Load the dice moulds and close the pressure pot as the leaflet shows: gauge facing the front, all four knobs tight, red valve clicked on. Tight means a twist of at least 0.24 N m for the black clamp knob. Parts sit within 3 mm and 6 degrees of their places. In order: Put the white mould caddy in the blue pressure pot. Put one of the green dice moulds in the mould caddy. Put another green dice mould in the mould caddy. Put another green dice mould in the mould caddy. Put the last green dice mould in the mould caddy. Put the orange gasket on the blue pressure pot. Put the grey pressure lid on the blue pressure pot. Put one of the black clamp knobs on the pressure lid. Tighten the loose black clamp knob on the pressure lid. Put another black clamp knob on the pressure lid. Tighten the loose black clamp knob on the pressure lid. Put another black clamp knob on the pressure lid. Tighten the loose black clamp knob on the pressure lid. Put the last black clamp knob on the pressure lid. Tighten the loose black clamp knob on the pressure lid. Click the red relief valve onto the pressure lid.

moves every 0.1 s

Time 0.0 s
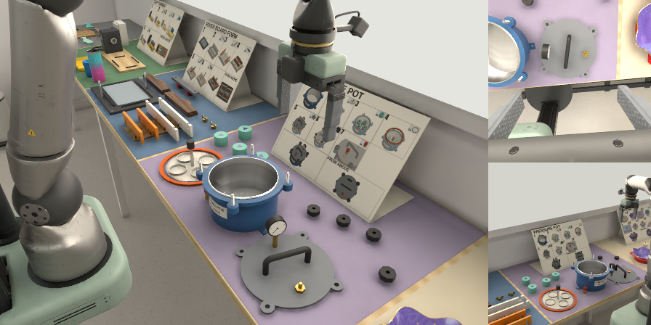C534 R527577394500600501553501415110e437516388

hold
R498501502
R496502506500500500497
R493504512
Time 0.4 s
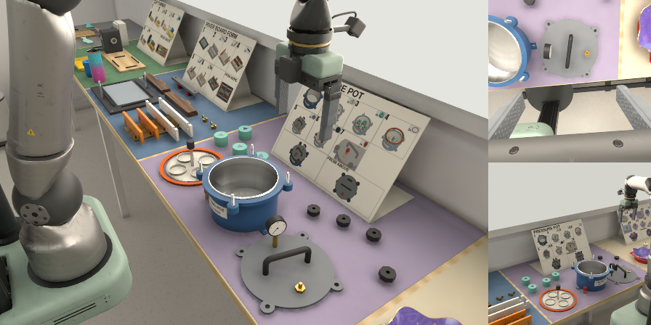C534 R526577396500600501553501415107e436516388

R490507518500500500495
R486508524
R482507528500500500496
R479509532
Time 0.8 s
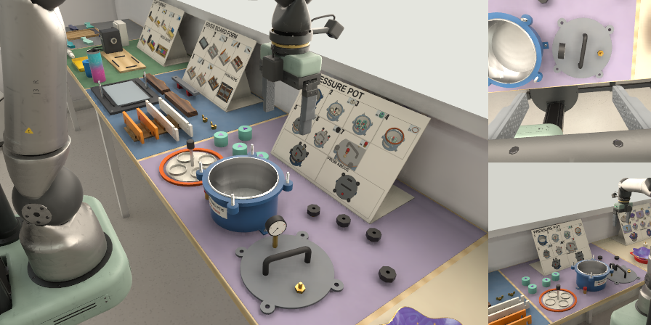C534 R519581407500600500553501415099e432515390

R477510537500500500496
R476512538
R476513537500500500496
R478513536
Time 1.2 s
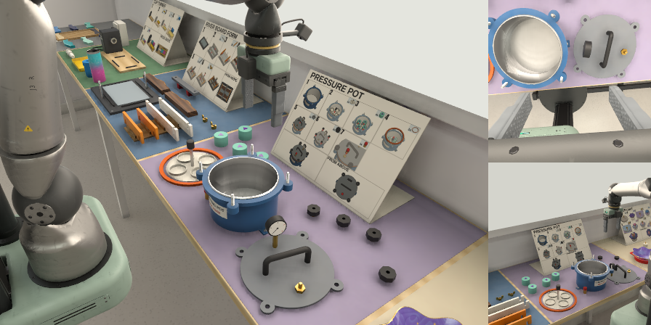C534 R509586424500600500553500415091e426514392

R479513537501500500495
R478513536
R477512537500500500496
R476512537
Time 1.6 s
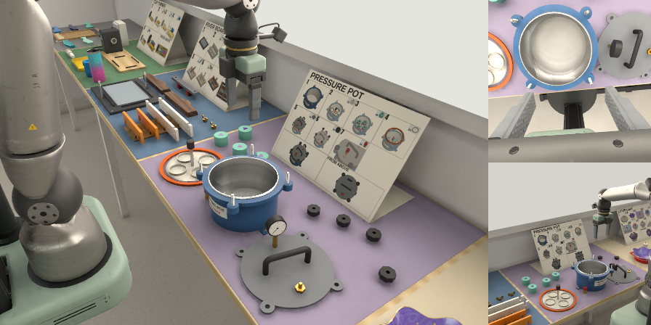C534 R499592440500600500553500415082e424514394

R475513536500500501496
R475513536
R476513538501499500495
R476512539
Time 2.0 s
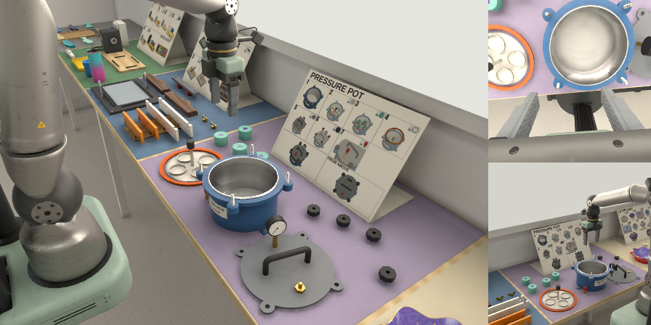C534 R488598456500600500553500415073e424514396

R476511539500500500496
R477511537
R477511537501500500496
R477513537501500500500
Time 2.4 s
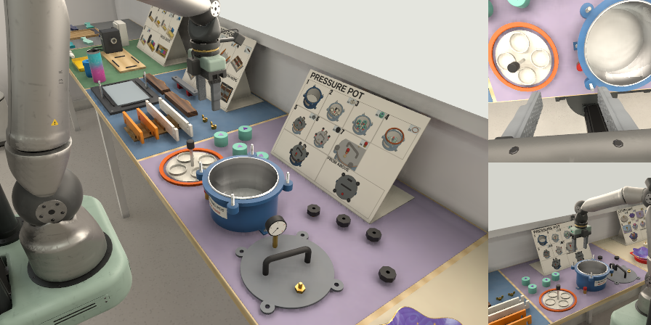C534 R478603473500600501553501415065e428515402

R477516536500500500496
R477516535
R478516535501500500496
R479519533
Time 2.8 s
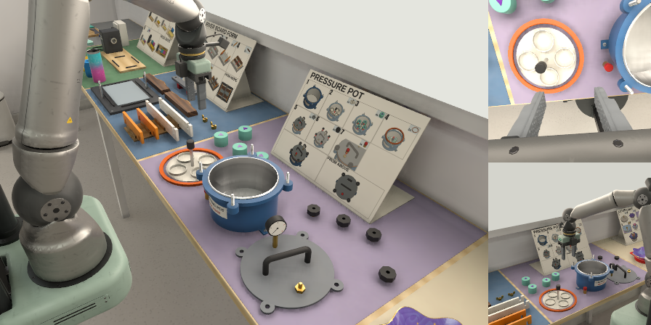C534 R469609487500600500553500415057e434518410

R480523532
R483529527e516512523
R487537520
R492541512
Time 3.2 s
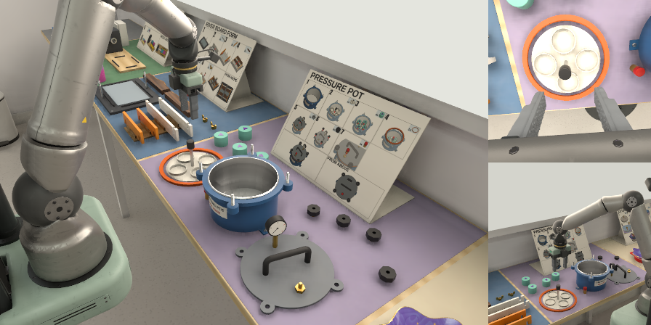C534 R462622499500600500553500415057e440523420

R497540506
R500534501
R501527499500500500500
R500519498
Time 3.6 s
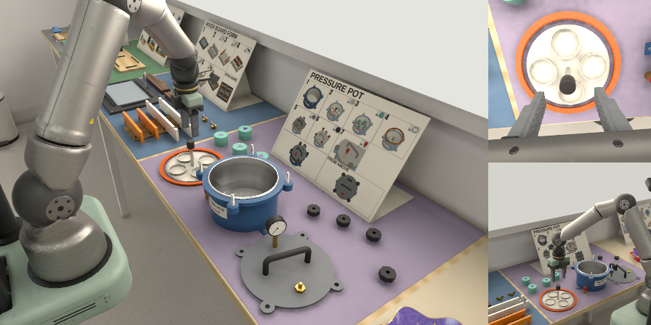C534 R461638500500600500553500415057e445528427

R500513499
R500507499
hold
R501500500
hold
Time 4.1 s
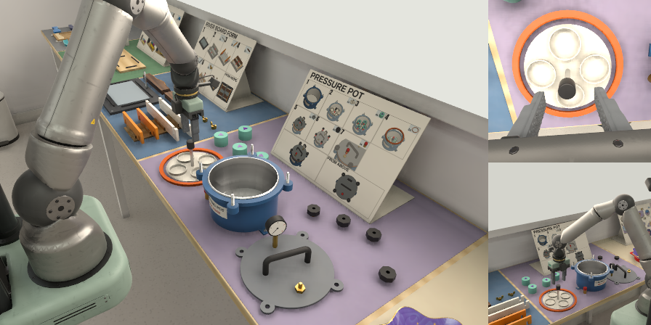C534 R461641500500600501553501415057e445529428

R500500500500500500495
R499502500
R499505500500500500493
R500509501
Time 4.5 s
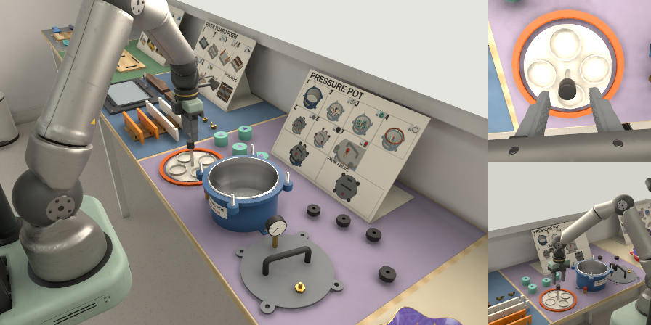C534 R461642500500600501553501415046e446529429

R499513501500500500493
R498515501
R498515500500500500497
R498513500
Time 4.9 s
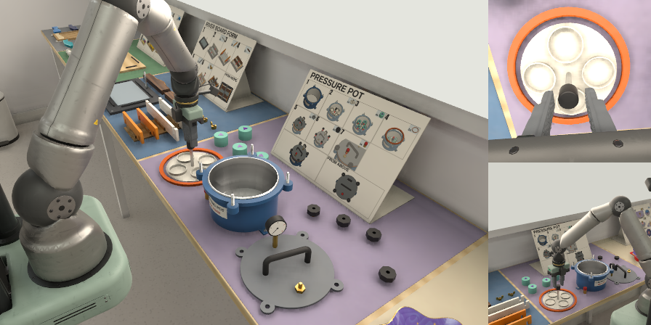C534 R460648500500600500553500415036e447532432

R499510500
R500505500
hold
R500500500500500500464
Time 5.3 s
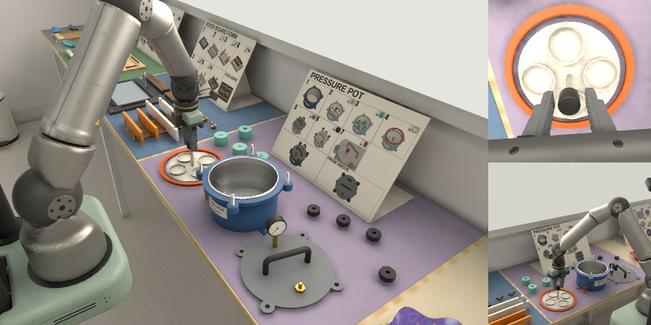C534 R460651500500600500553500415036e448533433

hold
hold
hold
R500496500
R500490501
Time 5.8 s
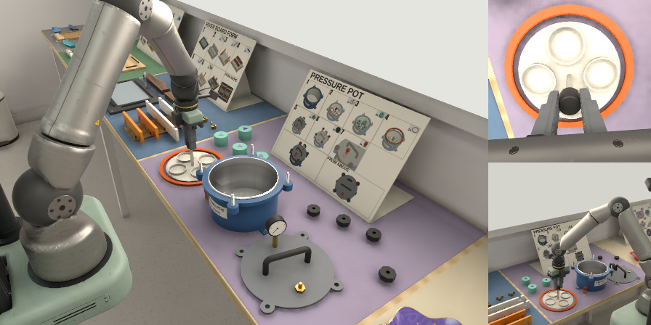C534 R460650500500600500553500415023e447532433

R499482501
R498475500
R498468499
R499462499
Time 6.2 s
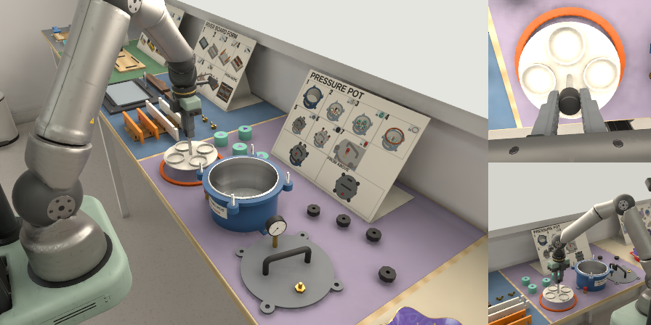C534 R459640500500600500553500415023e444528428

R500457499
R500455499
R501456499
R503458497
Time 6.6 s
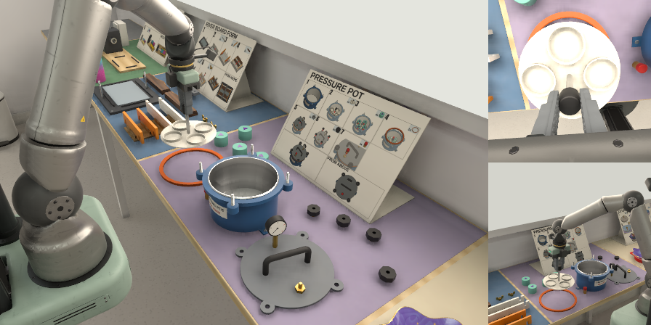C534 R459621499500600500553501415023e439523421

R509461489
R515466481
R521478473
R525490468
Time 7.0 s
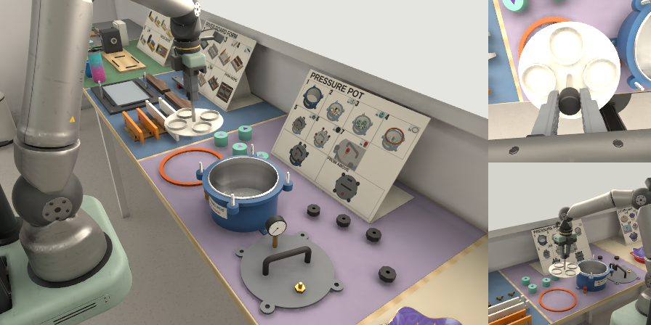C534 R467606490500600501553501415023e434519412

R528498464
R528501464
R528501464
R528499465
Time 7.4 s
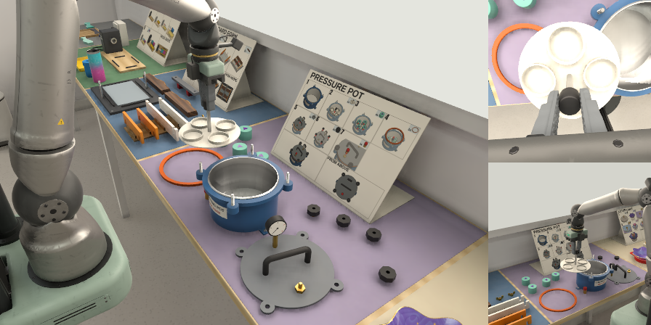C534 R479606474500600501553501415023e431517405

R528499466
R528500466
R527499466
R526499466
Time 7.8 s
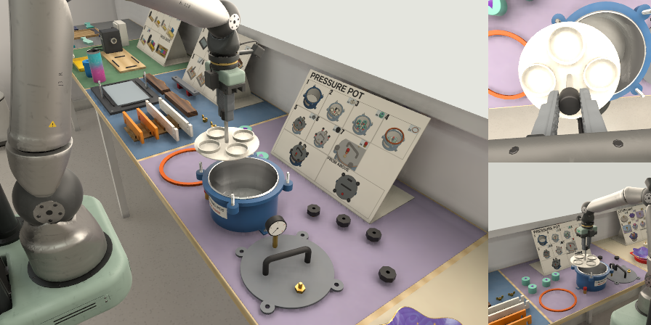C534 R490606461500600501553501415023e431516400

R525503468
R523508472
R516515481
R508521489
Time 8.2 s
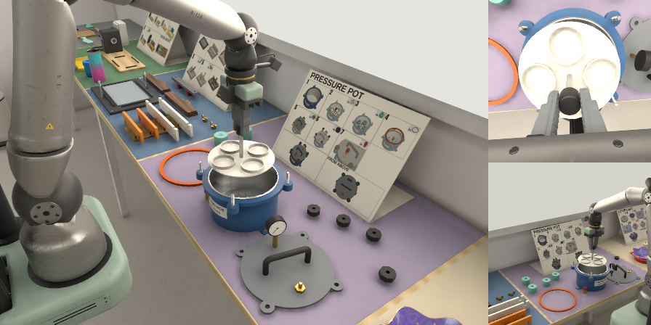C534 R500610449499600501553501415023e433516398

R503522496e511503499
R501520499
R501514499
R500510500
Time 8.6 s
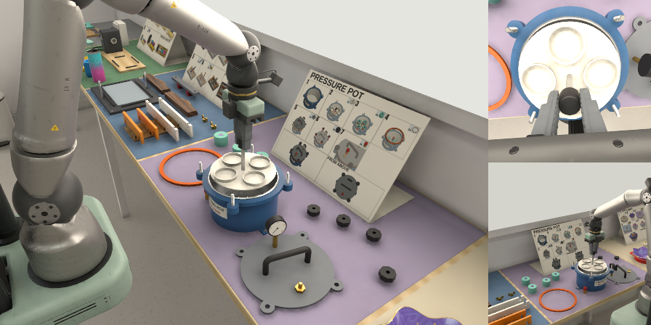C534 R501619447500600500553500415023e437517399

R500505500
hold
hold
R499503500
R499508500
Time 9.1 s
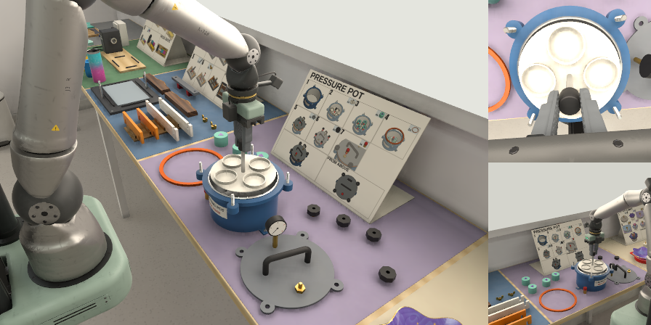C534 R501620447500600500553500415023e438518399

R500516500
R500522500
R500525500
R500524500
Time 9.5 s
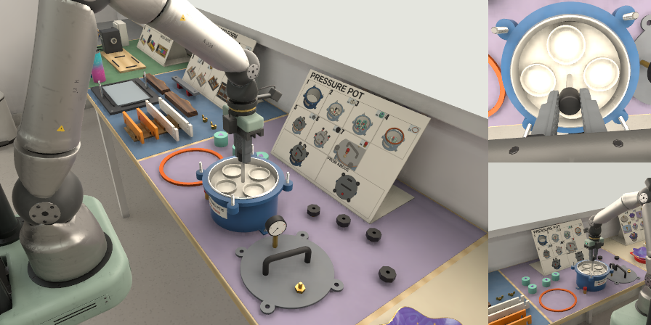C534 R500630448500600500553500415023e443519401

R500524500
R501523500
R501522500
R500520500
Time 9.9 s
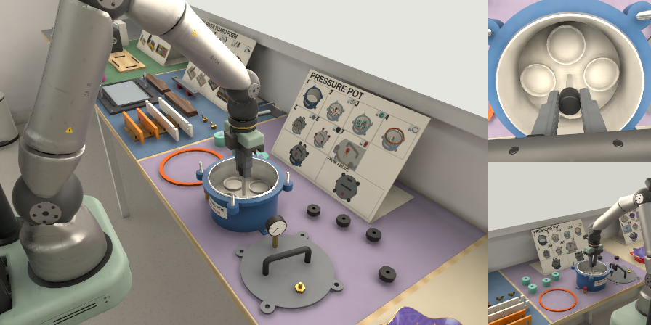C534 R501640448500600500553500415023e449522403

R500516500
R500513499
R500510499
R499509499
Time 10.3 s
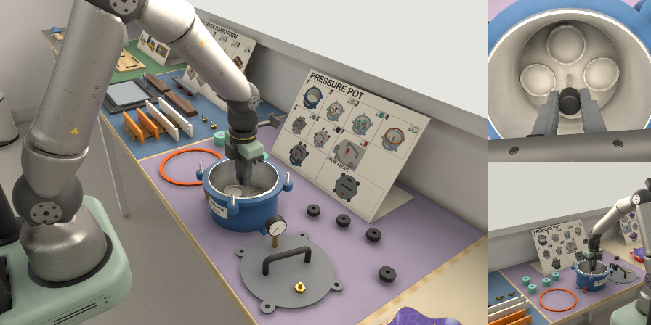C534 R501647447500600500553500415023e452524405

R499508500
R499506500
R500503501
hold
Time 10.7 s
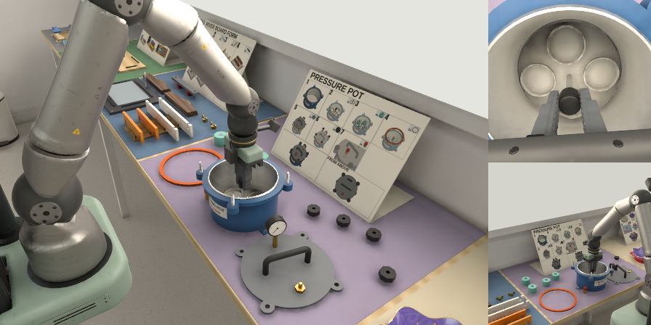C534 R501649447500600500553500415023e454525406

hold
R500502500500500500522
hold
hold
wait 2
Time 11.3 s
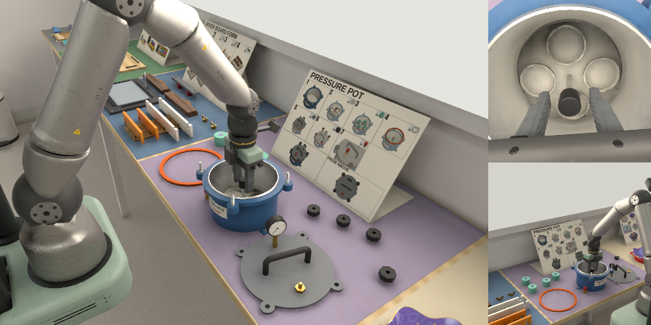C534 R500649447500600500553500415045e454525406

hold
R500496500
R500491500
R499483500
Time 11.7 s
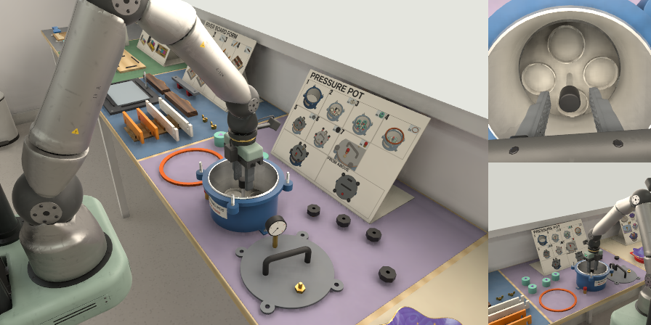C534 R500647447500600500553500415045e453524405

R498476500
R500469500
R502466503500500500503
R504468514500502500500
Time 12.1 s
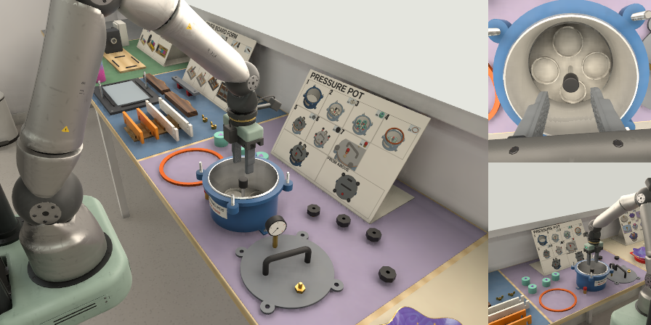C534 R501633449500600501553500415048e445520402

R506473526500504500504
R510485535500505501500
R511495540500506500503
R512500544500506500500
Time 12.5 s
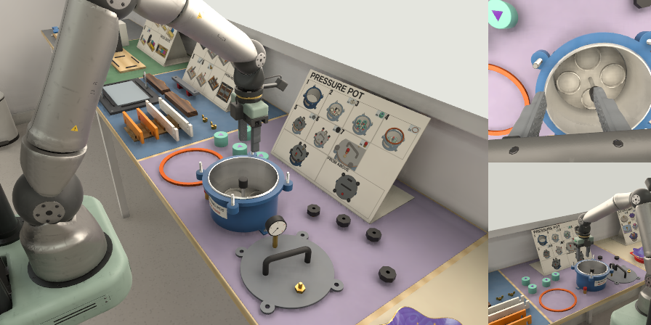C534 R505627464500600500546500411055e449523407

R511500545500506500504
R512502544500506500500
R511503543501506500504
R511504543501506499500
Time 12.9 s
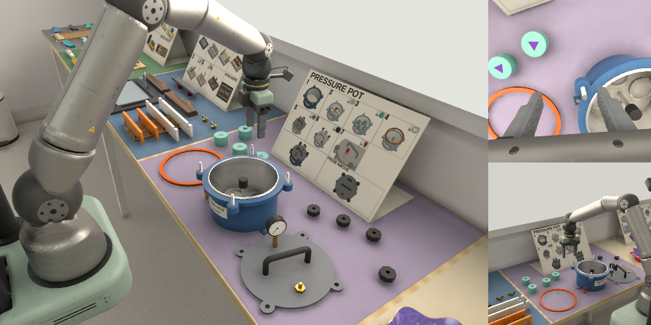C534 R510628484499600501537501407063e457531419

R510506542500506499500
R509515538500505500500
R508525532501505500503
R506534522
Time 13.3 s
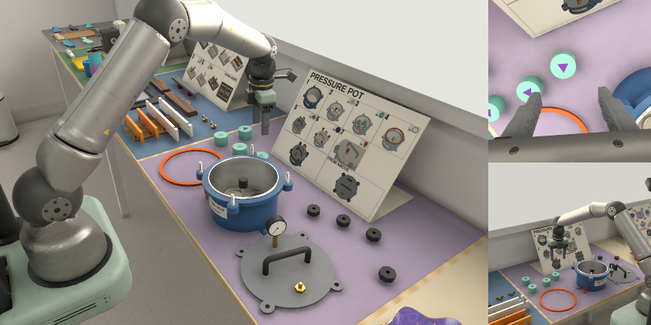C534 R514636499500600500530501405066e463541431

R502539512500501500500e513520513
R501539505
R502537501
R501532500
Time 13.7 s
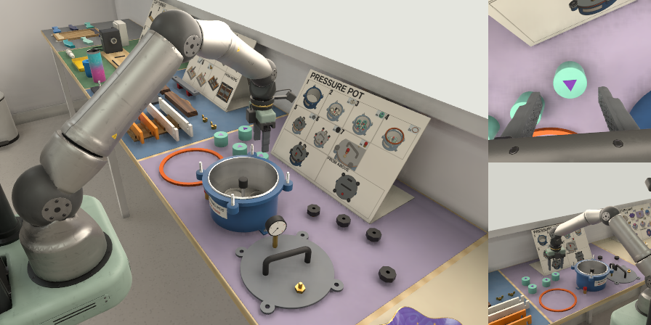C534 R514653501499600500529500404066e469550437

R501528501
R500523501
R501519500
R500514499
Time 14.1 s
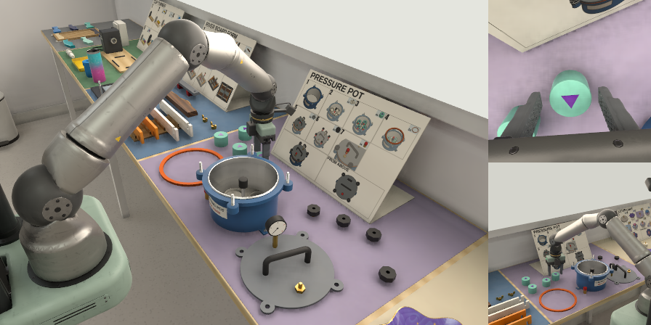C534 R515662502499600500529500404066e471555439

R500510499
hold
hold
R500500500
hold
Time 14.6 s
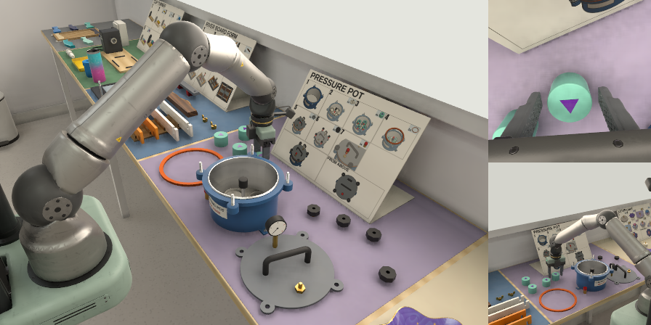C534 R515664501500600500529501404066e471556440

R500500500500501500495
hold
R500500500500500500495
hold
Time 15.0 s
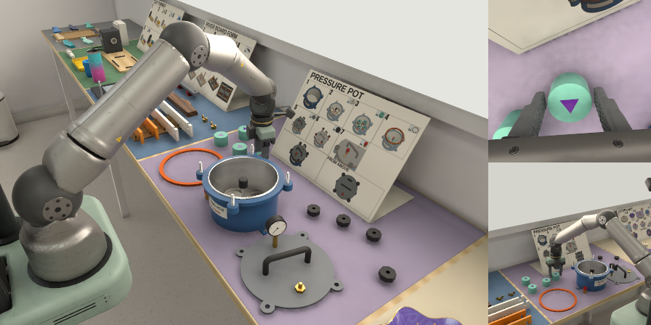C534 R515664501500600500529501404056e471556440

R500500500500500500495
hold
R500500500500500500495
hold
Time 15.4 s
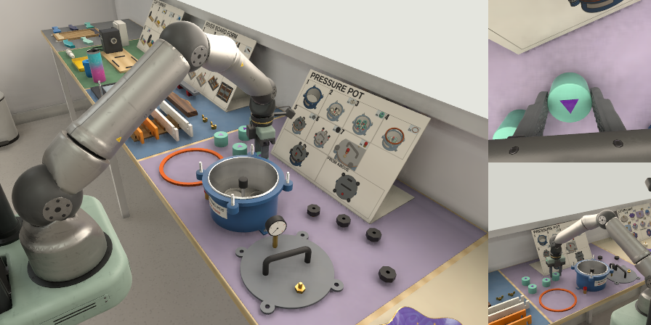C534 R515664501500600500529501404048e471556440

R500500500500500500495
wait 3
R500496500
R500490501
R500481500
R501474500
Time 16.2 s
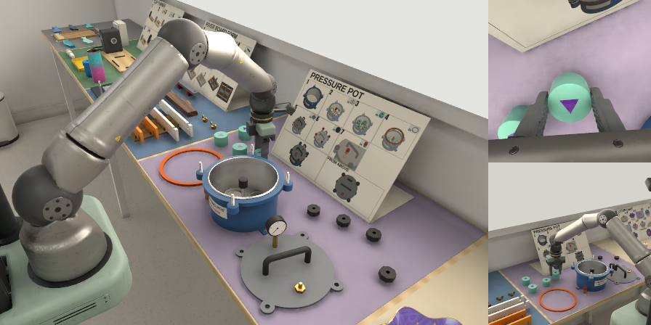C534 R515660502500600500529501404048e470554439

R501466500
R500460500
R499455501
R499452500
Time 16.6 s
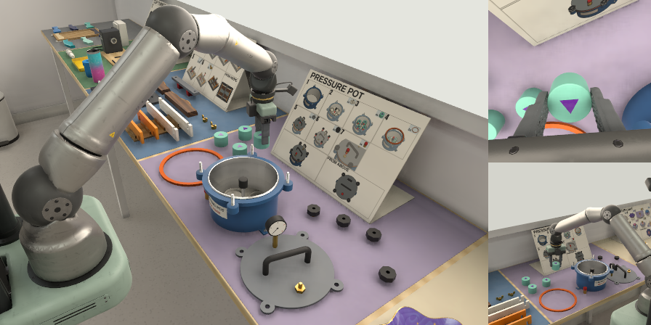C534 R515643502500600501529501404048e466547435

R499454496500499500500
R498458489500498500500
R496470475500496500500
R496482463500494500500
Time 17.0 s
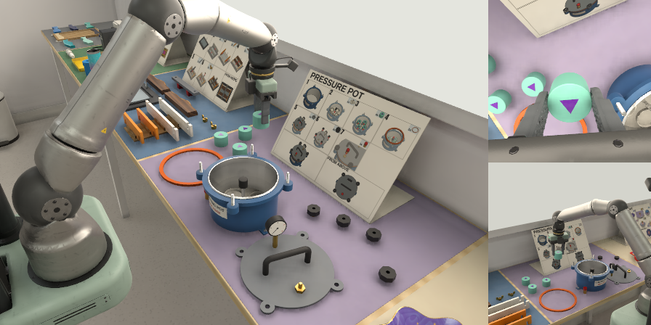C534 R514626498500600501531501405048e461538428

R496491455500493500500e490477467
R495497452499492500500
R495499451500492500500
R496499453500492501500
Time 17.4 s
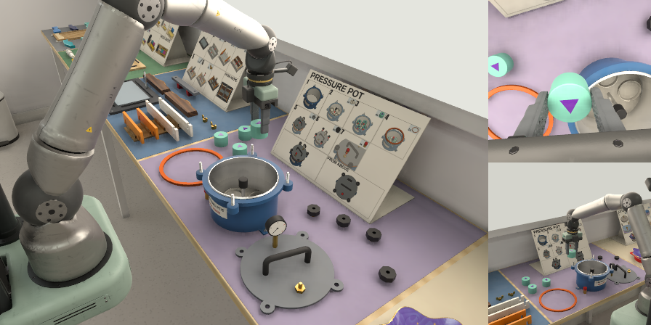C534 R512623475500600501543501410048e455528414

R497502454499492501500
R498506458499493500500
R498517467500495500500
R499529478500496500500
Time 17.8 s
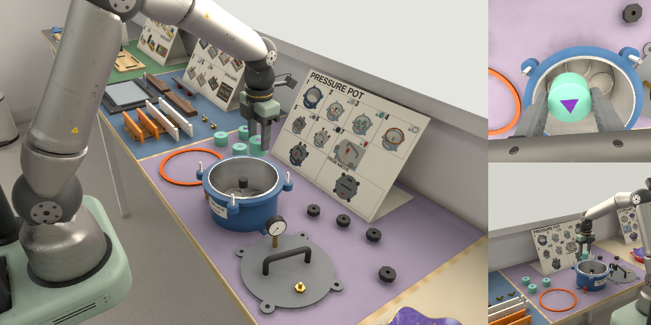C534 R510626458500600501552501415048e451523405

R500535489
R500534497
R501533501
R501532501
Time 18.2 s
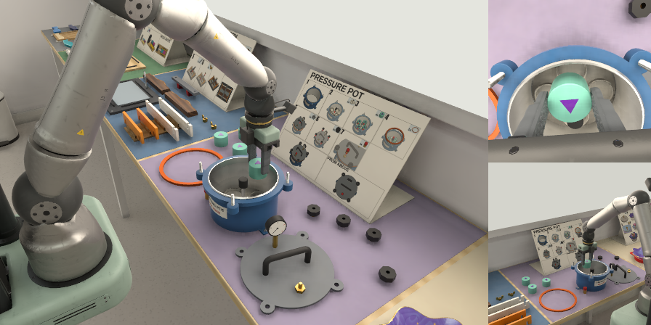C534 R511642455500600501554501416048e457527407

R502531500
R502528499500500500500
R501521499
R500514499
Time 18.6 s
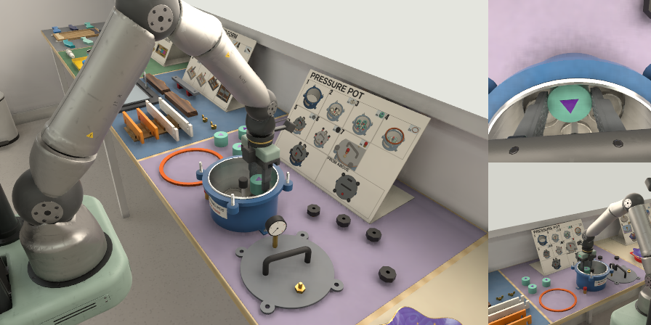C534 R511653455500600501554501416048e464532411

R500510499
R500507499
R500504500
hold
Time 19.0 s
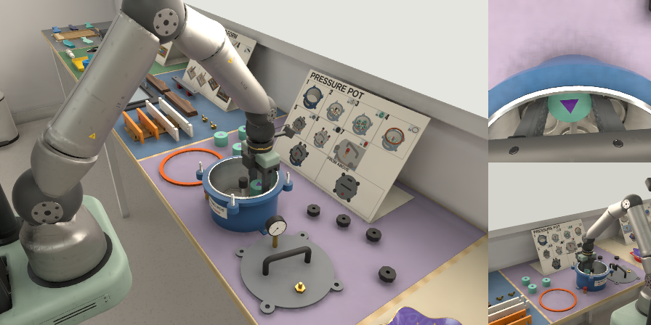C534 R511657454500600501554501416048e465533412

hold
hold
R500501499
R500504498
R500505498
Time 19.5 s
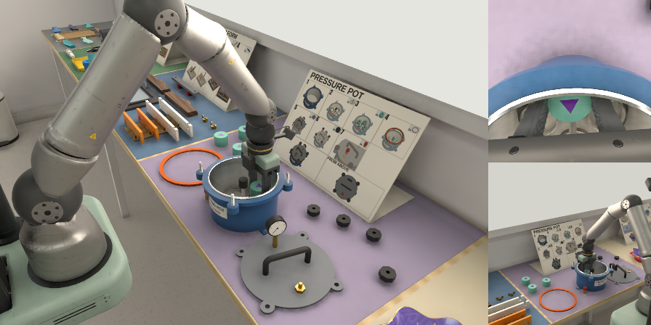C534 R511659454500600501554501416048e466534412

R500505499
R500505500
R500505500
hold
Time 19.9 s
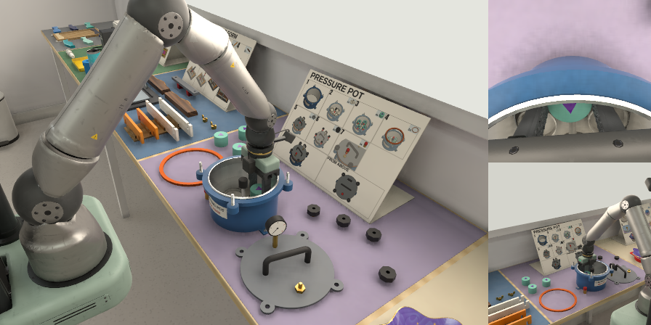C534 R511661454500600501554501416048e467535412

hold
hold
R501500500500500500514
R501500500500500500509
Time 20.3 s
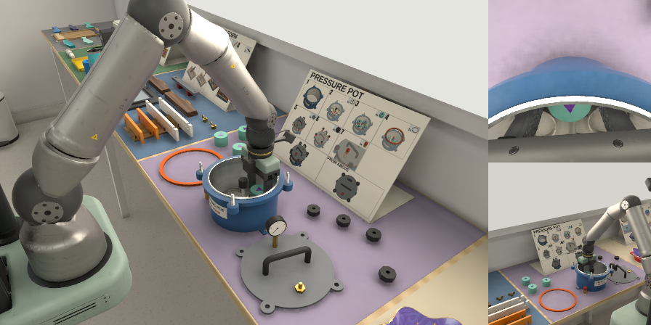C534 R511661454500600501554501416061e467535412

R500500500
hold
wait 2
R500495500
R501489500
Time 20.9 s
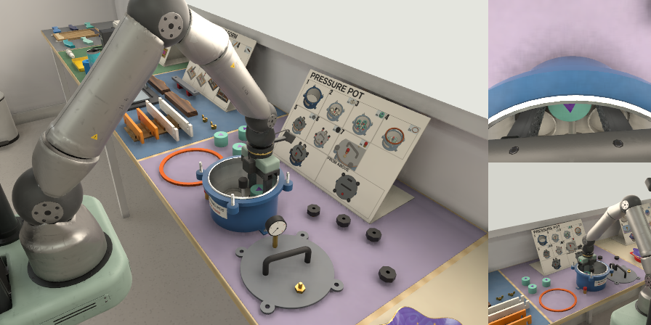C534 R511660454500600501554501416057e466535412

R501481500
R500475500
R499467500
R498461500
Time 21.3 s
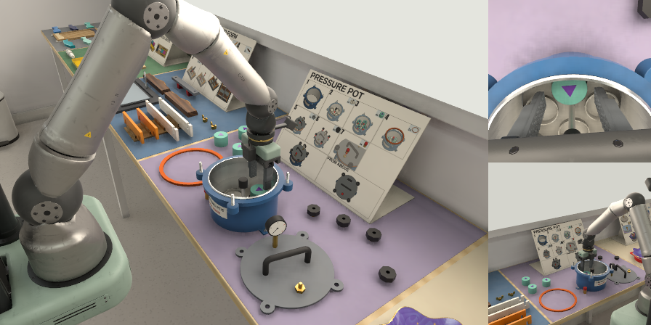C534 R512651454500600501554501416057e461530409

R498457500
R499456504
R497462517500499500500e488493497
R493473532500497500503e496500505
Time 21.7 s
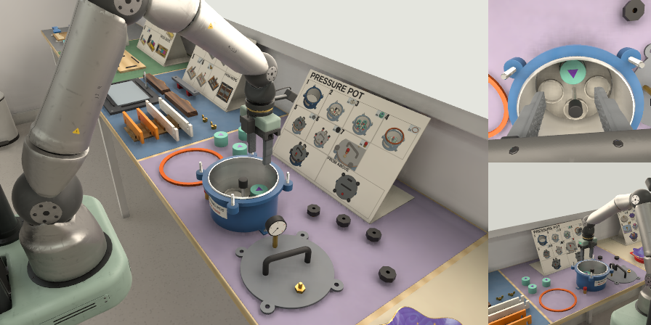C534 R511631457500600501554501416057e453524406

R492486541500497501500
R491495546500497501500
R491501546500497500500
R490503545500496500503
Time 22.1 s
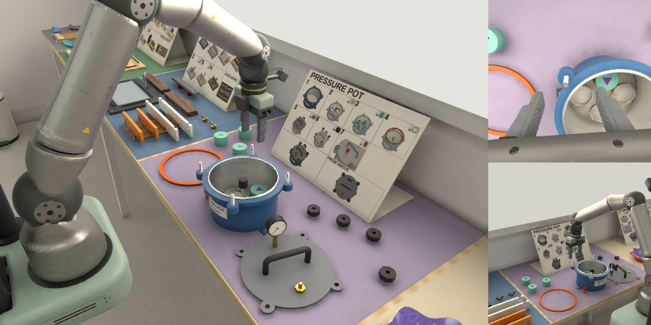C534 R507627476499600501558501419060e455528414

R490501545500496500500
R489500546500497500500
R487499547500497499500
R488502547500497500503
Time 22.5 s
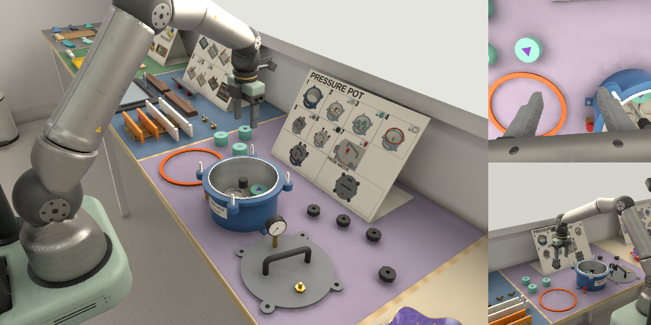C534 R502627496500600500562500422063e458534425

R489509545501497500500
R490518541501497500500
R492529530500497500500
R496539519
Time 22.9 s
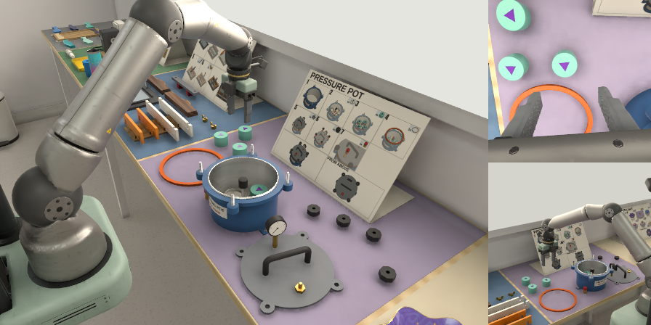C534 R498632513499600500566501425066e460544438

R500545509
R501545503
R501538499
R500530499
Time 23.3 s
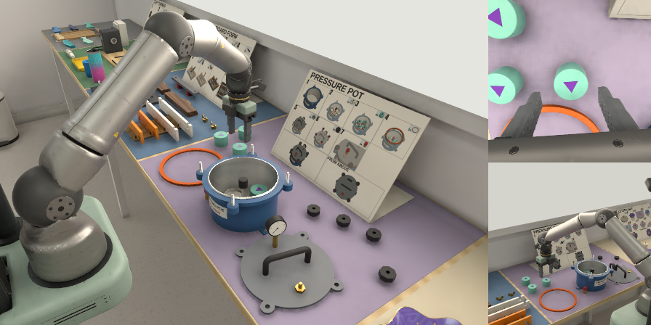C534 R497652516499600500566501425066e464552444

R501524499
R501520499e507509502
R501515499
R500511500
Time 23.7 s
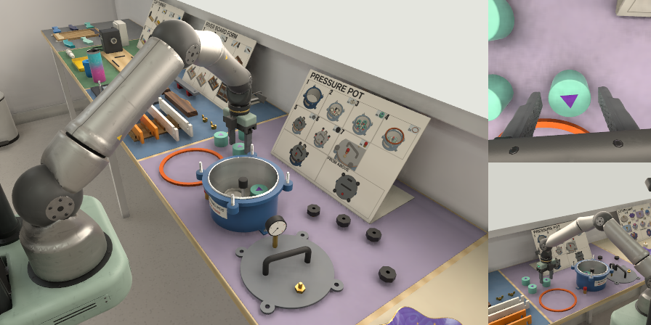C534 R498662516499600500566501425066e467556445

R500506500
hold
hold
hold
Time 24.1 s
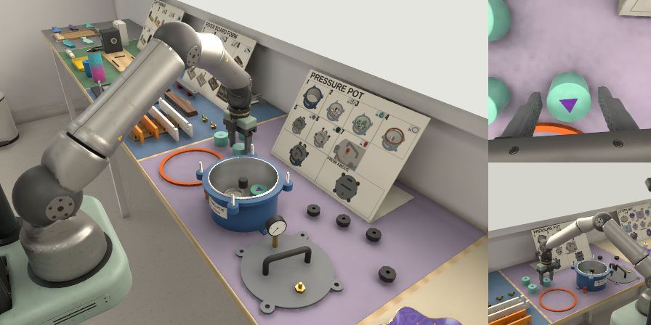C534 R498664516499600500566501425066e467557446

R500499500500500500495
hold
hold
R500500500500500500495
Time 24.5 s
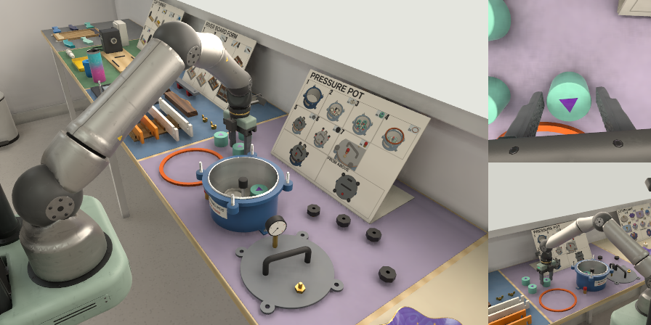C534 R498664516499600500566501425056e467557446

hold
R500500500500500500495
hold
R500500500500500500495
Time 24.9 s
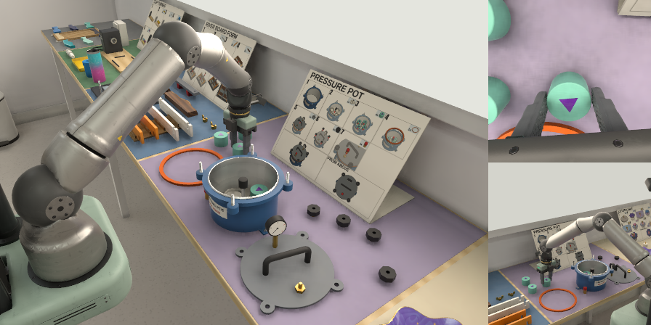C534 R498664516499600500566501425048e467557446

hold
R500500500500500500495
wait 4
R500496500
R500490500
R500482500
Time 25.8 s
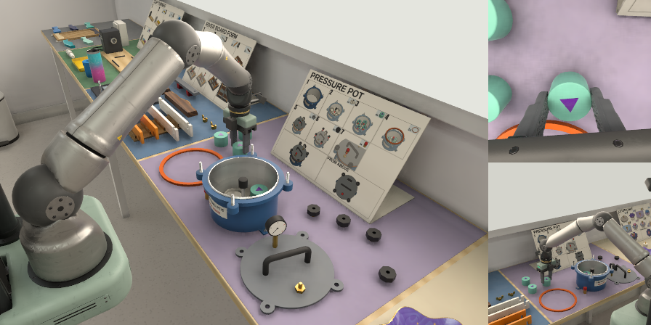C534 R498662516499600500566501425048e466556445

R500475500
R500465500
R501458500
R500456499
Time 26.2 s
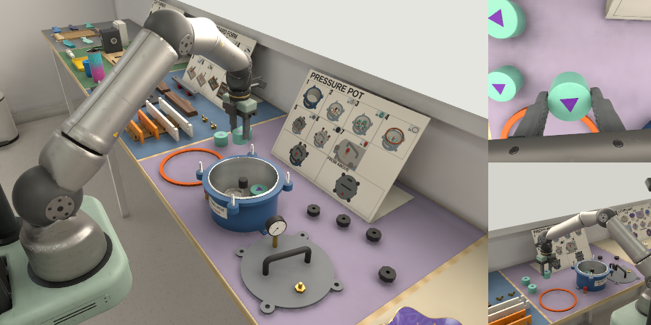C534 R498647516500600501566501425048e463550442

R498456498
R498456497
R498458494
R498469480500501500500
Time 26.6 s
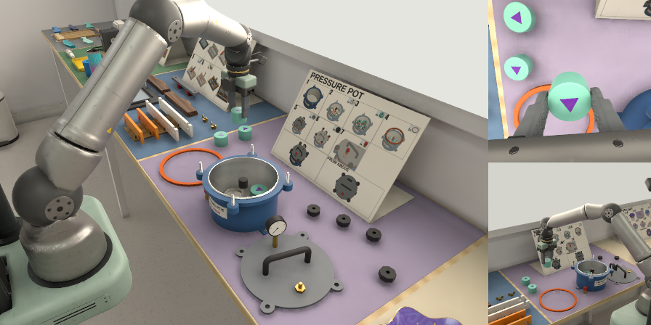C534 R497628514499600500566501425048e459542437

R497482464500502500500
R496492456500503500500
R495496454500503500500
R495499454499503500500
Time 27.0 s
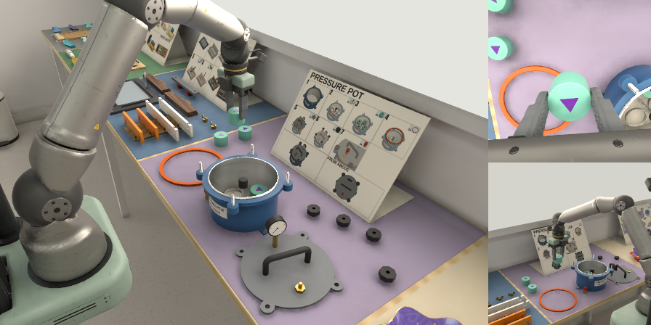C534 R496623499500600501564501423048e453531423

R496500454499503501500
R496500454500503501500
R496498453500503500500
R495498453
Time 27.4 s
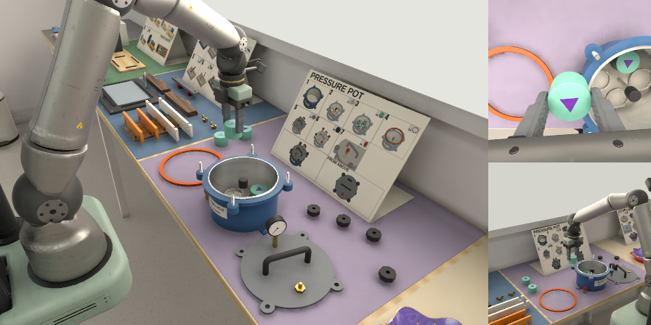C534 R494623478500600501560501420048e446522411

R495499453499502500500
R495500453499503500500
R495501454500503500500
R495504454500503501500
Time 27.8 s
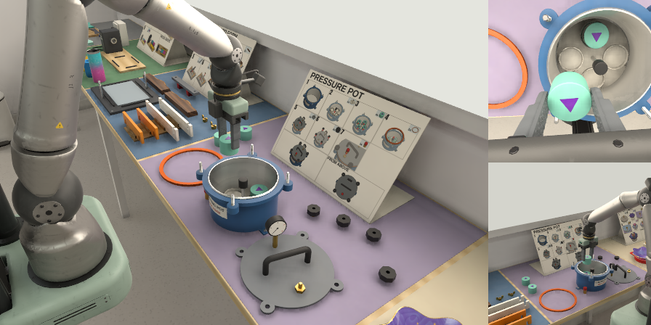C534 R492623458500600501557500418048e436517401

R496509457500503501500
R497520468
R498529481499501500500
R499532492
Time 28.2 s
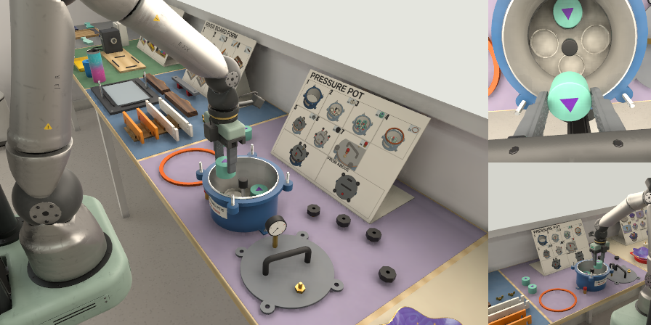C534 R490631441499600501554501416048e434516398

R499532499
R500533500
R501534500e525509507
R501531500e524510506
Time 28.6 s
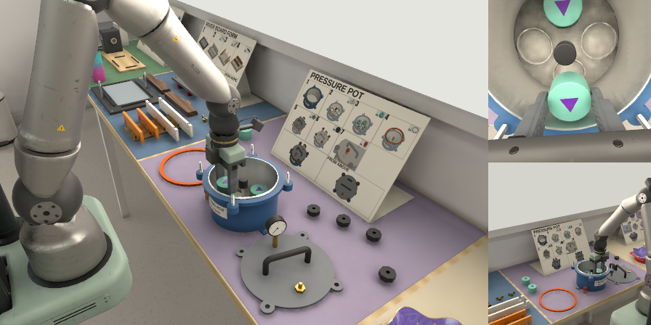C534 R490646440499600500554501416048e444520402

R501526501
R500520501
R499514500
R499509500
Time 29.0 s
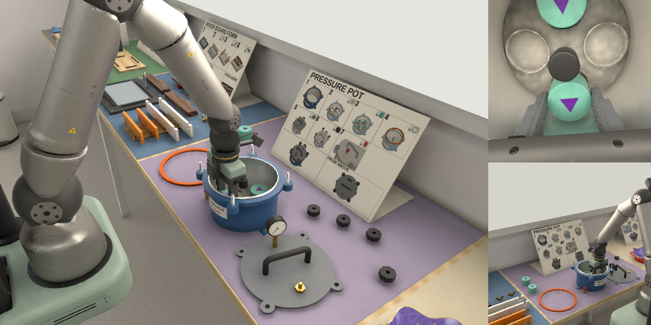C534 R490656441499600500554501416048e451523405

R500506500
hold
hold
hold
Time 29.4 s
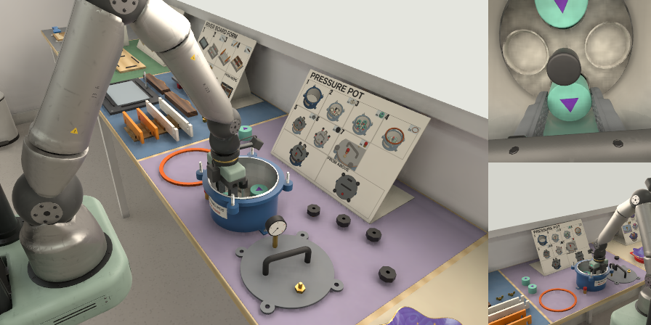C534 R490657441499600500554501416048e452524405

R499503499
R499505499
R499505499
R500505500
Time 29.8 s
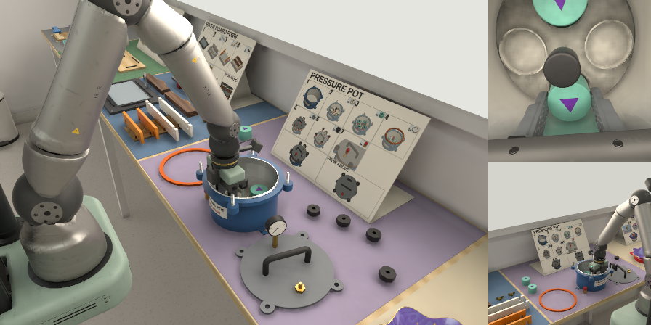C534 R489659440499600500554501416048e453525406

R500505500
R501504500
R500502500
hold
hold
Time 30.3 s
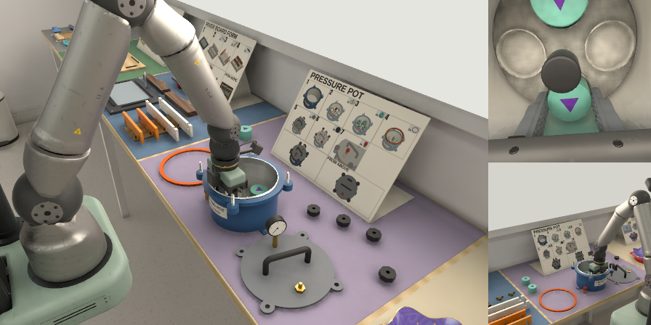C534 R490661440500600500554500416048e454526407

R500501500500500500514
R500500500500500500509
hold
R500500500
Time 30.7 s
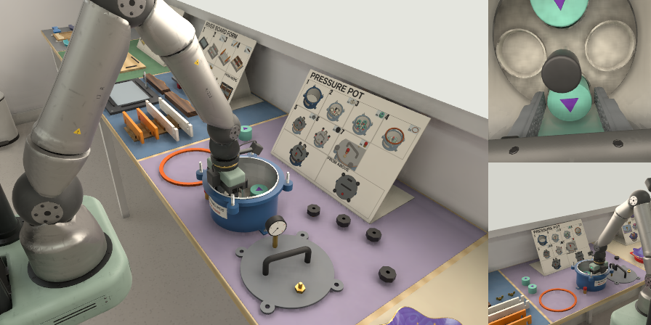C534 R490661440500600500554500416057e454526407

hold
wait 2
R500496500
R500491500
R500484500
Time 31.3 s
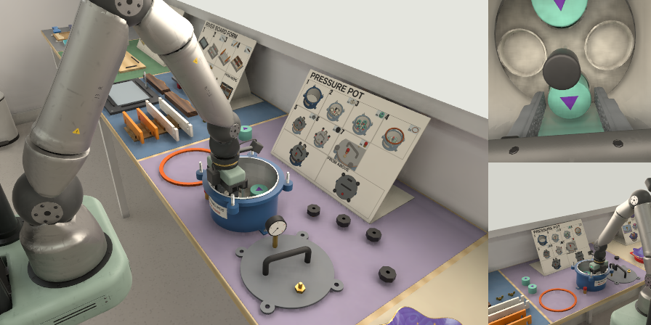C534 R490659440500600500554500416057e453525406

R500477500
R499469500
R499462501
R499457501
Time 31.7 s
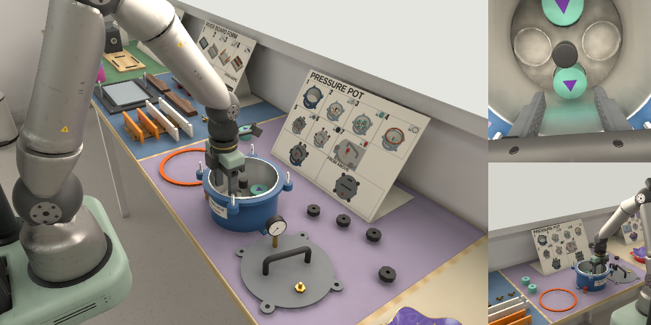C534 R489646440500600500554500416057e443520401

R500457502500501500500
R501463512500503500500
R504471525500506500500
R506484535500509501500
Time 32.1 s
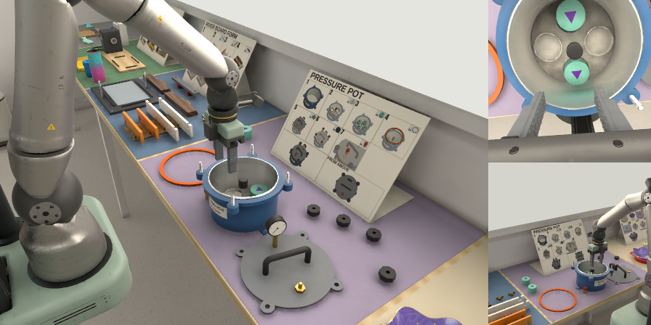C534 R490629446500600501550500413057e434517399

R507496540500511501503
R507500543500512500500
R506498544500512499500
R506498545500512500500
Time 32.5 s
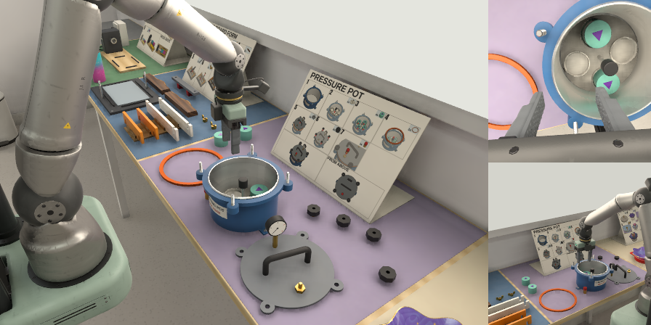C534 R493627464500600500534500406060e442520407

R505500546501512500500
R504500545501512500500
R503499544500512500503
R504499544500512500500
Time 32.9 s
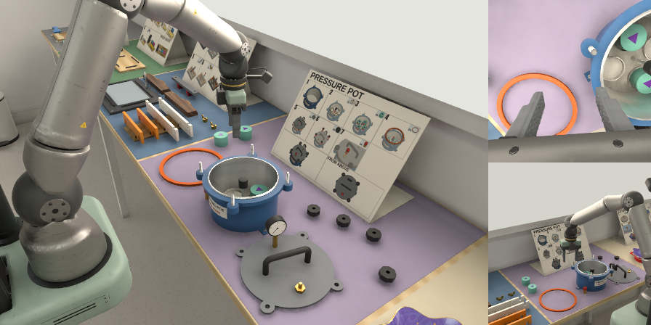C534 R495627484499600500516500401063e449527419

R504500545501512499500
R504500544501512499500
R504499545500512500500
R506500546500512500500
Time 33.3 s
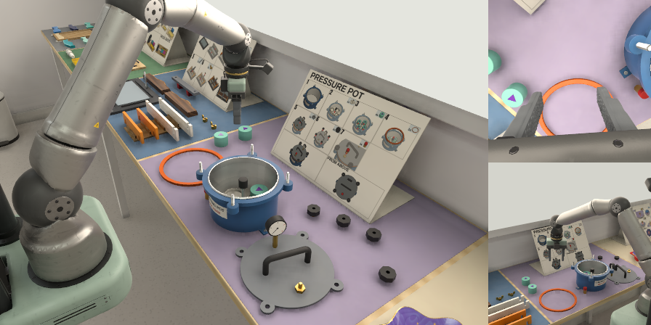C534 R496627502500600500499500400063e453535432

R507501547500512500500e512530532
R507501547501512500500
R506501546501511499503
R504502545500511499500
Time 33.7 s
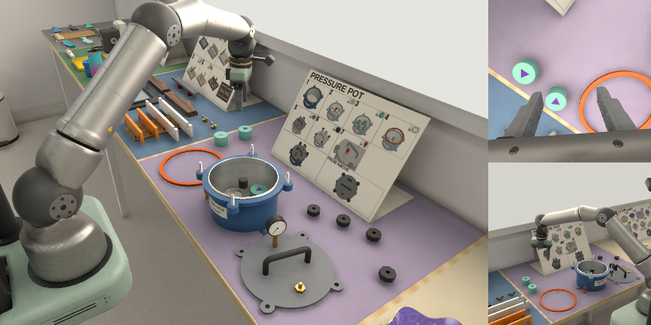C534 R499627525500600500479500402064e457550447

R504505544500512500500
R504513539501511500500
R504522534501509499500
R502532526500506499500
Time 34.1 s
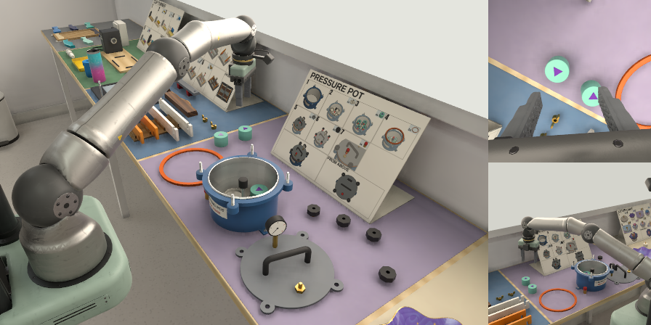C534 R501632542500600500463500407066e458573463

R501539517500504500500
R501541509
R502540504
R501535501
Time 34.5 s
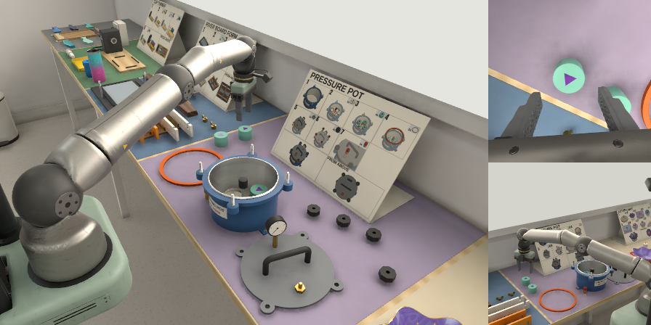C534 R501650547500600500460500409066e459587468

R501529499
R501523499
R501519500
R501515500
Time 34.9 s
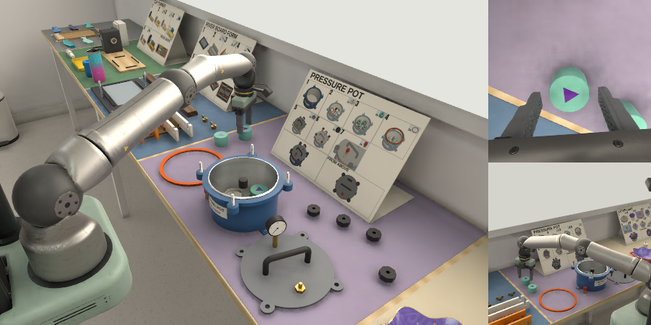C534 R502661547500600500460500409066e459590468

R500510500
R500505500
hold
hold
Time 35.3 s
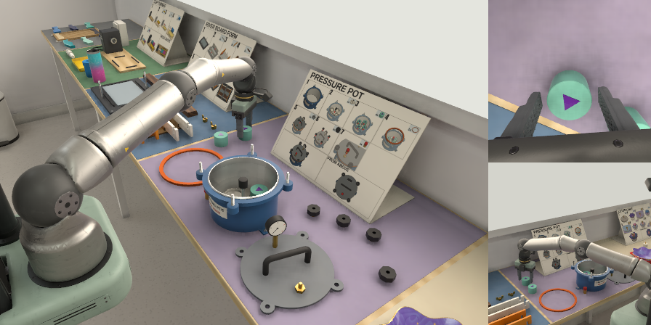C534 R502664547500600500460500408066e460591468

hold
R500500500500500500495
hold
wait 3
R500500500500500500495
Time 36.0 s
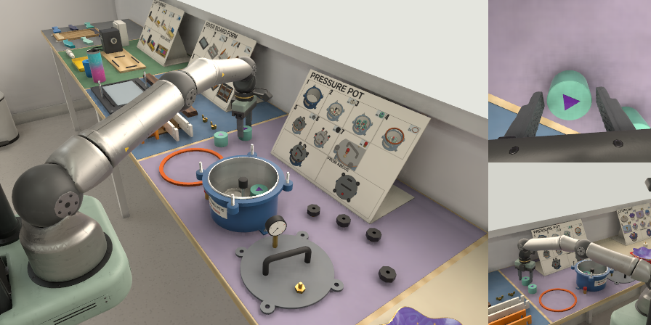C534 R502664547500600500460500408061e460591468

hold
R500500500500500500495
hold
R500500500500500500495
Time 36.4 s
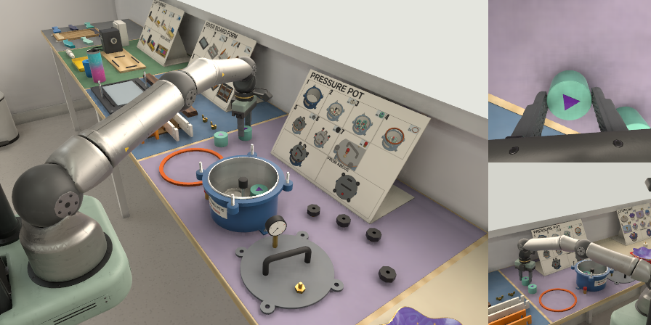C534 R502664547500600500460500408051e460591468

hold
R500500500500500500495
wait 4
R500496500
R500491500
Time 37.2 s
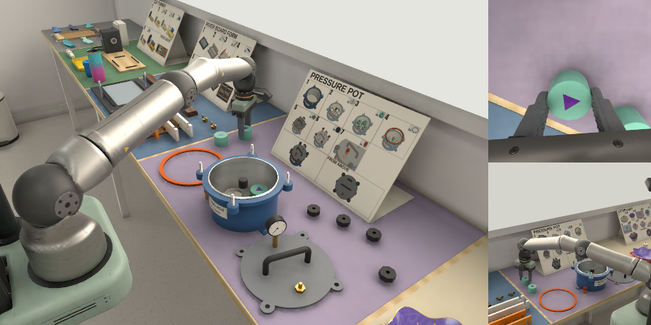C534 R502663547500600500460500408047e460591468

R500483499
R500476497
R501472490500502500500
R502470481500503500500
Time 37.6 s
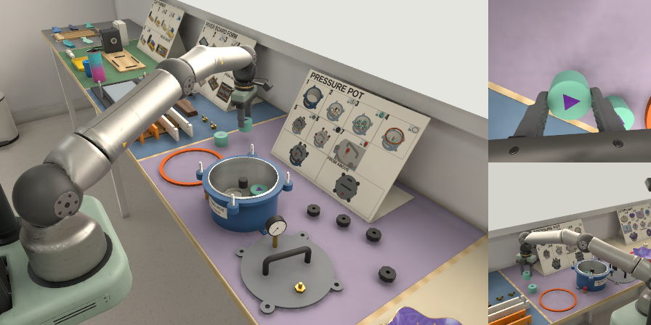C534 R502652544500600500458501409047e459583466

R501472472500504500500
R500475466500506500500
R501476462500506500500
R502475460500506500500
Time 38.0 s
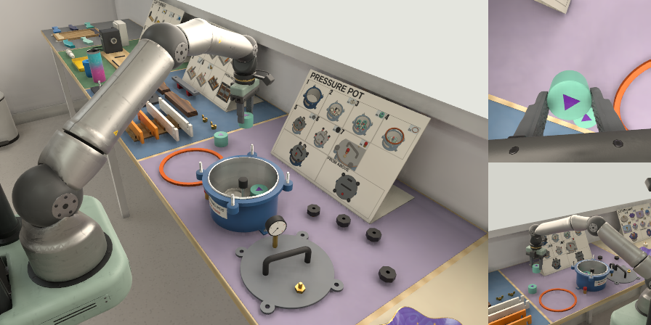C534 R502641528501600501451501413047e459560455

R502474461499506501500e498462469
R502474462499506501500
R502475462499506500500
R501477462500505500500
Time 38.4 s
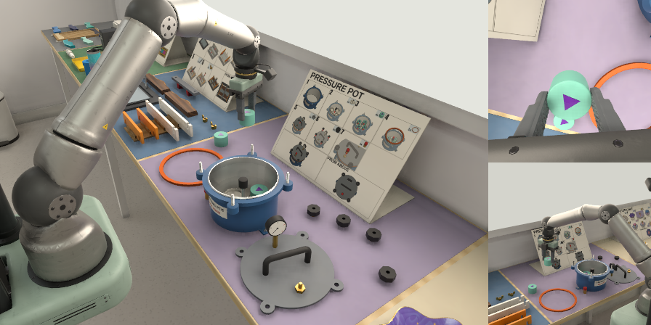C534 R503632513501600501444501417047e457544441

R502480460500506500500
R503483458499507501500
R502488457499507501500
R501493455500507500500
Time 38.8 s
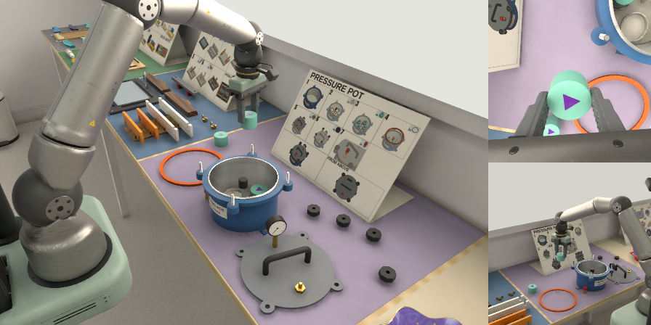C534 R504624493500600501435501424047e452532429

R501495455500506500500
R503496456500506500500
R503499457499507500500
R502499457499507500500
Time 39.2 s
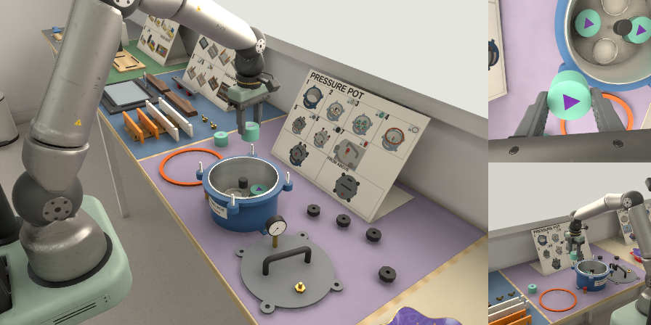C534 R505623473501600500428501431047e447525418

R502500456500507500500
R502501455500507500500
R502501454500507500500
R503501453499507501500
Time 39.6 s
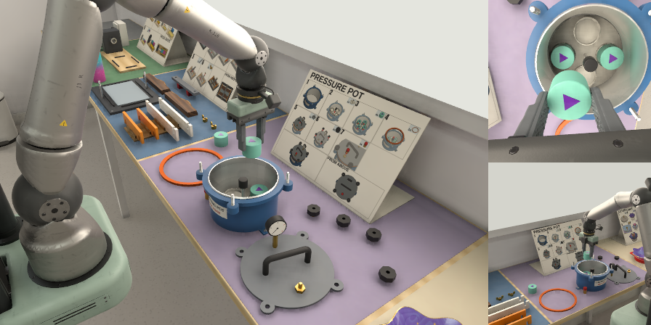C534 R506623453501600501421501439047e442520409

R503504456499507501500
R503510461500506500500
R502521472500504500500
R502530483500503500500
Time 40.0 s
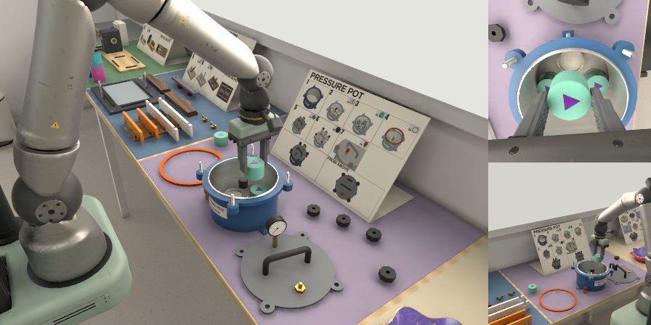C534 R507630438500600501416500446047e441519404

R501534493
R499534497
R500534500
R500533501
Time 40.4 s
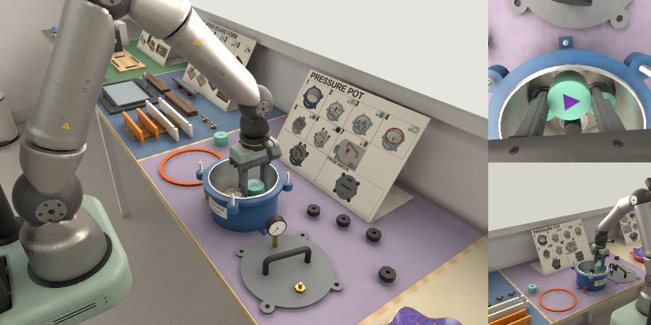C534 R507645437500600500416500446047e448523407

R499529501e518510506
R499524500e515509504
R500518500e511507504
R500512500
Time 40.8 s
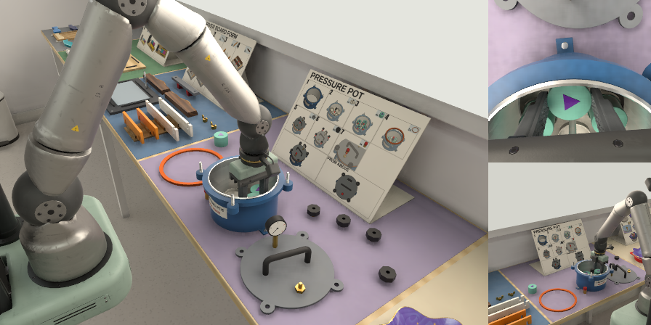C534 R507655437500600500416500446047e455527410

R500508500
R500506500
R500504500
R500501500
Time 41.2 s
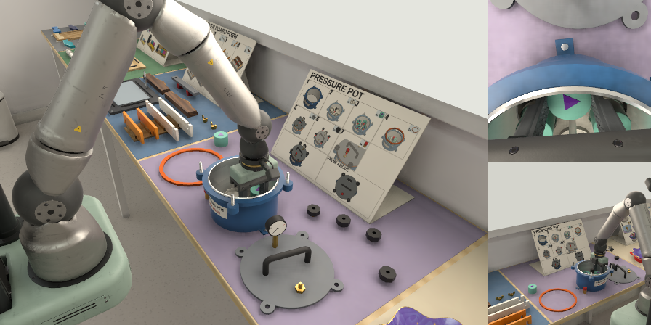C534 R507658437500600500416501446047e457528411

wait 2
R500501500
R500503500
R500505500
R500506500
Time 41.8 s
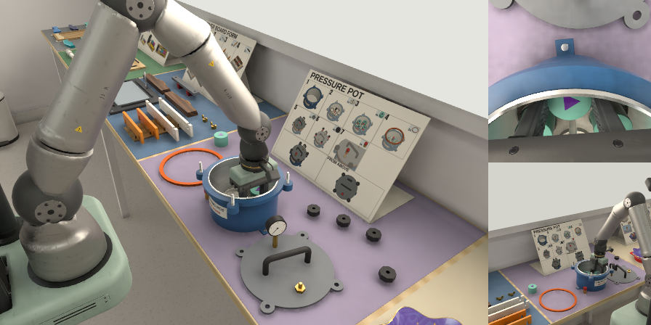C534 R507659437500600501416501446047e458528411

R500506500
R500505500
hold
hold
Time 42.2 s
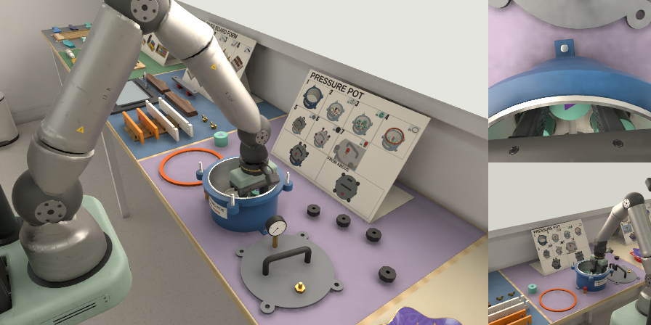C534 R507661437500600500416501446047e459529412

R500501500500500500515
R500501500500500500510
hold
hold
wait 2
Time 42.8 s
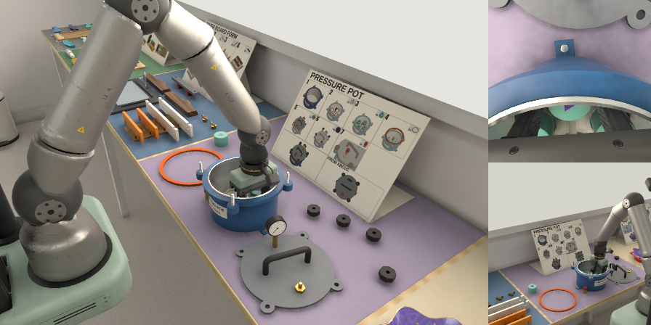C534 R507661437500600500416500446057e459530412

R499495500
R499490500
R500482500
R501475501
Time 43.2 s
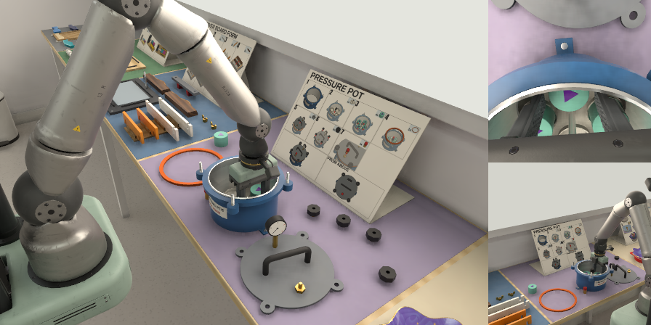C534 R507657437500600500416501446057e456527411

R500467501
R500461500
R501458499
R501458502
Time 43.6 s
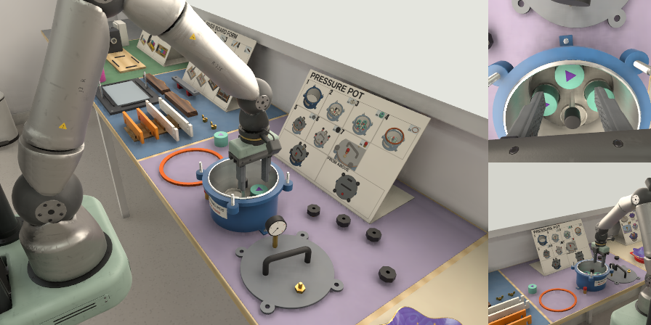C534 R507638437501600501416501446057e446521406

R498464514
R494473526
R491486537500499500500
R489495543500499500503
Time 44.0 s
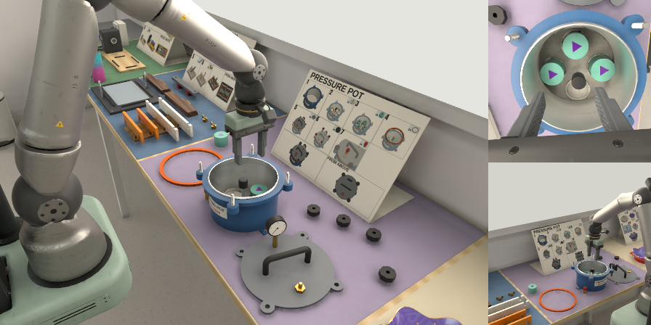C534 R504628450501600500416501446057e441520407

R488499547
R489498548500499500500
R488498547
R487499546
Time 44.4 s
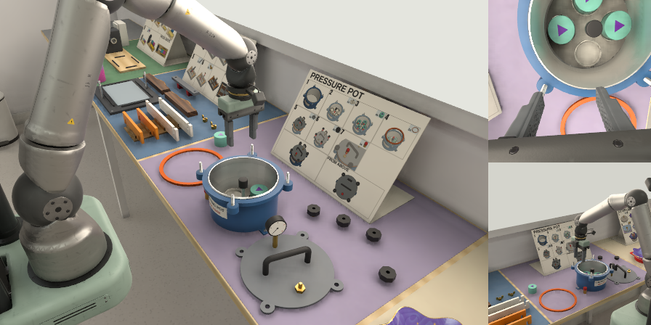C534 R499627471501600500416500445060e443522415

R488499544
R490499543500499500503
R489500544e507511520
R487501546
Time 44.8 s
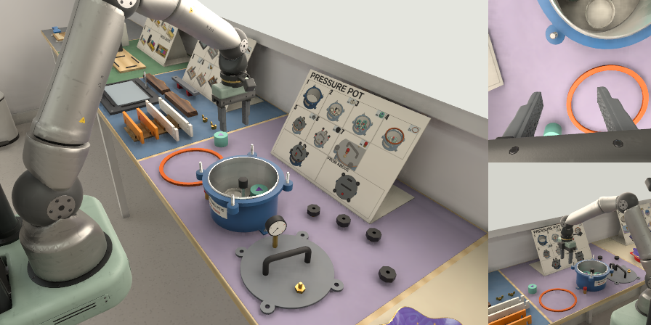C534 R494627490500600500417500444063e445527424

R488502545
R488503545501499500500
R488502544
R488501544
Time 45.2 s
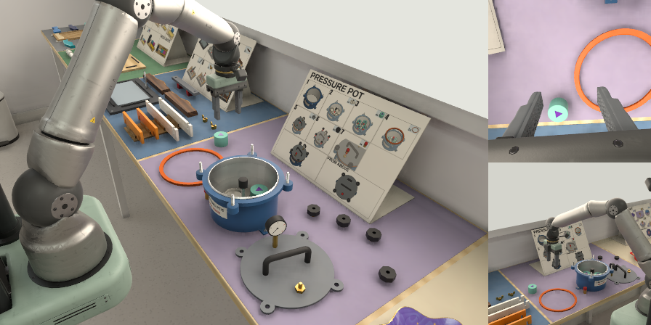C534 R488628510500600500417500444063e447534436

R487501545500499500500
R488504544500499500503
R489511542
R490520538
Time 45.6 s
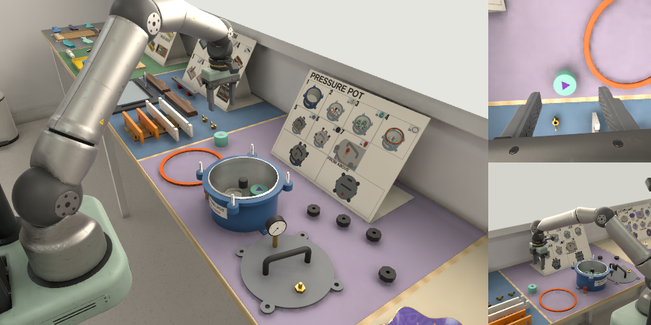C534 R483631529500600500418500443066e447544449

R493532529
R496541518
R498544509
R499543503
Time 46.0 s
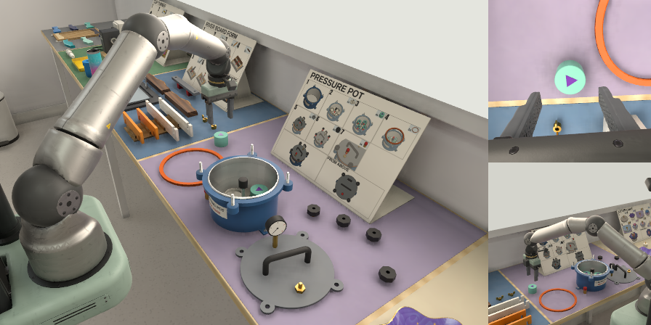C534 R481649536500600500418500443066e448556458

R500536501
R500528501e506512505
R499522501
R499518500
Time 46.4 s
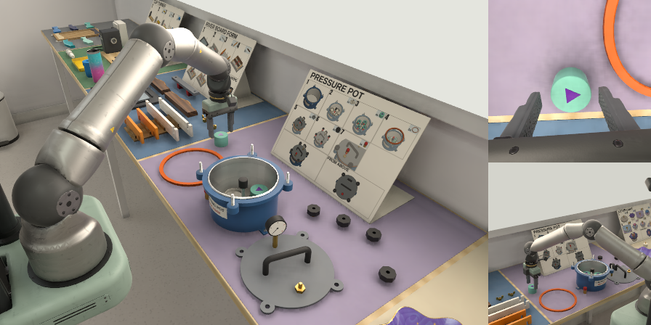C534 R481661536500600500418500443066e450561461

R500514500
R500510500
R500505500
R500501500500499500500
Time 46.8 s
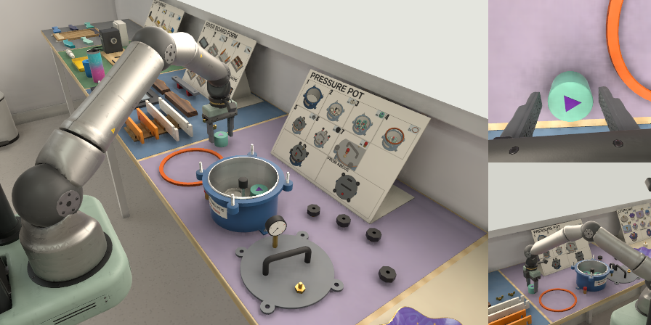C534 R481664536500600500418500443066e451564462

hold
hold
R500500500500500500495
hold
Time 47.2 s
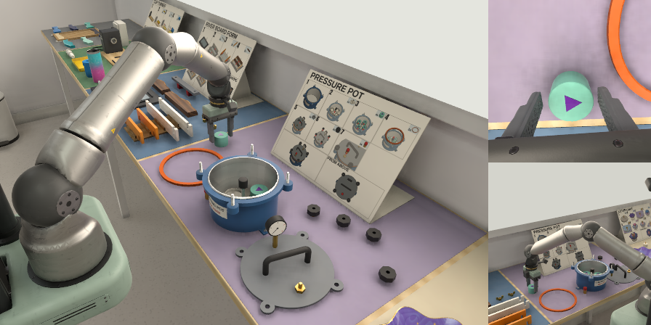C534 R481664536500600500418500442061e451564462

hold
R500500500500500500495
hold
R500500500500500500495
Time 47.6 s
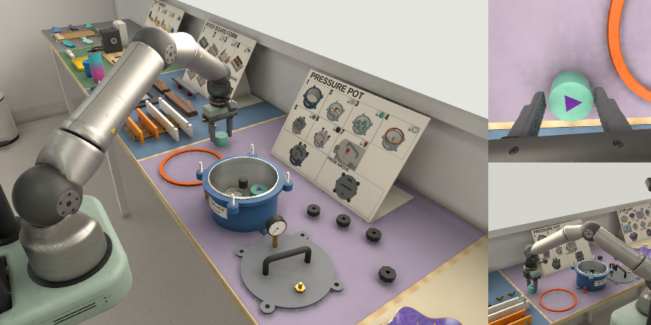C534 R481664536500600500418500442052e451564462

hold
R500500500500500500495
hold
R500500500500500500495
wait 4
R500495499
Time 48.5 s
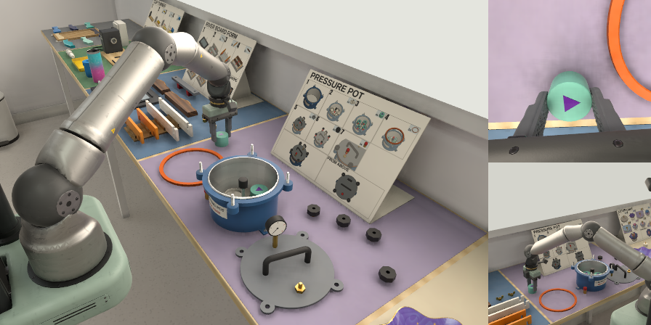C534 R481664536500600500418500442048e451564462

R500489498
R500482499
R500476498
R501471492
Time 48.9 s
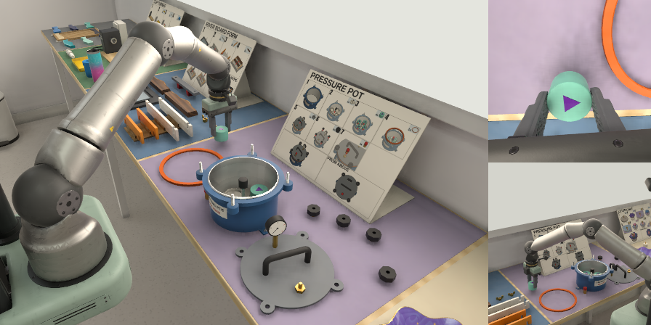C534 R481657536500600500418500442048e450559460

R502467484
R503466476500501500500
R504467470
R506468467
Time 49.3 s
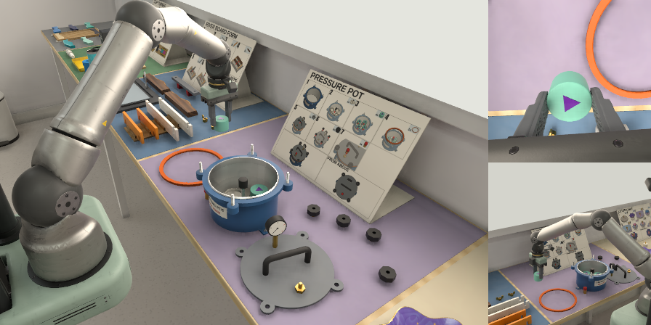C534 R482644528501600501418501443048e448546451

R507469466
R506470465499501500500
R505471464
R505476462
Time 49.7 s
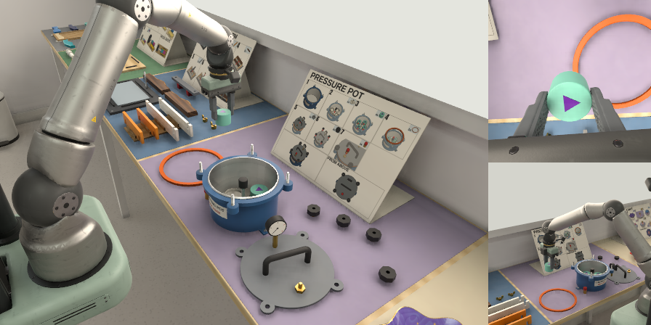C534 R485631512501600500418501443048e445534438

R506482460500501500500
R507490458
R506496456
R507500455499501501500
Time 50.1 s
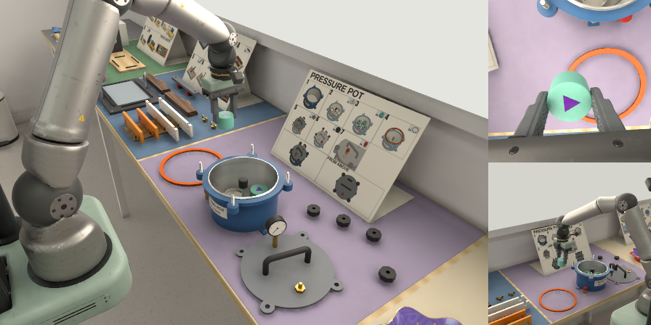C534 R488624492501600501417501444048e441526425

R508500455
R508498456
R506497457500501500500
R505502458
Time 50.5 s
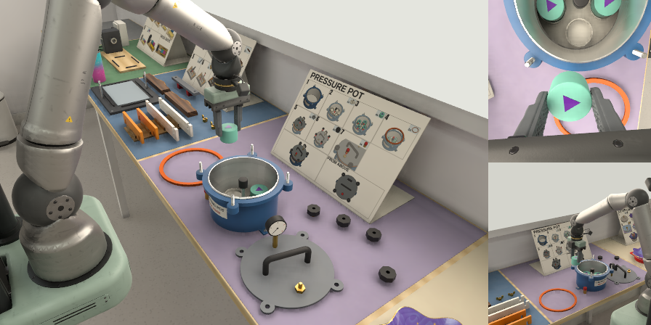C534 R491624472500600501416501446048e438520414

R506509461
R505520472
R503529483e511504500
R502534492
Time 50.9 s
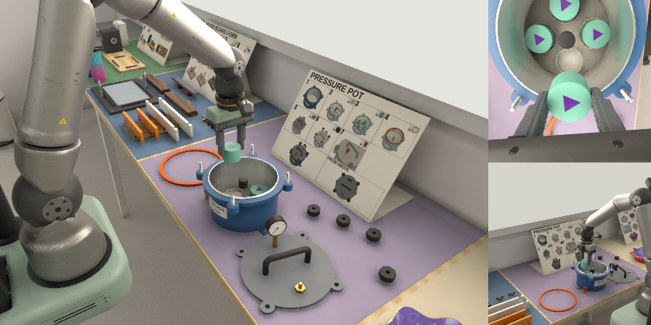C534 R493632460500600500416500446048e439520411

R502533496
R502532499
R501532500
R500529500
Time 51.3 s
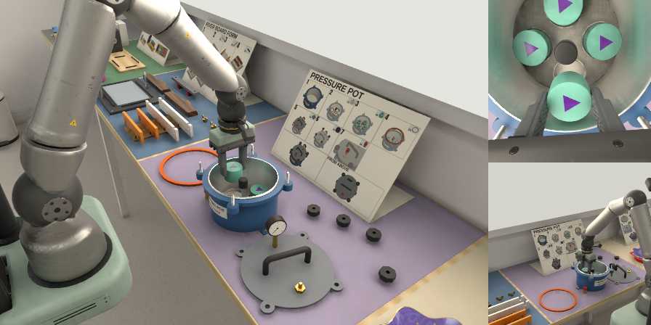C534 R493647459500600500416500446048e446524416

R500524500
R500517500
R500512501
R500509501
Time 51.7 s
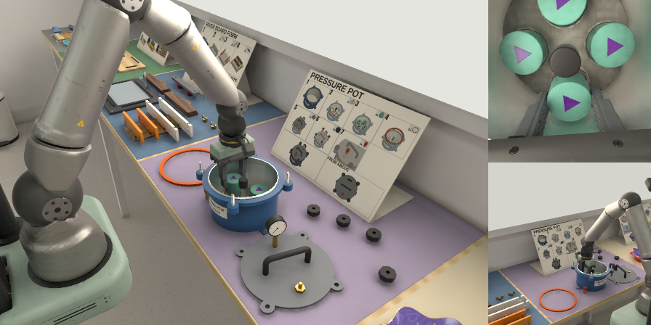C534 R494655459500600500416500446048e450527419

R500508500
hold
R500501500
hold
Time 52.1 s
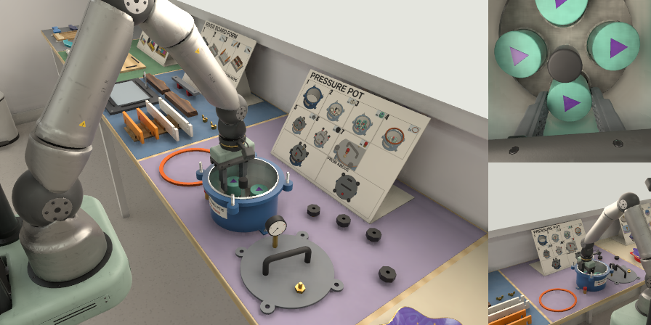C534 R494658459500600500416500446048e451528420

hold
R500501500
R500503500
R500504500500501500500
R499504500
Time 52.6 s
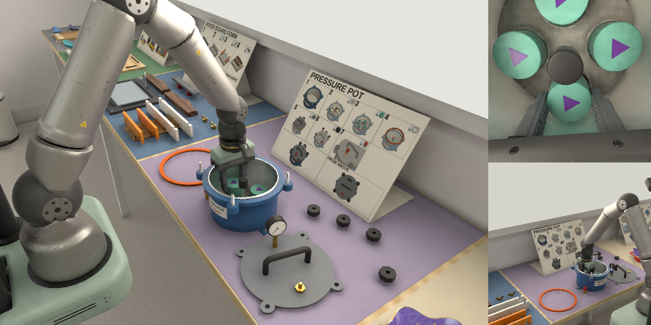C534 R494659459500600500416500446048e452529421

R499504499
R500504499
R500504500
R500503501
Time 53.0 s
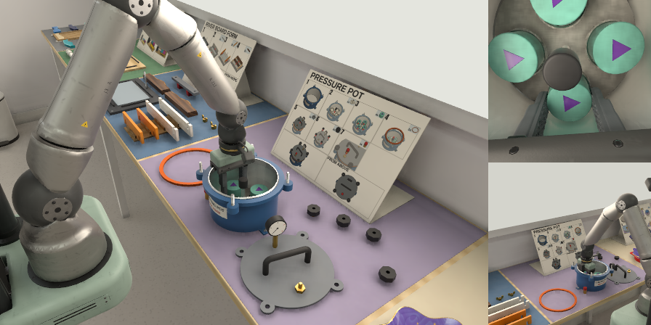C534 R493661458500600500415500447048e453530422

hold
R500500500
hold
R500500500
R500500500500500500515
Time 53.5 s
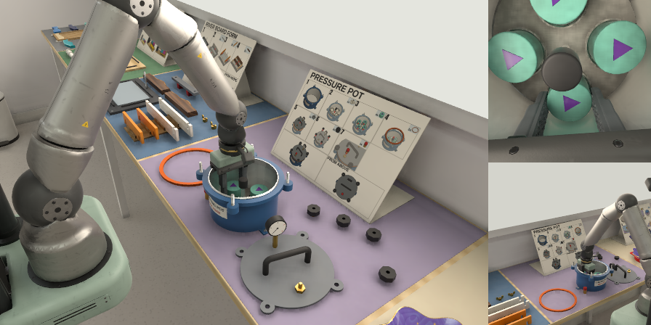C534 R493661459500600500415500447048e453530422

R500500500500500500509
hold
hold
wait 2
R500496500
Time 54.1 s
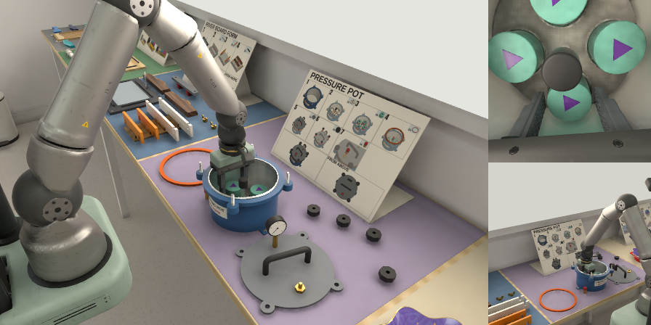C534 R493661459500600500415500447057e453530422

R500490500
R499483500
R499477501
R500470501
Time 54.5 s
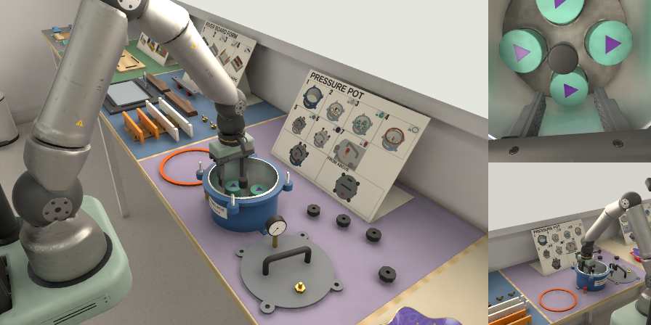C534 R493652459500600500415501447057e449527419

R500464500
R499458500
R498456503500500500497
R497462513
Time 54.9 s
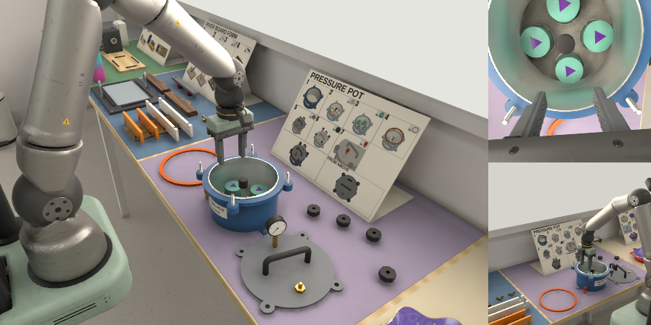C534 R493634460501600501415501447054e440521412

R495470525499500500496
R492483537
R489495544500500500496
R488500547
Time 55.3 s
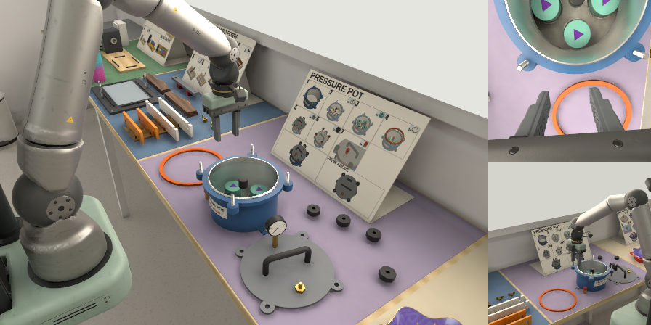C534 R489628477501600500416501447046e438521416

R487500546500500500496e509510521
R488500544e508511521
R490500543501500500496
R490502544
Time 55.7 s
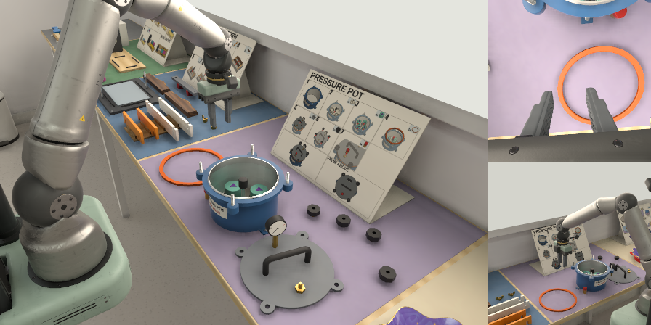C534 R484628496501600500415501447038e442526426

R491506542500500500497
R493517538
R494527533
R496537522
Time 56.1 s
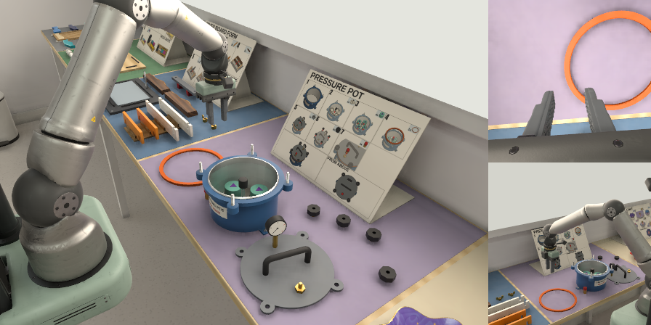C534 R481635511501600499415500447035e444535439

R498543511
R500543502
R501540499501500500500
R501535498
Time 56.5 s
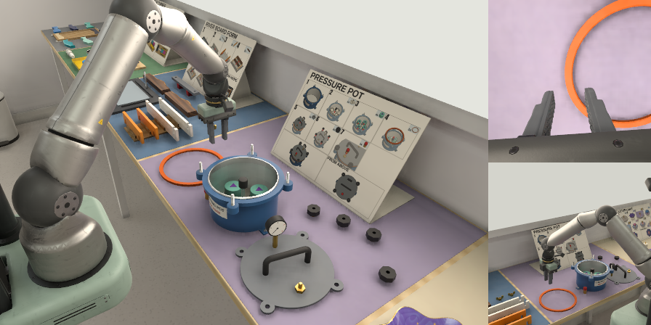C534 R480655513500600500415500447035e448543447

R501530500
R501523501
R501516501
R500511500
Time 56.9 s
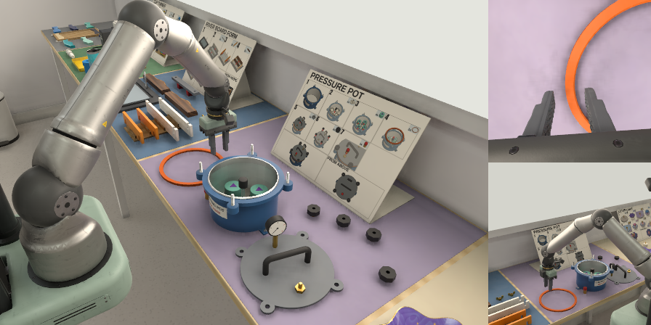C534 R481664514501600500415501447035e450548451

R500508500
R500505499
hold
hold
hold
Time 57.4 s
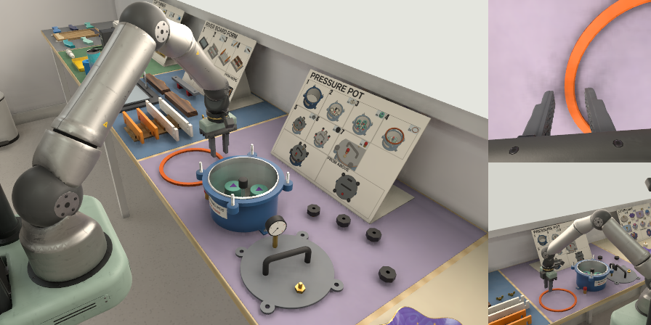C534 R481666513501600500415501447035e450549451

R500502500
R500504500
R500505500
R500505500
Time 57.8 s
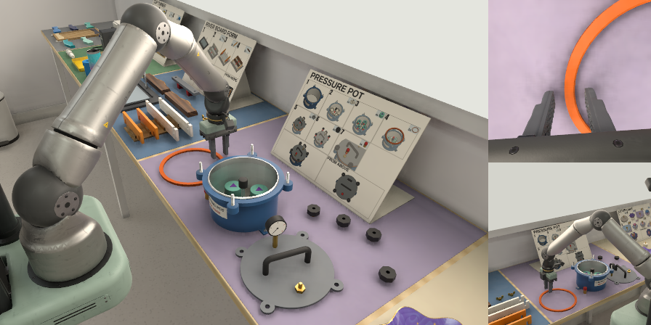C534 R481667513501600500415501447035e451550452

R500505499
R500504499
R500502499
hold
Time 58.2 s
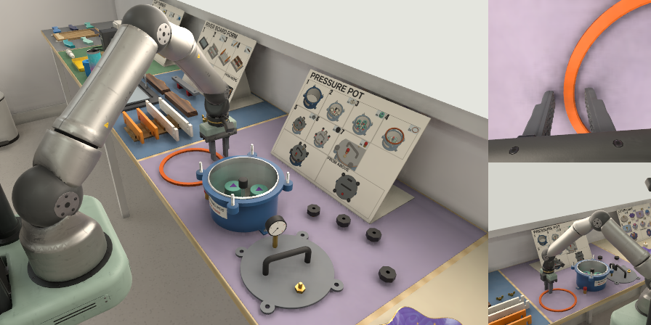C534 R481669513501600500415501447035e451550452

R500500500500500500465
hold
hold
hold
hold
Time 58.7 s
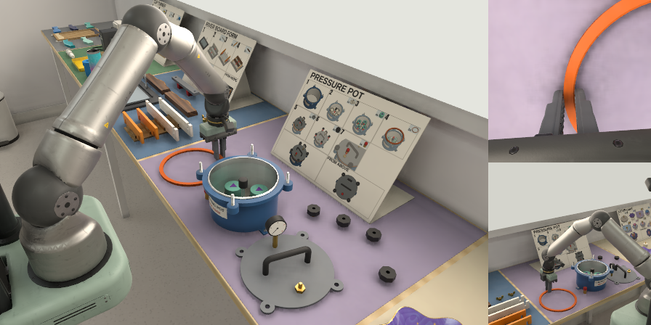C534 R481669513501600500415501447012e451550452

hold
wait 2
R500497500
R500493500
R500490499e501495494
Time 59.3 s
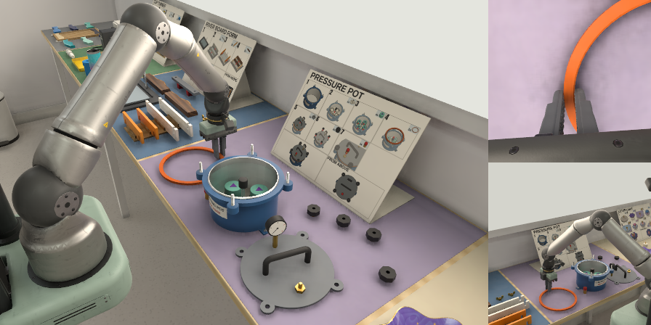C534 R481668513501600500415501447012e450549452

R500490499e502495494
R500489500
R499489501
R500490500
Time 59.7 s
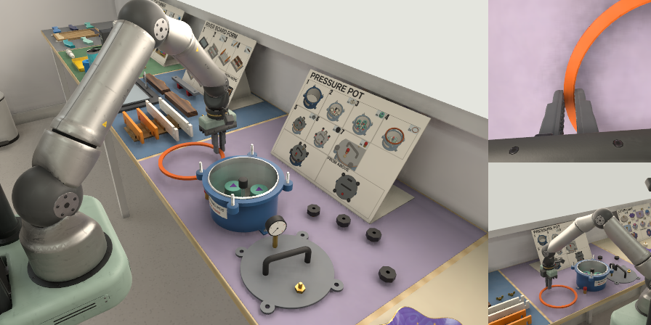C534 R481663513501600500415501447012e450547450

R500493500
R500496500
hold
hold
hold
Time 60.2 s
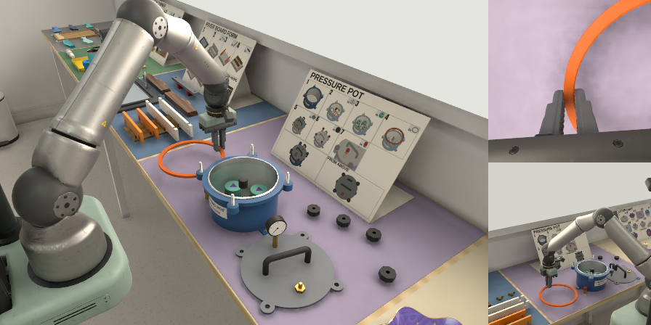C534 R481661513501600500415501447012e450546449

R500497500
R500492500
R500485500
R500480500
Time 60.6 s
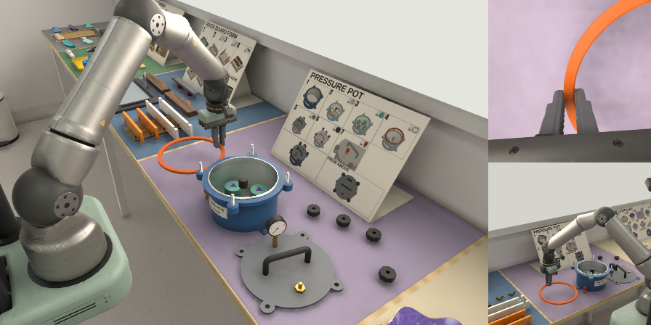C534 R481656513501600500415501447012e449544448

R500475500
R500471500
R500467501
R500465501
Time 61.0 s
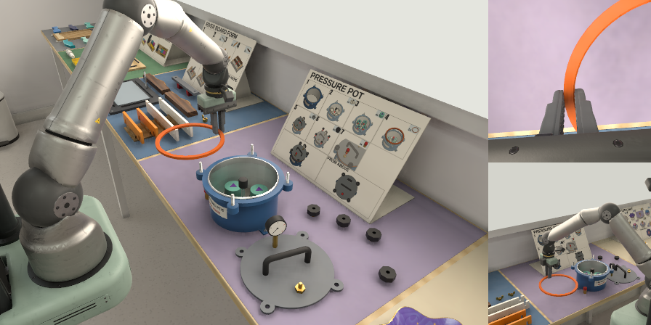C534 R481645513501600501415501447012e446539443

R501464501
R502465498
R507469491
R512473484
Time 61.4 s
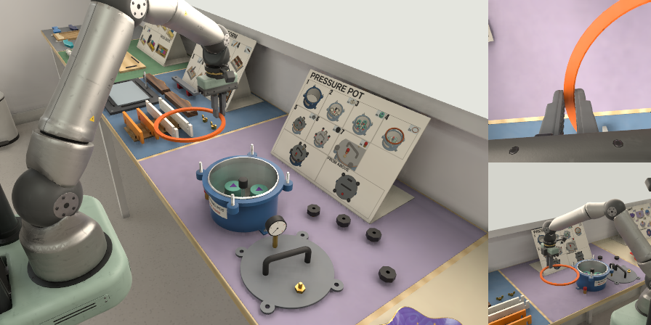C534 R483629511501600501415501447012e444534438

R517483477
R520493473
R522498472
R522499471
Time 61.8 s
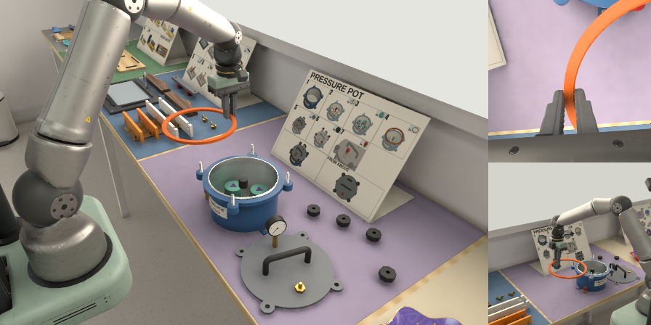C534 R492625499501600501415501447012e445530431

R522499471
R523500471
R523500472e509497486
R523500472
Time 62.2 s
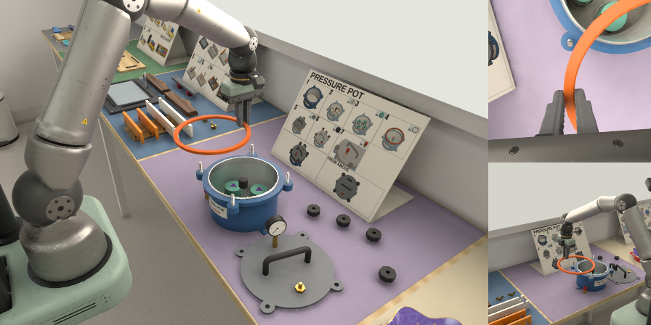C534 R502625486501600501415501447012e448528425

R522499471
R521499471
R522498472
R523498473
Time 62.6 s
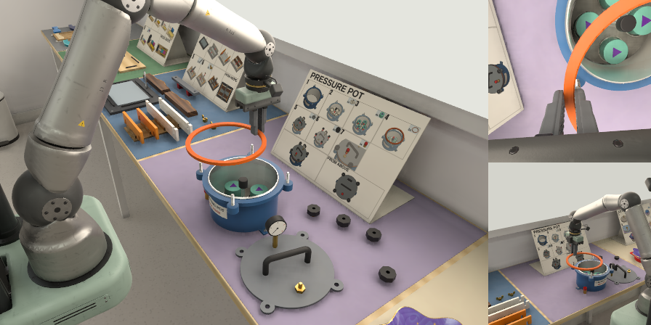C534 R510625475501600500415501447012e450527420

R522499473
R521501473
R517506477
R513511482
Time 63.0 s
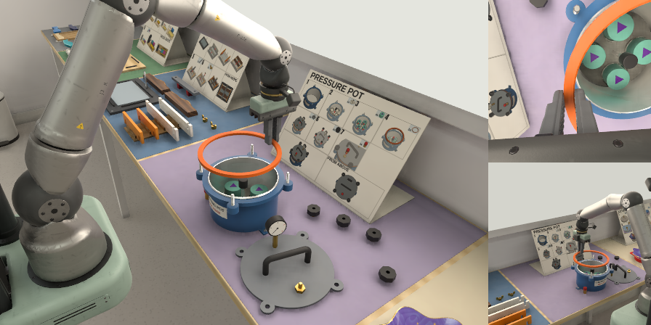C534 R520626463501600500415501447012e453528416

R507514489
R503515495
R500515499
R500514500
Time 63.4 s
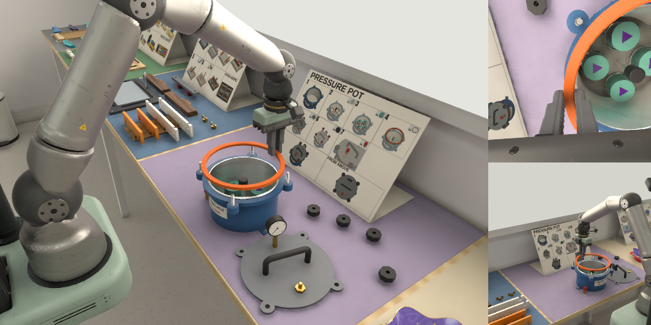C534 R521633461501600500415501447012e456529416

R499513500
R499513500
R499511500
R500508500
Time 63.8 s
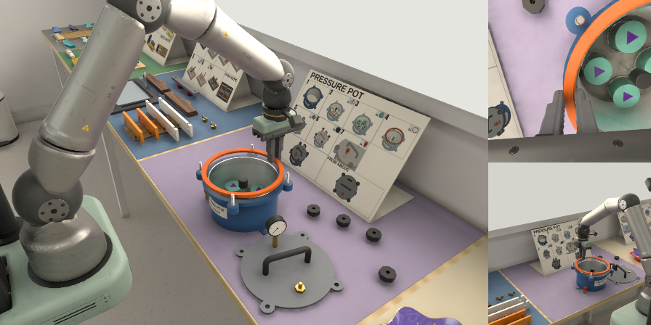C534 R521638461501600500415501447012e458531418

R500504500
hold
hold
R501501501
R502503501
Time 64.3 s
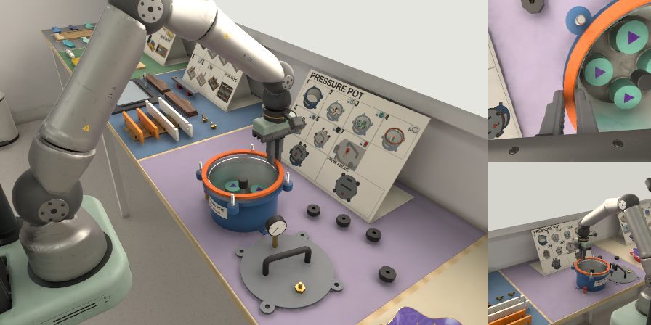C534 R521639461501600500415501447012e458531418

R502504500
R501503500
R501503500
R500503500
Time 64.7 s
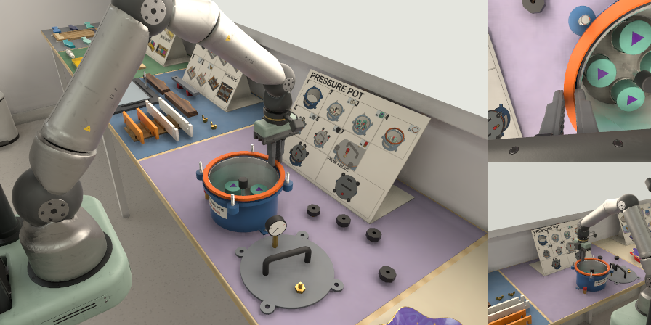C534 R522641461501600500415501447012e459532419

R500502499
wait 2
R499501499
R498501499
hold
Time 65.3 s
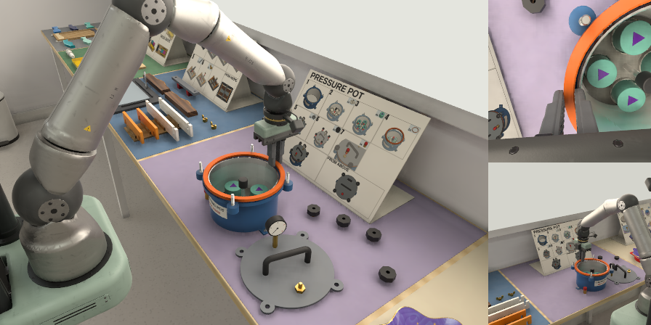C534 R522641461501600501415501447012e459532418

hold
hold
R499500499
hold
hold
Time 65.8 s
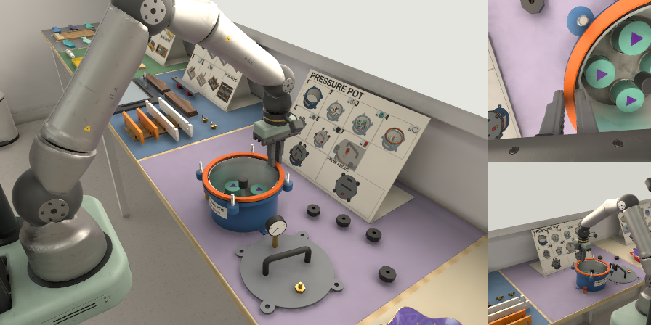C534 R522641461501600500415501447012e459532418

R499499500500500500518
hold
hold
hold
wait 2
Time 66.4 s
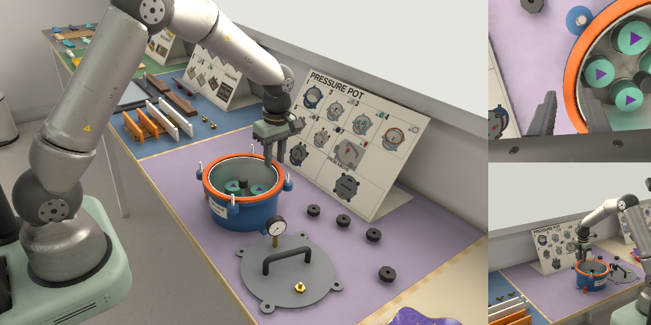C534 R521641461501600500415501447030e459532418

R501496501
R502490501
R501483499
R500477497
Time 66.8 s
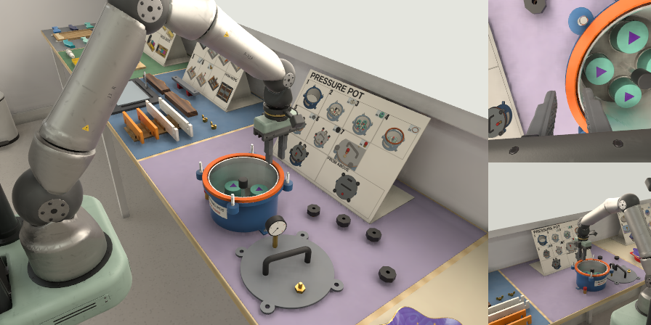C534 R522637461501600500415501447030e458530417

R500472492500496500500
R500471487500492500503
R500481479500488500500
R501494474500484500504
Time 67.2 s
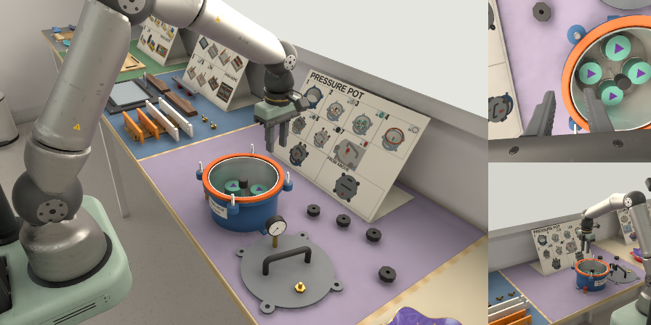C534 R522626455501600501422501438033e453526412

R502500472500483501500
R502500472499483501500
R502500472499483500500
R502500472500482500503
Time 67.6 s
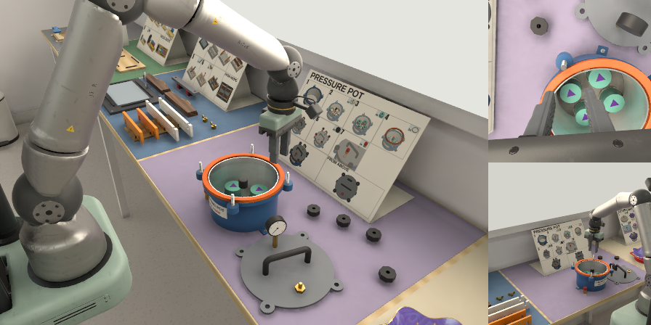C534 R522626444500600500438500421034e452524406

R501500471500482500500
R501500471500483500500
R501500471500483500500
R502500472500483500500e498497484
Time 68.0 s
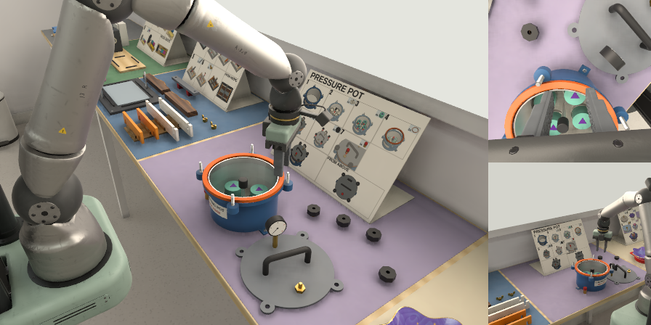C534 R523626430500600501465501406037e450522400

R502499472500483500500
R502499471500483500504
R502500471500483500500
R501500471499483500500
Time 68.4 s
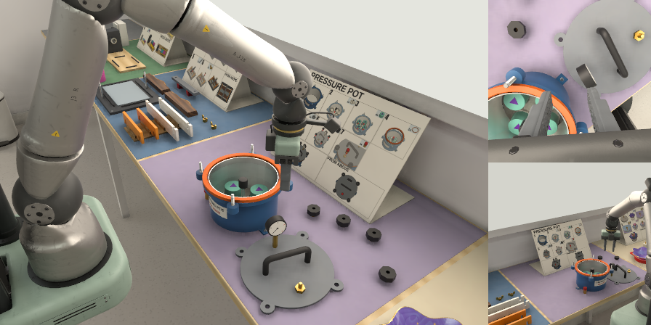C534 R524625417500600501490501400041e449521394

R501500470499483500500
R501501470500483500500
R501504471500483500500
R501509472500483500503
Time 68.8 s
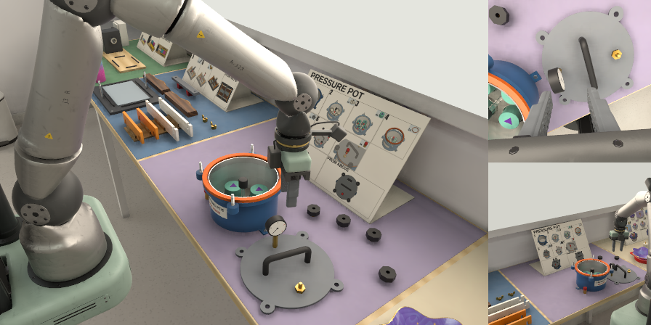C534 R524626404500600501517501401041e448520389

R501521475500486500500
R501533479500489500500
R501540488499494500500
R501541496499498500500
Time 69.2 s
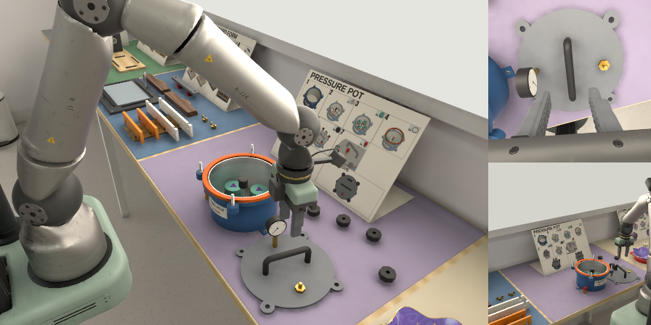C534 R525639395500600501533501406044e455524386

R501536500
R500530501
R499524501
R499520500
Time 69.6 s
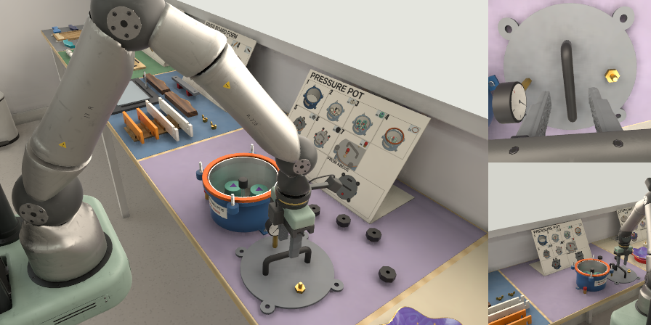C534 R525653395500600500534501406044e463528386

R499517499
R500515499
R500513500
R500510500
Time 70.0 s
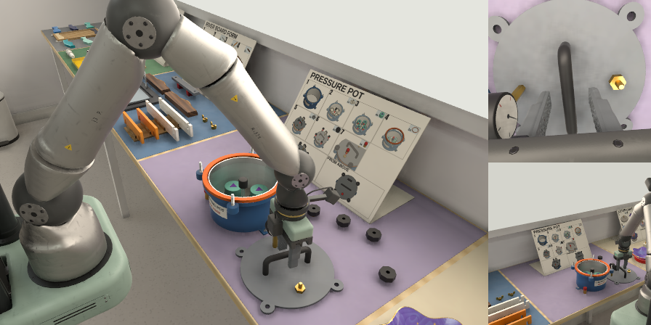C534 R525660395500600500533500406044e467531386

R500505500
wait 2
R500500500500500500460
R500500500500500500460
R500500500500500500460
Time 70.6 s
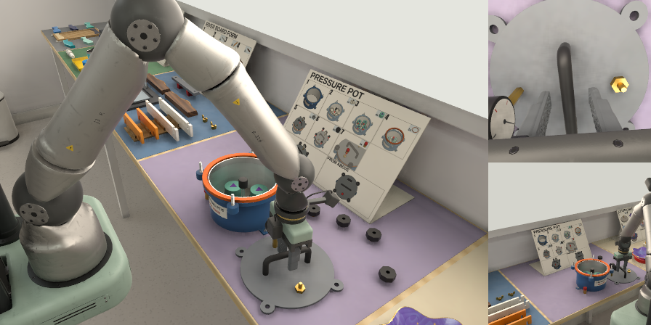C534 R525661395500600500533500406044e468532386

hold
R500500500500500500465
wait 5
R500497500
R500493501
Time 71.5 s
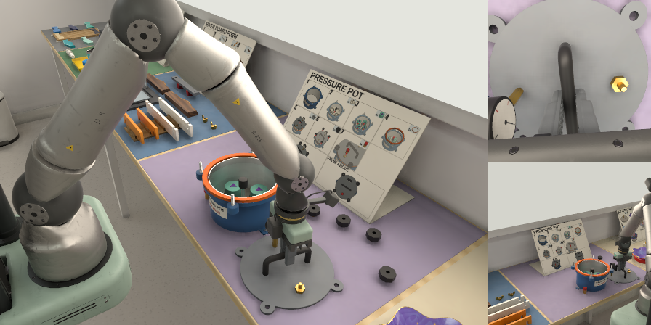C534 R525661395500600500533500406014e468532386

R499486501
R499480501
R500474501
R502471501
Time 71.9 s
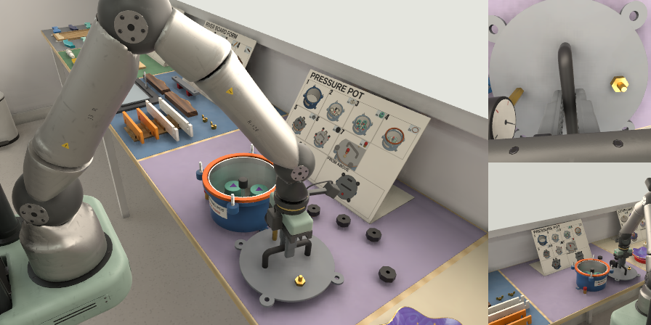C534 R524654396500600500533500406014e464529386

R502469500
R501468499
R500467499
R500468500
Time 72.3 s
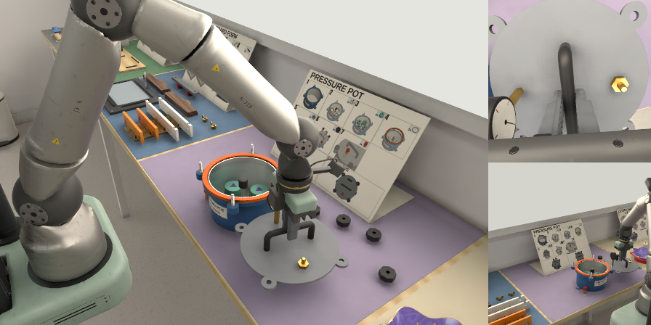C534 R525641395500600500533500406014e456524386

R500469500
R501467500
R501466500
R500466502500501500500
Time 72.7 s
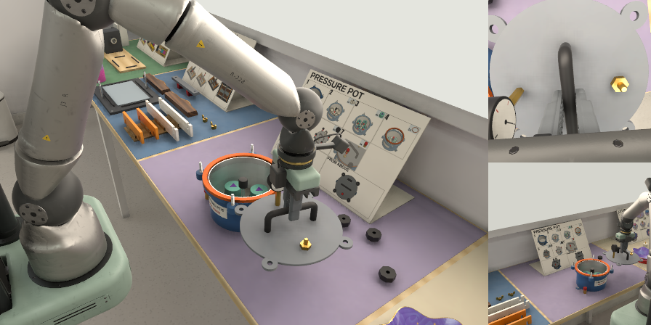C534 R525629395500600500533500406014e449521387

R497470507500505500500
R494476512501508500500
R492485515501510500500
R492493517500512500500
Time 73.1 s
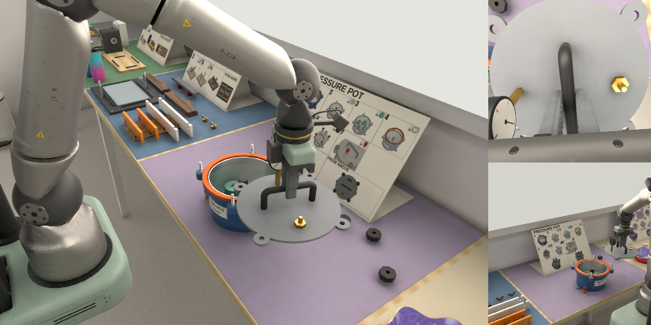C534 R523618399500600501525501403014e443518388

R492497517500513500500
R492497516500512500500
R491498515500512500500
R491499517500512500500
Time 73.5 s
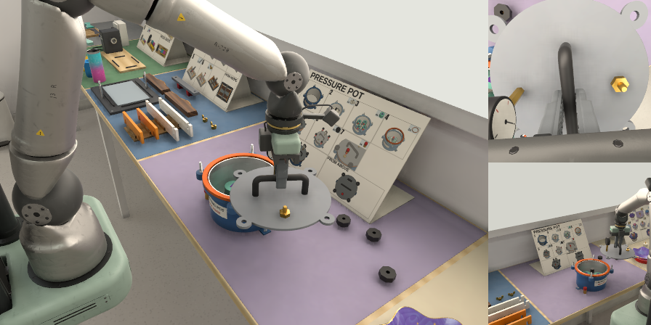C534 R520617406500600500506500400014e440517391

R491498517501512500500
R492497518501512500500
R492497518500513500500
R492498518500513500500
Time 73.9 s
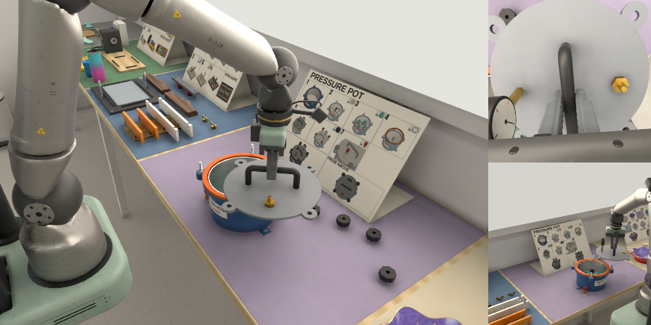C534 R516617415500600500483500401014e438517393

R491498517500512500500
R491498516501512500500
R492497517501512500500
R492496517500512500500
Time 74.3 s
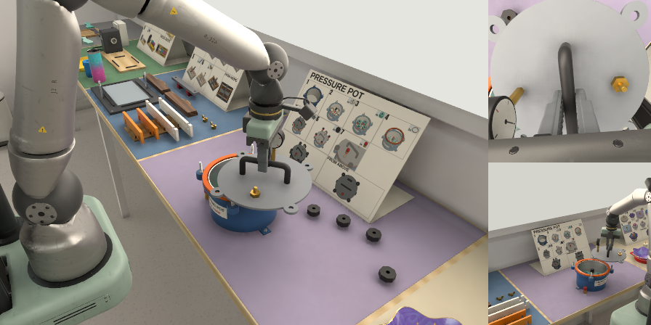C534 R512617423500600501465501406014e437517394

R492497518500512500500
R492498518500512499500
R492498517500512499500
R492498516500512500500
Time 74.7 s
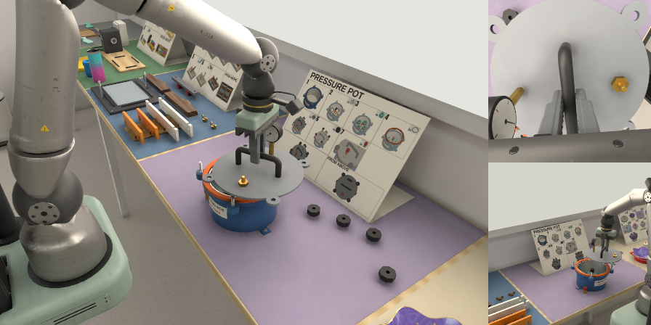C534 R508617430501600500447501415014e436516396

R492497516501513500500
R492496517501513500500
R492497518500512500500
R493499518500512500500
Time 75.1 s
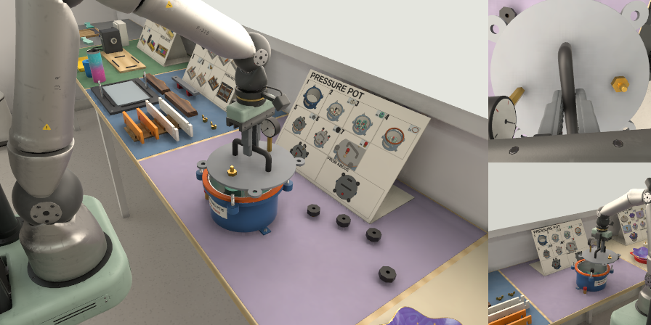C534 R505617437501600501433501426014e435516398

R493499517500512500500
R492498516500511500500
R493498514500510500500
R494499512501508500500
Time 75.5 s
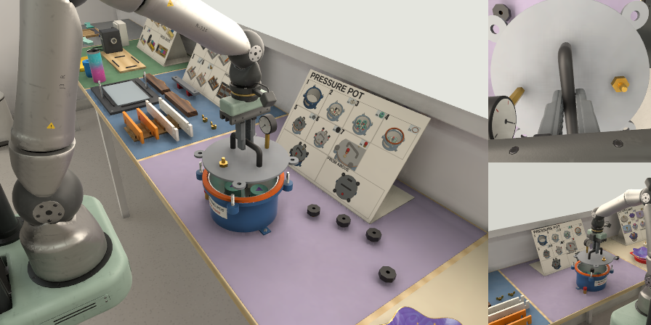C534 R502617445500600500420500440014e435517400

R496504509501506499500
R498508506500504499500
R499508503
R499507500
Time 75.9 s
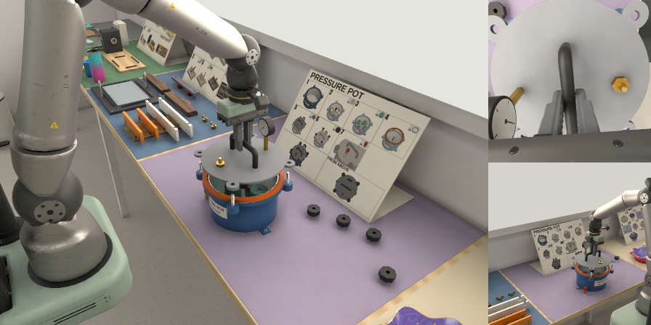C534 R501621448501600500416501446014e437517402

R499506499500500500500
R499505499
R500502500e505501498
Re503501497
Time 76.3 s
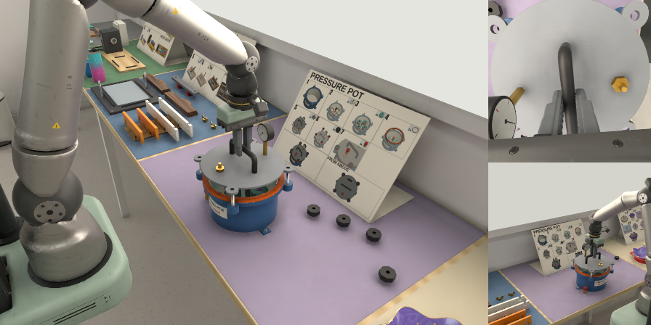C534 R500624448501600500416501446014e438518402

hold
hold
hold
hold
R500499500
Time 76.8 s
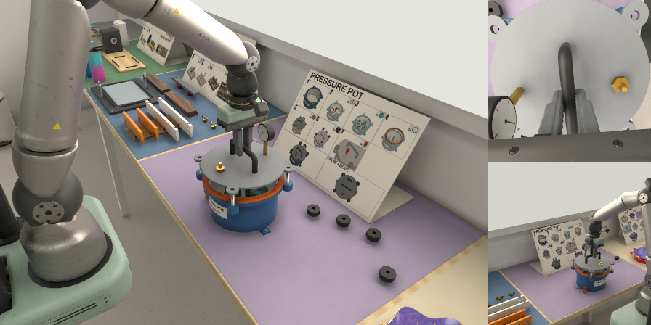C534 R500624448501600500416501446014e439518401

R500500500
R500501500
R500501500
R500501500
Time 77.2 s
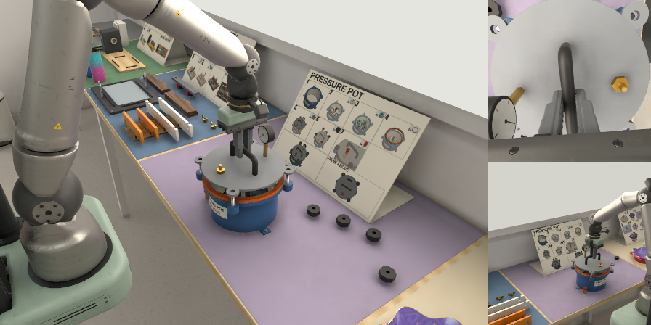C534 R500626448501600500416501446014e439518402

R500501500
R500501500
R500501500
R500500500
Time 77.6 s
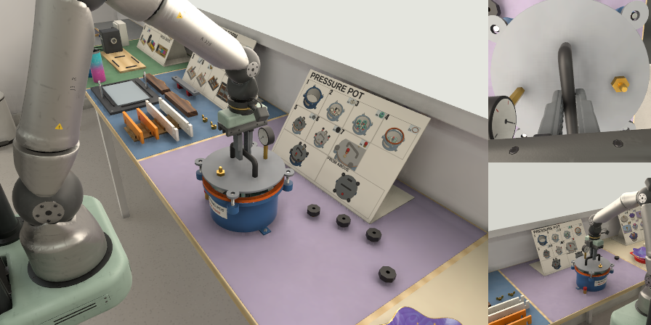C534 R501627448501600500416501446014e440519402

hold
hold
R500500500
R500502500
R500503500
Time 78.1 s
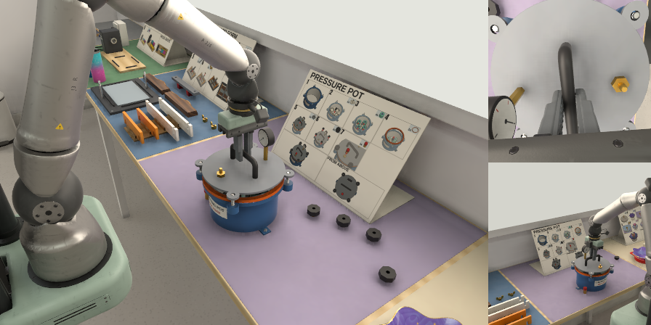C534 R501628448501600500416501446014e441519403

R499502500
R499503499
R500503499
R500503499
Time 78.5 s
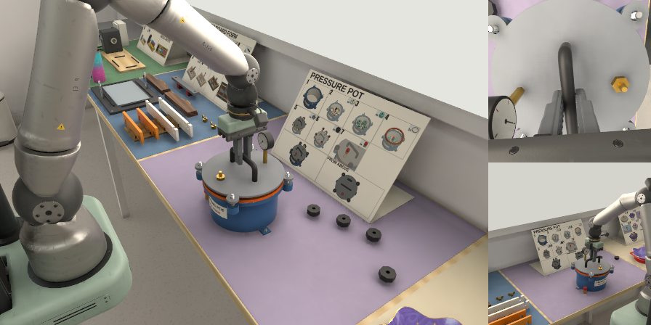C534 R500631448501600500416501446014e442519403

R500502500
hold
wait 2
R500498500
R499501500500500500528
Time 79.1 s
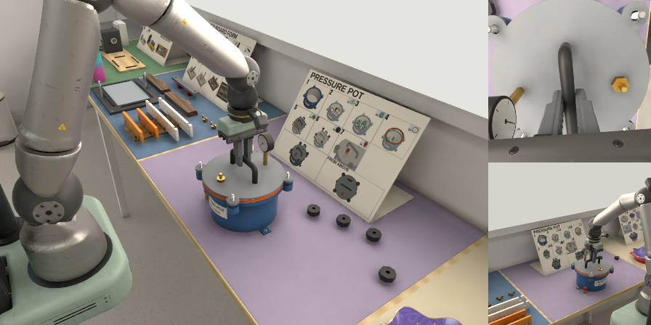C534 R500632448501600500416501446014e442520403

R499501500
hold
hold
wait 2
R500496500500499500500
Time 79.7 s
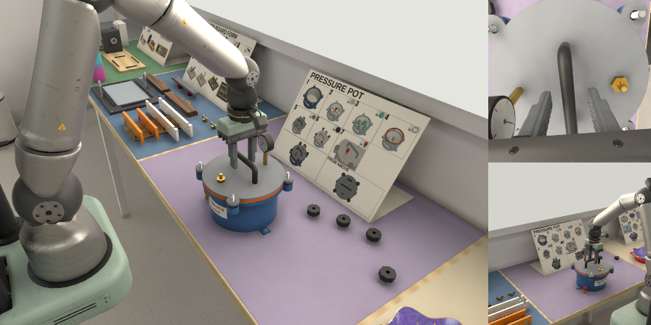C534 R500632448501600500416501446042e442520403

R500490500500497500500
R500482499500494500500
R501476499500491500500
R501469499500488500500
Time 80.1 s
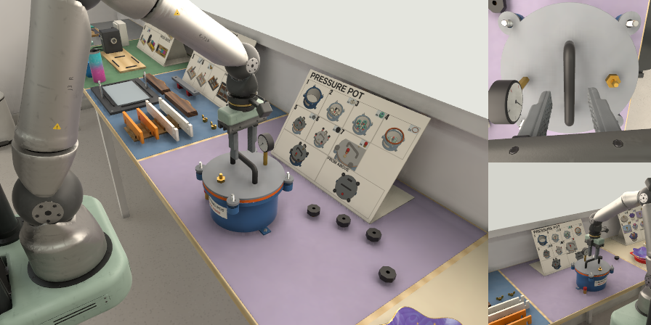C534 R501623448501600500423501437042e439518401

R502464500500485500500
R505471499500483501500
R509482499500482501500
R513492499500482500500
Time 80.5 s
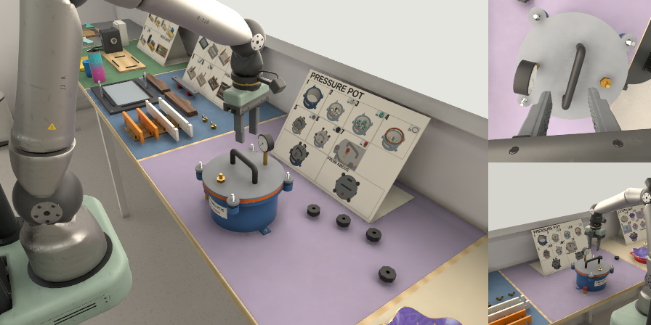C534 R503612447500600501442501419042e436517399

R514498499500482500503
R515501498499481500500
R516501497500481500500
R516500496500482500500
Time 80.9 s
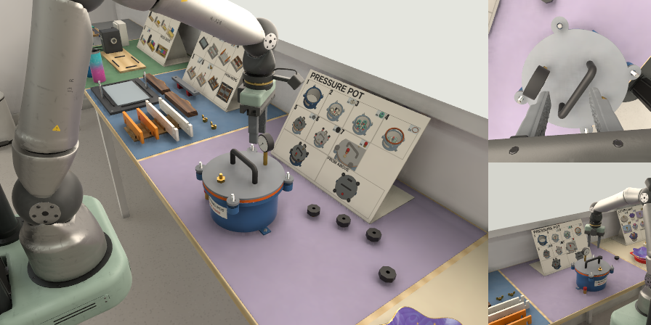C534 R510612446500600501467501406045e440518400

R517499497500482500500
R516500498500482500500
R515501498500482500500
R515500499500481499500
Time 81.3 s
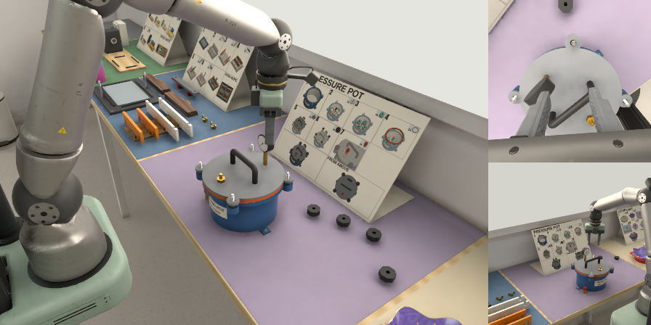C534 R517612445500600501495501400045e446520400

R515500499500481500503
R516500498500482500500
R517500498500482500500
R516500498500482500500
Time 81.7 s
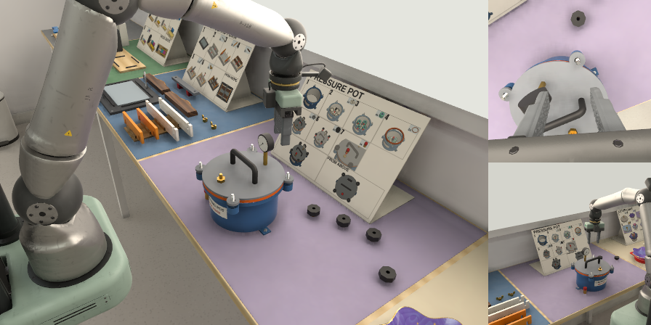C534 R524612444500600500523501403048e451523400

R516501498500481500500
R516500498500481499500
R516499498500482499500
R515499500500482500500
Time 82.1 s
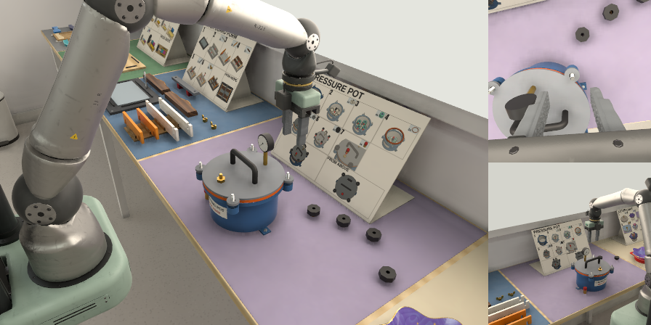C534 R531612444500600500550500413048e457525399

R515501500500482500503e516508495
R516501498500482500500e515508494
R516501498500481500500
R515501499500481500500
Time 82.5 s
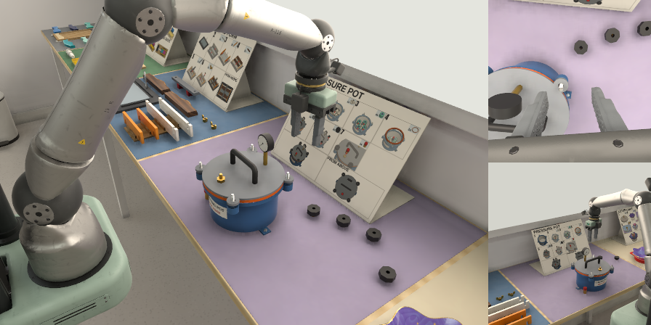C534 R538612443499600500573501431051e464529397

R516500499500482500500
R516500498500482500500
R515502498500482500500
R512503498500481500500
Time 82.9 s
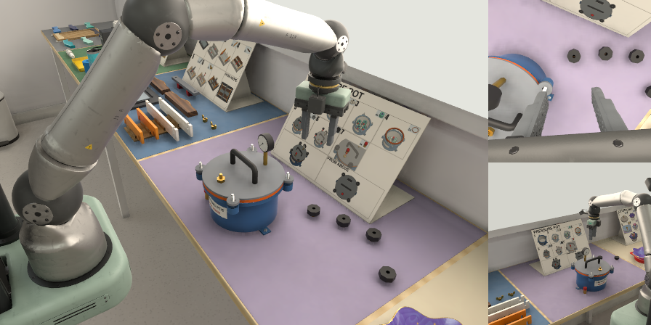C534 R545613442499600500589501454051e469533397

R509504499500481500500
R506507499500482499500
R503510499500482499500
R501511499500482500500
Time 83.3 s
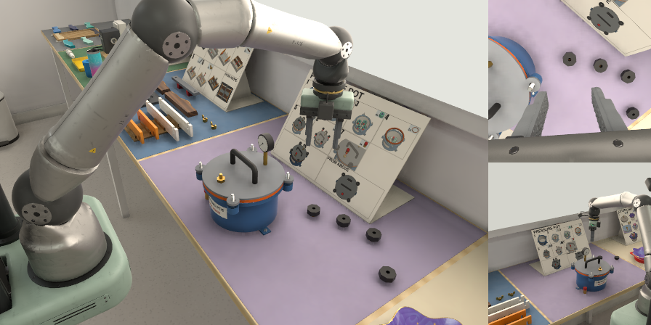C534 R547616442500600500598500481051e472536395

R500511499500482500500
R500511499500481500500
R500512500500481500500
R500512500500482500500
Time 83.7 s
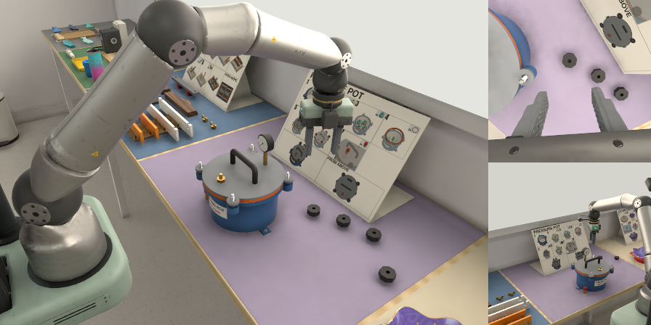C534 R547621442499600500599501510051e475537394

R500511501500482500500
R500511500500482500500
R500511499500482500500
R500511499500481500500
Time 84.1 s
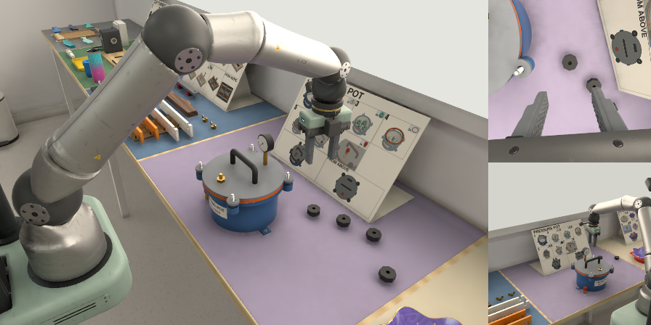C534 R547626442500600499593501537051e477539392

R500512500500481500500
R500512501500482500500
R500511501500482500500
R500510501500482500500e507507493
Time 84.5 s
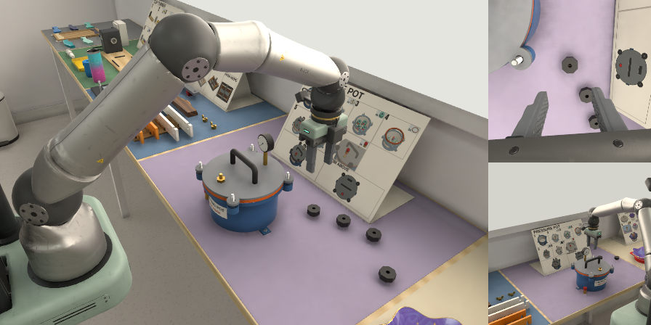C534 R548631442500600499578501562051e479542390

R499510501501482500500
R499511500501481500500
R500512501500481500500
R501512501500482500500
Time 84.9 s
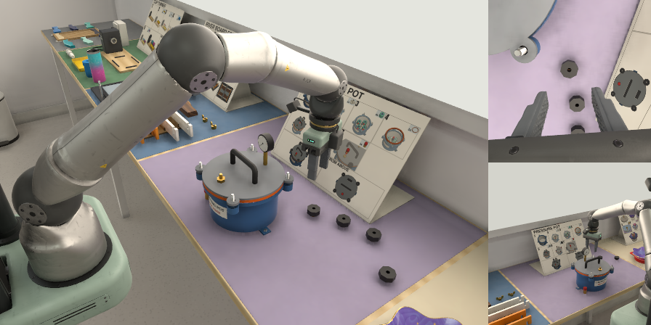C534 R547636442500600500557500582051e482545388

R501513499500482500500
R501512499500482500500
R501512500500482500500
R500513501500482500500
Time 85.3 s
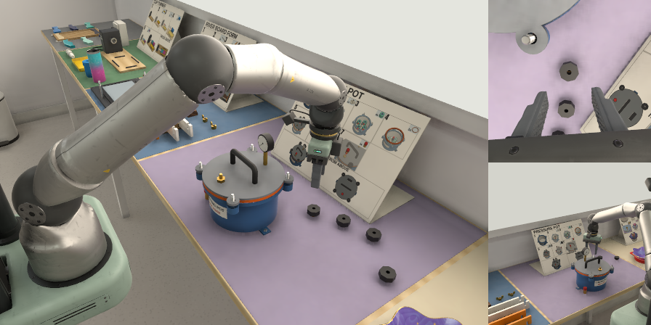C534 R548642442500600499532501595051e485548386

R500514500500484500500
R500520500500490500500
R500526500500496500500
R500528500
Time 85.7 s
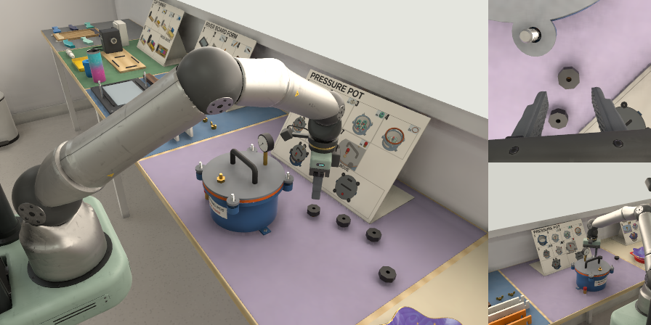C534 R548650442499600499520501598051e488553386

R500527499
R500523499
R499519500
R499515500
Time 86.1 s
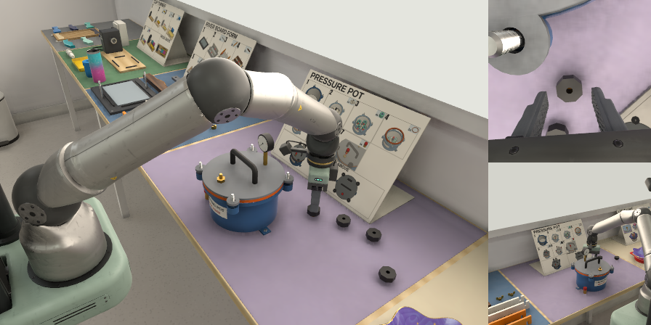C534 R547661442499600499520501598051e491557386

R500513500
R500511500
R499511500
R499510500
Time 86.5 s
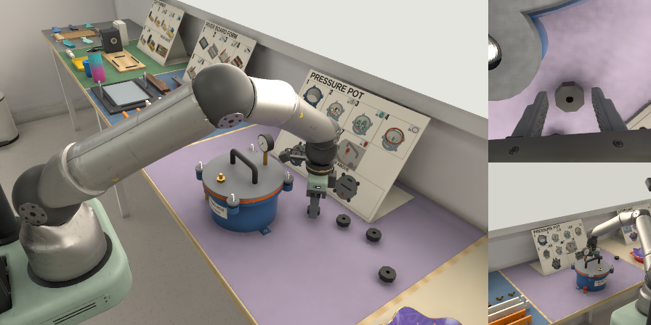C534 R547666442499600499520501598051e493559387

R499509500
R500505499
hold
hold
R500500500
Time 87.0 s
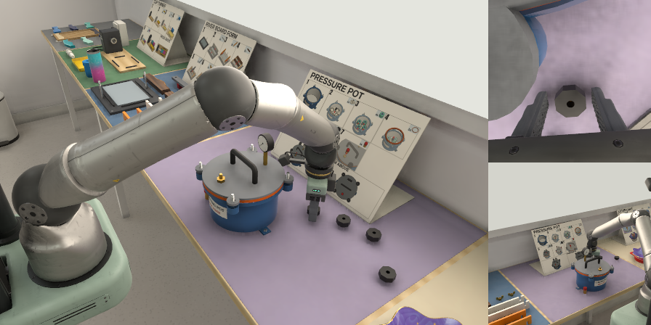C534 R547668442499600499520501598051e494560387

R500500500500500500491
R501499501
R501499501500500500460
R500499501500500500460
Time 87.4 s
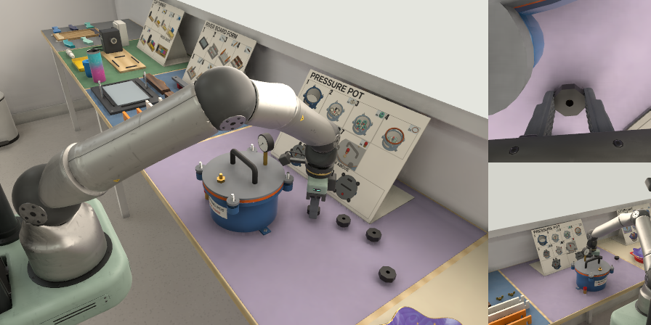C534 R547667442499600499520501598032e494561387

R500499500500500500490
R500500500500500500490
R500500500500500500490
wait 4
R500495499
R501489499
R501481499
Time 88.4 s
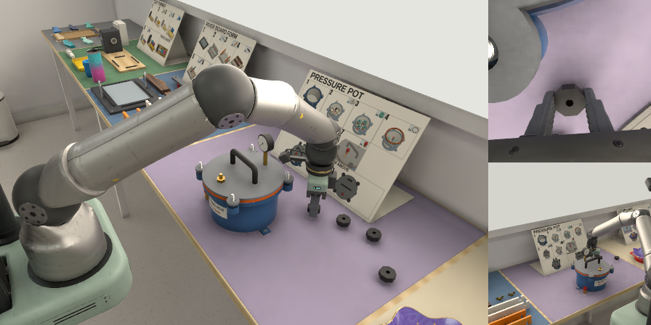C534 R548666442500600499520501598032e493559387

R501475500e493490495
R501466500e491487494
R501460499
R501457499
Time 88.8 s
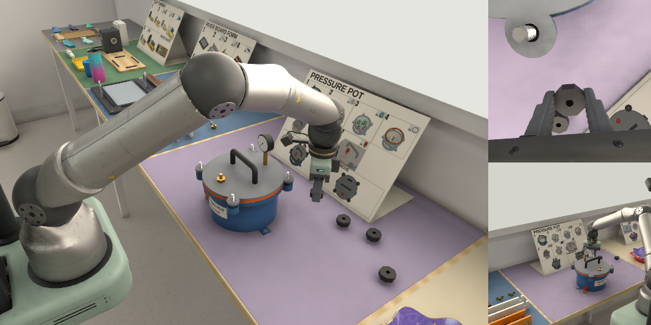C534 R548651442500600500520500598032e489553385

R500456498
R498454496
R495455492500499500500
R486461484
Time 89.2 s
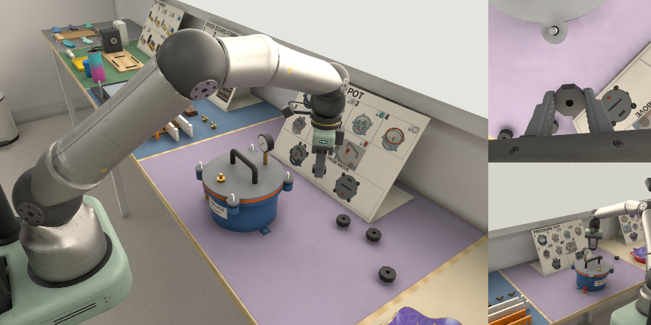C534 R547631440500600500520500598032e482544383

R477470475500499500500
R471483472500498500500
R469494471500497501500
R465499473e469480482
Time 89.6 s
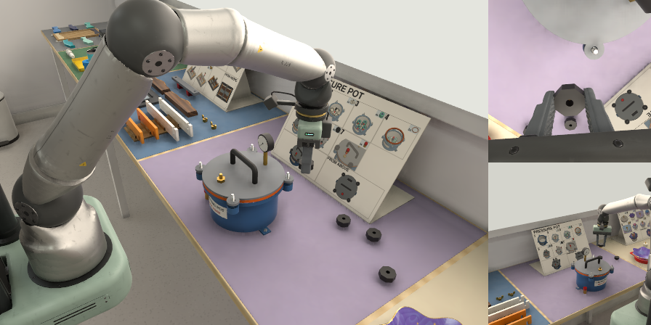C534 R537622430500600500517500599032e468533375

R461500476500498500500
R458500479500497500500
R456499484500496501500
R454499491499496501500
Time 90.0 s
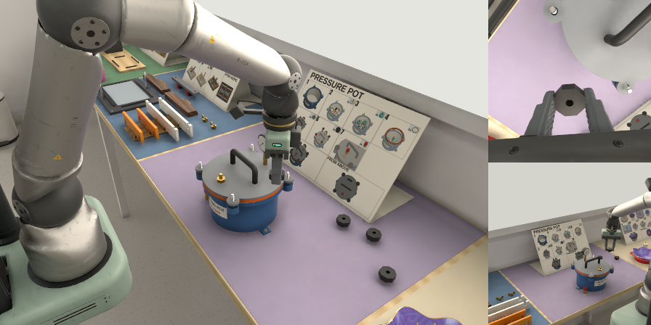C534 R517622419500600500512500599032e451523371

R454499498499496501500
R458500503500496500500
R464501505500497500500
R474506504500497501500
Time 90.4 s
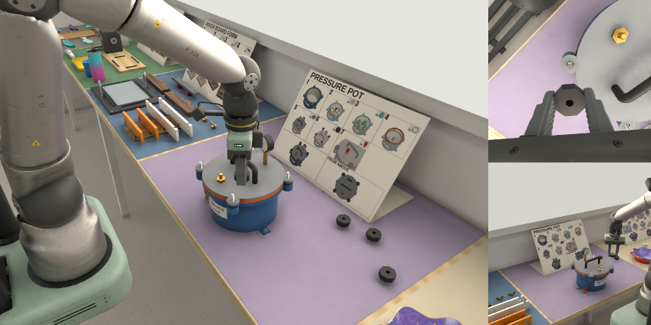C534 R498622419501600499507501600032e433516379

R485511503
R494512502
R498510502
R500508501
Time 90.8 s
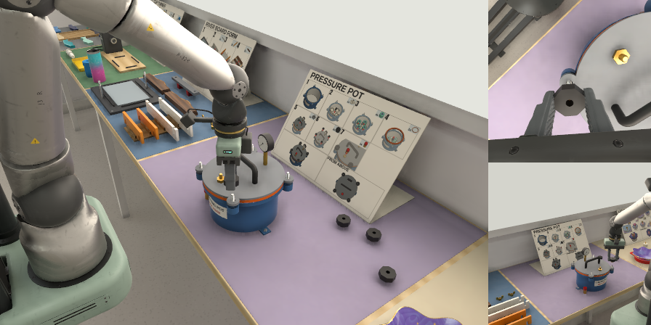C534 R494627420500600499505501600032e433516379

R500507500
R500507499
R500507500
hold
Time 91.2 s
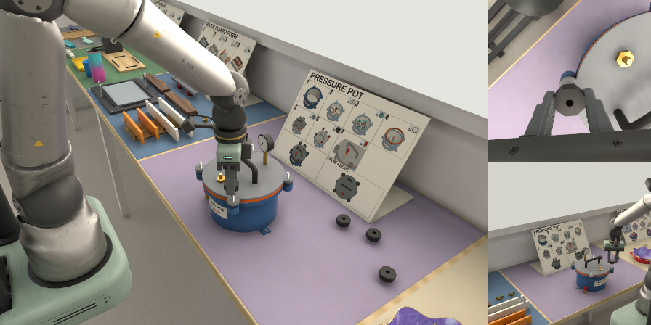C534 R494630420500600499505501600032e436517378

hold
hold
R501501500
R502503499
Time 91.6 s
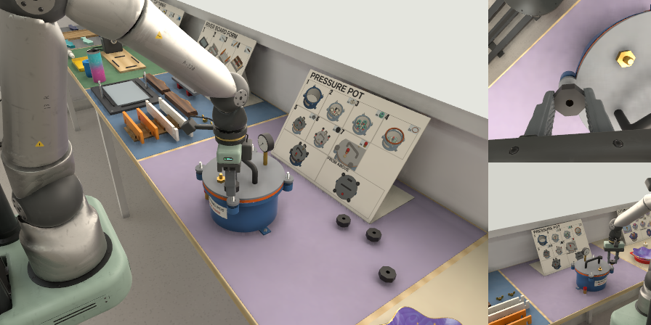C534 R495631420500600499505501600032e437517377

R502503499
R501503499
R501503499
R500503500
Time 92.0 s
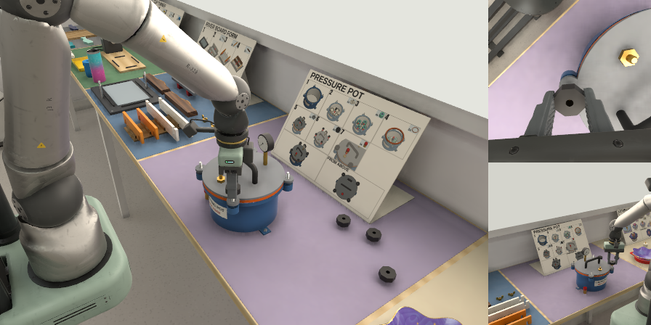C534 R495632420500600499505501600032e438518377

R500503500
R500503500
hold
hold
R499502500
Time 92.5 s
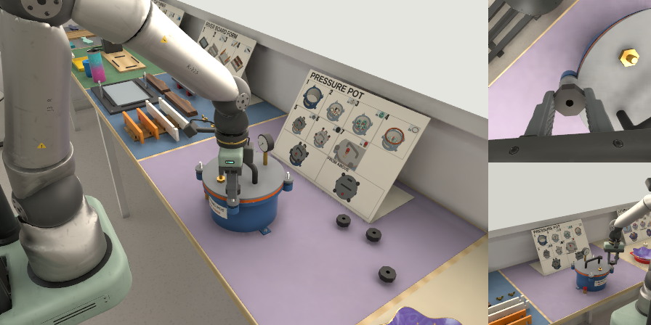C534 R495632420500600499505501600032e439518376

R499501501
hold
hold
hold
R500501500
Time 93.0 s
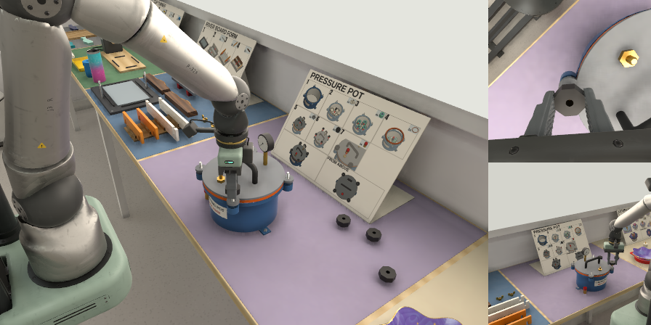C534 R495633420500600499505501600032e439518377

R500502500
R500503500
R500502500
hold
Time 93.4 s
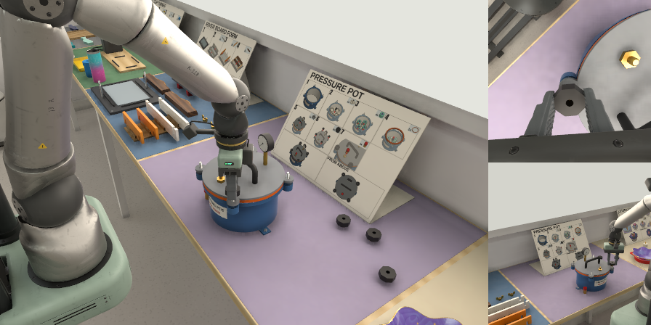C534 R495633420500600499505501600032e439518376

hold
R500501500
R500502500
R500502500
R500502500
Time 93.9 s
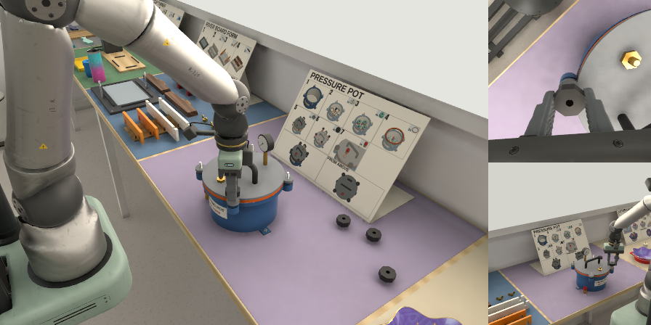C534 R495634420500600499505501600032e440518376

R500503501
hold
R500501501
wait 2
R500501501
R500502501
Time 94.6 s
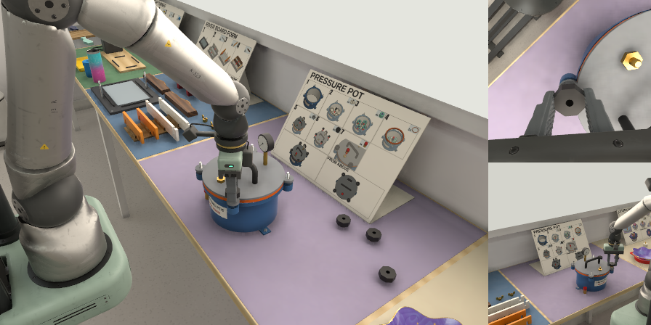C534 R495635420500600499505501600032e441518376

R500504500
R499504501
hold
hold
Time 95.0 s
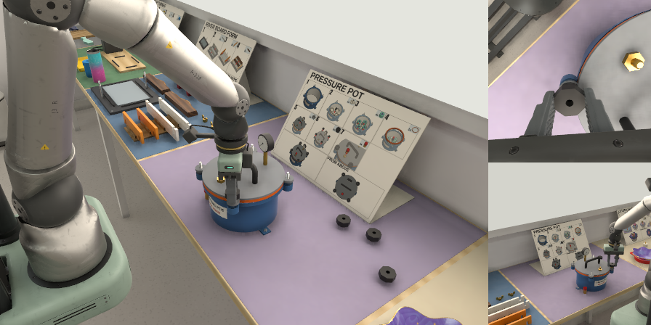C534 R495636420500600499505501600032e441519376

R500502501500519500500
R500502501500539500500
R500503501500546500500
R501503501500546500500
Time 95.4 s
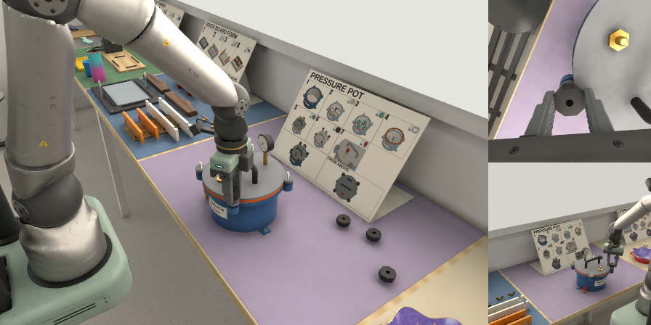C534 R495636420499600499549501587032e439518380

R501503501500546500500
R500503501500546499500
R500503501500546499500
R500503501500547500500
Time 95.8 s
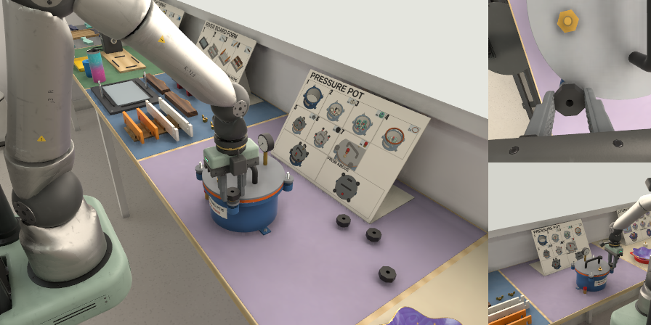C534 R495636420499600500590501544032e437517384

R500503501500547500500
R500503501500546500500
R500503501500546500500
R500503501500544500500
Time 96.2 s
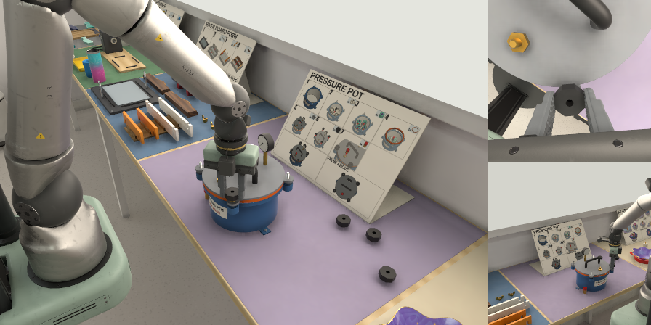C534 R495636420499600500594501467032e436516387

R500503501500527500500
hold
R500503501500502500500
hold
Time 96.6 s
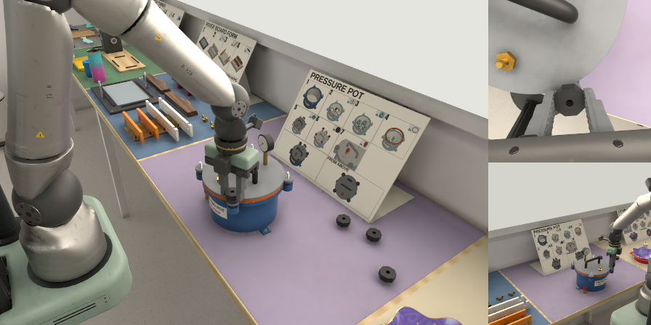C534 R495636420499600500584501446032e436516388

hold
R500503501500521500500e503501498
R500503501500542500500
R501503501500549500500
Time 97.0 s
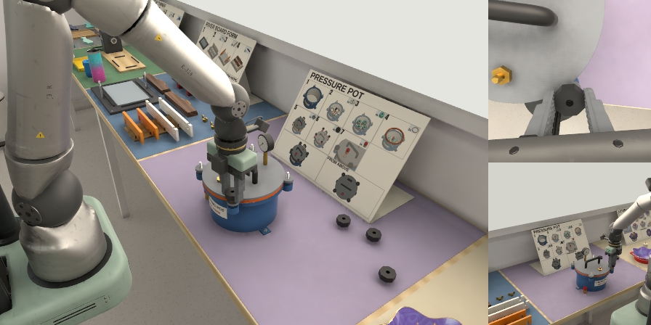C534 R494636420500600501563501423032e436516388

R501503501500550500500
R501503501500550500500
R501503501500550500500
R501503500500550500500
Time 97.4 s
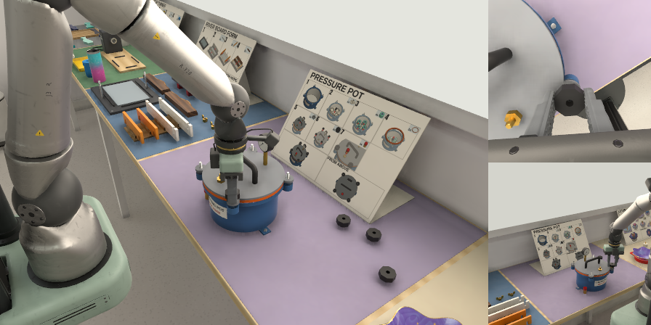C534 R494636420500600501493501400032e435516390

R501502500500550500500
R501502500500551500500
R501502500500551500500
R501502500500550500500
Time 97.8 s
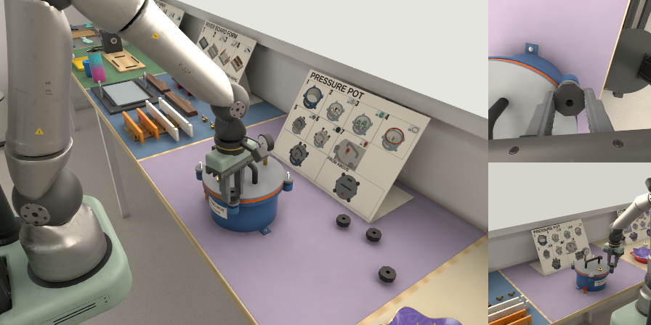C534 R494636420501600500427501432032e434516391

R501502500500550500500
R501502501500550500500
R501501501500550500500
R501502501500550500500
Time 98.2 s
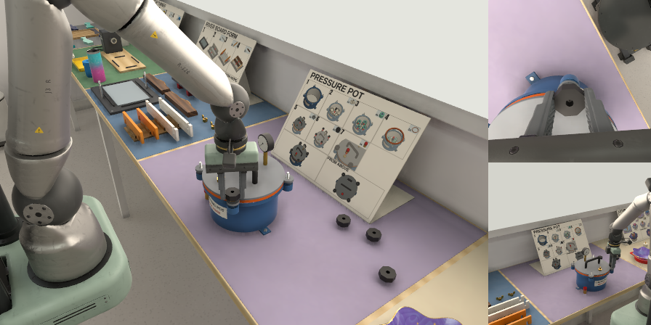C534 R494636420501600500400501501032e434516393

R501502501500550500500
R501502501500551500500
R501502501500547500500
R501502501500529500500e503500498
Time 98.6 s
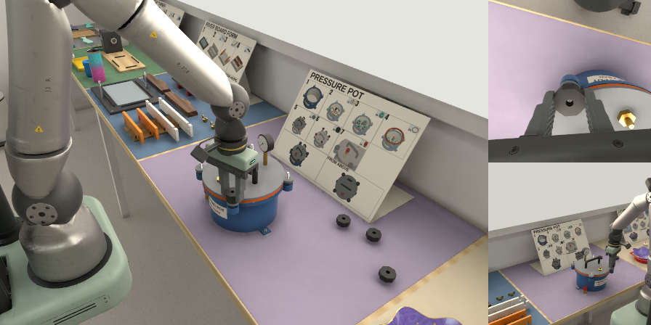C534 R495636420500600499426501568032e433516394

R501501501500511500500
hold
hold
R501502501500500500516
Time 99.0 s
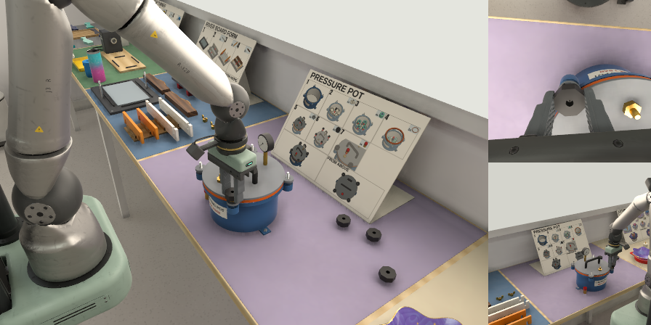C534 R495636420500600499433501574032e434516393

hold
R501501500
hold
R500500500500496500500
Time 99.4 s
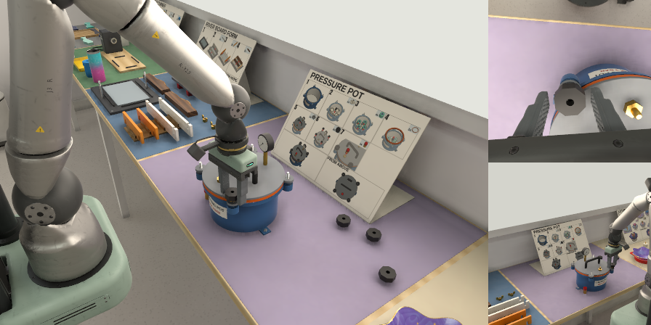C534 R495636420500600499433501574048e434516393

R500500500500478500500
R499500500500459500500
R500500500500451500500
R500500500500449500500
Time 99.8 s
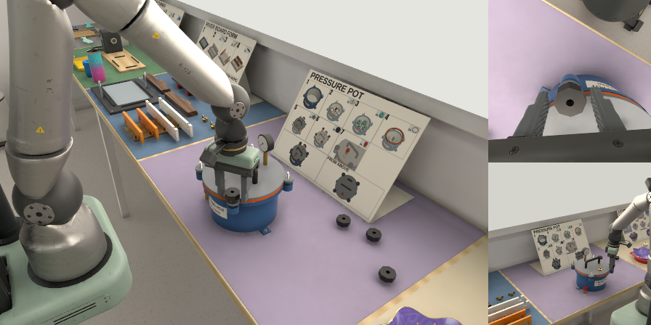C534 R495636420501600500405501531048e434516393

R500500500500448500500
R500500500500449500500
R500501500500449500500
R499501499500449500500
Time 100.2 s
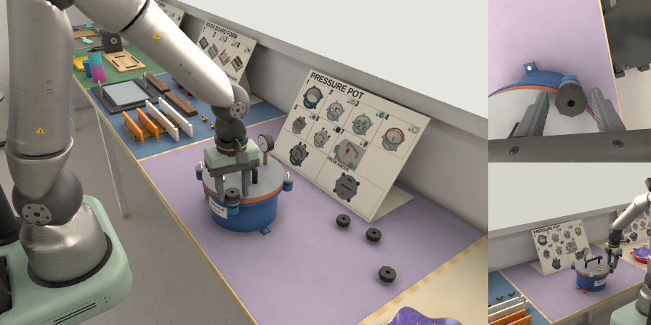C534 R495636420501600500407501464048e435516392

R499500500500448500500
R501499500500448500500
R501500500500449500500
R499500500500449500500
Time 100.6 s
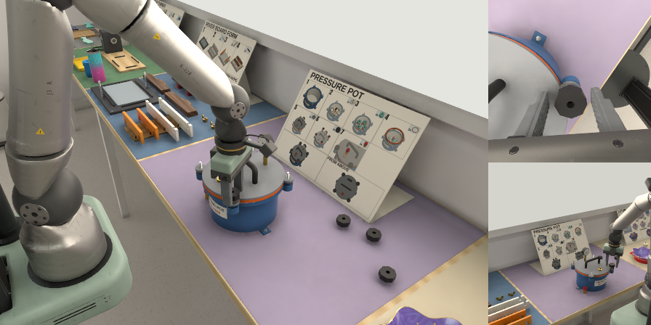C534 R495636420501600501469501405048e435516391

R499500500500449500500e503501493
R500500500499449500500
R500500500499449500500
R500500501500448500500
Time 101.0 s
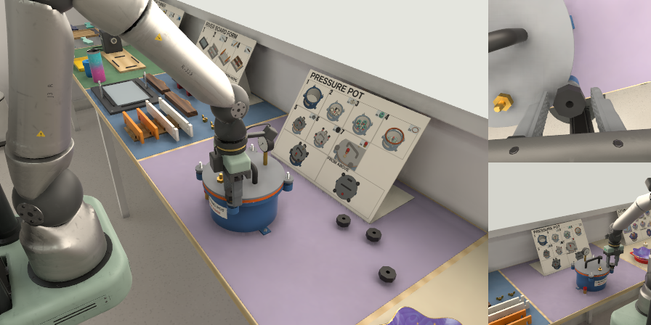C534 R494636420500600500545500411048e436516388

R500500500500448501500
R501500500500449500500
R500500500500449500500
R500500499500448500500
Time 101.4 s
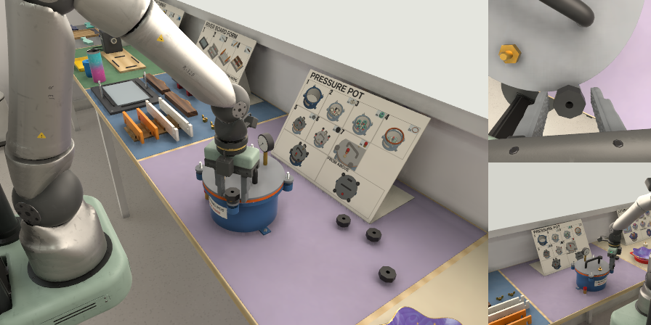C534 R495636420499600500595501469048e437516387

R500500500500448500500e503501491
R500500500500449500500
R500500500500449500500
R500500500500449500500
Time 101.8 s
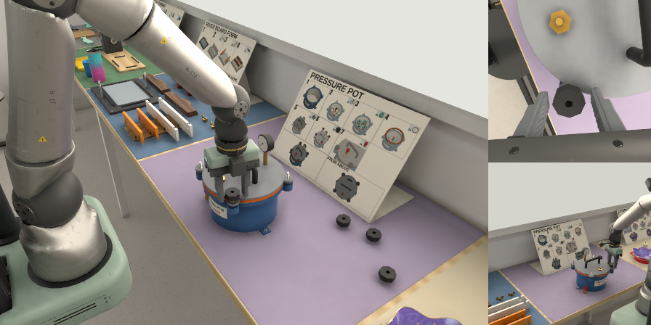C534 R495636420499600500589501545048e438517383

R500501500500449500500
R500501500500449500500
R500500500500449500500e507503485
R500500500500452500500
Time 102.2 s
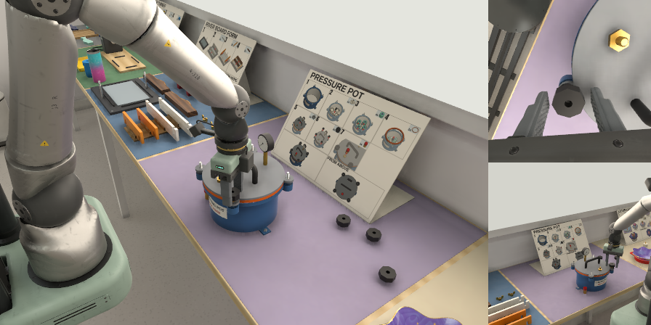C534 R495636420500600499531501595048e441518378

R500500500500471500500
R500500500500490500500
hold
R500500500501500500496
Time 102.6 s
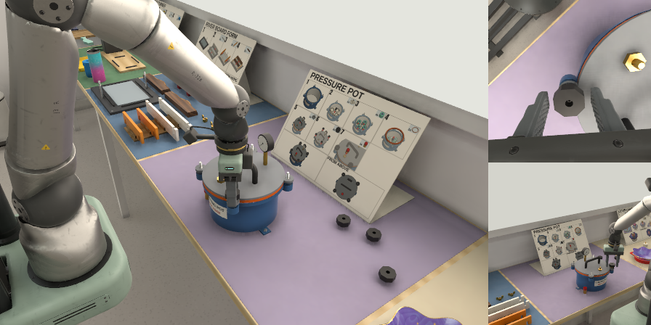C534 R495636420500600499505501600048e442519376

hold
R500499500
hold
hold
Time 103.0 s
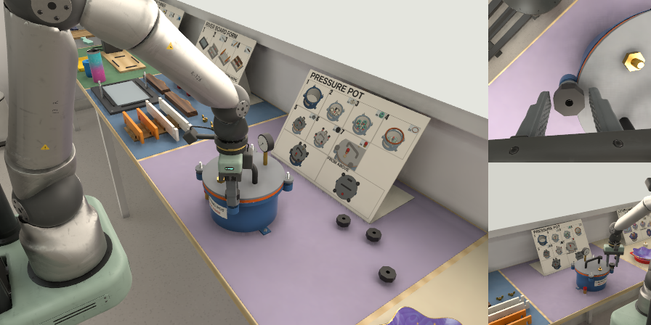C534 R495636420500600500505500600044e442519376

R500500500500500500460
R500500500500500500460
R500500501500500500490
R500500501500500500490
R500500501500500500490
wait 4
R500500501500522500500
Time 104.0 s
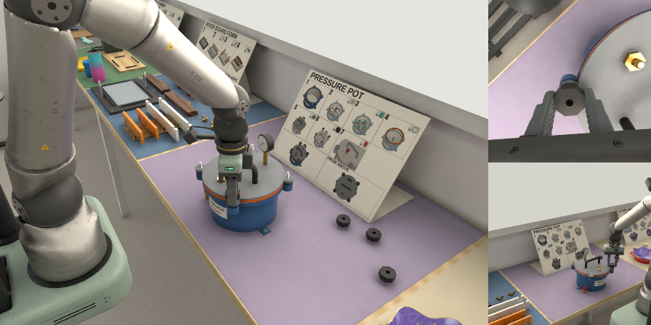C534 R495636420500600500509500600032e442519376

R500500501500544500500
R500500501500551500500
R500500501500551500500
R500500501500552500500
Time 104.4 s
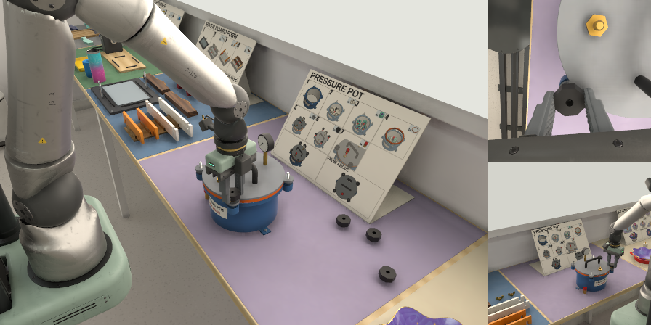C534 R495636420500600500576500565032e439517382

R500500501500552500500
R500500501500552500500
R500499501500552500500
R500499501500552500500
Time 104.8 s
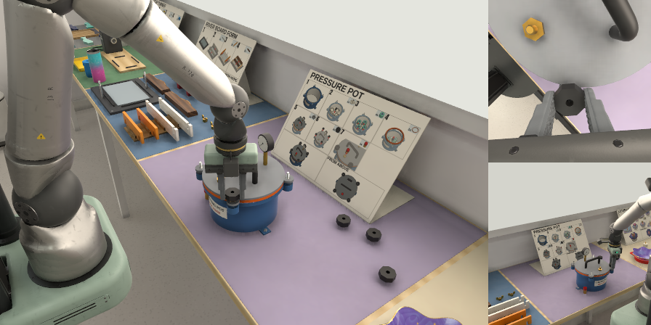C534 R495636419500600500600500492032e437516386

R500499501500552500500
R500499501500552500500
R500499501500552500500
R500499501500552500500
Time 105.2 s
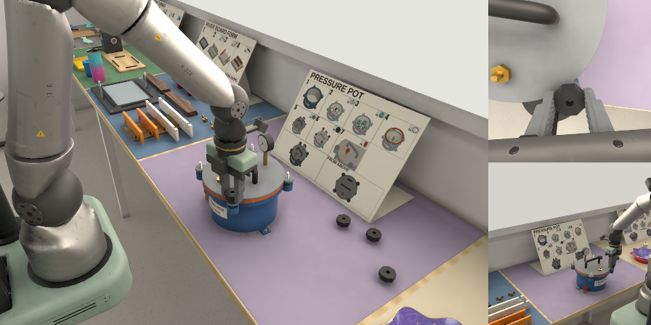C534 R494636419500600500565500424032e436516388

R500499501500551500500
R500499501501552500500
R501499501501552500500
R501499501500551500500e500500500
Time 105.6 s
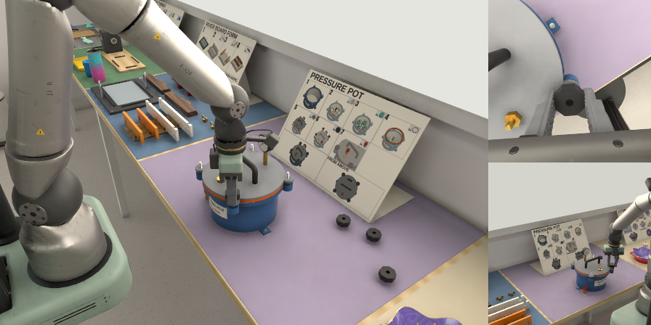C534 R494636420500600500501500400032e435516390

R501499501500551500500
R501499501500551500500
R501499500500552500500
R501499500500552500500
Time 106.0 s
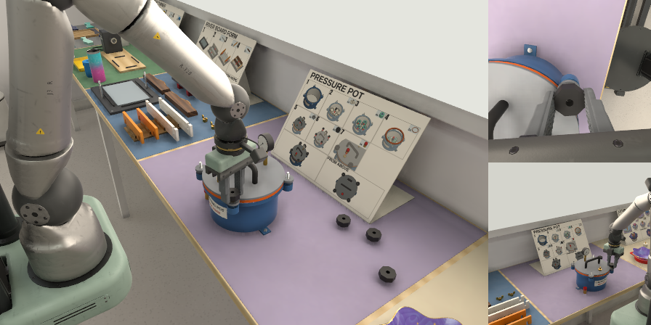C534 R494636420500600500424500435032e435516391

R501499500500552499500
R501499500500551499500
R501499500500551500500
R501499500500551500500
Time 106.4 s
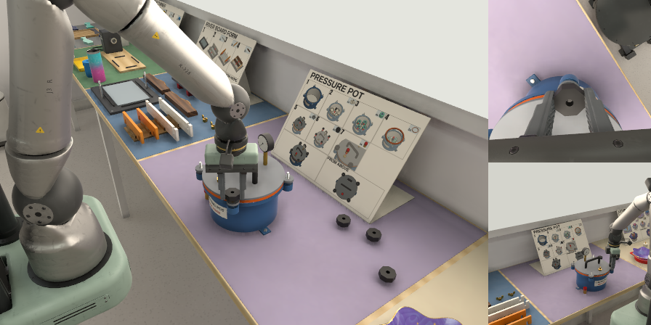C534 R494636420500600500400500508032e434516393

R501499500500551499500
R500499500500551500500
R500499500500548500500
R500499500500530500500
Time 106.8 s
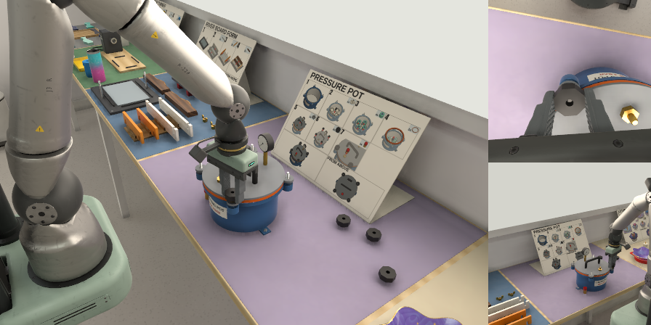C534 R495636420500600500426500568032e434516394

R500499500500511500500
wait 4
R500498500
hold
hold
R500498501500499500516
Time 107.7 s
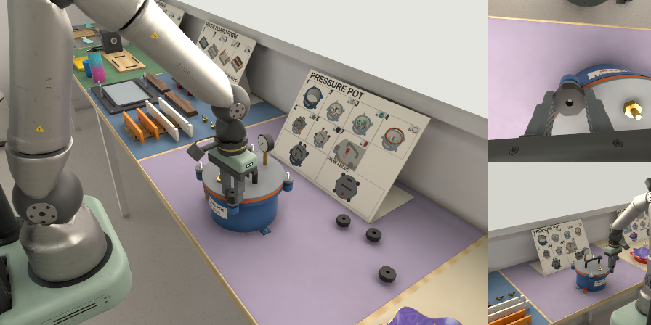C534 R495636420500600500433500575032e434516394

hold
R499499500
hold
R500500499500489500500
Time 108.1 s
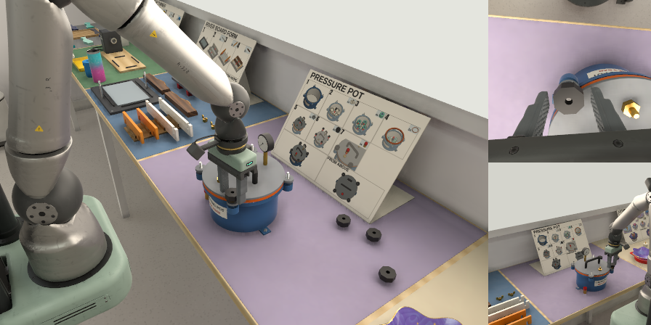C534 R495636420500600500433500574048e433516394

R500500500500468500500
R500500500500453500500
R500500500500449500500e502500495
R500500500500449500500
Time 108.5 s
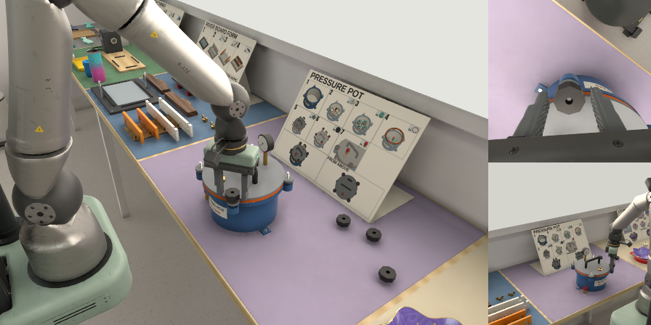C534 R494636420500600500405500531048e434516393

R500500499500449500500
R500500500500448500500
R500500499500449500500
R500500499500449500500
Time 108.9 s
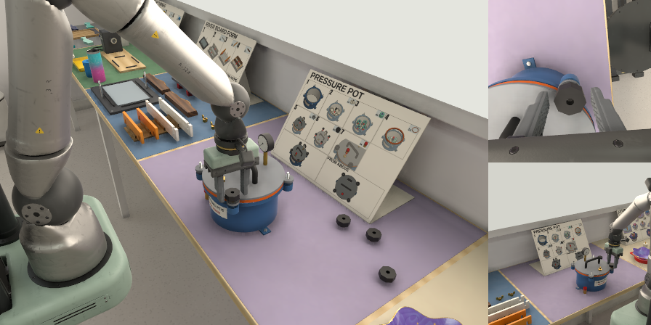C534 R494636420500600500416500446048e434516392

R499500500500448500500
R499500501500449500500
R500499501500449500500
R501499500500448500500e503501494
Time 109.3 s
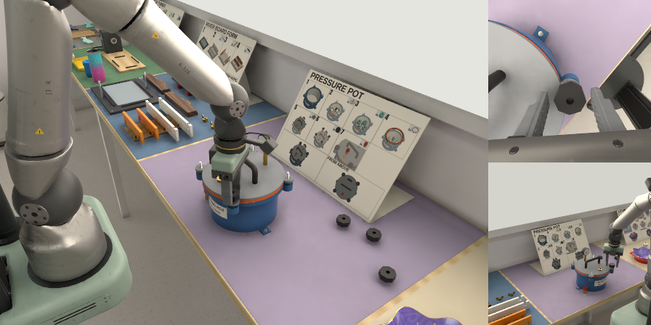C534 R494636420500600501469501405048e434516391

R501500499500449500500
R500500499500449500500
R499500501500448500500
R500500500500449500500
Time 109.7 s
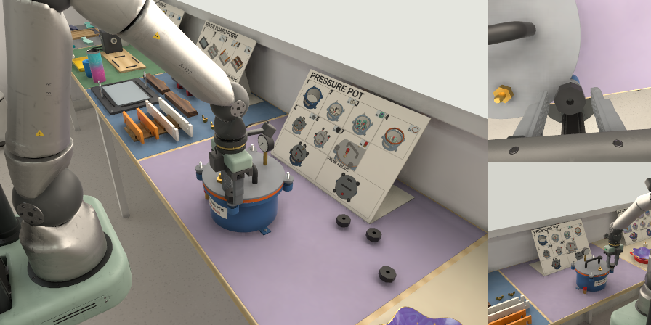C534 R494636420500600501554501416048e435516389

R500501500500449500500
R500500500500449500500
R500500500500449500500
R500500500500449500500e503501492
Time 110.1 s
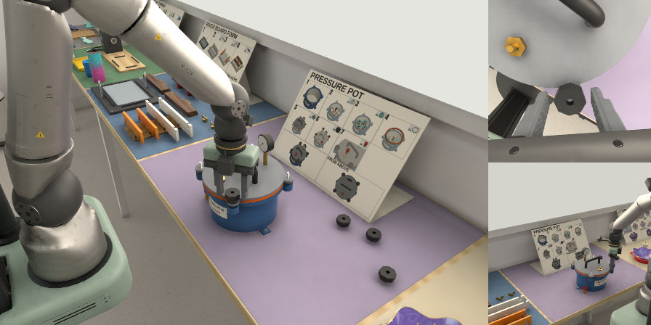C534 R495636420499600500598501478048e436516387

R500500501500448500500
R500500500500449500500
R500500500500449500500
R500500499500449500500
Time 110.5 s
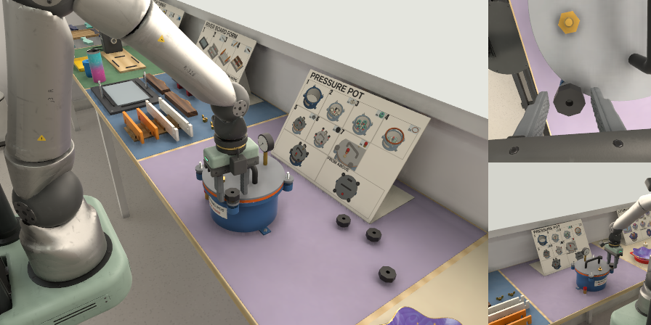C534 R495636420499600500584501554048e437517384

R500500499500448500500
R500500500500448500500e505502488
R500500500500449500500
R500501500500461500500
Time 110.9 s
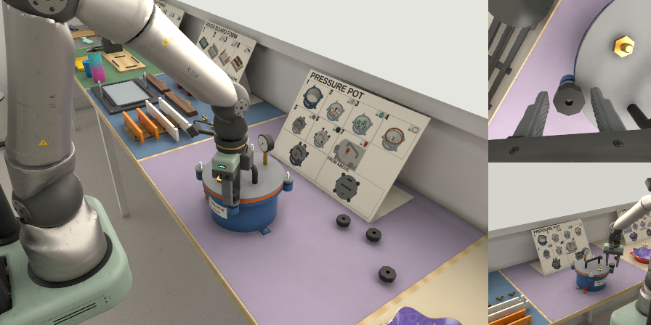C534 R495636420500600499521501598048e439518379

R500500500500482500500
R500500500
hold
R500501500500500500496
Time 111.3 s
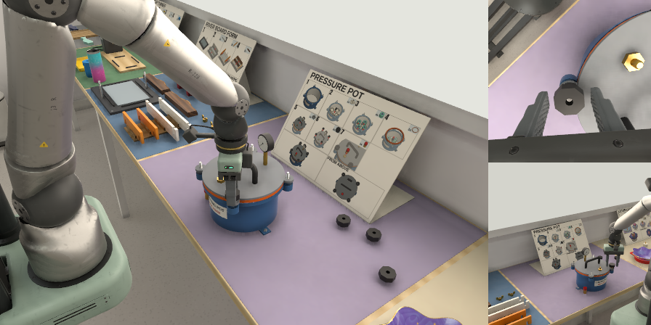C534 R495636420500600499505501600048e440518378

hold
R500501501
R500501501
R500501500500500500460
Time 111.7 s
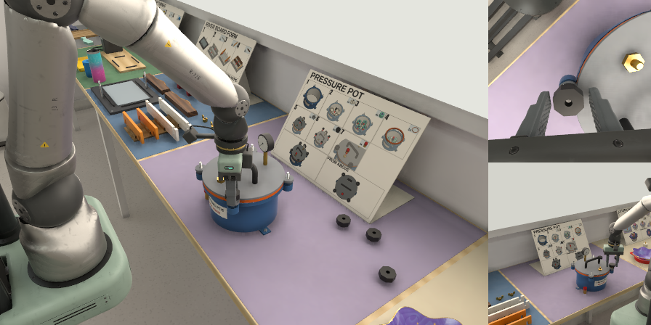C534 R495636420500600499505501600044e441518378

R500500500500500500460
R500500501501500500490
R500500501501500500490
R500500501500500500490
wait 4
R500500501500522500500
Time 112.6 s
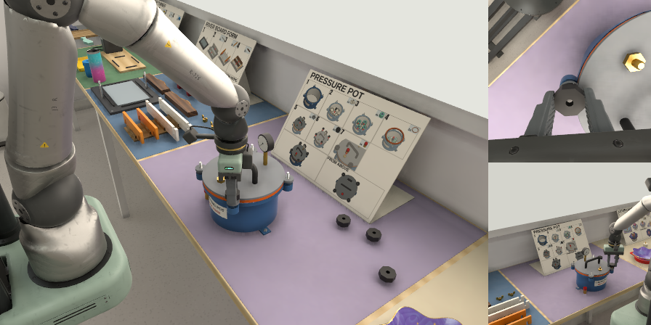C534 R495636420500600499505501600032e441518378

R500500501500544500500
R500500501500551500500
R500500501500551500500
R500500501500552499500
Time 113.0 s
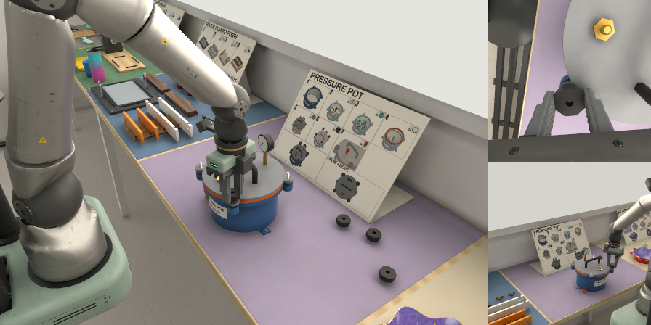C534 R495636420499600499569501572032e438517383

R500500501500552499500
R500499501500552500500
R500499501500552500500
R500499501500552500500
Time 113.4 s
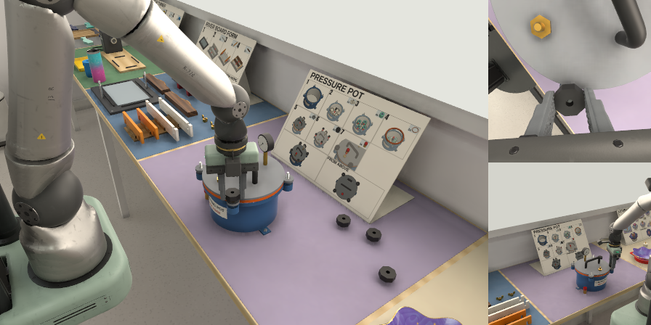C534 R495636420499600500599501512032e437516386

R500499501500552500500
R500499501500551500500
R500499501500552500500
R500499501500552500500
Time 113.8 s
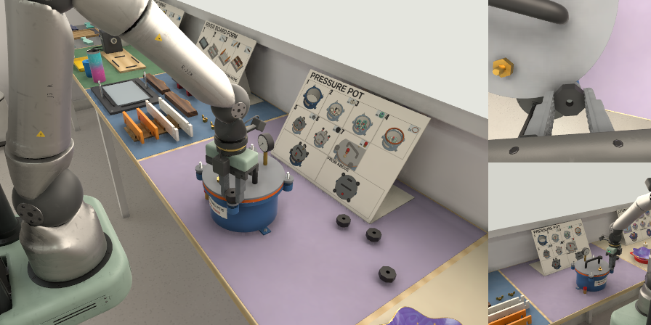C534 R494636420499600501572501431032e436516389

R500500501500552500500e500500501
R500500501500552500500
R500500501500552500500
R500500501500551500500
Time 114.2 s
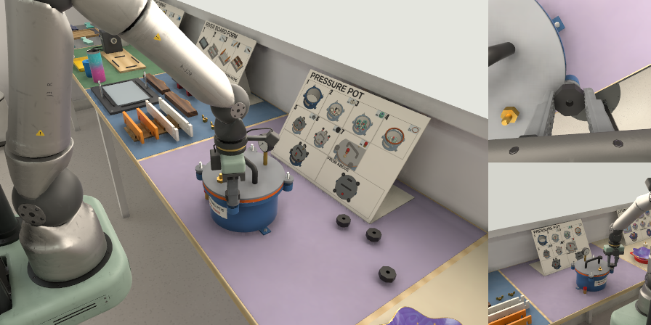C534 R494636420500600501512501401032e435516390

R501500501500551500500
R501500501500552500500
R500500501500548500500
R500500501500530500500
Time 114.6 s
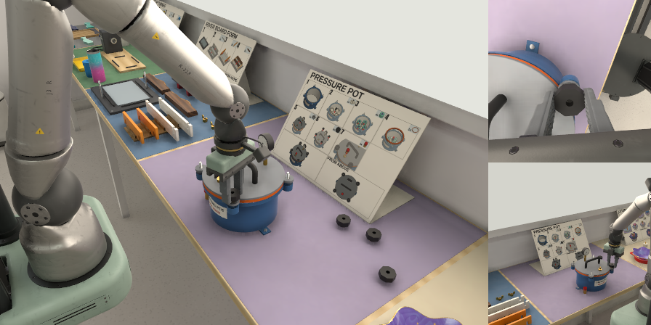C534 R494636420501600501432501427032e434516392

hold
hold
hold
R500499501500522500500
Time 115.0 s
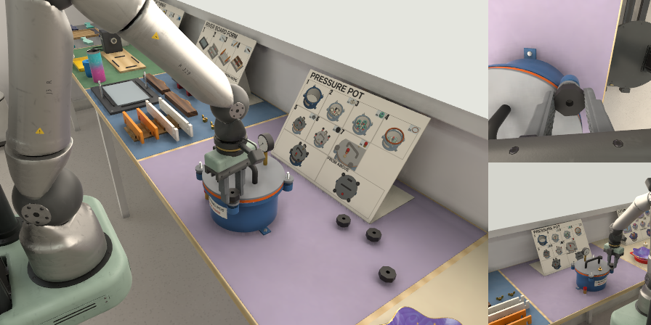C534 R494636420501600501426501433032e434516392

R500499501500543500500
R500499501500550500500
R501499501500548500500
R501499501500530500500
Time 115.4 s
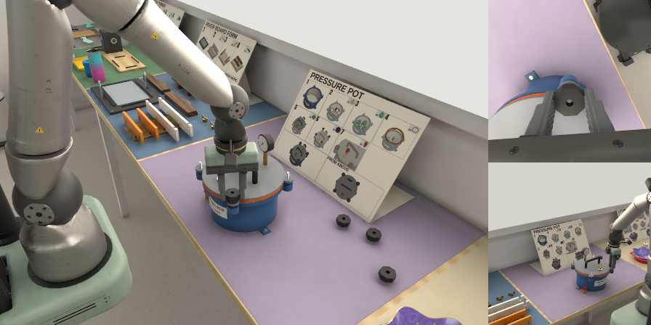C534 R494636420501600500401501487032e434516393

R501499501500511500500
hold
hold
R501499501500521500500
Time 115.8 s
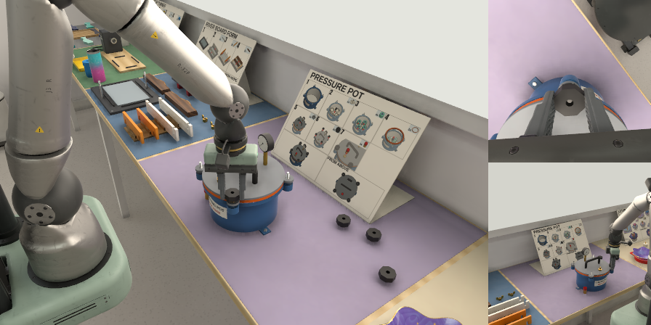C534 R494636420501600500400501506032e434516393

R501499501500543500500
R500499501500550500500
R500499501500547500500
R500499501500530500500
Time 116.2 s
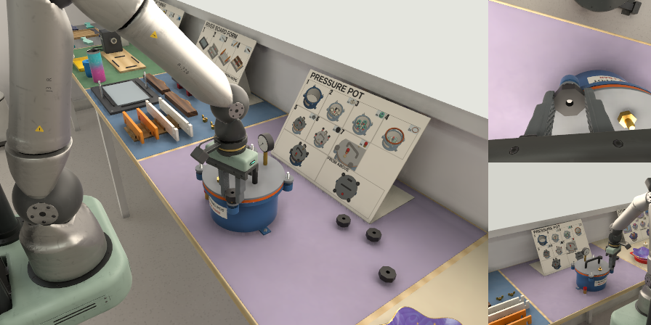C534 R495637420501600499426501568032e433516394

hold
hold
R501499501500500500500
hold
R500499501500500500516
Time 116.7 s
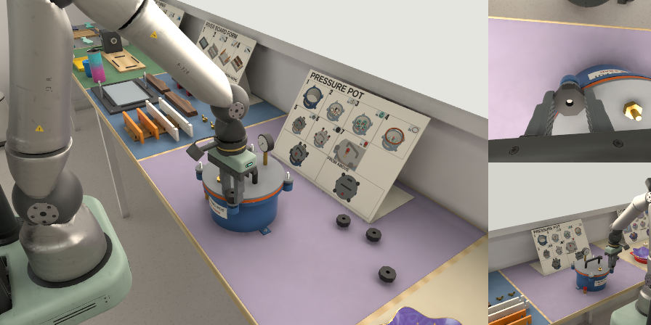C534 R495637420500600499433501574032e433516395

hold
hold
hold
R500500499500496500500
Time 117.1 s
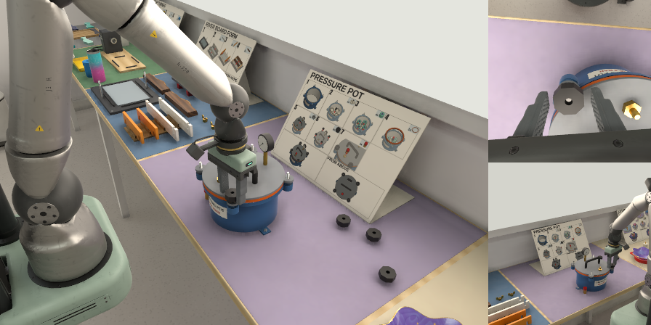C534 R495636420501600499433501574048e433516395

R500500500500478500500
R500500500500459500500e503500495
R500500500500450500500
R500500499500448500500
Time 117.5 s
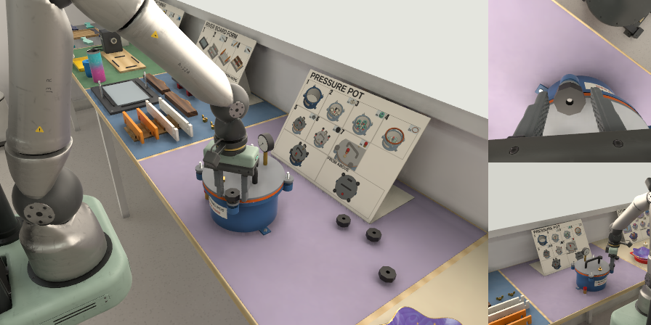C534 R495636420501600500405501531048e434516393

R500500500500449500500
R501500500500449501500
R500500500500449501500
R500500500500448500500
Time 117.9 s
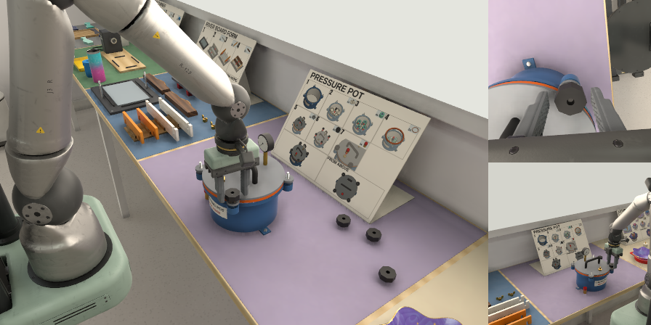C534 R494636420500600500416500446048e435516392

R499500500500448500500
R500500500500449500500
R500500500500449500500
R500500500500449500500
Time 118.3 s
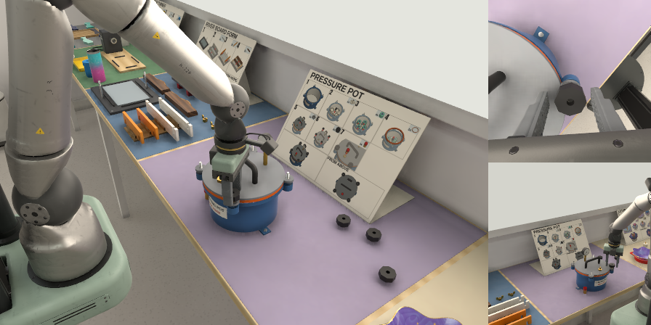C534 R494636420500600501478501402048e435516391

R500500500500449500500
R500501500500448500500e503501493
R500501500500448500500
R500500500500449500500
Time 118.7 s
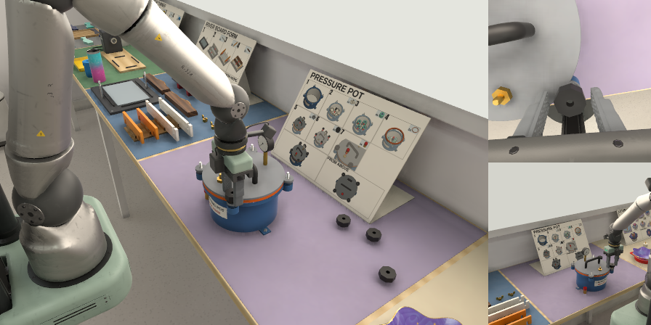C534 R495636420500600501554501416048e436516389

R500499501500449500500
R500500500500449500500
R500500499500449500500
R500500499500448500500
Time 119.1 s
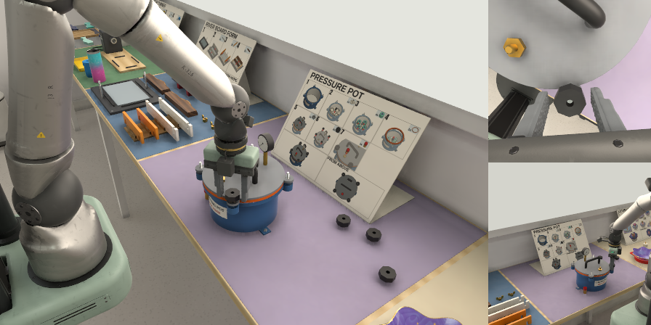C534 R495636420499600500598501478048e436516387

R500500500500448500500
R500500500500449500500
R500500500500449500500e504502491
R500500500500452500500
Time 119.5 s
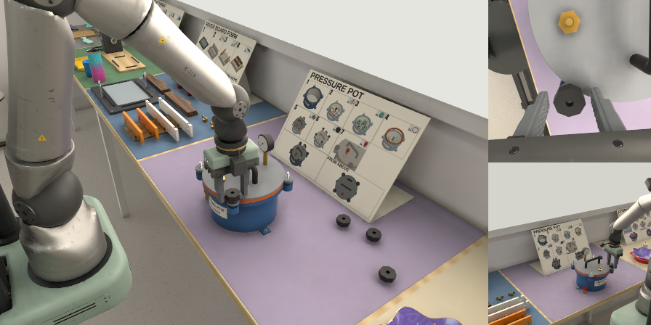C534 R495636420499600500585501553048e438517384

R500500500500470500500
R500500500
hold
R500500500500500500496
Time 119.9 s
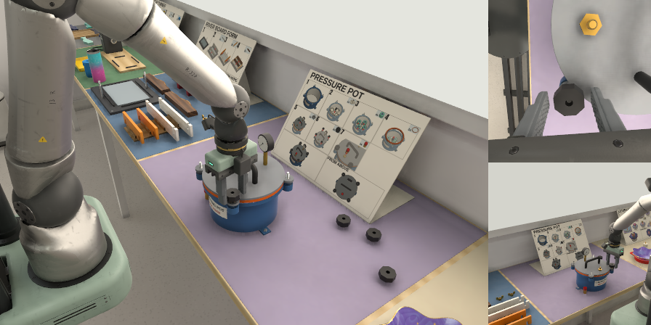C534 R495636420499600500574501567048e438517383

hold
hold
R501500500
R501500500500501500460
R500500500500500500460
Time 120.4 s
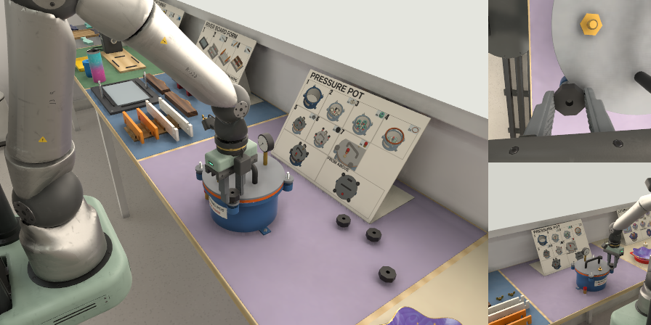C534 R495636420499600499574501567033e438517383

R501500501500500499490
R501500501500500499490
R501500501500500500490
hold
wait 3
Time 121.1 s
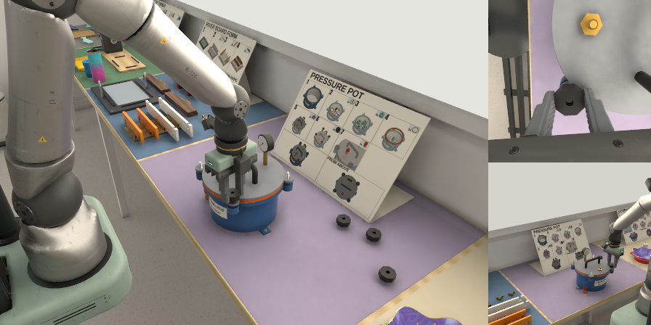C534 R495636420499600499574501567032e438517383

R501500501500519500500
R501500501500537500500
R501500501500543500500
R500500501500544499500
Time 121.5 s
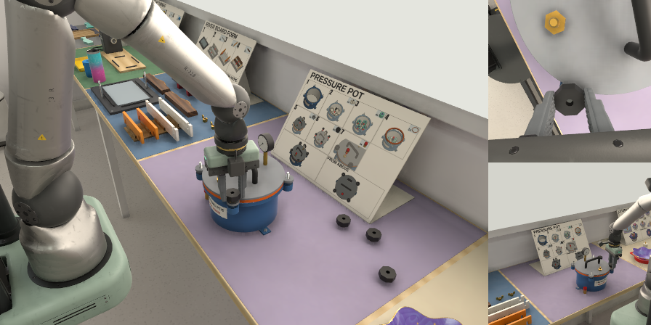C534 R495636420499600500598501521032e437517385

R500500501500545499500
R500500501500545500500
R500500501500544500500
R500500501500544499500
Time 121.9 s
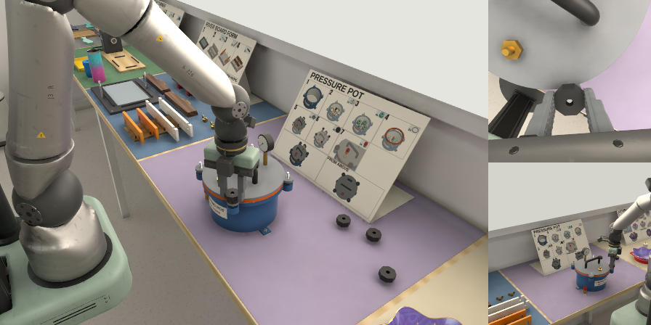C534 R495636420499600500590501456032e436516388

R500500501500544499500
R500500501500544500500
R500500500500544500500
R500500500500541500500
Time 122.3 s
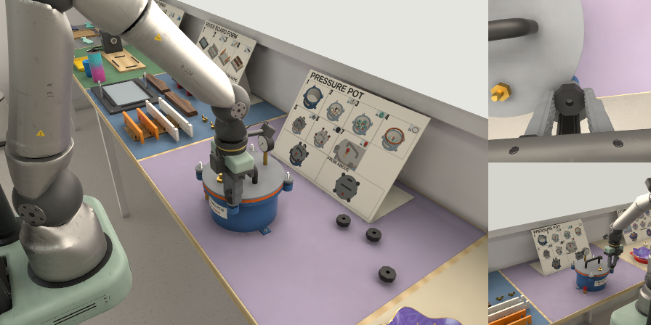C534 R494636420499600501550501414032e435516389

R500500500500526500500
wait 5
R500501500
hold
hold
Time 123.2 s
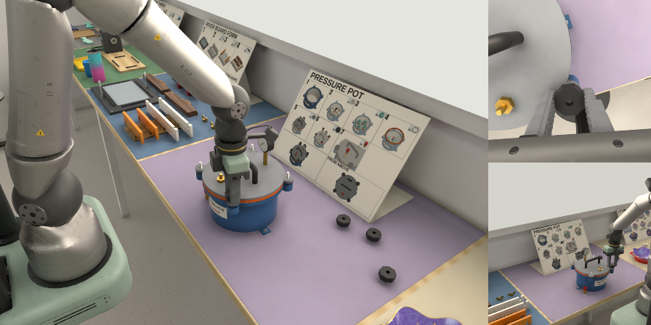C534 R494636420500600501529501404032e435516390

R500501500500519500500
R501501500500536500500
R501501500500526500500
R501501500500510500500
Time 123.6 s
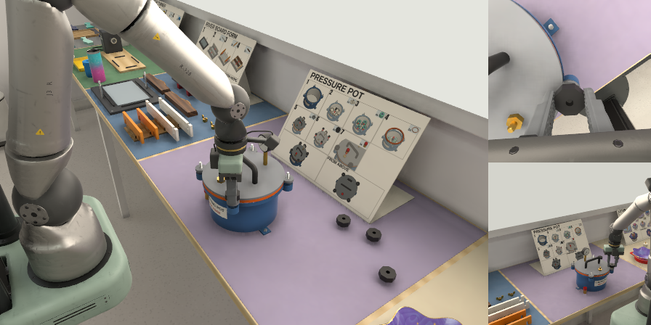C534 R494636420500600501497501400032e435516391

hold
hold
R500501500500515500500
R500501500500527500500
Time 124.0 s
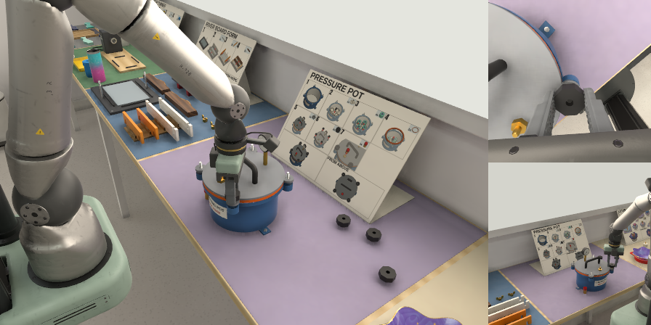C534 R494636420500600501481501402032e435516391

R500501500500520500500
hold
hold
R500501500500515500500
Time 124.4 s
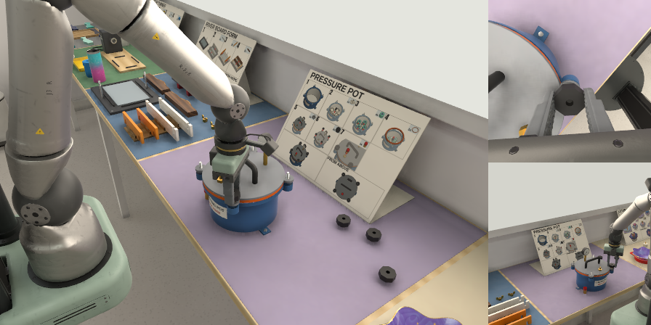C534 R494636420500600501467501406032e435516391

R500501500500527500500
R500501500499520500500e502500498
R500501500499508500500
hold
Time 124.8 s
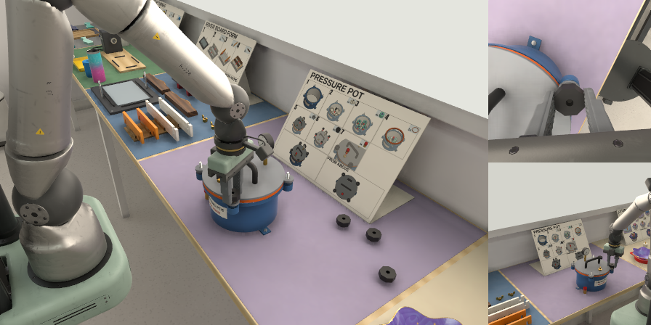C534 R494636420501600501447501415032e435516391

hold
R500501500500501500518
hold
hold
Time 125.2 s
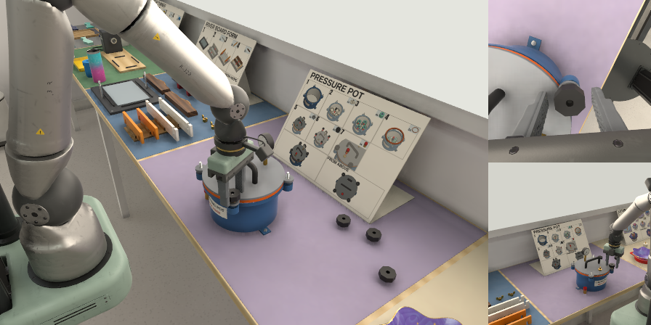C534 R494637420501600501446501416050e435516391

hold
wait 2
R500495500500499500500
R500490500500496500500
R499483501500493500500
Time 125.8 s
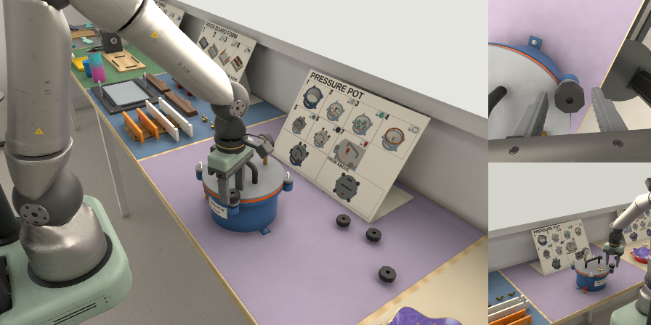C534 R494635420500600501447501415050e433516391

R500478501500491500500
R505476501500488500500
R512479502500485500500
R521489503500483500500
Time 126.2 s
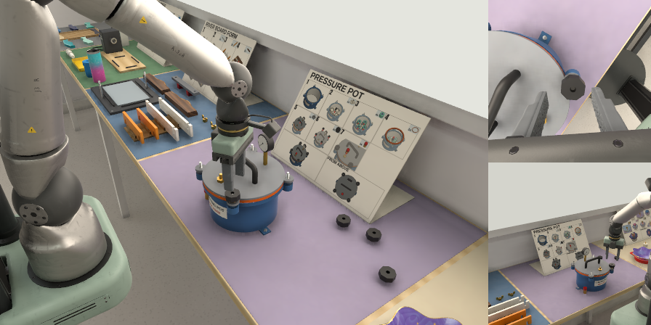C534 R497625420501600501465501406050e428514391

R527498505500482500500
R530502505500482501500
R531502504500482500500
R533503503500482500500
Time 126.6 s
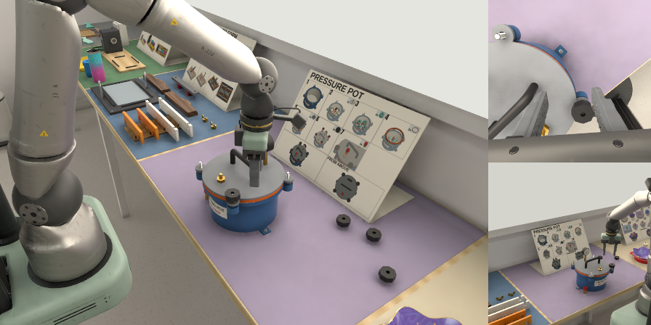C534 R509624422500600501492501400050e440517390

R533503504500481500500
R532502506500481499500
R530501506500482499500
R530500506500482500500
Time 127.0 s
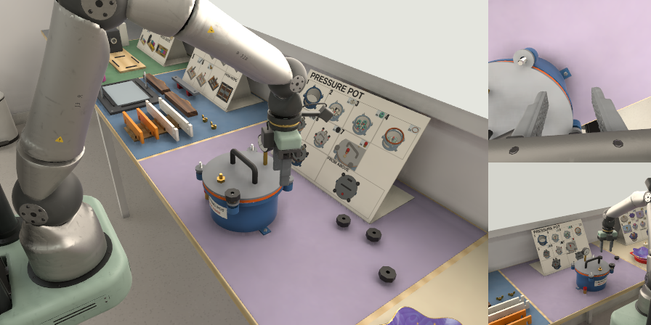C534 R523625424500600501520501402050e453523389

R531501506500482500500
R531502505500482499500
R530502505500482499500
R530502506500482500500e526518496
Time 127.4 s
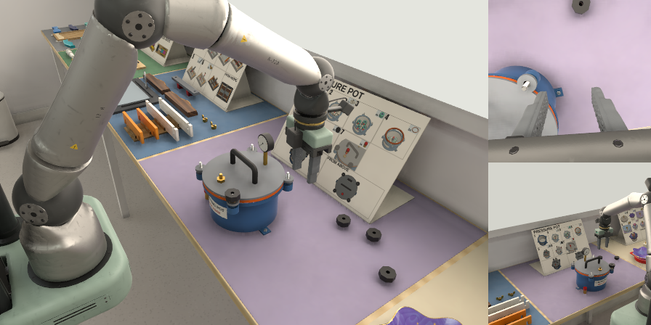C534 R537626427500600501546501411050e464529389

R530502507500482500500
R531502506500482500500
R531502507500482499500
R530504506500482499500
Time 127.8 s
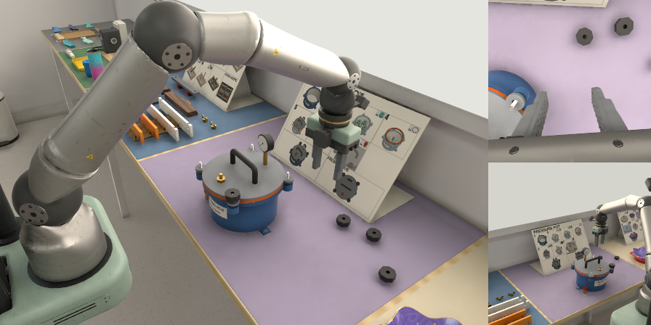C534 R551627430499600500569501428050e476538389

R528505504500482500500
R523509503500482500500
R518513503500482499500
R513516502500482499500
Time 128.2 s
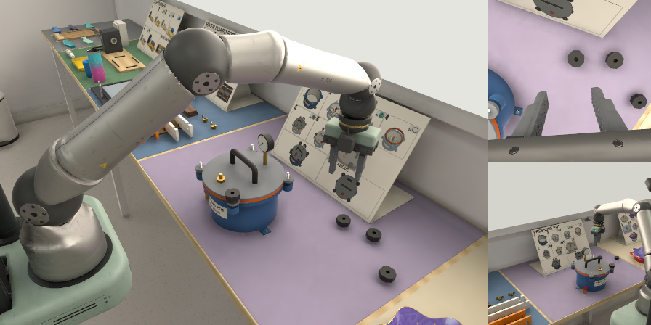C534 R560630431499600500585501447050e484548390

R510520501500481500500
R507524500500482500500
R504527500500482500500
R502527500501482500500
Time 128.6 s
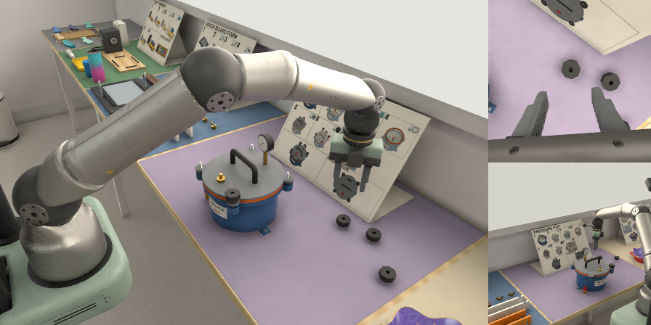C534 R564639431499600500596501472050e490554389

R501527500501482500500
R499528500500482499500
R499529500500483499500e508513494
R499526500500486500500e508514494
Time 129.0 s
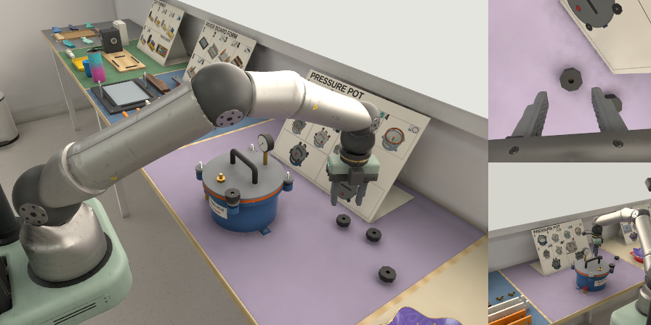C534 R565653431499600500600501503050e493560387

R500522500500489500500
R500518501500493500500
R501517500500497500500
R501515500
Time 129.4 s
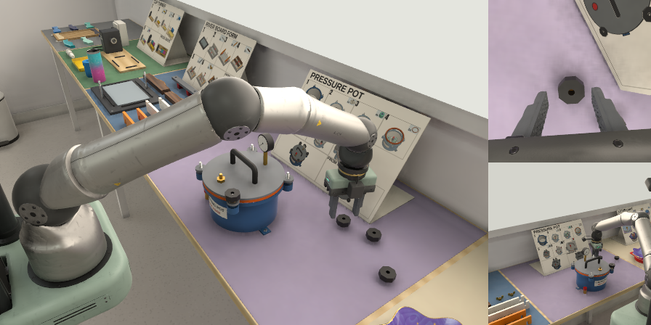C534 R565662431499600500599501515050e496565387

R500513500
R500509500
R500506501
R500504500
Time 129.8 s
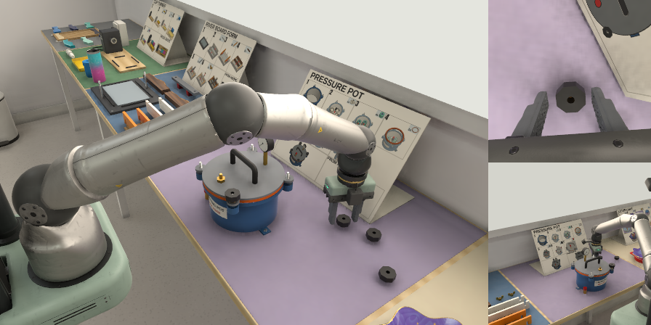C534 R565666432499600500599501515050e497567387

R500504500
hold
R500501500
hold
hold
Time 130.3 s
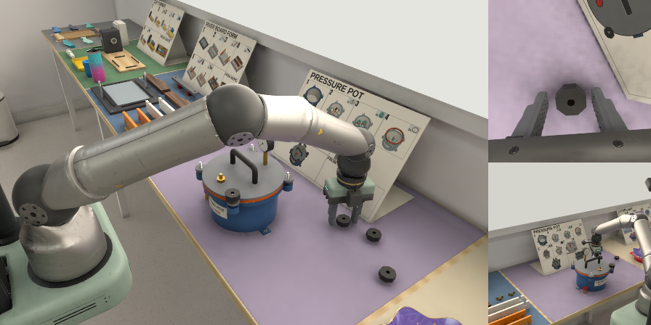C534 R565667432499600500599501515050e497568387

R501500499500500500492
R502500499500500500460
R502500499500500500460
R500501500500500500490
R500500500500500500490
R499500500500500500490
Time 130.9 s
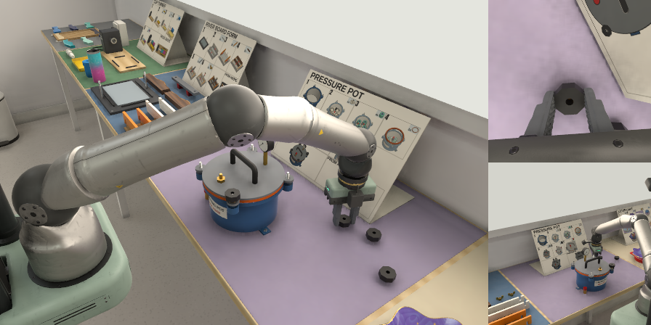C534 R565667431499600500599501515032e497568387

hold
R500500500
hold
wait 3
R500496500500499500500
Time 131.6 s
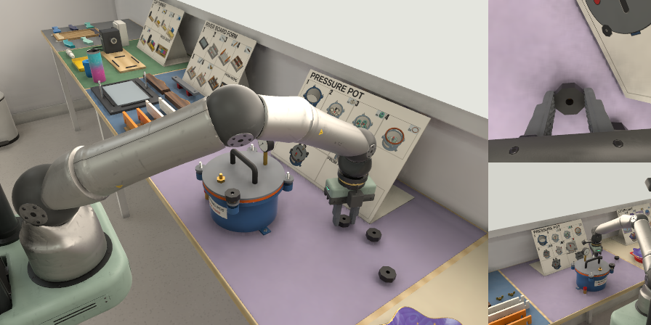C534 R565667431499600500599501515032e497568387

R500490500500497500500
R500483500500495500500
R501477500500494500500
R501468500500492500500
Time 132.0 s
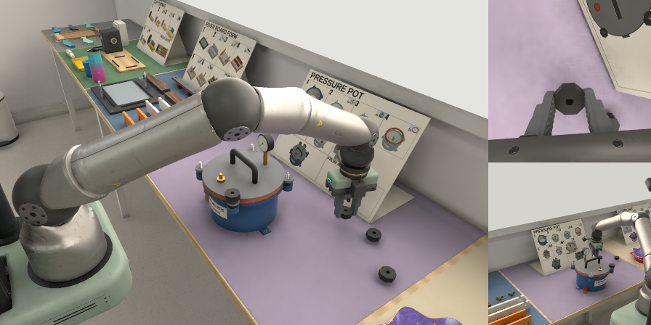C534 R566659431499600500597501523032e496565386

R499461500500490500500
R498456500500489500500
R499455500500488500500
R500454501500487500500e492487497
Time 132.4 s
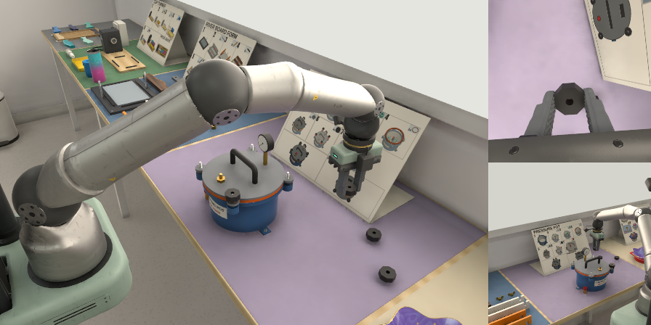C534 R565639431500600500592500540032e491557385

R500455503500486501500e494491499
R495463509500485501500e494491502
R489473517500484500500e493490504
R481485523499483500500e493490505
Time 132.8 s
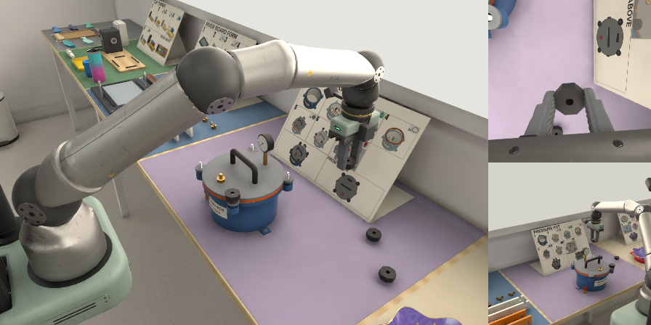C534 R562625437500600500580501560032e488552385

R476494526500482500500e493490505
R475498529500482500500e494492506
R476500530500483500500
R476500531500483500500
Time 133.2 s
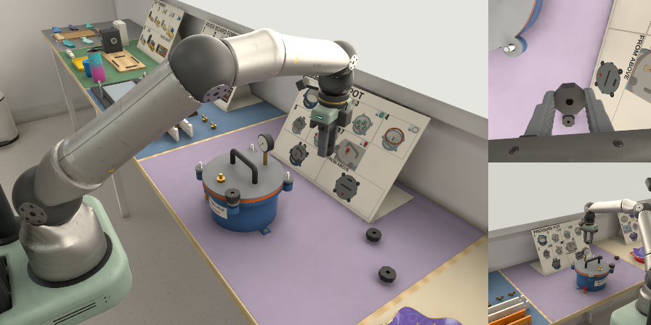C534 R551624450500600499561501580032e486549388

R475499530500482500500
R475499530500482500500
R475500530501483501500
R475500530501483501500
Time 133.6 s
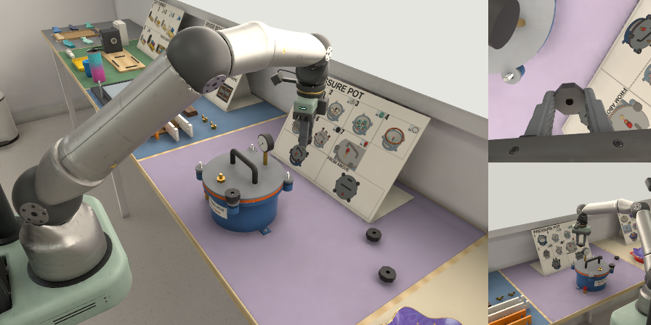C534 R540624463499600500537501593032e484547393

R475500529500482500500
R476500528500483500500
R475500526500483500500
R471500521500482500500e497499505
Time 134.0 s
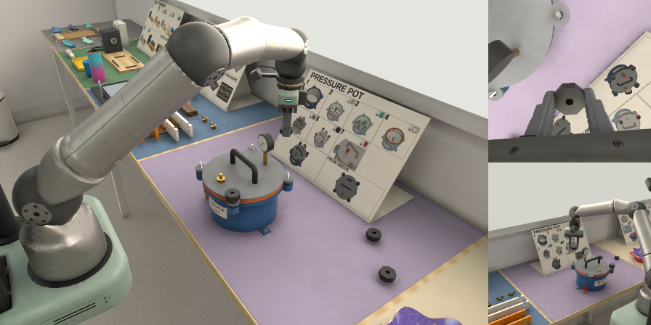C534 R530624474500600499514501599032e483547398

R466500514500482500500e495495499
R463499504500484500500
R462499498500486500500
R467503496500489501500
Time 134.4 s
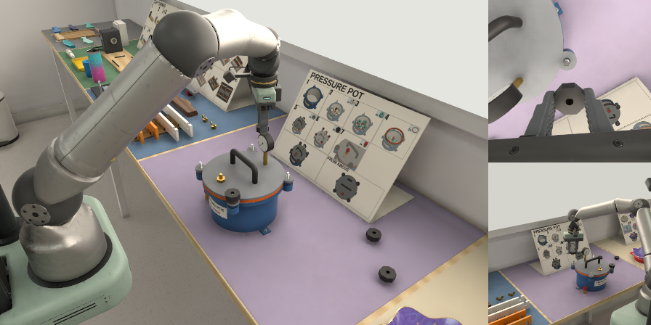C534 R512624476501600499487501599032e479542396

R476507496500492501500
R486509498500495500500
R495509499500498500500
R500510500
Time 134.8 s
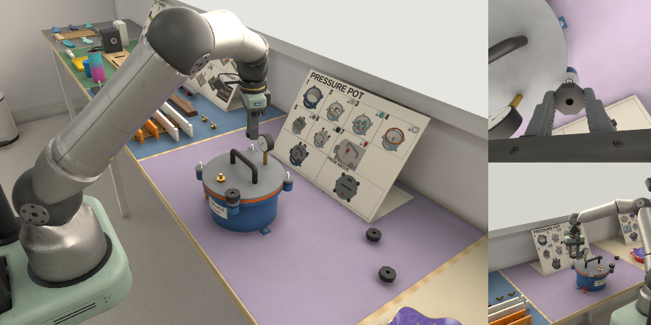C534 R507627476500600499481501598032e478540395

R500509500
R499507500
R499505500
R500503500
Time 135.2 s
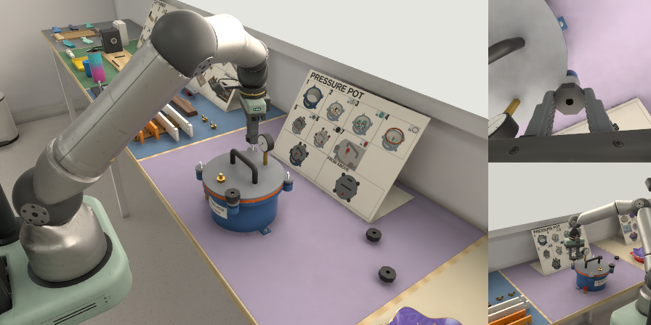C534 R507631476500600499481501598032e479542395

R500502500
R500502500
R500502500
hold
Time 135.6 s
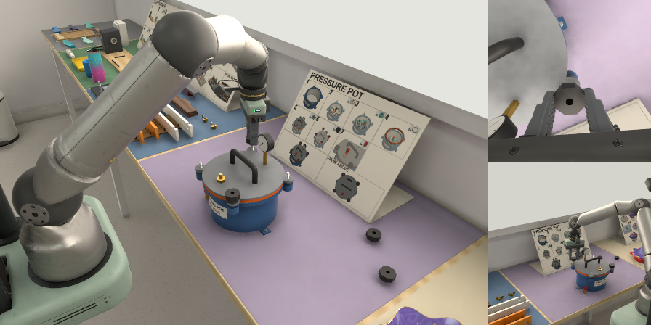C534 R507631476500600499481501598032e479542395

R500501500
hold
hold
R500501500
hold
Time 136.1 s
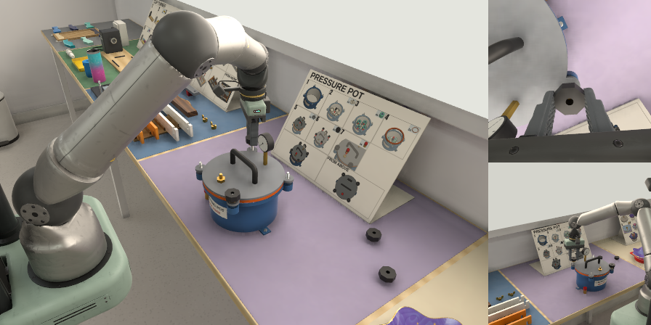C534 R507632476500600499481501598032e479542395

R500502500
R500502500
R501503499
hold
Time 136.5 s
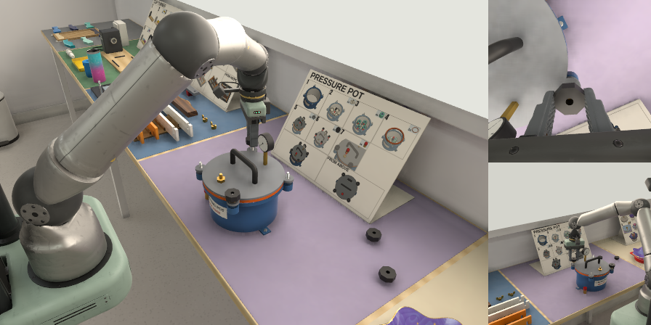C534 R507633475500600499481501598032e479542395

R500502500
hold
R500500500
hold
R500500500
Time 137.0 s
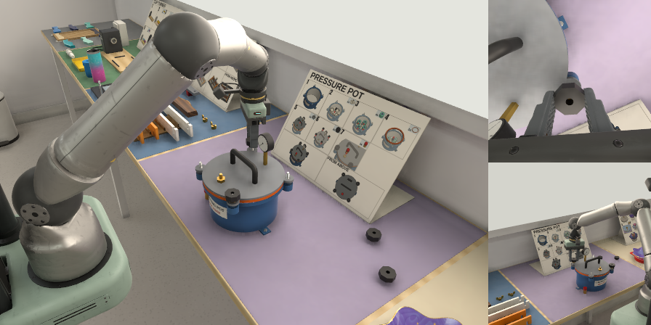C534 R507633475500600499481501598032e479542395

R500502500
R500503500
R500504500
R500504500
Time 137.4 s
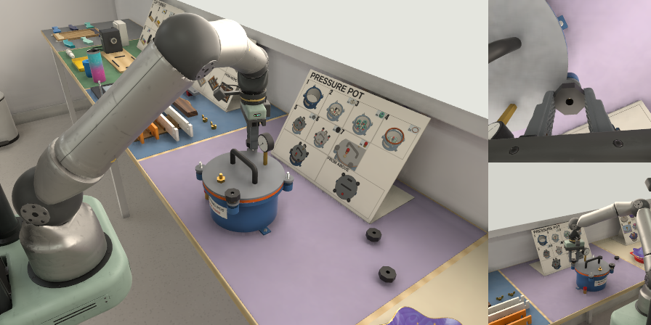C534 R507635475500600499481501598032e480543395

R499504500
R499504500
hold
hold
R499502500500522500500
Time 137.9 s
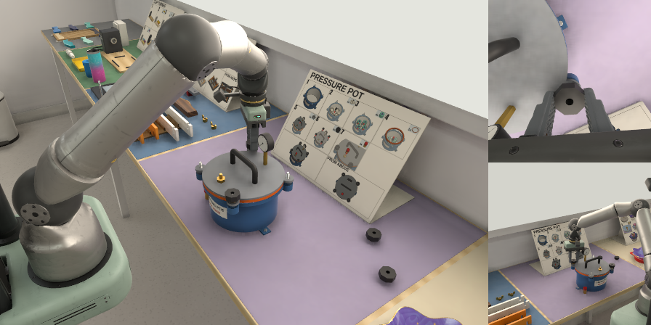C534 R507635476500600499481501598032e480543396

R499502500500544500500e490491508
R499502500500552500500
R499502500500553500500
R499502500500554500500
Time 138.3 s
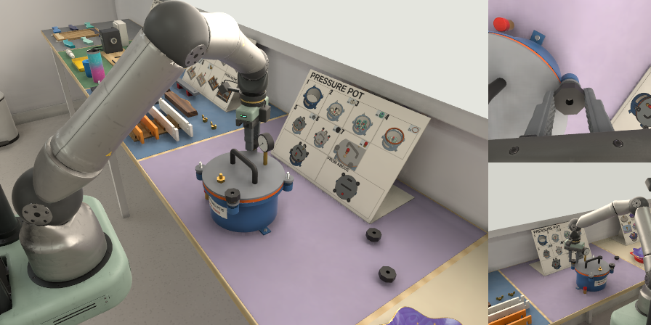C534 R507635475500600499551501586032e475538400

R499502500500554500500
R499502500500553500500
R499502501500553500500
R499502501500553500500e489494510
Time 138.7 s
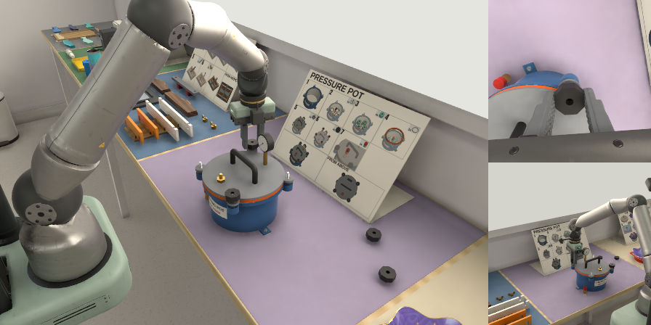C534 R507635475499600500597501523032e468534405

R499501501500554500500
R500501501500554500500
R500501501500553500500
R500501501500553500500
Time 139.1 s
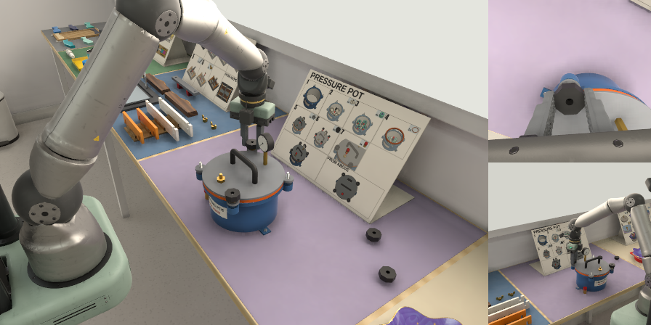C534 R507636475499600500584501445032e463532410

R501501501500553500500
R501501501500553500500
R501501501500553500500e492498509
R501501501500553500500
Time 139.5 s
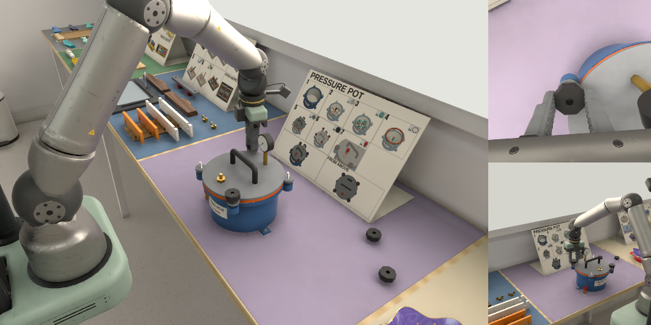C534 R507636475500600501519501402032e459530415

R501501500500553500500
R501501500500553500500
R501501500500553500500
R501501500500553500500
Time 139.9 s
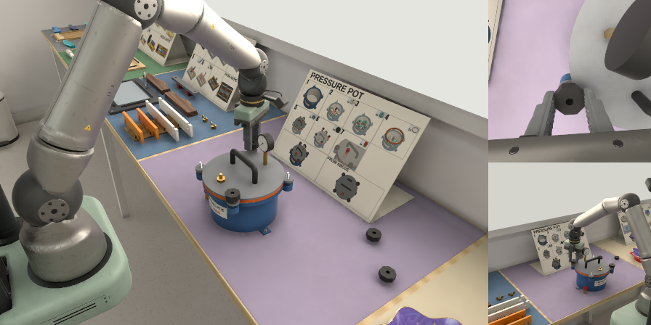C534 R507636475500600500442501419032e454529419

R500501500500553500500
R501502500500553500500e494500508
R501502500500553500500
R501502500500553500500
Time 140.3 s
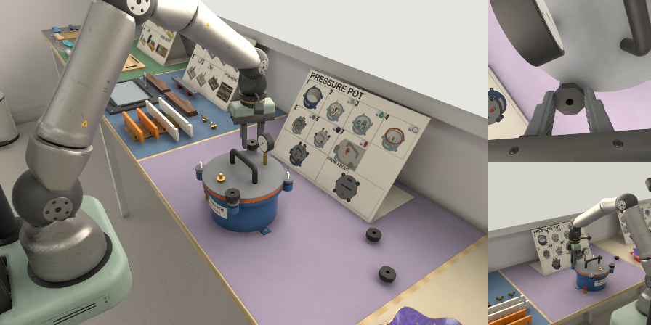C534 R507636476500600500401500486032e451529423

R500501500500549500500
R500501500500530500500
R500501500500510500500
hold
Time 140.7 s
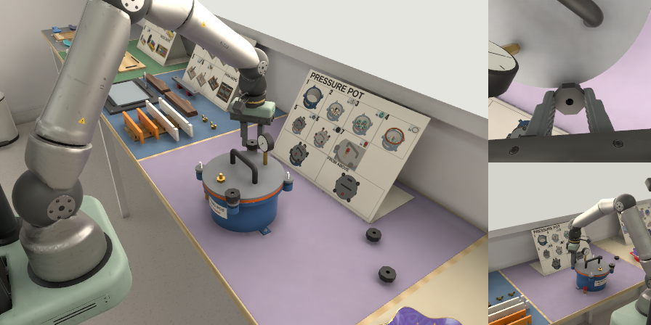C534 R507636476501600500405501532032e448529426

hold
R500501500500500500516
hold
hold
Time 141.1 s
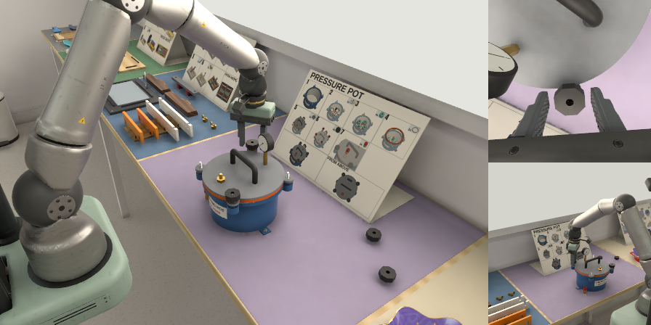C534 R507636476500600500406501533048e448529426

hold
R500500500500496500500
R500500500500478500500
R500500500500459500500
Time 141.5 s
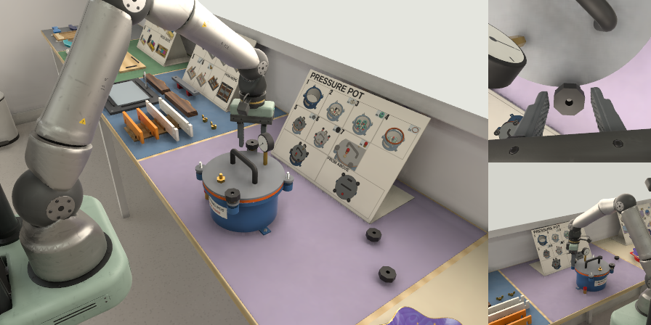C534 R507636476501600500401501510048e449529425

R500500500500450500500
R500500500500448500500
R500500500500449500500e511500488
R500499500500449500500
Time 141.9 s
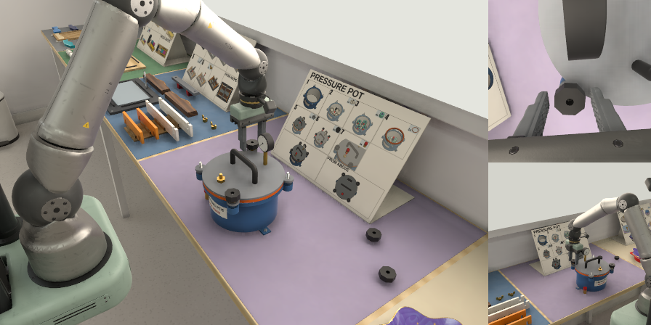C534 R507636476501600500422501437048e453529421

R500499500500449500500
R500500501500448500500
R500500500500449500500
R500500500500449500500
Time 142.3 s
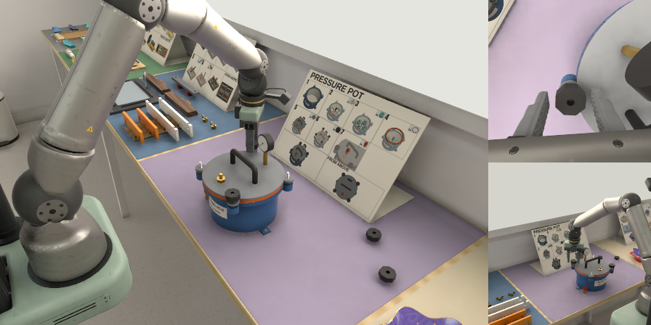C534 R507636475501600501490501401048e457530417

R500500500500449500500
R501501500500449500500
R501501500500449500500e513505489
R500500500500449500500
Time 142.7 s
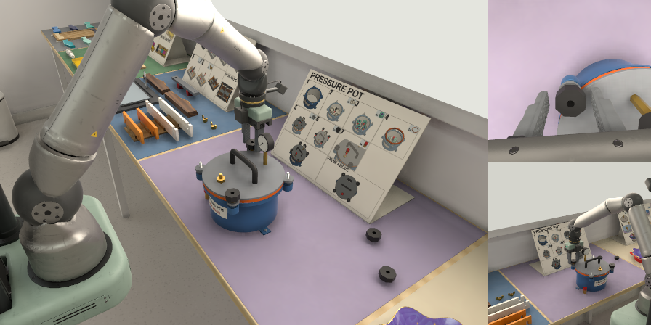C534 R507636475500600501563501422048e461531413

R500499500500448500500
R500500500499449500500
R500501500499449500500
R500501500500449500500
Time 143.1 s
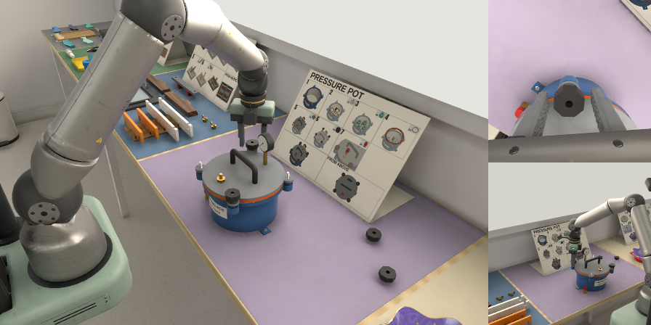C534 R507636476500600500599500490048e466533408

R499500499500449500500e514507487
R500500500500449500500
R501500500500449500500
R500501500500449500500
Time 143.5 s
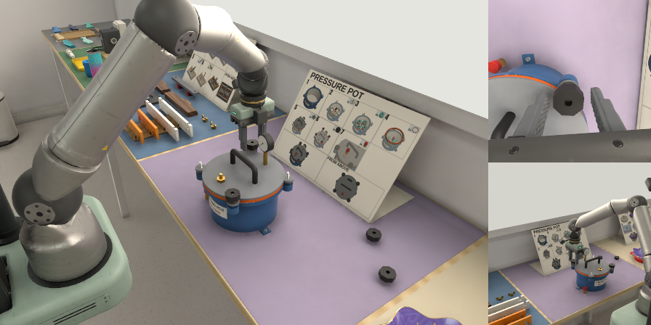C534 R507636476500600500578500563048e472536403

R500501500500449500500
R500500500500452500500
R500500500500470500500
hold
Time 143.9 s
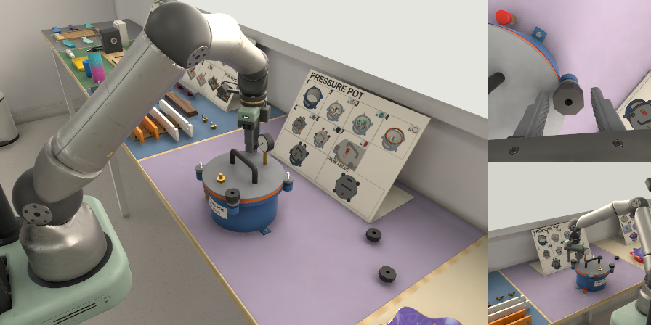C534 R508636476500600500533500594048e476539399

hold
R500500500500500500494
hold
R499500500
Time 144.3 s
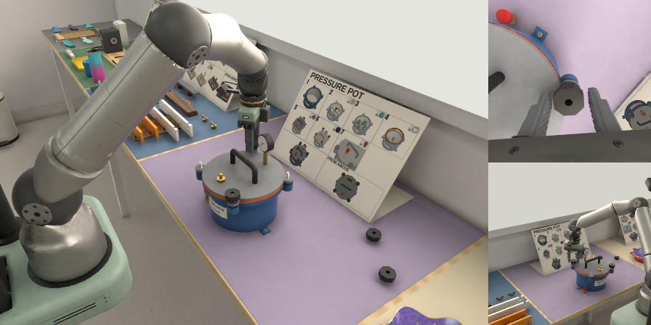C534 R507636476500600500532500595042e476540399

R499500500500501500460
R499500500500501500460
R500500500500500500490
R500500500500500500490
R500500500500504500490
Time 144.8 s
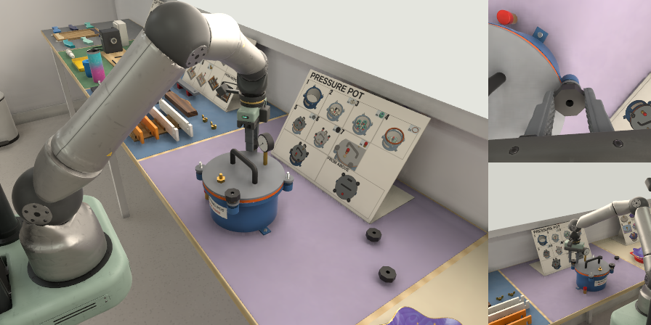C534 R507636475500600499532501595032e476539399

R500500500500522500500
R500500500500541500500e491494507
R500500500500549500500
R500499500500551500500
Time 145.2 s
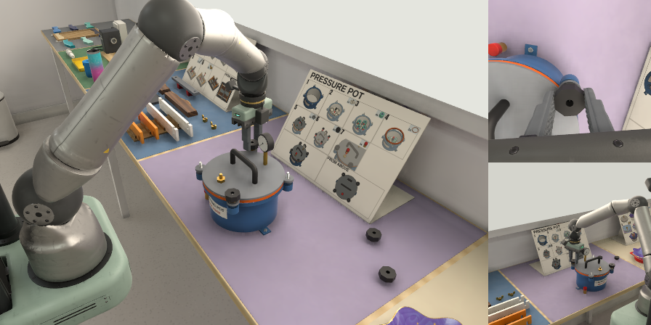C534 R507636475500600500575501566032e472537402

R500499500500552500500
R500499500500551500500
R500499500500551500500
R500499500500551500500
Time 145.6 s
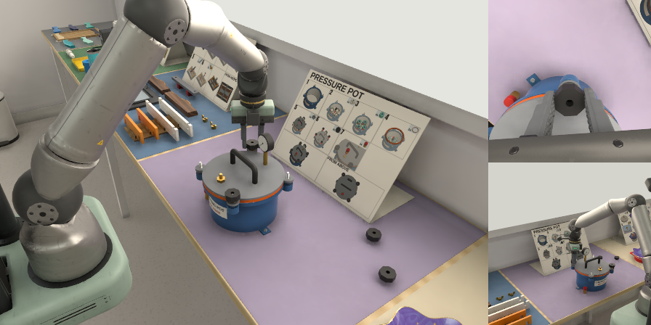C534 R507636475499600500600501503032e466533407

R500499501500551500500
R500499501500551500500e491496508
R500499501500551500500
R501499501500552500500
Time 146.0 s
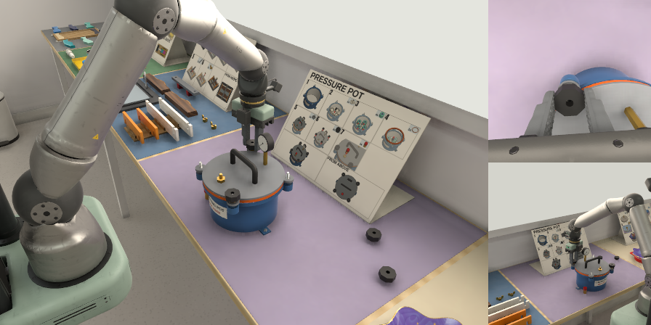C534 R507636475499600500573501432032e462531412

R500499500500552500500
R500499500500551500500
R500499500500551500500
R500499500500551500500
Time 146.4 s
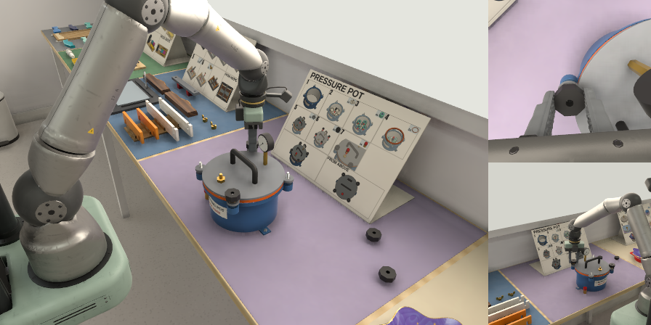C534 R507636475500600501493501400032e457530416

R501499501500551500500
R501499501500552500500
R501499501500551500500e493498507
R501499501500551500500
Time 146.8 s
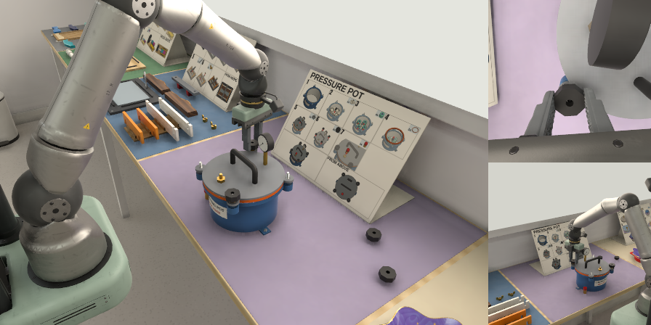C534 R507636475500600501432501427032e454529420

R500499501500551500500
R500499501500552500500
R501499501500551500500
R501499501500547500500
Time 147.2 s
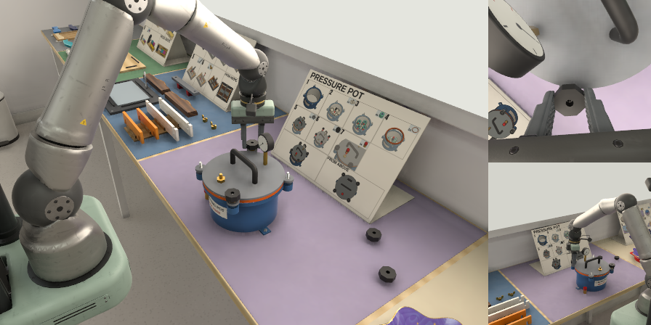C534 R507636476501600500400501506032e450529424

R501499501500530500500
hold
hold
R501499501500500500500
hold
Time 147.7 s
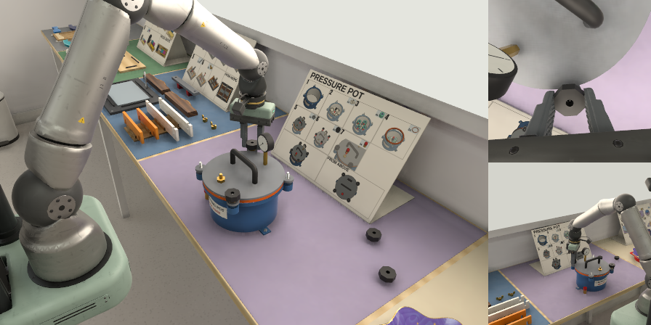C534 R507636476501600500405501533032e448529426

R501499501500499500516
hold
hold
hold
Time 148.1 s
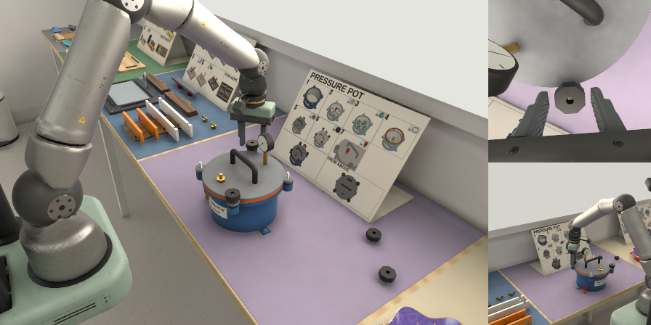C534 R507636476501600500405501532048e448529426

R500500499500497500500
R499500499500478500500
R499500500500458500500e508500490
R499500500499450500500
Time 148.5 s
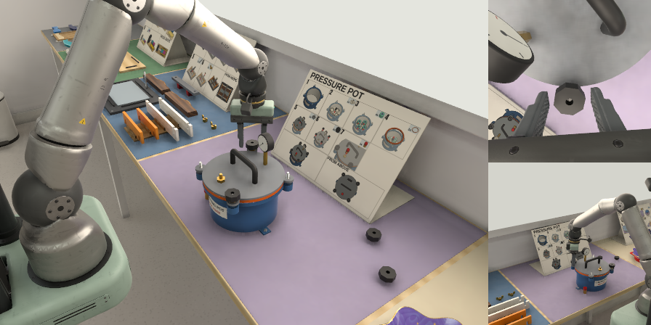C534 R507636476501600500400501500048e450529424

R500499499500449500500
R500500500500449500500
R500501500500449500500
R500500501500448500500
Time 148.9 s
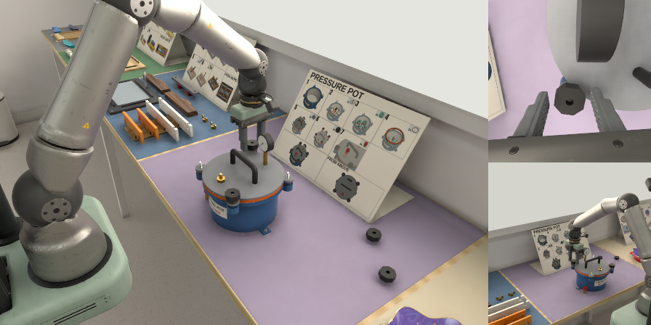C534 R507636476501600500429501430048e453529420

R500499500500448500500
R500499500500449500500e512502489
R500500500500449500500
R501501499500449500500
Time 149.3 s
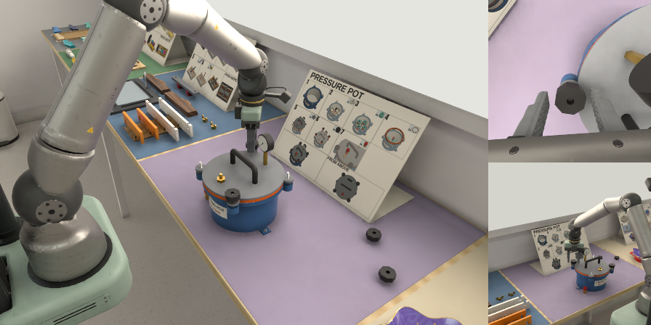C534 R507636475500600501500501400048e458530415

R500501499500449500500
R501501500500449500500
R501501500500449500500
R500500501500449500500
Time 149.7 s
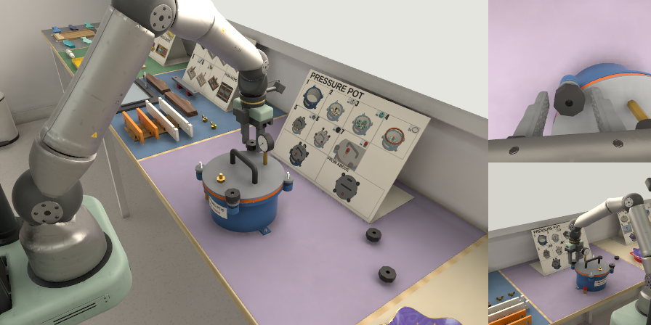C534 R507636475500600501570501429048e462531411

R499500500500449500500e513506489
R499500500499449500500
R500500500500449500500
R499500500500449500500
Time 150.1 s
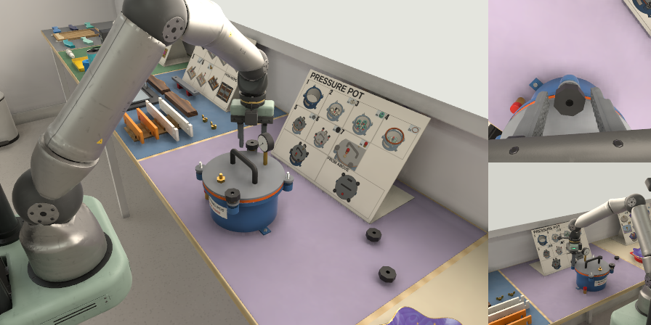C534 R507636475499600500600501500048e467534407

R500500499500449500500
R500500500500449500500
R500501500500448500500e516510487
R500500500500449500500
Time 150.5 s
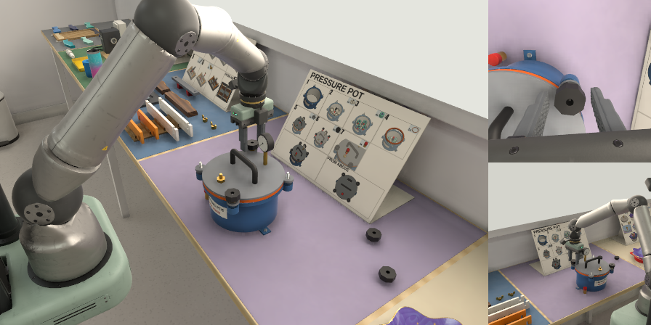C534 R507636475500600500578501563048e473537402

R501500500500453500500
R500500500500471500500
R500500500500490500500
hold
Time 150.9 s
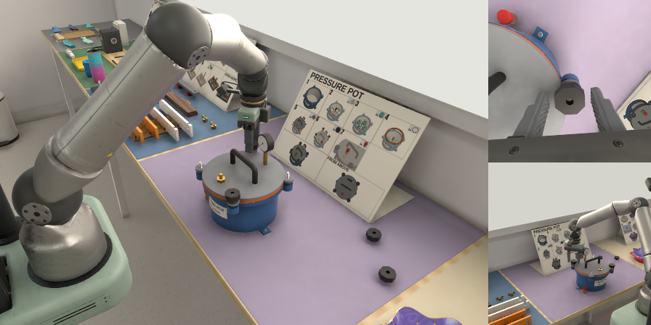C534 R507636475500600499532501595048e476540399

R500500501500500500494
R500501500
hold
hold
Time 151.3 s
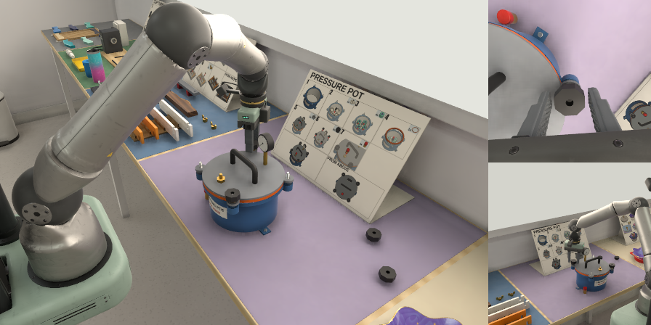C534 R507636475500600499532501595042e476540399

R500500500500500500460
R500500500500500500460
R500500500500500500490
R500500500500500500490
R500500500500504500490
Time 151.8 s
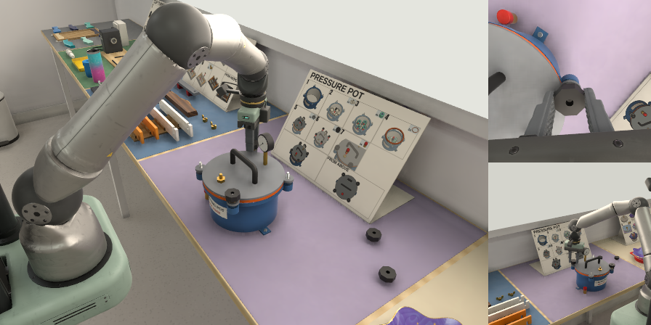C534 R507636475500600499532501595032e476540399

R500500500500522500500
R500500500500541500500
R500500500500550500500
R500500500500551500500e488493510
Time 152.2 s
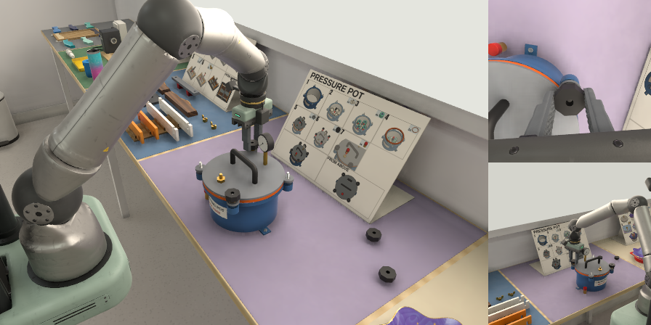C534 R507636475499600500575501566032e472536403

R500500500500551500500
R500500500500551500500
R500500500500551500500
R500500500500551500500
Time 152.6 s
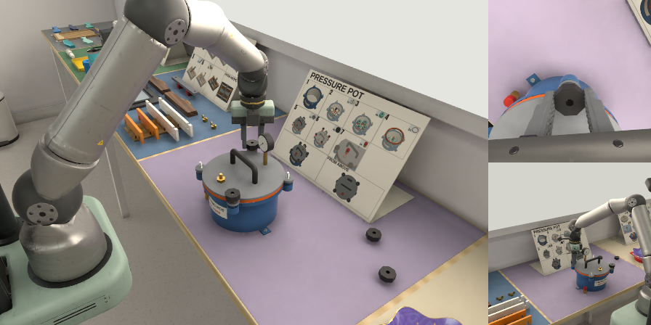C534 R507636475499600500600501504032e467533407

R500500500500552500500
R501500500500552500500
R501499500500551500500e492496508
R501499500500551500500
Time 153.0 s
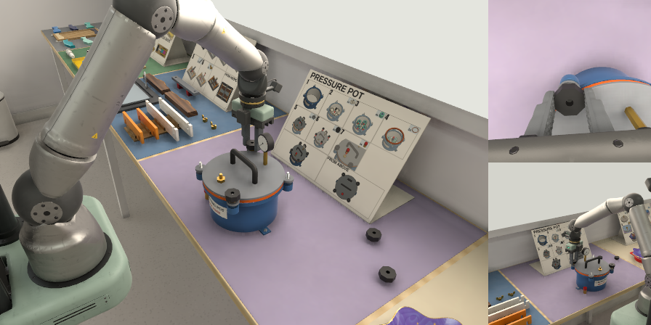C534 R507636475500600501573501431032e462531412

R501499500500551500500
R501500500500551500500
R501500500500552500500
R501500500500552500500
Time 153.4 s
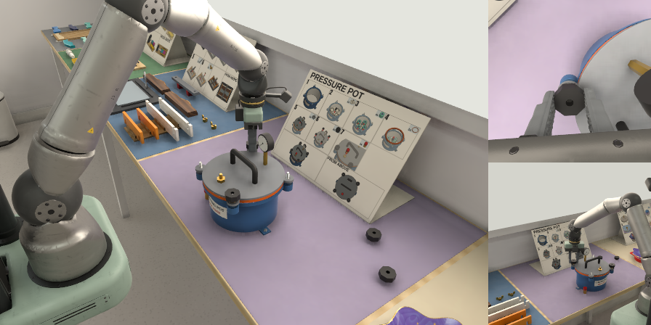C534 R507636475500600501493501400032e457530416

R501500500500551500500
R501500500500551500500
R501499500500551500500
R501499500500551500500e494500506
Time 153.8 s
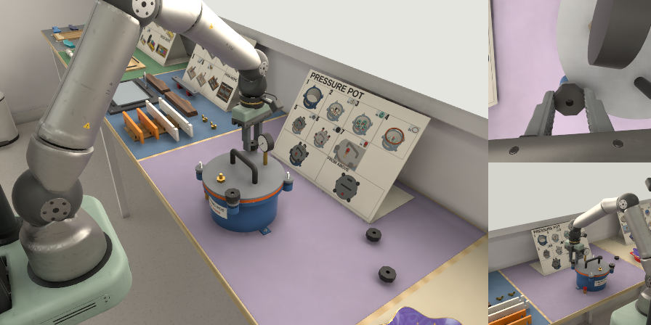C534 R507636475500600500425501434032e453529421

R501499500500551500500
R501499500500551500500
R501499500500551500500
R501499500500548500500
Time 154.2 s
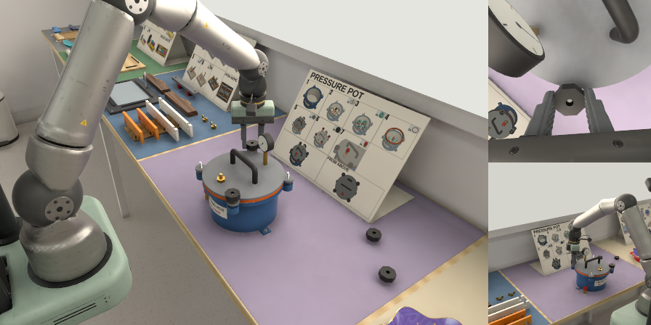C534 R507636476501600500400501506032e450529424

R501499500500530500500
hold
hold
hold
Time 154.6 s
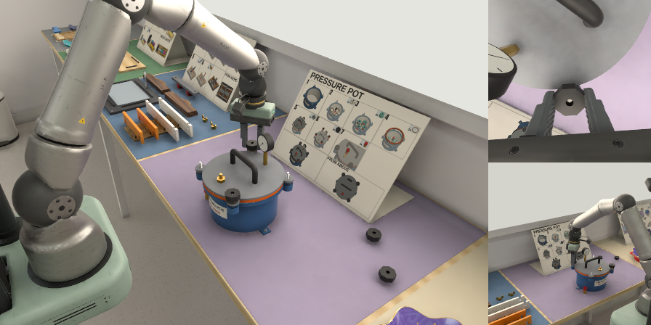C534 R507636476500600500406501533032e448529426

R501499500500500500516
hold
hold
hold
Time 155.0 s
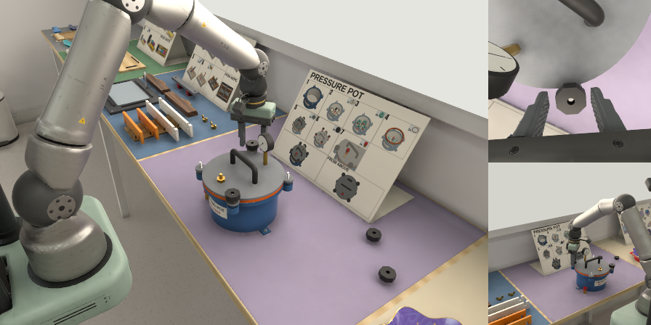C534 R507636476501600500406501533048e449529426

R499500500500487500500
R499500500500467500500
R500500500500453500500
R500500500500449500500
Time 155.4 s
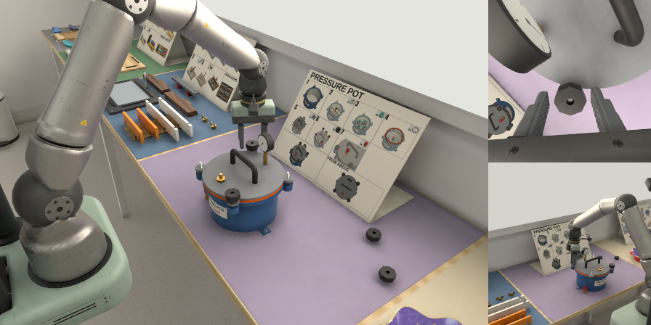C534 R507636476501600500402501481048e450529424

R500500500500449500500
R500500499500449500500e511501489
R500500499500449500500
R500500500500449500500
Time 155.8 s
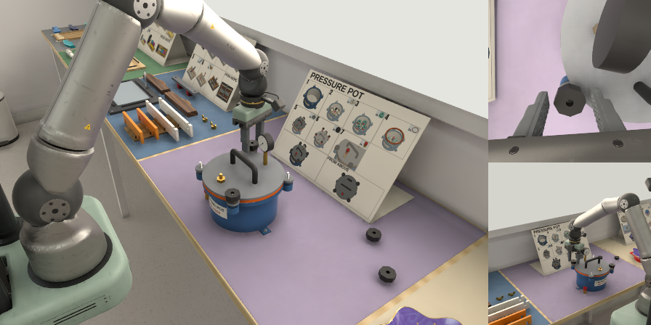C534 R507636475501600501444501417048e454529419

R500500501500449500500
R501500500500449500500
R501500499500449500500
R500501500500448500500
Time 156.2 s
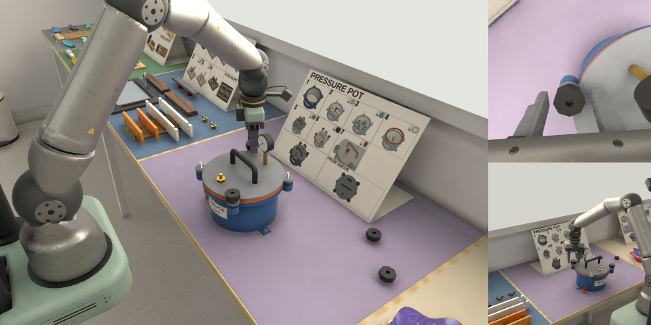C534 R507636475500600501519501402048e458530415

R500501500500448500500e512504489
R500500500500449500500
R500500500500449500500
R499501501500449500500
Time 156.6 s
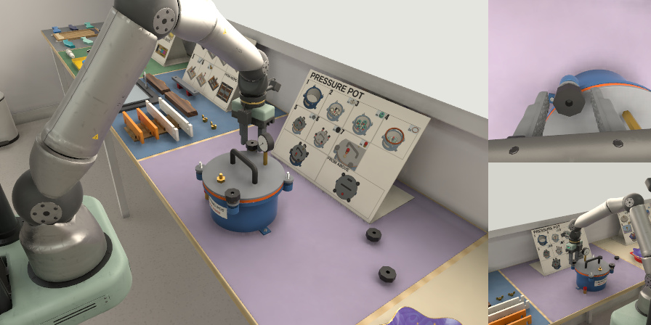C534 R507636475500600501583501444048e463532411

R500501500500449500500
R500500500500449500500e513506488
R500500500500449500500
R501501499500449500500
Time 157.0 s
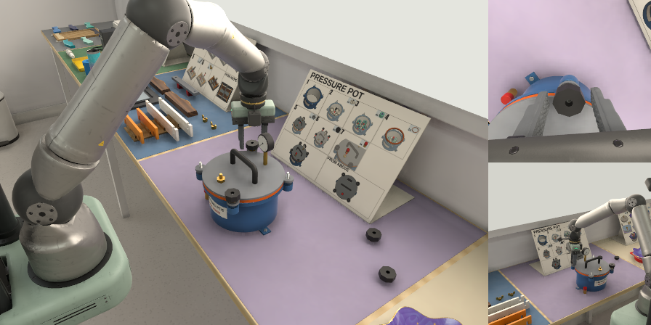C534 R507636475499600500598501519048e468534406

R500500500500449500500
R500500500500448500500
R501500500500449500500e515510487
R500500500500449500500
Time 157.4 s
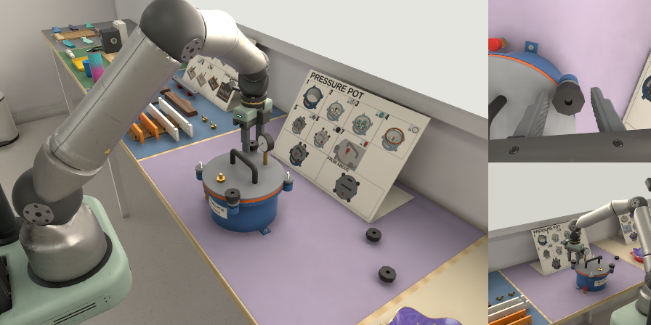C534 R508636475499600500564501577048e474538401

R500500500500461500500
R499500500500481500500
hold
R500500500
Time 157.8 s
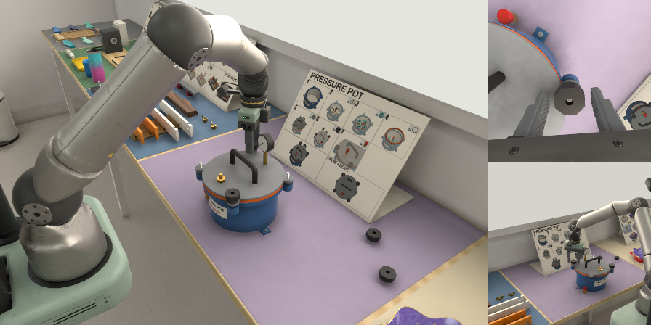C534 R507636475499600499532501595048e477540399

R500500500500501500494
hold
hold
hold
R500501500500500500460
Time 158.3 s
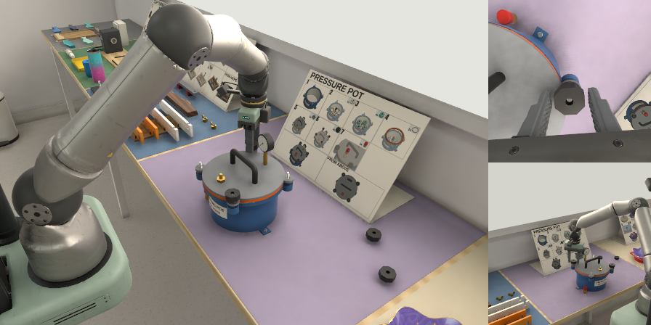C534 R507636475499600499533501595042e477540399

R500500500500500500460
R500500500500500500490
R500500500500500500490
R500500500500511500490
R500500500500532500500
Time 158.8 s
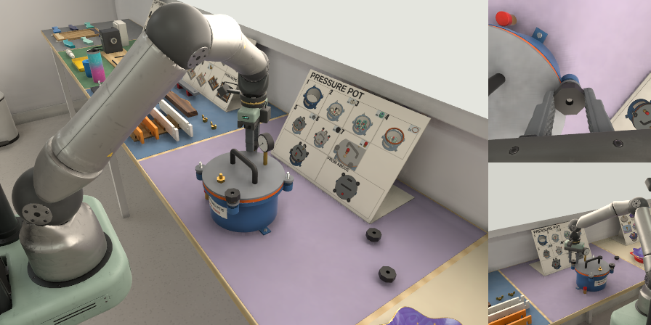C534 R507636475499600499539501592032e476539399

R499500500500547500500
R499500501500551500500
R499500501500551499500e488492510
R500500501500551499500
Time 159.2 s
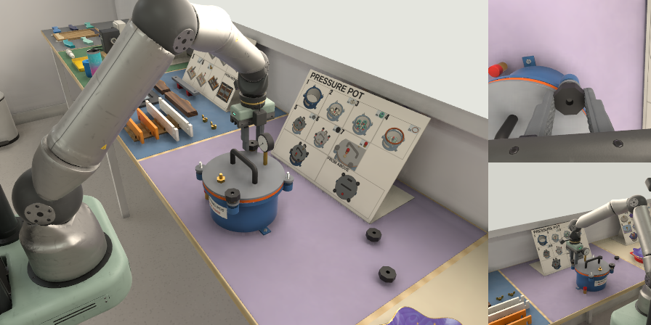C534 R507636475499600500587501550032e470535404

R500500501500551500500
R500500501500551500500
R500500501500552500500
R500500501500552500500
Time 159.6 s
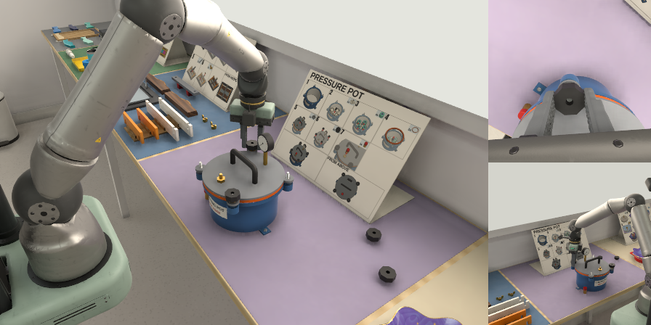C534 R507636475499600500594501465032e465532409

R500500501500551500500
R500500501500551500500
R501500501500551500500
R501500501500552500500e493498509
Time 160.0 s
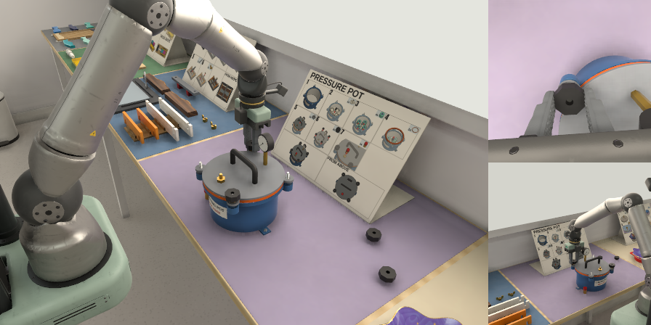C534 R507636475500600501542501409032e460530414

R501500501500552500500
R501500501500551500500
R501500501500551500500
R501499500500552500500
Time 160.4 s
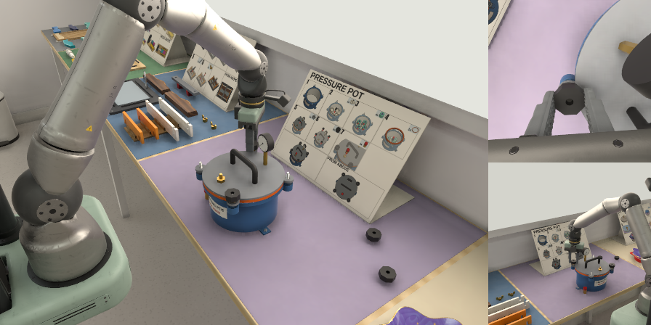C534 R506636475500600501465501406032e456529418

R500499499500552500500
R500499499500551500500
R500499499500540500500
R500499499500519500500
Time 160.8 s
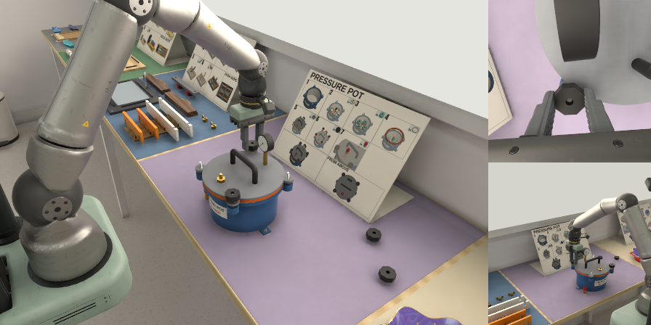C534 R507637476501600500412501452032e452529422

hold
hold
R500499499500509500500
R500499499500517500500
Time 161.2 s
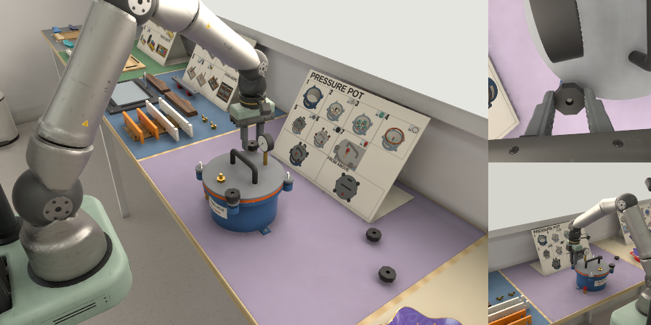C534 R507637476501600500408501461032e452529423

R500499499500519500500e499500500
R500499499500518500500
R500499498500512500500
hold
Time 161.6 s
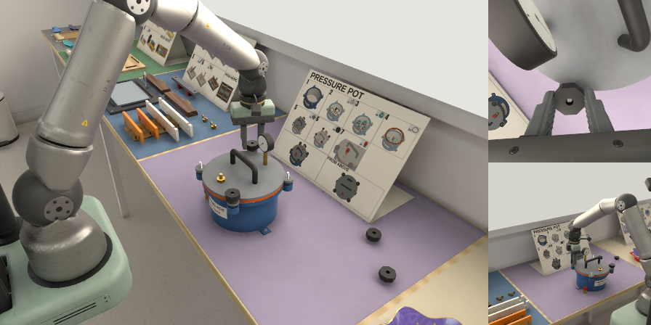C534 R507637476501600500401501484032e451529423

hold
R500500498500508500500
R501500498500515500500
R500499498500518500500
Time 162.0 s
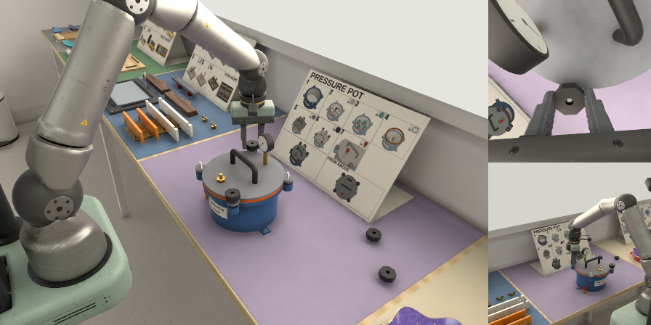C534 R507637476501600500400501495032e450529424

R500499498500518500500
R500499498499512500500
hold
hold
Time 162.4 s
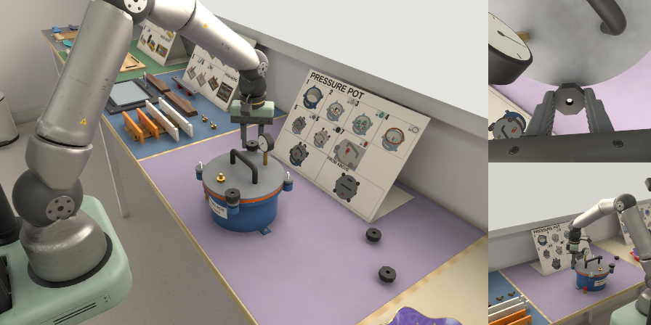C534 R507637476501600500401501511032e450529425

R500499498500509500500
R500499498500515500500
R500499498500511500500
R500499498499505500500
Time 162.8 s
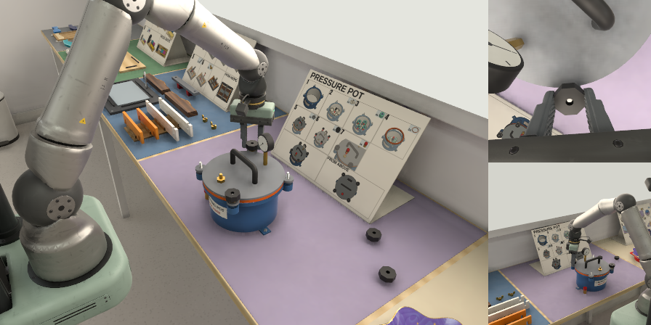C534 R507637476501600500403501523032e449529425

hold
hold
R500499498500502500518
hold
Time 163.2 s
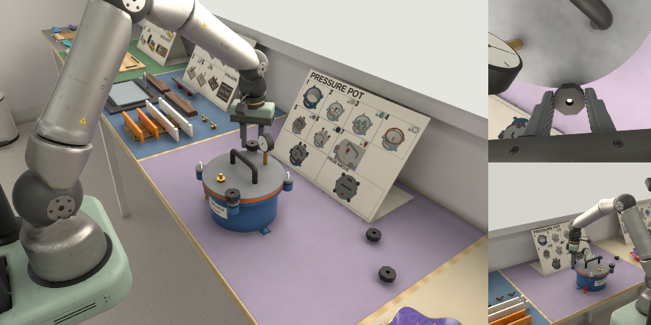C534 R507636476501600500403501525049e449529425

hold
hold
hold
hold
R500496501500498500500
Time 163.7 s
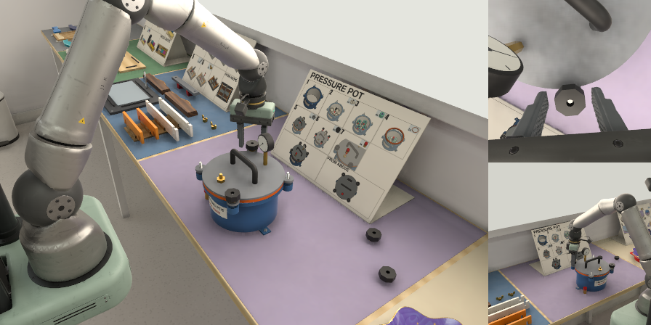C534 R507636475501600500403501525050e449529425

R500491501500496500500
R499485500500493500500
R500481500500490500500
R504478501500487500500
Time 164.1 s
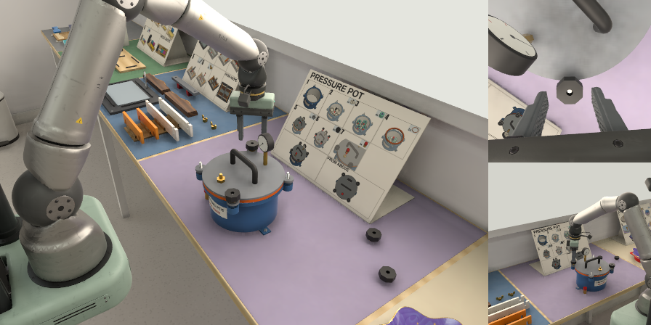C534 R507629475501600500401501513050e447527423

R511478503500484500500
R521486505499483500500
R531494506499482500500
R535499505500481501500
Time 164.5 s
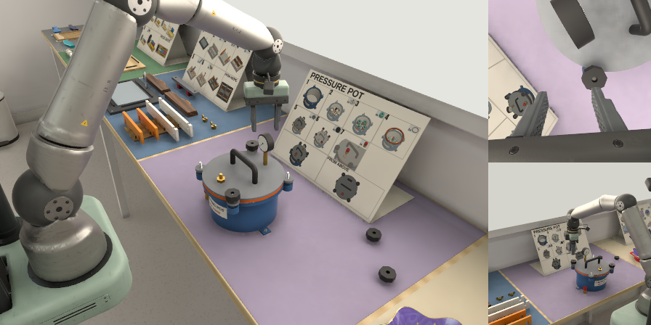C534 R518624478501600500401501486050e452530423

R534500501500482500500
R533502494500482500500
R531503487500481500500
R530504478500481500500
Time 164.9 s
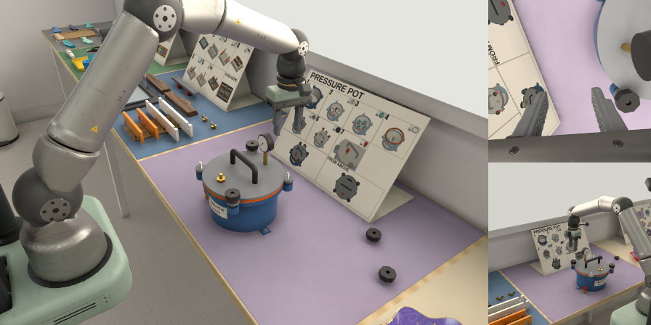C534 R532624474500600500409500459050e462536424

R528504472501482500500
R527504469501482500500
R526504468500481499500e516505481
R526506469500481500500
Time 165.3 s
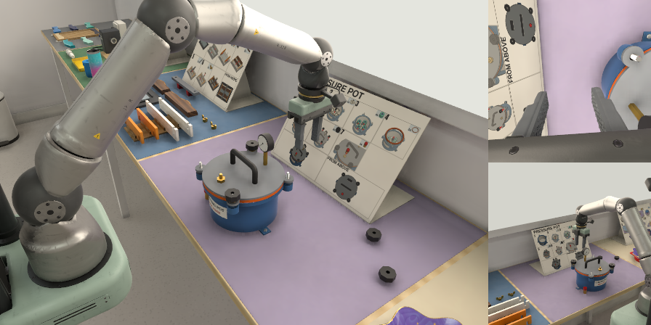C534 R543626460501600500425501434050e469538417

R528506469500482500500
R528505469500482500500
R526505469500482500500
R527505469500482500500
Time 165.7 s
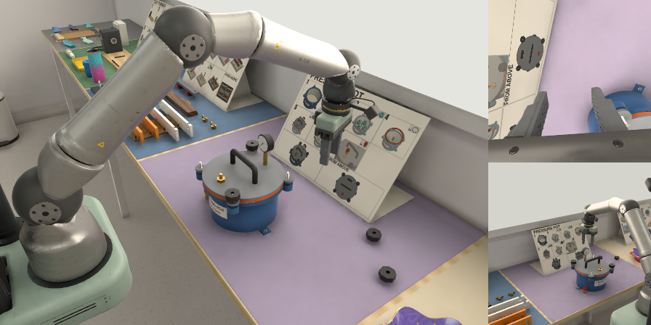C534 R554628448500600501443501418050e477543410

R528505468500481500500
R528505469500481500500
R527504470500482499500
R527505470500482499500
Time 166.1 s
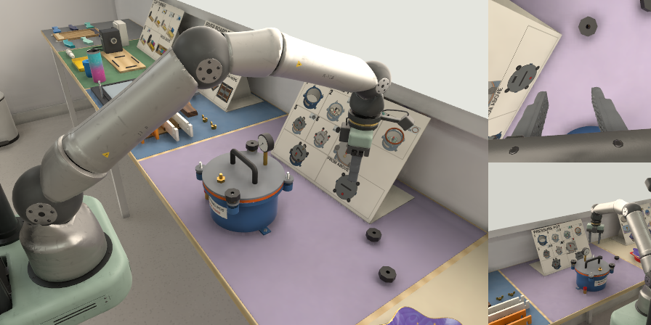C534 R568631433500600501472501404050e484550404

R526506471500481500500
R523509475500481500500
R519511479500482500500
R515512483500482500500
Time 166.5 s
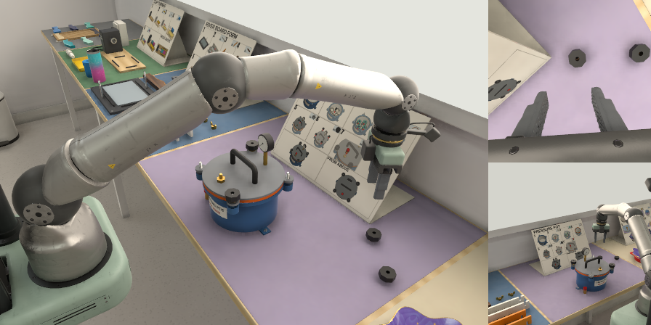C534 R577635422500600501500501400050e491558398

R512514487500481500500
R507516491500481499500
R504519496500482499500
R502519499500482500500
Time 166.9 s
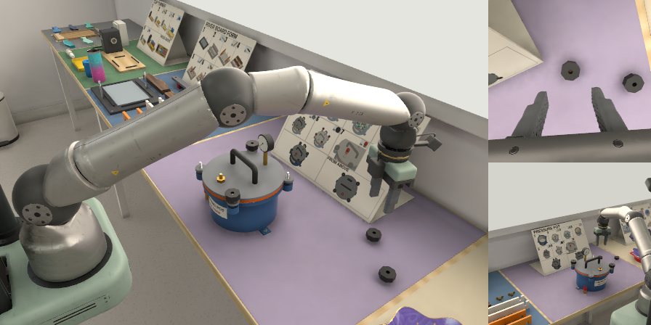C534 R580642419500600501528501404050e495564395

R501521499500482500500
R500521500500481500500
R500520500500481500500
R500521500500482500500
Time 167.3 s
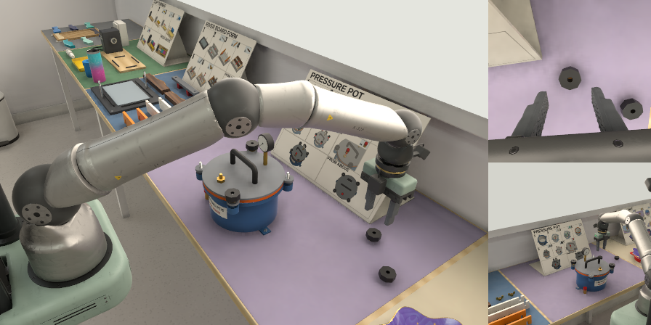C534 R580651418499600501555501416050e497568394

R500520500500483499500
R500518501500485499500
R500516501500488500500
R500515500500493500500
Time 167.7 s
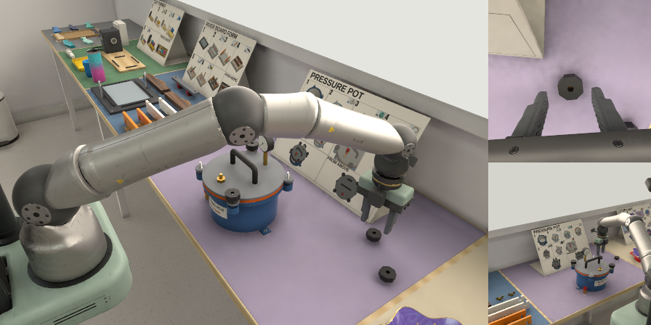C534 R580658419500600501570501428050e498571393

R500515500e504508496
R500515500
R501514499
R500509500
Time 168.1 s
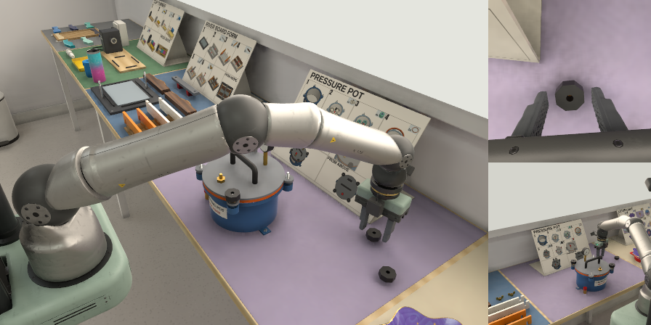C534 R581665418500600501571501430050e500574392

R500506500
R500505501
R500504500
R500502500
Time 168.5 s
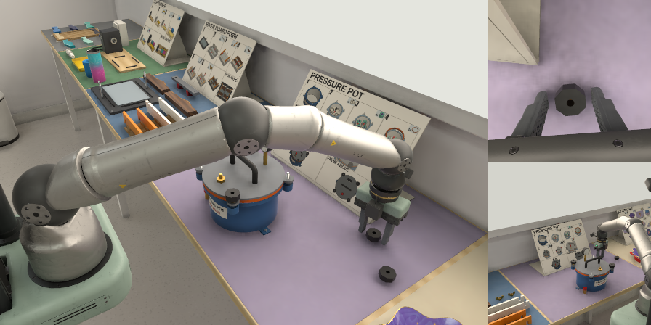C534 R581667419500600501571501430050e500576392

hold
hold
R500500500500500500492
R499500499
hold
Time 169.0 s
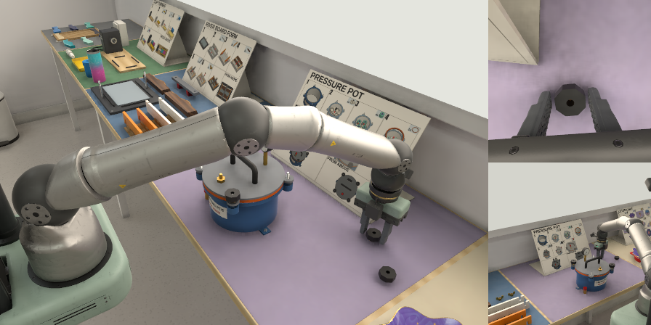C534 R580668419500600501571501430042e500575392

hold
R500500500500500500460
R500500500500500500460
R500501500500500500490
R500500500500500500490
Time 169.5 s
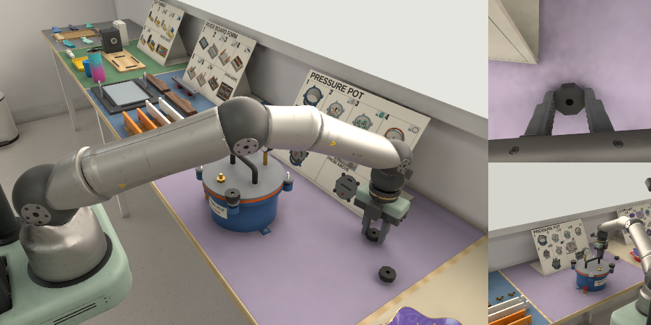C534 R580667418500600501571501430032e500575392

R500500500500500500490
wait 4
R500495500500498500500
R500488500500496500500
R500480500500493500500
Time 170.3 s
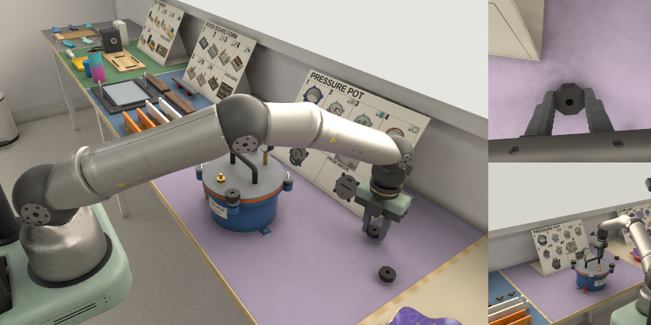C534 R580664418500600501574501433032e500574392

R501474500500490500500
R501466499500488500500
R500461498500486500500
R500457498500484501500
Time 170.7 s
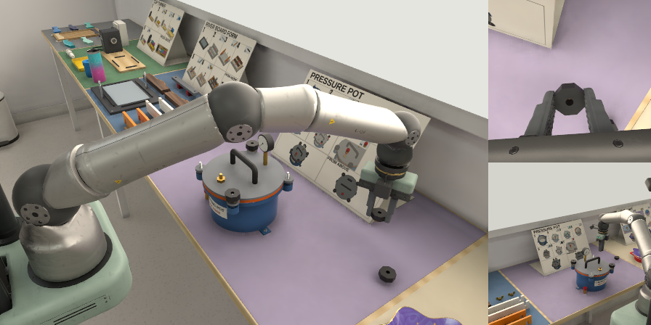C534 R581648418500600501586501449032e497568391

R500454499500482501500
R499455500500482500500
R497458501500482500500
R495465503499482500500
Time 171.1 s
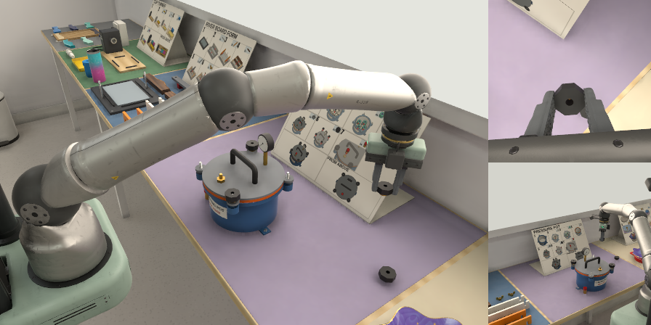C534 R580629418499600501597501475032e494562390

R491474505500482500500
R487484507500482500500
R484493507500483500500
R481498508500482500500
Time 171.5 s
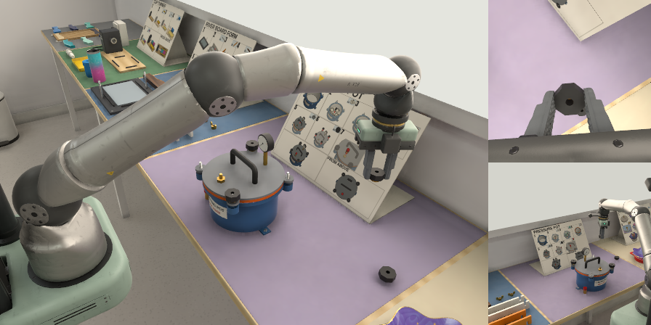C534 R574623421500600500600500502032e490555389

R479499508500482500500
R481500509500482500500
R483500509500482501500e493491493
R482500509500482501500
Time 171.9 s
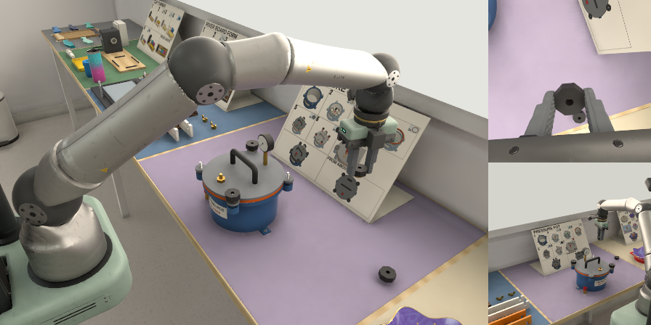C534 R565623425499600500595501530032e486549386

R481501508500482500500
R480500509500482500500
R480500509500482500500
R480499508500482500500
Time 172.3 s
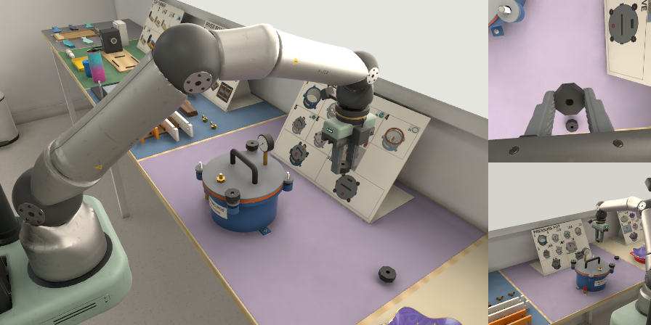C534 R557624429500600499584501555032e481544384

R480499508500482501500
R481499509500482501500
R481500509500482500500
R480500509501482500500
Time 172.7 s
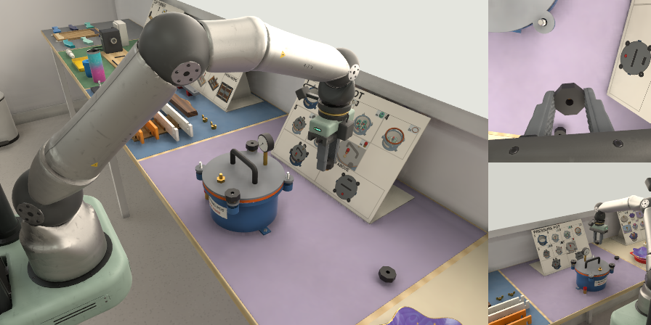C534 R548623433500600499565501576032e477540383

R480500509501482500500
R481500509500483500500
R481499509500482500500
R481499509500482500500
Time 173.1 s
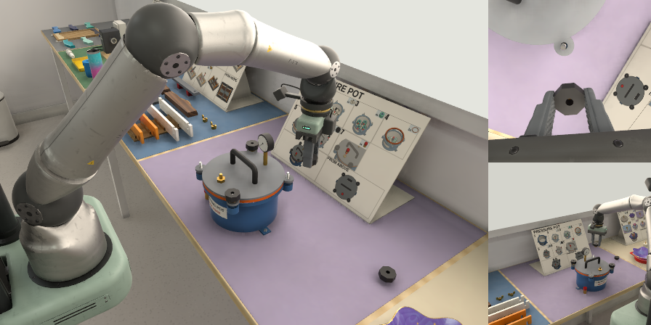C534 R540623437500600500542500591032e474537382

R481499508500482500500
R481500509500483501500e496497495
R482501508500484501500e497498495
R485503507500486500500
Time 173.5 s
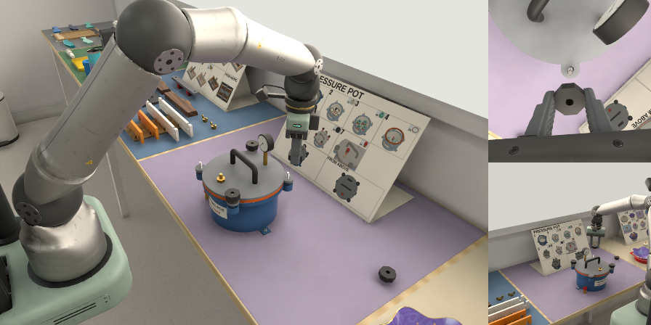C534 R532623440500600500520501598032e471535380

R488504505500489500500
R493508503500493500500
R496511501500497500500
R498512501
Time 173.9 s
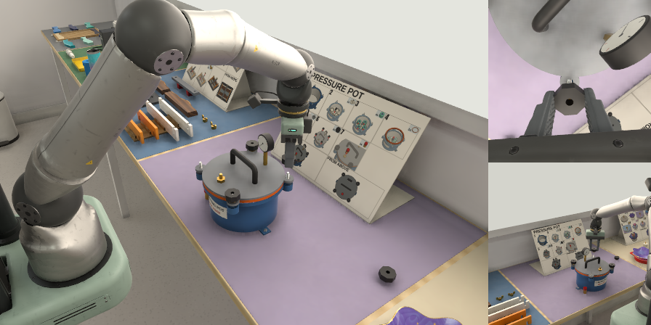C534 R529627442500600499509501600032e471535380

R500510500
R501507500
R500505500
R500504500
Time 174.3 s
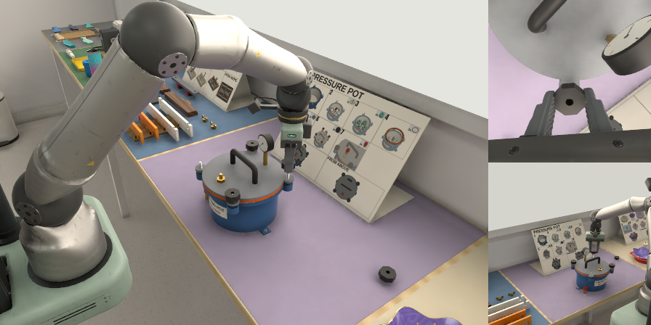C534 R529630442500600499509501600032e473536380

R500503500
R500503500
R500502499
R500501499
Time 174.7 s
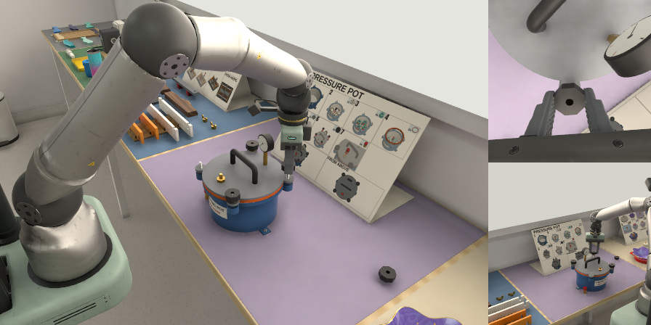C534 R529631442500600499509501600032e473536380

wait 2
R500501500
R500502500
R500503500
R500503500
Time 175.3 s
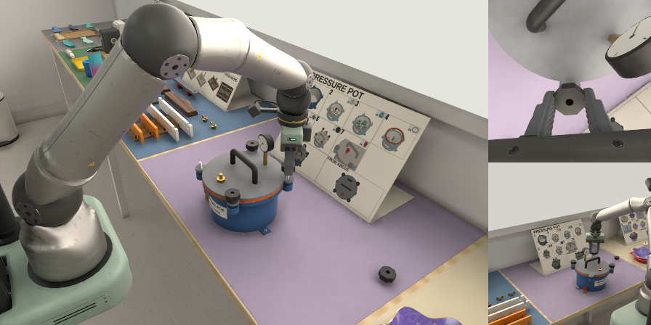C534 R529632442500600499509501600032e473536380

R500503500
R501503499
R501502499
hold
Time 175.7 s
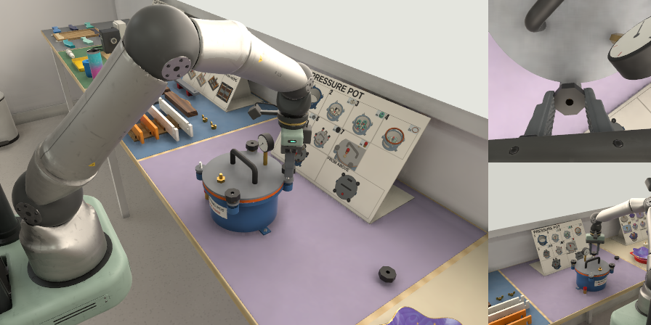C534 R529633441500600499509501600032e474537380

hold
R500502500
R500504500
R500504500
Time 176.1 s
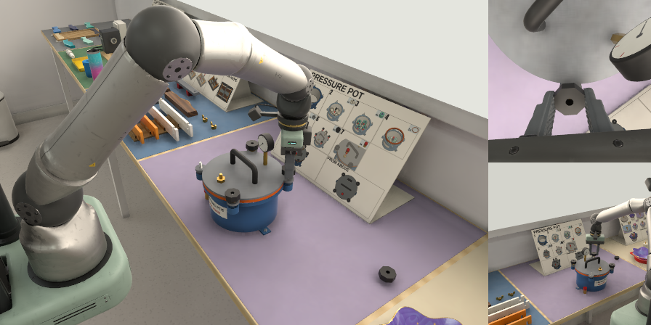C534 R529635441500600499509501600032e474537380

R500504500
R500504500
R500504500
hold
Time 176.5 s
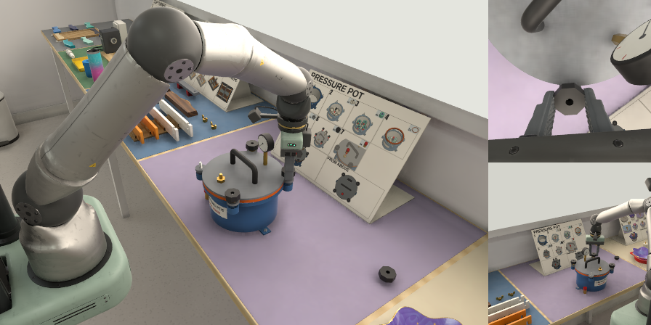C534 R529636441500600499509501600032e475538380

hold
R500502500500522500500
R500502500500544500500
R500502500500552500500
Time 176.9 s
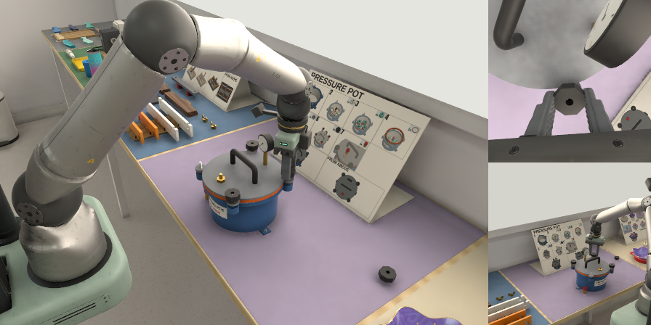C534 R529636441499600500549501587032e473536383

R500503500500553500500
R500503501500554500500
R500503501500554500500e494495513
R500503501500554500500
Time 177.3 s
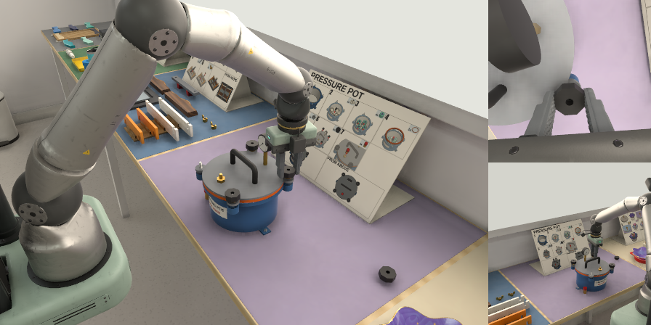C534 R529636441499600500594501535032e469533389

R501503501500553500500
R501503501500553500500
R501502501500554500500
R501502501500554500500
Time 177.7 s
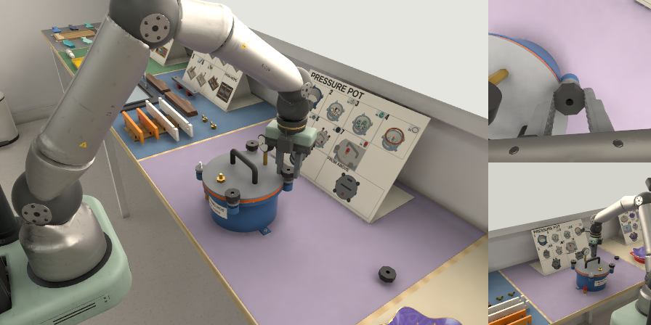C534 R528636441499600500585501447032e466530396

R501502501500553500500
R501502501500553500500
R501502501500554500500
R501502501500554500500
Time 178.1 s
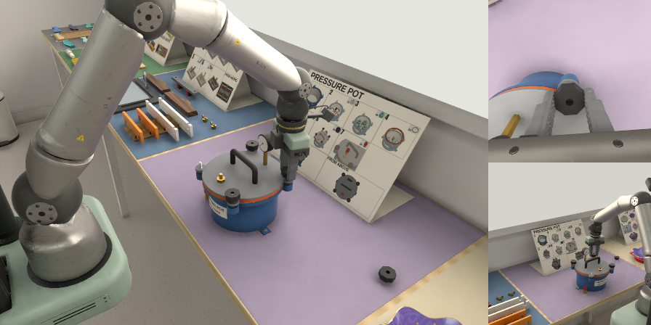C534 R528636441500600501521501402032e463529401

R501502501500553500500e497500510
R502502500500553500500
R502502500500554500500
R502502500500554500500
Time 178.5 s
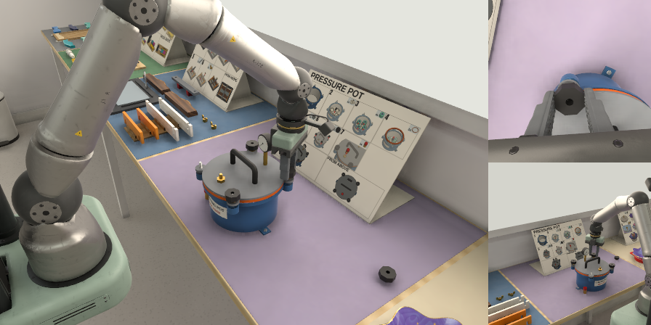C534 R528636441500600500444501417032e460529406

R501502500500553500500
R501502500500553500500
R501502499500554500500
R501502499500554500500
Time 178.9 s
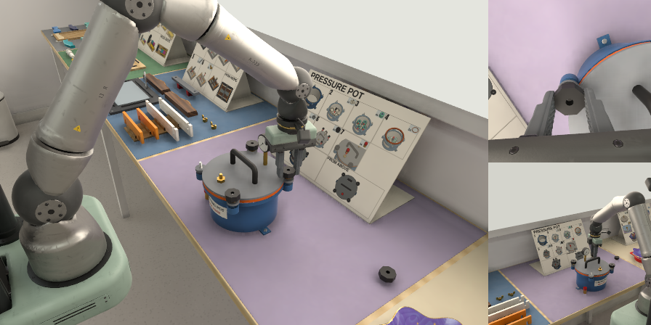C534 R528636442501600500402501483032e458529412

R501502499500554500500
R501502500500554500500e497502510
R501502500500550500500
R501502500500531500500
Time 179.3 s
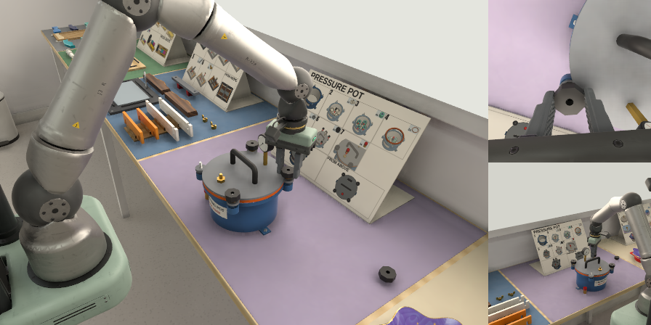C534 R529636442500600500416501554032e456529416

R501502500500511500500
hold
hold
R501502500500500500516
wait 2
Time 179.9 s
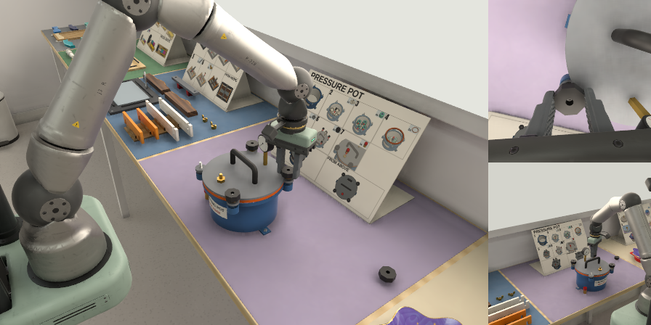C534 R529636442500600499418501557032e456529417

hold
hold
hold
R499499500500496500500
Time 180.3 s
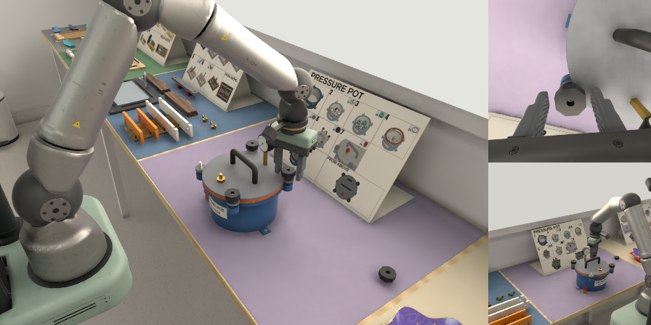C534 R529636442500600499418501557048e456530417

R500500500500478500500
R500500500500459500500
R500499500500451500500
R499499500500449500500
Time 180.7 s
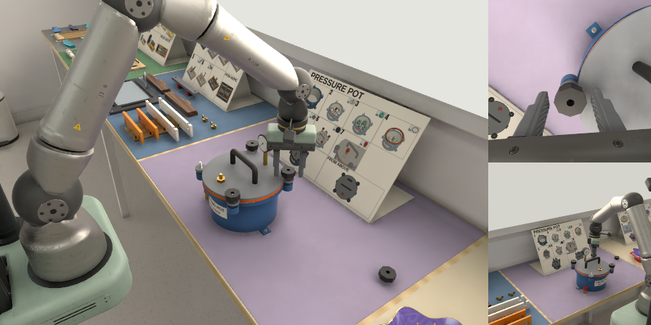C534 R529636442501600500400501499048e457529414

R500500500500448500500
R500500500500448500500
R500500500500449500500
R499500500500449500500
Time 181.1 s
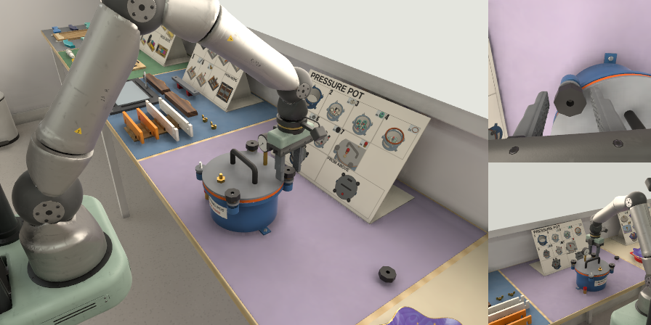C534 R528636441501600500423501436048e459529409

R500501500500449501500
R500500500500449501500e508502486
R500500500500449500500
R500500499500449500500
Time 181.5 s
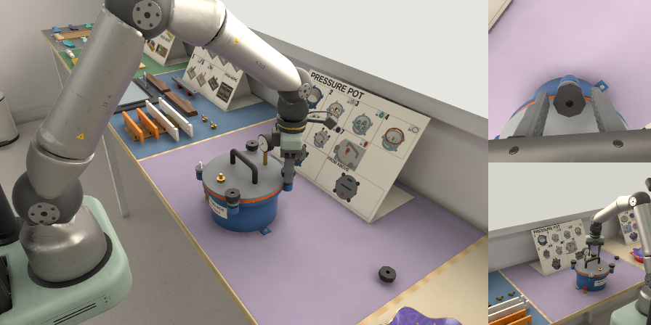C534 R528636441500600501501501400048e462529404

R500500500500448500500
R500500500500449500500
R500500500500449500500
R500500500500449500500
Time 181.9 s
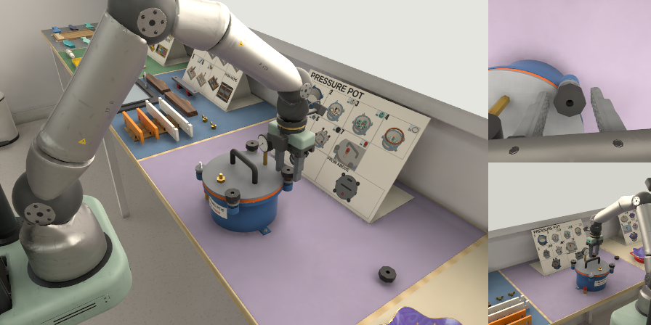C534 R529636441500600500572501430048e464530399

R500500500500449500500
R500500500500449500500e509504485
R500500500500449500500
R500500499500449500500
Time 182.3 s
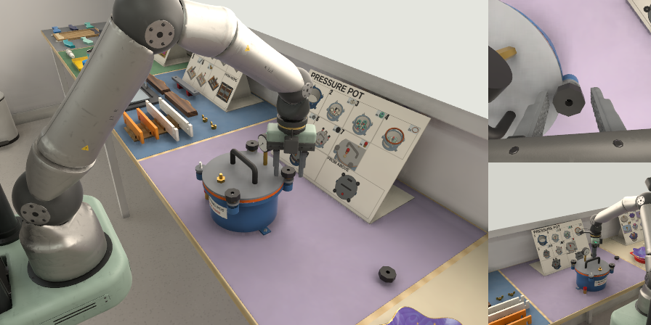C534 R529636441500600500600500501048e467531393

R499501500500448500500
R500501500500449500500
R500500500500449500500
R500500500500452500500
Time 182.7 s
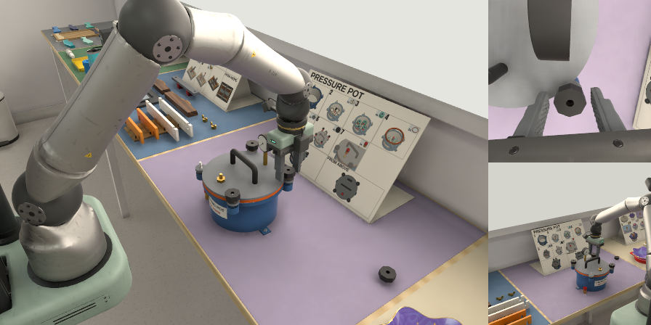C534 R529636441500600500577501564048e470534387

R500500499500470500500
R500501500
hold
R500500500500500500494
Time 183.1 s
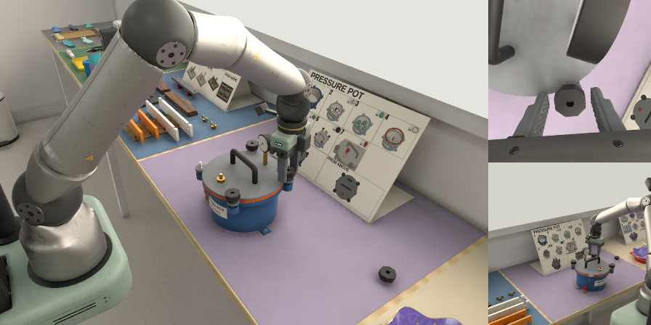C534 R529636441500600499557501582048e472535385

R500499500
R501498500
hold
hold
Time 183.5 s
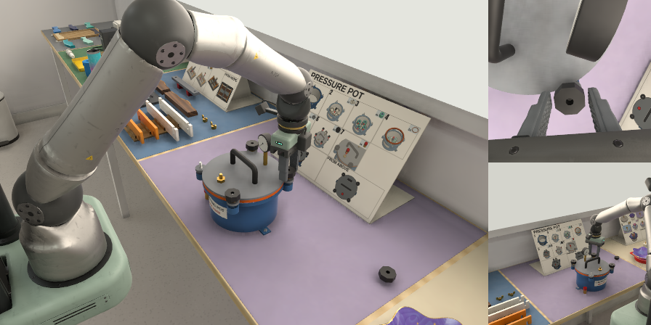C534 R529636441500600500557501582042e472535385

R500500500500500500460
R500500500500500500460
R499500500500500500490
R499500500500500500490
R500500500500504500490
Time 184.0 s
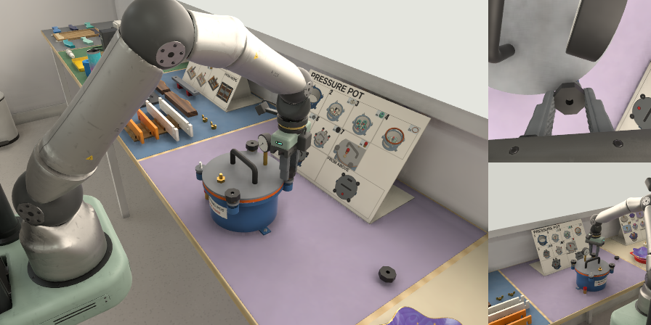C534 R529636441500600500558501582032e472535385

R500500500500522500500
R500500500500541500500e494496509
R500500500500550500500
R500500500500552500500
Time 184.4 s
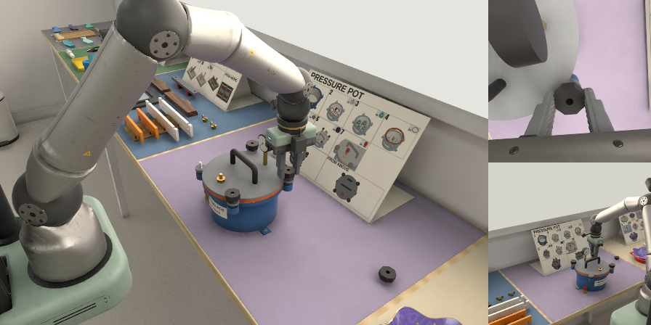C534 R529636441499600500594501534032e469533389

R500500501500551500500
R500500501500551500500
R500500501500552500500
R501500502500551500500
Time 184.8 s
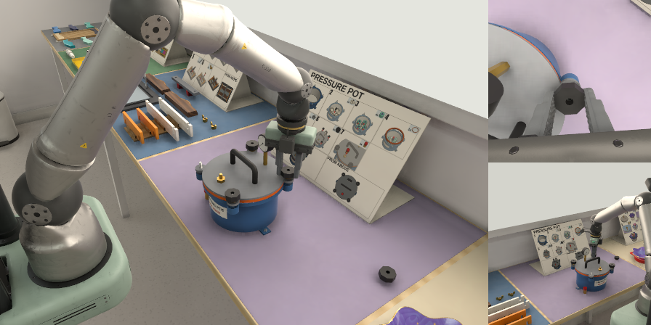C534 R528636441499600500590501457032e466531395

R501500501500551500500
R501500501500552500500
R501500501500551500500e496498510
R502500501500551500500
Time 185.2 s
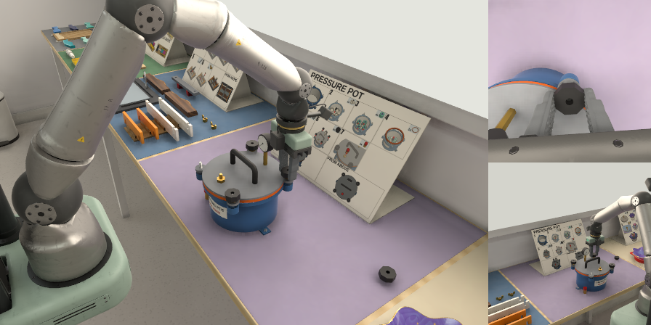C534 R528636441500600501543501410032e463529400

R501500501500551500500
R501500501500551500500
R501500501500552500500
R502500500500552500500
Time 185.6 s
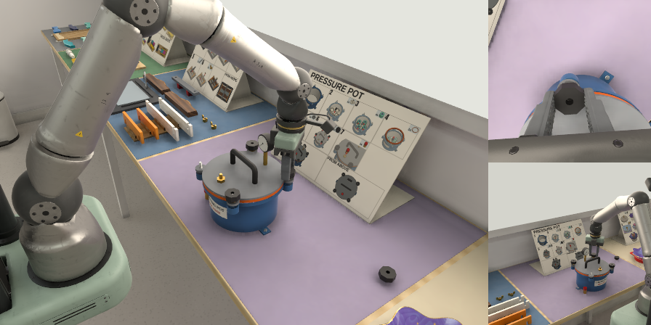C534 R528636441500600501457501410032e461529406

R502500500500551500500
R501500499500551500500
R501500499500551500500
R501500499500552500500e497501508
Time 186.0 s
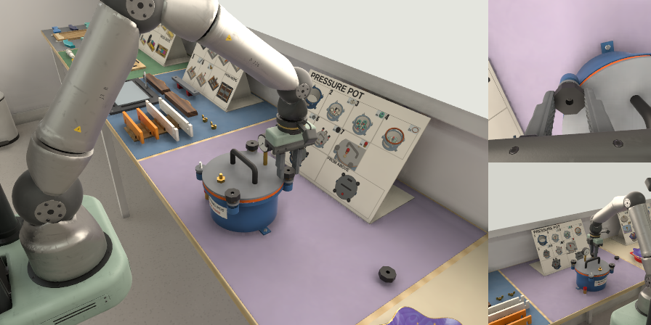C534 R528636442501600500410501457032e458529411

R501500499500552500500
R501499499500551500500
R501499499500551500500
R501499499500548500500
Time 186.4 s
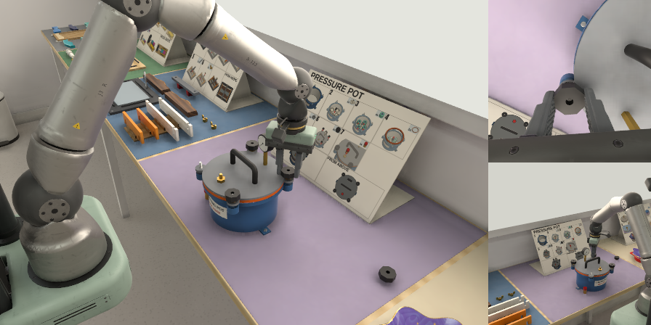C534 R529636442501600500409501542032e456529415

R501499499500530500500
hold
hold
R501499499500500500500
hold
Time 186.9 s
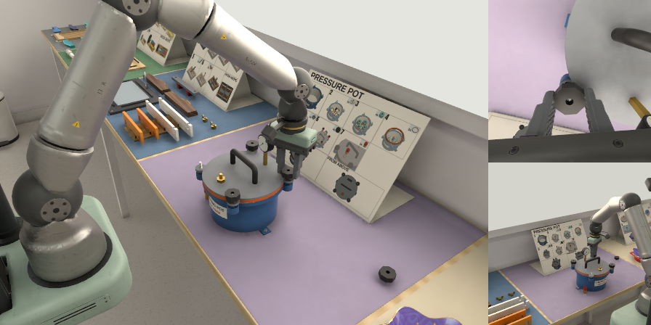C534 R529636442501600500418501558032e456529417

R501499499500499500516
hold
hold
hold
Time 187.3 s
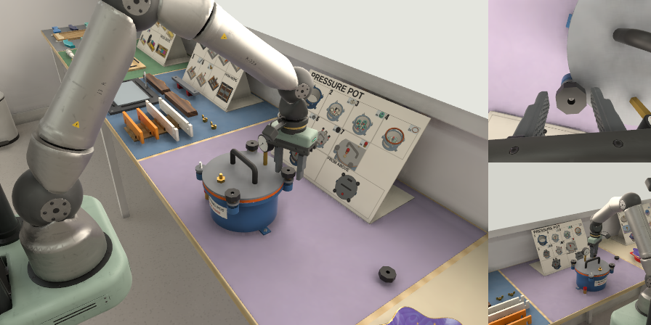C534 R529636441501600500418501557048e456529417

R499500500500496500500
R499500500500478500500
R500500501500459500500
R500501501500450500500
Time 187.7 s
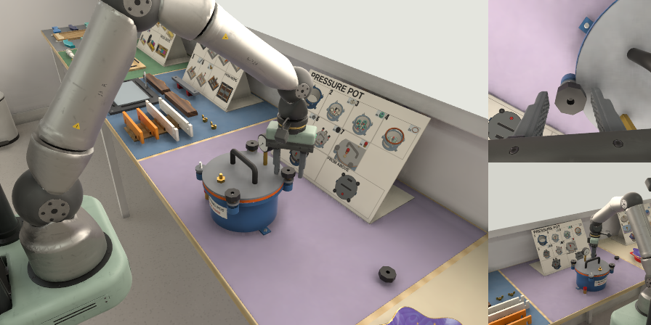C534 R529636442501600500404501528048e456529415

R499500500500449500500
R499500500500449500500
R500500500500449500500
R501501500500449500500e507501486
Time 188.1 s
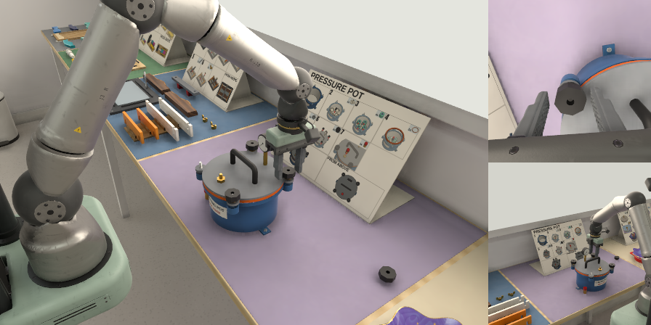C534 R528636442501600500417501444048e458529410

R500500500500449500500
R500500500500449500500
R500500500500448500500
R500500499500448500500
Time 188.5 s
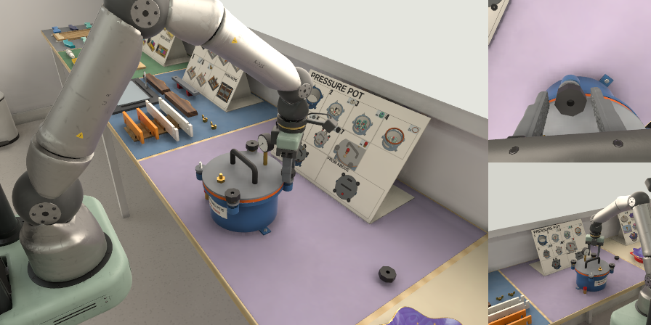C534 R529636441500600501482501402048e461529405

R499500499500449500500
R499500500499449500500
R500500500499449500500
R501501500500449500500e508503486
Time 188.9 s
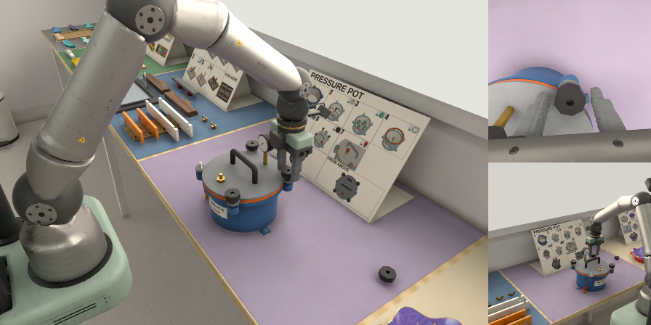C534 R528636441500600500548500412048e463530400

R501501499500449500500
R500500499500449500500
R499499501500449500500
R500499500500449500500
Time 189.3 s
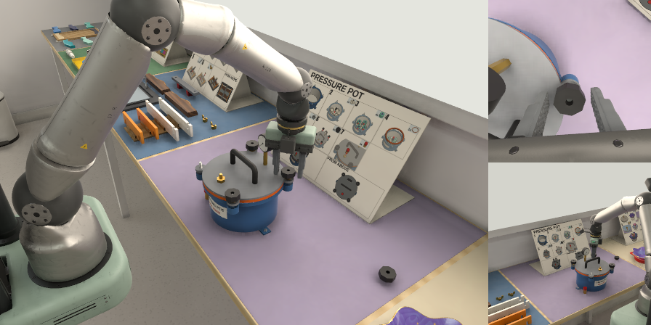C534 R529636441500600500598500482048e466531394

R500500500500449500500
R500500500500449500500
R500500500500449500500e510507484
R500500500500449500500
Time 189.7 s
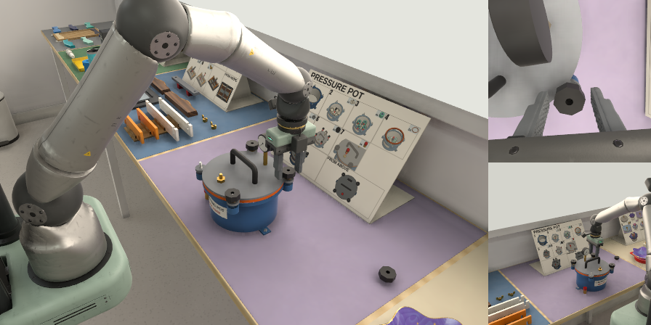C534 R529636441500600500583500556048e469533388

R500501500500452500500
R500501501500470500500
hold
hold
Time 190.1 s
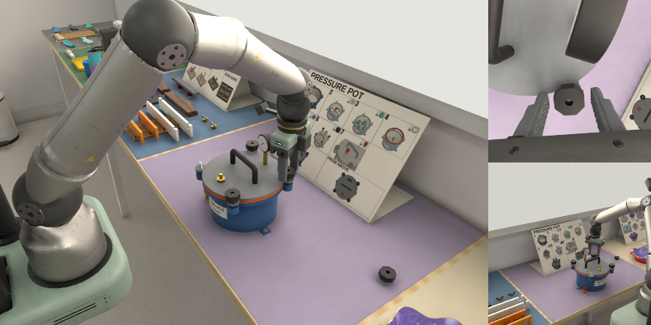C534 R529636441500600500557501582048e472535385

R500499500500500500494
R500500501
hold
hold
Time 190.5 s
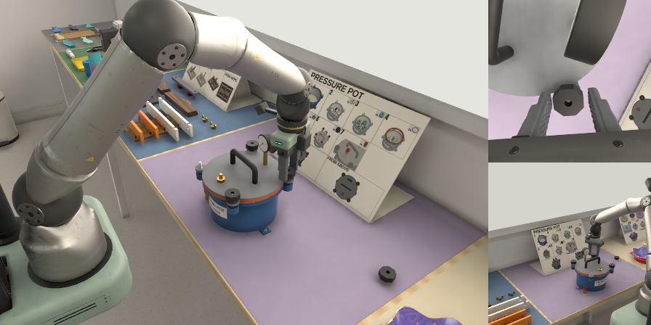C534 R529636442500600500557501582042e472535385

R500500500500501500460
R500500500500501500460
R501500501500500500490
R501500501500500500490
R501500501500504500490
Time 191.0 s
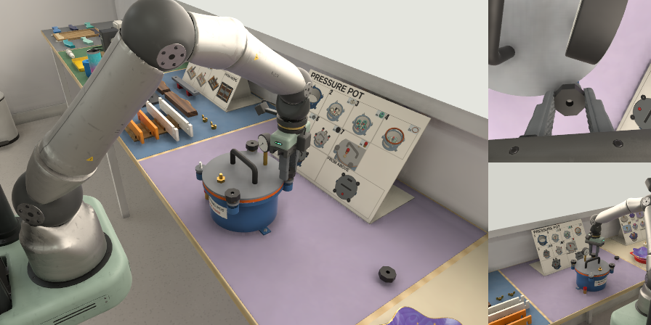C534 R529636441500600499557501582032e472535385

R501500501500522500500
R501500501500541500500
R501500501500550500500
R500500501500552500500
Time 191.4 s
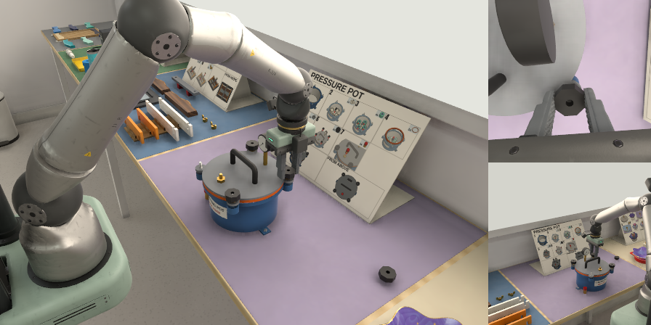C534 R529636441499600500586501552032e469533389

R500500501500552500500
R500500501500552500500
R501500501500552500500
R501501500500552500500e495497510
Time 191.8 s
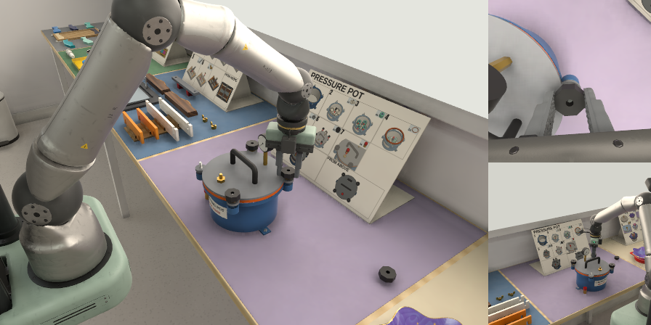C534 R529636441499600500594501466032e466531395

R501500500500551500500
R501500500500551500500
R501500500500552500500
R501500500500552500500
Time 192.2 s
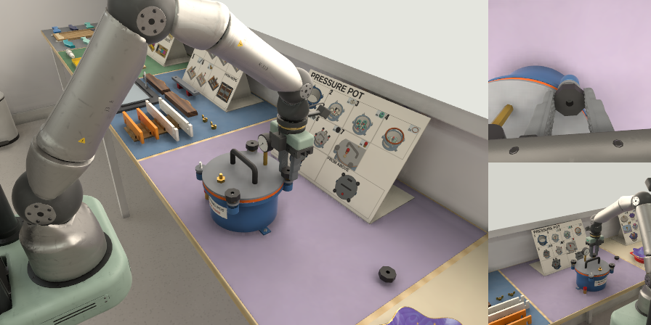C534 R528636441500600501552501414032e463530400

R500500500500551500500
R500500500500551500500
R501500500500552500500
R501500500500551500500
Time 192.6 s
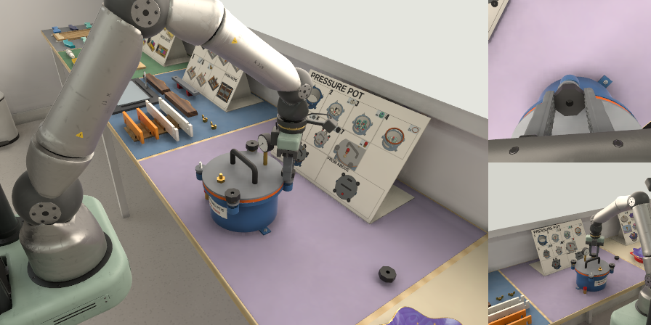C534 R528636441500600501476501403032e461529406

R501500500500551500500
R501500500500551500500e496500508
R501500500500551500500
R500500500500552500500
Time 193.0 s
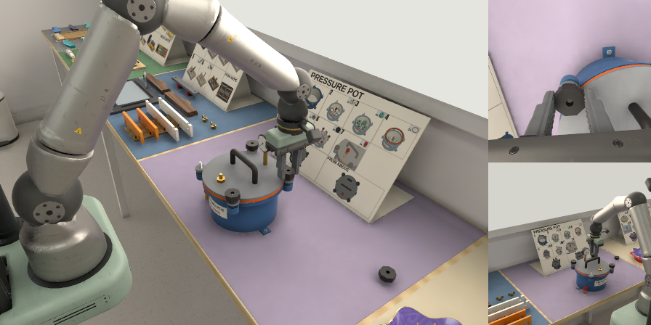C534 R528636441501600500410501457032e459529410

R500500500500552500500
R500499500500551500500
R501499500500551500500
R501499500500548500500
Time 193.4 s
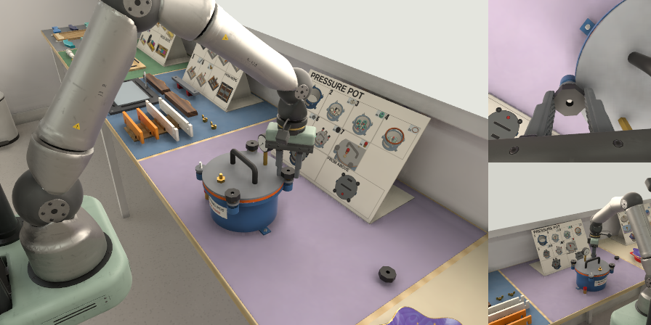C534 R528636441501600500406501533032e456529416

R501499500500530500500
R501499500500510500500
hold
R501499500500500500500
hold
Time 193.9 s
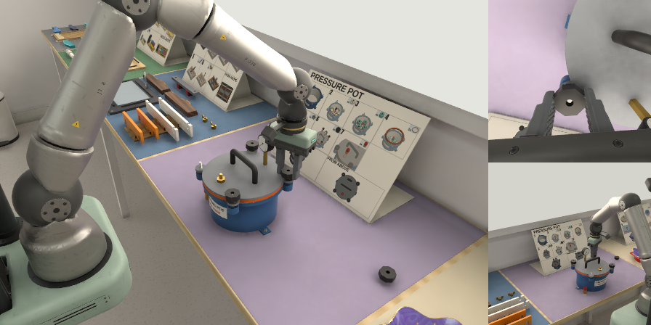C534 R528636442501600500418501558032e455529418

R501499500500499500516
hold
hold
hold
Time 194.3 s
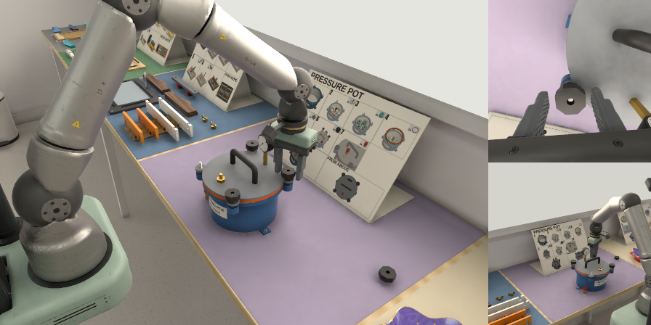C534 R529636441501600500418501557048e455529417

R500501500500496500500
R500501500500478500500
R500500500500459500500
R500500500500450500500
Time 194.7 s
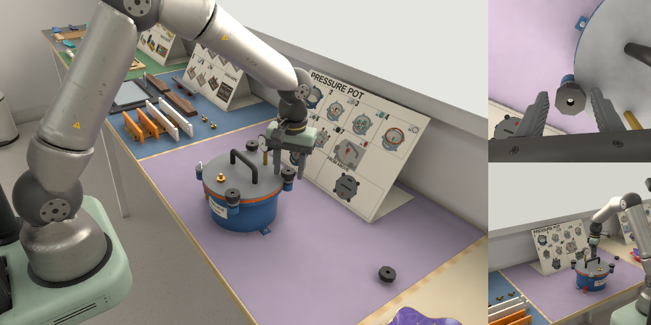C534 R529636442501600500404501528048e456529416

R500500500500449500500e507499486
R500500500500449500500
R500500499500449500500
R500500500500449500500
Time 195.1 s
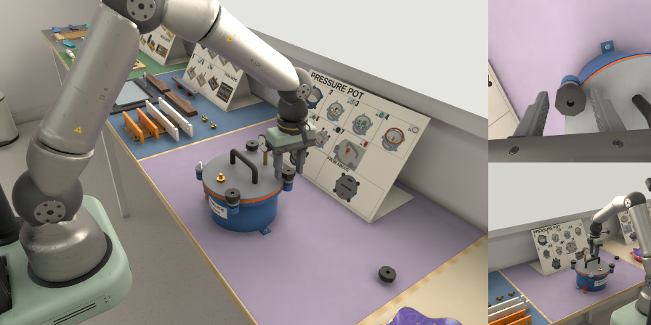C534 R529636441501600500412501452048e459529410

R500500500500449500500
R500500500500449500500
R500501500500448500500
R500501500500448501500
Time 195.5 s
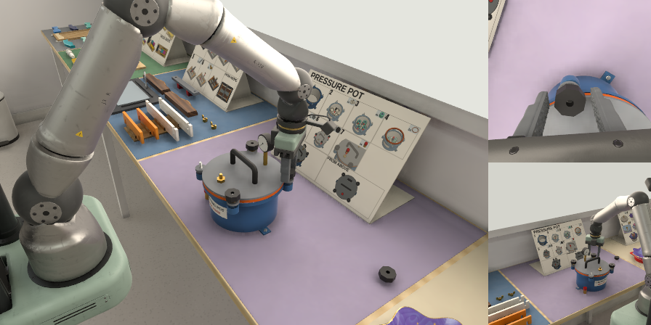C534 R529636441501600501472501404048e461529405

R500500501500449500500
R500499501500449500500e507502486
R500500500500449500500
R501500499500449500500
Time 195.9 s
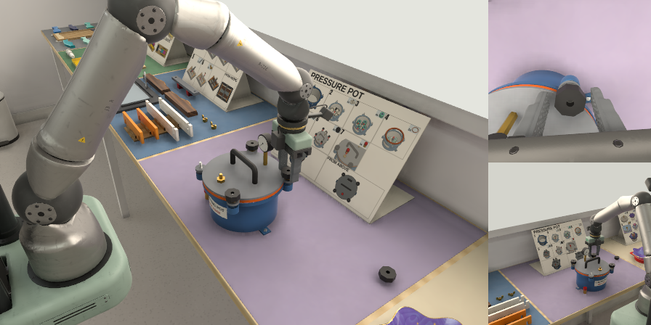C534 R529636441500600501539501408048e464530400

R499500500500449500500
R499500500500449500500
R499501500500449500500
R500500500500448500500
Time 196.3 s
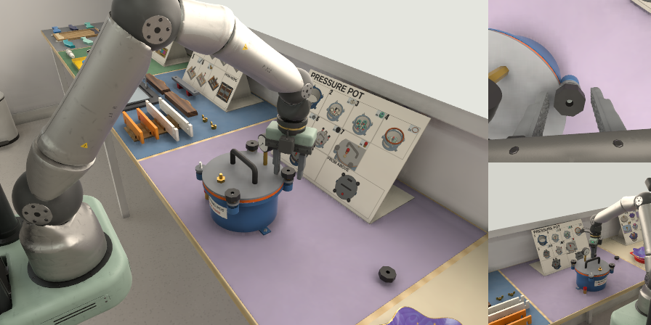C534 R529636441499600500596501472048e467531395

R500500499500448500500
R501500499500449500500
R501500500500449500500e509507484
R500500500500449500500
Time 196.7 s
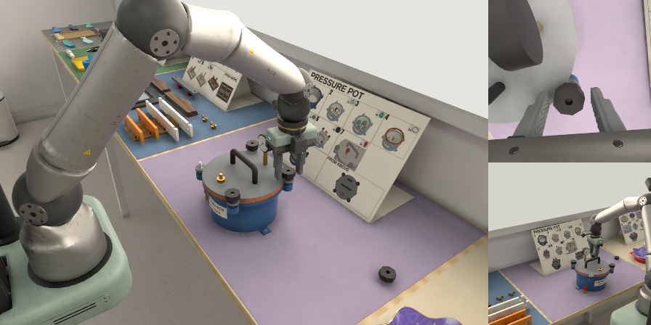C534 R529636441499600500588501548048e470533388

R500500500500453500500
R500500501500471500500
R500501500500490500500
hold
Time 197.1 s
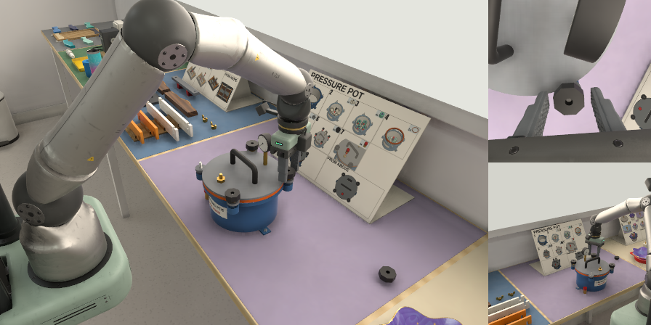C534 R529636441499600499557501582048e472535385

R500499500500500500494
hold
R500500500
hold
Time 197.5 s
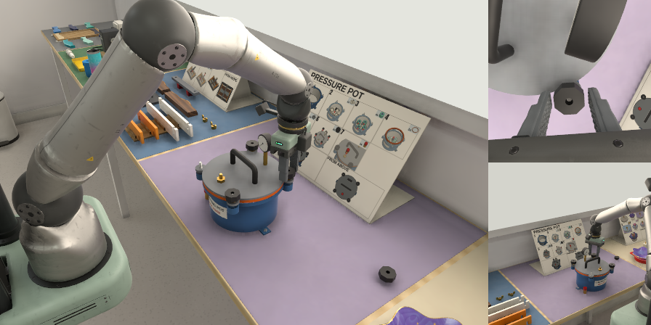C534 R529636441499600499557501582042e472535385

R500500500500500500460
R500500500500500500460
R500500500500500500490
R500500500500500500490
R500500500501504500490
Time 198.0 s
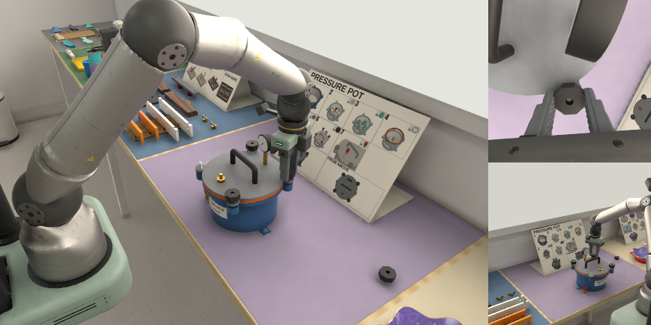C534 R529636441499600499558501582032e472535385

R500500500500521500500
R499500500500540500500
R499500501500548500500
R500500501500550500500
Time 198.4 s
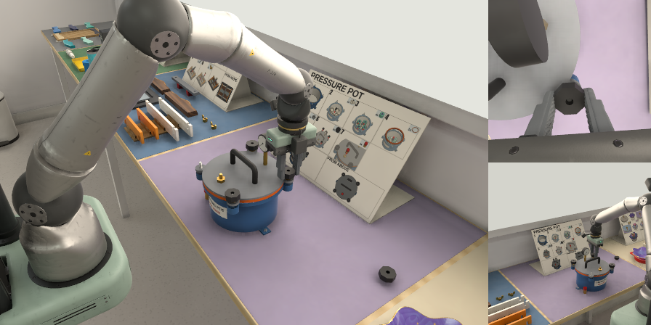C534 R529636441499600500590501544032e470533389

R500500501500550500500
R500500501500550500500e494496511
R501500501500550500500
R501500501500550500500
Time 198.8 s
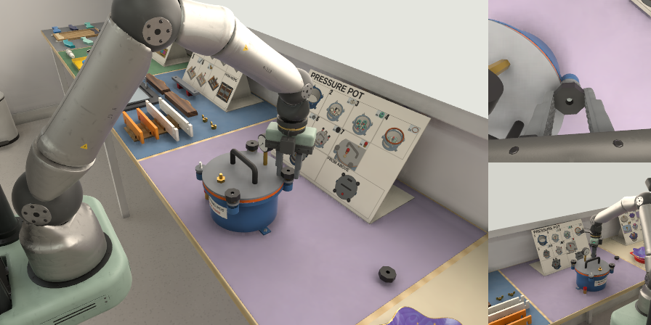C534 R528636441499600500592501461032e467531394

R501500501500549500500
R501500501500549500500
R502500501500550500500
R502500501500550500500
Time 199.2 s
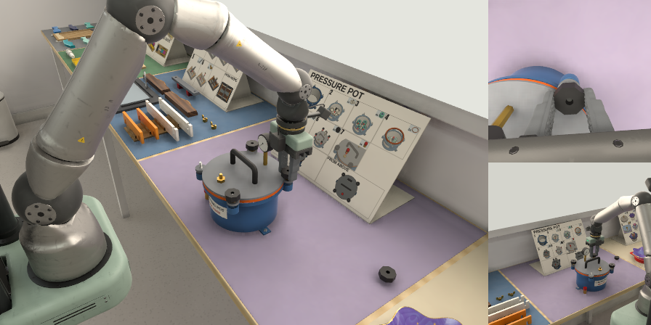C534 R528636441500600501540501408032e463530400

R502500500500550500500
R502500500500550500500
R502500500500550500500e497500509
R503499499500550500500
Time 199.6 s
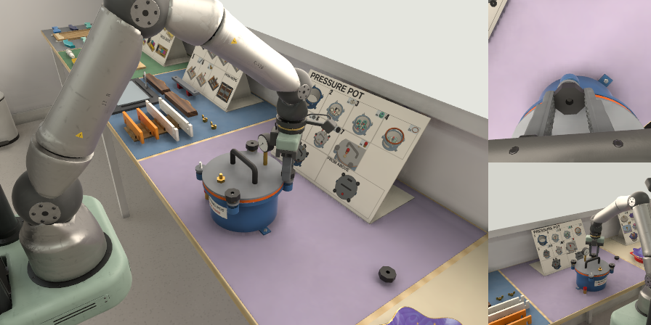C534 R528636441500600501466501406032e461529405

R503499499500550500500
R503499499500550500500
R503499499499550500500
R502499499499550500500
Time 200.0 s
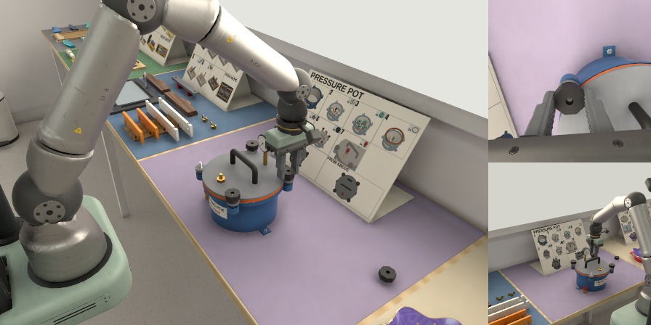C534 R528636442501600501410501456032e459529410

R502499499500550500500
R502499499500546500500
R502499499499528500500
R502499499500510500500
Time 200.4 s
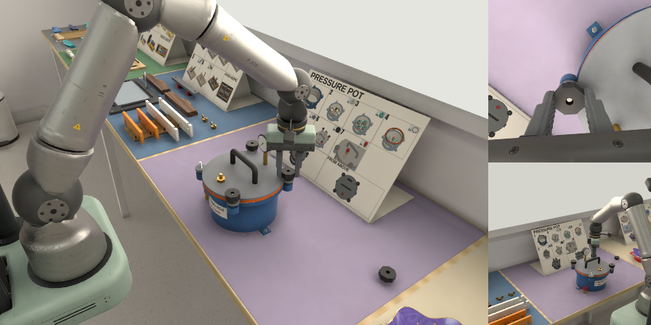C534 R528636442501600500400501508032e457529414

hold
hold
R501499499500510500500
R501499499500521500500
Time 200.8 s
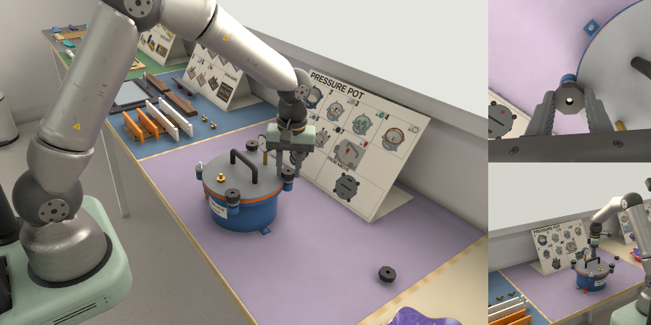C534 R529636442501600500402501520032e457529415

R501499499500525500500
R501499499500523500500e499500502
R501498499500514500500
R501498499500506500500
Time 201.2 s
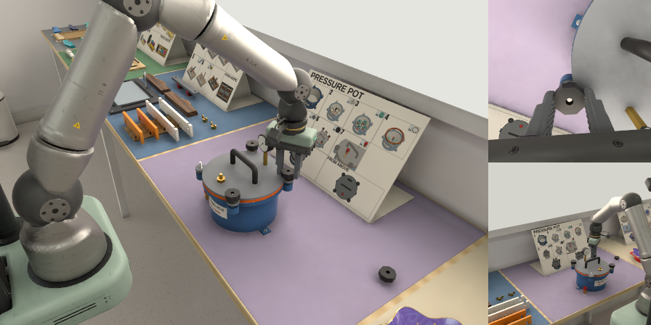C534 R529637442501600500410501544032e456529416

hold
hold
R500499499500511500500
R500499499500520500500
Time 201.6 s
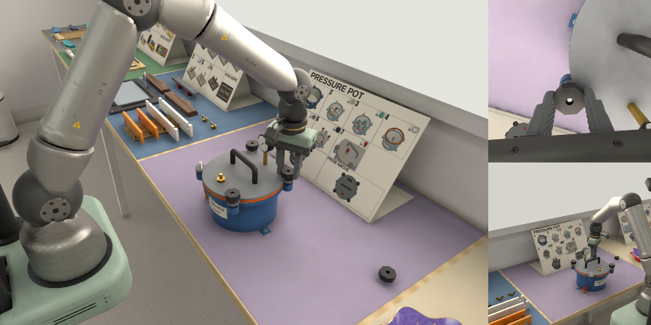C534 R529637442501600500416501553032e456529417

R500499499500516500500
hold
hold
R500499499500502500518
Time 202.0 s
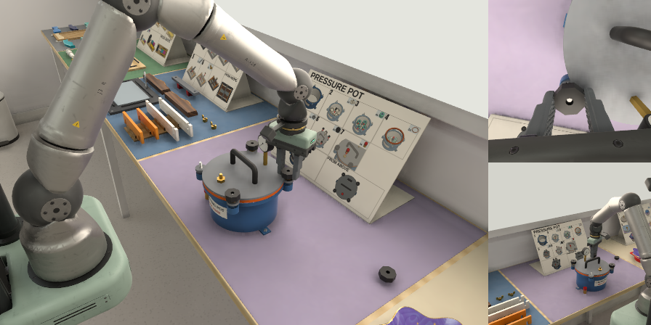C534 R529637442501600500420501560032e456529417

hold
hold
R500500501
hold
hold
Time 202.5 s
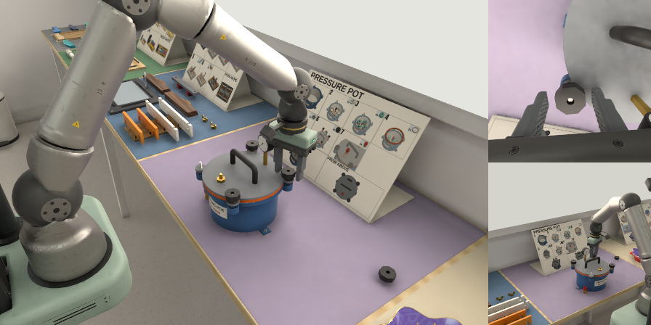C534 R529636442501600500421501562050e456529417

R500497500500498500500
R500493500500496500500
R500487500500493500500
R500482501500490500500
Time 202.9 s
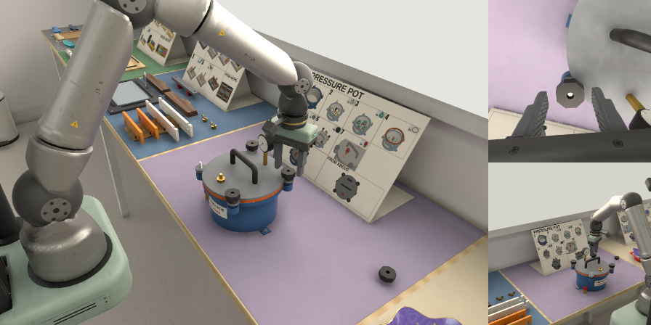C534 R529632442501600500416501555050e454528416

R501478499499486500500
R504477496499484500500
R509484491500483501500
R514494485500481501500
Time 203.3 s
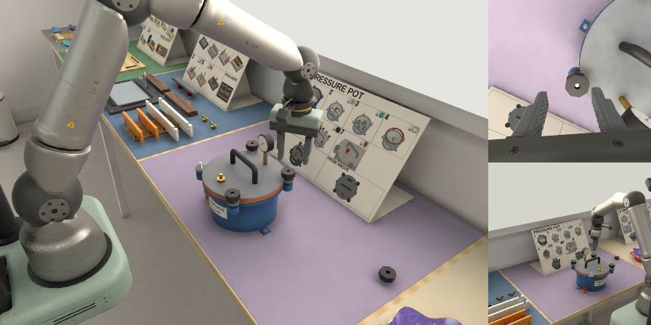C534 R532624439501600500405501533050e453527413

R518500482500481500500
R517503482500481500500
R518503481500481500500
R518503480500482500500
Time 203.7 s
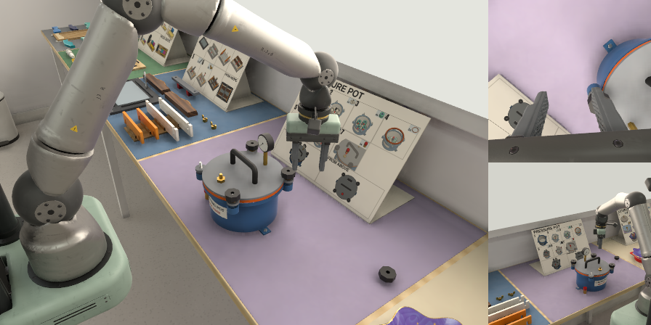C534 R539625430501600500400501504050e459529410

R518504480500482500500
R517505481500481500500
R517504480500481500500
R518504481500481500500
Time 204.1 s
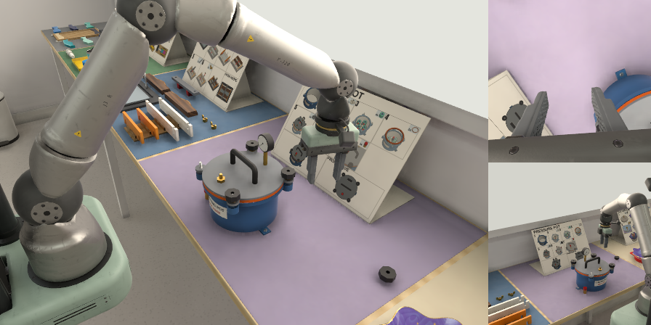C534 R546627423500600500402500478050e465532406

R519503481500481500500
R519504481500481500500
R518503482500481499500
R518503483500481500500
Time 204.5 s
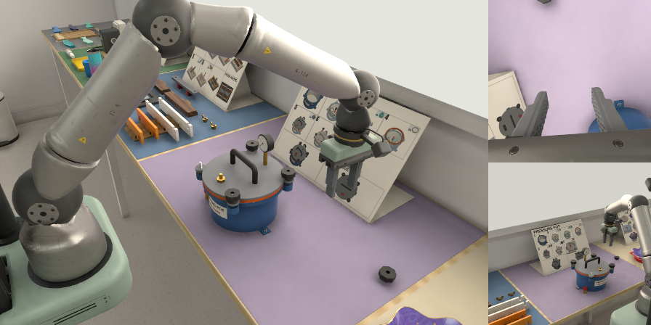C534 R554628414501600500413501451050e471536402

R518503483500482500500
R518505481500482500500
R517504480500481500500
R518503480500481500500
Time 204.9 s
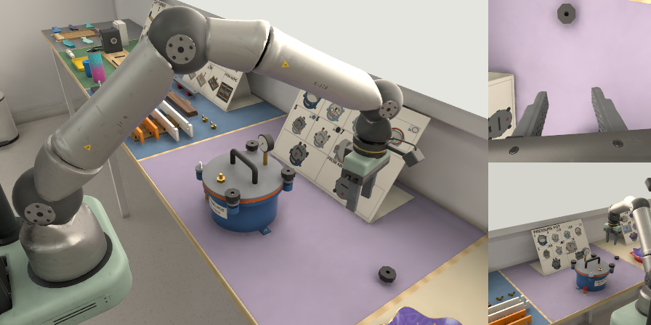C534 R563630405500600500433500426050e478541397

R517503480500481500500
R517503481500481500500
R517503481500481500500
R517504481500481499500
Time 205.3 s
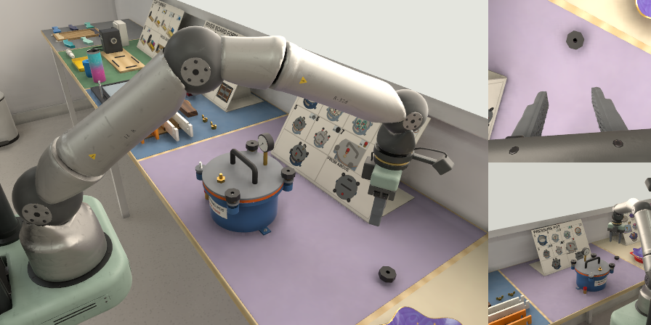C534 R571631396500600500458500409050e484547391

R516504482501482499500
R515505484500482500500
R514508487500481500500
R511510491500481500500e510515489
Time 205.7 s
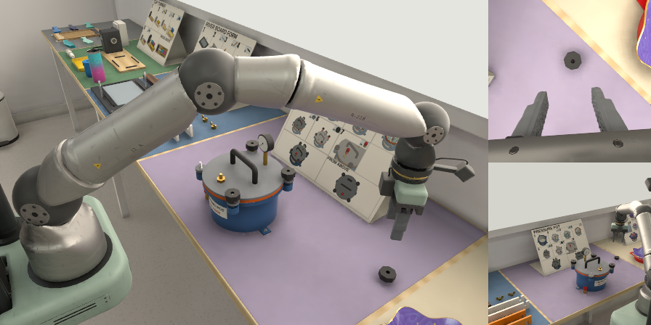C534 R577634390500600501485501401050e489553386

R508512493500481500500e508512490
R505515495500481500500e506509492
R503517498500482499500
R501519500500482500500
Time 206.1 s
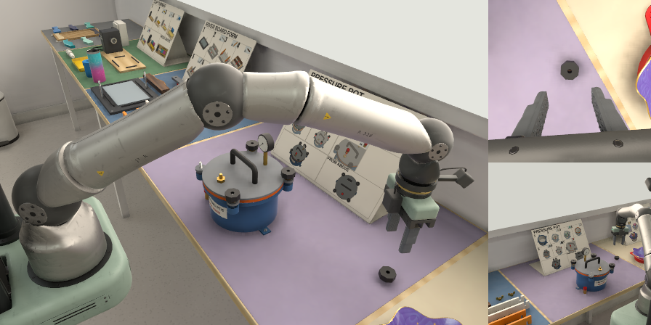C534 R579641388500600501514501401050e492558383

R501520501500481500500
R501521500500481500500
R500519499500481500500
R500519499500481500500
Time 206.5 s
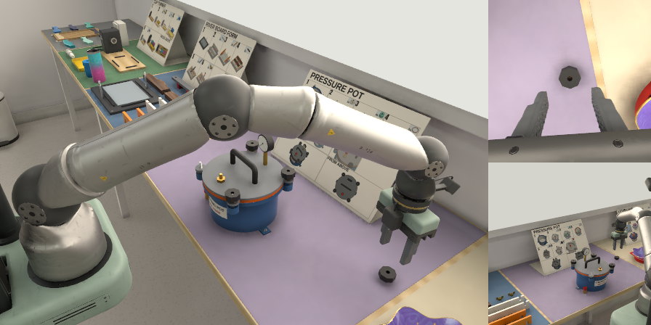C534 R579650388499600501542501409050e494562381

R499519500500482500500
R500518500500483499500
R501516500500484499500
R501515500500487500500
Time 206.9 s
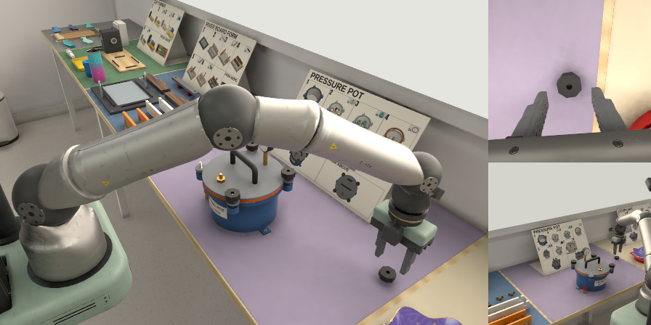C534 R579657388500600501564501423050e495565379

R500516500500492500500
R500517499
R500517500500499500500
R500515501
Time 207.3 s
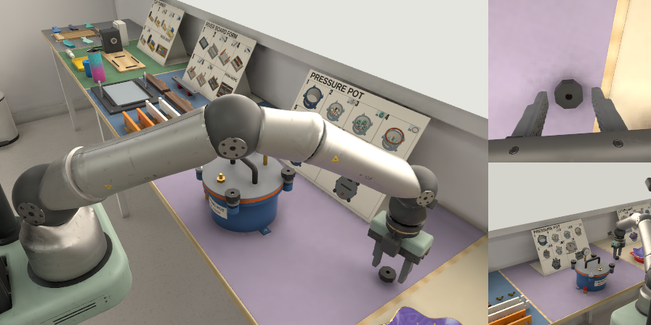C534 R579665388500600501568501427050e497568379

R500510500
R499507500
R500504500
R500503500
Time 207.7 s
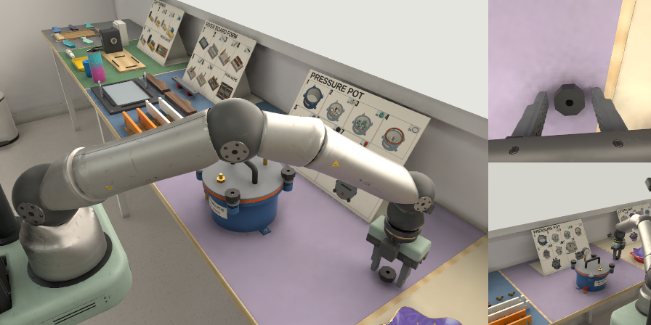C534 R579667388500600501568501427050e498570379

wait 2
R500500500
hold
R500500500500500500492
hold
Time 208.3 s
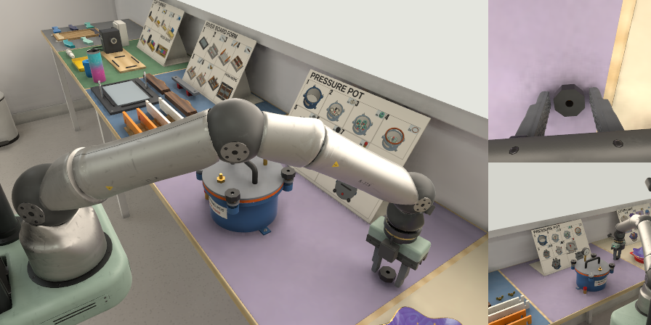C534 R579668388500600501568501426042e498570379

hold
hold
R500500501500500500460
R500500501500500500460
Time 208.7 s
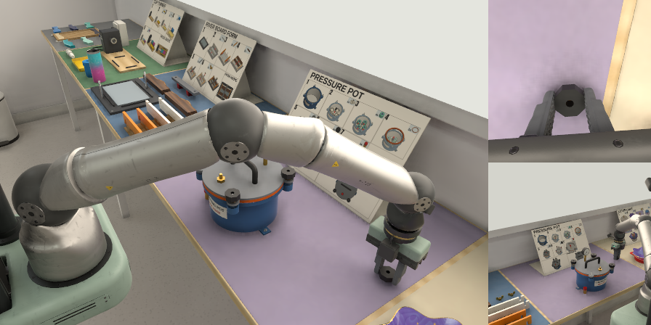C534 R579668388500600501568501427032e498570379

R500500500500500500490
R500500499500500500490
R500500500500500500490
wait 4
R499495500500498500500
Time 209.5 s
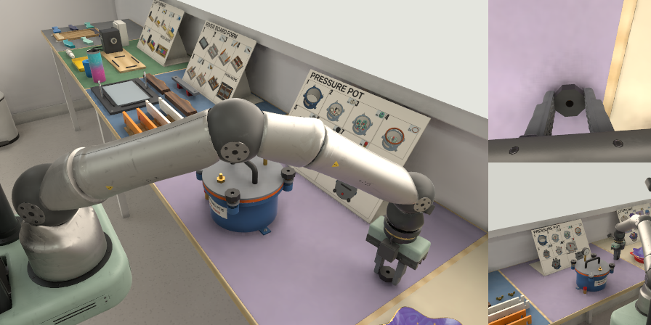C534 R579668388500600501568501427032e498570379

R499490500500496500500
R499484499500494500500
R500479500500491500500
R500470500500487500500
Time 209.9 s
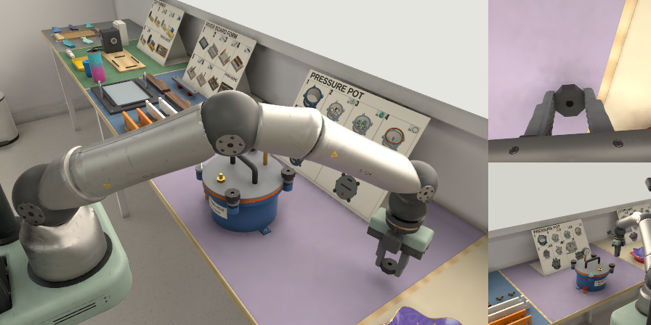C534 R579659388500600501576500435032e496567378

R499464499500485500500
R500460499500484500500
R501457500500482501500
R500458502500482501500
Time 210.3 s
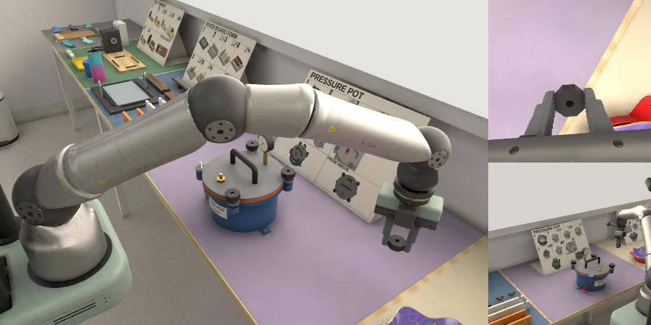C534 R579644388500600500589501454032e493560377

R498461504500482500500
R495464504500482500500
R490469504500482500500
R483477504500483500500
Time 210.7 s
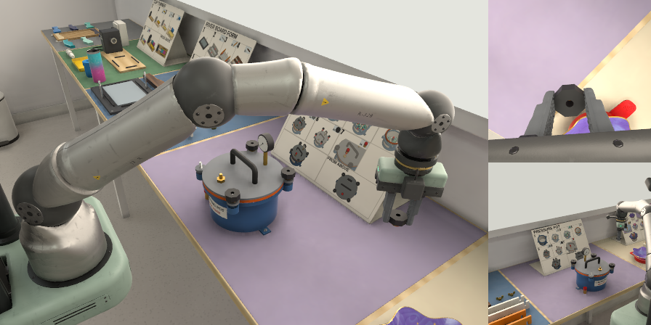C534 R576627390500600500599500484032e488554377

R475484507500483500500
R467492509500482500500e475473491
R462498511500482500500
R460500512500482501500
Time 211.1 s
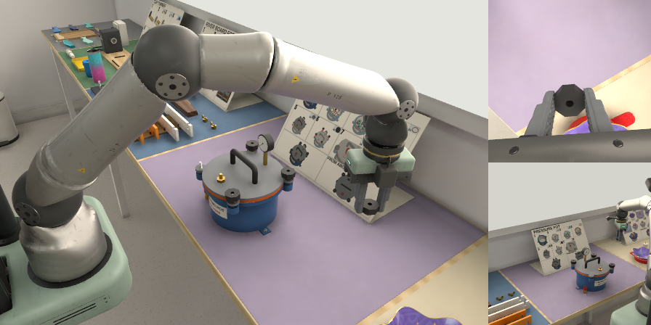C534 R561624394500600500599500511032e478542374

R459500513500482501500
R458500512500482501500
R459500511500482500500
R460501512500482500500
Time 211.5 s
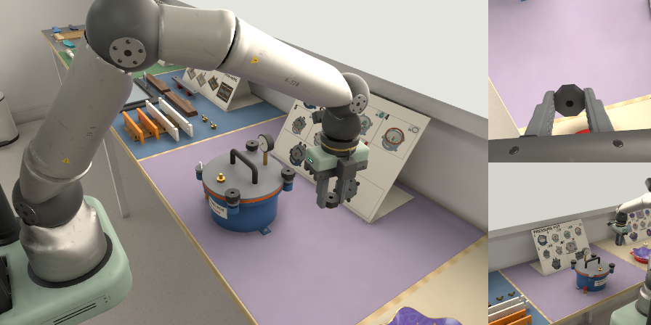C534 R543624400500600499592500538032e465531373

R460501512500482501500
R460501512500483501500
R460501512501483501500
R459500511500482500500
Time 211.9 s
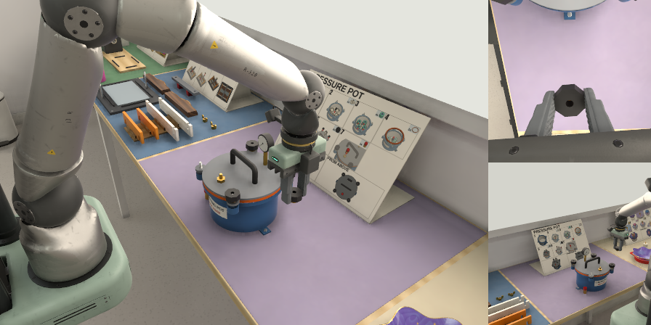C534 R525625405500600500579500562032e453523375

R460499511500482500500
R460498512500482501500
R461498512500482501500
R463499515500482501500
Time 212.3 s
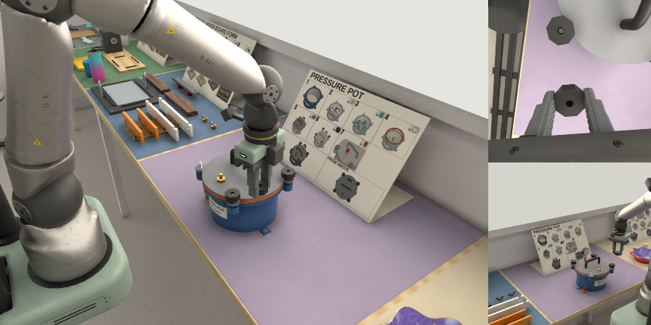C534 R508624410500600499559501581032e438517380

R467500520500482500500
R471501525500482500500
R474500529500482501500
R476500531500482501500
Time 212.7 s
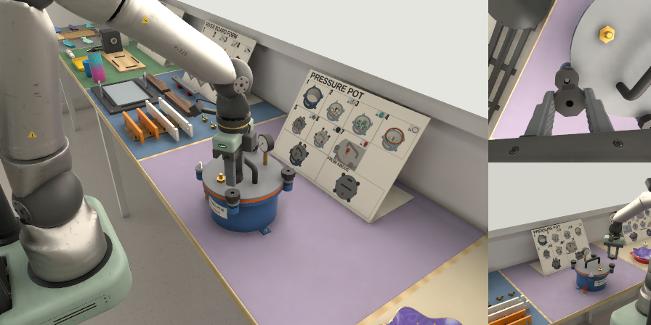C534 R495624422500600499534501594032e429515386

R478501530501483500500
R477500531501483500500
R478499532500482500500
R478499533500482500500e501500502
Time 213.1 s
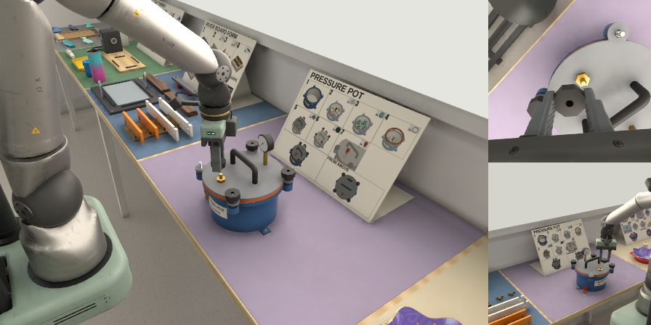C534 R486624434500600499511501599032e426514390

R478499533500482501500
R479499532500483501500
R479500531501484500500
R483502525501486500500
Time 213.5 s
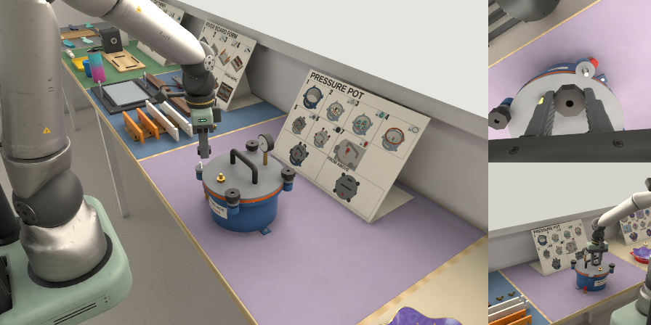C534 R476624450500600499482501598032e429515390

R487505519500489500500
R493508512500494500500
R496510506
R499510502
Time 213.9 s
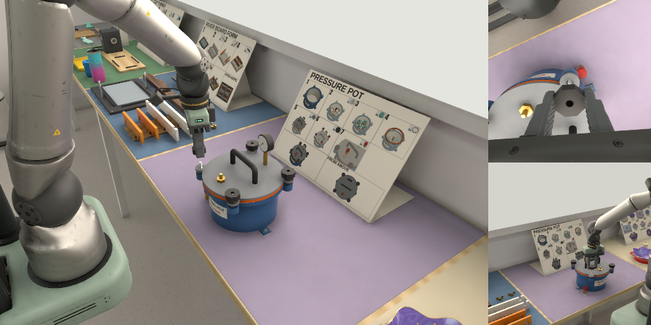C534 R473627454500600499474501597032e435516390

R500509501
R500507500500499500500
R500505499
R501504499
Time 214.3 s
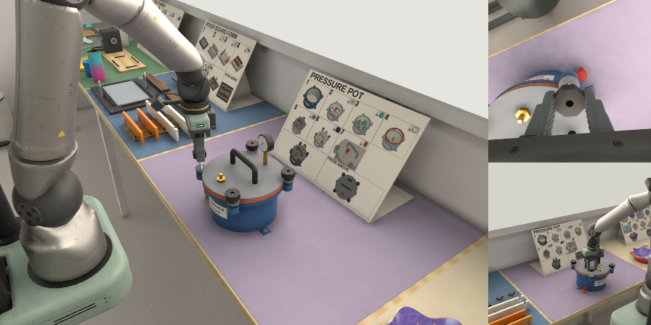C534 R473630454500600499474501596032e438517390

R501503500
R501502500
R501502500
R500501500
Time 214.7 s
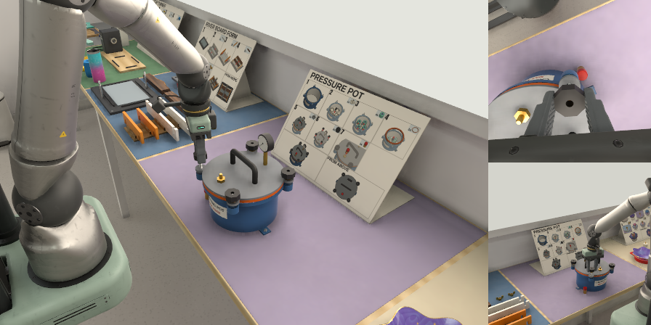C534 R473632454500600499474501596032e440517390

hold
hold
hold
R500501500
R500502500
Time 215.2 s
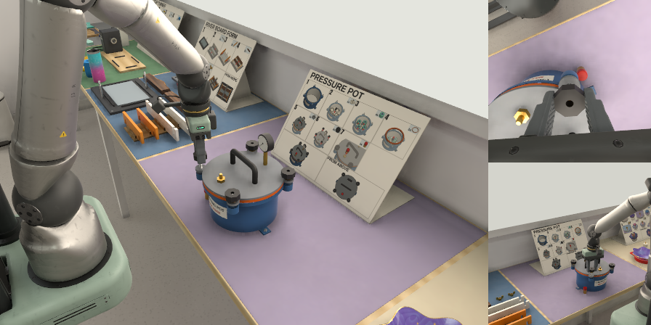C534 R473632454500600499474501596032e440517390

R501502500
R501503499
R501503500
R500503501
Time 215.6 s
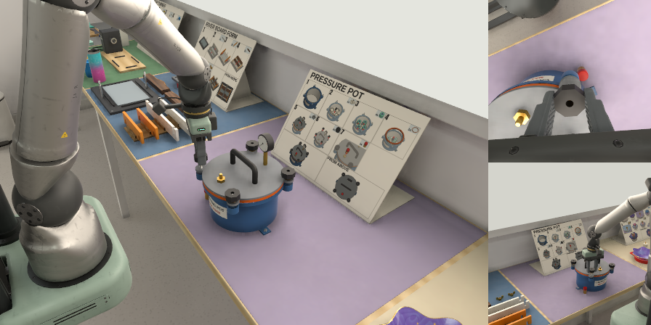C534 R474633454500600499474501596032e441518390

R500503501
R500504501
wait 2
R499503500
R499502500
R498501500
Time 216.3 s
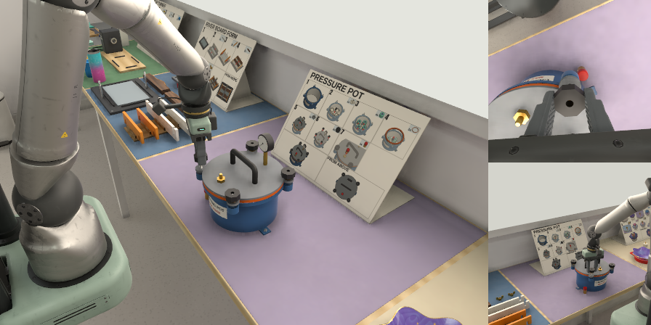C534 R474633454501600499474501596032e441518390

hold
R498501500
R499501500
R500502501
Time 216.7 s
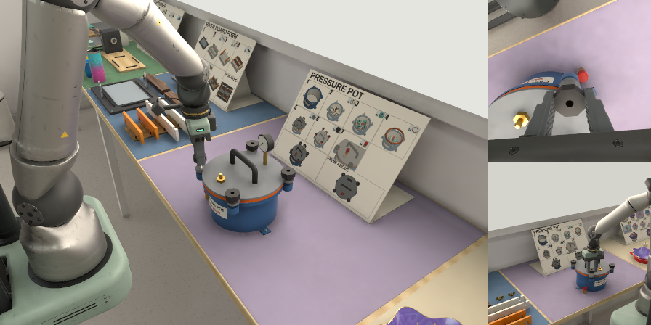C534 R473633454500600499474501596032e441518391

R500502501
R500501501
hold
hold
R499502501
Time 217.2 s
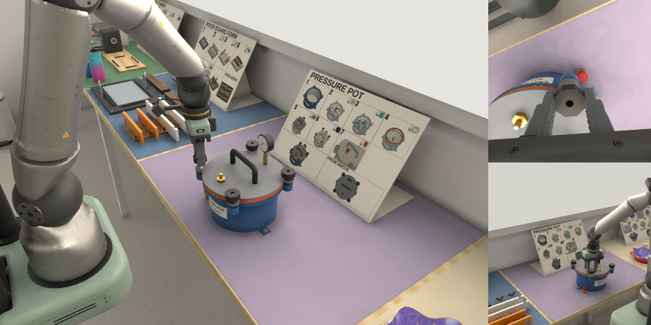C534 R473634454500600499474501596032e442518391

R499503501
R500504501
R500505501
R500505501
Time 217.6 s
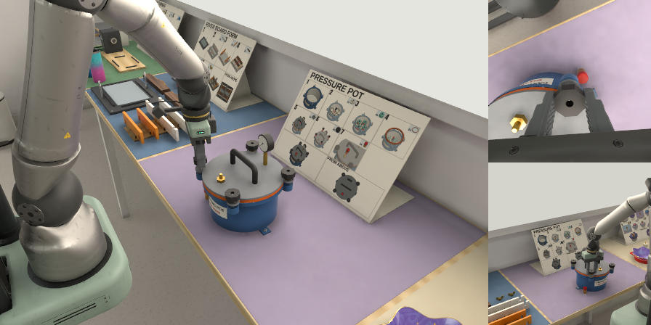C534 R473635454500600499474501596032e443519391

R500505501
hold
hold
R500502502501508500500
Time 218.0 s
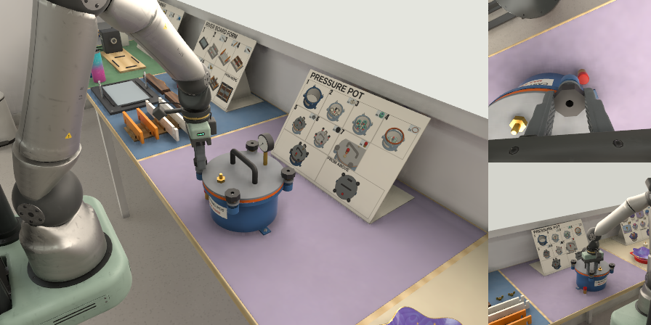C534 R473636454500600499474501596032e444519391

R501502501501518500500
R501502501501532500500
R500502501501545500500
R500502501501551500500
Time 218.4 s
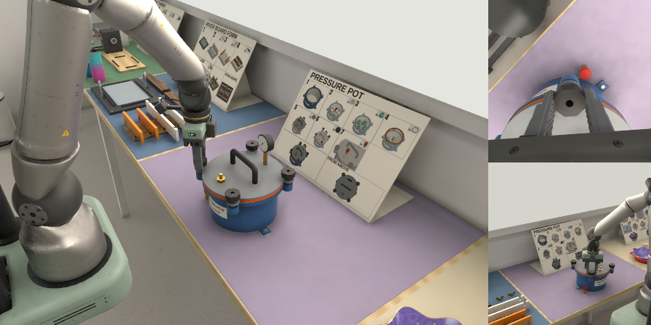C534 R473636454500600499519501598032e441518394

R500502501501552500500
R500502501500552500500
R500502501500552500500
R500502500500552499500
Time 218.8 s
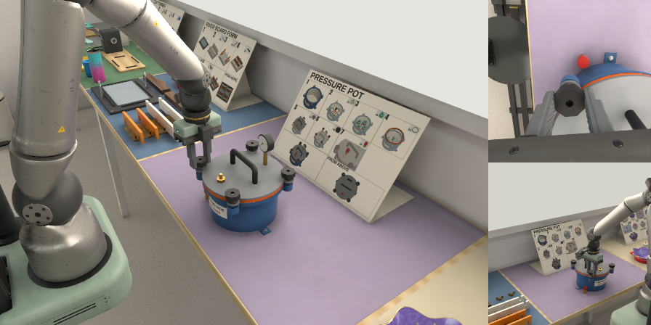C534 R473636454499600499583501556032e437517397

R500502500500552499500
R500502500500552500500
R500501500500552500500
R500501500500552499500
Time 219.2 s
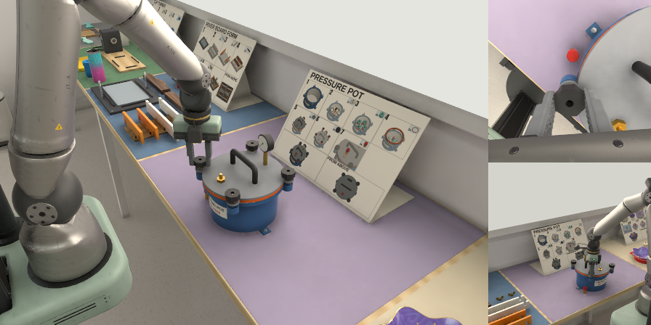C534 R473636454499600500598501481032e434516399

R500501500500552500500
R500501500500552500500
R500501500500552500500
R500501500500552500500
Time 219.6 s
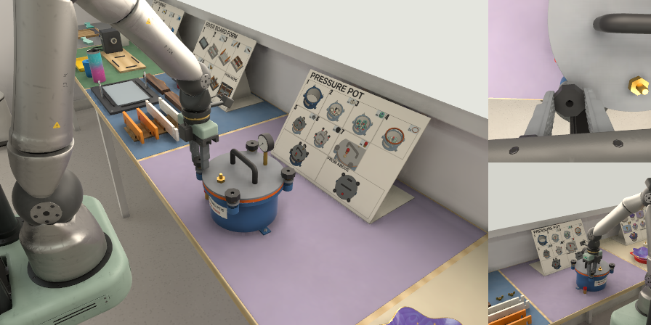C534 R473636454499600501564501423032e432516400

R500501500500551500500
R500501500500551500500
R500501500499552500500
R500501500500552500500
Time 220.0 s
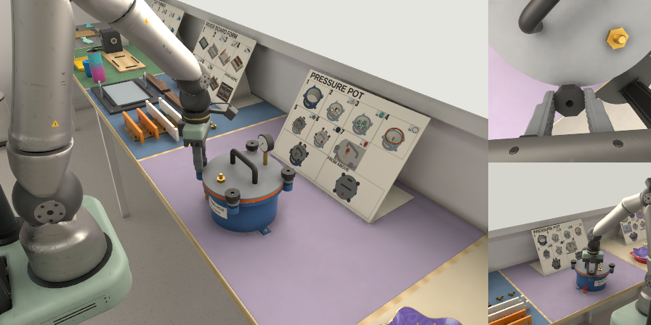C534 R473636454500600501481501402032e431516402

R500502500500551500500
R500502500500551500500
R500502501500551500500
R500502501500552501500
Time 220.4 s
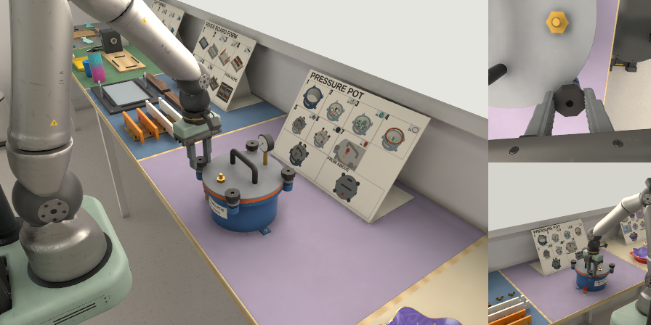C534 R473636454501600501423501436032e430516403

R500501501500552500500
R501501501500551500500
R501501501500548501500
R501501501500530500500
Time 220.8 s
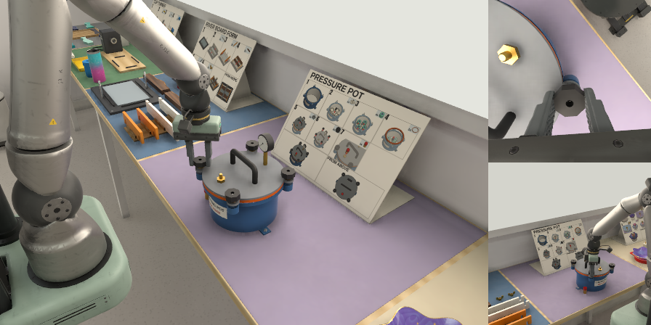C534 R473636454501600500401501517032e429516404

hold
hold
hold
R501501501500500500516
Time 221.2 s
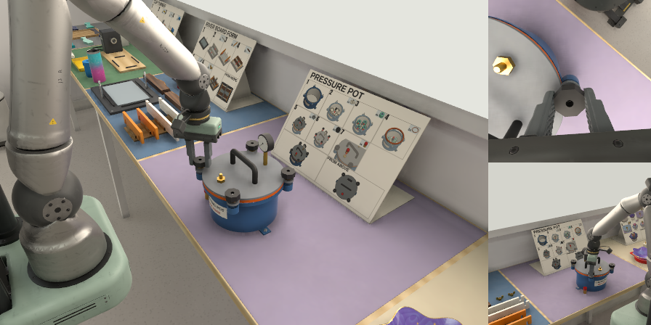C534 R473636454501600500403501526032e429516404

hold
hold
hold
R500500500500488500500
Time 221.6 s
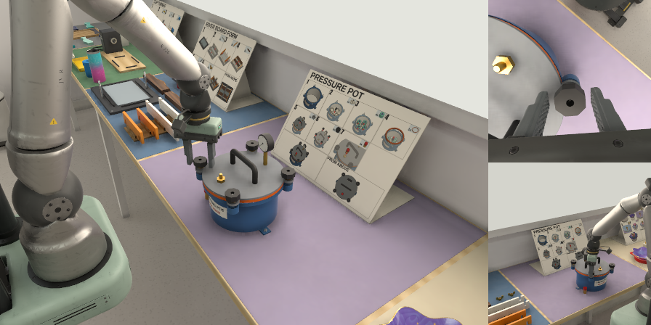C534 R473636454501600500403501526048e429516404

R500500500500467500500e504500496
R500500500500453500500
R500500500500449500500
R499500500500449500500
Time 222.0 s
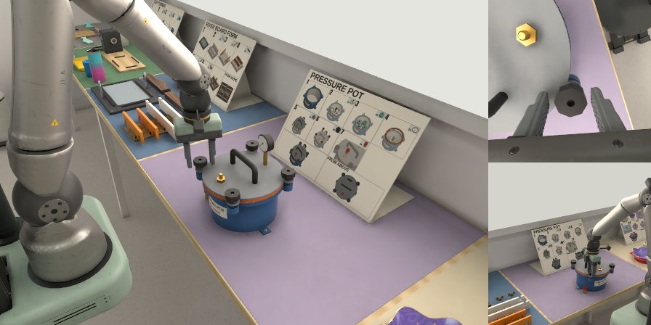C534 R473636454501600500406501465048e430516403

R500500499500449501500
R500500500500448501500
R500500500500448500500
R500500500500449500500
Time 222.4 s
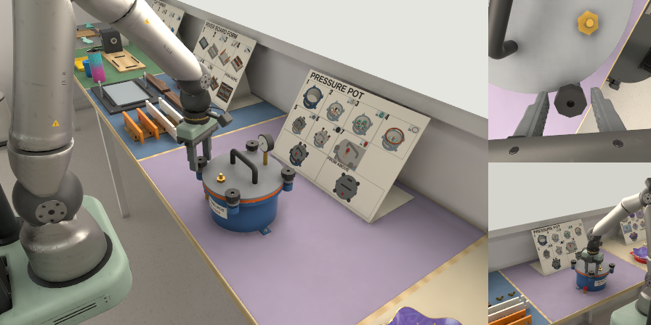C534 R473636454500600501459501409048e431516402

R500500500500449500500
R500500500500449500500
R500500499500449500500
R500500499500448500500
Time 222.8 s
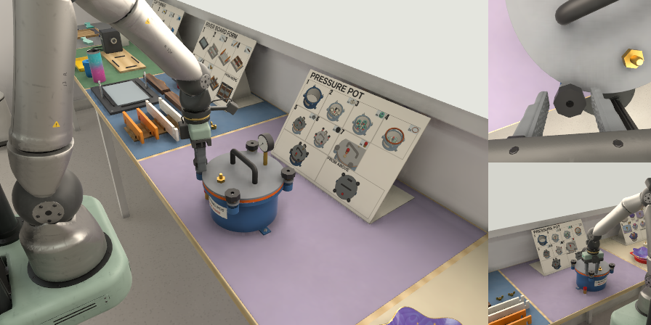C534 R473636454500600501535501406048e432516401

R500500500500449500500
R500500500500449500500e507501495
R500501501500449500500
R500501500500448500500
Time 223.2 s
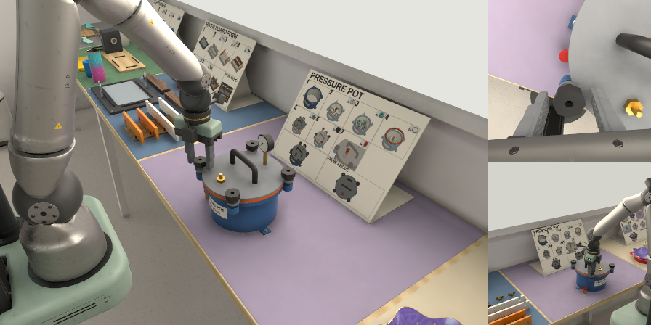C534 R473636454499600500586501450048e435516399

R500500501500448500500
R500500500500449500500
R500500500500449500500
R500500500500449500500
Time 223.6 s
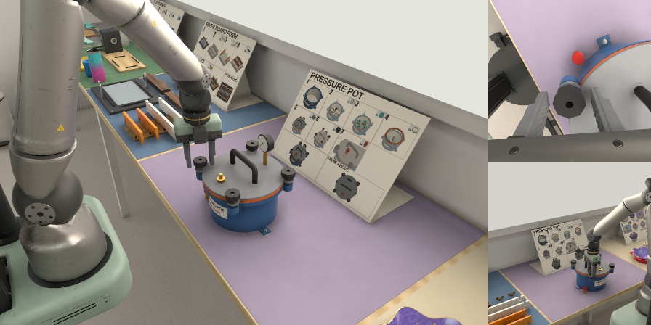C534 R473637454499600500594501535048e437517398

R500500500500448500500
R500500500500449500500
R500500500500449500500
R500499500500460500494e507502492
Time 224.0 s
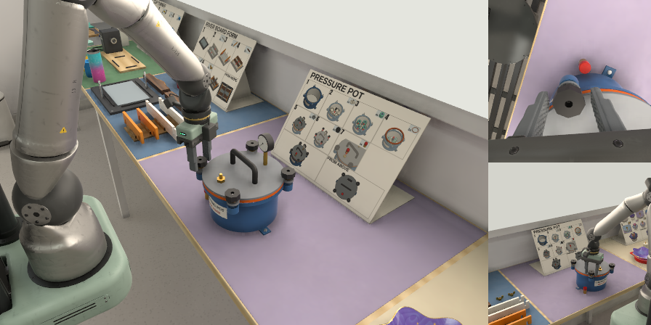C534 R473636454499600499550501586048e439517395

R500497500500481500500
R500497500
R500498501
hold
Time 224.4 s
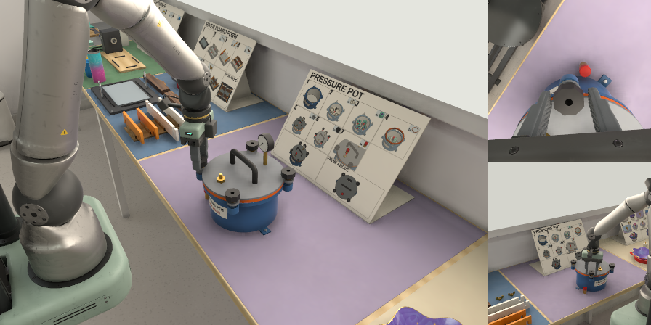C534 R473635454500600499525501597042e440518394

hold
R500500500500500500460
R500500500500500500460
R500500500500500500460
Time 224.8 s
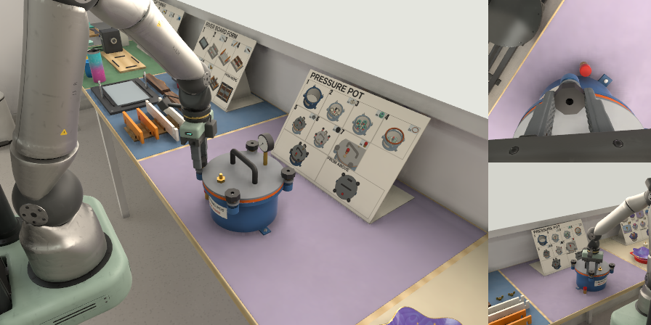C534 R473635454500600499526501597032e440518394

hold
R500500501501512500500
R500501501501533500500
R500501501500547500500
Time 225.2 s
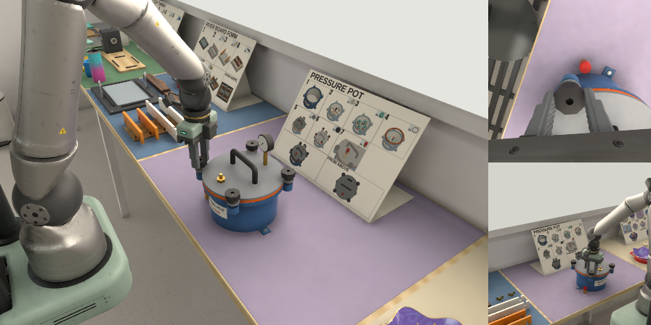C534 R473635454499600499555501583032e439517395

R501501501500551500500
R501501501500552499500
R501502501500552499500
R501501501500552500500
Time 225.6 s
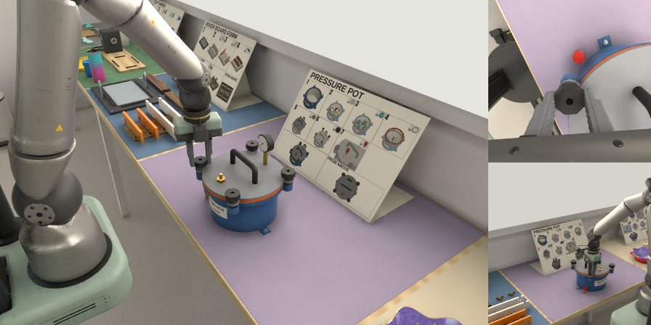C534 R473635454499600500595501530032e436517398

R501501501500552500500
R501501501500552499500
R501501501500552499500
R501501501500552500500
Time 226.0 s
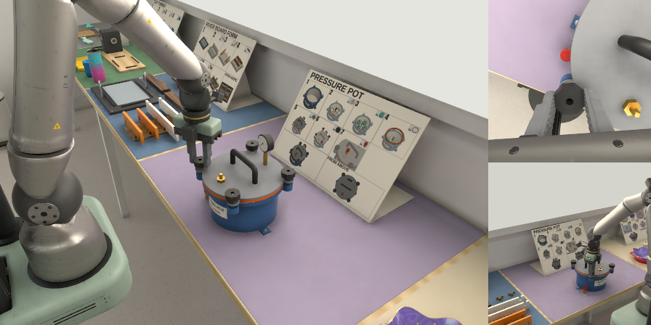C534 R473636453499600501584501445032e433516399

R501501501500552500500
R501501501500552500500
R501501501500552500500
R501501501500552500500
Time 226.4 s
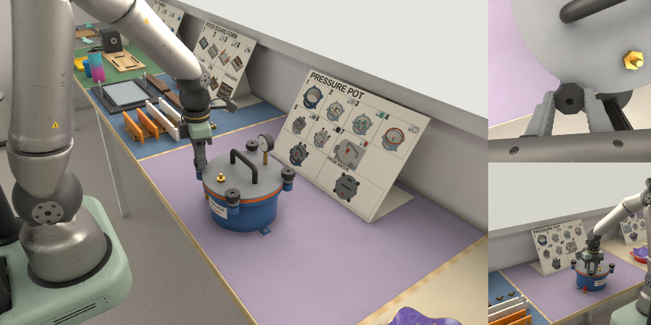C534 R473636454500600501520501402032e432516401

R501501501500551500500
R501501501500552500500
R501501501500552500500
R501501501500552500500
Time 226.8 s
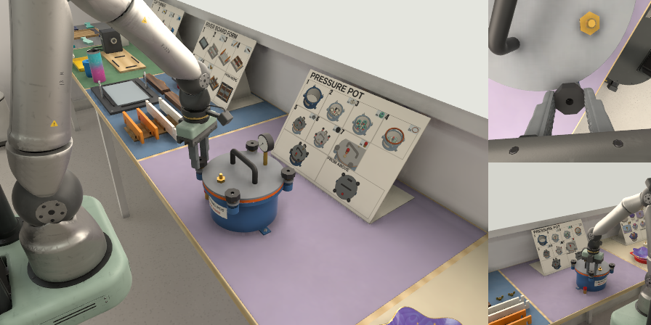C534 R473636454500600501445501416032e430516402

R501501501500552500500
R501501501500552500500
R501501501500552500500
R501501500500552500500
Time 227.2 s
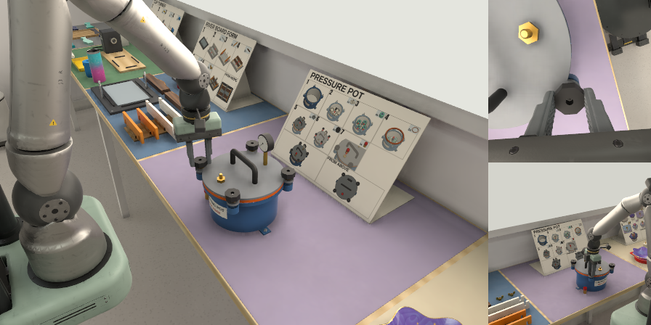C534 R473636454501600500402501480032e429516403

R500501500500552500500
R500501500500540500500
R500501500500519500500
hold
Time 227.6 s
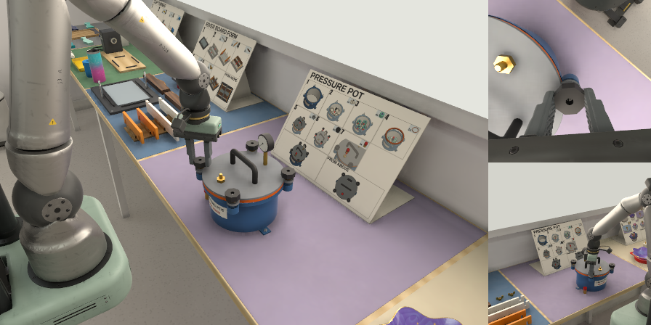C534 R473636454501600500403501526032e428516404

hold
R500501500500500500516
hold
hold
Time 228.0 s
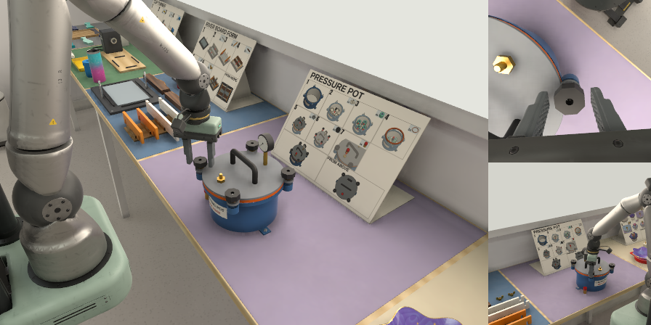C534 R473636454501600500403501526048e429516404

R500500500
R500500500500496500500
R500500500500478500500
R500500500500459500500e505500497
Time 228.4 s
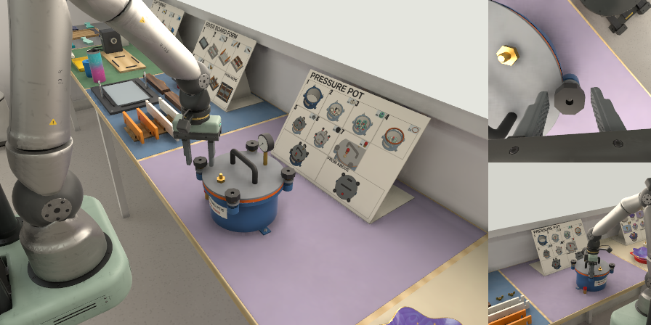C534 R473636454501600500400501503048e429516404

R500500500500450500500
R501500499500449500500
R500500500500449500500
R499500500500448500500
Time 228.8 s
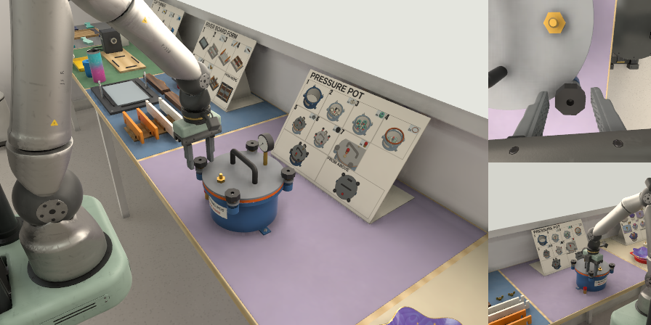C534 R473636454501600501420501440048e430516402

R499500501500448500500
R500500500499449500500
R500500500499449500500
R500500500500449500500
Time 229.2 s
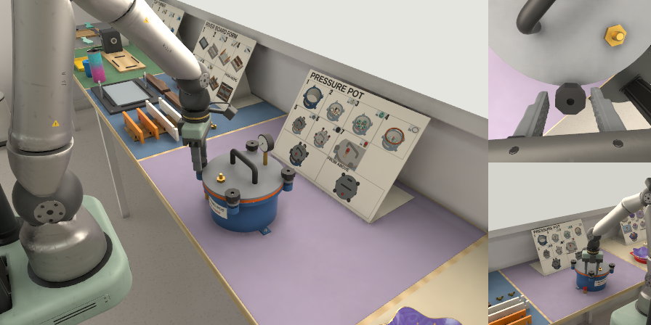C534 R473636454500600500496500400048e431516402

R500500500500449500500
R500500500500449500500
R500500500500448501500
R500500499500448500500
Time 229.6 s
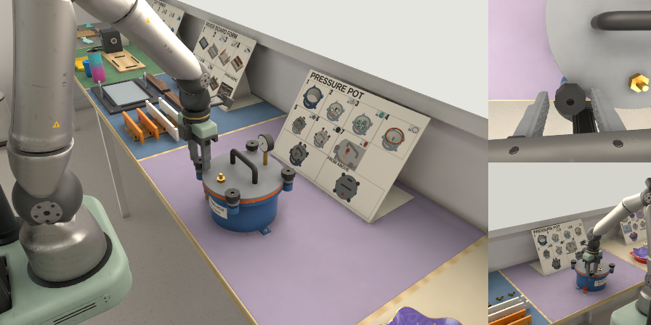C534 R473636454499600501568501427048e432516400

R500500500500449500500e506501495
R500500500500449500500
R501500500500449500500
R500500500500448500500
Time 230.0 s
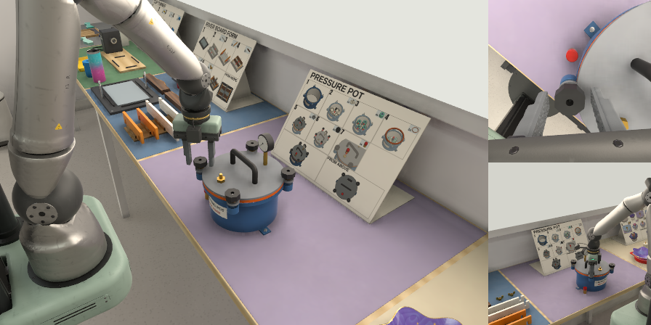C534 R473636454499600500600501497048e434516399

R500500500500448500500
R500500500500449500500
R500500500500449500500
R500501500500449500500
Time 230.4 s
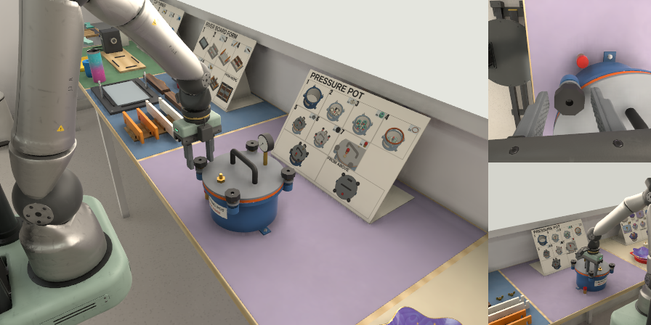C534 R473636454499600500573501568048e437517397

R500500500500449500500e508502493
R500500500500452500500
R500500500500471500500
R500500500500490500500
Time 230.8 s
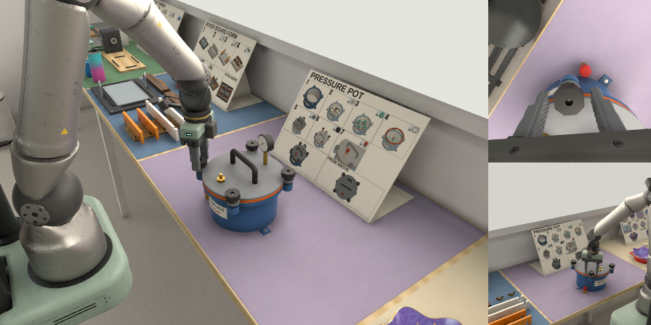C534 R473636454499600499526501597048e440518395

hold
R500500500500500500494
R500501500
R500501500500501500460
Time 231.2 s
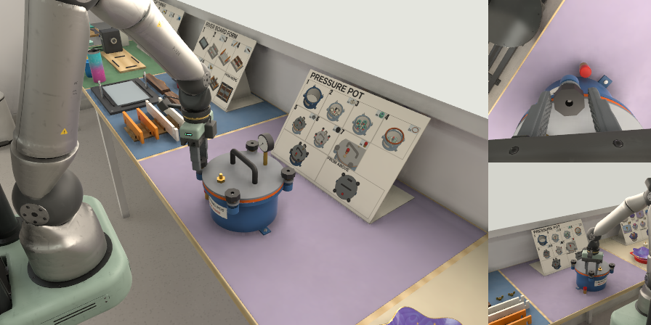C534 R473636454499600499525501597033e440518395

R500501500500501500460
R500501501501500500490
R500501501501500500490
R500501501500504500490
R500500501500522500500
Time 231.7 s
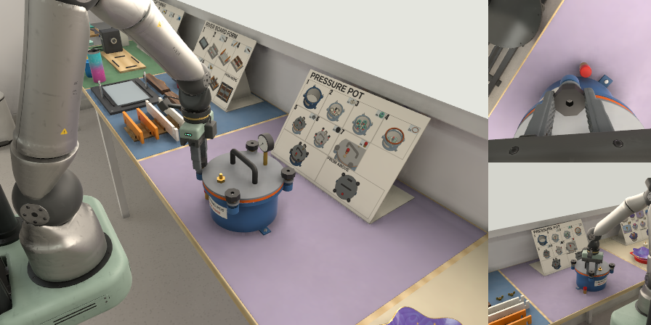C534 R473636454499600499528501596032e440518395

R500500501500541500500
R501500501500550499500
R501500501500552499500
R501500501500552499500
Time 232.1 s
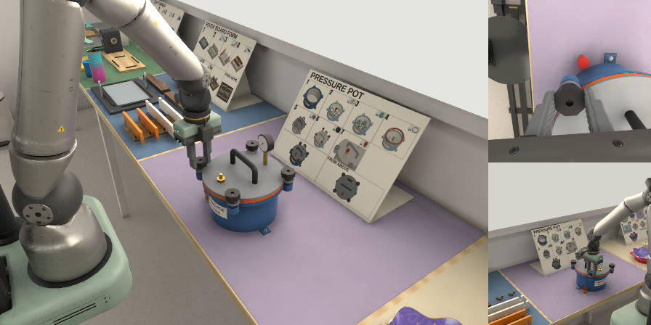C534 R473636454499600500583501556032e437517397

R500500500500552500500
R500500500500552500500
R500500500500551500500
R500500500500551500500
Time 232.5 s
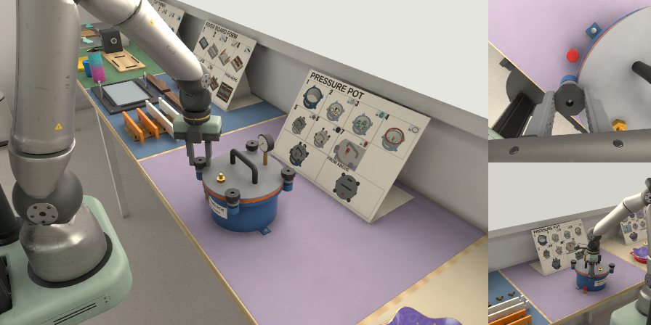C534 R473636454499600500598501481032e434516399

R500500500500552500500
R500500500500552500500
R500500500500551500500
R500500500500551500500
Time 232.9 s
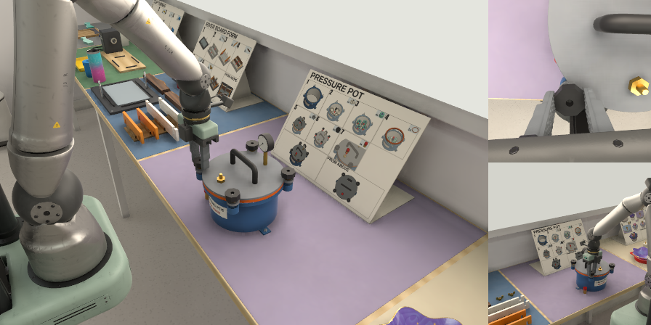C534 R473636454500600501556501417032e432516401

R500500500500552500500
R500500500500552500500
R500500500500551500500
R500500500500551500500
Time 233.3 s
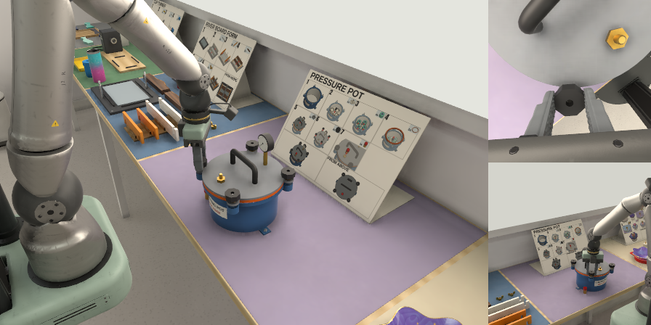C534 R473636454500600501481501402032e431516402

R500500500500551500500
R500500500500551500500
R500500501500552500500
R500500501500552501500
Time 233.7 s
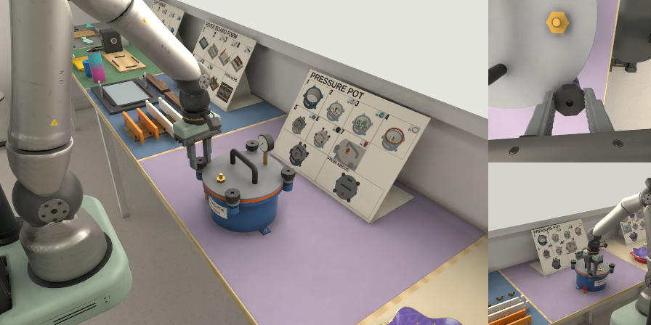C534 R473636454501600500417501444032e430516403

R500500501500552500500
R500500501500551500500
R500499501500548500500
R501499501500530500500
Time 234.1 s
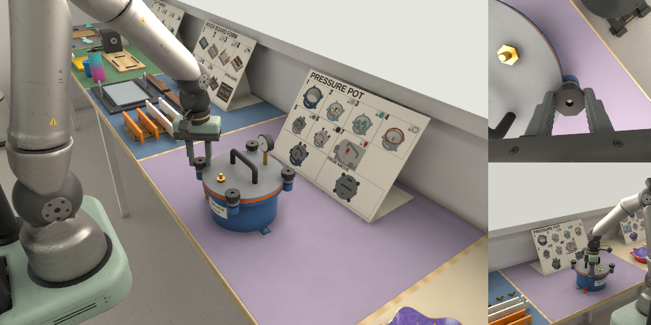C534 R473636454501600500401501517032e429516404

hold
hold
hold
R501499501500500500516
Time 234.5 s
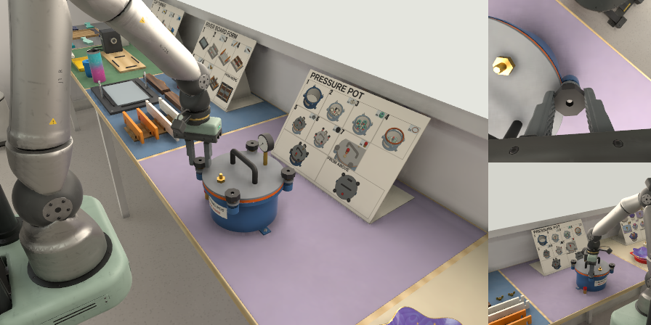C534 R473636454501600499403501526032e429516404

hold
hold
hold
R500501500500488500500e504500497
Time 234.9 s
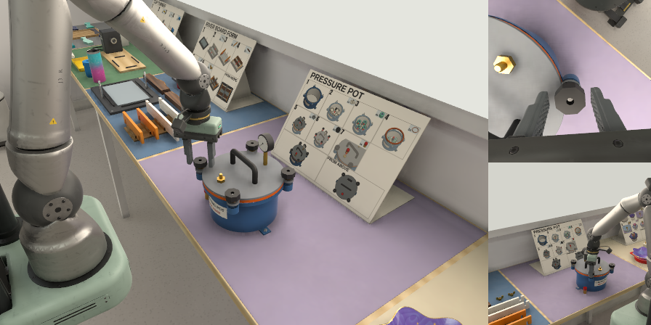C534 R473636454501600499403501526048e429516404

R500501500500467500500
R500500499500453500500
R499500500500449501500
R499500500500449501500
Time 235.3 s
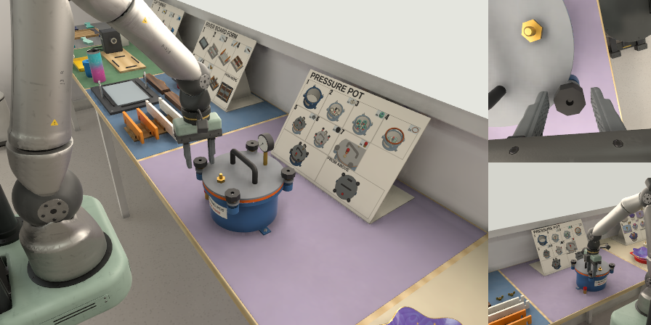C534 R473636454500600500410500456048e430516403

R500500500500449500500
R500500500500449500500
R500500500500448500500
R500500500500448500500
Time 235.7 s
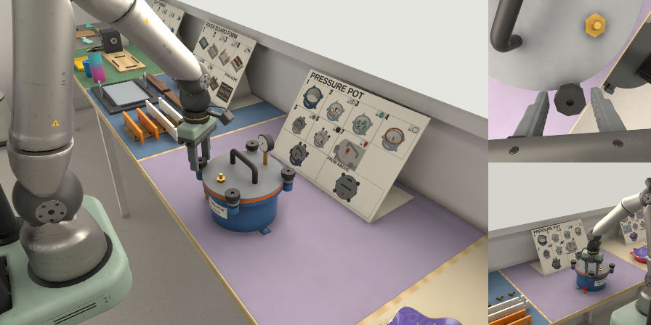C534 R473636454500600500459501409048e431516402

R500500500500449500500
R500500500500449500500
R501500500500448500500
R500500499500449500500
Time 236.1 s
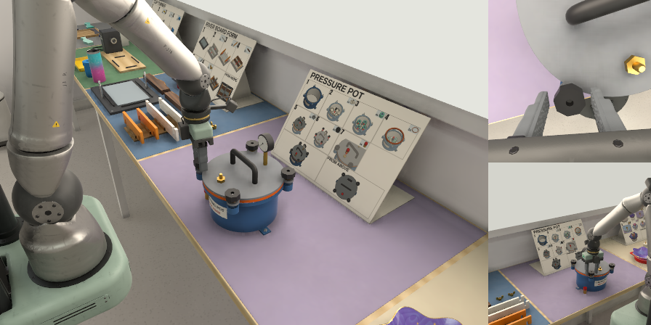C534 R473636454500600501544501410048e432516401

R500500500500449500500
R500500500500448500500
R500500500500448500500e507501495
R500500500500449500500
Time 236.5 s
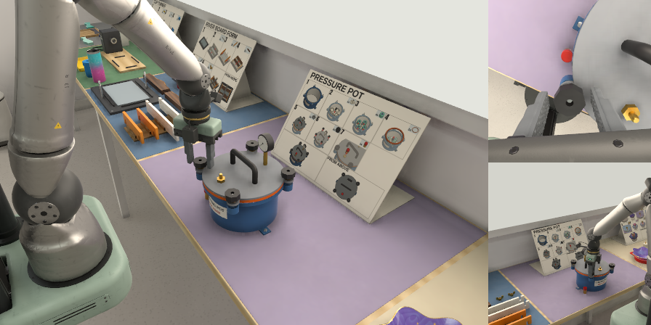C534 R473636454499600501595501468048e434516399

R500500500500449500500
R500500501500449500500
R501500500500449500500
R501500500500448500500
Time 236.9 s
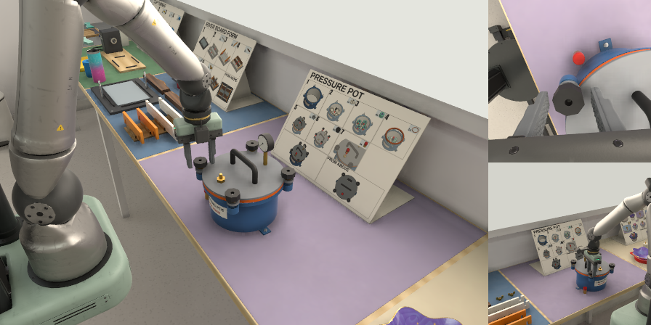C534 R473636454499600500590501544048e436517398

R500500500500448500500
R500500500500449500500
R500500500500449500500
R500500500500461500500
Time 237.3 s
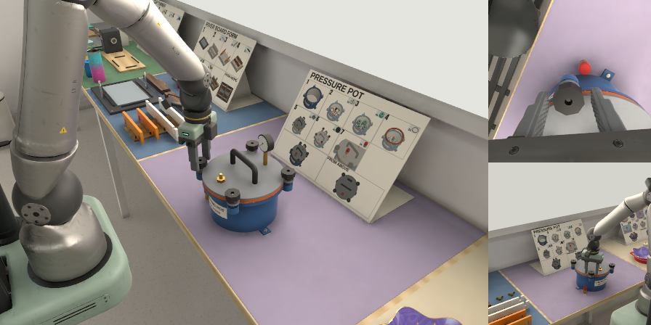C534 R473636454499600499534501594048e439517396

R500500500500481500500
hold
hold
R500500500500501500494
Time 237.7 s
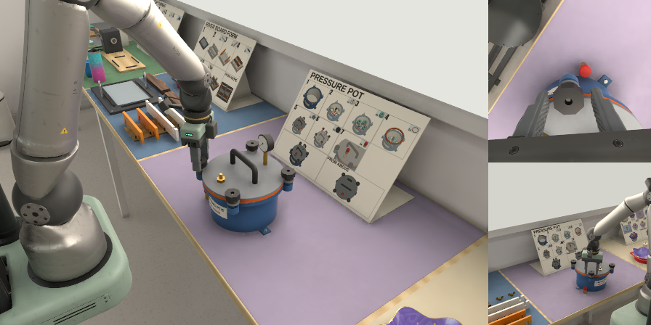C534 R473636454499600499525501597047e440517395

hold
R499500500
hold
R500500500500500500460
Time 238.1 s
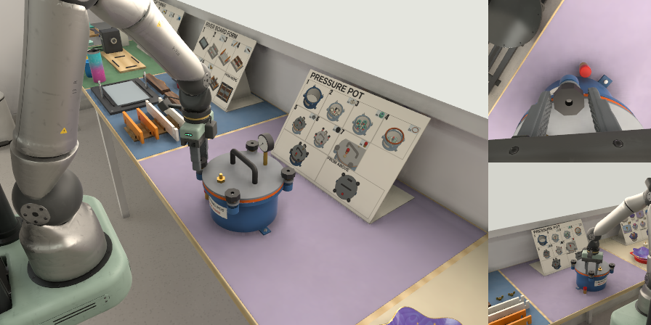C534 R473636454499600499526501597033e439517395

R500500500500500500460
R501500500501500500490
R501500500501500500490
R500500500500511499490
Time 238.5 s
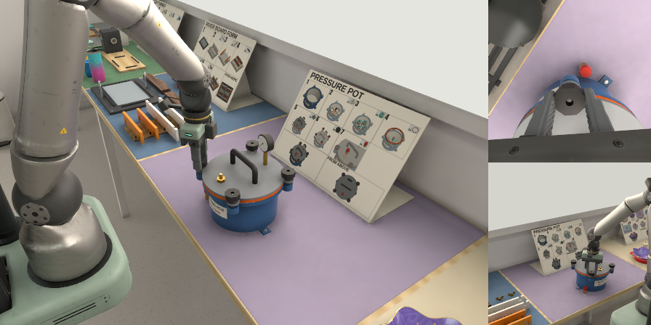C534 R473636454499600499528501596032e439517395

R500500500500532499500
R500500501500546499500
R501500501500549499500
R501500501500549499500
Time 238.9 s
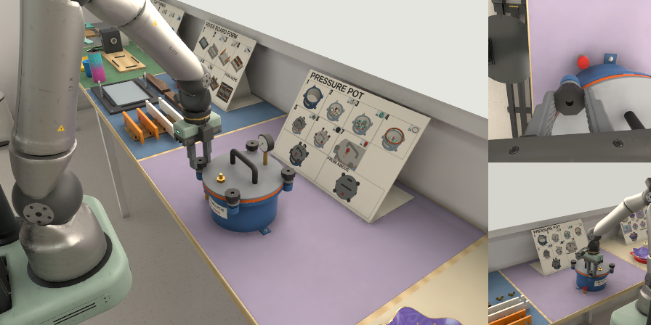C534 R473636454499600500582501558032e437517397

R501500501500550499500
R501500501500550500500
R500500501500550500500
R501501501500550500500
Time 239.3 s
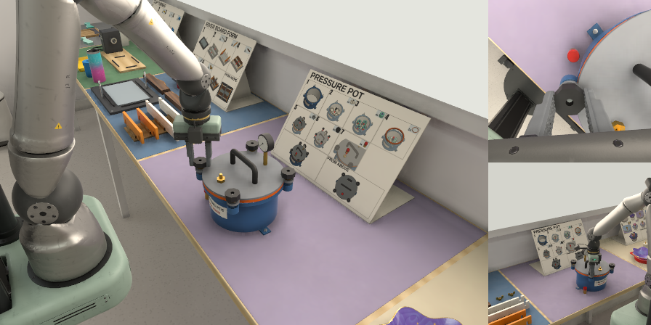C534 R473636454499600500599501485032e434516399

R501501501500550500500
R501501501500549500500
R501501501500549500500
R501501501500550500500
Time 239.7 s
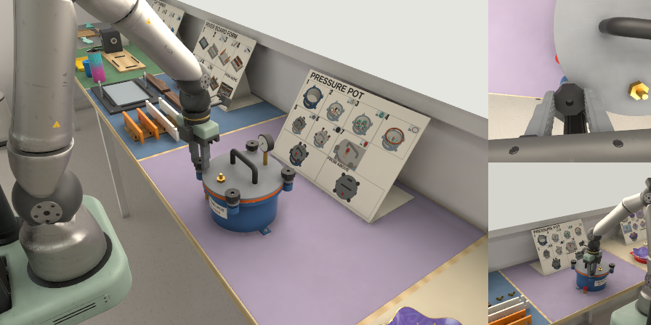C534 R473636454500600501562501421032e433516401

R501500501500550500500
R500500501500550500500
R500500501500550500500
R500500501500550500500
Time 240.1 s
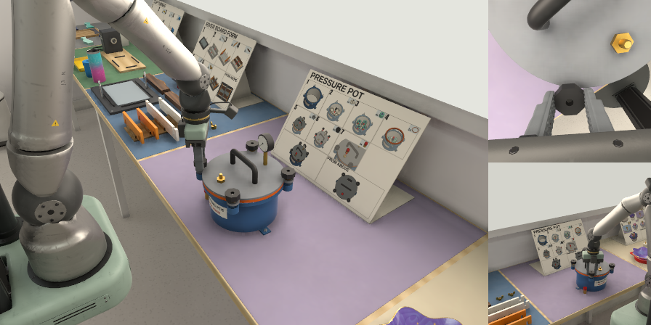C534 R473636454500600501490501400032e431516402

R500500501500550500500
R500500501500550500500
R500500501500550500500e501501500
R500500501500550500500
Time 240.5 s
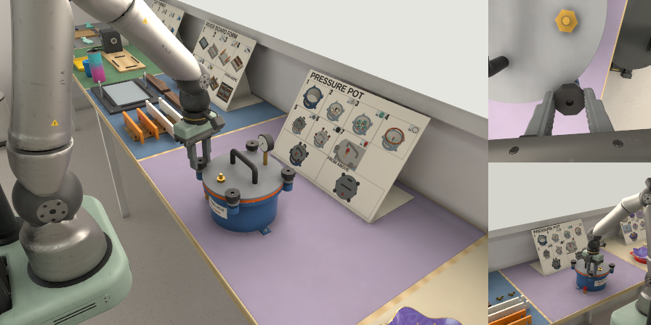C534 R473636454501600500424501435032e430516403

R500499501500550500500
R500499501500538500500
R500499502500518500500
hold
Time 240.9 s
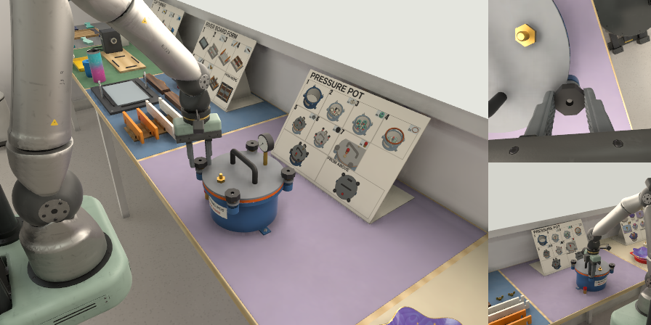C534 R473636454501600500403501474032e430516403

hold
R500499502500510500500
R500499502500521500500
R500500502500524500500
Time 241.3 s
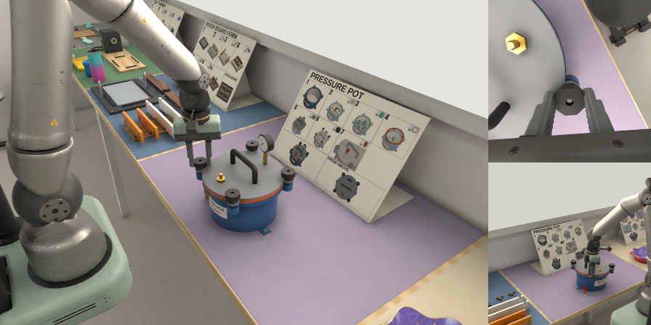C534 R473636454501600500400501494032e430516403

R500500502500523500500
R500500502500515500500
hold
hold
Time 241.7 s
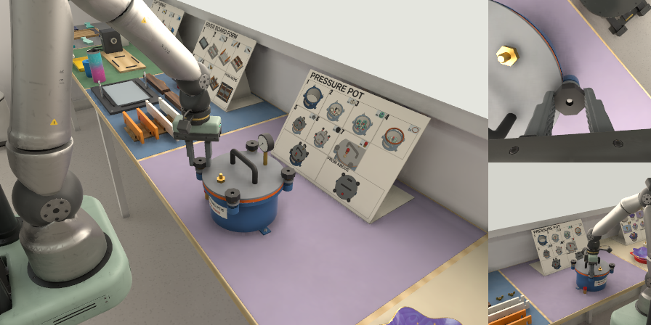C534 R473636454501600499401501511032e430516404

R500500501501501500518
hold
R500500501500501500500
hold
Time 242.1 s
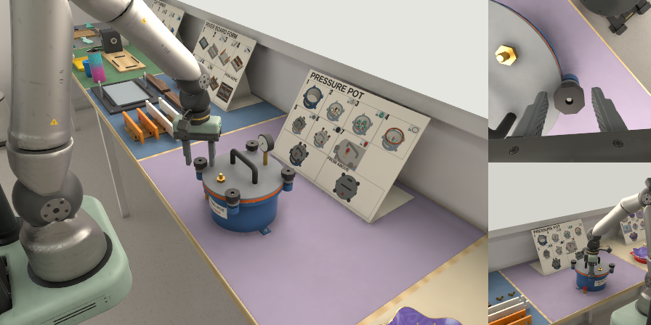C534 R473636454501600500401501512050e429516404

hold
hold
R500495500
R500489501
R500483501
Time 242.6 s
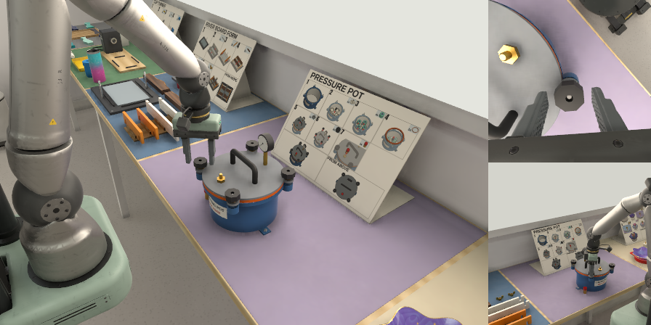C534 R473634454501600500401501512050e428516403

R499480501500499500497
R496483504498495497500
R493490508496490495500
R492497512495488494500
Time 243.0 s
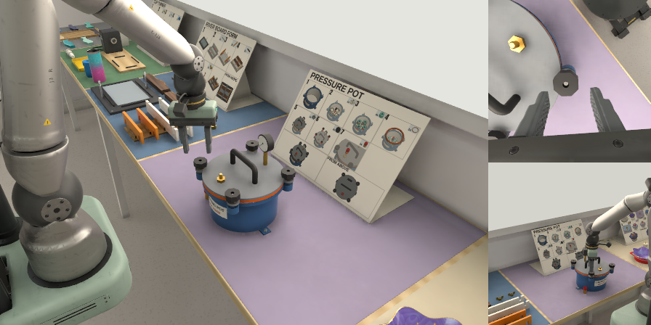C534 R471627456505600497400505504047e424515401

R491501512494487494495
R491503512493486494500
R491504512493486493500
R490503512493487494500
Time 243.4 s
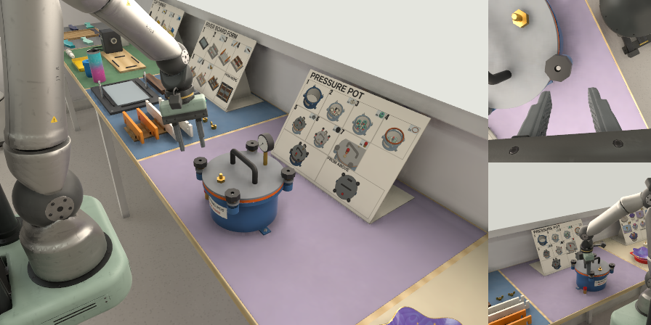C534 R467628462516598489403514483042e424515404

R490502512493487494496
R490503513492487494500
R491504512492487495500
R492506510491487495500
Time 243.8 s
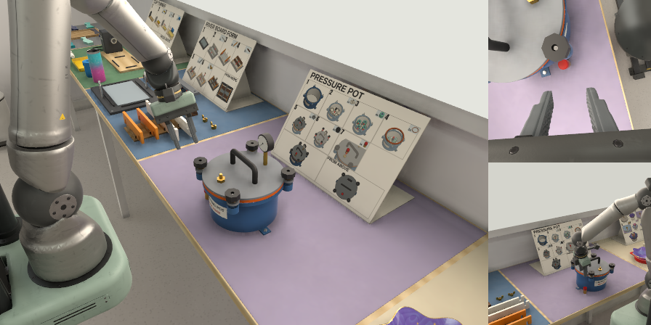C534 R463629467527595482410519462038e426517410

R494508508491488495497
R498512505490488495500
R501515503490488495500
R503516501490489495500
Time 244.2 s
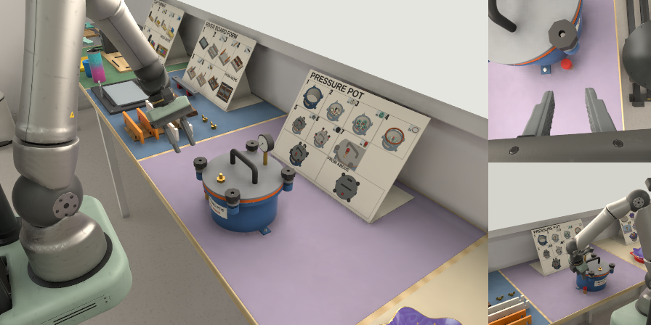C534 R462635469538589475420518443035e428520419

R503517499489489496500
R504517498489489496500
R505517498489489495500
R505517497488490496500
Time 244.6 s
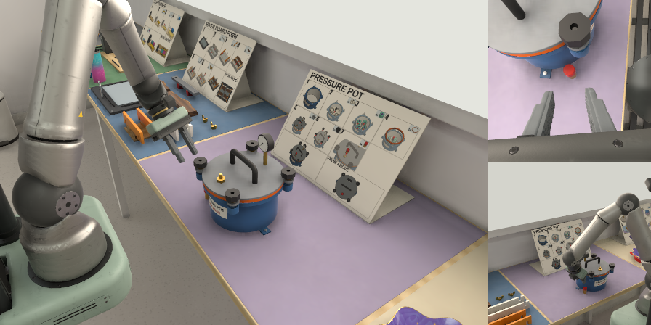C534 R463641469548582468430513430035e431525430

R505517497488490496500e509515523
R505516497489491497500
R506516496491493497500
R508516495494495498500
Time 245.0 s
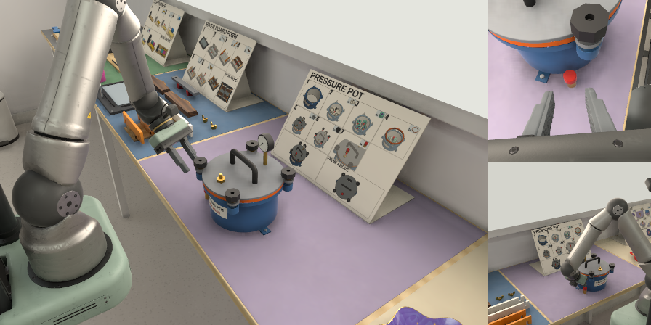C534 R466649467558572462443502418035e435532439

R510515493496498499500
R510512493
R508510494500500500500
R506509495
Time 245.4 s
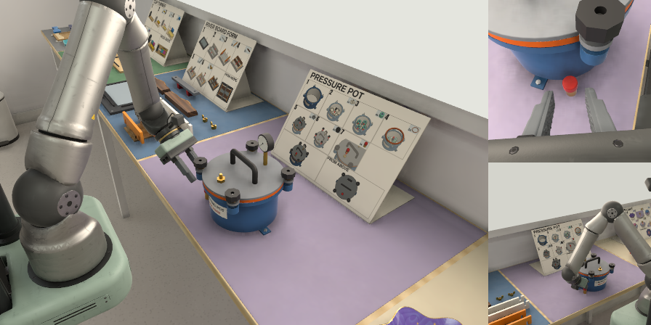C534 R470655464559570460444500417035e437535443

R506509495
R506508495
R505507496
R503504498
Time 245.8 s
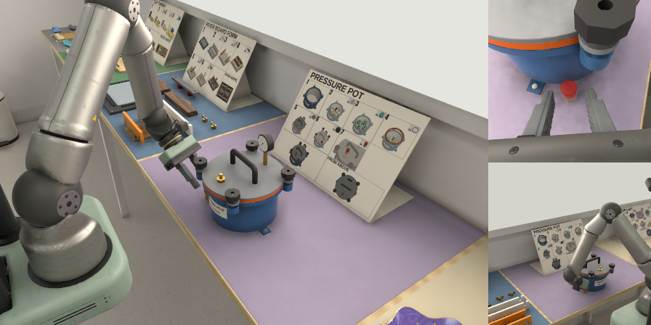C534 R473659462559571461444500417035e439536444

hold
hold
hold
R502502499
R504504498500500500497
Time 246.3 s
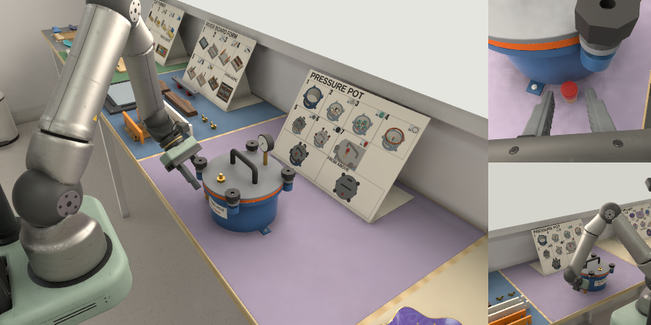C534 R473659462559571461444500417035e439537444

R505505498
R504506497
R504506497
R504506496
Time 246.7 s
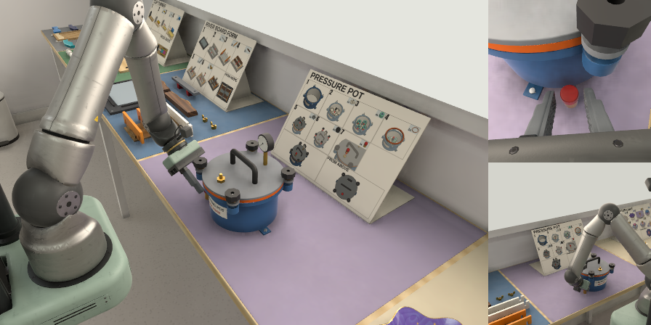C534 R475662461559571460444500417032e440538445

R503505497
R503505499
R502503500
hold
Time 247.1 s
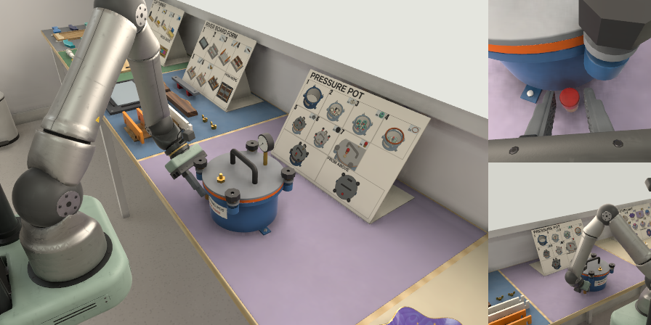C534 R477664460559571460444500417032e441539446

R500500500500500500468
R500500500
hold
hold
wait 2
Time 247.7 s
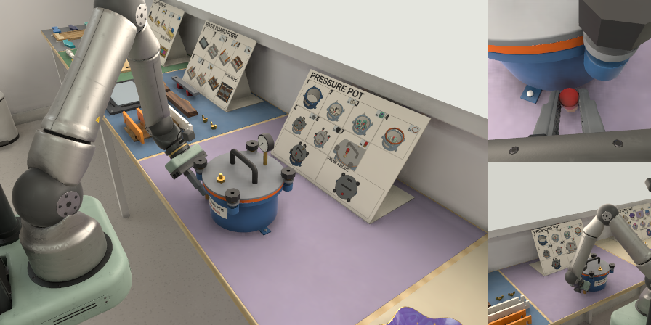C534 R477664460559571460444500417020e441539446

R497496502
R494492504
R491488506
R489485508
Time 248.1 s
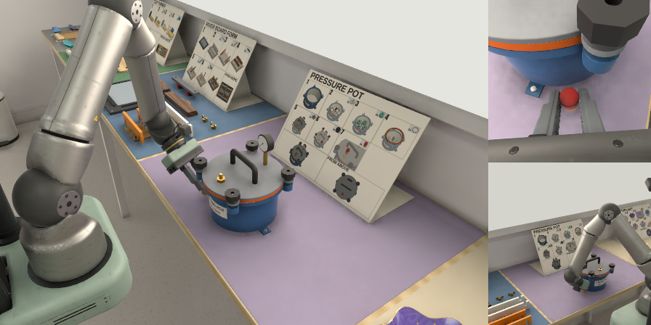C534 R474660462559571461444500417020e439537445

R488484509
R488483509
R489479508
R491471507
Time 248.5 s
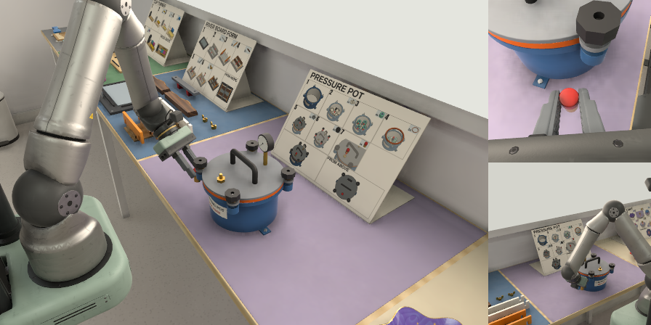C534 R469651466559571461444500417020e435533442

R495463505
R498456502
R499453500e490480468
R500454499e490482469
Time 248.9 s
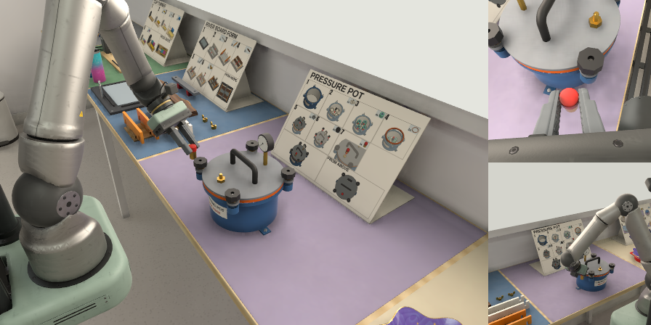C534 R467631467559571461444500417020e430525430

R504459494500501500500
R509466488500502500500
R516479480500504500500
R520492474499505500500
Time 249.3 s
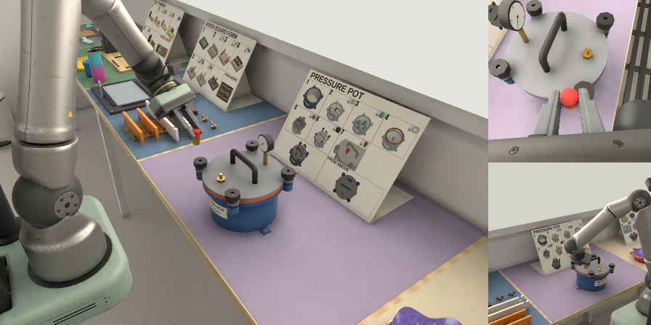C534 R471619461557571459442500419020e426519418

R522499472499505500500
R522500472500505500500
R522500471500505500500
R521500472500505499500
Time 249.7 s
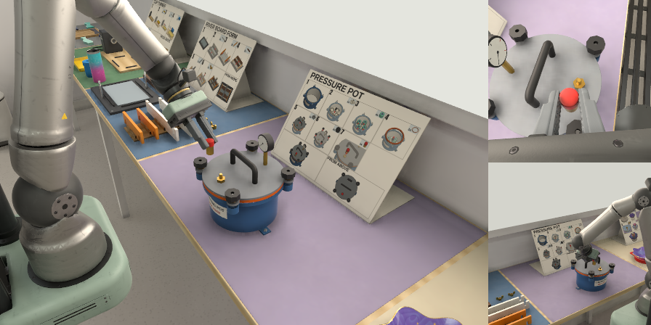C534 R482619447553571454435500424020e426517412

R518500474500505499500
R515502477500504500500
R510505484
R505509492500501500500
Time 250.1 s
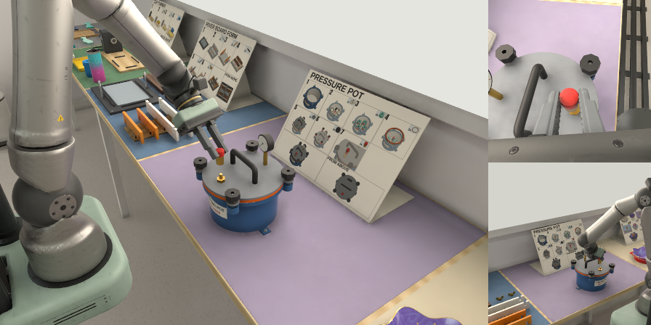C534 R488621439551571452431500427020e427517409

R502510497
R501509499
R500507499
R500505500
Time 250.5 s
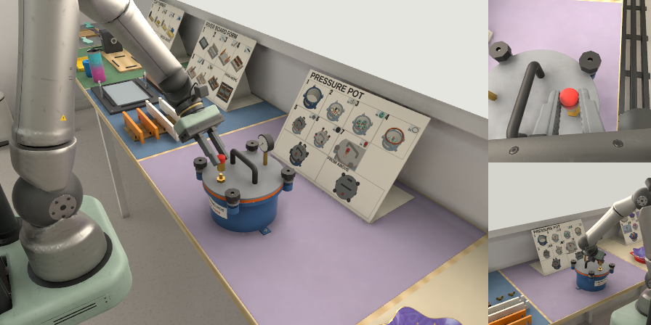C534 R488624438551571451431500428020e429518411

R500503500
R500503500
R499503499
R499503499
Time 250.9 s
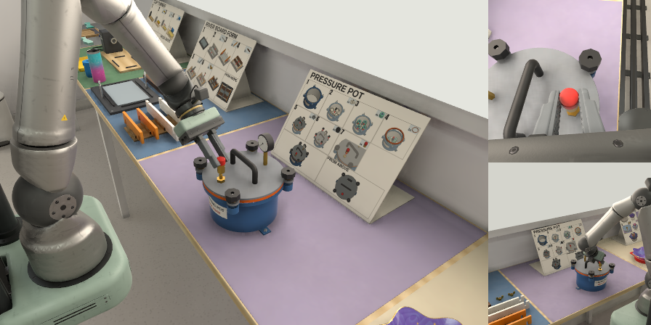C534 R488626438551571451431500428020e430518412

hold
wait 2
R500501500
R500502501
R499502500
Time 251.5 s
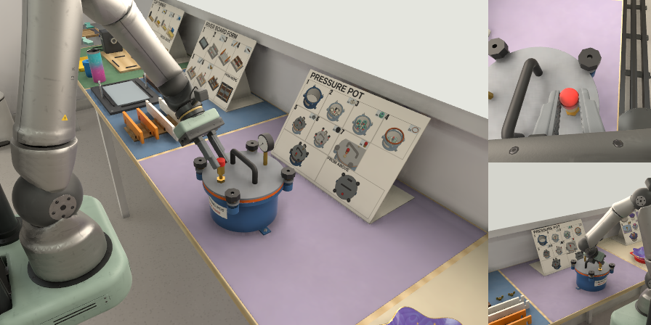C534 R488627438551571451431500428020e430518413

R499502500
R500502500
hold
R501502500
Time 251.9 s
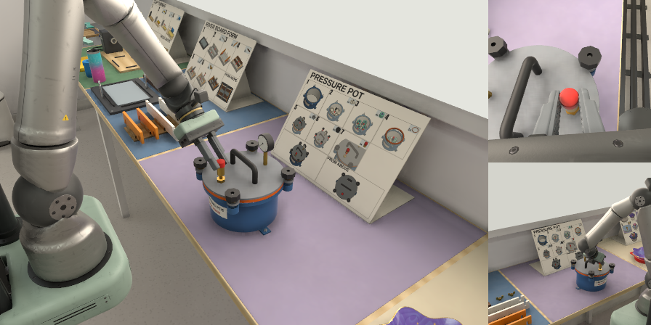C534 R488627438551571451431500428020e430518413

R500503500
hold
hold
R501501500
hold
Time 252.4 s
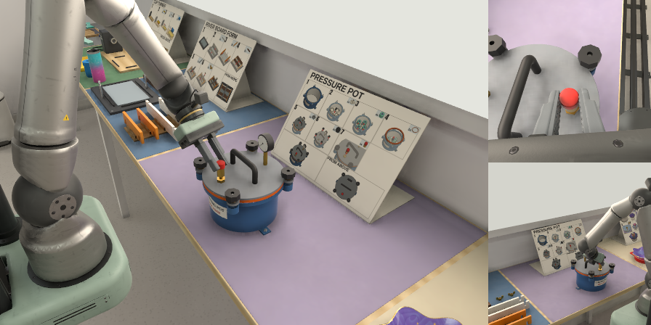C534 R488628438551571451431500428020e431519414

hold
R501502500
R501503500
R501504500
R501505500
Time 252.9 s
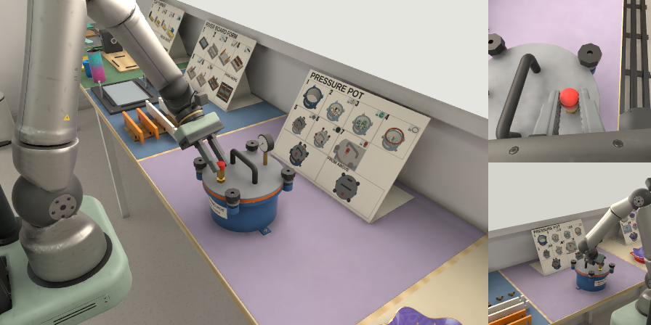C534 R488629438551571451431500428020e431519414

R501505500
R501505500
R500506500
R500507500
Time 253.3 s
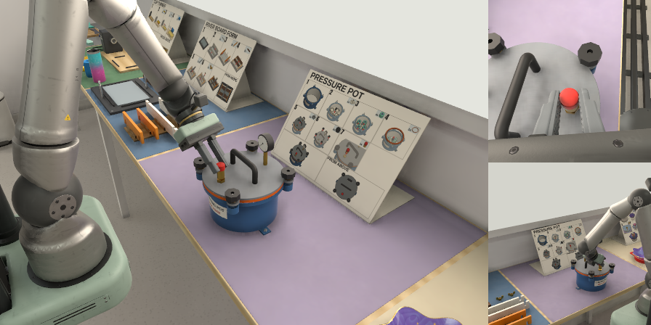C534 R488630438552570451431500428020e432519415

R500508500
R501507500
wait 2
R501505500
R501504500
R501502500
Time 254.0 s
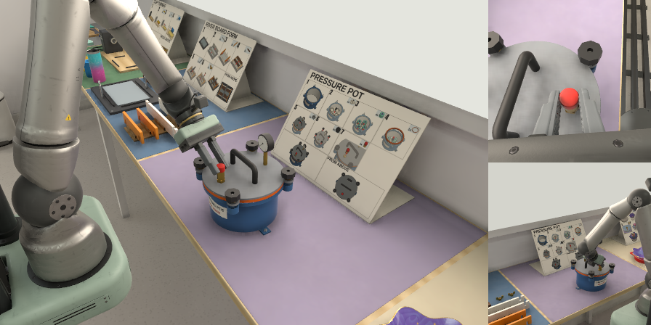C534 R488631438552570451431500428020e432519415

R501501500
hold
R500500500
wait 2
R500499500
R501498500
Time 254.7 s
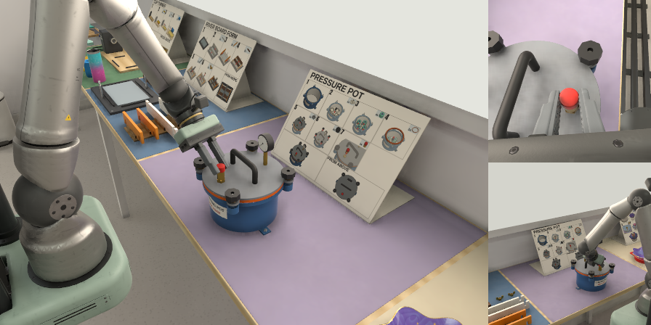C534 R488631438551571451431500428020e432519415

hold
hold
R501499501
R501500501500500499526
hold
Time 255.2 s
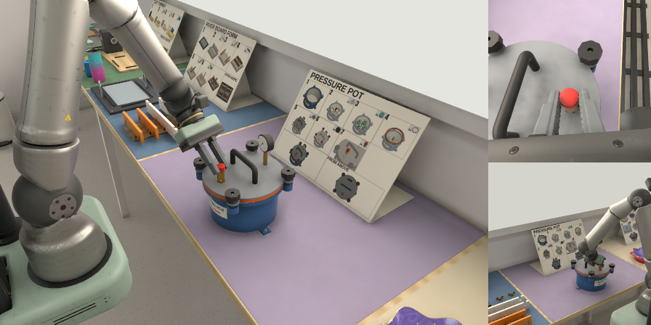C534 R488631438551571451431500428032e432519415

hold
hold
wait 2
R498497501
R495494504
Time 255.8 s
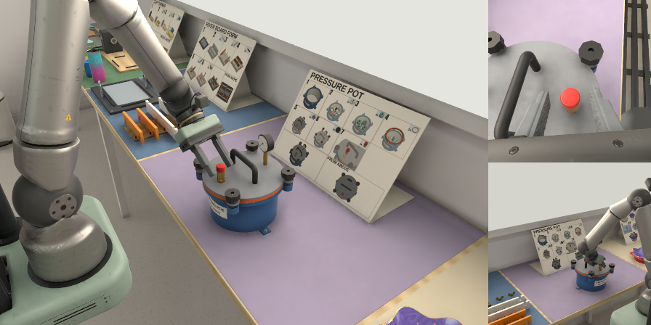C534 R488630438551571451431500428046e432519415

R492490506
R490487508
R489484509
R489482510501500501512
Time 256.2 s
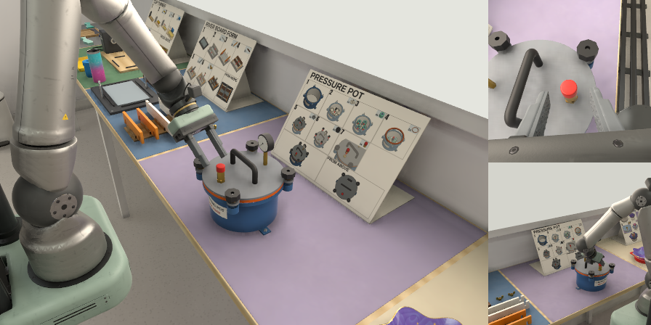C534 R484625441551571452431500428046e428518413

R490478512503500504500
R491472515506500507527
R495468516509500509500
R498467516510500511513
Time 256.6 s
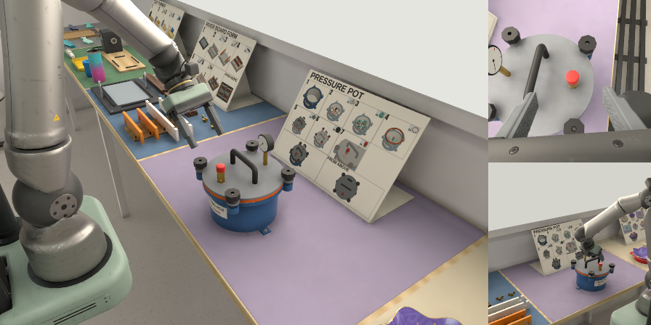C534 R480615447546578457431500427075e422515405

R498469514510501511500
R497473511509501509508
R497478508507500507500
R498482508506500506504
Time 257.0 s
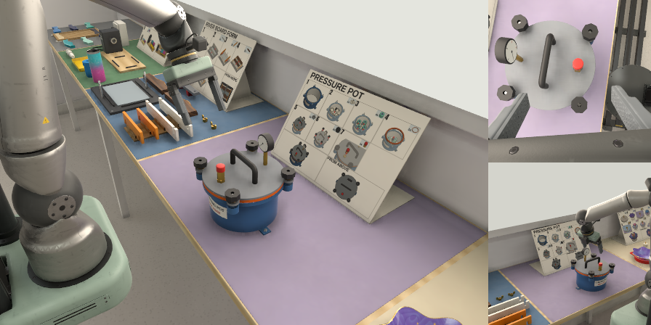C534 R479601453532590470431500428096e418514399

R499488506504500504500
R499493502502500503500
R499497501
hold
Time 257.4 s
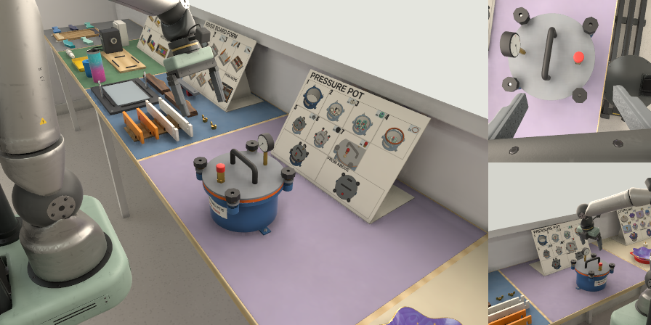C534 R478597455528592473431500428100e417514397

hold
R500500500501500500500
hold
hold
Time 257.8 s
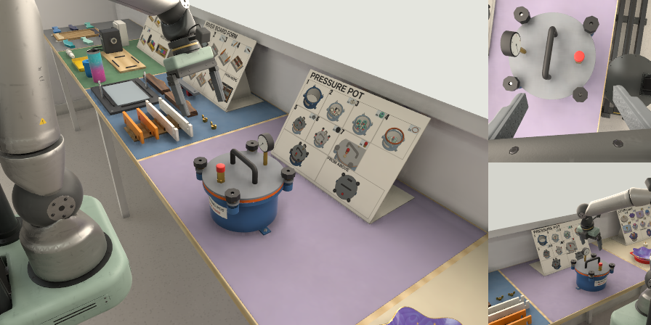C534 R478597455528593474431501428100e417513397

hold
hold
hold
hold
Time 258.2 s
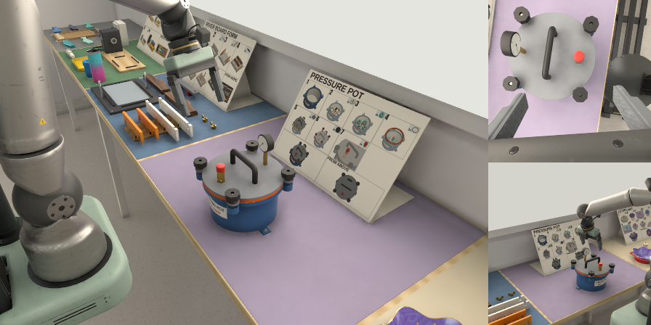C534 R478597455528593474431501428100e417513397

hold
hold
hold
hold
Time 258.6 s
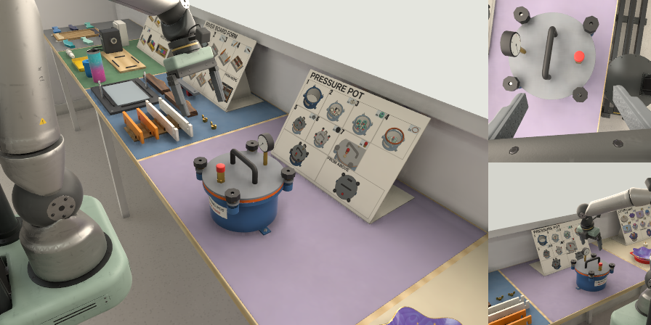C534 R478597455528592474431501428100e417513397

done
